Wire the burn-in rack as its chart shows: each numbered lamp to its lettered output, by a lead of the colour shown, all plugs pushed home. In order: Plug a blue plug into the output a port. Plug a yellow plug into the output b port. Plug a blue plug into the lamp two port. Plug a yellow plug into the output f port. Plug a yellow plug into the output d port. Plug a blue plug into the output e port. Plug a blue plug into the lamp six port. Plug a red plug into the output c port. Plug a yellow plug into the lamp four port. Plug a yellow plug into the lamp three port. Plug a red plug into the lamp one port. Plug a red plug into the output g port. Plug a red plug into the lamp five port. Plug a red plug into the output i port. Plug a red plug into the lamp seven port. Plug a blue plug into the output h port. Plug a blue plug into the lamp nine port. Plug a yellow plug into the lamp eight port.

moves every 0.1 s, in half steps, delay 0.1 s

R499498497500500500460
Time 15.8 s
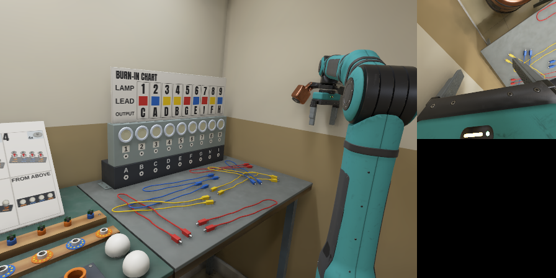C513 R621534507500600500409500458110

R488494488502500501460
R473490472504498502460
R453482450511494505460
R434478434518490508465
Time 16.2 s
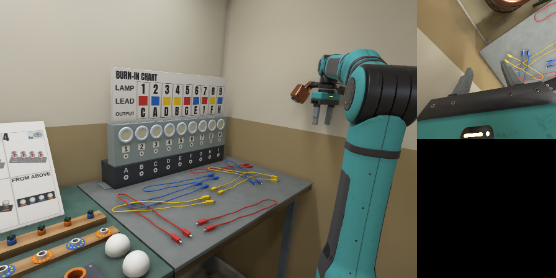C513 R617533503499600502410500457041

R421472421523486512500
R411470413526486514500
R408470409526484516500
R405470406526486515500
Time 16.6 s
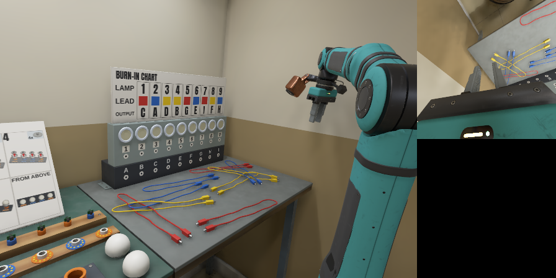C513 R602529489491598517414500449027

R406470406525486517500
R405470404524486518500
R404470406523484519500
R405468406524484519500
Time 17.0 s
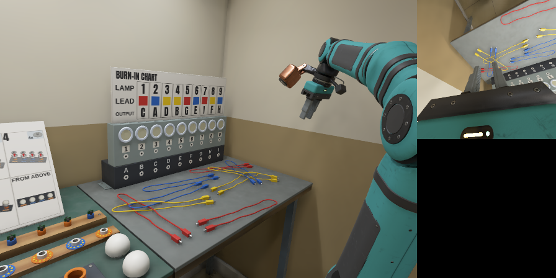C513 R586524472479593530419500442027

R404468406524484519500
R406468404525484521500
R410470410524484522500
R418472417522484524500
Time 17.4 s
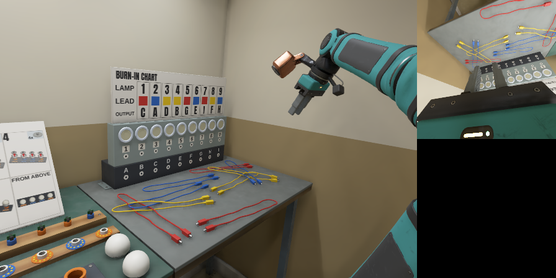C513 R569518456465585541425501434027

R431476433518486519500
R445480447515488515500
R466488465
hold
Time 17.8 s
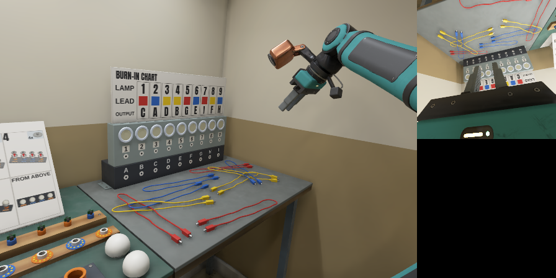C513 R559515446455577545429501429027

R497496497
R499498503501500502500
hold
hold
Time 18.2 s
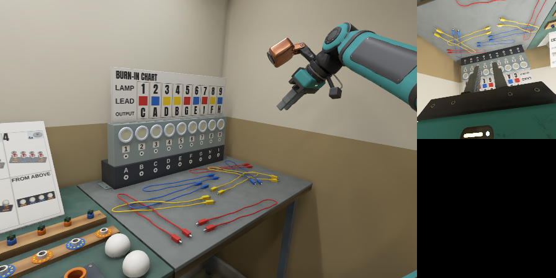C513 R557515445454576546430500429027

hold
hold
hold
R503498501
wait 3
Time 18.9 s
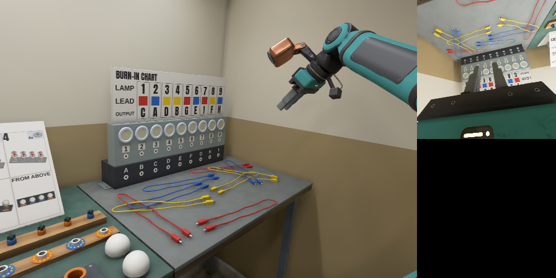C513 R557515445454576546430500429027

R501500502 E497500
E479498
E448496
E415494
E395493
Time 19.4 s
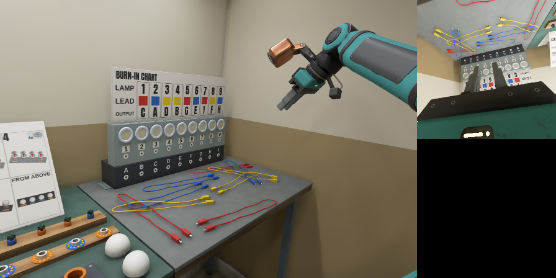C513 R557515445454576546430500429027

E394493
E415494
hold
hold
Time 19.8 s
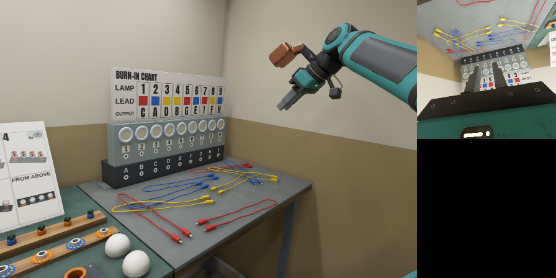C513 R557515445454576546430500429027

hold
hold
hold
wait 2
E500505
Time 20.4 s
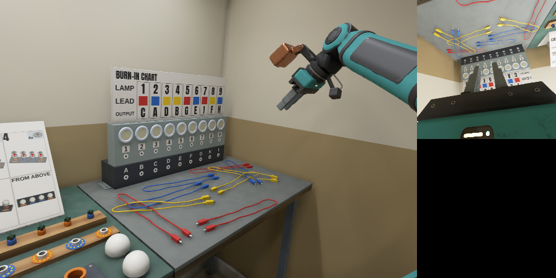C513 R557515445454576546430500429027

E500526
E500558
E500591
E500610
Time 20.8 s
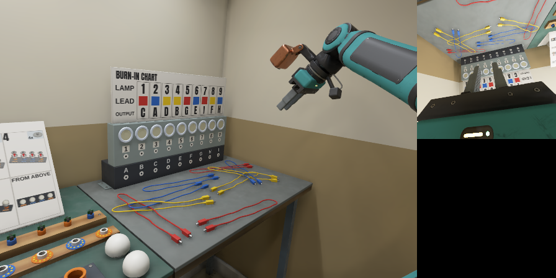C513 R557515445454576546430500429027

E500610
E500589
hold
hold
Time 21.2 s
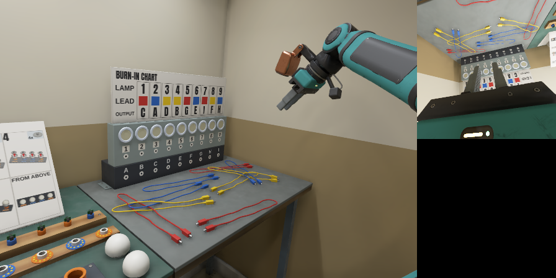C513 R557515445454576546430500429027

hold
hold
hold
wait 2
R491514514499504501503
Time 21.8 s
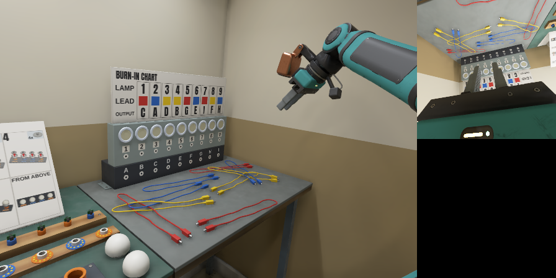C513 R557515445454576546430500429027

R479530530499510501500
R469544545499518501495
R463550553500528500500
R460552556500536500500
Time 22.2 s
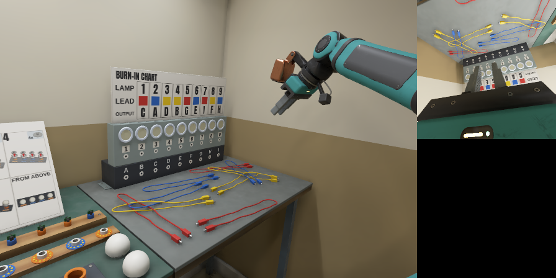C513 R553521451458576549423500436025

R457556555502542501500
R455556558502544501500
R450562563503548502500
R447566569504550502500
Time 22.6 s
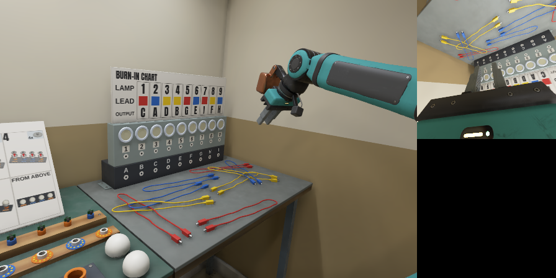C513 R545532462473576559409499459025

R443572573504552502500
R442576575504552499500
R440580577504554499500
R439582576504554501500
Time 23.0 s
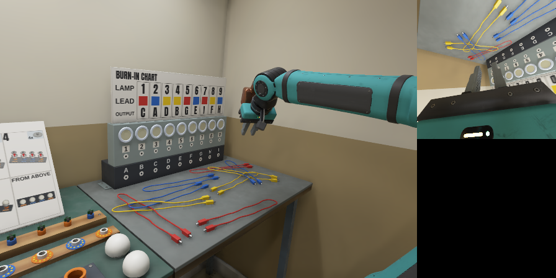C513 R535545475494575566400500490025

R443584575504554500500
R443586573506554500500
R447586572506556500500
R448586571508558499500
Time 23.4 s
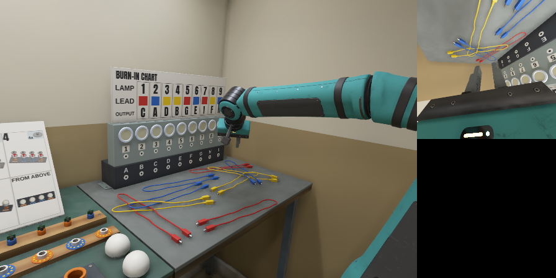C513 R525561489516573566403500524025

R451588570507560496500
R453588567509562495500
R456588562508564494500
R463582556508564493500
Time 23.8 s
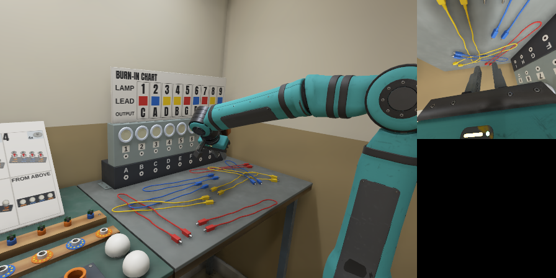C513 R516577501542569559419500558025

R471574545507560493500
R479562537507552493500
R488552527505540494500
R495540519502526497500
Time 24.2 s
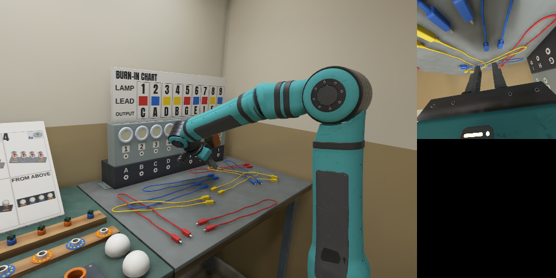C513 R511589509562565544442499582025

R500522510501514498500
hold
R503500499
hold
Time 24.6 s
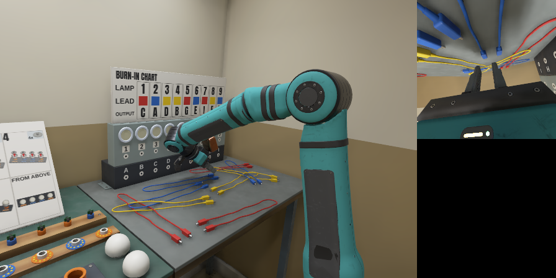C513 R511593510565564540448499585025

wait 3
R502496497
hold
hold
R504496498
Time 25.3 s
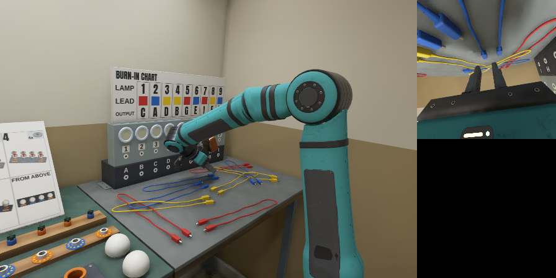C513 R511593510565564540448499585025

hold
hold
R516514508498498499500
R530532516
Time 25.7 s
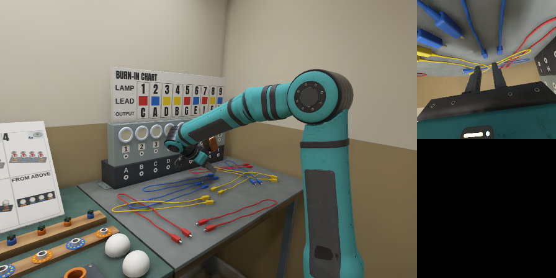C513 R511593510565564541447500585025

R530542516
R516538508
R504526500
R501518498
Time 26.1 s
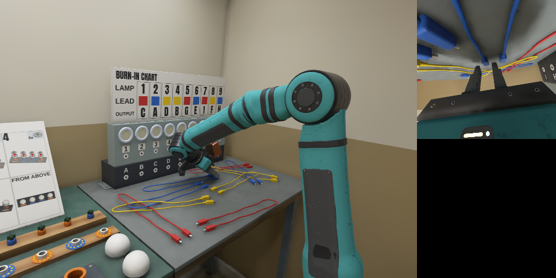C513 R515600512565564540447501585025

R501508498
R501504498
hold
R503498499500500500475
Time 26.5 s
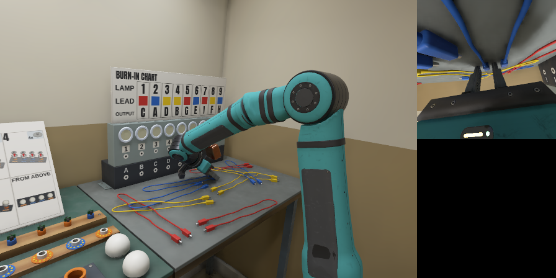C513 R515602512565564541447500585025

hold
hold
hold
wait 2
R496478495502496501500
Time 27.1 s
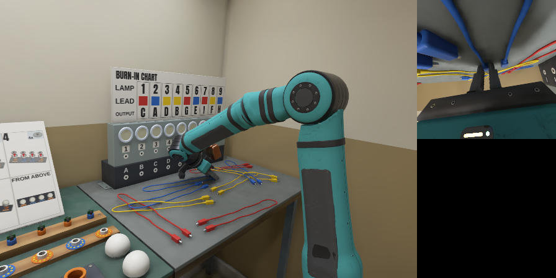C513 R515602512565564541447501585012

R489458491502490501500
R473438478502476501500
R459432468500460500500
R440434457500446500500
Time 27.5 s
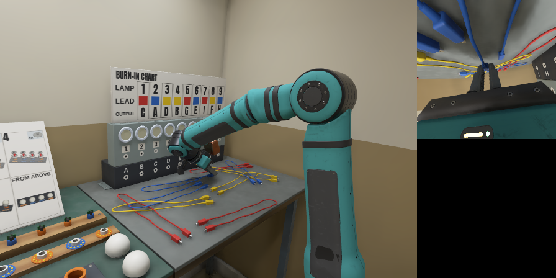C513 R511593509559564549437500577012

R427440450502436501500
R413450443500432503500
R403458438501432502500
R392466433501432502500
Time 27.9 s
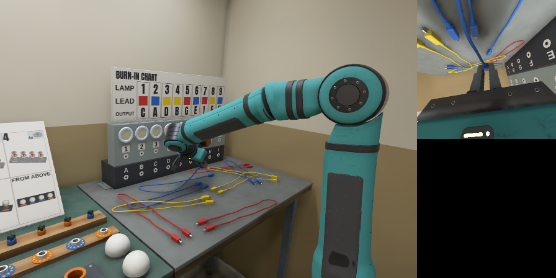C513 R496584500536564568412500547012

R387474431500432500500
R383482429498432501500
R380490431499432502500
R376500433500432502500
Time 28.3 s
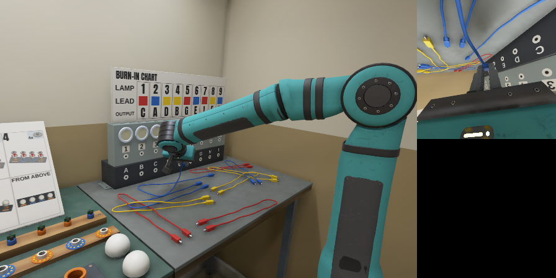C513 R475580487506564577400501508012

R377510435500430502500
R379518441500430502500
R384524448499430504500
R391530457499430504500
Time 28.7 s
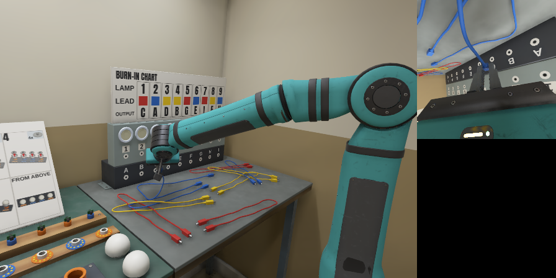C513 R453583477474563573406501466012

R398536466499432502500
R410538479499440502500
R422538489499452502500
R443534502500468503500
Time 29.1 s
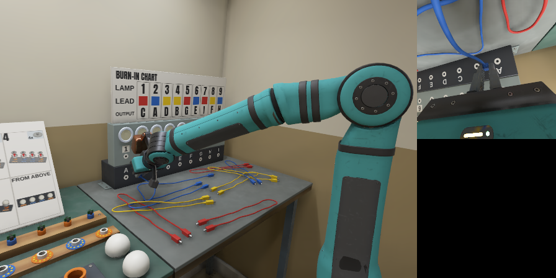C513 R436589472450563559424501434012

R461526508500482503500
R482514508
R493504504
hold
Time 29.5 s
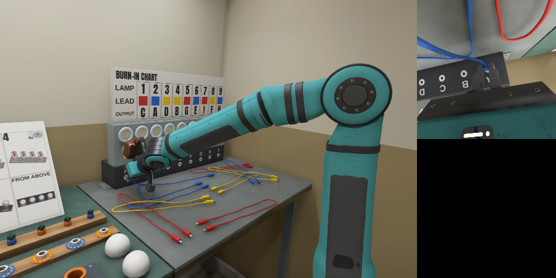C513 R431593473445563554430500429012

hold
R501498501
hold
hold
hold
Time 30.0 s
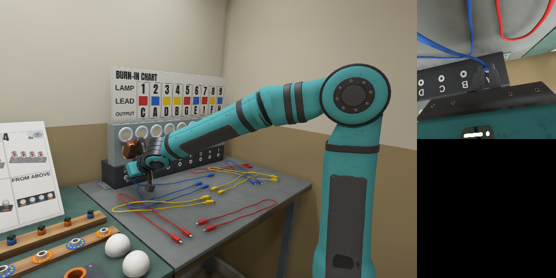C513 R431593474445563554430500429012

R500496503
R496496507
R491496511
R489498514
R486498517
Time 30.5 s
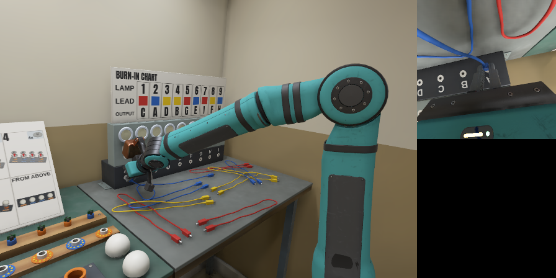C513 R430593475445563555430500429012

R484496518
R487496515
hold
hold
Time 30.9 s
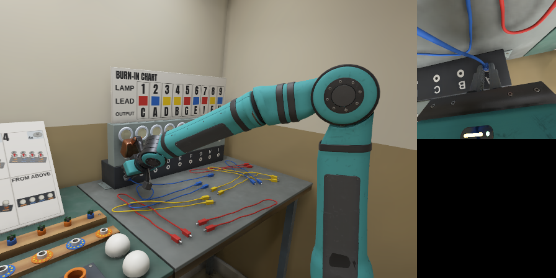C513 R428593477445564554430500429012

R497496503
R500496500501500501515
hold
hold
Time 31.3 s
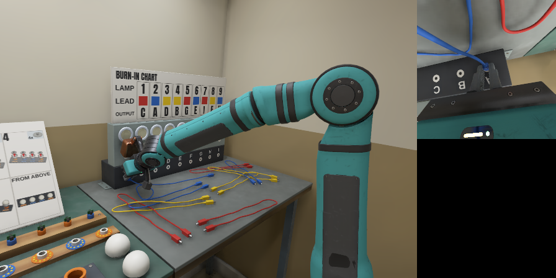C513 R428593477445563554430500429022

hold
R506494497
R514486489
R527474482499500499500
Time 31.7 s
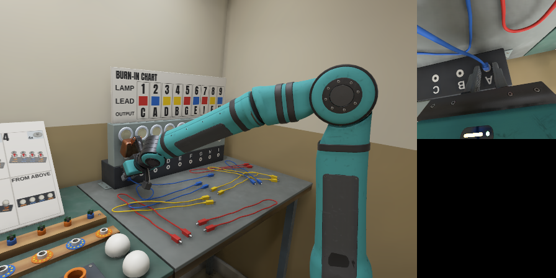C513 R428593477445563554430500429027

R546458472499506499500
R560450469497514497500
R572448470499532499500
R579450473497548497503
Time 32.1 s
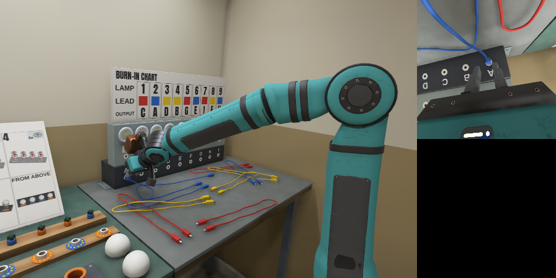C513 R435586473448564556426500432027

R581456477498560499500
R581462480498566499500
R580472483500566500500
R583478484500566500503
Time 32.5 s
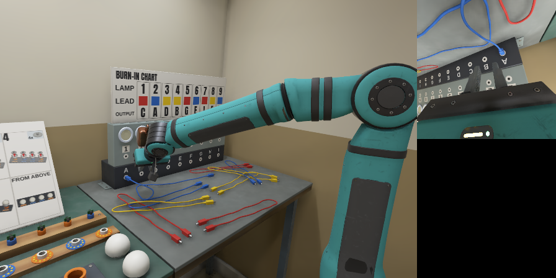C513 R449579469471565570407499462027

R586486484500566500503
R588494485499566498495
R587502484498566498500
R587506484500566498500
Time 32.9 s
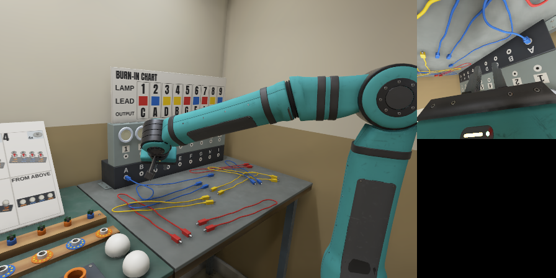C513 R464577466500566575400499501025

R587512483500568498500
R587518484500568498500
R583524484499566498500
R578528485501566497500
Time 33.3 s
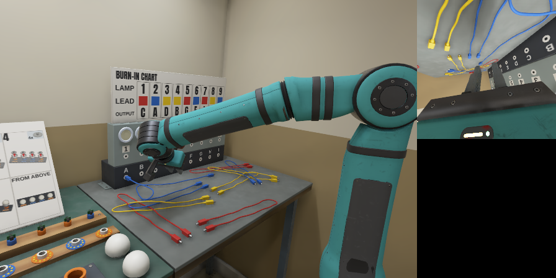C513 R479580463530566569408499540025

R573532486501566497500
R568534488501566497500
R560534489500560497500
R551534490500554497500
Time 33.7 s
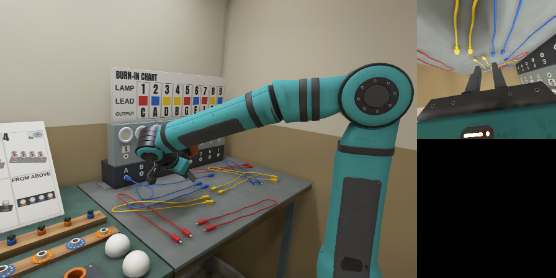C513 R492586461554565553431499572025

R541534493500542497500
R532532497500532497500
R521522497498518499500
hold
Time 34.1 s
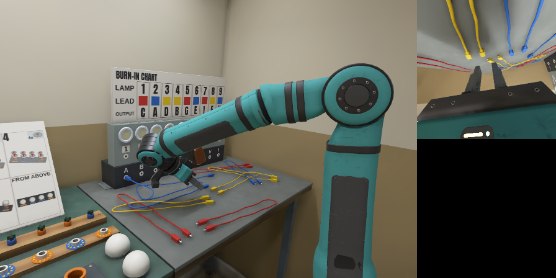C513 R499592460567564538451500587025

hold
hold
hold
R519514508
R533530515
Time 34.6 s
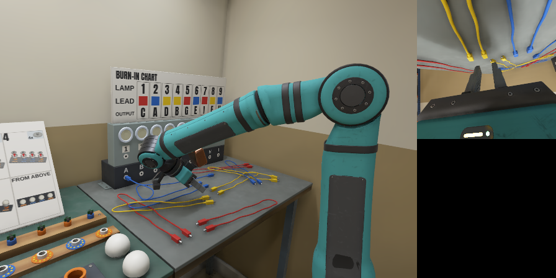C513 R499593460567565536452500588025

R533542515
R517538507
R504528500
R503518499
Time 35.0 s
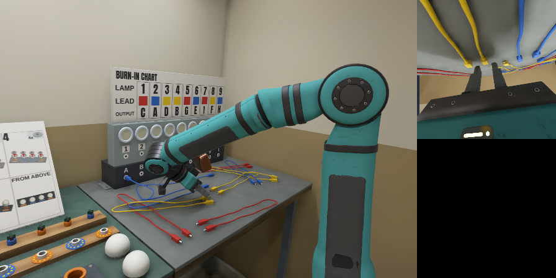C513 R504600462567564536452500588025

R503508499
hold
hold
R503498499500500500475
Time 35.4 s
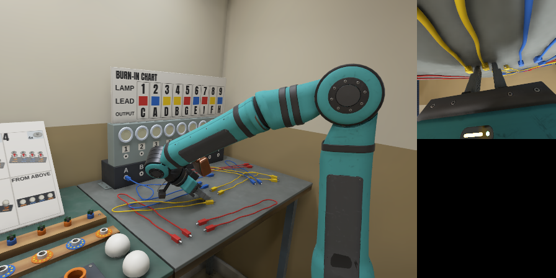C513 R504602462567564536452500588025

hold
hold
hold
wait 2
R496478500500494500500
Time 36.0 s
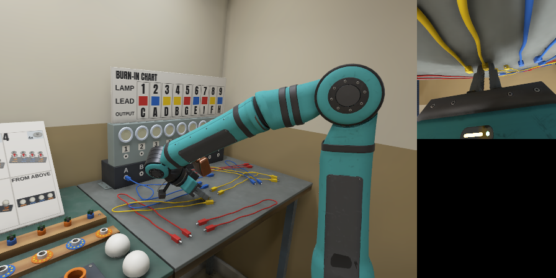C513 R504602462567564536452500588012

R489458503502486501500
R477442505501468503500
R466440510498454503500
R455442514498440503500
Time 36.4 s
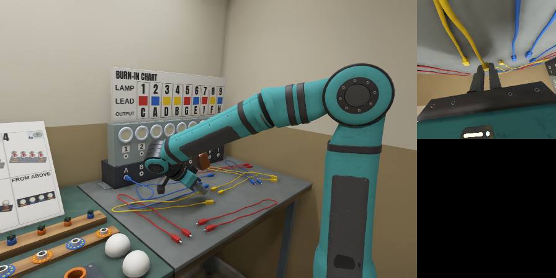C513 R500594463560565546439500579012

R445446518498434503500
R437452521499430504500
R429458522500430503500
R422466525500430503500
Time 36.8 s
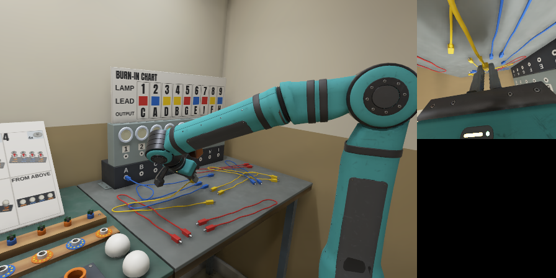C513 R489585467536567565412500548012

R417474528499428503500
R415482529499428503500
R413490530501428502500
R412500530502428502500
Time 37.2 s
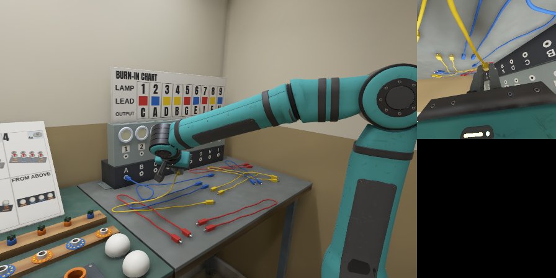C513 R476582471510567573401500513012

R412508532504428502500
R417516533504428504500
R418524532503428505500
R425530532503430505500
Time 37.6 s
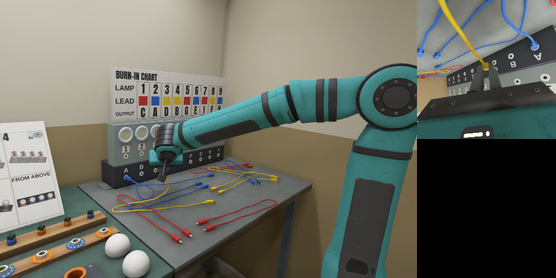C513 R458584478473566570407500464012

R430532531503432503500
R442530529503444504500
R455528525502458504500
R466524521502474504500
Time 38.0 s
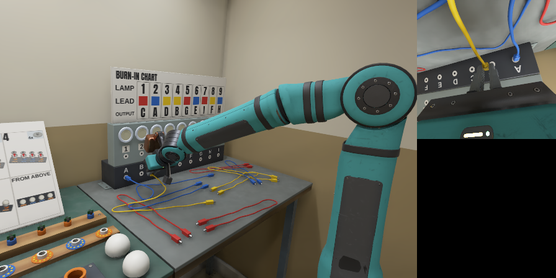C513 R447590483450565557425500434012

R476520519502484504500
R485512513
hold
hold
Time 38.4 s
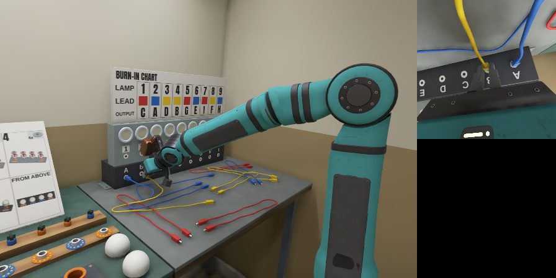C513 R443593486445563554430500429012

hold
hold
R497498506
R493496510
R489496514
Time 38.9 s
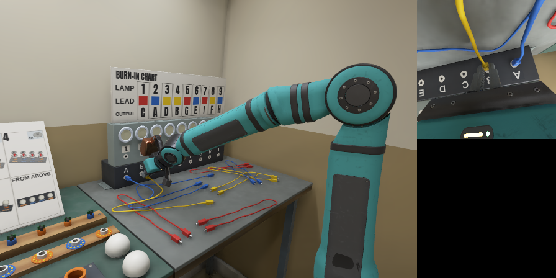C513 R442593487445563554430500429012

R487498513
R484498515
R484498518
R484498515
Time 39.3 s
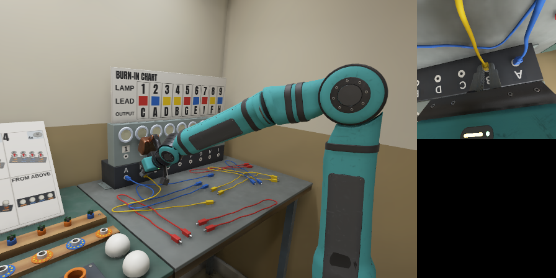C513 R440593489445564554430500429012

hold
hold
R496498504
R499498501501500501515
hold
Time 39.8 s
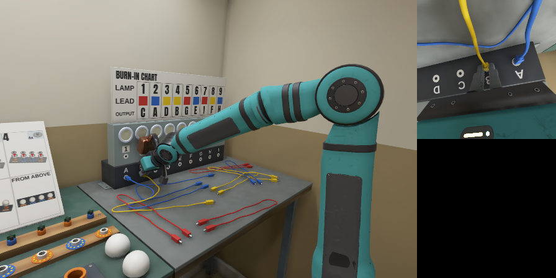C513 R439593489445564554430500429012

hold
R504496499
R507492496
R517484489500500500500
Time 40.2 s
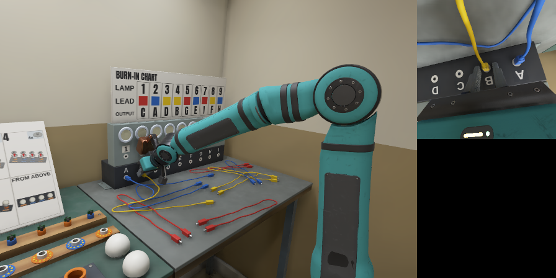C513 R439593490445564554430500429027

R528472483499502499500
R548456478499510499500
R564444482499520499500
R576442491500536500500
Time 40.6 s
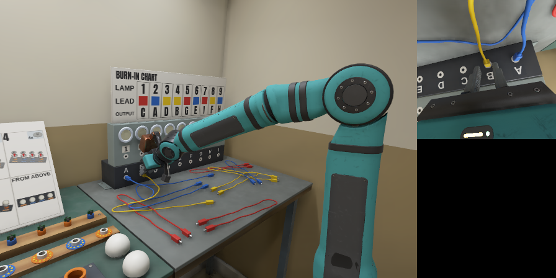C513 R444588487447565555428500431027

R582444502500550500503
R587450514501560498500
R589456525501566498500
R592466536501570498495
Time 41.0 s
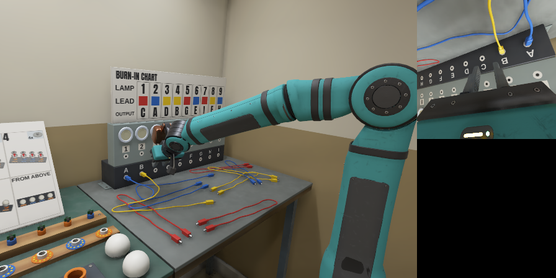C513 R459579488466565568411500455030

R595476542500570500500
R594488547501570498500
R594496551500570498500
R591508555502570498500
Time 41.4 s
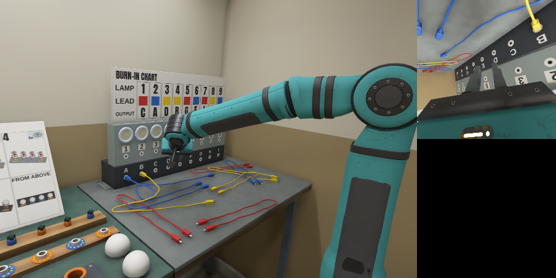C513 R475576495496565576400499496025

R589516557502570498500
R585526556502570498500
R580532554500570498500
R573538553499570498500
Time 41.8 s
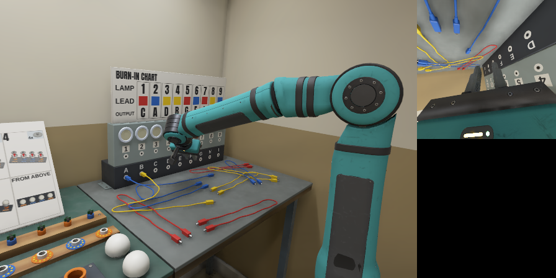C513 R491579505528565571407499537025

R565542549499570498500
R556544543501564497500
R546542535500558497500
R536540527500544497500
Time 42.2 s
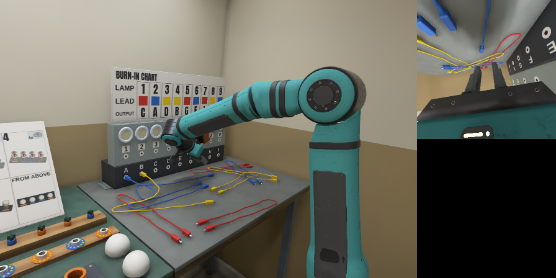C513 R502586514554565554429500571025

R529536521499532499500
R518524512500518500500
hold
hold
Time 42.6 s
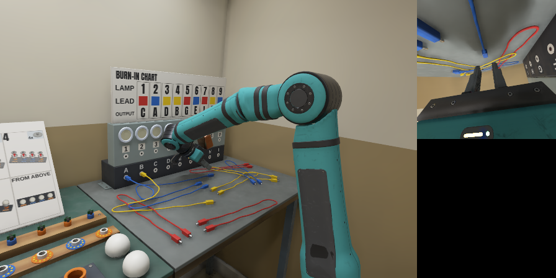C513 R506592517563565543444500583025

hold
hold
R517516511500504500500
R530532520500506500500
R530544520498506499500
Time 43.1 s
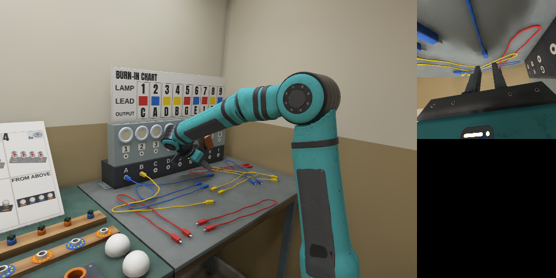C513 R507594518564564542445500584025

R515540510
R504528500
R501516498
R501506498
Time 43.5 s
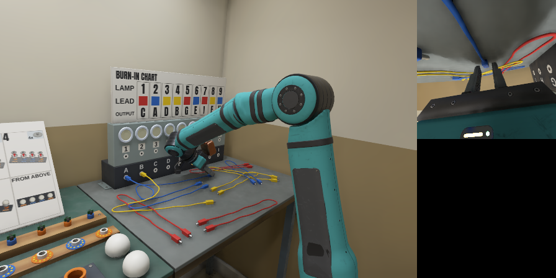C513 R510601520565564540447501585025

R503502499
hold
R503498499500500500475
hold
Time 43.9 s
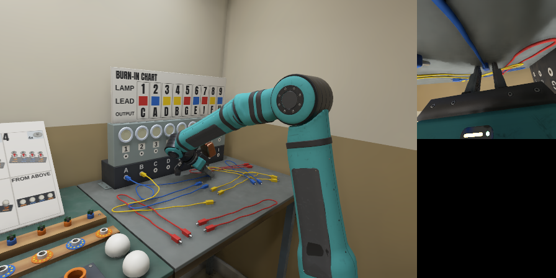C513 R510602520565564540447501585025

R501498498
hold
hold
hold
R501482491502494501500
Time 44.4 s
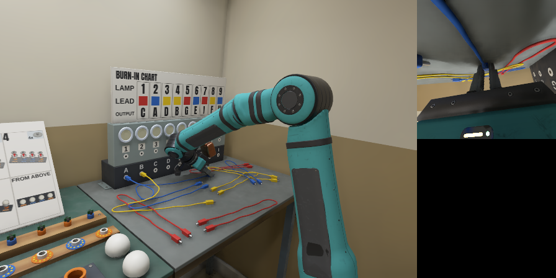C513 R510602520565564540447501585012

R499464478501486503500
R494444461500470504500
R488434446498456506500
R479430434496444505500
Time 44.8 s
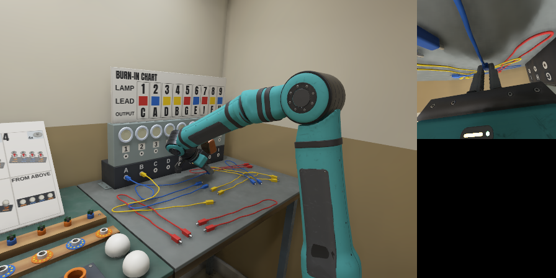C513 R509594515557565549434500576012

R469428426496438505500
R458432421496436504500
R447434420495434504500
R434438423497432502500
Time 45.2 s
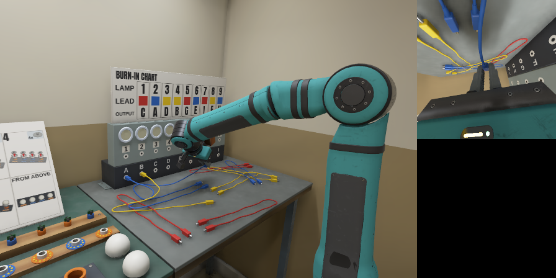C513 R502582501533568566411500545012

R423442427497432504500
R410450434499432503500
R402456441501432502500
R391466451502432502500
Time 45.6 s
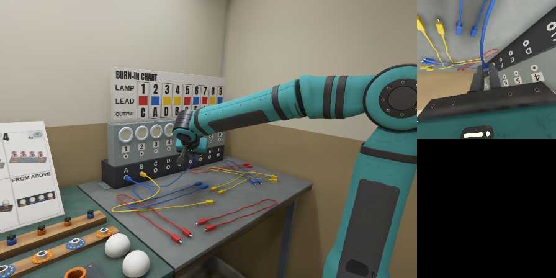C513 R487573489504568573400501505012

R386474462502432502500
R381484472504432504500
R381492482503432505500
R385498490505434505500
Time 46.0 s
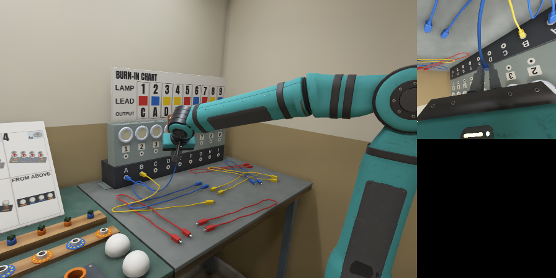C513 R466570484474567570406500465012

R392502498504436506500
R408506506504444504500
R424508512504456505500
R444506515504470505500
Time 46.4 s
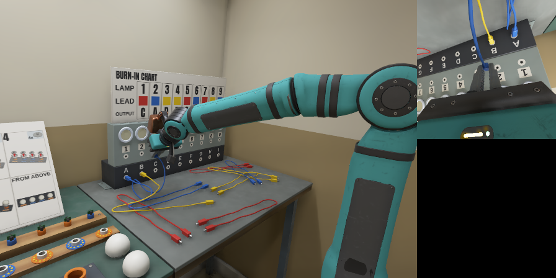C513 R449571484450565558424500435012

R459506515502482504500
R478502509
hold
R499498501
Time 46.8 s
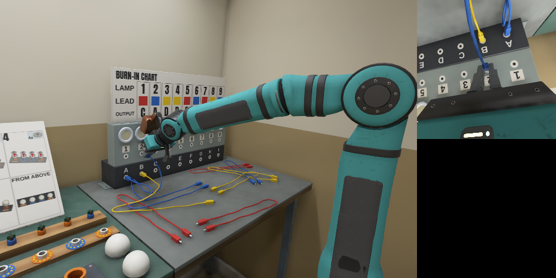C513 R443572486445563554430500429012

hold
hold
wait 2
R500496503
R496496507
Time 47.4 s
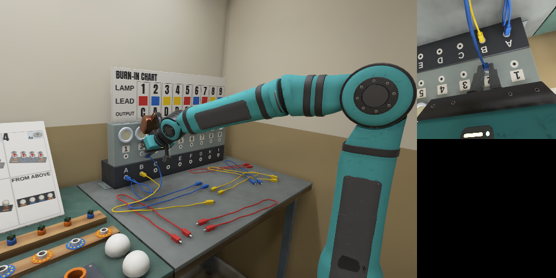C513 R443572486445563554430500429012

R491496511
R489496514
R486496517
R484496518
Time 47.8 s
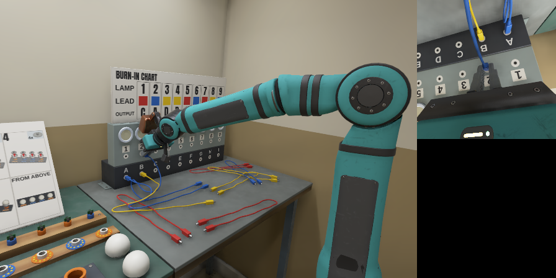C513 R441572488445564554430500429012

R487496515
R491496511503500503500
hold
hold
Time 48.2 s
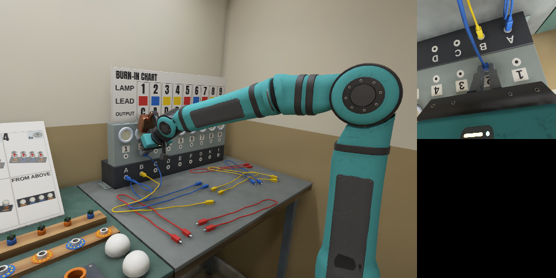C513 R439572489445564554430500429012

hold
R499496504
R501496501503500503515
hold
R503498500
hold
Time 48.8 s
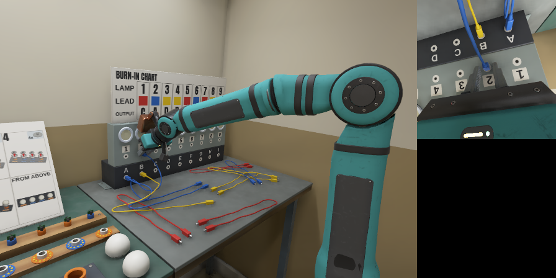C513 R439572490445563554430500429027

R506494494
R514484489499500499500
R528474480
R550458474499506499500
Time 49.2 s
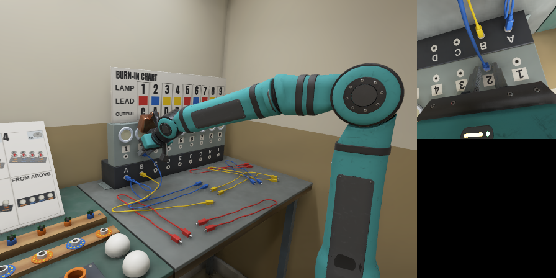C513 R440571489445563554430500429027

R569450474500516500500
R591448483500534500500
R605454494500550500503
R608464508501562498500
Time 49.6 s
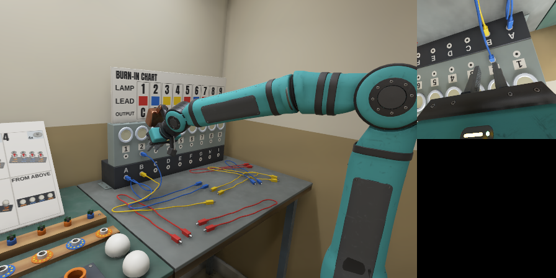C513 R453563485452564560422499438027

R608472518501568498496
R607482527501570498500
R609488532500570500500
R615496536501570498500
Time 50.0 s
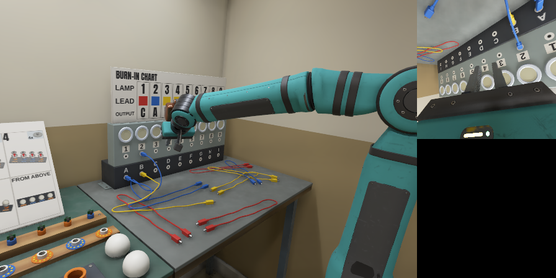C513 R472559488479564574404499474026

R618502540500570498500
R622508543500570498500
R624512546500570498500
R628518547500570498500
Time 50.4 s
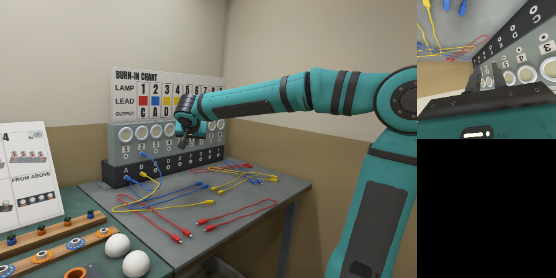C513 R493560496511564576401499515026

R629522549500570498500
R629528549499570498500
R627530549499568498500
R626534547501568497500
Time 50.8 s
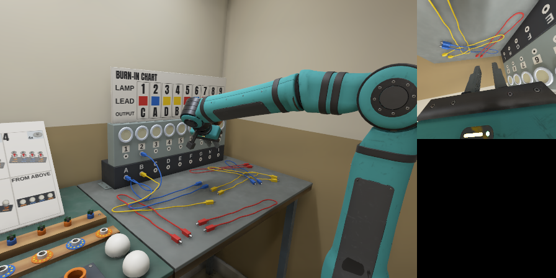C513 R515564504541564564416499554026

R624536546500568497500
R622540544500568497500
R621542543499568499500
R618544542498568499500
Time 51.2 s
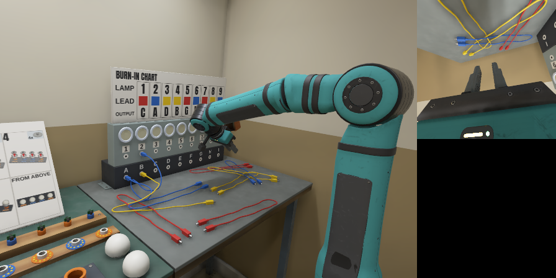C513 R537571512564564543445499583026

R617544541500568500500
R612546538501568498500
R607546534499568497500
R600546531498570498500
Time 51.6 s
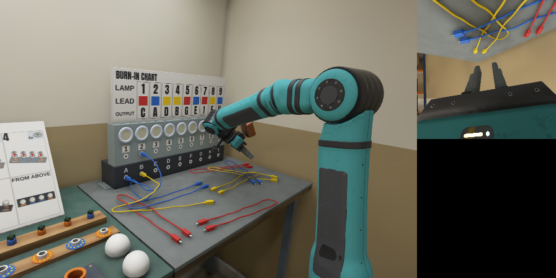C513 R557579520575564513483499599026

R591544527498568500500
R584544523500564500500
R574542519500556500500
R560538513500544498500
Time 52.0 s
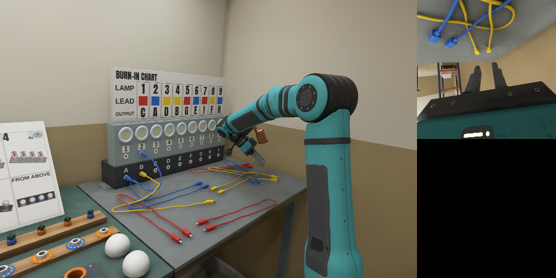C513 R573587525574564482524500597026

R546534508499530498500
R527520503499516498500
R511508500500506500500
hold
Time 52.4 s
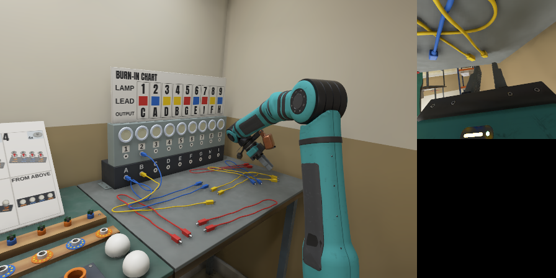C513 R581592526570564469541500591026

R499498498
hold
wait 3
R497498497
hold
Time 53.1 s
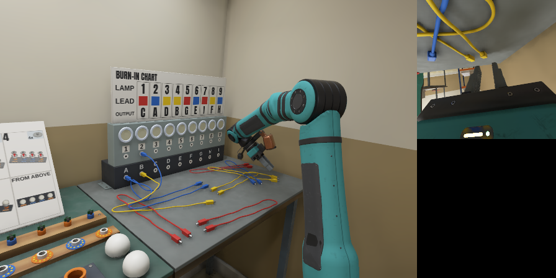C513 R581593526570564469540500591026

hold
hold
R508500494500492500503
R517506488500484500500
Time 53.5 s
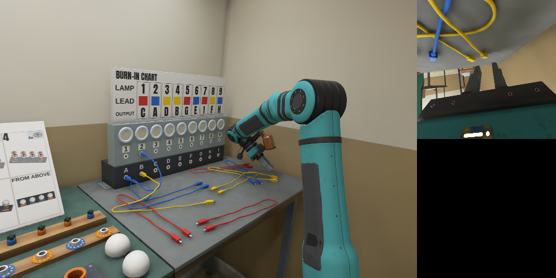C513 R581593526571564470540500592028

R522516486501478502500
R518524486501480502500
R512532492
R504534494
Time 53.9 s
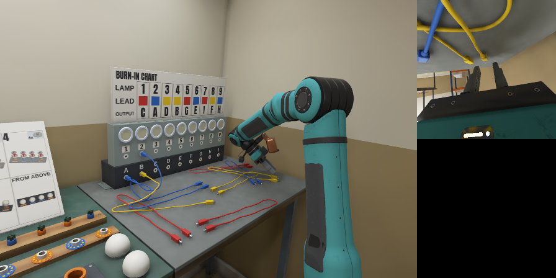C513 R584597524573564478529500596029

R501528498
R499518498
R499508498
R499502498
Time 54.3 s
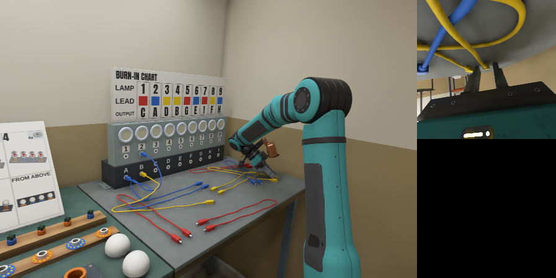C513 R584601524573564478529500596029

hold
R500498500500500500472
hold
hold
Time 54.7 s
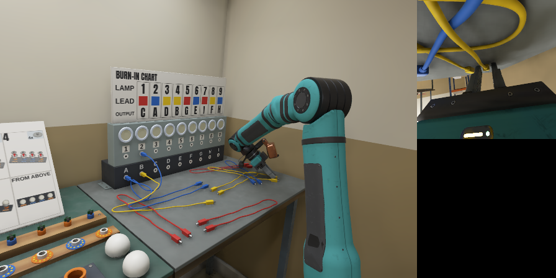C513 R584602524573564478529500596012

hold
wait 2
R494480495502492501500
R489464493503482503500
R482452488504468507500
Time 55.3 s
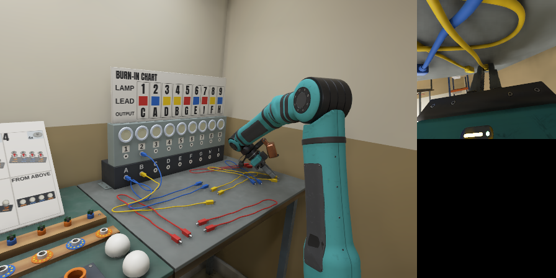C513 R584599524574565481524500597012

R476452487502456510500
R469456488500444512500
R462458487500438512500
R456460488501436514500
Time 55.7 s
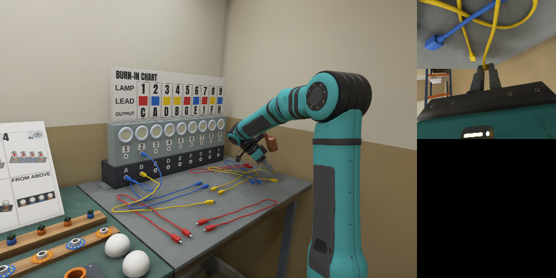C513 R579591522571570504494500600012

R453462487499434514500
R447466487498434514500
R443468489497434512500
R435472490496434509500
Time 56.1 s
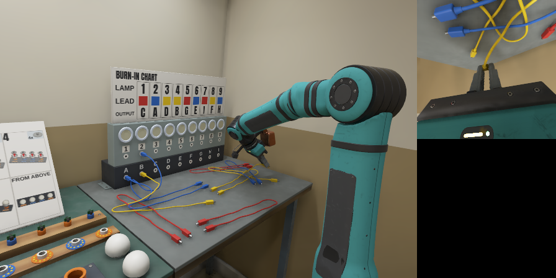C513 R570585520559575530455500589012

R430472492496434509500
R426476493496434507500
R423480495496434505500
R418484498499432504500
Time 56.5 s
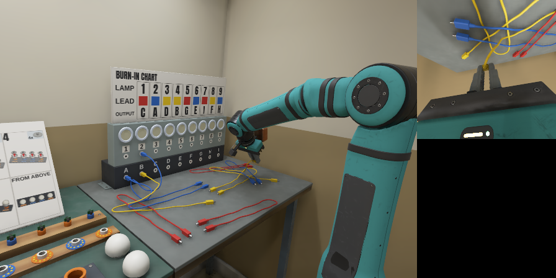C513 R557581519541578548423501564012

R415488501498432504500
R410490503499432503500
R410494505501434502500
R408500507504434500500
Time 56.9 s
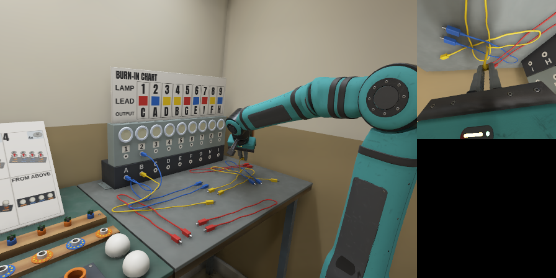C513 R541580520518579559404501528012

R407502511507434502500
R406506511507432503500
R409508514508434503500
R414512516508436504500
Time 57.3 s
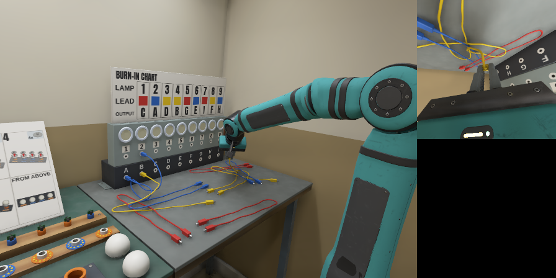C513 R524581522492576564401500488012

R421514516509440505500
R431514517509446506500
R438514516509452505500
R444514515507458505500
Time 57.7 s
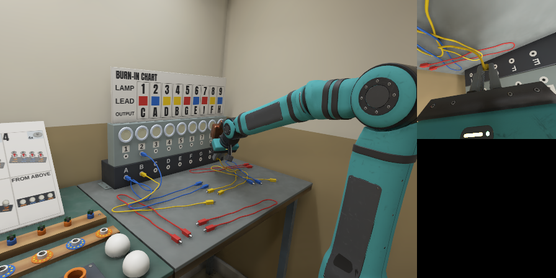C513 R511584525469572562411500455012

R446516518506460505500
R444518520508462507500
R439520522509464508500
R435526526508470509500
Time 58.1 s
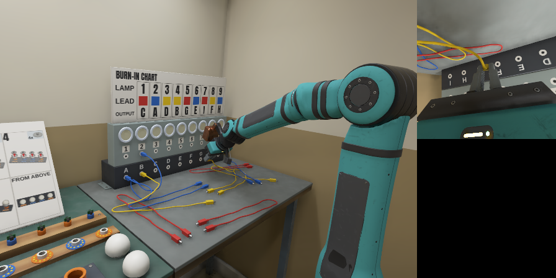C513 R501587529453569555424500435012

R437530528506478508500
R450528524506488505500
R465520519
R483508511
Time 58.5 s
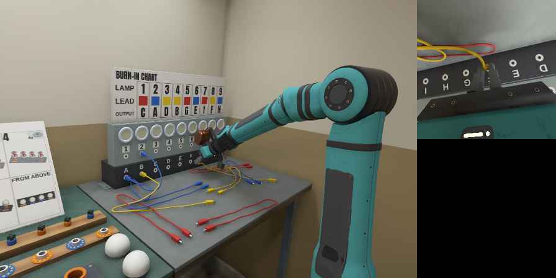C513 R492592533445565553430500428012

R491504506
R499500501
hold
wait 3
R500498500507500507500
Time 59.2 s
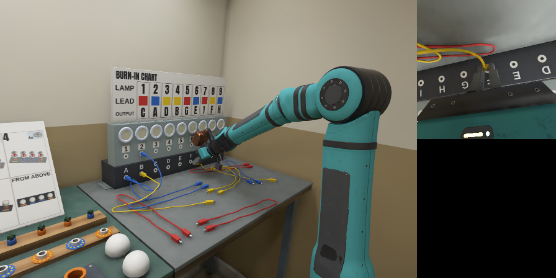C513 R490593534445565553431500428012

R500498500513500513500
R500498500518500519500
R501498499517500517500
R503498500512502513500
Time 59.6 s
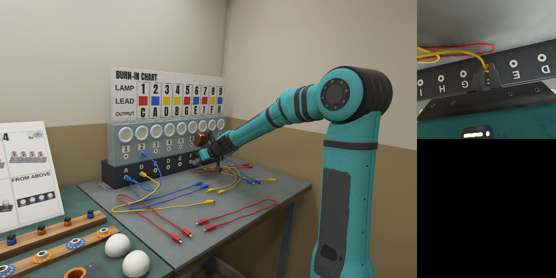C513 R490593534440556557431500428012

hold
hold
hold
hold
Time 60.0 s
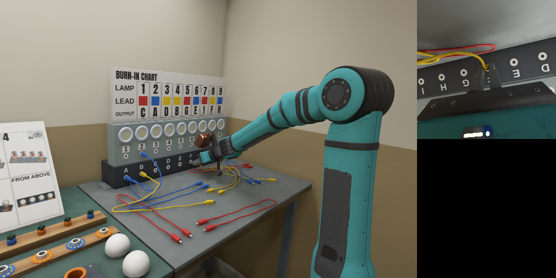C513 R490593535439552560430500429012

R497496503
R493496507
R489498511
R486498514
R483496517
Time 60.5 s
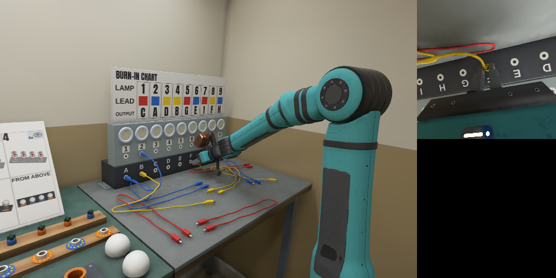C513 R489593536439552560430500429012

R481496518
R486496514
hold
hold
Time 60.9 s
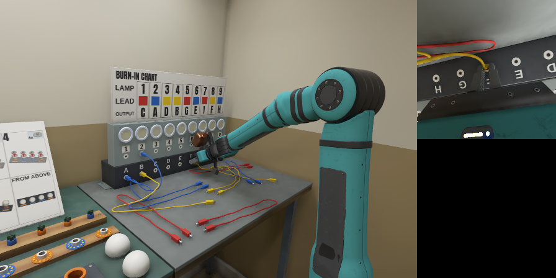C513 R487593538439552559430500428012

R497496503
R499496501501500501515
R500496500
hold
hold
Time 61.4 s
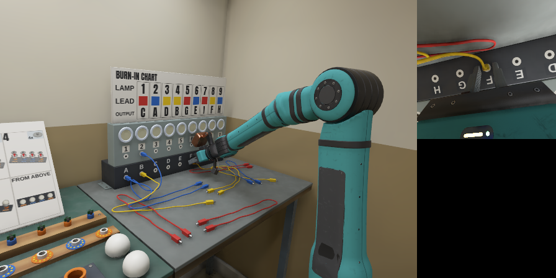C513 R487594538438552559430499428027

R503494494
R510486487
R522472476499496499500
R533454459500484497500
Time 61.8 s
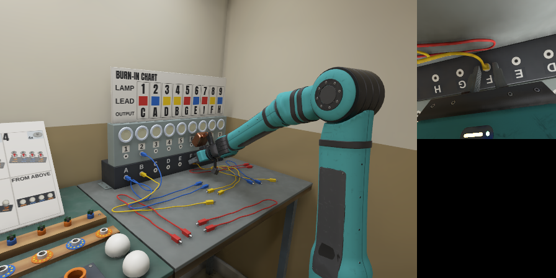C513 R488592537438552559430500428027

R538442447499470496500
R541440438496454496500
R539444434496440495503
R537452432495432493500
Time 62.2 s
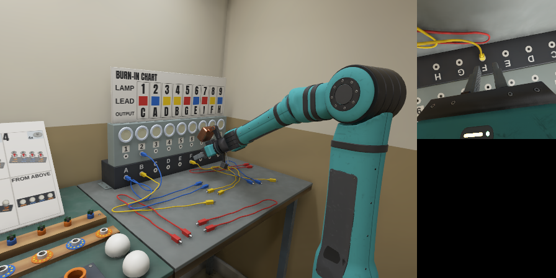C513 R494583528429554546446500416028

R537460428497430495495
R537472425497430493500
R538482423498430494500
R538496420499428494500
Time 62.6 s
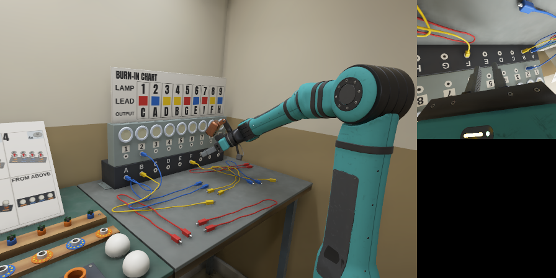C513 R501577515419557513485501401025

R538506420499428494500
R536518420498428494500
R535526422499428494500
R533536425499428494500
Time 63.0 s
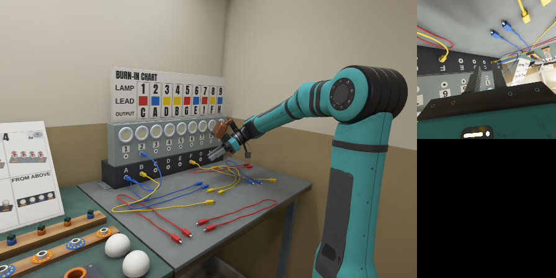C513 R507578502423560479527501404025

R532542431502430494500
R526544439502434496500
R521544450502442497500
R515542459501454496500
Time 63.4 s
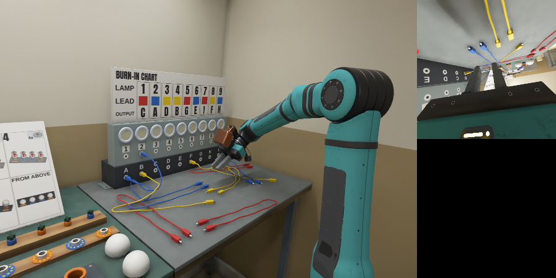C513 R513586490440563451563501423025

R509540468500466497500
R504526479
R502510490500490500500
R500500497
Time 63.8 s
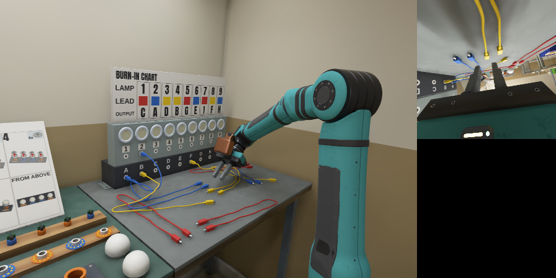C513 R514592485451564441577500436025

hold
hold
R484502480500510500500
R468508461500516500500
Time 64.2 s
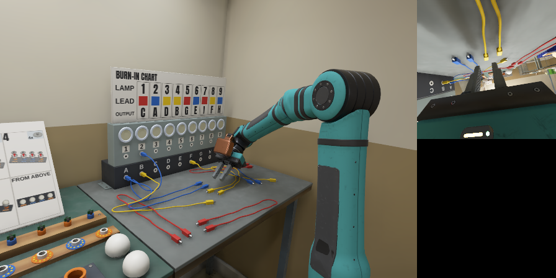C513 R514592485451564441577500437025

R463518453502520499500
R470528460501516499500
R482534475500510500500
R492534489
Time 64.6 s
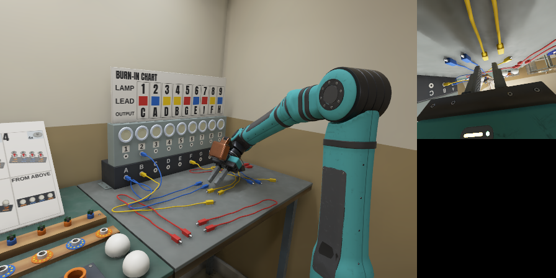C513 R508596478446565446570500429025

R500526497
R501518499
R501508499
R501504499
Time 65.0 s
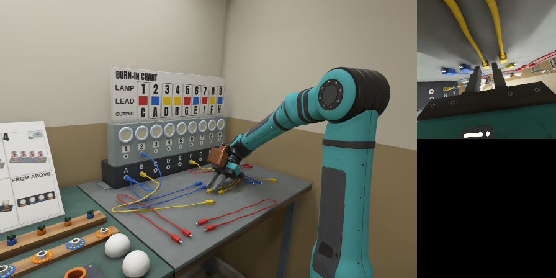C513 R508601477445564447569500428025

hold
R501500499500502500475
hold
hold
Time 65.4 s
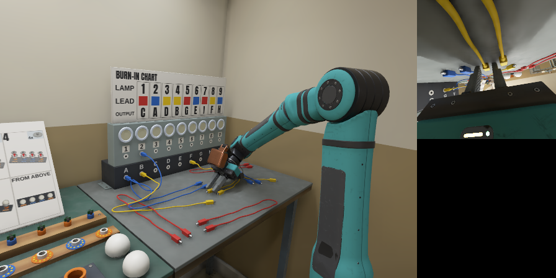C513 R508602477445564447569500428014

hold
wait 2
R494478503501506499500
R487460507504516498500
R479442513504532498500
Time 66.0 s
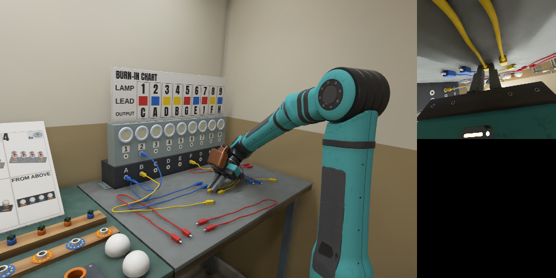C513 R507600478444565448567499426012

R471440520504546498500
R461438530502556497500
R451440537503562495500
R442446543503566495500
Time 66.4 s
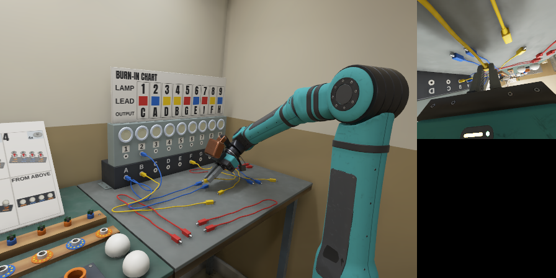C513 R502590482434567466545500411012

R437454549503568497500
R433464552503568499500
R431476553502568500500
R430490553502568502500
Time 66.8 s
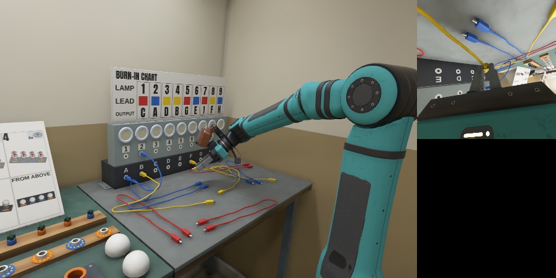C513 R491583491428569495506499400012

R432502553502568504500
R433516553504568504500
R437526552505568505500
R443532545506564505500
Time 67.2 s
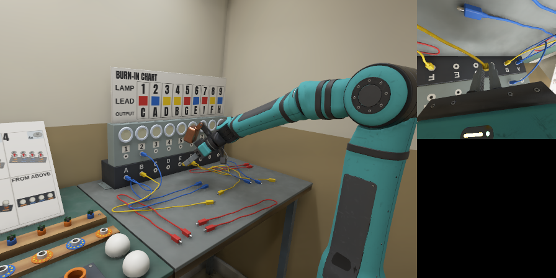C513 R478584501431568525465500406012

R451534538505558507500
R461532529505546504500
R470528523503534505500
R475520517502522503500
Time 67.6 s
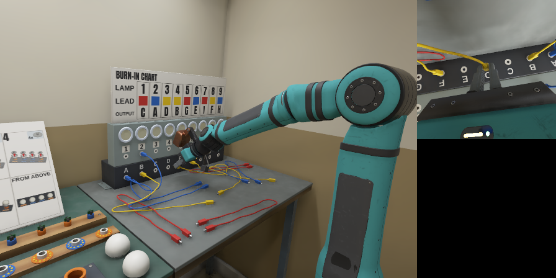C513 R470590507442566548436500423012

R482516513503512503500
R488510508
R496504504
R500498503500502500500
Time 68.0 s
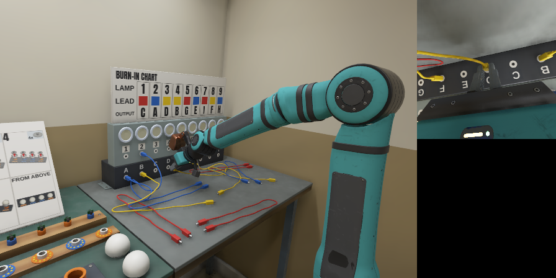C513 R467593510445564553431500428012

hold
hold
hold
hold
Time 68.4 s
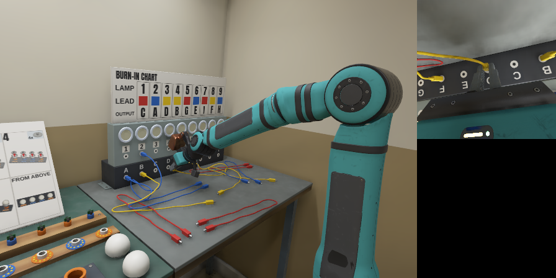C513 R467593510445564553430500428012

hold
hold
R503498497
hold
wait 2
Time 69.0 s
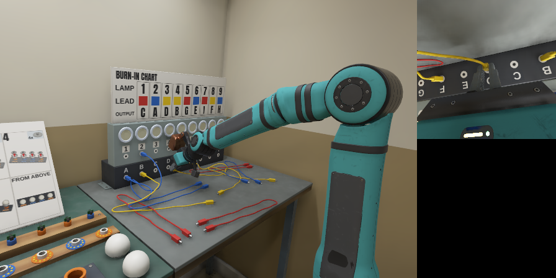C513 R467593510445564553430500428012

hold
hold
R499496504
R493496510
R488496514
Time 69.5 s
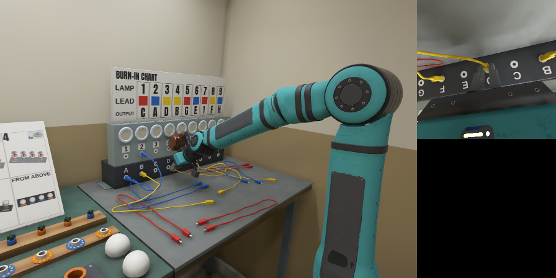C513 R466593511445564553430500428012

R486498514
R484498515
R481496518
R484496515
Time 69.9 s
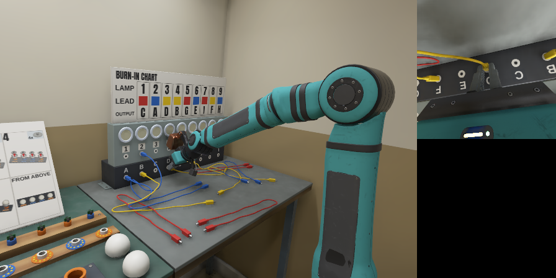C513 R464593513445565553430500428012

hold
hold
R496496504
R499496501503500503515
R500496500
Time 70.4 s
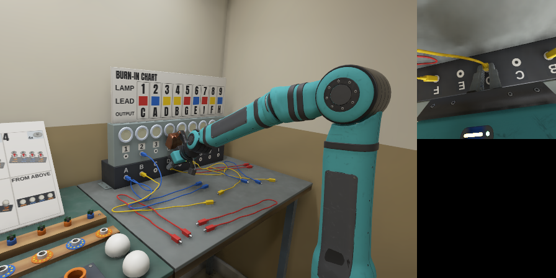C513 R463593514445565553430500428020

hold
R503496497
R504494496
R511486489499500499500
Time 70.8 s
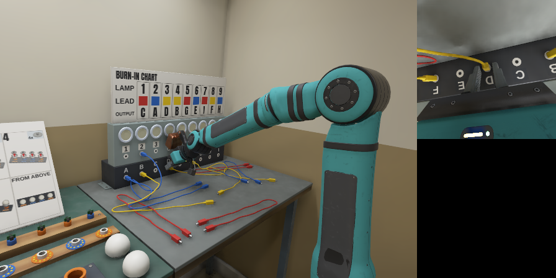C513 R463593514445564553430500428027

R523474478
R537456464
R546448455499500499500
R546446455494506494500
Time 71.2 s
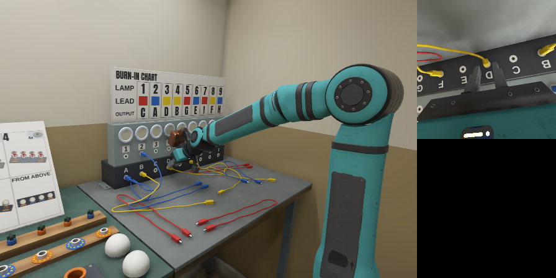C513 R468587509445565553430500428027

R540454461490516490504
R533466471489526489500
R528474477490534490500
R528480477488540492500
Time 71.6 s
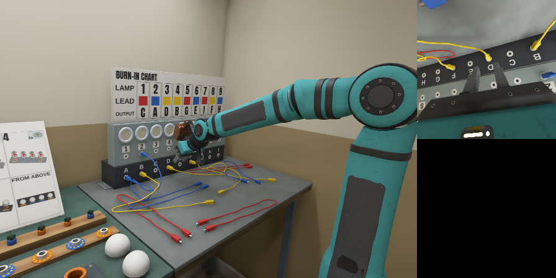C513 R475581503456571555422500438031

R532482472488548493500
R540486467487556494500
R546488462490560494500
R550496460493564497500
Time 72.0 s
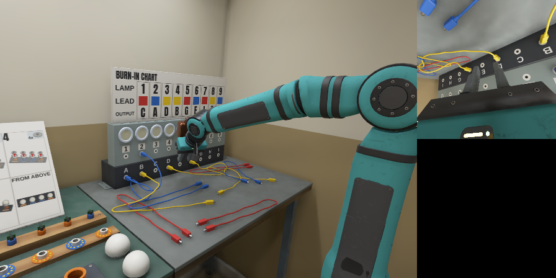C513 R481579498478577560406500465031

R554504458498564499500
R555516456504566499500
R553524458510564500500
R550532461516564497500
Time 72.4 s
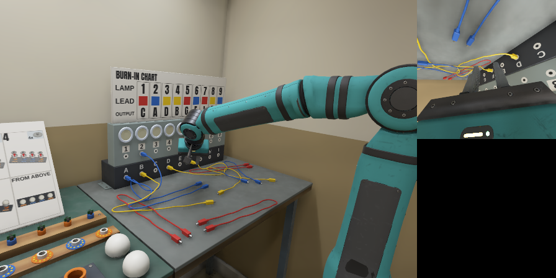C513 R490581490503576565400500504031

R548536464518562495500
R542540470517556494500
R535540475515550494500
R528540482513538494500
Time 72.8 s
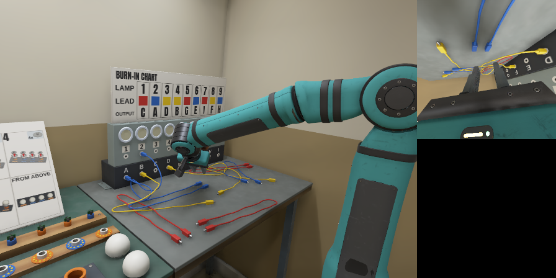C513 R498587485528568568408499538031

R521538489508528494500
R513526496505516496500
hold
hold
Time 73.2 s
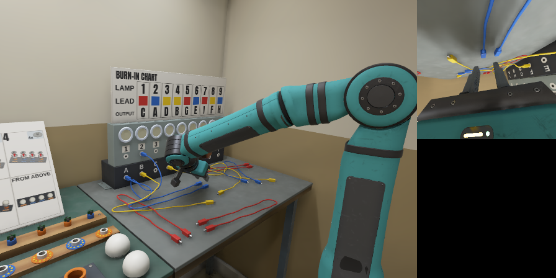C513 R500592484538564566413500550031

hold
hold
R506500503500492500503
R509502508500484500500
R513506515500478500500
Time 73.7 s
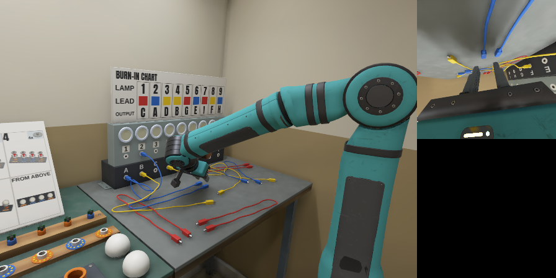C513 R501593485536564568412500547034

R514510518500476500500
R512516516500478500500
R511522510500482500500
R506522504
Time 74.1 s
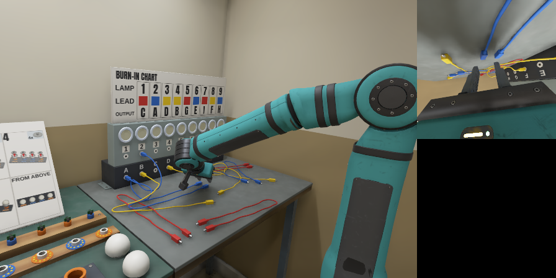C513 R503596488527564572406501534034

R503518503
R502516499
R502518499
R501518497
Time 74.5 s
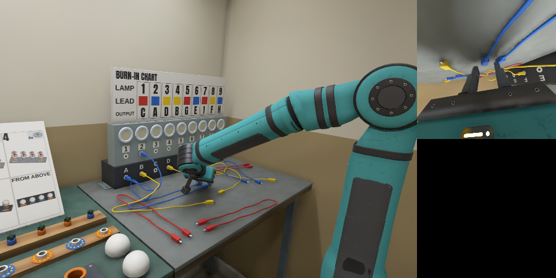C513 R503599488526564572406501533034

R502514499
hold
R502502499
hold
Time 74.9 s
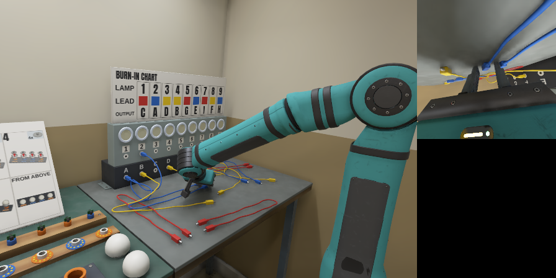C513 R503601488526564572406501533034

R501498497500500500466
R502498499
hold
hold
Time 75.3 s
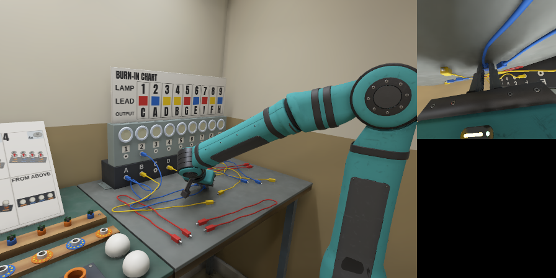C513 R503602488526564572406501533012

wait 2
R499480503499492503500
R495464510495482504500
R489448518489466506500
R483446528487454504500
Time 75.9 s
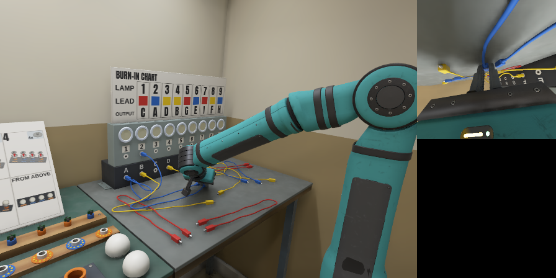C513 R503598489520566572404500527012

R477444539484444504500
R469448548486440502500
R464454557490438501500
R461464561496438500500
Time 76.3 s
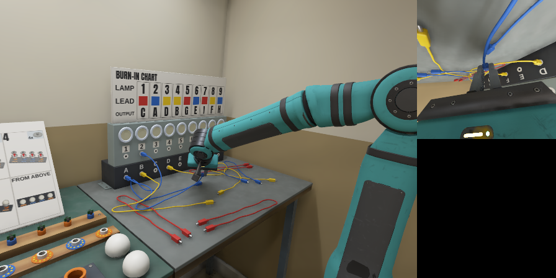C513 R498589496496573568400500494012

R459478564502440502500
R459488561505444503500
R462498555509450505500
R465504549510456506500
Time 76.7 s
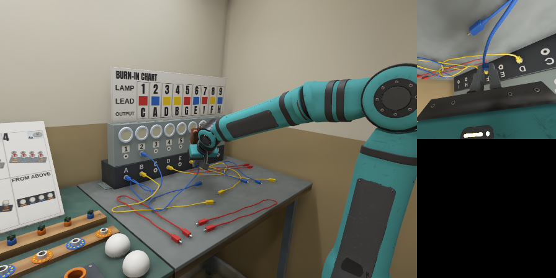C513 R490586507472573562409500459012

R471508541510464507500
R475510534508468507500
R477514531507472507500
R477514528508474506500
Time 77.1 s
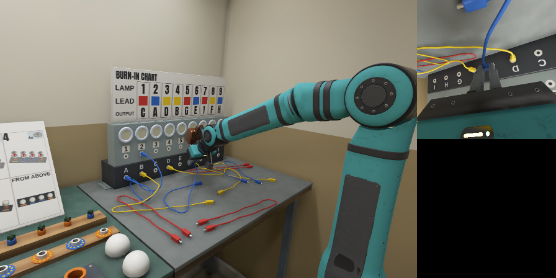C513 R485588515456569558420499439012

R479516527506478505500
R479518524506482505500
R481516521
R485516519503494503500
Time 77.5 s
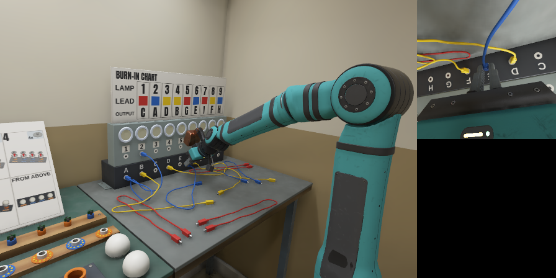C513 R481591520446565554429499430012

R489508511
R494504506
hold
hold
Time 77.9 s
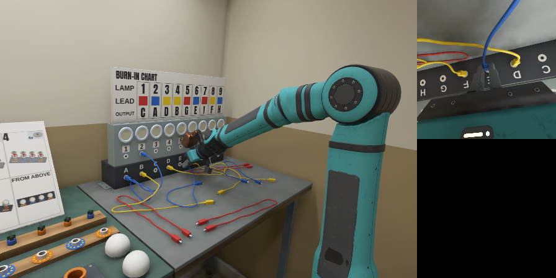C513 R479593522445564554430500429012

hold
R497498503
R491498508
R487498513
R484498513
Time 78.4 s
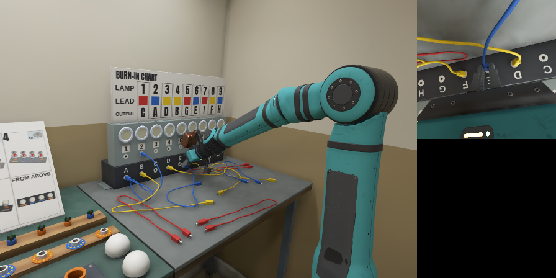C513 R478593523445564553430500429012

R481496515
R481498518
R484498515
hold
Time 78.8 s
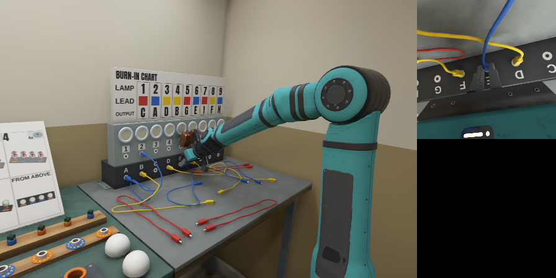C513 R475593525445565553430499428012

hold
R496498504
R499498501501500501515
R500498500
hold
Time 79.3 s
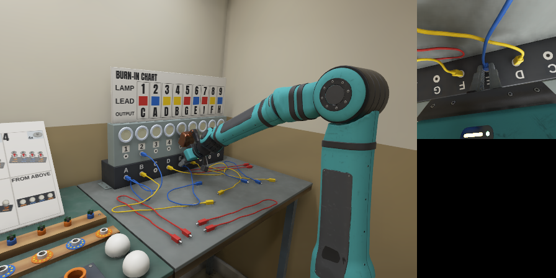C513 R475593526445565553430499428027

R501494496
R503492494
R512484486501500499500
R524474476499500496500
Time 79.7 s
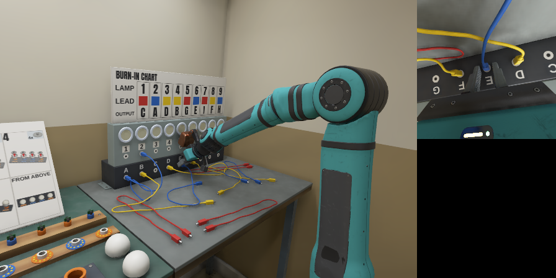C513 R475593526445564553430499428027

R536460462494504494500
R542454454493510493500
R542452451492518491500
R539454452490524490509
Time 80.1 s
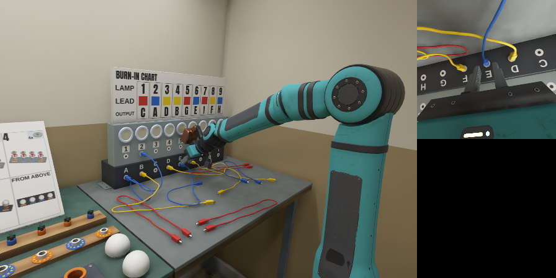C513 R481587519449568553428500431027

R535460456487532491500
R534462458485540490500
R532462456485548490500
R533460452482556490500
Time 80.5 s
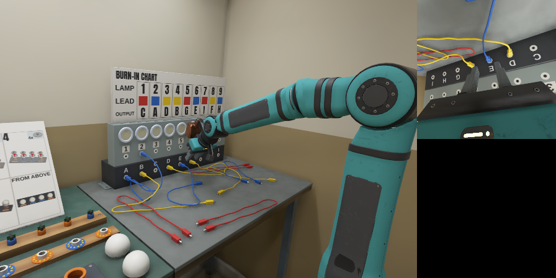C513 R487580511464575556416499446036

R534462450482562492500
R533464449481566493500
R528468451482568496500
R522474450484568498500
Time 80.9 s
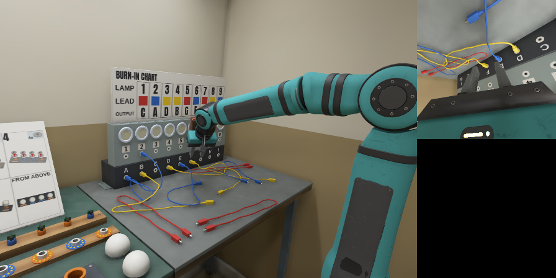C513 R493573502489582556402499481036

R516480454486568498500
R511486458490570500500
R507494465494570500500
R502500469498570498500
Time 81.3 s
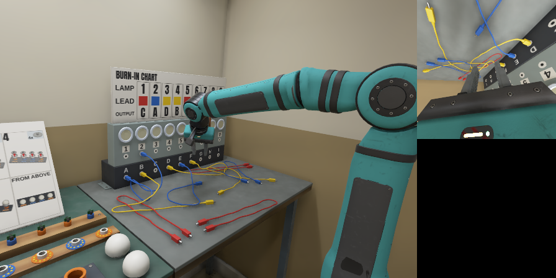C513 R496570495512586550403499524036

R498506473503570497500
R492512477506570493500
R489518484509568491500
R486522488511568487500
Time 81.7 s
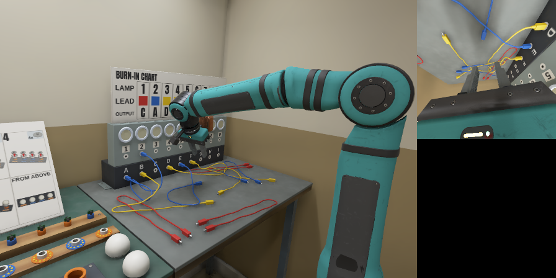C513 R496571491533584543422499562036

R483528493512566484500
R481532496513564480500
R479544502512554474500
R480552506510542471500
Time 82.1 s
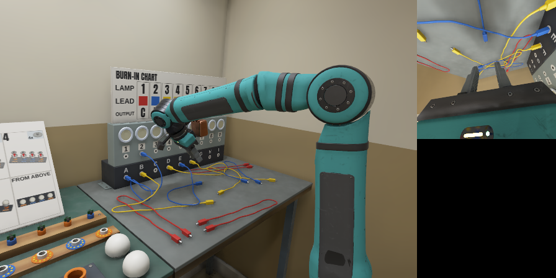C513 R492576490556576532452499588036

R485556508509524473500
R492548508507510479500
R499530502
R502514501
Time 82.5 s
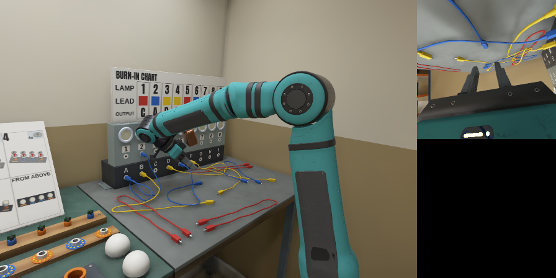C513 R490585491571565527465500594036

hold
hold
hold
R524514509500510500495
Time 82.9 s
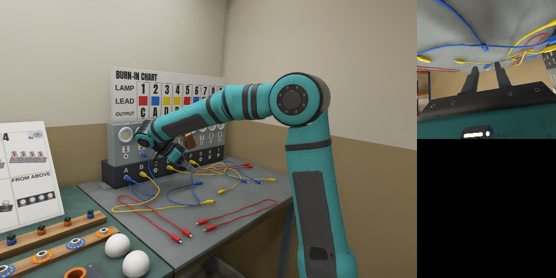C513 R490587491572564527465500594036

R547530517500518500500
R550550520500518500500
R536556513500512500500
R515554504
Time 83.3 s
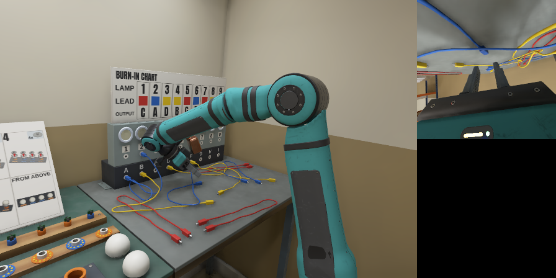C513 R497594494574564520474500597031

R508544500
R502530499
R502516499
R502508499
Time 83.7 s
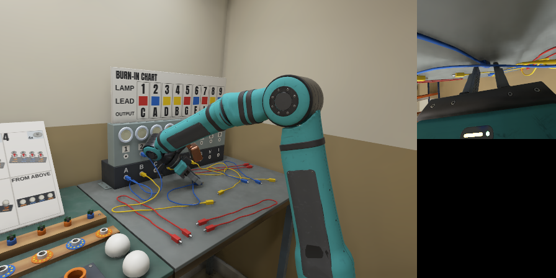C513 R497601494574564519475500597031

hold
hold
hold
R502498499500502500469
hold
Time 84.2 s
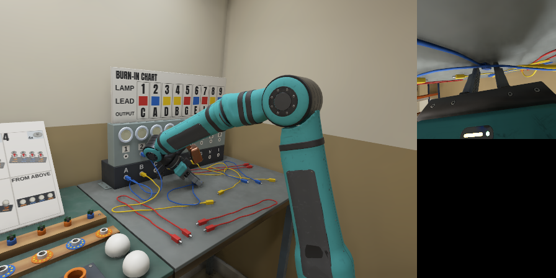C513 R497602494574564519475500597031

hold
hold
R502498500
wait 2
R509480496500498502500
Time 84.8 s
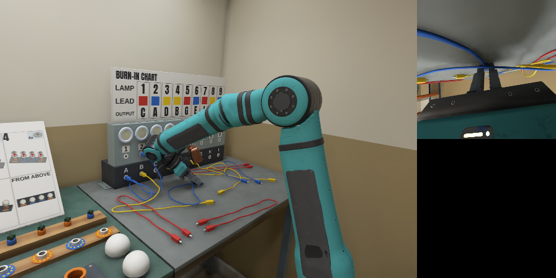C513 R497602494574564519476500597012

R518458492499498506500
R532430488499500512500
R542414488498498516500
R548402492495484517500
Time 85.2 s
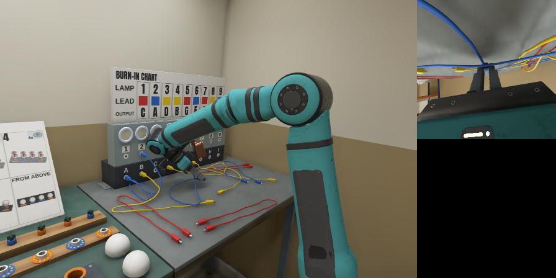C513 R502592493570568519475500597012

R548400498494468517500
R542414506494450515500
R532432511496438511500
R521448516498432505500
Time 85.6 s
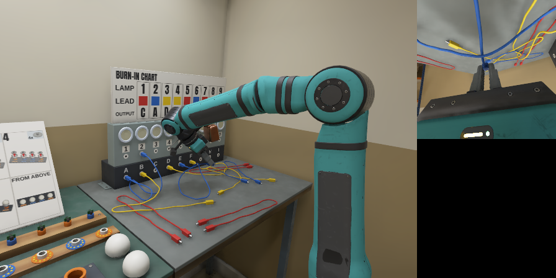C513 R509577494557576532451501587012

R513454521498430503500
R507460527499430502500
R502464534500430503500
R497470538503430500500
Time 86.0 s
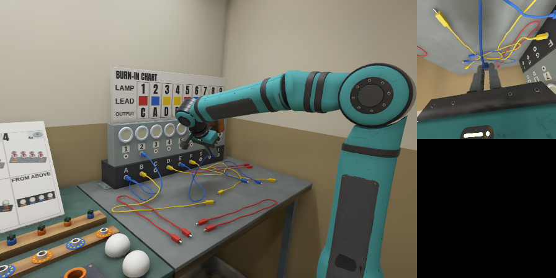C513 R511569498538577551419501559012

R492476543506430501500
R486484547506428499500
R481488552507428501500
R478494555509430501500
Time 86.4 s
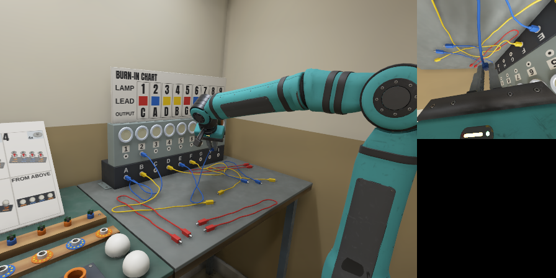C513 R508566507513575564402501519012

R473498558511430502500
R469504559510432503500
R467506557512434502500
R469508553512440503500
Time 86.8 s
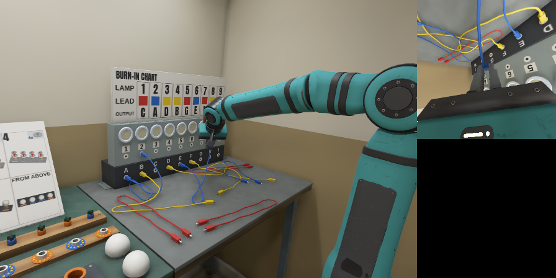C513 R504566516488572568402500482012

R471508547509446504500
R474510540507454504500
R476510536507458505500
R477508533506462505500
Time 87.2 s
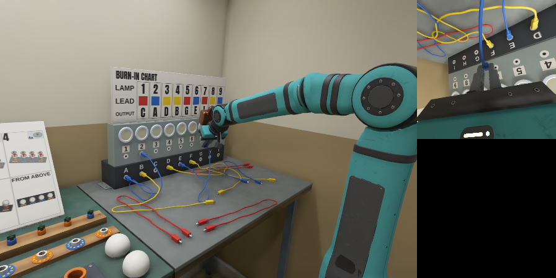C513 R498569525463568563414500449012

R478508533506464506500
R475508534507468504500
R475508534506470505500
R476508529505478504500
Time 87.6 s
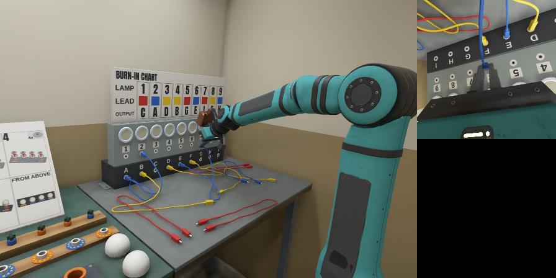C513 R494570531449564557426500433012

R479508524503486503500
R485504513
R491500506
R497496500500498500500
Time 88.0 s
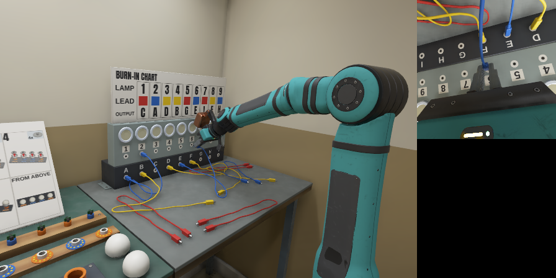C513 R491572534445563554430500428012

hold
R501498499
hold
hold
R497498503
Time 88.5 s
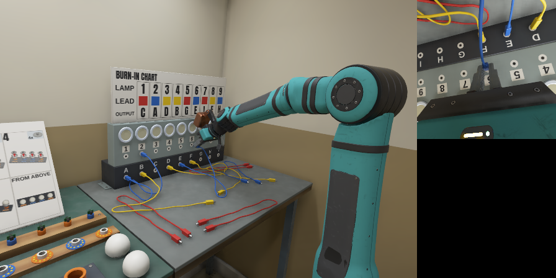C513 R491572535444563554431500428012

R493498507
R488498511
R486498514
R484498515
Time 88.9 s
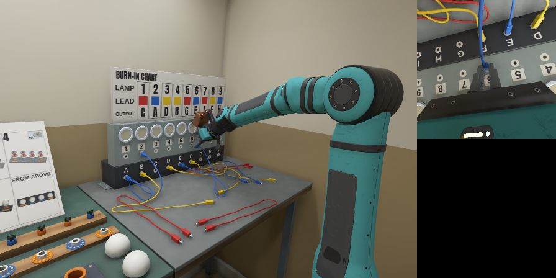C513 R489572536444564554431500428012

R481496518
hold
R488498511
hold
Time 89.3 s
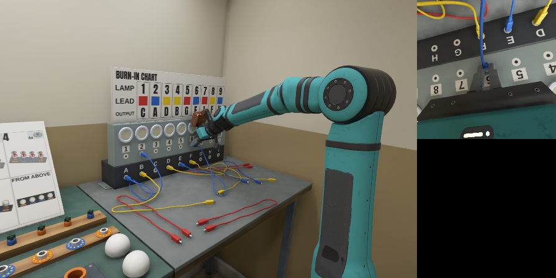C513 R487572538445564553431500428012

hold
R497498503
R500498500503502503515
hold
R501498499501500501500
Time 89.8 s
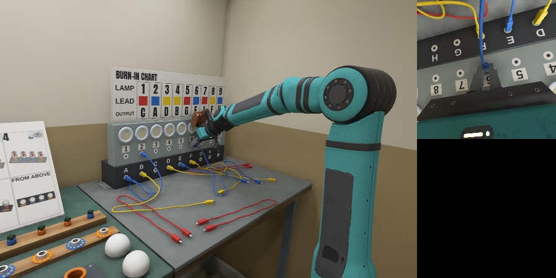C513 R487572538445564554430500428027

hold
R503494494
R512486486499500499500
R520476472
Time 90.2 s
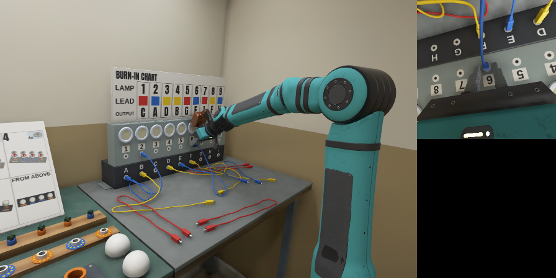C513 R487572538444563554431500428027

R532464453499500499500
R535458433
R533462410499500499500
R525472390497500497500
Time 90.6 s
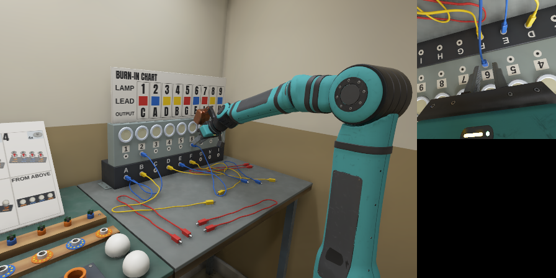C513 R492566529445564553431500428027

R514486379496500496500
R505498373493500496500
R499508373494500494500
R495512371494500494500
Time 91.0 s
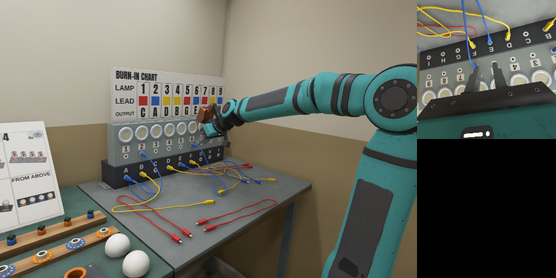C513 R495564508446567552430500428027

R495516371496500496500
R495516371494500497500
R495518371494500497500
R493518373496500496500
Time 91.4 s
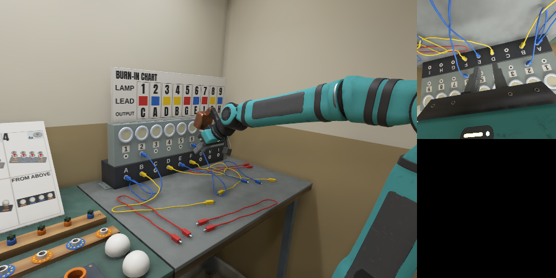C513 R494567485448569550430500428027

R496518373496500496500
R496516373
R497516371496500499500
R497516371496500499500
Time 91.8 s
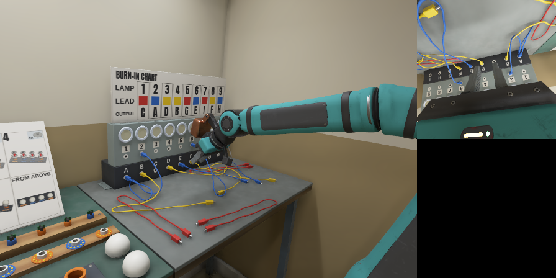C513 R492571463450571549430500429027

R499514371494498497500
R499514371
R501512373497498497500
R501510376497500497500
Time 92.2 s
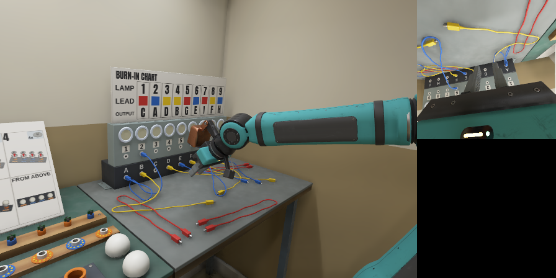C513 R492574440451573548430500429027

R504508381
R504508387
R500506393
R502506397
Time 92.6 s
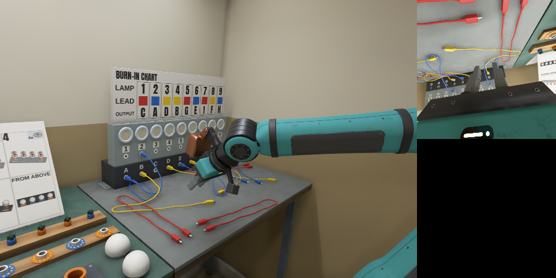C513 R493575419452574548430500429027

R502504408
R502504425
R500502449
hold
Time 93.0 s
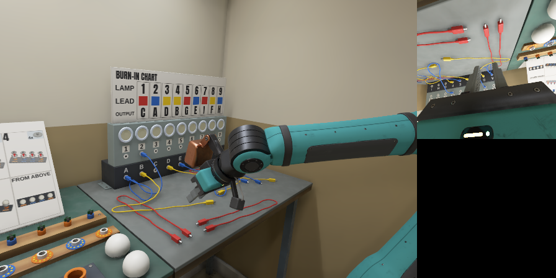C513 R494576404452574548430500429027

R497500489
R499498496
hold
hold
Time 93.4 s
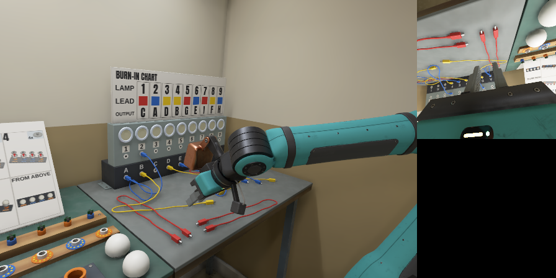C513 R494576402452574547430500429027

hold
hold
R497500497
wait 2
R499500499
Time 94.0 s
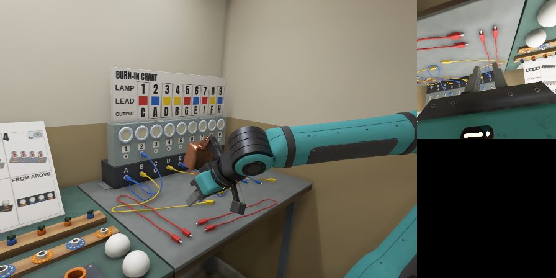C513 R493576402452574547430500429027

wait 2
R497494500499490499506
R496488501497480497500
R496486504496468496500
R496490504498462494500
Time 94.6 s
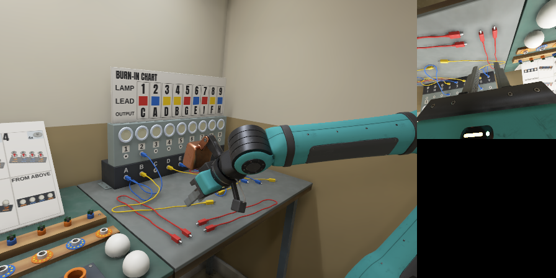C513 R493575402450575542435500424033

R495492504498458494500
R495494503498454497500
R493496504498454497500
R494496505498452496500
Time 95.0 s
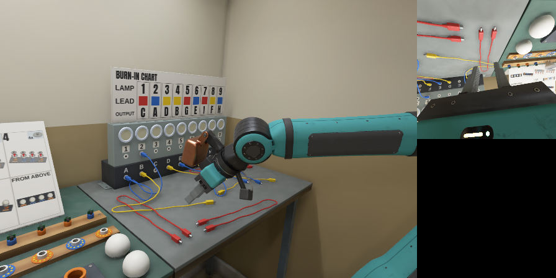C513 R492574403443578527458500409033

R493498505498452496500
R496498506499450496500
R495502505501448496500
R493502507501444496500
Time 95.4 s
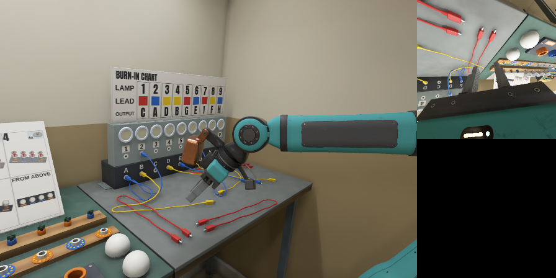C513 R491574405440579508486500401033

R491504507500438496500
R492506508500434496500
R491508507500432498500
R492510509500432500500
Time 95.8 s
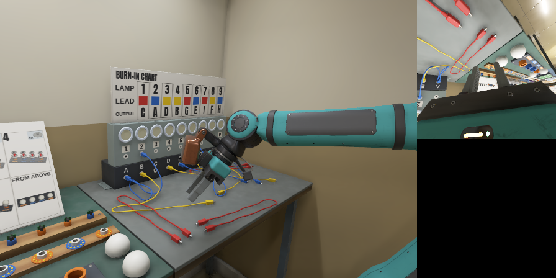C513 R490575406443581486524500403033

R493514508500432500500
R495514507497430501500
R494516506496430503500
R495518507495430504500
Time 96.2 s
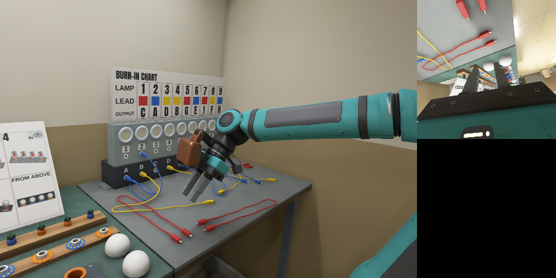C513 R489577408453580463562500421033

R496520505495432503500
R497522503493432504500
R498522501492432503500
R499524503489432502500
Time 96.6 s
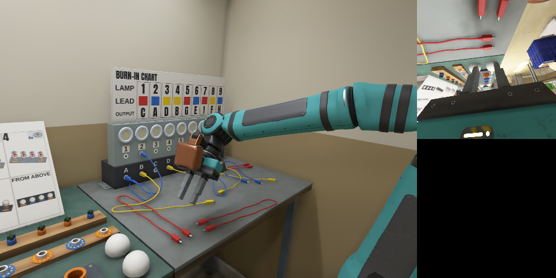C513 R488581409469577444588501453033

R500524500489432501500
R498524501487432500500
R500524500487430499500
R500524500486432498500
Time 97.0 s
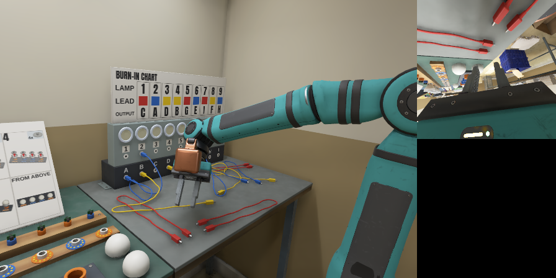C513 R487585409494572431600501493033

R502526498486438496500
R502524498488446497500
R503524496491456496500
R503524495493468496500
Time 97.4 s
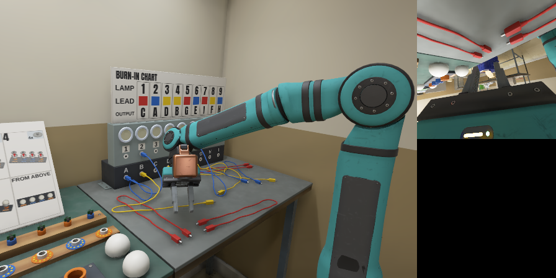C513 R487590409522567429596500529033

R504518495495482496500
hold
R503500499500498500500
hold
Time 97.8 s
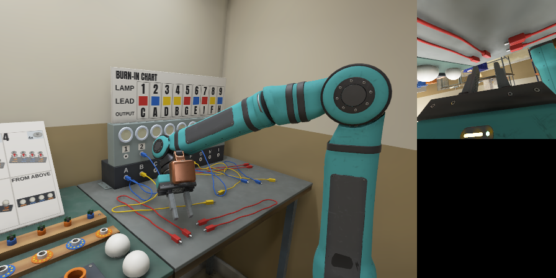C513 R487593409531564430592500540033

hold
hold
hold
R506496501
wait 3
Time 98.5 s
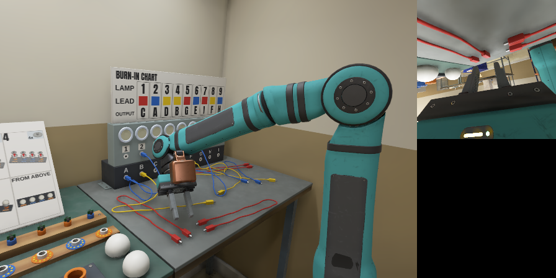C513 R488593409531564430592500540033

hold
R510514482
R515530470500502500500
R515540470
R509538484
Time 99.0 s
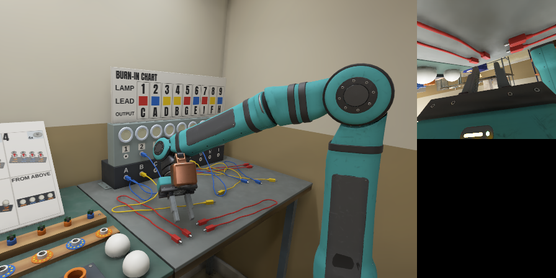C513 R489596406530564430592500539033

R504528495
R503518499
hold
R503502499
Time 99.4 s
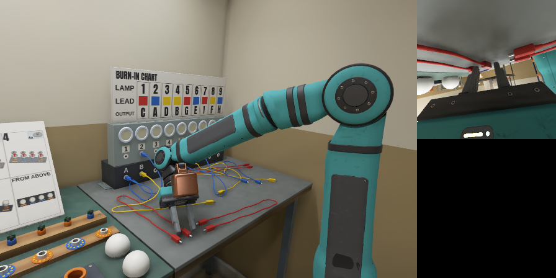C513 R490601405530564429592500539033

hold
R503498499499500502467
R502498501
hold
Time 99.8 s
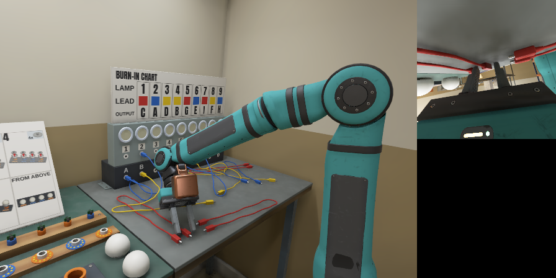C513 R490602405530564429592500539021

hold
R503498499
hold
hold
R502480505503504499500
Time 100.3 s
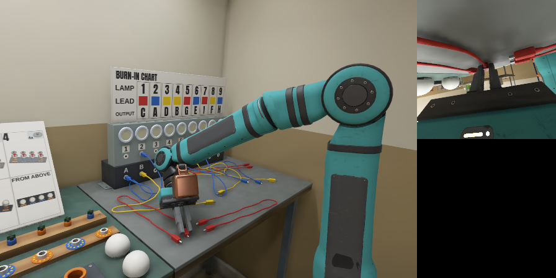C513 R490602405530564429592500539012

R500458511503512499500
R499436523503526499500
R496424531502542501500
R495422539502554501500
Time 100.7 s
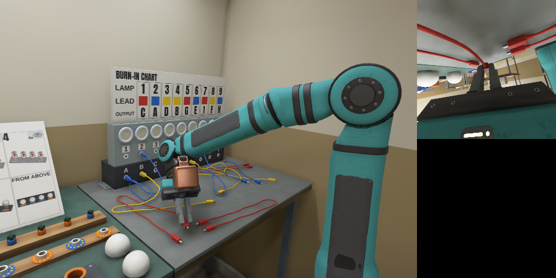C513 R489593408520565427597499526012

R495422540501562502500
R494426544502566500500
R494426546502566500500
R493428548502566500500
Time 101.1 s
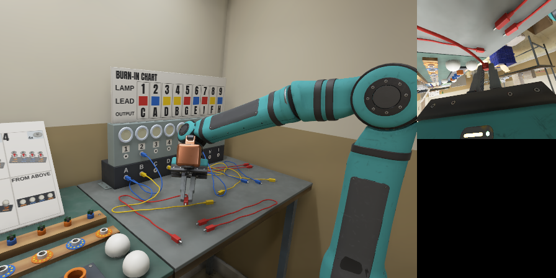C513 R488579416491566425599499487012

R491432552502566502500
R490436556502568501500
R491438558503568501500
R489444562502566499500
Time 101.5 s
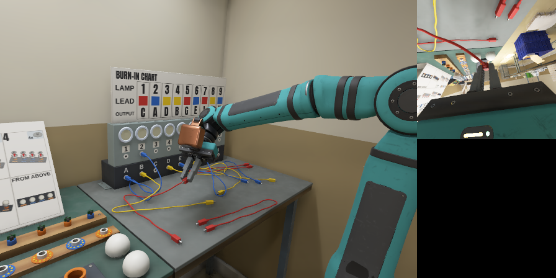C513 R486569425465566434588499453012

R487450564500566500500
R486460568501566502500
R486466567501568501500
R486474567503568500500
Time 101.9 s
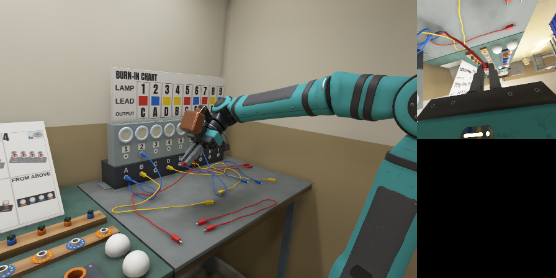C513 R484560438440566456558499419012

R484480570503568500500
R483490571502568501500
R481498573502568501500
R479508571502568501500
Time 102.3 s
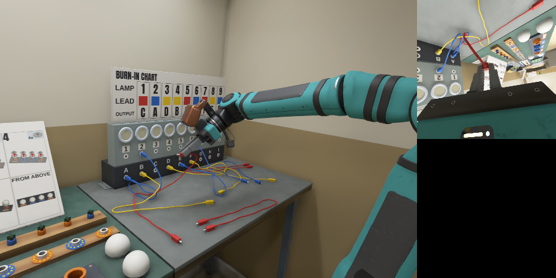C513 R480558451427566484520498402012

R479516571504568501500
R476526572504568502500
R474534572504566502500
R473540571502566502500
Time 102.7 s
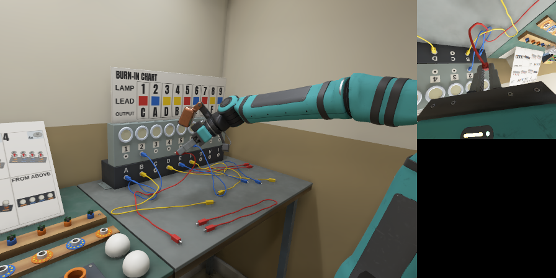C513 R476562464426566515479499402012

R472544569502564502500
R470548564503558501500
R468552562504552500500
R463558561504544500500
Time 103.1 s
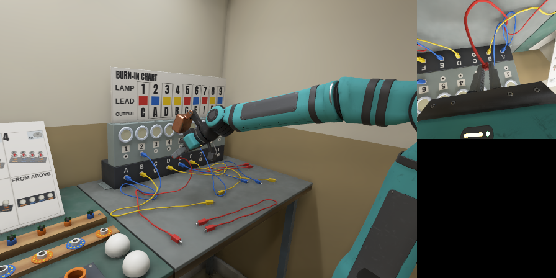C513 R471570476436566540446499416012

R457566566504536502500
R450574570504526502500
R446580572503516500500
R449572566503508500500
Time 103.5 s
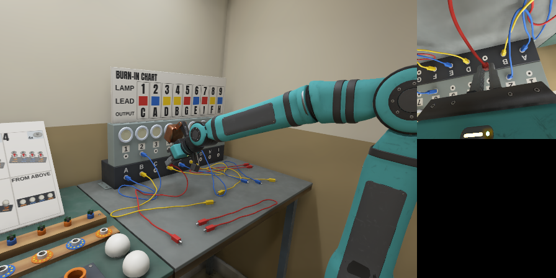C513 R463583489444565552431500428012

R455560554
R467542538
R476528527
R486514514
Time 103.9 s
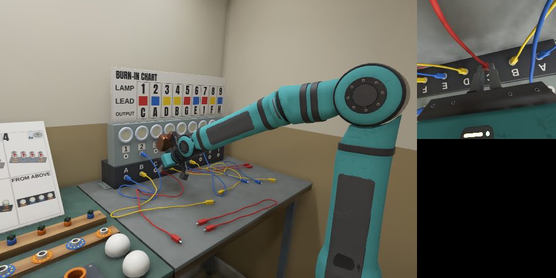C513 R456592497445564554430500428012

hold
hold
hold
hold
R497496506
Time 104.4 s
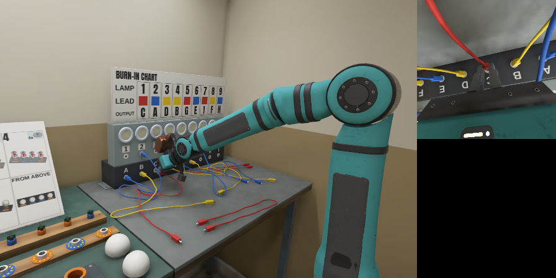C513 R455593498445564554430500428012

R491494511
R487494515
R486496517
R484498515
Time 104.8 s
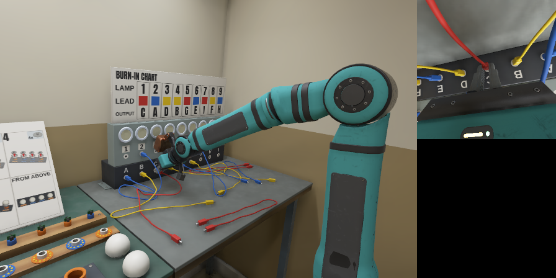C513 R453593500445564554430500428012

R484498518
R486498514
R489498511
hold
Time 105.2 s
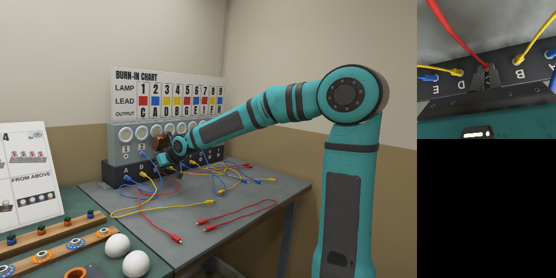C513 R451593502446565553430500428012

hold
R497496506
R500496503503500503515
hold
hold
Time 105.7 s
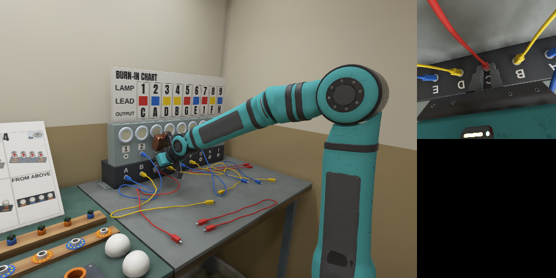C513 R451593502445565553430500428026

hold
R504494496500500500500
R513486487
R524474476499500499500
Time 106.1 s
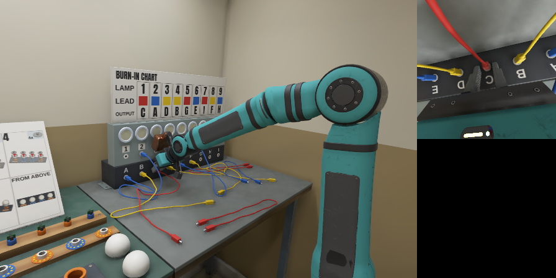C513 R451593502445564554430500428027

R539456462
R550442451
R562434440499504499500
R569432430497510497500
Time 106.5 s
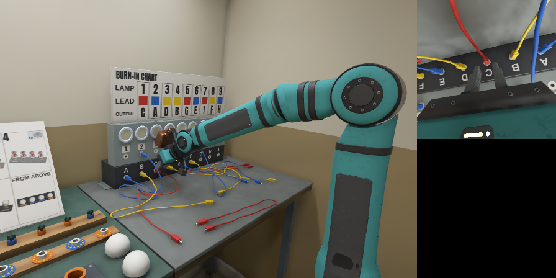C513 R458585496445565553430500428027

R567444431494520497500
R562456437494528497500
R553472448496538496500
R548482452495546496500
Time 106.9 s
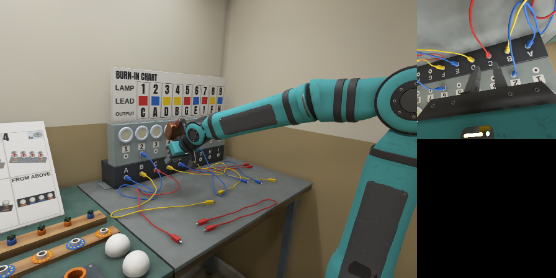C513 R469576484453567558422499438027

R549488451494556495500
R549494449493562496500
R550498447495566497500
R551506447496568499500
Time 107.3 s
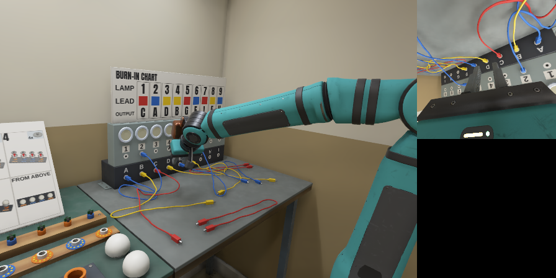C513 R478574475476570567406499467027

R550512450496568499500
R548516450496568497500
R544520453498568498500
R543524453500568498500
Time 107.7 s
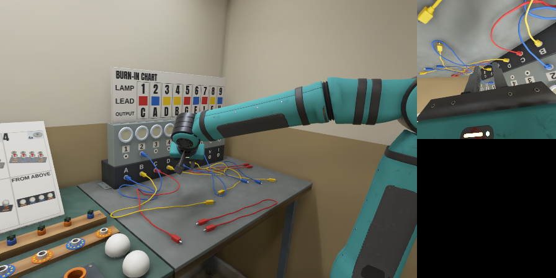C513 R486576466505571570400499508027

R541526456502568498500
R540528460501568496500
R538530463502568495500
R535530466504568494500
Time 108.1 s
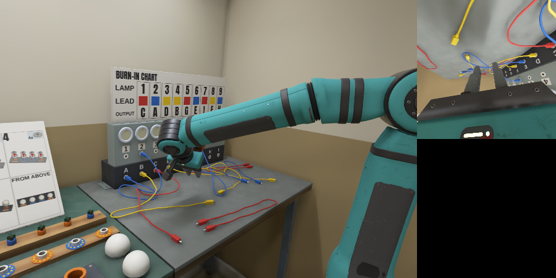C513 R493580460529571564410499543027

R532530469506568494500
R528530471504566492500
R526528478502562493500
R523528483501554493500
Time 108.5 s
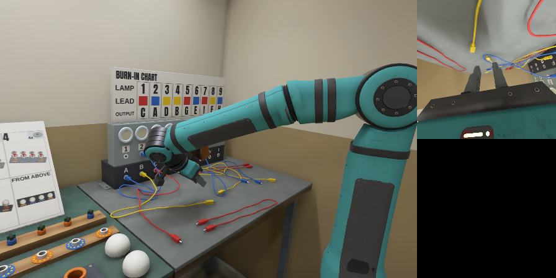C513 R499586454555567549434498575027

R521530488502544494500
R518530490501532494500
R513520493
hold
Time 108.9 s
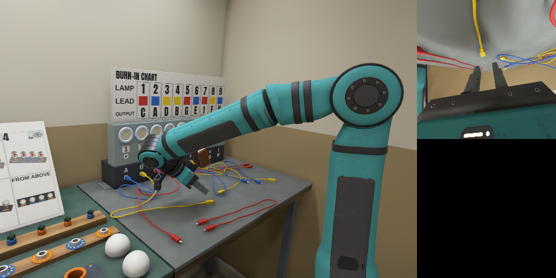C513 R502592452570564531460499592027

hold
hold
hold
R519516506499502502500
R534532512
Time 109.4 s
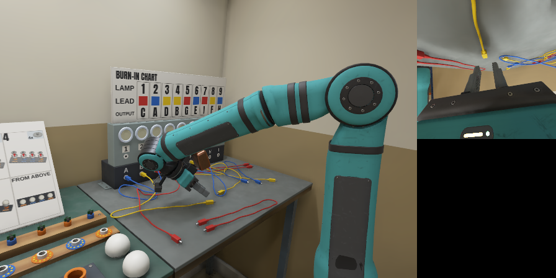C513 R503592452571564530461500592027

R532542511
R517538505
R504530500
R503520499
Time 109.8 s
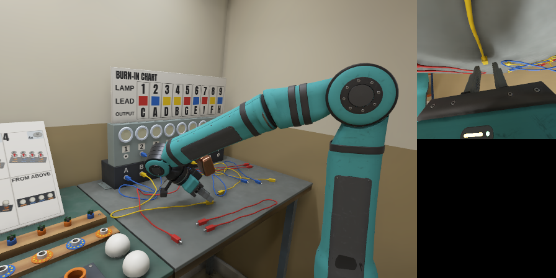C513 R507600453571564529462500592027

hold
R503502499
hold
R503498499500500500473
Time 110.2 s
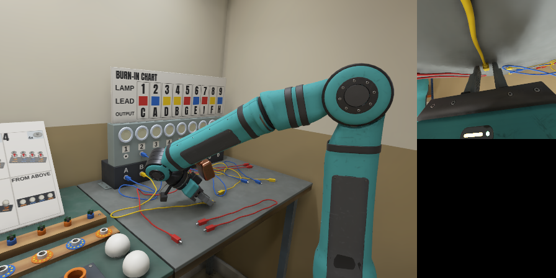C513 R507602453571564529462500592027

hold
hold
hold
hold
hold
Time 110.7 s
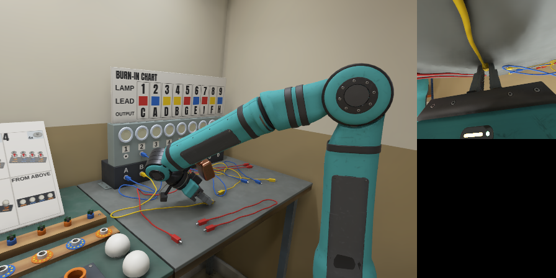C513 R507602453571564529462500592012

R498482504498492504500
R496468509496482505500
R494454515494468508500
R490452522496456509500
R487450529494446511500
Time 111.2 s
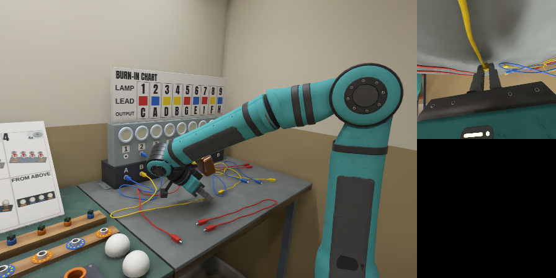C513 R506597455565567536450501587012

R481448535494440510500
R476448542492436511500
R471446550492434509500
R468448557493434507500
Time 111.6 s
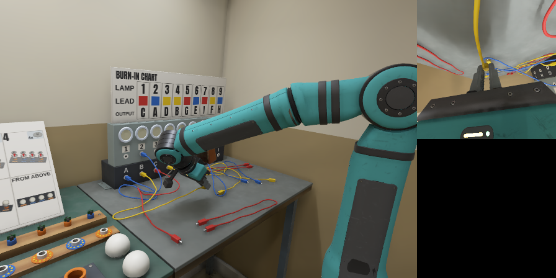C513 R502588462544573552423501564012

R461450561494434505500
R455452566496434505500
R452456571499434503500
R450460575501434502500
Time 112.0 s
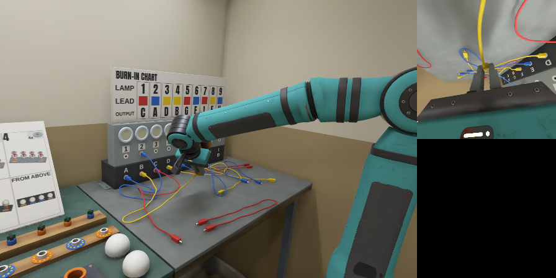C513 R495579473519576562404501528012

R446466577504434501500
R444470578506434503500
R443474578508436504500
R445480575510436505500
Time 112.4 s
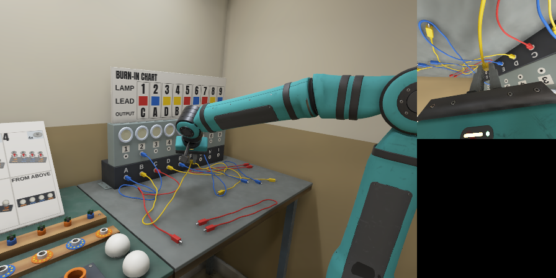C513 R485574487493575565401501488012

R447484572511438506500
R452490564511442507500
R457492557511448506500
R464496547510454507500
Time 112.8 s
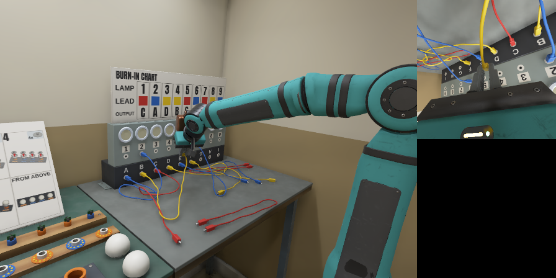C513 R476572499467571562412500453012

R469498542509460508500
R473498537507468507500
R477498533506474505500
R479500527505482504500
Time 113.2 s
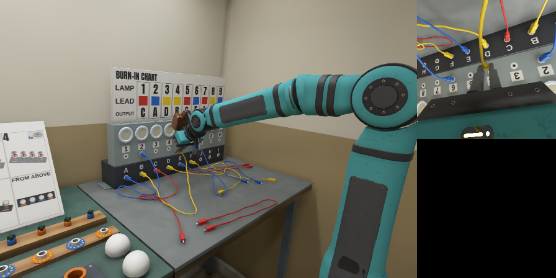C513 R470571507451567556425500434012

R484500518503488503500
R489500511
hold
hold
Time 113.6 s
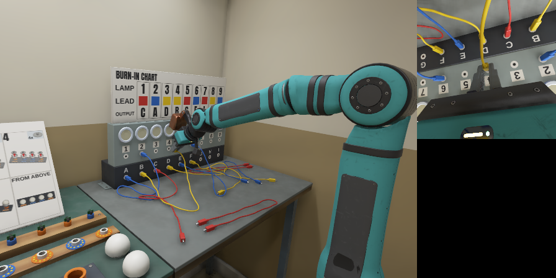C513 R467572510446565553430500429012

hold
hold
R496496501
R491496506
R487496510
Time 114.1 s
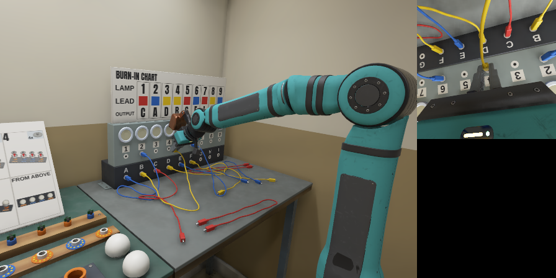C513 R466572511446565553430500429012

R487498513
R484498515
R483496517
R486496514
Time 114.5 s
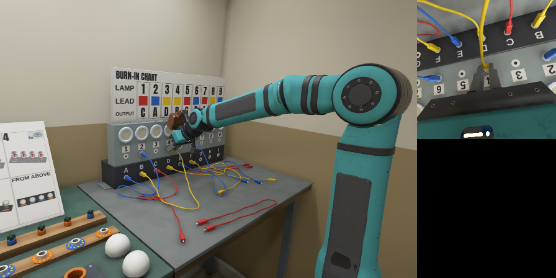C513 R464572513447566553430500429012

hold
hold
R497496503
R500496500503500503515
hold
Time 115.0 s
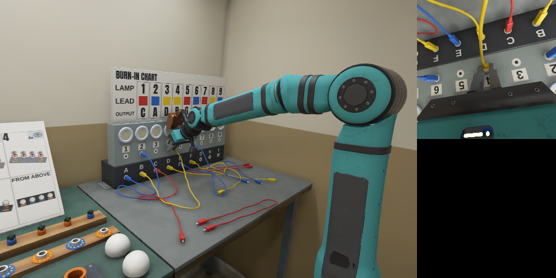C513 R463572514447566553430500429012

hold
hold
R504494496
R513486487500498500500
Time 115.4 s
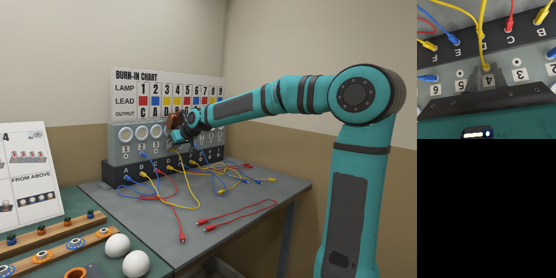C513 R463572514446565553430500429027

R523476478499496499500
R539462465497490497500
R550456460497480497500
R558456460497468500500
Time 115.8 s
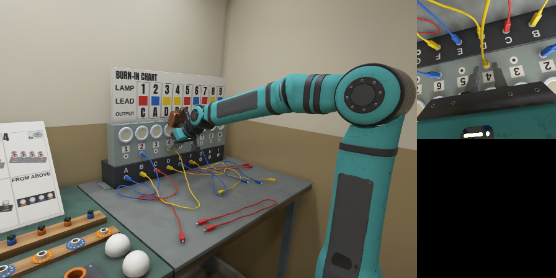C513 R466569511445566551432500427027

R561462460497458500503
R565470459499448498500
R570478457499442498495
R575490455499438498500
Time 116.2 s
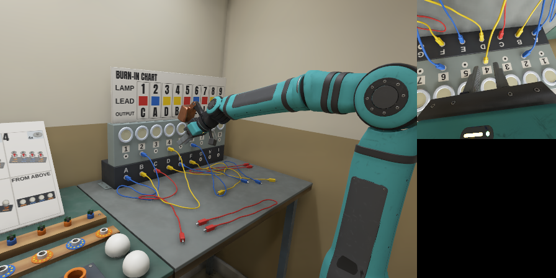C513 R478562503434567534454500411030

R579502455497436499500
R580516456500434500505
R582526456498434500500
R583540457498434500500
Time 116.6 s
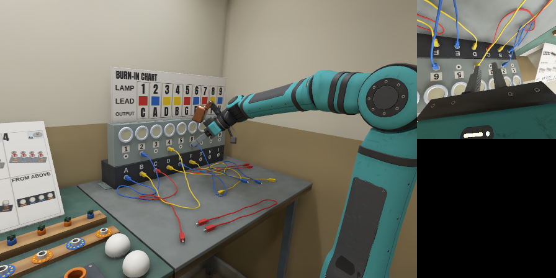C513 R492562495426567507492501400025

R583552457498434500500
R579562457498434500500
R576568456498434502500
R572574457496434501500
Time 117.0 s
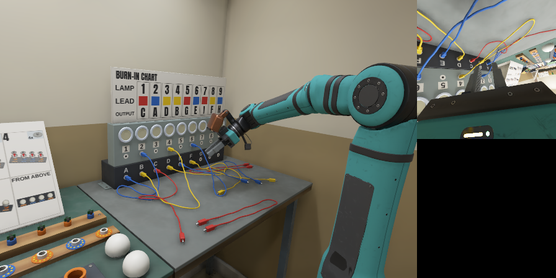C513 R506571487429567478531501405025

R566576461496434500500
R557572466496440500500
R547566471496446500500
R534558476496458499500
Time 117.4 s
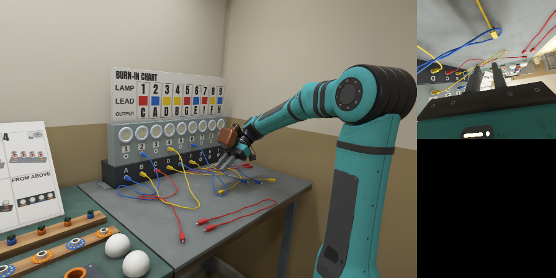C513 R517584481441565452564501423025

R523550480496470499500
R512532486499484499500
hold
hold
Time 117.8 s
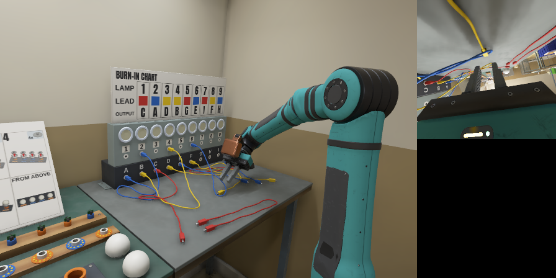C513 R521592478450564441576500435025

R502500499
hold
hold
hold
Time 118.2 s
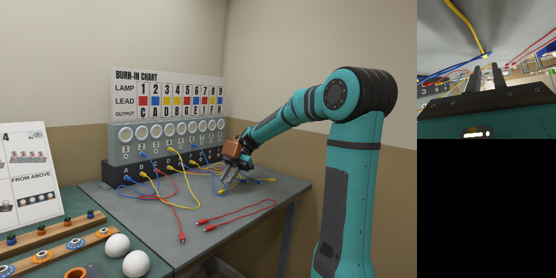C513 R521592478451564441576500436025

R499498498
R499500498
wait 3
R496498493500488500497
R492500488500478500500
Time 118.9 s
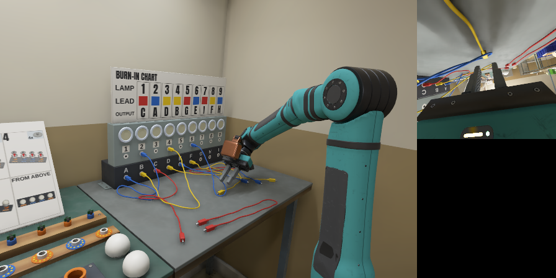C513 R521593478451564441577500436025

R486504483500468500500
R486506481500464500500
R488512482500466500500
R491516485500472500500
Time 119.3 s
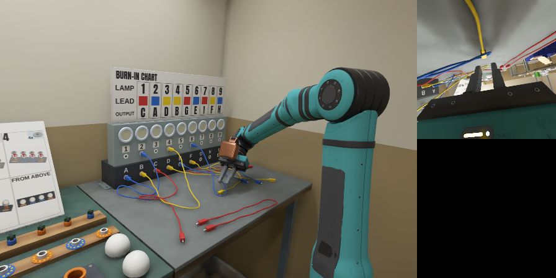C513 R519594475463564433587500452022

R495518491500484500500
R499514494
R501516497
R501518497
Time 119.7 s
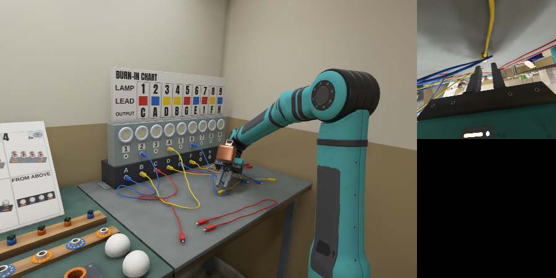C513 R518597474470564430592500460022

R499518498
R499514498
R500508500
R502504499
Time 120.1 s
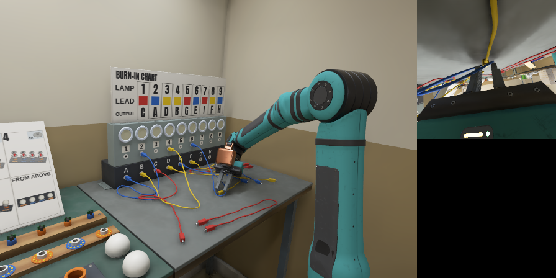C513 R518600474469564430592500460022

hold
hold
hold
R499498498500500500478
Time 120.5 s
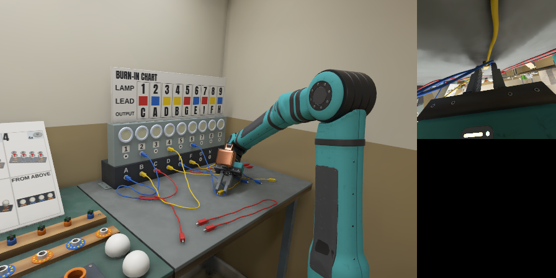C513 R518601474469564430592500460022

hold
hold
hold
hold
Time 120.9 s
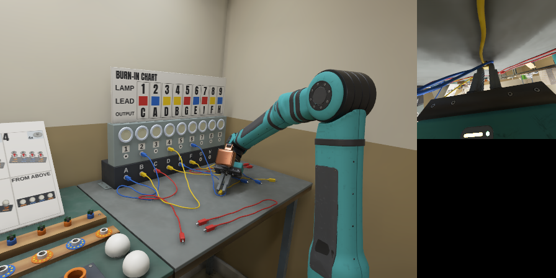C513 R518601474469564430592500460012

hold
R494480501502508499500
R486462502504518498500
R474444505505534498500
R465438506507548497500
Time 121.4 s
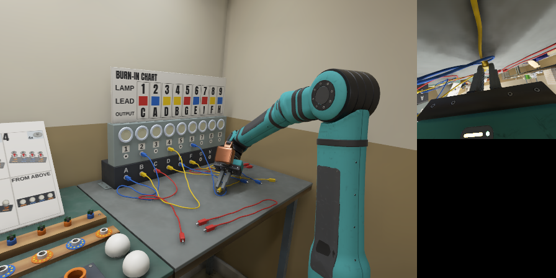C513 R516596475464566434588499452012

R455434509507560496500
R447432511507566496500
R439430513507570497500
R432432517506572497500
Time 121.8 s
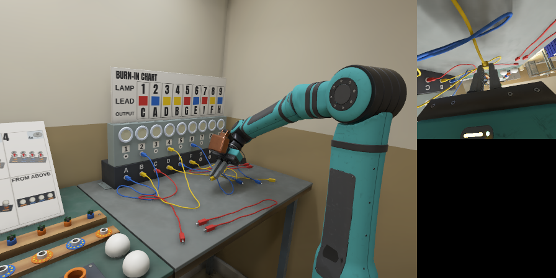C513 R507584477445569454563499423012

R426434517504572498500
R423440519504572498500
R421446519503572499500
R419452521502572501500
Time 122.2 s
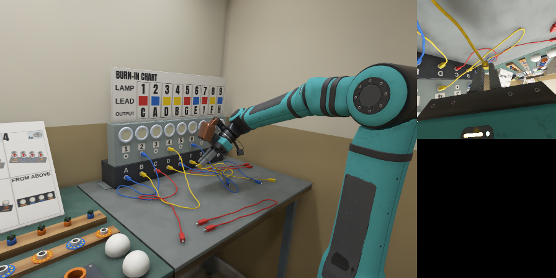C513 R493574480433572482525499403012

R420460523501572504500
R418468525501572504500
R419478526504572506500
R422486526505570508500
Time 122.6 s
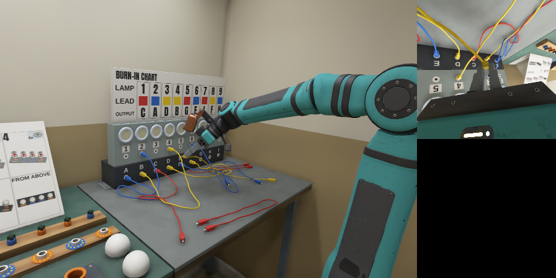C513 R479568485431571513481499402012

R428496528505566507500
R433500529504560507500
R441504529505552507500
R445508529506544506500
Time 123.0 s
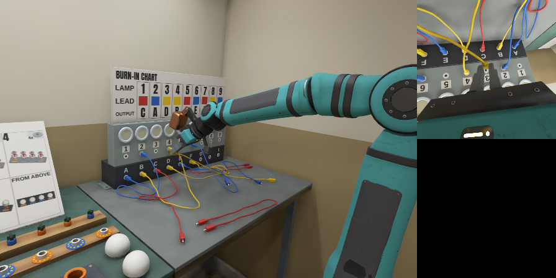C513 R466568490438568539446500416012

R448510531506536506500
R449510532504528505500
R457510530503518503500
R466506525
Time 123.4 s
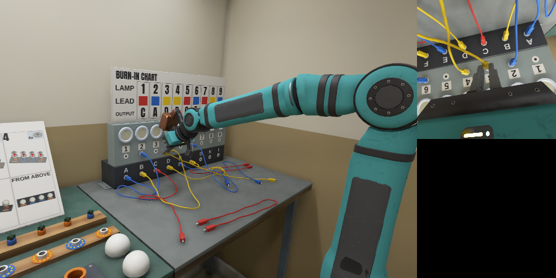C513 R457570496445565552431500427012

R481504515
hold
R500498503501500501500
hold
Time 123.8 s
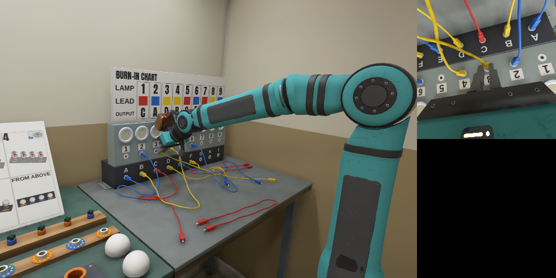C513 R455571498445565553431500428012

hold
R501498499
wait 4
R503496497
hold
hold
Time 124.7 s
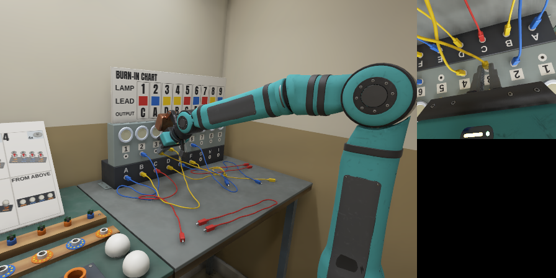C513 R455571498445565553431500428012

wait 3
R497496506
R493496510
R488496514
R487496515
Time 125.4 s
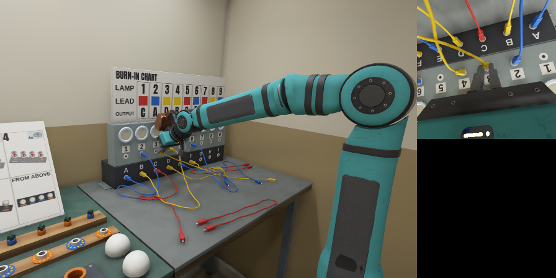C513 R454571500445565553431500428012

R486496517
R483496517
R486496514
R488496511
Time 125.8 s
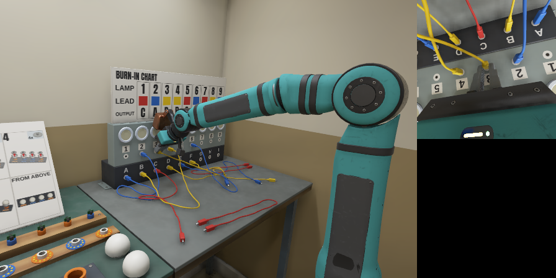C513 R452571501446566552431500428012

hold
hold
R496496504
R499496501503500503515
hold
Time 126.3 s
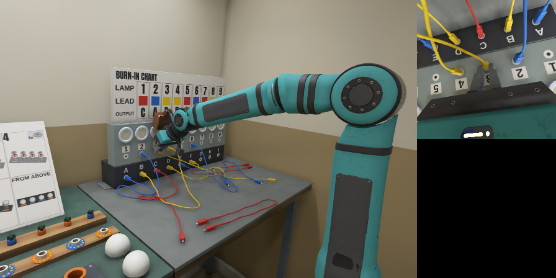C513 R451571502446566552431500428013

hold
hold
R506494494
R514488486500500500500
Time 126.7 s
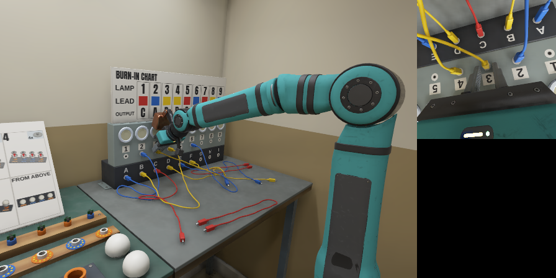C513 R451571502445565553431500428027

R525478474499500499500
R536468454497500497500
R542466434
R545472412497500497500
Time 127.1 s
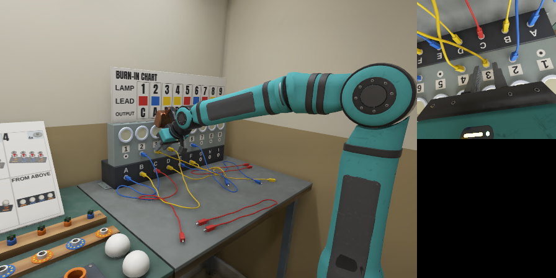C513 R456567495446566552431500428027

R544484393496500496500
R540496383496500496500
R537506380496500496500
R534514380496500496500
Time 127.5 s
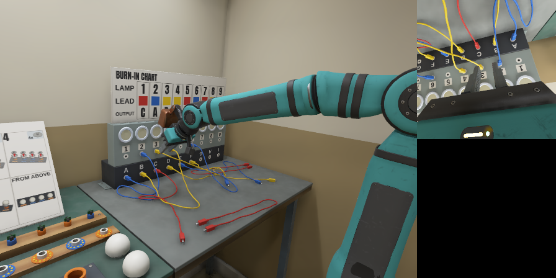C513 R463566476448568551430500428027

R534516380494500497500
R533518379494500497500
R533518379496500496500
R533518379496500496500
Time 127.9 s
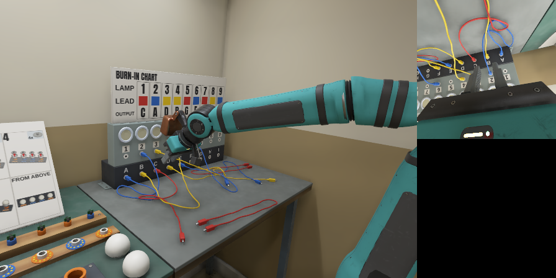C513 R468568457449570550430500428027

R535518379496500496500
R535518379494500497500
R535518379494500497500
R535516379496500496500
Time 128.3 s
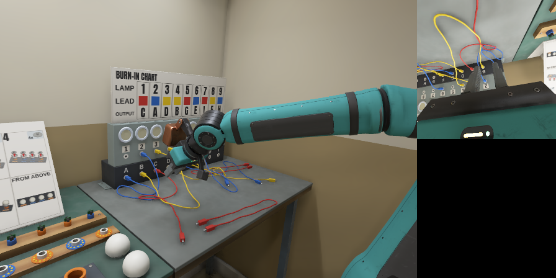C513 R475572433451573548430500429027

R535512379496500496500
R537512379
R536512380
R534510390
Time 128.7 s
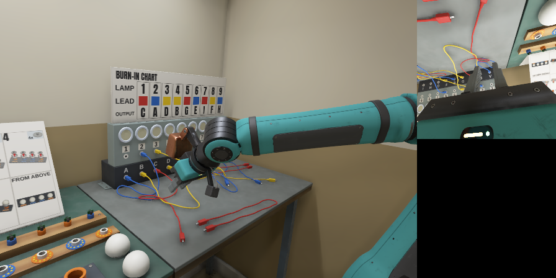C513 R482575412452574548429500429027

R530506402
R524504422
R519504439
R510502462
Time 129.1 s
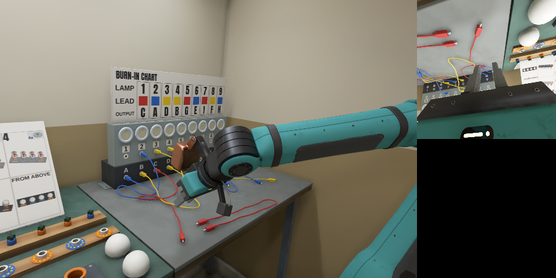C513 R487576397452574548430500429027

hold
hold
hold
hold
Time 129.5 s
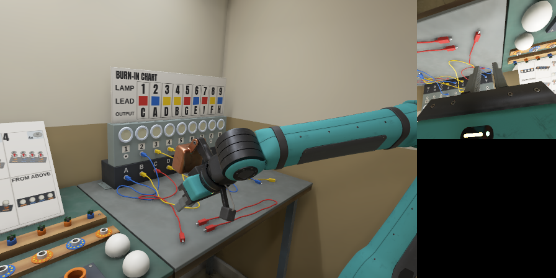C513 R487576395452574547430500429027

hold
hold
R497500497
hold
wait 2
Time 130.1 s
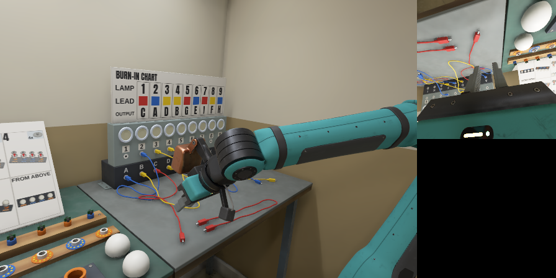C513 R487576395452574547430500429027

hold
R500492500499490499503
R500486503497478497500
R500484506496466496495
R500488506496458496500
R499492506496454495500
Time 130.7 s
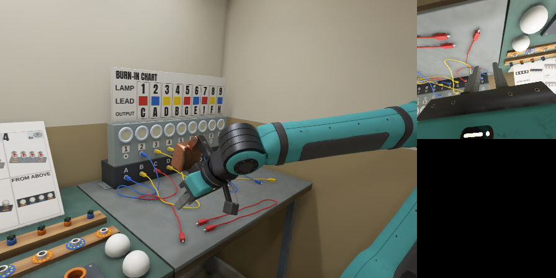C513 R487575396448576538440500420025

R499494506497450495500
R499494505498452497500
R498496505498452496500
R498498507500452496500
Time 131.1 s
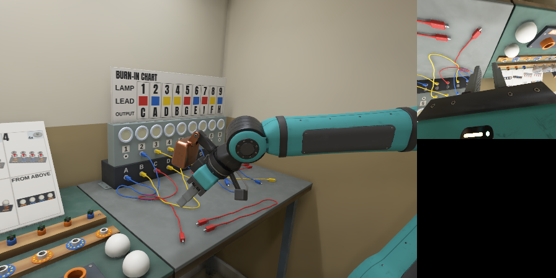C513 R487574397442579520467499406025

R498500507501450496500
R498502509501448496500
R499502508499446496500
R499504510500442496500
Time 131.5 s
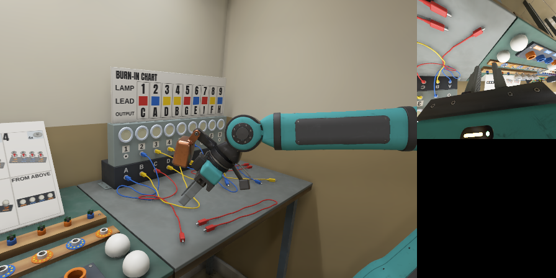C513 R487574398440580502497500400025

R498506510500438498500
R497510510500434498500
R498512512500432500500
R498514512499430502500
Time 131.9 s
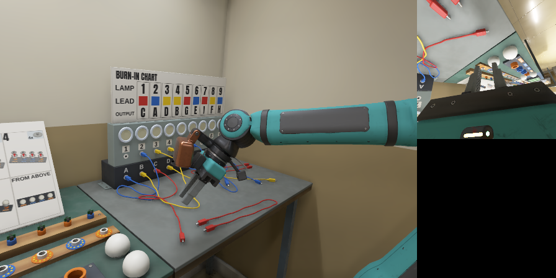C513 R486575400445581480534500406025

R500516511497430503500
R500518509495432504500
R501522508494432505500
R501522508492432506500
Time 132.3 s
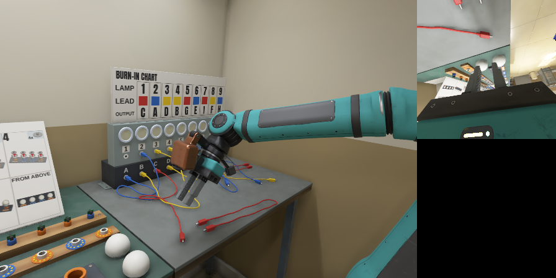C513 R486578402456579457570500429025

R501524507490432507500
R499526506488432504500
R500526504488432503500
R502526504486432502500
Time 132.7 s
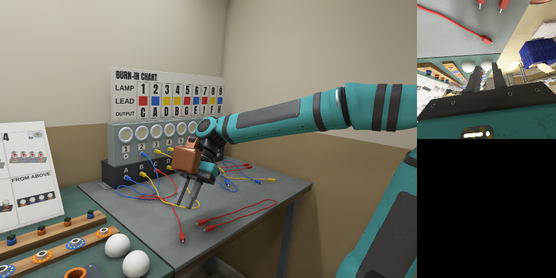C513 R486582404475574438593501463025

R503528503485434501500
R504528501485438499500
R504530500488446498500
R504530496488456498500
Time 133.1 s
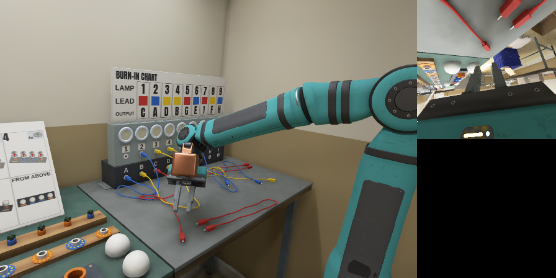C513 R486587405501568427600500501025

R502530494490468497500
R503520494
R503510496
hold
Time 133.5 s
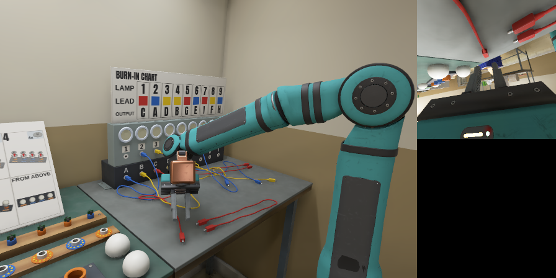C513 R486592404515564424598500519025

hold
hold
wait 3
R504498501
hold
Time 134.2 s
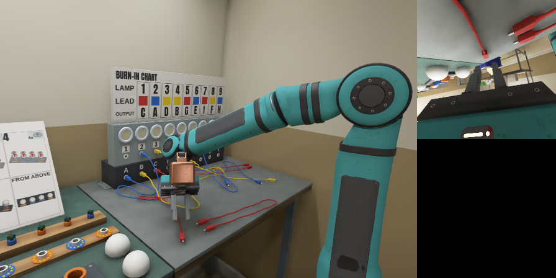C513 R486593404515564425598500519025

hold
hold
R506514479
R509530465
R509540465502500502500
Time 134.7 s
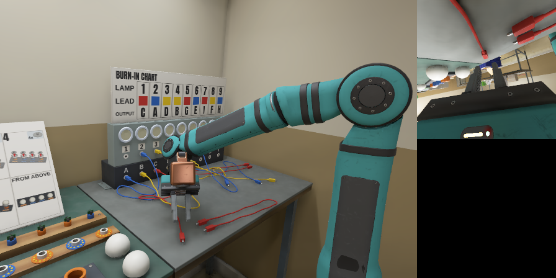C513 R487594403515564425598500519025

R505536483
R503526494
R502518498500500500500
R502510500
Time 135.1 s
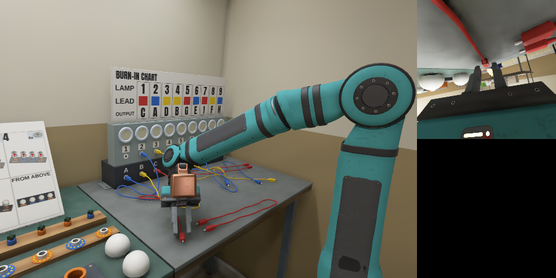C513 R487600399514564425598500519025

hold
hold
R502498498
R502498498500500500475
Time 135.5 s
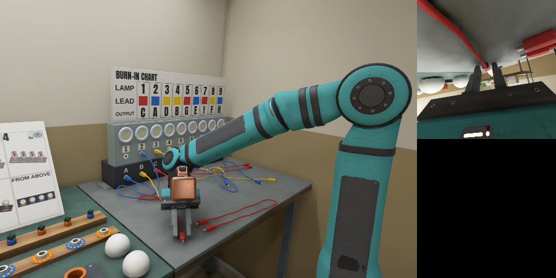C513 R487601400515564425598500519025

hold
hold
hold
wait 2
R500480502502510500500
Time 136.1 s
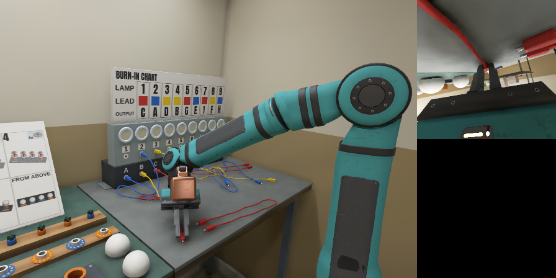C513 R487602400515564425598500519012

R498464508504520501500
R496452513508536501500
R493450519510548501500
R488452525512558501500
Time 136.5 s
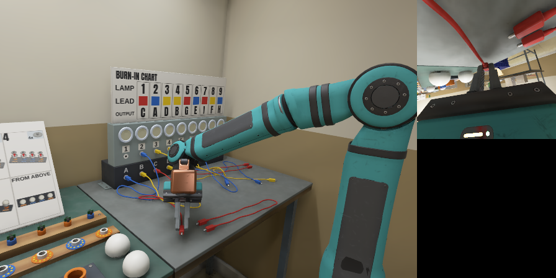C513 R486595402501567426600500501012

R484452532512564500500
R477452538512568499500
R472452544510570498500
R465454552510570497500
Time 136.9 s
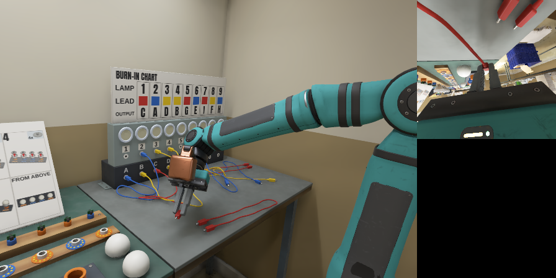C513 R482587408473572436592500461012

R461454557509570496500
R456458565507572496500
R451458569505572497500
R446462574504572499500
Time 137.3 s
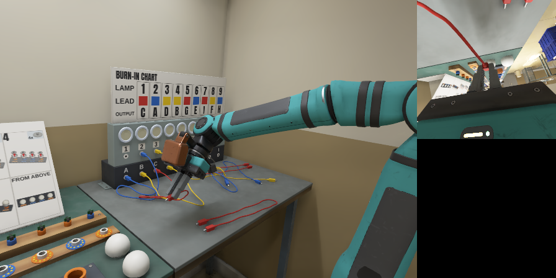C513 R475579419452575455567499426012

R441464579503570500500
R439470584503570502500
R434474587502572504500
R433478588502572505500
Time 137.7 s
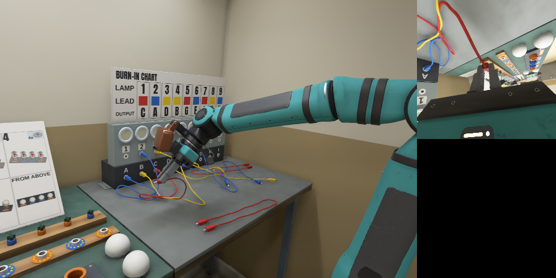C513 R464574434438576480530500405012

R430480589501572509500
R429484590502570511500
R428490588503570510500
R434492581504568510500
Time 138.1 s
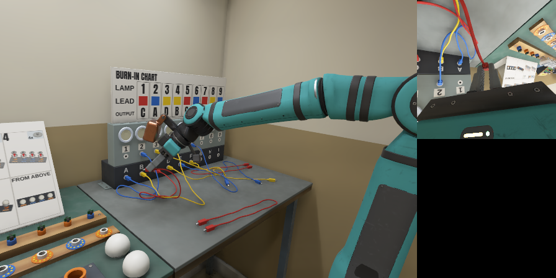C513 R451571450432573509487500401012

R439494574505562509500
R449496562504556509500
R454498552505548509500
R457500547506544508500
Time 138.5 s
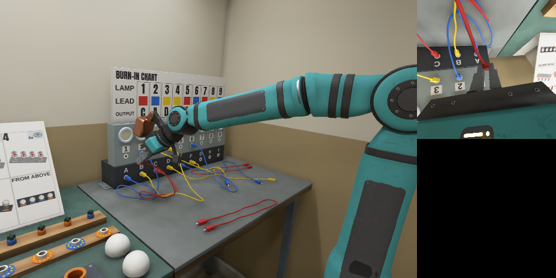C513 R441571462436569534453500412012

R460500544506540508500
R462500542506534506500
R468500537506528505500
R473502531504520505500
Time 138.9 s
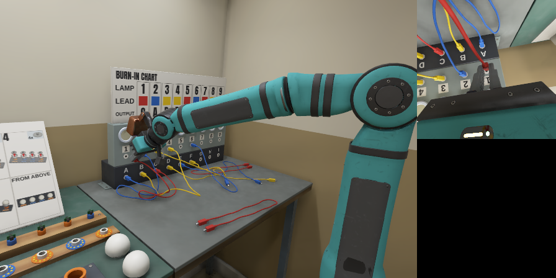C513 R434571470443566549435500424012

R478502524504514505500
R487500515503508503500
R494498508
hold
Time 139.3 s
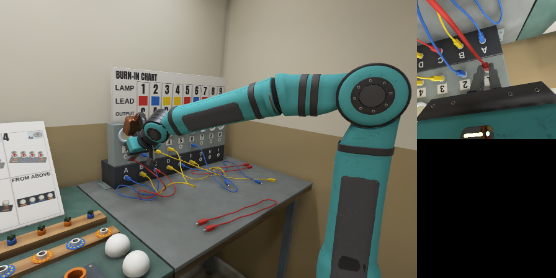C513 R431572474445564554430500428012

hold
hold
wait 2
R500498503
R496498507
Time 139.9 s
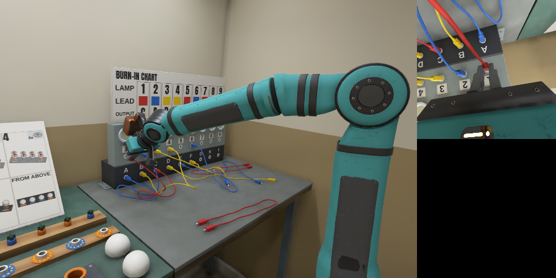C513 R431572474445564554430500428012

R490498513
R486496514
R484496515
R483496517
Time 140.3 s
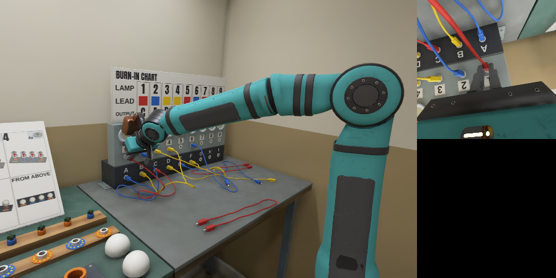C513 R429572476445564554430500428012

R487496515
R491496511501500501500
hold
hold
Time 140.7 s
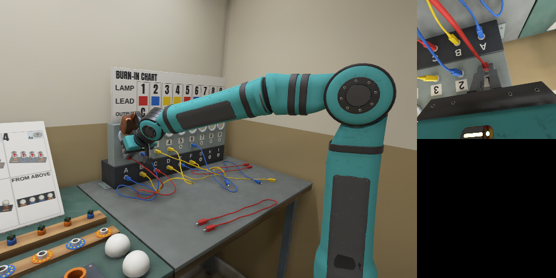C513 R428572477446565553430500428012

R497498503
R500498500503500503515
hold
hold
hold
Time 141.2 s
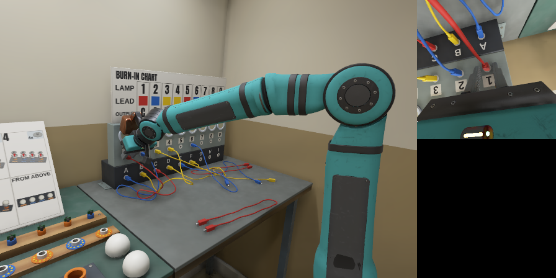C513 R427572478445564554430500428027

R507492496500500500500
R516486487499500499500
R529476475497498497500
R547468460497494497500
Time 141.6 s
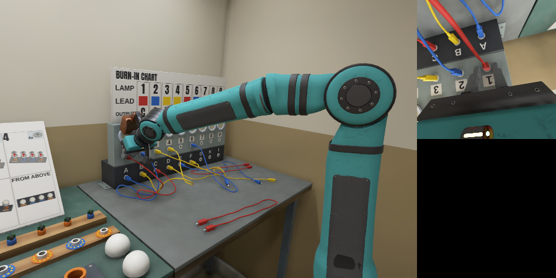C513 R428571477446565553430500428027

R563464447496486496500
R578468437496476496500
R585474430495468494503
R590484427495462494500
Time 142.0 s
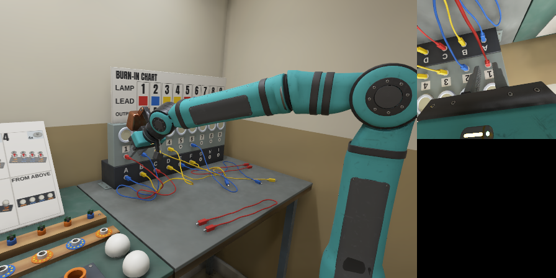C513 R439566467442567547438500422027

R593490427495458494500
R595500427496456493495
R598506425497456495500
R601512424497454495500
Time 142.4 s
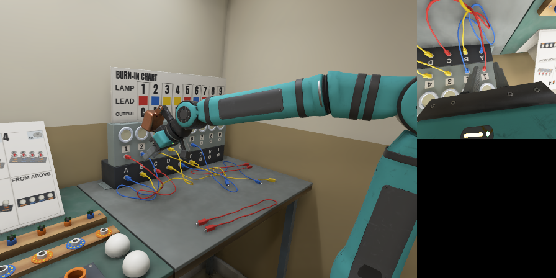C513 R456565454435570529459501409025

R602518426498454494500
R602522426499454496500
R599528428497454497500
R597532430498454498500
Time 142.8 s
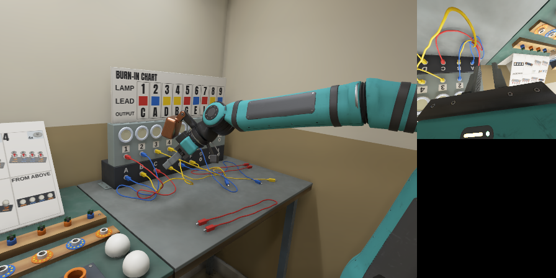C513 R474568441431572511486501401025

R593536434498454500500
R588540439498456502500
R582540441498456502500
R576542447498456502500
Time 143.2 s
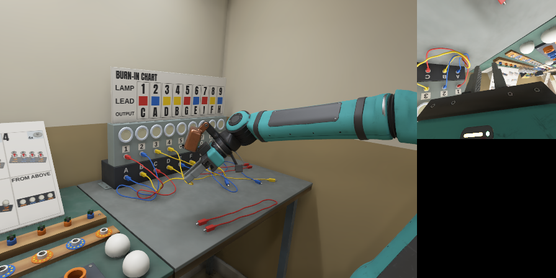C513 R490575430430571491513501401025

R571542451497454504500
R564544458497454505500
R558542462496456505500
R547542467496460505500
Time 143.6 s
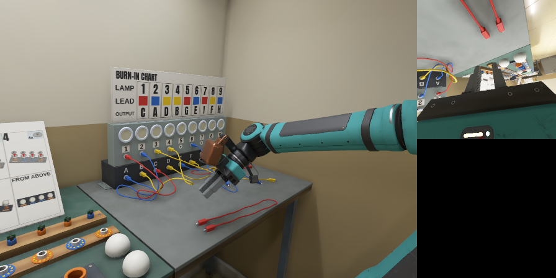C513 R502582421433569472540501408025

R542540471496464505500
R532540474495472504500
R524540480495482504500
R513528487
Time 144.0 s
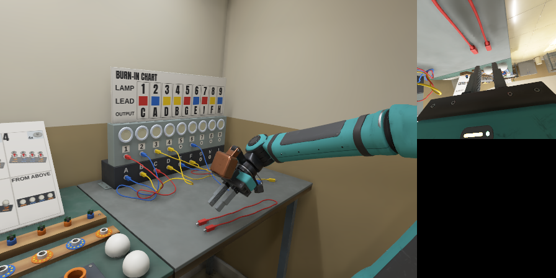C513 R509590416438565457558501418025

R506514495497496500500
hold
hold
hold
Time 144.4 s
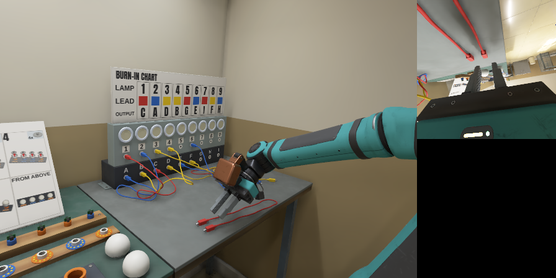C513 R510592415438564454560500420025

R486514489
R473532480
R473542480
R487538490
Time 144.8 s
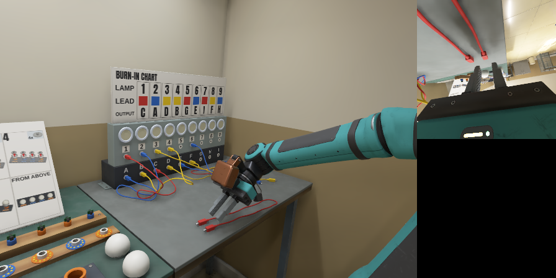C513 R507596413439564454560500420025

R497528498
R501520498
hold
R501504498
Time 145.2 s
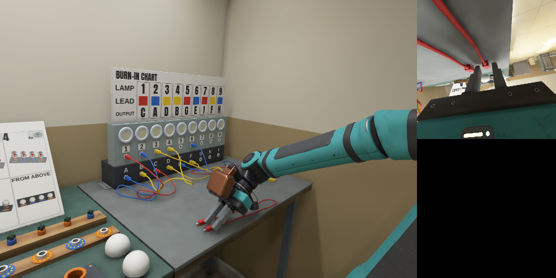C513 R506601412438564454560500420025

hold
R500500500500500500475
R501498498
hold
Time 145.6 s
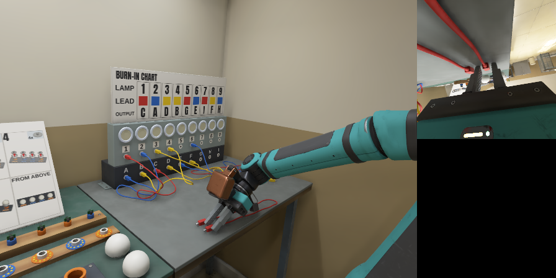C513 R506602413438564454560500420012

R501498498
hold
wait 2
R504480508
R506460522
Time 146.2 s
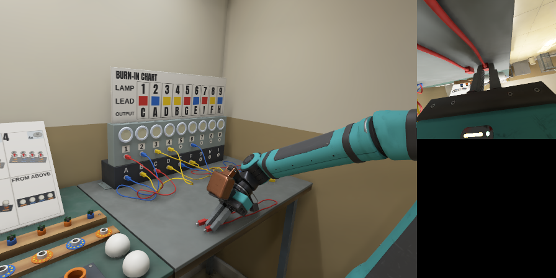C513 R506602413438564454560500420012

R512438544501504498500
R516428562498510499500
R519424576498524499500
R520426585500536500500
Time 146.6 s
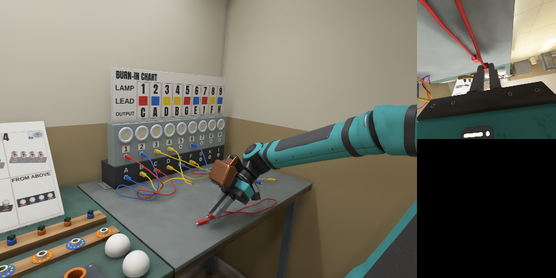C513 R508591421437564456557500418012

R520432587502544501500
R521438588502546501500
R518444591500546500500
R518448595500546500500
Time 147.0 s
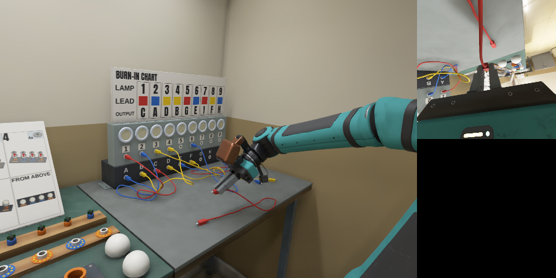C513 R512579437428564474534499406012

R518452600502548501500
R520456604502548500500
R518460609502548500500
R517466612500548500500
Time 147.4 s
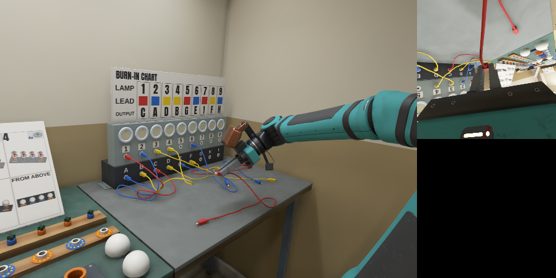C513 R515571455424564495506499400012

R515472614502548500500
R513478616502548500500
R512486617502548500500
R510492618502548500500
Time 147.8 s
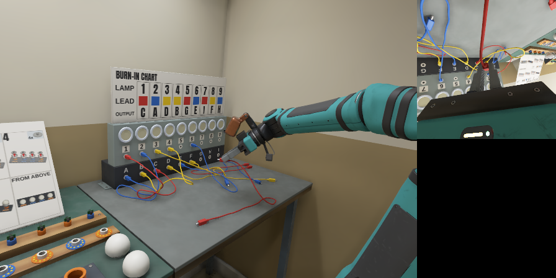C513 R518566475425564516478499403012

R507502618502548499500
R502508618502548499500
R498516618503548501500
R494524620503546501500
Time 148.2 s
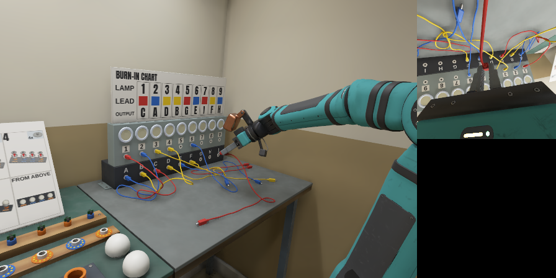C513 R519567496433565537451499413012

R488534622503540501500
R482542623502532499500
R475552623502520499500
R467558617
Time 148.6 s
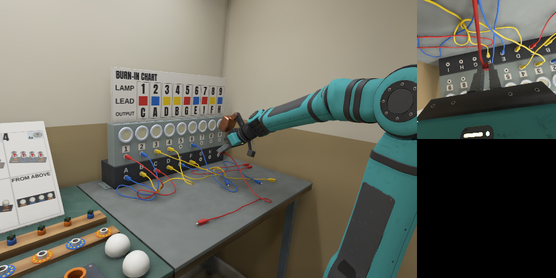C513 R516573518443565551433499426012

R460566609501504501500
R454568599
R452564582
R455556566
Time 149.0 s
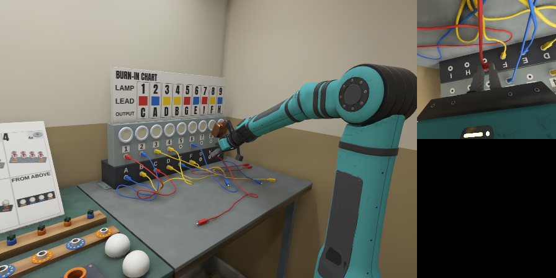C513 R509585538445564553431499428012

R464542546
R473528529
R484512515
hold
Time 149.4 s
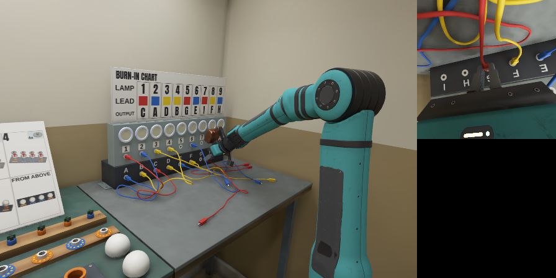C513 R503593546445564553430500428012

hold
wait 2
R499498499
hold
hold
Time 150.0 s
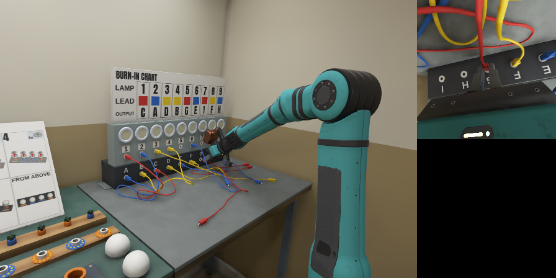C513 R502593547445564553430500428012

hold
R497498503
R493498507
R489498511
R486498514
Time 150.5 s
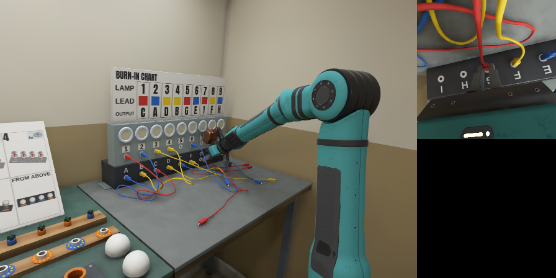C513 R501593548445564553430500428012

R483496517
R480498517
R483498514
hold
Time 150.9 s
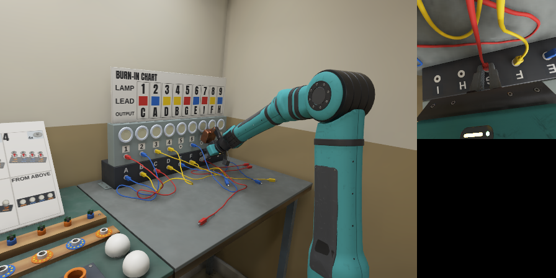C513 R499593550445565553430499428012

hold
hold
R496498501
R497498500501500501515
R499498499
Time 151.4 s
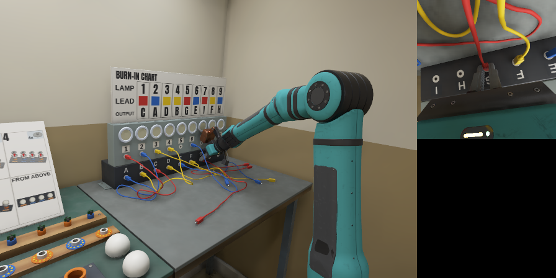C513 R499593550445565553430499428012

hold
hold
R504492496
R513484487501500499500
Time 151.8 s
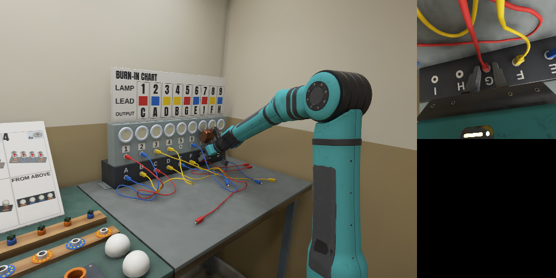C513 R498593550445564553430499428027

R524472476
R537456461
R549444450
R558432436
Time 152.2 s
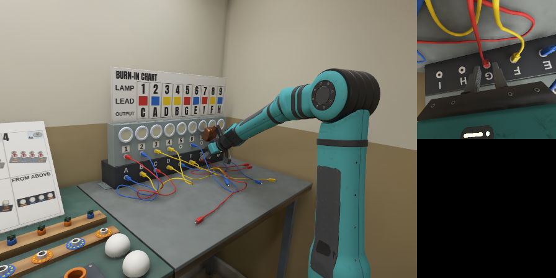C513 R503588546445564553430500428027

R562428420499500499503
R561432405499498499500
R555442393499492499495
R544454382500480500500
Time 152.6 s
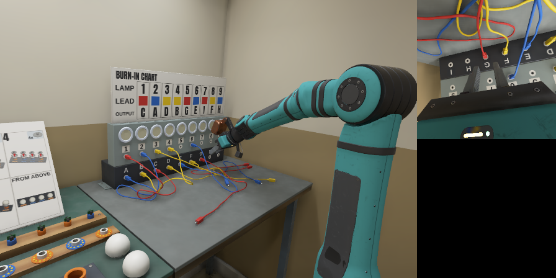C513 R514576532445565553431500428030

R536464375500470500500
R529476373500462500500
R520484374499456498500
R510494375499454498500
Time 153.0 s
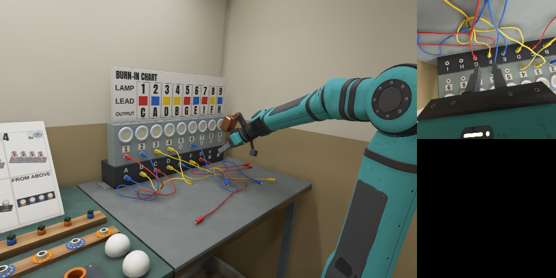C513 R520571510436564543445501417025

R502500374498452501500
R499504372498454501500
R494510372498452501500
R489512372500452500500
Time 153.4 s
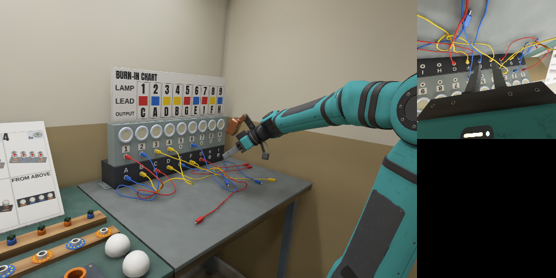C513 R521571488427565523470501405025

R484516376498452501500
R482518377498452500500
R479520380498452500500
R478522385498452500500
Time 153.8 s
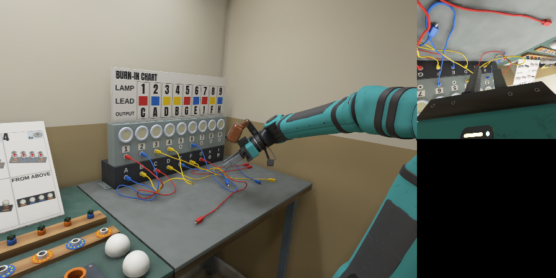C513 R519573468424565505494501400025

R476522390498452500500
R475522397498452500500
R473522401500452502500
R474522410500452502500
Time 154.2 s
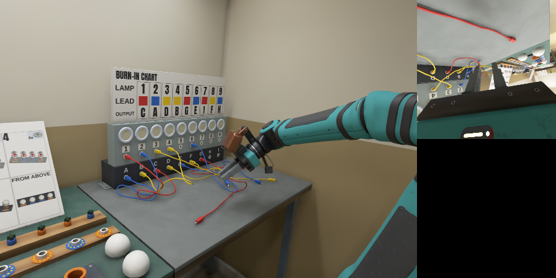C513 R514578446427565480526500404025

R474522416499454502500
R475522426498456499500
R476522433498462499500
R477524443498472499500
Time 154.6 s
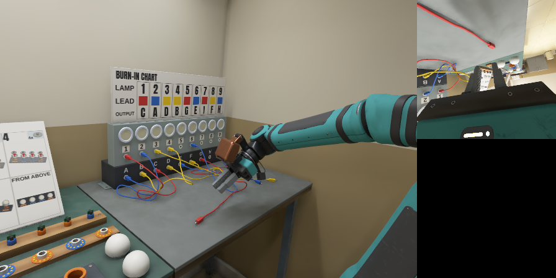C513 R509582432434565461551501414025

R480526454499482502500
R486518471
R495508486
hold
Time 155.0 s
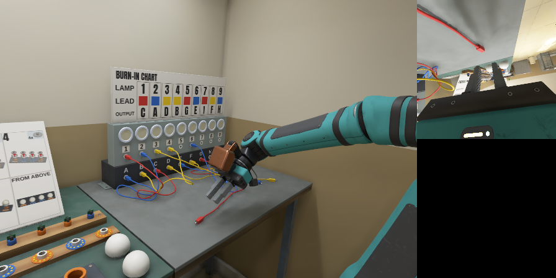C513 R506587425439564454560500420025

hold
R492500497500492500500
R486504495500482500500
R478508493498472499500
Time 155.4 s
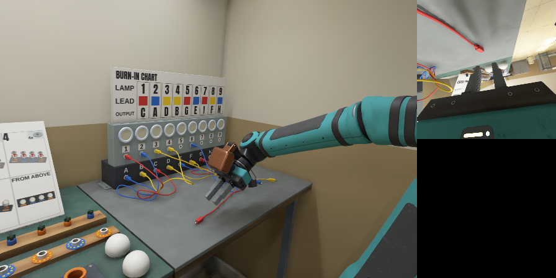C513 R505587424441564451564500423025

R475514492498468499500
R473520491500466500500
R473528490500466500500
R479538492500472500500
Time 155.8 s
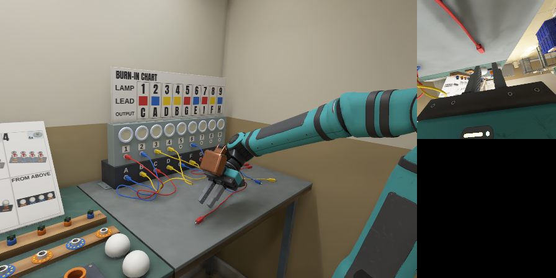C513 R500590423452564440578500437025

R487544493500480500500
R495538496
R499526498
R502520499
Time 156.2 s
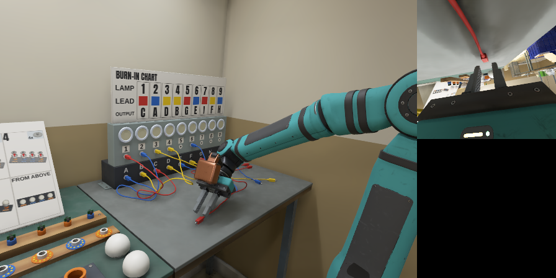C513 R498598422458564436583500444025

R502518499
R502518499
R500514500
hold
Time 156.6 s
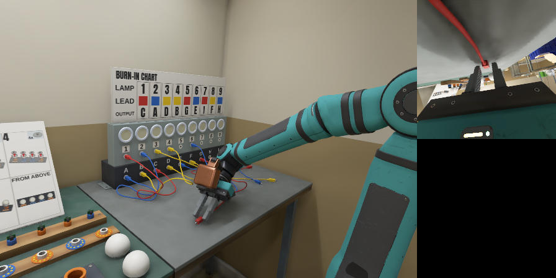C513 R498601422457564436583500444025

hold
hold
R502498499500500500475
hold
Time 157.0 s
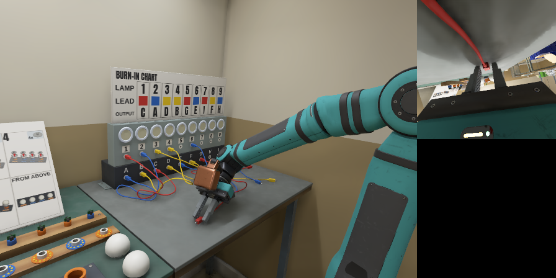C513 R498601422457564436583500444013

hold
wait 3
R501482509500504500500
R500462522500512500500
R500440543503528501500
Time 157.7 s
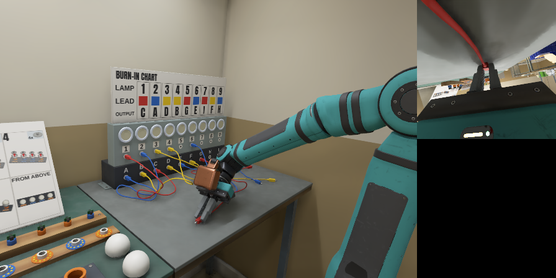C513 R498600423457564437582500443012

R500430562503542500500
R500424581503556500500
R498424596501564499500
R496424609501570499500
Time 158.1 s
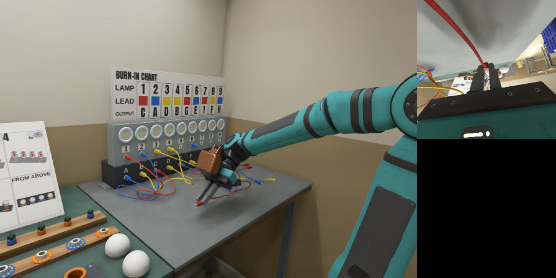C513 R498588435442565451565500424012

R494428619501570498500
R493434627503570499500
R491440633503568499500
R489448636502568501500
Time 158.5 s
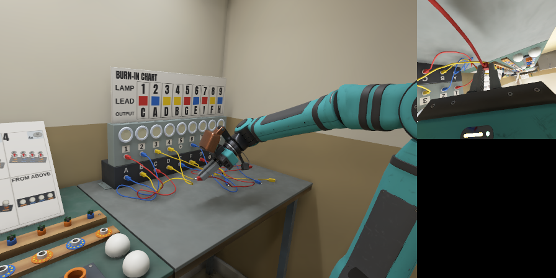C513 R497576456428566478528499404012

R488456639502570500500
R483466641502570500500
R480474642504570500500
R473484639504570500500
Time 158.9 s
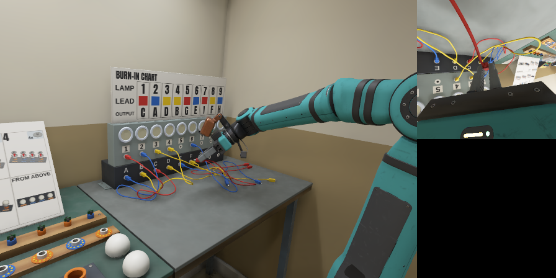C513 R495569478425566505492499400012

R469494636502572502500
R460504631502570501500
R455512624503564501500
R449514606504550500500
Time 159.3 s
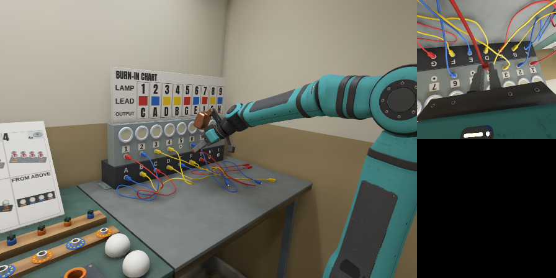C513 R489568506436566539447499415012

R452516585503534501500
R458512560503518500500
R470510538501510501500
R481504521
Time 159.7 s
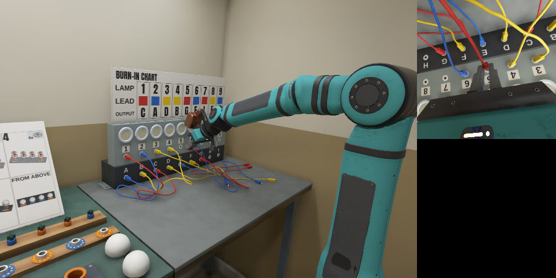C513 R481571520445566552431500427012

hold
hold
hold
R497496503
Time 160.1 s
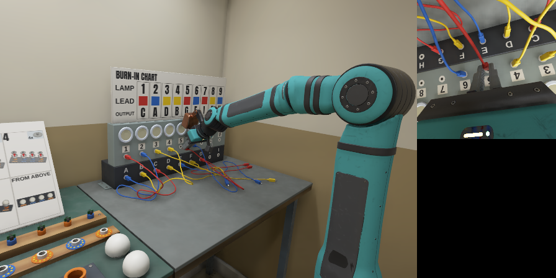C513 R479572522446566553430500428012

R491496508
R487496513
R486496514
R481496515
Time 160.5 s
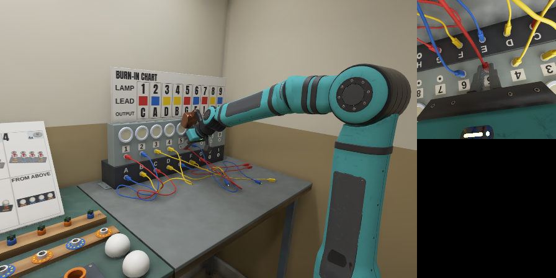C513 R477572524446566553430500428012

R481498515
R483498514
hold
hold
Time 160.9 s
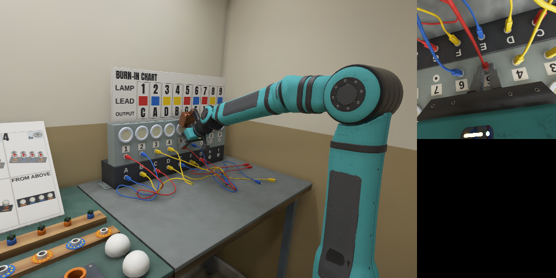C513 R475572526446567552430500428012

hold
R496498504
R499498501503500500515
hold
R499498499
hold
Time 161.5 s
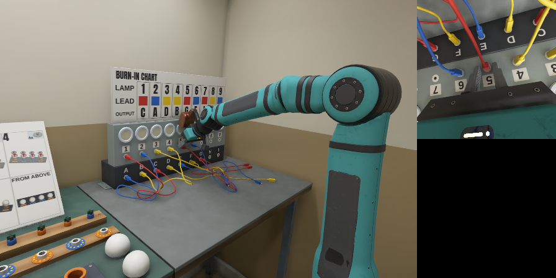C513 R475572526447566553430500428027

R504494493
R514486489
R530474482497502497500
R551456475494508494500
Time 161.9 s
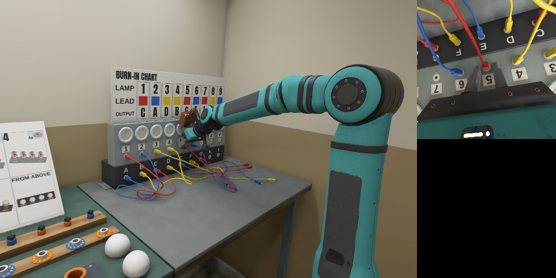C513 R477570525447566553430500429027

R571446475492518491500
R589442481487534490500
R603442490486548489505
R612448501485560490500
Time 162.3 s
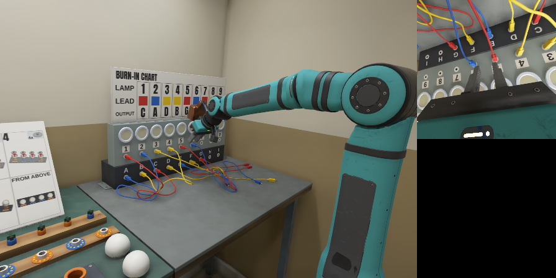C513 R491561521460573556419500441032

R616458510484564491497
R617470522486568492500
R619480533487570494500
R618494543491570497500
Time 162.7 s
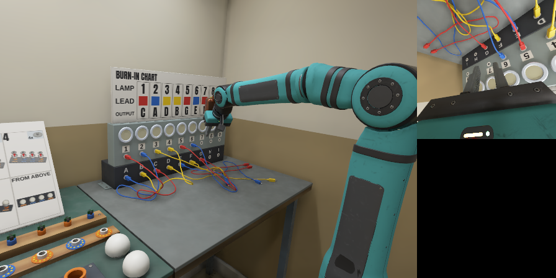C513 R511555524486579559402500478029

R615506553494570499500
R610522561500570498500
R601536569504570496500
R593550573508570495500
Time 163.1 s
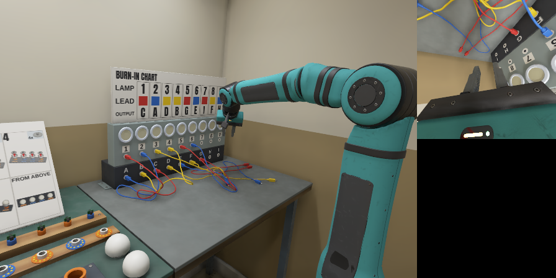C513 R531558535512580559402499520029

R585562578511570494500
R576570581514568491500
R566578580515568489500
R554584578515568487500
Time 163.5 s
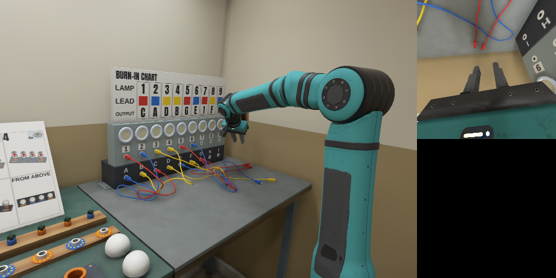C513 R545570549538575553419500558029

R545588573516566484500
R537586563512558484500
R529580554511548485500
R524568538507532488500
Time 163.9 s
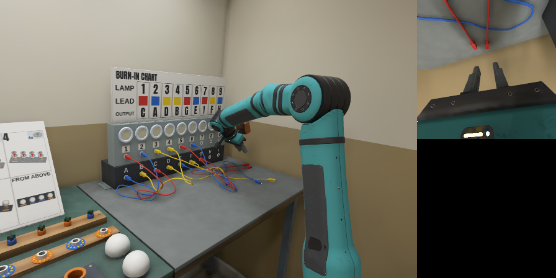C513 R552585561562568540445500584029

R517554525504520491500
R510530511
R504512505
R500502500
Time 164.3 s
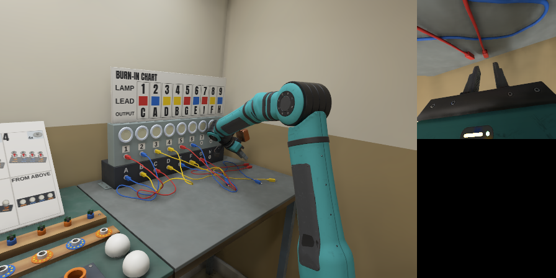C513 R554592565568564536453501588029

hold
hold
R516514509502500501496
R530530516
R530540516
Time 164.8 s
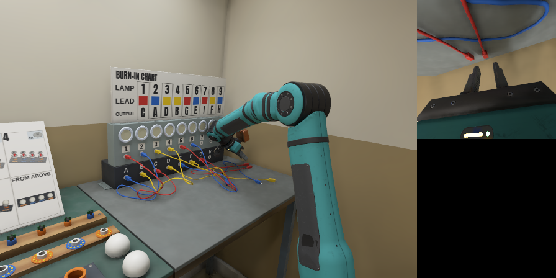C513 R556594565568564536453500588025

R517538507
R503526499
R499518497
R499508497
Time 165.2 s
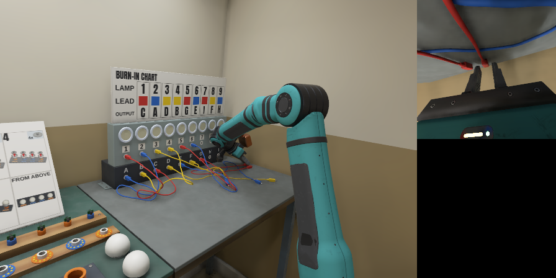C513 R559601567568564536453500588025

hold
hold
R500498500502500501475
hold
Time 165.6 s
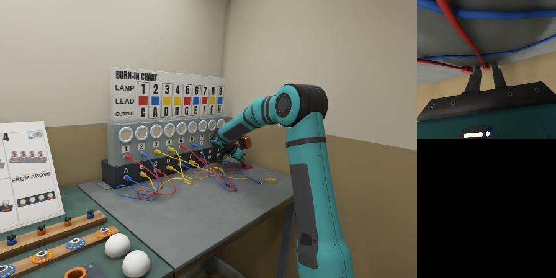C513 R558602567568564536453500588025

hold
hold
hold
hold
R500482496496492503500
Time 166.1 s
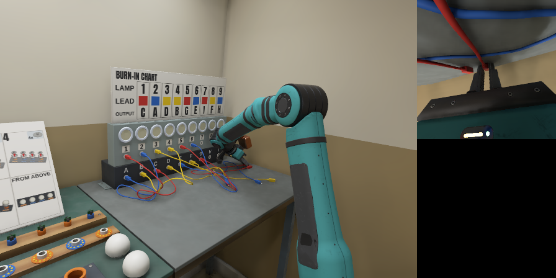C513 R558602567567564537453499588012

R500468491495482504500
R499454486493468508500
R497452482495456509500
R495454482492446509500
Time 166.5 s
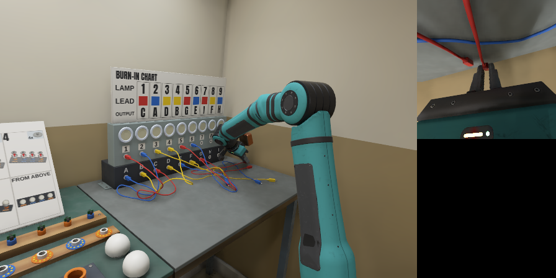C513 R558596566559568544439501579012

R491456483493440510500
R487458485491436510500
R481460485491434508500
R478464487490434507500
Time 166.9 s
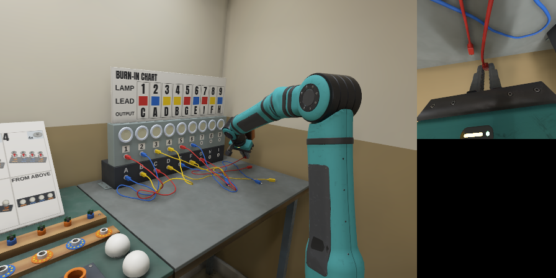C513 R556589563535573558414501551012

R475468489491434505500
R468474493495436503500
R465480497499438503500
R463490499500442502500
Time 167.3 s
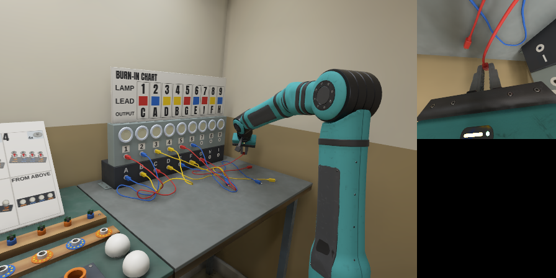C513 R551584562510576564401501514012

R464494503502444502500
R464498504502448502500
R462502507504450502500
R463506508506452503500
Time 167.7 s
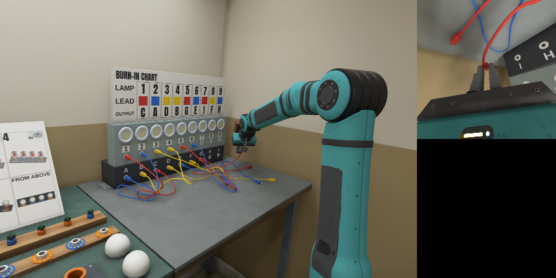C513 R544584563488576564402501481012

R464508509507454503500
R464510511507454504500
R462512512507456505500
R461516514508454506500
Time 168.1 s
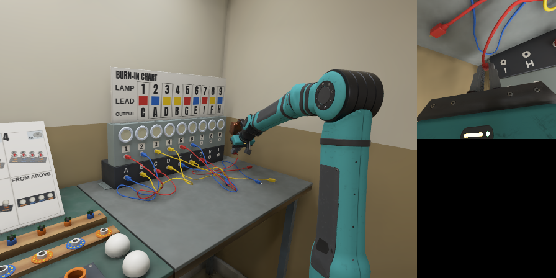C513 R538586565469573561411501454012

R460518517510454507500
R456522518511456509500
R456524521510462510500
R461524520509476508500
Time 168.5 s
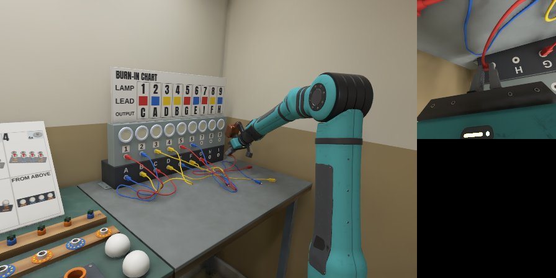C513 R530590568450567555426500433012

R471520517506486505500
R482512510
R492504503
hold
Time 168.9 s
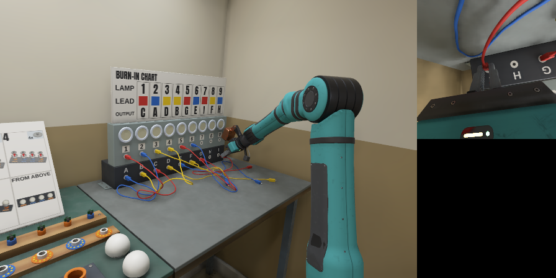C513 R526593571446565553430500428012

hold
hold
R496496504
R491494508
R487496513
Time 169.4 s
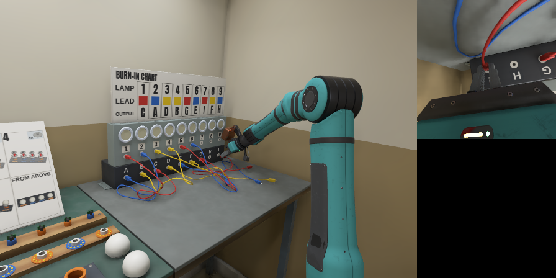C513 R526593571446565553430500428012

R484496513
R481496515
R480496517
R483496514
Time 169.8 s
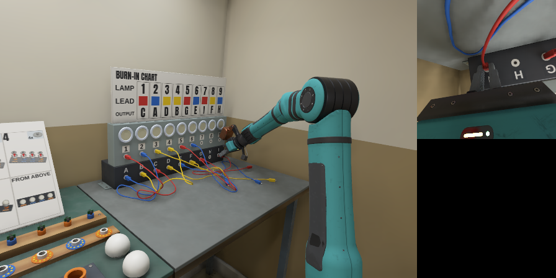C513 R523593574446565553430500428012

hold
hold
R496496504
R499496501503502503515
hold
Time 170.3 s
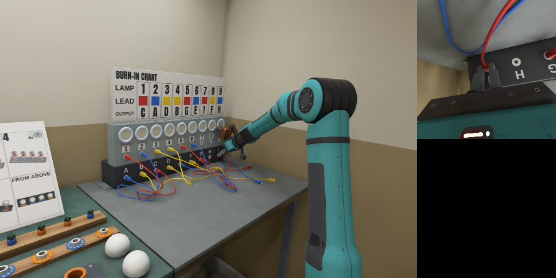C513 R523593574446566553430500428012

hold
hold
R503494494
R511486486499500499500
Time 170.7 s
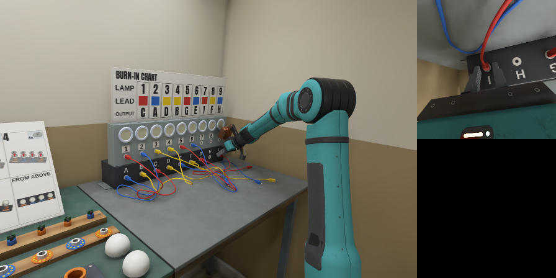C513 R522593575445564554430500429027

R521472476496500496500
R534454466492508491500
R543444461489516489500
R544444462487530487500
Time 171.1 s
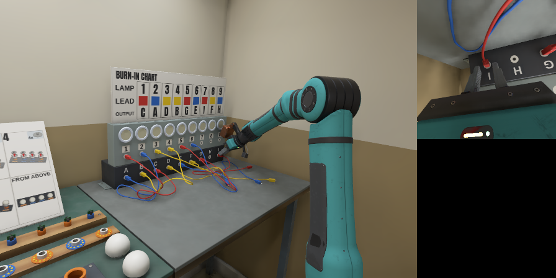C513 R527588571449568553428500430027

R540452466487540488503
R533460473488548490500
R528466476488550493495
R527470479487552494500
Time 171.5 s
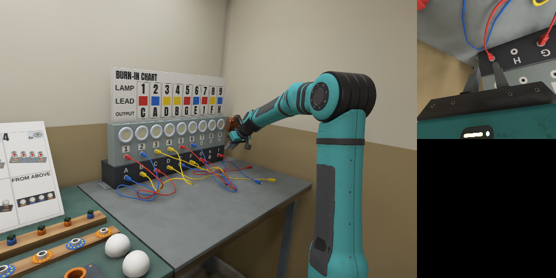C513 R534580565467575557414500450030

R527472478489554494500
R528476480489558495500
R530480481491562497500
R531484481492566498500
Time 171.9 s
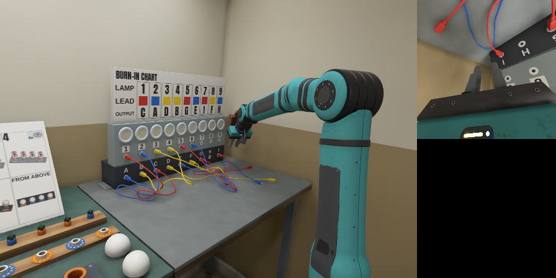C513 R539576562488580559402499481025

R533488480496568499500
R531494481500568498500
R531500484504568498500
R528506485508568497500
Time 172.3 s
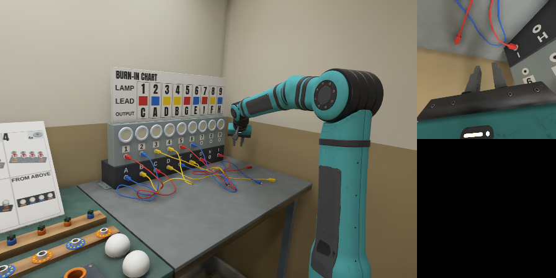C513 R544574559513581557402500522025

R527512486509570495500
R525518488512568491500
R522524491512568489500
R520526491513566487500
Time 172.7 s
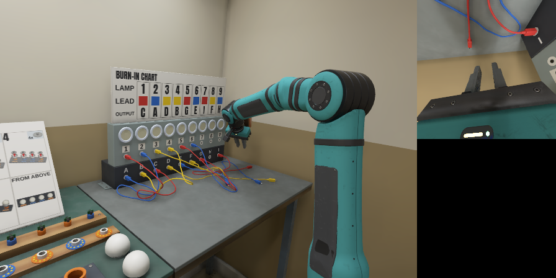C513 R549576557538577551420500560025

R519528492511566485500
R517528494510560484500
R514530496508554483500
R512532496505542484500
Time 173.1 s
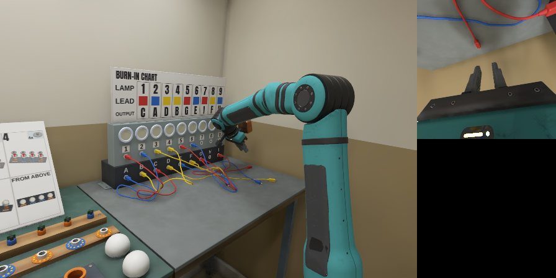C513 R552581556561569538448499586025

R512532495504530489500
R509522495501518494500
hold
hold
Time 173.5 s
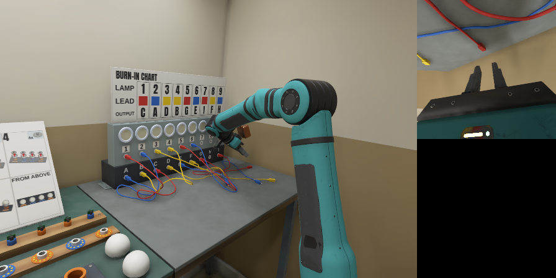C513 R554586556571564528464500593025

hold
R524516505500500500510
R544534508500498500500
R547554507
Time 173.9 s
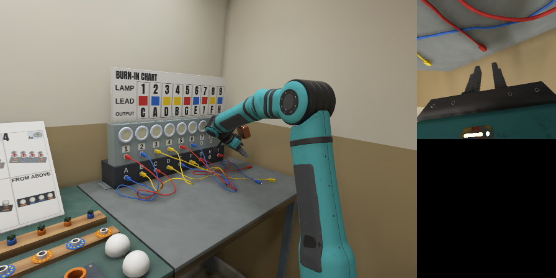C513 R556588556572564527465500594035

R531558503
R513554501
R504544500
R501530498
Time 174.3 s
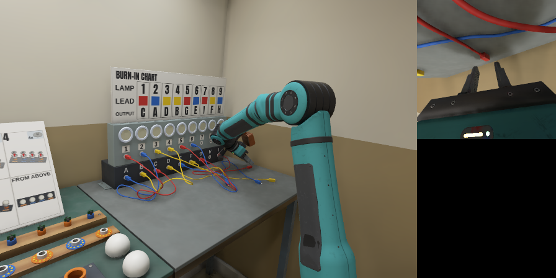C513 R561598557571564528464500593035

R499518497
hold
R501502498
hold
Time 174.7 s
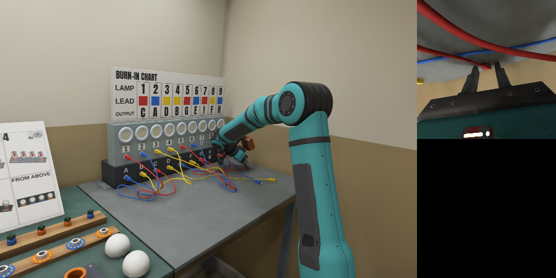C513 R561602557571564528464500593035

R501498498500500500465
hold
hold
hold
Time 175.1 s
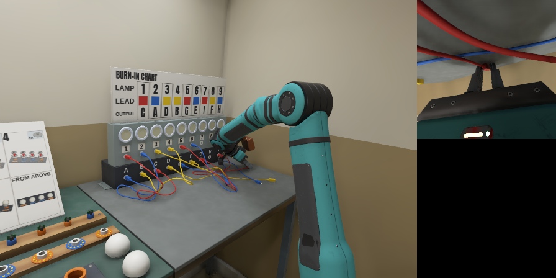C513 R561602557571564527464500593012

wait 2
R502478494500498500500
R502458488499492502500
R506432474498480506500
R507418462496468509500
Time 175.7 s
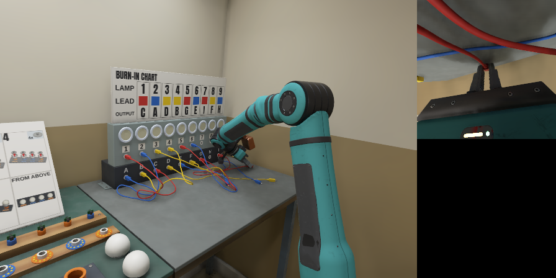C513 R562598556570565529461501592012

R507408450495454511500
R502408443494444512500
R494412440493438512500
R488418439492436511500
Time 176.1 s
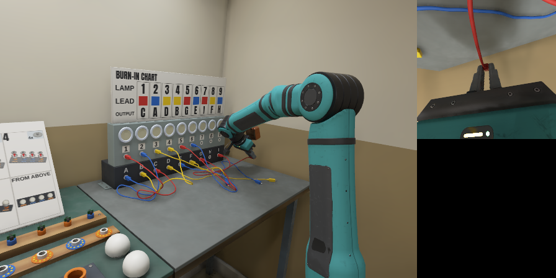C513 R562582548555570545437501578012

R477426442491434510500
R467432446491434508500
R455442453492434506500
R444450461495434503500
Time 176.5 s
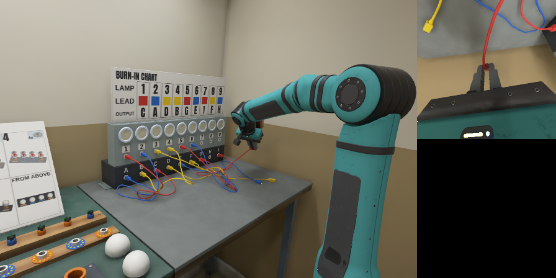C513 R558570538531576558411500546012

R432462472496434502500
R421472481501432502500
R410484492504432501500
R403494500506434501500
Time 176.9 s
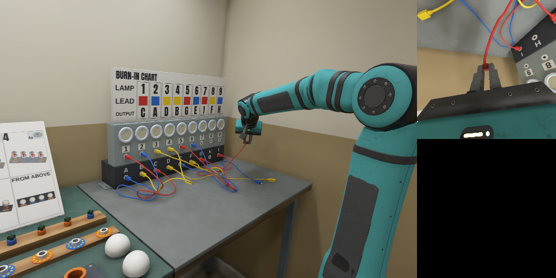C513 R546563533505577564400500507012

R398506512508434502500
R396514520510436505500
R400518525511440506500
R407520527512444508500
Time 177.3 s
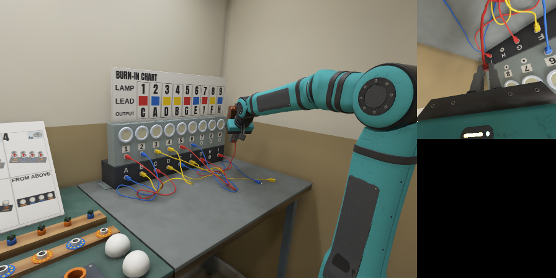C513 R528564535479573565405501468012

R413522531512448509500
R419524534511450510500
R425524532508456510500
R431524532509464508500
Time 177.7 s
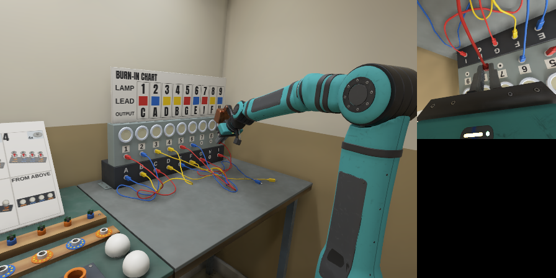C513 R513568541456567559420501440012

R445520527505476507500
R459516522503484505500
R476508513
hold
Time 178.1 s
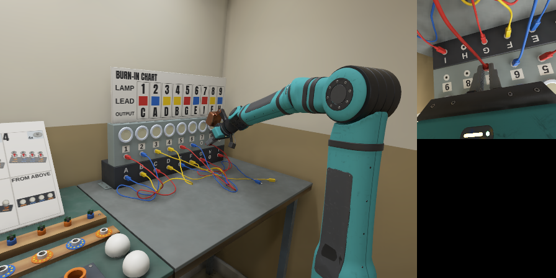C513 R504572546445564554430500429012

hold
hold
R494498503
R490498507
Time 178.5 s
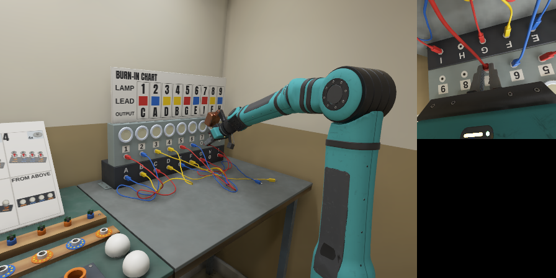C513 R503572546444563554430500428012

R486498511
R486498514
R483496517
R480498517
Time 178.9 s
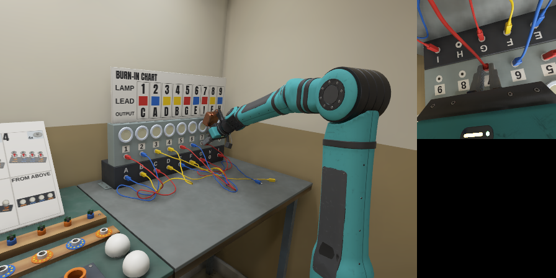C513 R500572549445564554430500428012

R483498514
hold
hold
R494498503
R499498501503500503515
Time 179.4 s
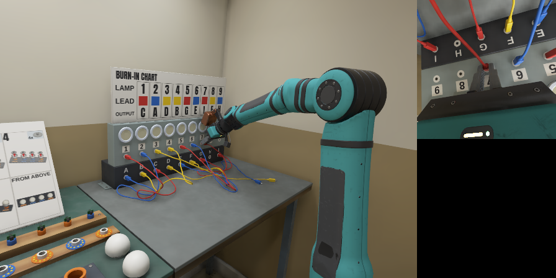C513 R499572550445564553430500428012

hold
hold
R501496496
R504494493
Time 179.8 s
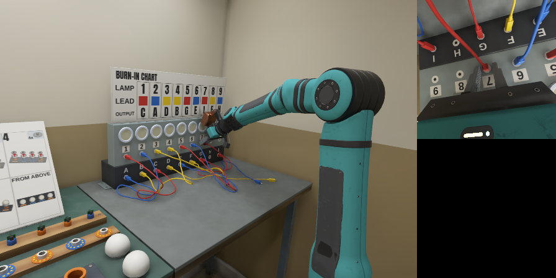C513 R499572550444563554430500428027

R513490485500500497500
R527486474
R545486457497500497500
R560492444496500496500
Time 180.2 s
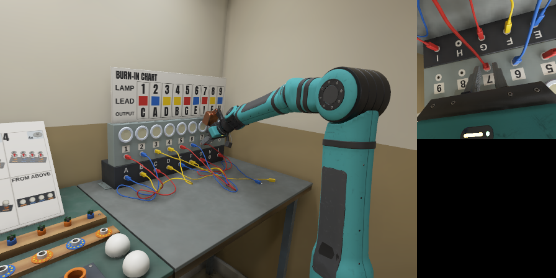C513 R503571546445564553430500428027

R575500433494502494500
R585506423493500493500
R590510418492500491500
R591512416492500491500
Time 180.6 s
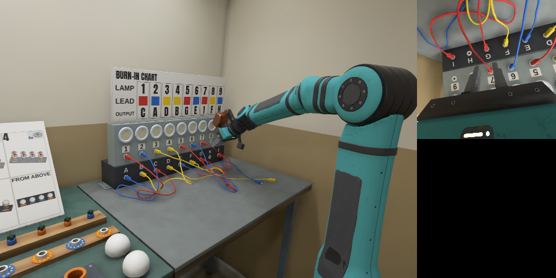C513 R517572534447568551430500428027

R592514416493500493500
R592514416493500493500
R592512416494500494500
R589512419494500494500
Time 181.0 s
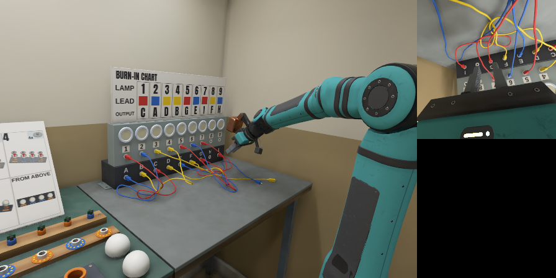C513 R533574519450572548430500428027

R583510425496500496500
R574508433496500496500
R559506446
R544502460
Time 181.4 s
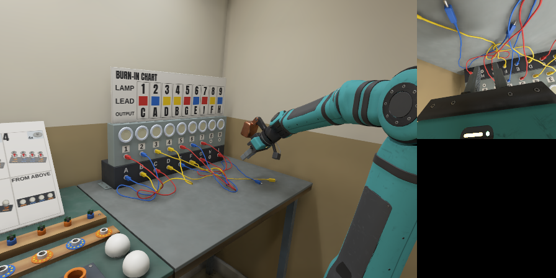C513 R547576507451574547430500428027

R527502476
hold
hold
hold
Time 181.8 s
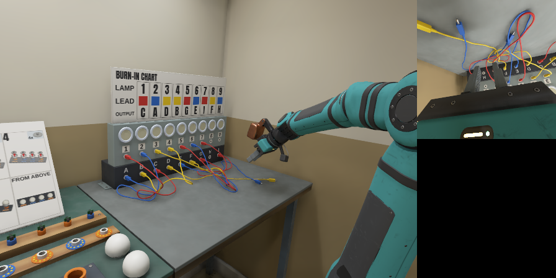C513 R550576504452574547430500428027

hold
R499492499499510499503
R496486501496520496500
R494484503494532494497
R494486503493540493500
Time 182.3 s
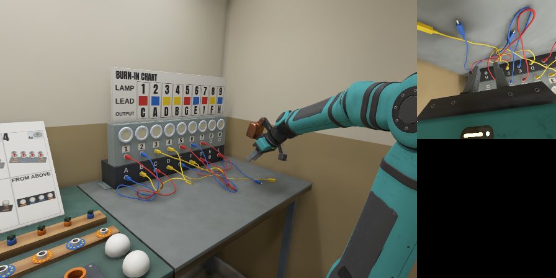C513 R549575505458576550423500436029

R496490502492546494500
R496490502492550494500
R496494502492550495500
R495494504491552495500
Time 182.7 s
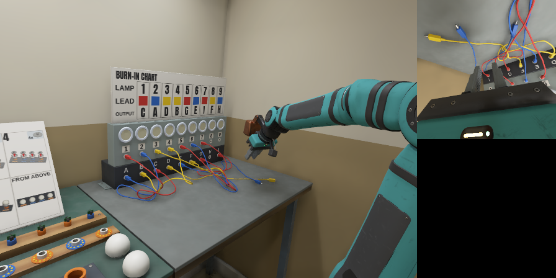C513 R549574505477580555408500461025

R494496504488556497500
R494496504488560498500
R493500504488562499500
R493502505486564498500
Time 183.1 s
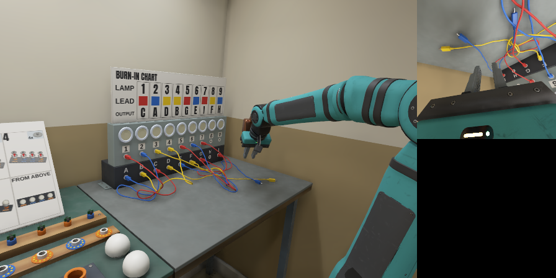C513 R548574506497584553400500495025

R492502506486566501500
R492504506486568503500
R493504505486568504500
R493506506486568504500
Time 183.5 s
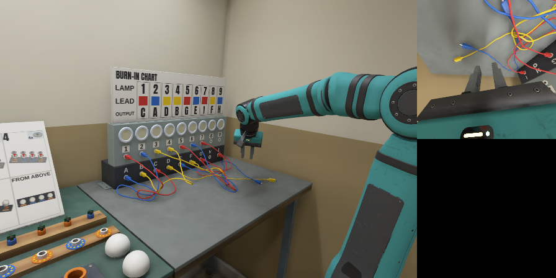C513 R546575508516589543407500536025

R493508505487568505500
R494510505490568507500
R493512504491568508500
R495514504492568509500
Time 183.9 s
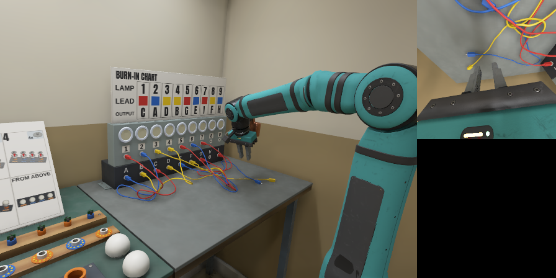C513 R545577509527592528429500571025

R493514504492566508500
R495518503492566509500
R495516504493566510500
R496518503495568509500
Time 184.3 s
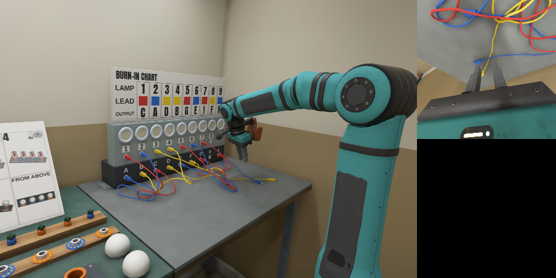C513 R544580510530595511464500593025

R497518503498568510500
R496522501499568510500
R498522500500566510500
R498522500500566510500
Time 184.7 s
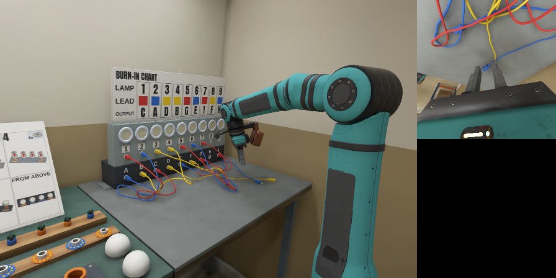C513 R543584510526597499506500600025

R498522500501566510500
R500522500502566510500
R502524499503562510500
R501526497503554507500
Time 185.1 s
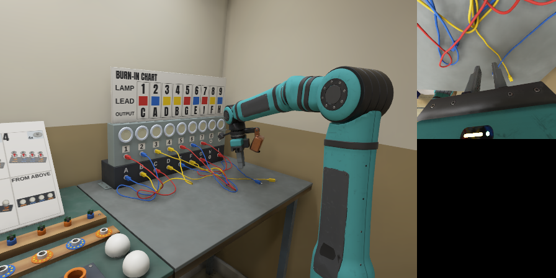C513 R543588511518598491545500589025

R503528496503542505500
R504530495502532503500
R504520495
hold
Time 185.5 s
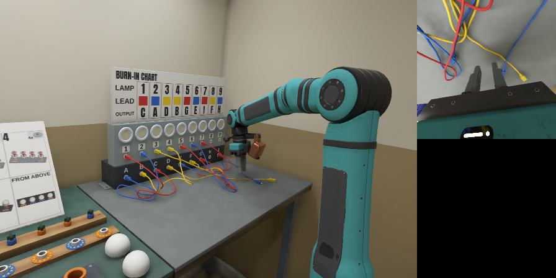C513 R543594510513598488564501577025

hold
hold
R501508492502506499513
R502518483502510499500
R501532473502514499500
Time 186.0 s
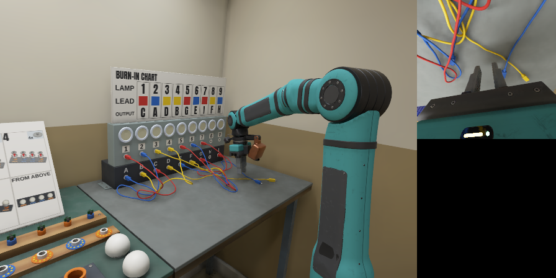C513 R543595510513599489565500576038

R499536466500514500500
R493534463500514500500
R488526462500512500500
R482516462
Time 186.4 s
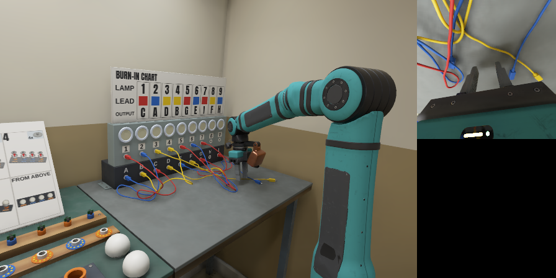C513 R543601504512598488571500570038

R475508462
R470500461
R468498461
R468498464
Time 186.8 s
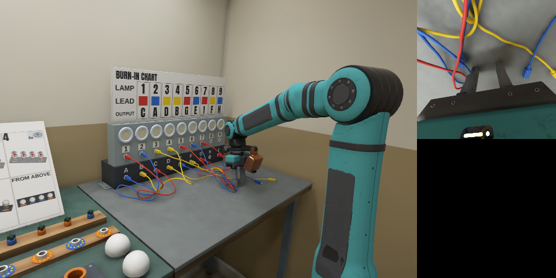C513 R538603497512599488573499568038

R469498468
R474498475
R481498482
R488498489
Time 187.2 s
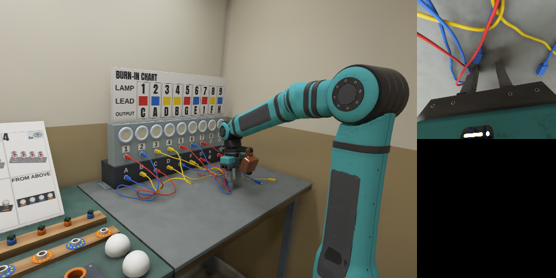C513 R533603492512599488573499569038

hold
hold
hold
R497498506
R492498512
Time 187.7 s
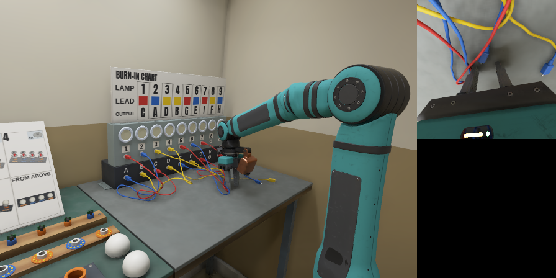C513 R532603492512599488573500569038

R485498519
R481498523
R481498523
R481498520
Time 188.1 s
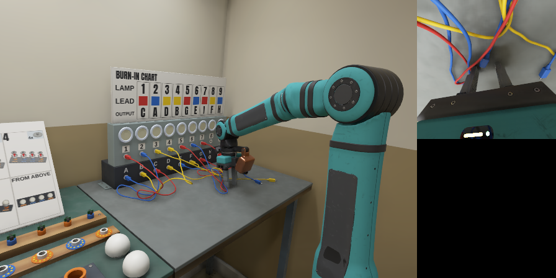C513 R529603495512598488573500569038

R486498512
R490498507
R497498503
hold
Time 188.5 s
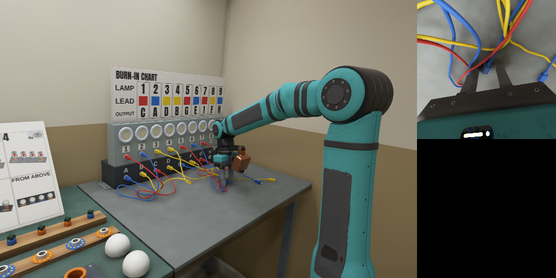C513 R526603498512598488573500569038

hold
R501498499500500500462
hold
hold
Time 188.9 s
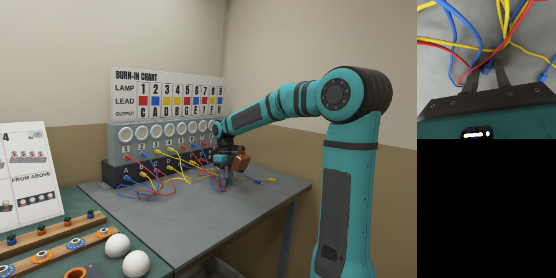C513 R527603498512598488573500569013

hold
hold
hold
hold
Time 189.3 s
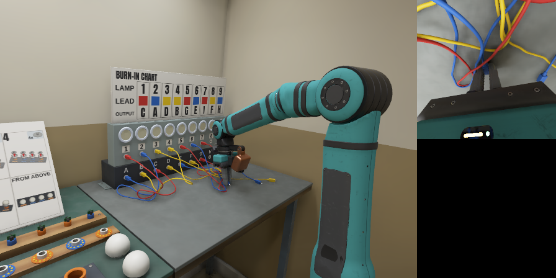C513 R527603498512598488573500569012

hold
hold
hold
R503488506500486500500
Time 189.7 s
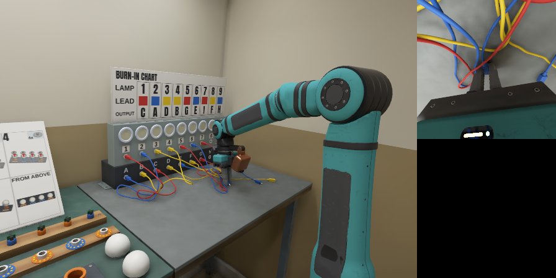C513 R527603498512598488573500569012

R507478513499472501500
R513474521499452501500
R517480528500440500500
R518484532502432499500
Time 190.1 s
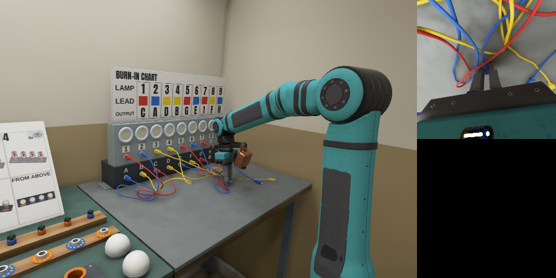C513 R528600501514598490554501584012

R519488533502432499500
R518490531500432500500
R518494532500430500500
R518494532502430500500
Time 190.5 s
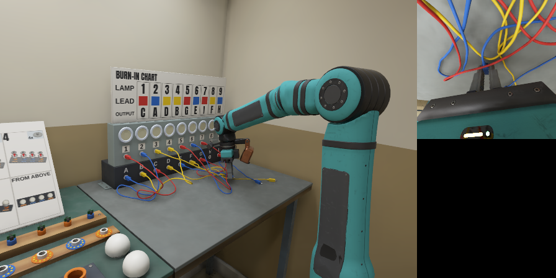C513 R531598507517598497514501599012

R519496534502430500500
R519496532502432500500
R517498532500430500500
R518498532502430500500
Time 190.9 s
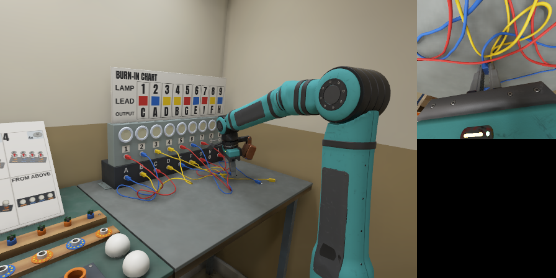C513 R535598513517598504471501596012

R519498533502430501500
R519500532502432501500
R519502532500430500500
R517506532500430500500
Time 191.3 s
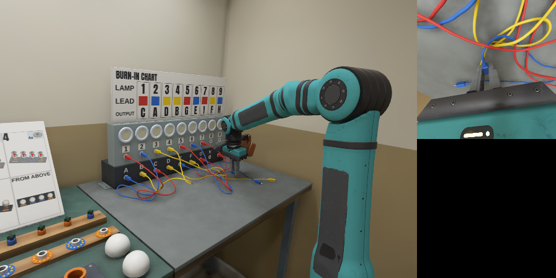C513 R538599519513599511433501574012

R519506533500430500500
R518508529501436501500
R516510526501442502500
R513514518503456501500
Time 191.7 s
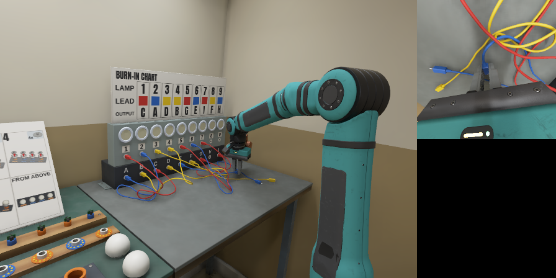C513 R541600525507599515409500542012

R508516512502470499500
R504512505
R503506501500494500514
R500500500500498500505
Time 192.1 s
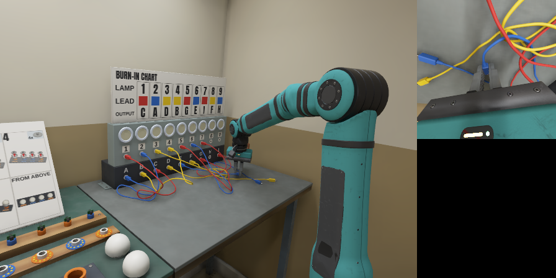C513 R542603527505598517404500529018

R500498500500500500500
hold
R499496498504500499497
R499496496519500494500
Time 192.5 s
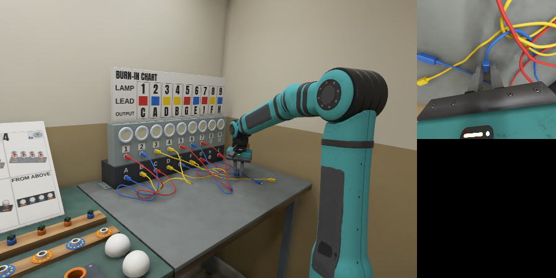C513 R542603527505598517404500529014

R501494496536500489500
R500492494550500485500
R500492494554500484500
R499494496555500483500
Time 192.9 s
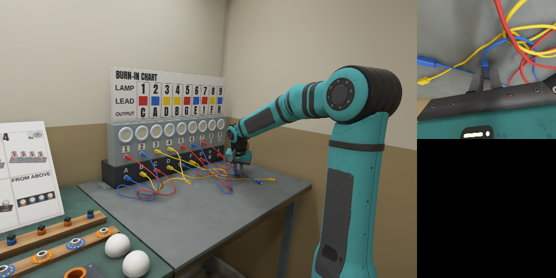C513 R542602527513590541404501529014

R499494496556500485505
R499494496556500485500
R499494496552498486500
R497494499536498489497
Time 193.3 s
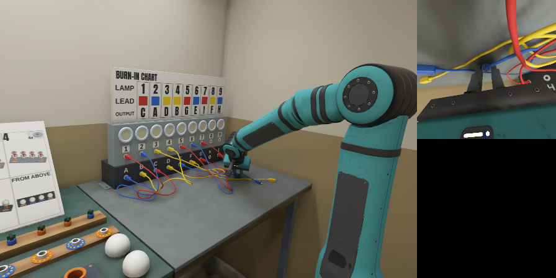C513 R542602526521570568404500530019

R497496499517498495490
R500498500506500498492
R502498499501500502494
R502498499500500500494
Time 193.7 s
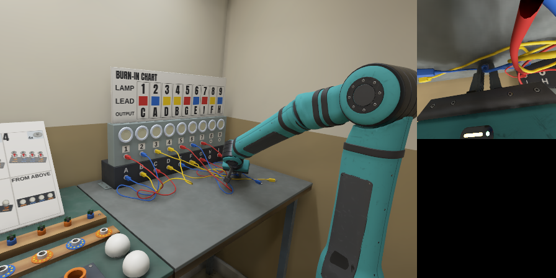C513 R541601526522564573404500529012

R502498499500500500494
hold
R499498498
hold
hold
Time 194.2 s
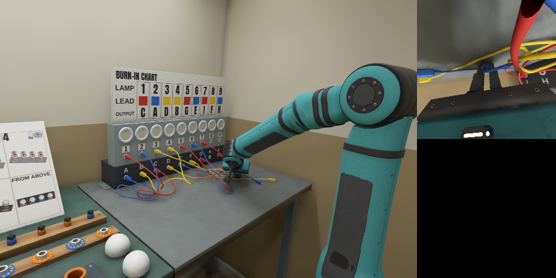C513 R541601526522564573404500529012

R501498498500500500514
R501498498500500500505
hold
hold
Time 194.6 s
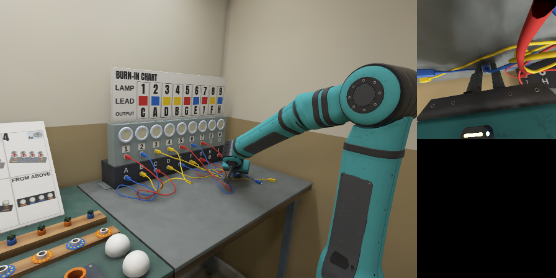C513 R542601526523564573404500529017

R501496496492500502497
R500496492481500506500
R498494486470500511500
R495494483464500513500
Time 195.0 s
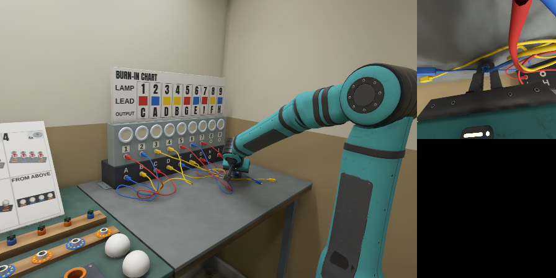C513 R541601525521571567404500529014

R495492485467500510500
hold
R499496496492500502505
hold
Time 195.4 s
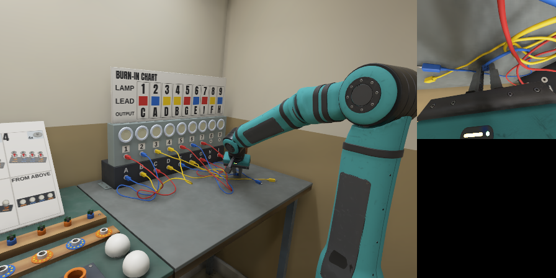C513 R541601523517581556404500529015

hold
R501498498500500500497
R501498498500500500481
hold
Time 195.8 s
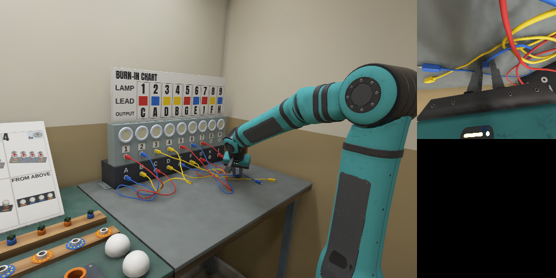C513 R541601523517581556404500529012

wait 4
R502478499500496500500
R504456499498492501500
R507428496496480501500
R511414495494468502500
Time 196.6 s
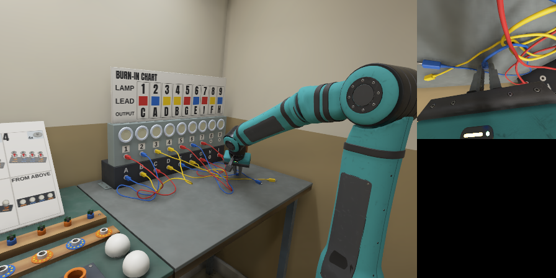C513 R541596523515582556404500526012

R512402497492458502500
R511398502492452502500
R507400507494446501500
R503406514498442500500
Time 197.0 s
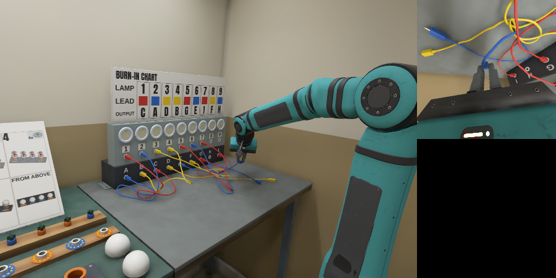C513 R543580523500584554400500501012

R493424526504440502500
R483442536512440504500
R471474547517440506500
R462498553522444509500
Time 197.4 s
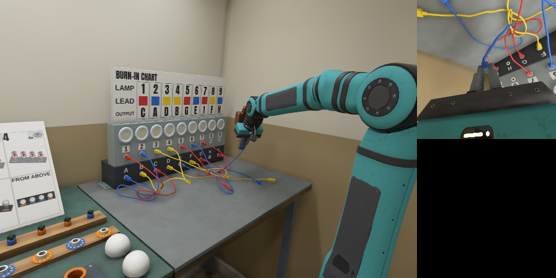C513 R541567528480583553406500465012

R455522559522448514500
R450540564523454517500
R444554569524462518500
R436568572521470518500
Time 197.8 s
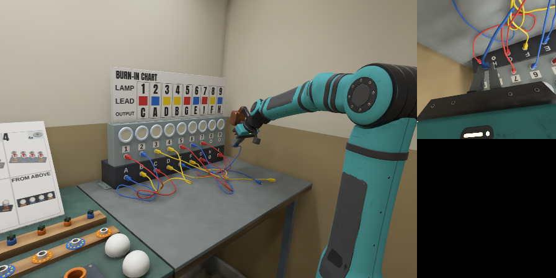C513 R533571539457573553422500437012

R431576573518480515500
R432578571513488512500
R437570561509494508500
R446560551506498506500
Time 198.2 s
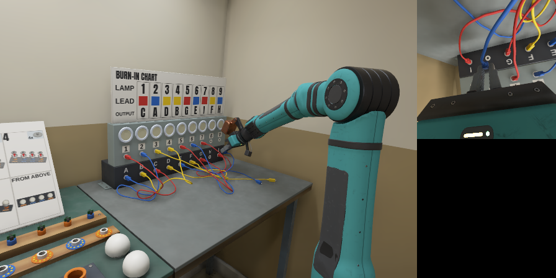C513 R521584553445563554430500429012

R457544536
R471530525
R484514512
R491506506
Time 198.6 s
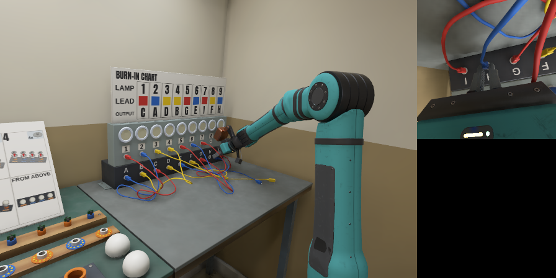C513 R514592559443561555430500428012

hold
hold
hold
R497496500503500503500
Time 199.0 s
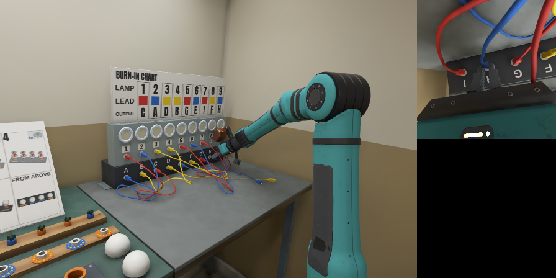C513 R513593560443561555430500428012

R493496504506500506500
R489496508
R484496513
R481496515
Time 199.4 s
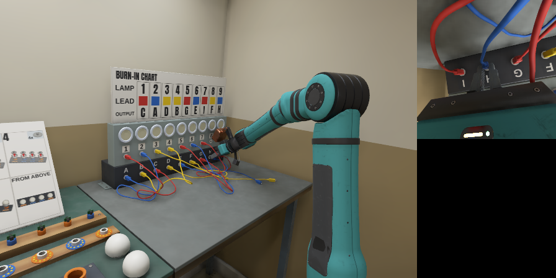C513 R512592562442558556430500428012

R480496517
R484496513
hold
hold
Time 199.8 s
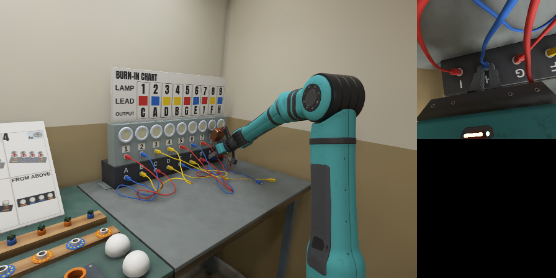C513 R510593563442559556430500428012

R497496503
R499496499501500501515
hold
hold
hold
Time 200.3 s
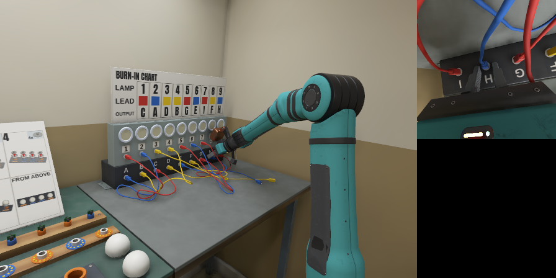C513 R509592563442559556430500428027

R503496497
R511486489
R523474478499500499500
R537456461
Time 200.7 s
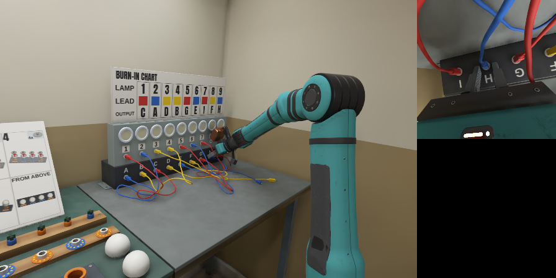C513 R510592562442559556430500428027

R549448450
R563448433
R573456420499500499500
R582468409494500494500
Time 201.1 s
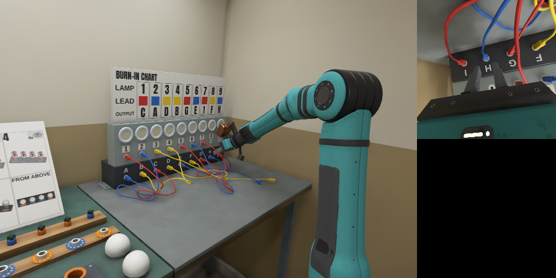C513 R520583553442559556430500428027

R585478404490500490500
R588488404487500487500
R588490404487500487500
R589492402487500487500
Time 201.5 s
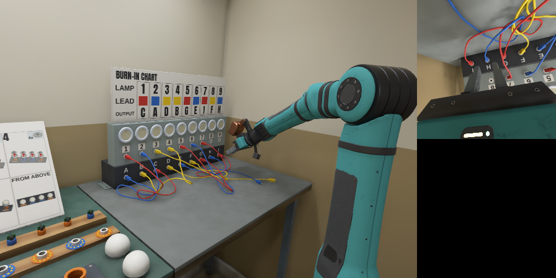C513 R535580537445565553430500428027

R589492402489500486500
R589492402489500489500
R588492404490500490500
R582490412493500493500
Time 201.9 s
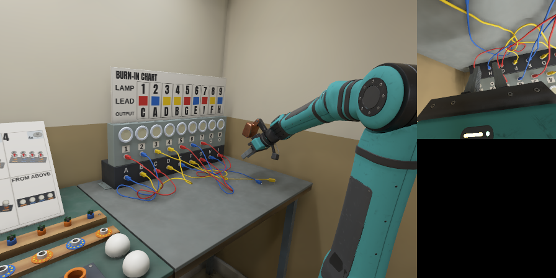C513 R551578519450572549430500428027

R572488422
R557488439497500497500
R543490452
R524494473
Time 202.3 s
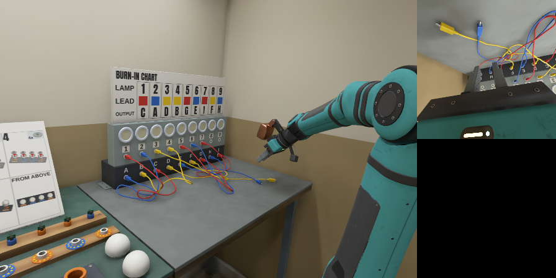C513 R563577506451574547430500428027

R510496487
hold
hold
hold
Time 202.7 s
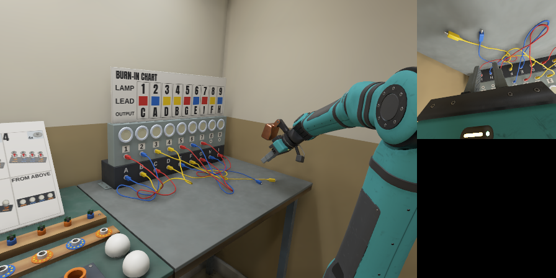C513 R565576504452574547430500428027

R500492500499512499500
R499486501497524497500
R497484503496536496500
R497488503494544495500
R497492503494550495500
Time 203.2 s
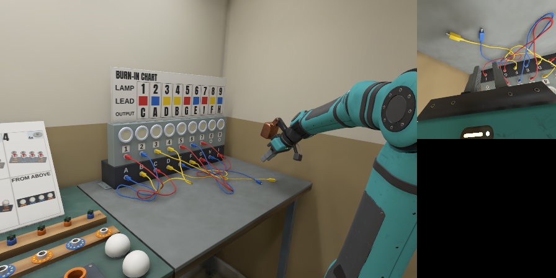C513 R565575505461576551420499440027

R498492503493552495500
R496494502493552496500
R496494503493552497500
R497496503493552497500
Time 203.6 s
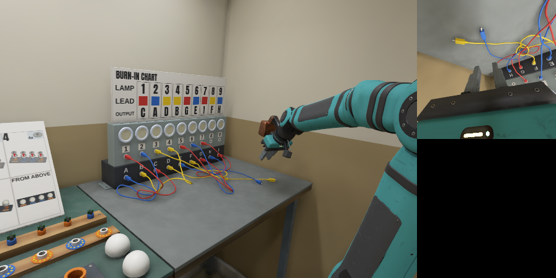C513 R564574506480580557405500468027

R499496504494552498500
R499498504492556498500
R497500504492560499500
R496500506492562500500
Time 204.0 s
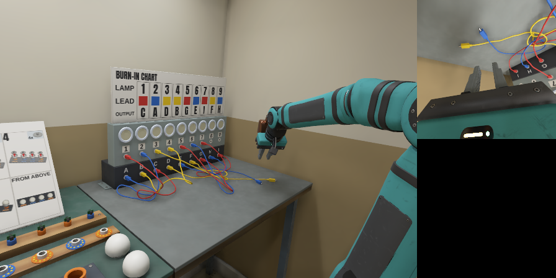C513 R564574506500583556400500500027

R496500506492564502500
R497502505492566503500
R495504505491568504500
R496506506492568503500
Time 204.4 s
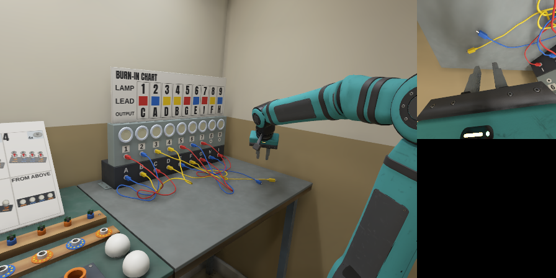C513 R563574508520585548408500539027

R495506507493566503500
R494508506493566504500
R496508505495566504500
R497510506496566504500
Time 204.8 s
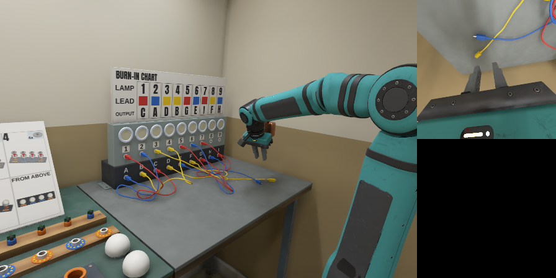C513 R562576509535588533431500573027

R496510505496566505500
R495510504497566505500
R495512504498568504500
R496514505498566504500
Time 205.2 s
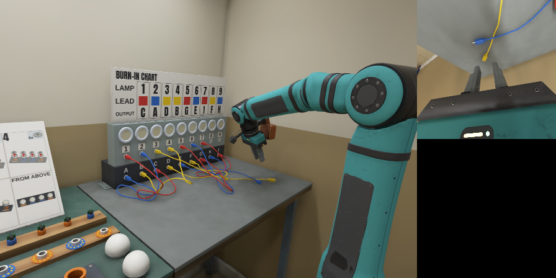C513 R561578510542589515466500594027

R497516503499566502500
R497514504500566502500
R498516504498566502500
R498516504498566502500
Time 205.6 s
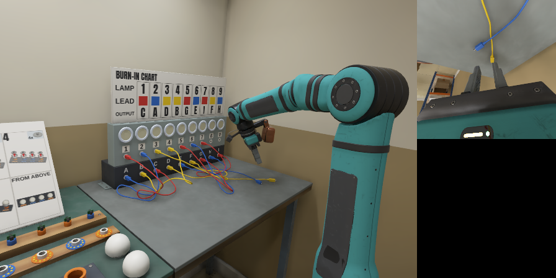C513 R560581511543590497507499600027

R500518502498566502500
R498518500500566502500
R500518500501566502500
R498520501501566502500
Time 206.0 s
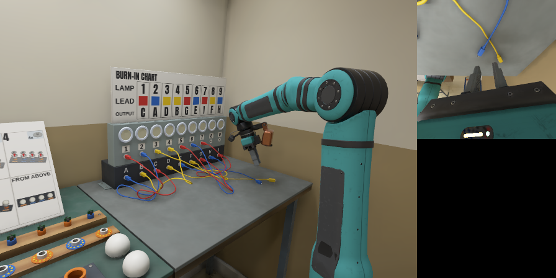C513 R560584512537591480546500589027

R499520498500566500500
R500522497500562500500
R502524496500554500500
R503526494500542500500
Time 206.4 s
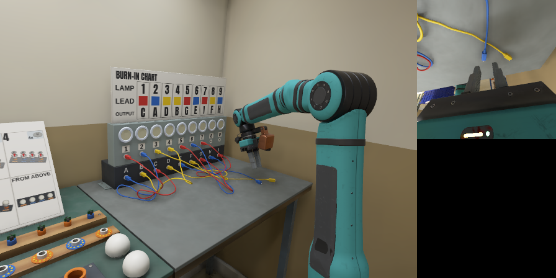C513 R560589512527591468577500563027

R502528494500530500500
R501522496
R500510496499506502500
R501500498
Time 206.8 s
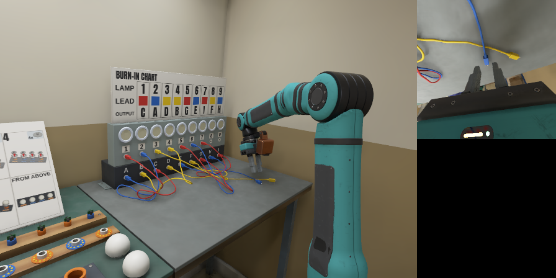C513 R560593511521591464587500549027

hold
hold
R508514482501502498500
R515530469
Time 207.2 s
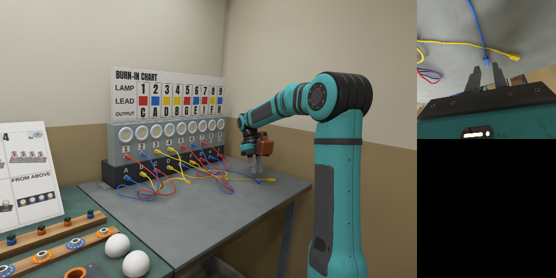C513 R560593511520591463587501549027

R515540469
R509538484
R503528495
R501518498
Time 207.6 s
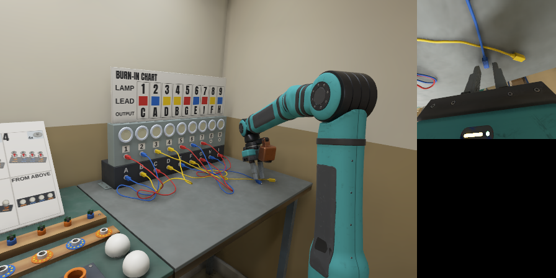C513 R563600507520591463588500548027

R499508497
hold
hold
R501498498500502500473
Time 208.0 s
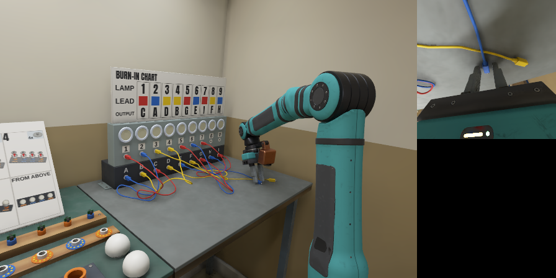C513 R563602507520591463588500548027

hold
hold
hold
R498498499
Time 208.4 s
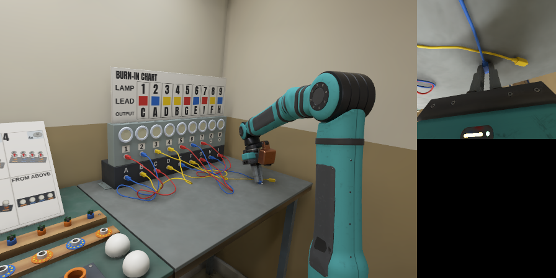C513 R563602507520591463588500547012

hold
hold
hold
R504488505500486500500
R509478514500472500500
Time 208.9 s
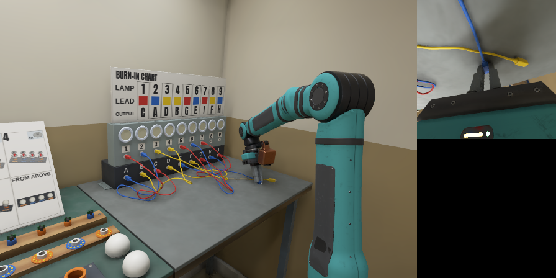C513 R563602508521591463587500549012

R512474523500456500500
R516478531501444498500
R518484536501438498500
R518488537501434499500
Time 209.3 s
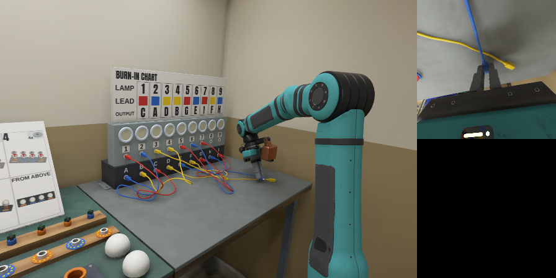C513 R565598513531591471568500574012

R518492538501434499500
R518494537502434499500
R518496538502436499500
R518496538500436500500
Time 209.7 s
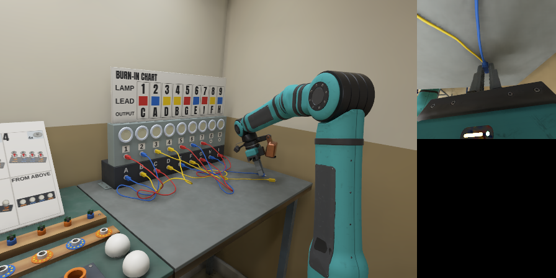C513 R569598520540591486533500594012

R520498538500434500500
R519498536502434500500
R519500536502434502500
R519500537502434502500
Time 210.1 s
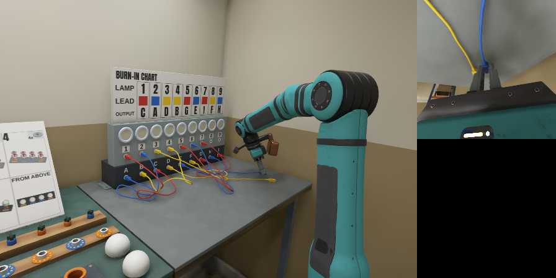C513 R572598527542591502493501600012

R520504537502434500500
R518506538502436500500
R516508533502440501500
R516512530502446501500
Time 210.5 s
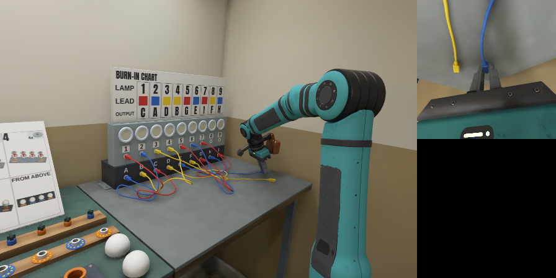C513 R575599534538591518455501589012

R512516521502458501500
R508516514502472501500
R503510507
R502504501503496500515
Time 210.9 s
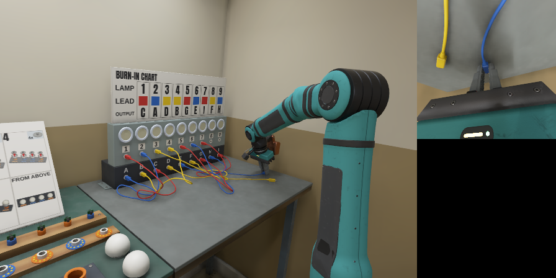C513 R577602537533591526438500578012

R500500497503498500505
R500498497
R500498497500500500500
R500498500501502498500
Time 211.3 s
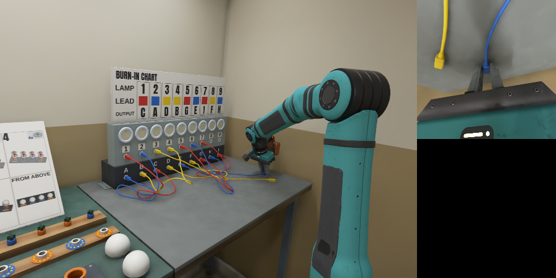C513 R577602537533590527437500578017

R498496499510500488500
R500494497520500475497
R498494496526500467509
R497494498529500464500
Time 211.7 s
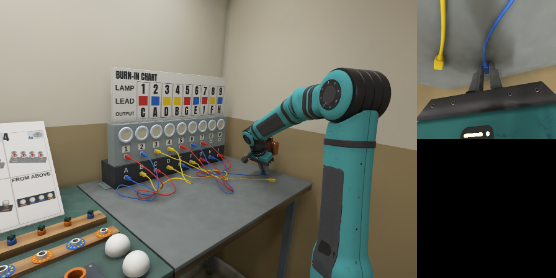C513 R577602537543583535438500578016

R498494499530500462500
R498494499529500464500
R498494499520500475500
R498496499510500487484
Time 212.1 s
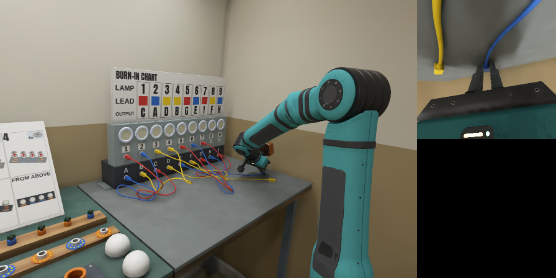C513 R576601537559566547438500578016

R501498498
hold
hold
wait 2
R497482500498490503500
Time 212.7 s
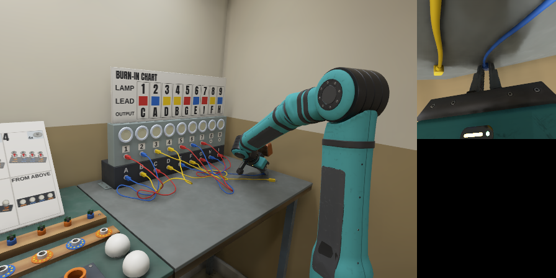C513 R576601537560564548438500578012

R492466501496480505500
R484448507494466508500
R475444510492454509500
R466442517489444509500
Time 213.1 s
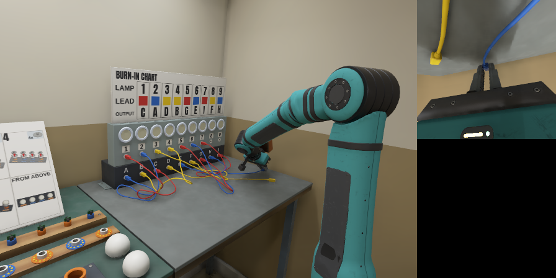C513 R574595539549568555425501566012

R458438521491438508500
R449436528492434506500
R442438532493434504500
R437442536497436504500
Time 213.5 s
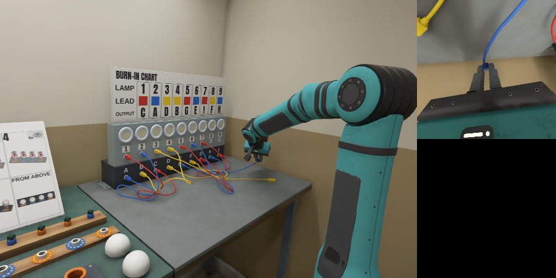C513 R566584543523573564406501533012

R435446539499438503500
R434452541504440501500
R433458542506442501500
R436466541510446503500
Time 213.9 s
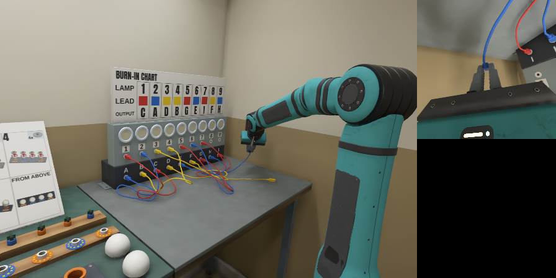C513 R554576551498573568400501497012

R439472540512448504500
R443478536513452506500
R446482534513456505500
R450486532515458506500
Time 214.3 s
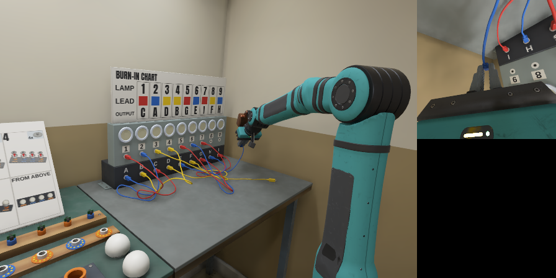C513 R544572557476568570405500467012

R453490532514460507500
R455492531516458509500
R454492531515458510500
R454496532515458511500
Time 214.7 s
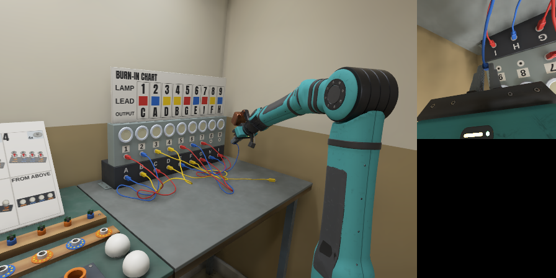C513 R536571563456560567417501445012

R456496531514462512500
R461500528512470511500
R468500525509480511500
R481500515
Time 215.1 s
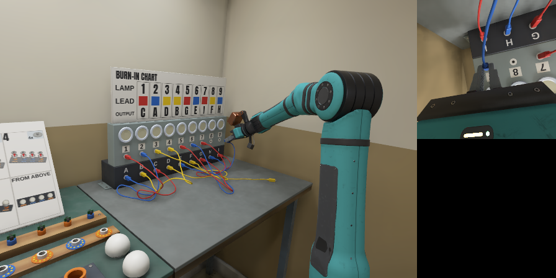C513 R529571569440553561429500430012

R489498506503496503500
hold
hold
hold
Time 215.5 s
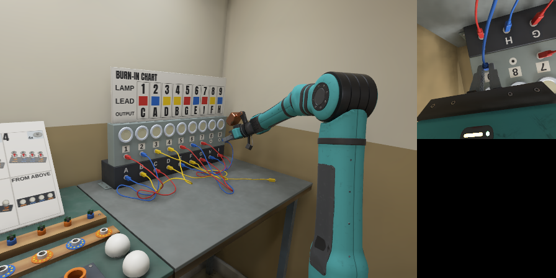C513 R527571570439551560430500429012

R500498500494500494500
R499500499487500487500
R497500500483500483500
R497498500483500483500
R499496499489500489500
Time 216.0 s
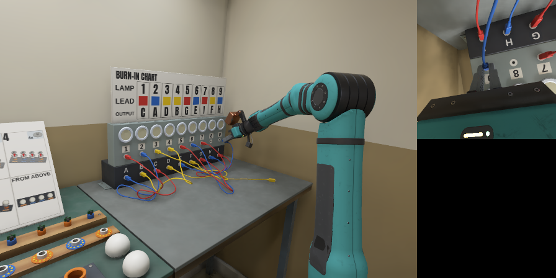C513 R527572570442559556430500428012

R500496497
hold
hold
hold
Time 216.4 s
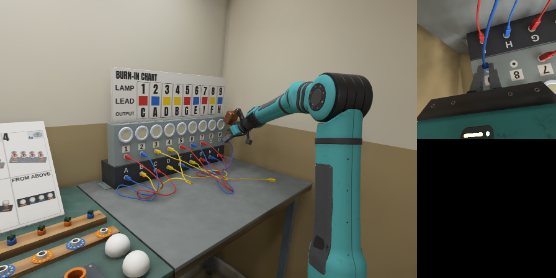C513 R527572570445564554430500428012

R494496503
R489494506
R484494510
R483496511
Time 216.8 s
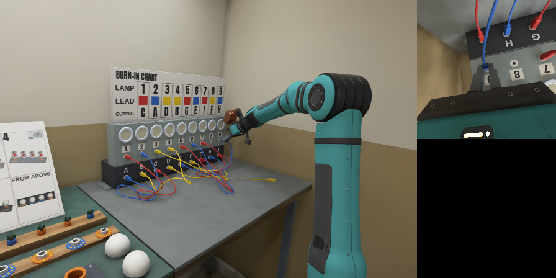C513 R525571571445564554430500428012

R481498515
R480498517
R483496514
hold
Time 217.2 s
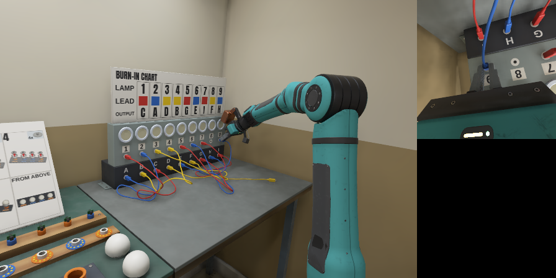C513 R523571574445565553430500428012

R491496506503500503500
hold
hold
R494496503
R497496500503500503515
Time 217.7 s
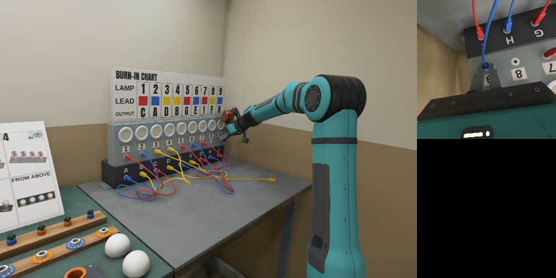C513 R523571574445565553431499428012

hold
hold
hold
R503494494
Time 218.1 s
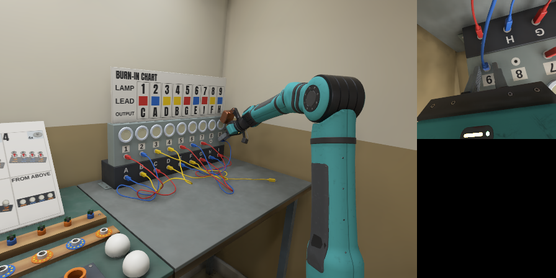C513 R523571574444563553431499428027

R512486486500502497500
R522476474497504494500
R536464460493514493500
R544460451492528491500
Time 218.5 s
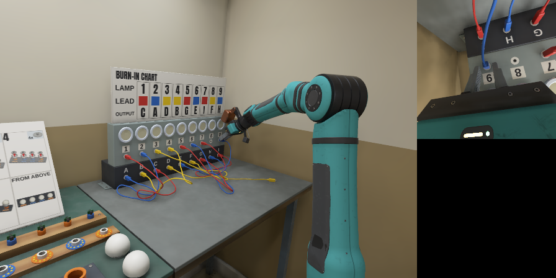C513 R525569572446565554430500429027

R545462449490542493500
R541468448491550492503
R538478451491552493500
R538482453490554493500
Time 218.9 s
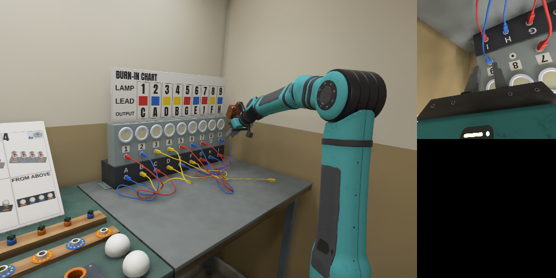C513 R533563563463570561414499449030

R540488451489554494500
R542490451491556496500
R546496446491558497500
R548500442490562498500
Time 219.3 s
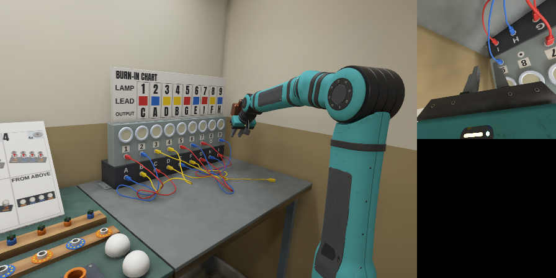C513 R540561554486575565402499479030

R551508437492566499500
R552512435494568500500
R554522434498568500500
R554528436500568498500
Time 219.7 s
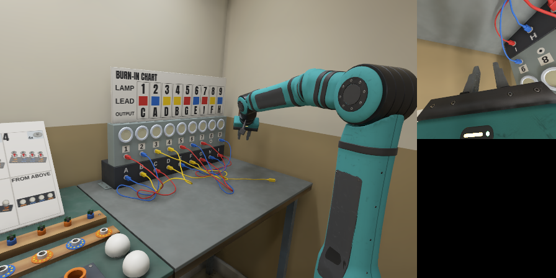C513 R549563544511578562402499519030

R554534435501568498500
R552538439502568495500
R551544440504568494500
R549548442505568492500
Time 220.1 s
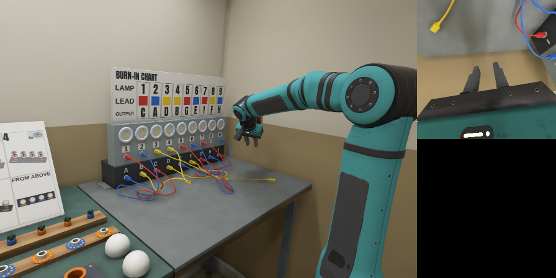C513 R559569533536577553418499557030

R546552445505568491500
R544552447506568489500
R540554453506568487500
R538554456505566486500
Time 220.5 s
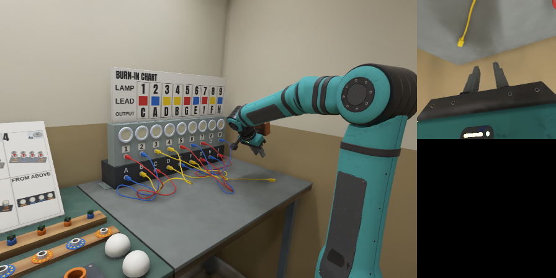C513 R567578523558572537448499585030

R532552463503562486500
R529550467501554487500
R525546474501542490500
R521542480500530492500
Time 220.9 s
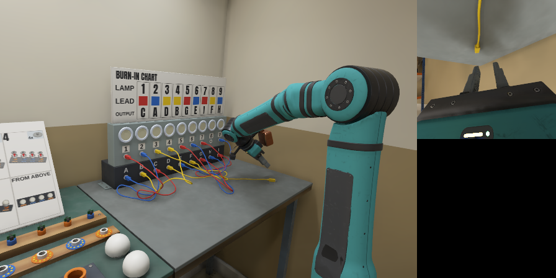C513 R573588517573567515481499598030

R512526488499518494500
R505512493
hold
hold
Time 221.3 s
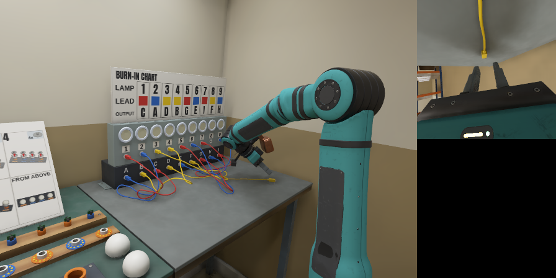C513 R575592515576564507491500600030

hold
R514504501500506500503
R528510500500510500500
R532520500500512500497
R522526499
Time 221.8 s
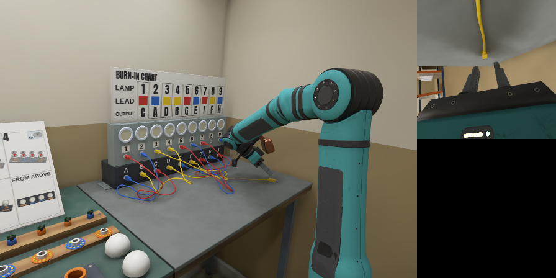C513 R578594516577564503495500600033

R510530498500504500500
R504532498
R502528498
R500520498
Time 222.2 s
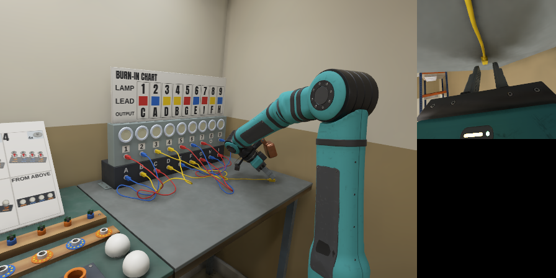C513 R580599516577564501498500600028

hold
R500502498
hold
R500498500500500500472
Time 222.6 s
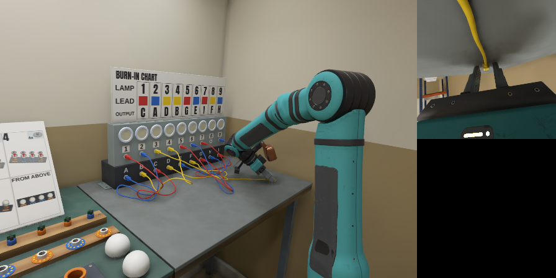C513 R580602516577564501498500600028

hold
hold
hold
hold
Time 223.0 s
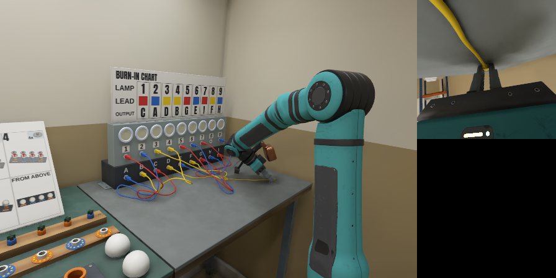C513 R580602516577564501498500600012

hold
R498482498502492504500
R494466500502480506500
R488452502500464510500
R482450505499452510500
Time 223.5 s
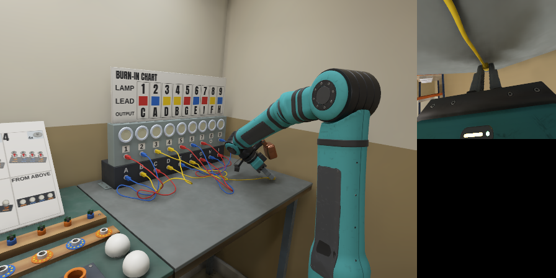C513 R579597516574566509488500599012

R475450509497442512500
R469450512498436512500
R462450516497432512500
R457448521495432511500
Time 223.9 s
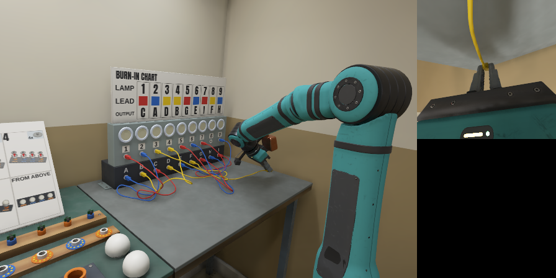C513 R574589518562572533453500588012

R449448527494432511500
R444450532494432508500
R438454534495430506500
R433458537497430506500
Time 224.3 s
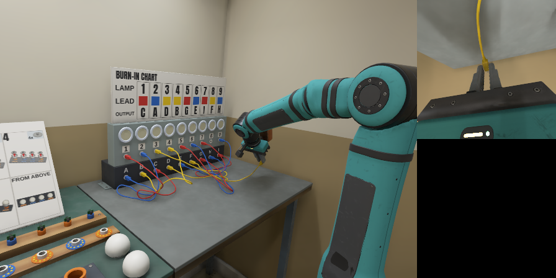C513 R564580524540576551421501561012

R427460544498430504500
R423462547501430502500
R420468551503430501500
R419474554504430501500
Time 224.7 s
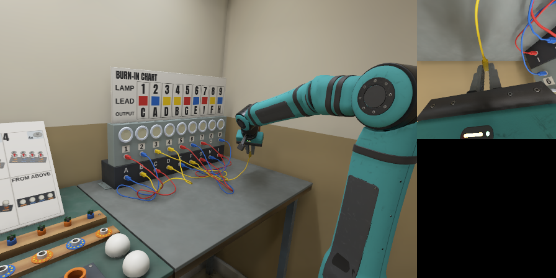C513 R551574532515577562403501523012

R419478556507432503500
R420484554508434503500
R425488552510438504500
R432492547510442503500
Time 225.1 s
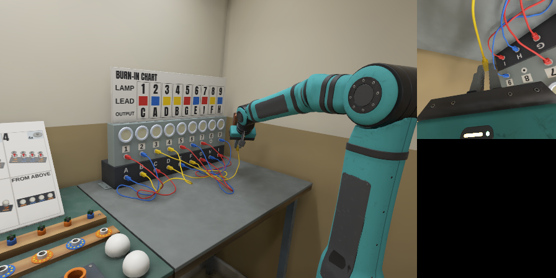C513 R537571542489574566402500483012

R439492544510446504500
R444496541509450505500
R445498540508450507500
R447500540509450509500
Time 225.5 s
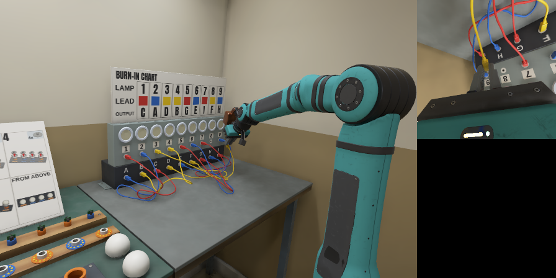C513 R526570549467570563412500453012

R447502540509454509500
R449504539509458508500
R456506532505470506500
R465506526505480504500
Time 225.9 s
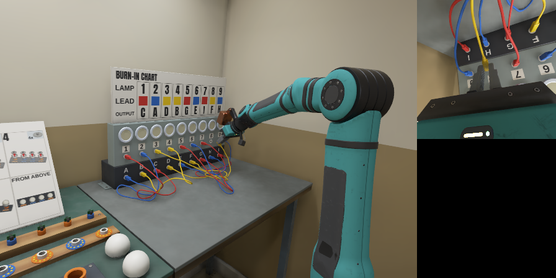C513 R517571556449566555427500432012

R478502515503490503500
hold
hold
hold
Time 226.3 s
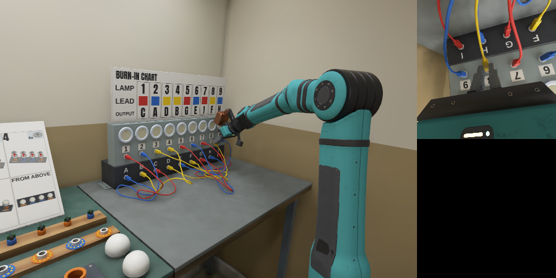C513 R515572559445564553430500429012

hold
E500504
E500511
E500516
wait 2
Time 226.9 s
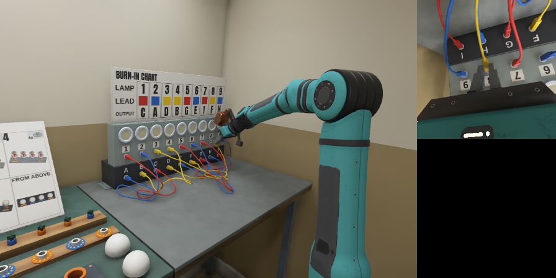C513 R515572559445565553430500429012

hold
hold
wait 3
R514496486499504499500
R530494473499510499500
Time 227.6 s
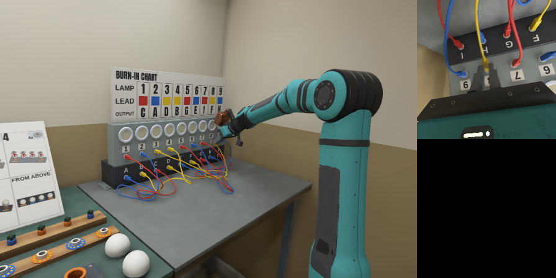C513 R515572559445565553430500429012

R548492458497524497500
R557492450496534496500
R560494449493544493500
R558496454492548494500
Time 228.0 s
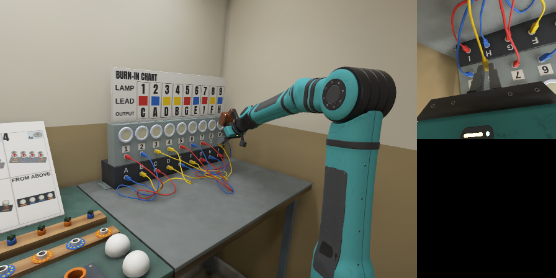C513 R523571552455567559420499440012

R556500458493548495500
R556500461495548497500
R556504459496548498500
R558504459497548497500
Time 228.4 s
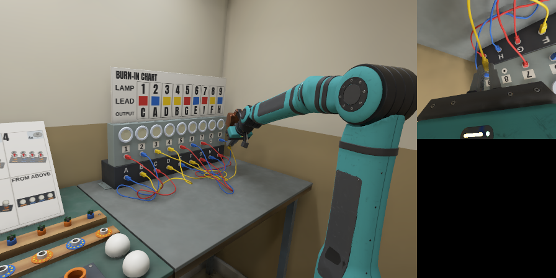C513 R533572544475570567406499465012

R562510459499550497500
R565514461500552498500
R572522457502556498500
R576528458502558498500
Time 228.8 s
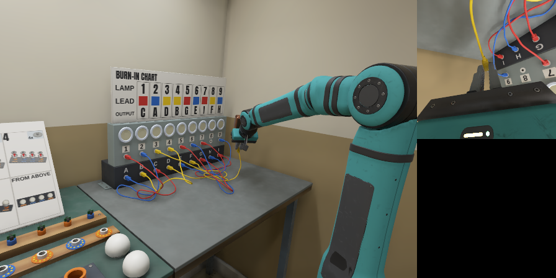C513 R544574537496571571400499495012

R574534462504554498500
R568538468504548498500
R553534477504536497500
R537526483503524497500
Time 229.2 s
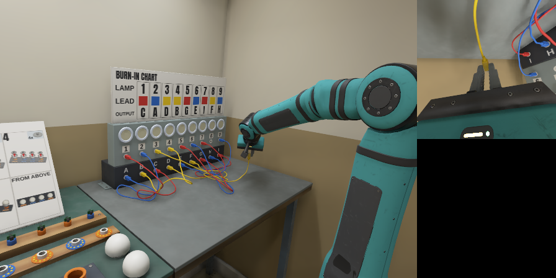C513 R556580531519569570404499526012

R520514490502514499500
R509506495
hold
hold
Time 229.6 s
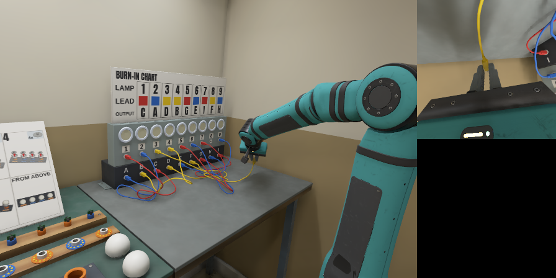C513 R560583530525568569406500535012

hold
R507502502501508497500
R514506508501518497500
R523514515503528497500
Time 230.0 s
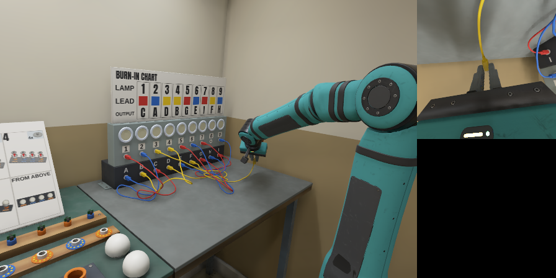C513 R561584530528568568408500539012

R529522518505534496500
R531534519505538496500
R529548516505536497500
R521556511503526498500
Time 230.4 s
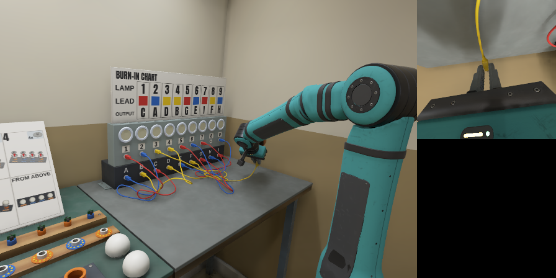C513 R566590534544566562418500557012

R513556505503516498500
R506544501
R503532500
R502520499
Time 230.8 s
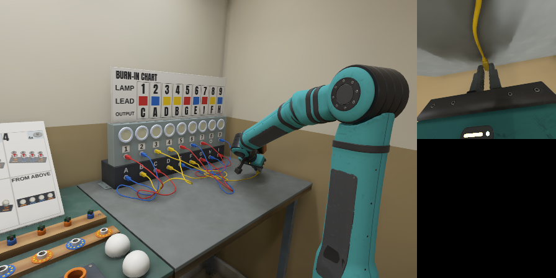C513 R568598535549564559422500563012

R500514497500500500514
R500512497498500501505
hold
hold
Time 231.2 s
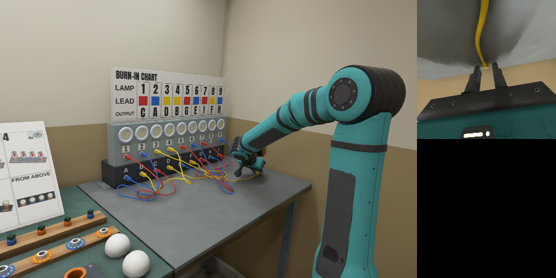C513 R568601535549564559422500563017

R500498497
R499502498
R499506498
hold
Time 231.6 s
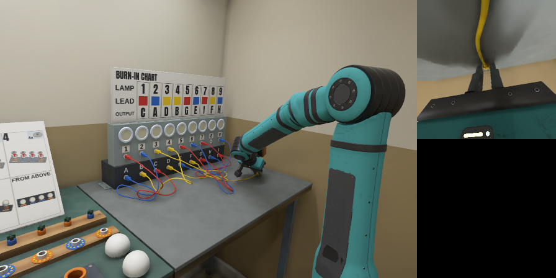C513 R567601535548564559422500563017

hold
hold
R500498497500500500483
hold
hold
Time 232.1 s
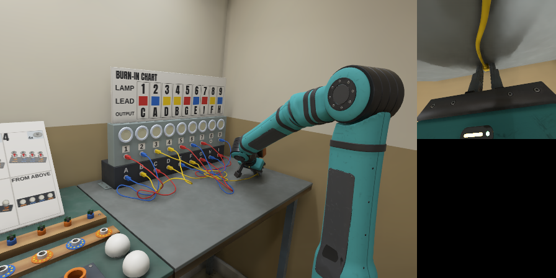C513 R567602535548564559422500563012

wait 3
R497480500498496501500
R493458501497488503500
R483434504495474504500
R472422506494462505500
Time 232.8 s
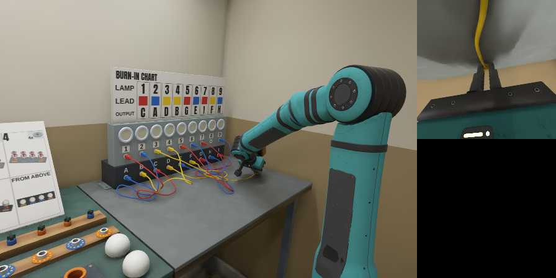C513 R567598535545566560420501560012

R461416511492450506500
R454418512490444506500
R446420517492442506500
R441428520493444505500
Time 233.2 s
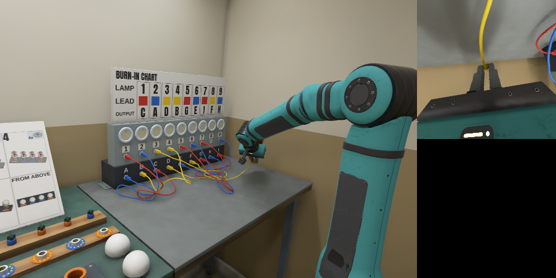C513 R560584537524571567406501534012

R434434522497446503500
R430444525496446501500
R427454528498446500500
R425462530500444502500
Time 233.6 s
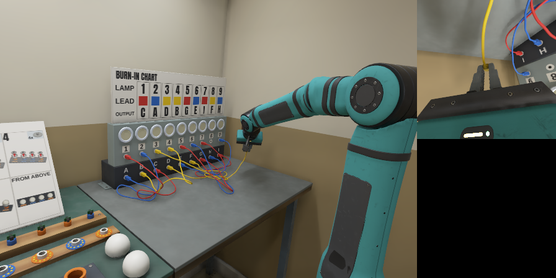C513 R548573541501573569400501501012

R425472532504446502500
R426480531506446503500
R428490532507450504500
R431498530507450504500
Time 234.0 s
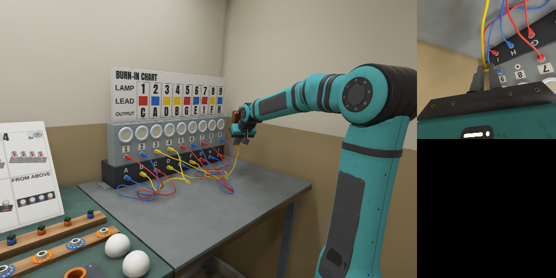C513 R535568547478572566405501468012

R436504529509450505500
R438510529508450506500
R444512531508456507500
R450514529507462507500
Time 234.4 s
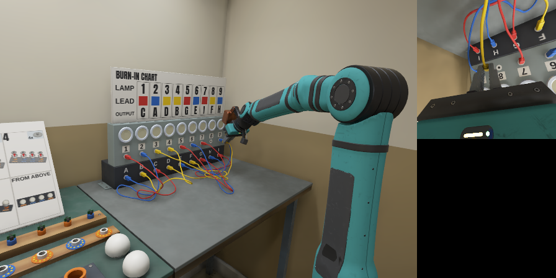C513 R523569553458568560419501442012

R459514524505472506500
R467512520503480505500
R479504511
R490502504
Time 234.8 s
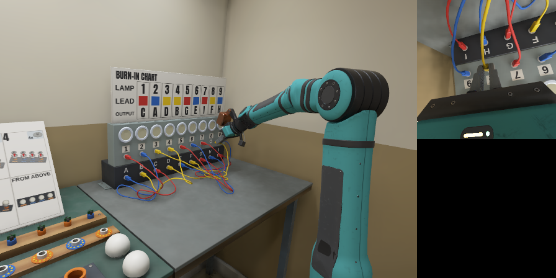C513 R516572557446564554430500429012

R497498500
hold
hold
R496498501
R490496504
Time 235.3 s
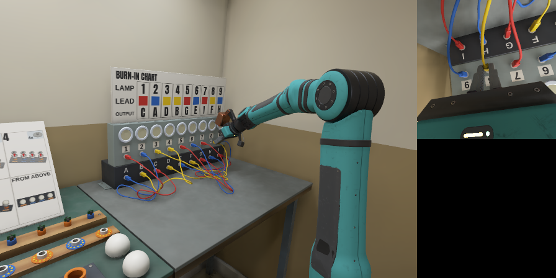C513 R516572558445564554430500429012

R484496510
R484496513
R483498517
R480498517
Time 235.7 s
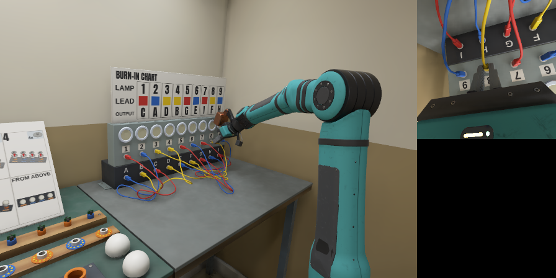C513 R513572560445564553430500429012

R483498514
hold
hold
R496498504
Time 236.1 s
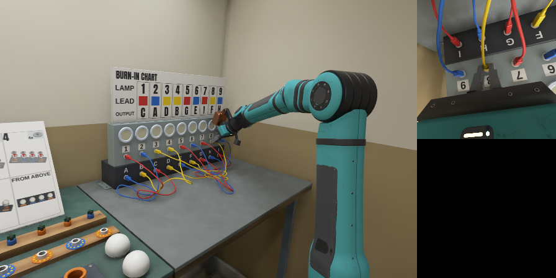C513 R512572561446565553430500429012

R499498501501500501515
hold
R500498497
hold
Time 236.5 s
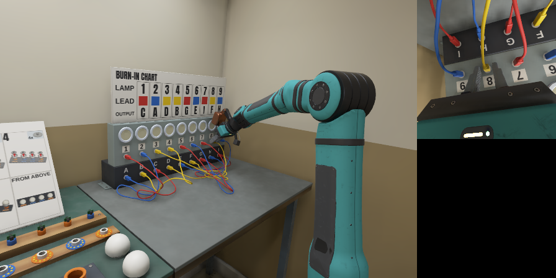C513 R511573562446565553430500428027

R504492493
R511484486
R522474473500500497500
R530458451
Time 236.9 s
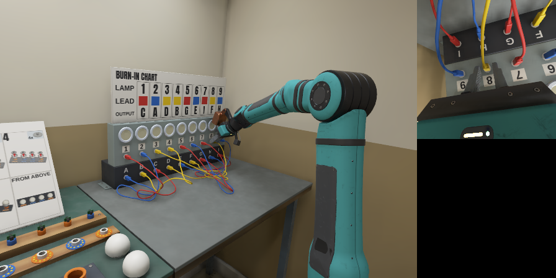C513 R513571560445565553430500428027

R535450433
R532442410499500499500
R528438394497500497500
R521440381496500496500
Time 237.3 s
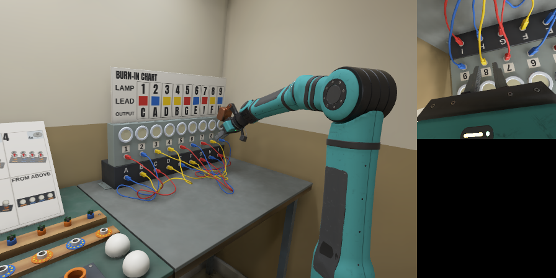C513 R519562548446566553430500428027

R517442377494500494500
R514446374494500494500
R513446376493500496500
R513446376496500496500
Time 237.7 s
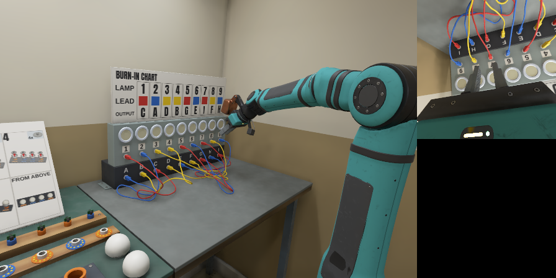C513 R522552526448569551430501429027

R512446376496500496500
R512444376496500496500
R515444376494500497500
R516444377
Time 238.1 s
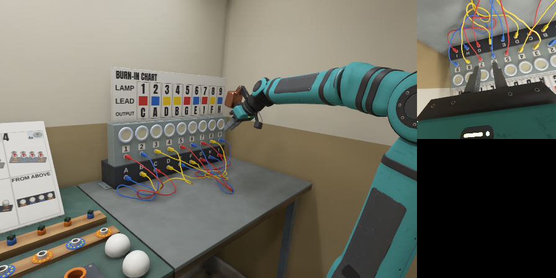C513 R524543504450571550430500429027

R516444380
R516446388
R515452401
R513462422
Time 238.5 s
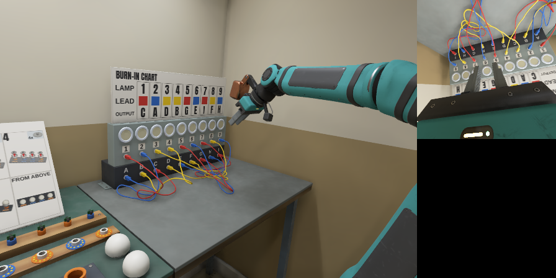C513 R527533484450572549430500429027

R512470441
R507482465
hold
hold
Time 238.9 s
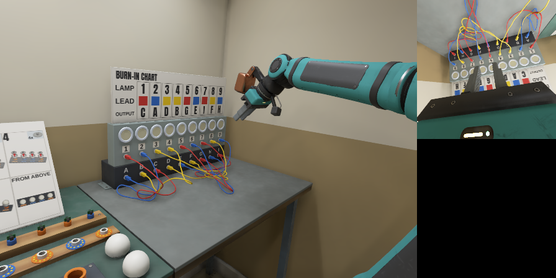C513 R528529474450572549430500429027

hold
hold
R482506501
R459516504
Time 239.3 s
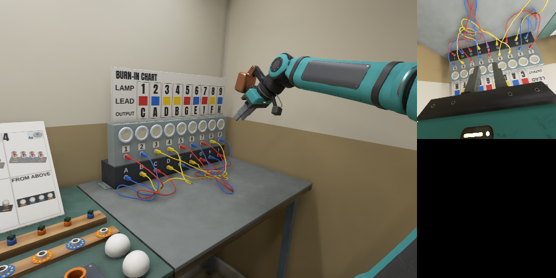C513 R528529474450572549430500429027

R432528508
R415536511
R401540511
R392542511
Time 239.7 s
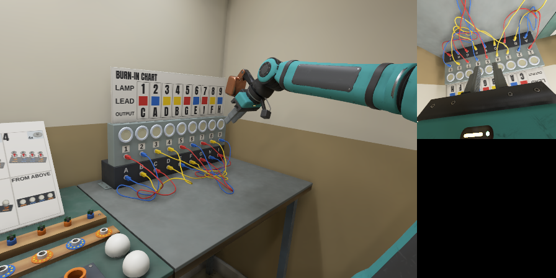C513 R516534476451572549430500429027

R388542512501498501500
R385544512503498503500
R385544512504498504500
R387544510504500504500
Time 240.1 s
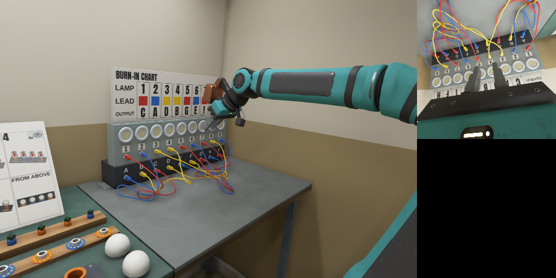C513 R496542478450572549430500429027

R387542510504500504500
R387542510504500504500
R385542509506498506500
R387544510506498506500
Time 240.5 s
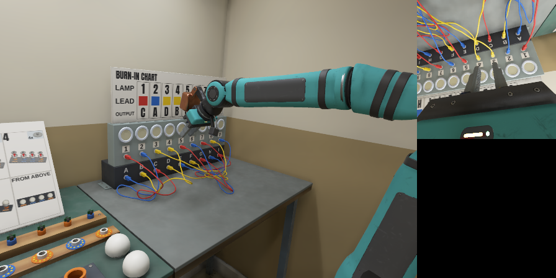C513 R478549480449570551430501429027

R387544510506498509500
R390544513506500509500
R399544514
R414540514
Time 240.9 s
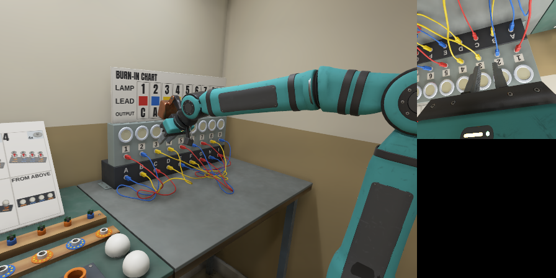C513 R458558482446566552430500428027

R436536515
R455528514
R477516508
R491506506501500501500
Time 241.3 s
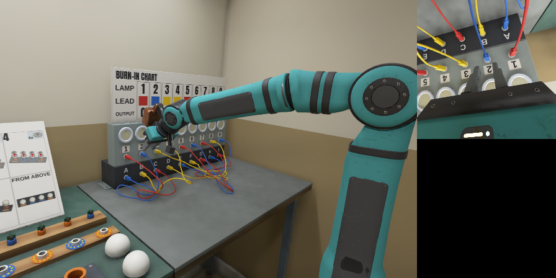C513 R444565485446565553430500428027

R500500500
hold
hold
hold
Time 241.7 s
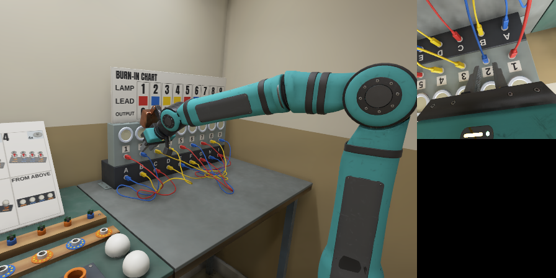C513 R443566486446565553430500428027

hold
R504496499
R506496500
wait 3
R496510504
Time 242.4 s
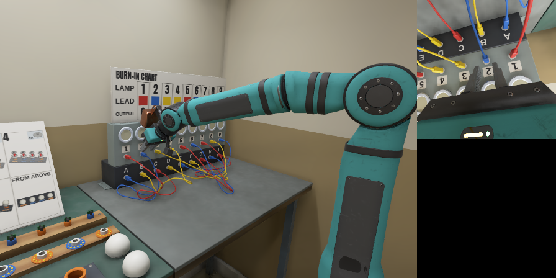C513 R443566486446565553430500428027

R489524511501498501500
R484532515
R484526515
R493514510
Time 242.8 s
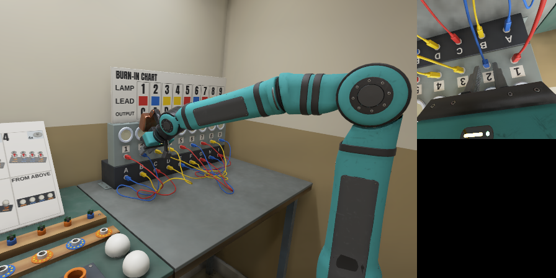C513 R441571488445564553431500428027

hold
hold
R501496499500500500473
hold
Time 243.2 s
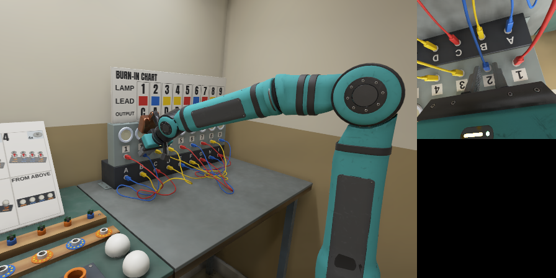C513 R440572489445564553431500428024

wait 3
R500498500
R497498503
R493498507
R488498511
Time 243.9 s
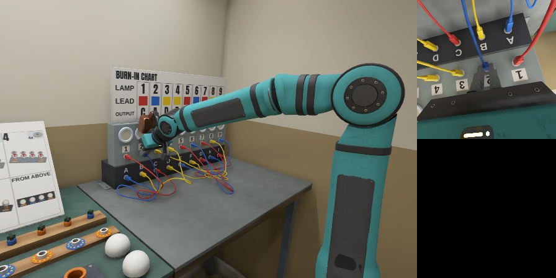C513 R440572489445565553431501428012

hold
hold
hold
R494498506
R499496501504500504515
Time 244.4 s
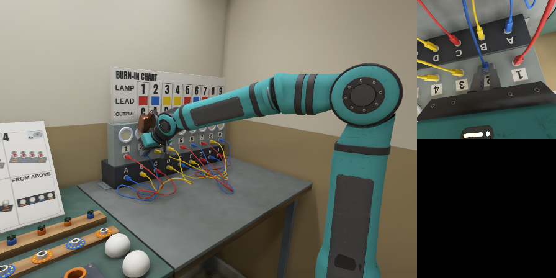C513 R440572489446566552431500428012

R500496500
hold
hold
R507492496
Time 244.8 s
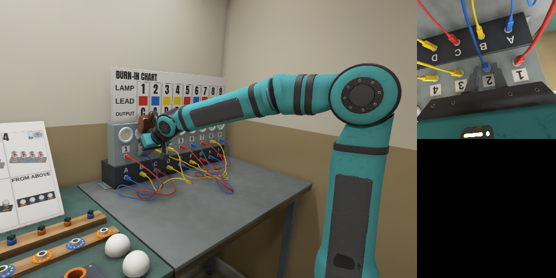C513 R439572489445565553431500428027

R516484488497500500500
R530472479496500499500
R550456471
R570448469
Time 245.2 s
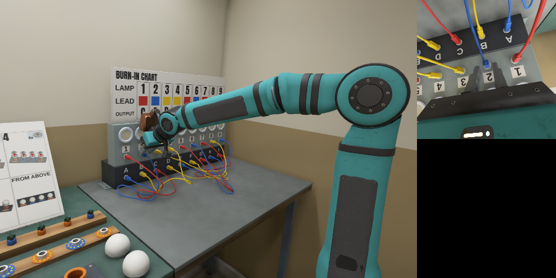C513 R444568486446566552431500428027

R592440469499500499500
R608438474
R619438480496500496500
R623442484496500496500
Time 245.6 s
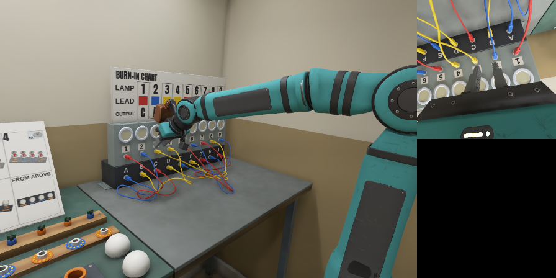C513 R461558482446567552431499428027

R626444487497500494500
R626446487497500494500
R626446487
R625448489496500496500
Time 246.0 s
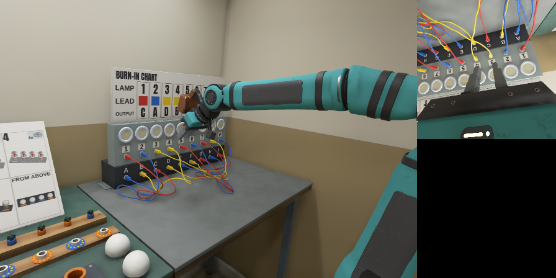C513 R484548480448569550431500428027

R626448487496502496500
R625446486496502496500
R626444485
R623444484499500496500
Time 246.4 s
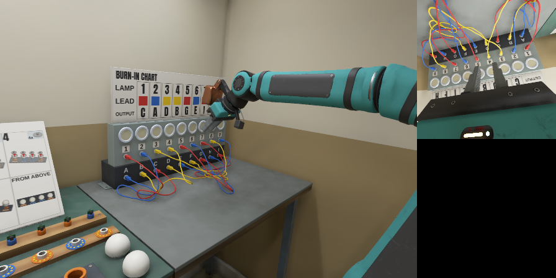C513 R506539477449571549431499428027

R615448484
R599454485
R580462488
R560470490
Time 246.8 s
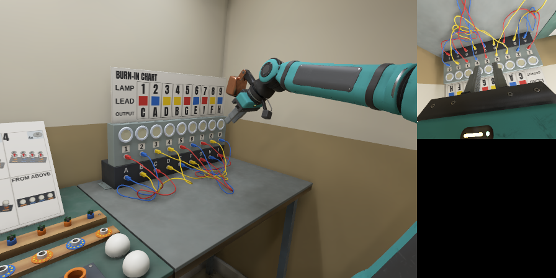C513 R524531474449571548431500428027

R536482494
hold
hold
hold
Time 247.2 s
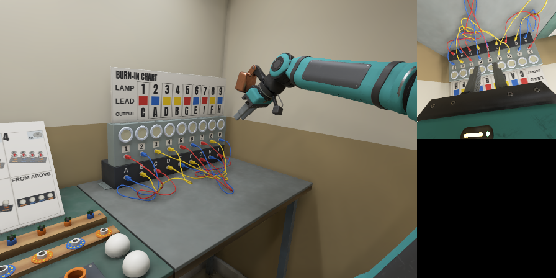C513 R529528474450572548431500428027

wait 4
R500500500
hold
hold
hold
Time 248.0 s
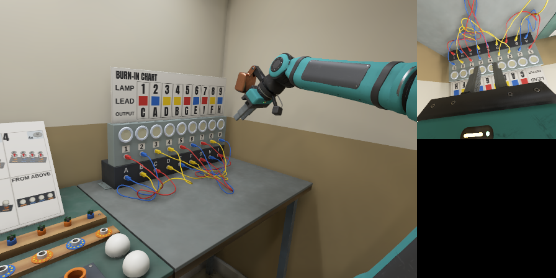C513 R528529474450572548431500428027

hold
hold
hold
hold
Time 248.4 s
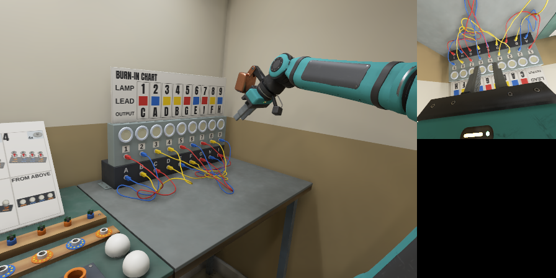C513 R528529474450572548431500428027

hold
hold
hold
hold
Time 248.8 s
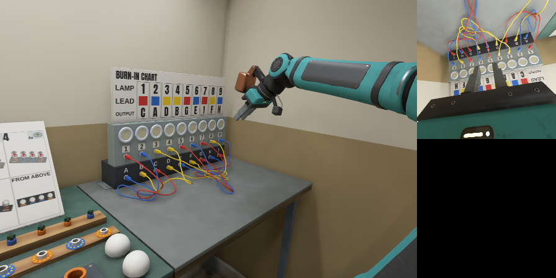C513 R528529474450572548431500428027

done
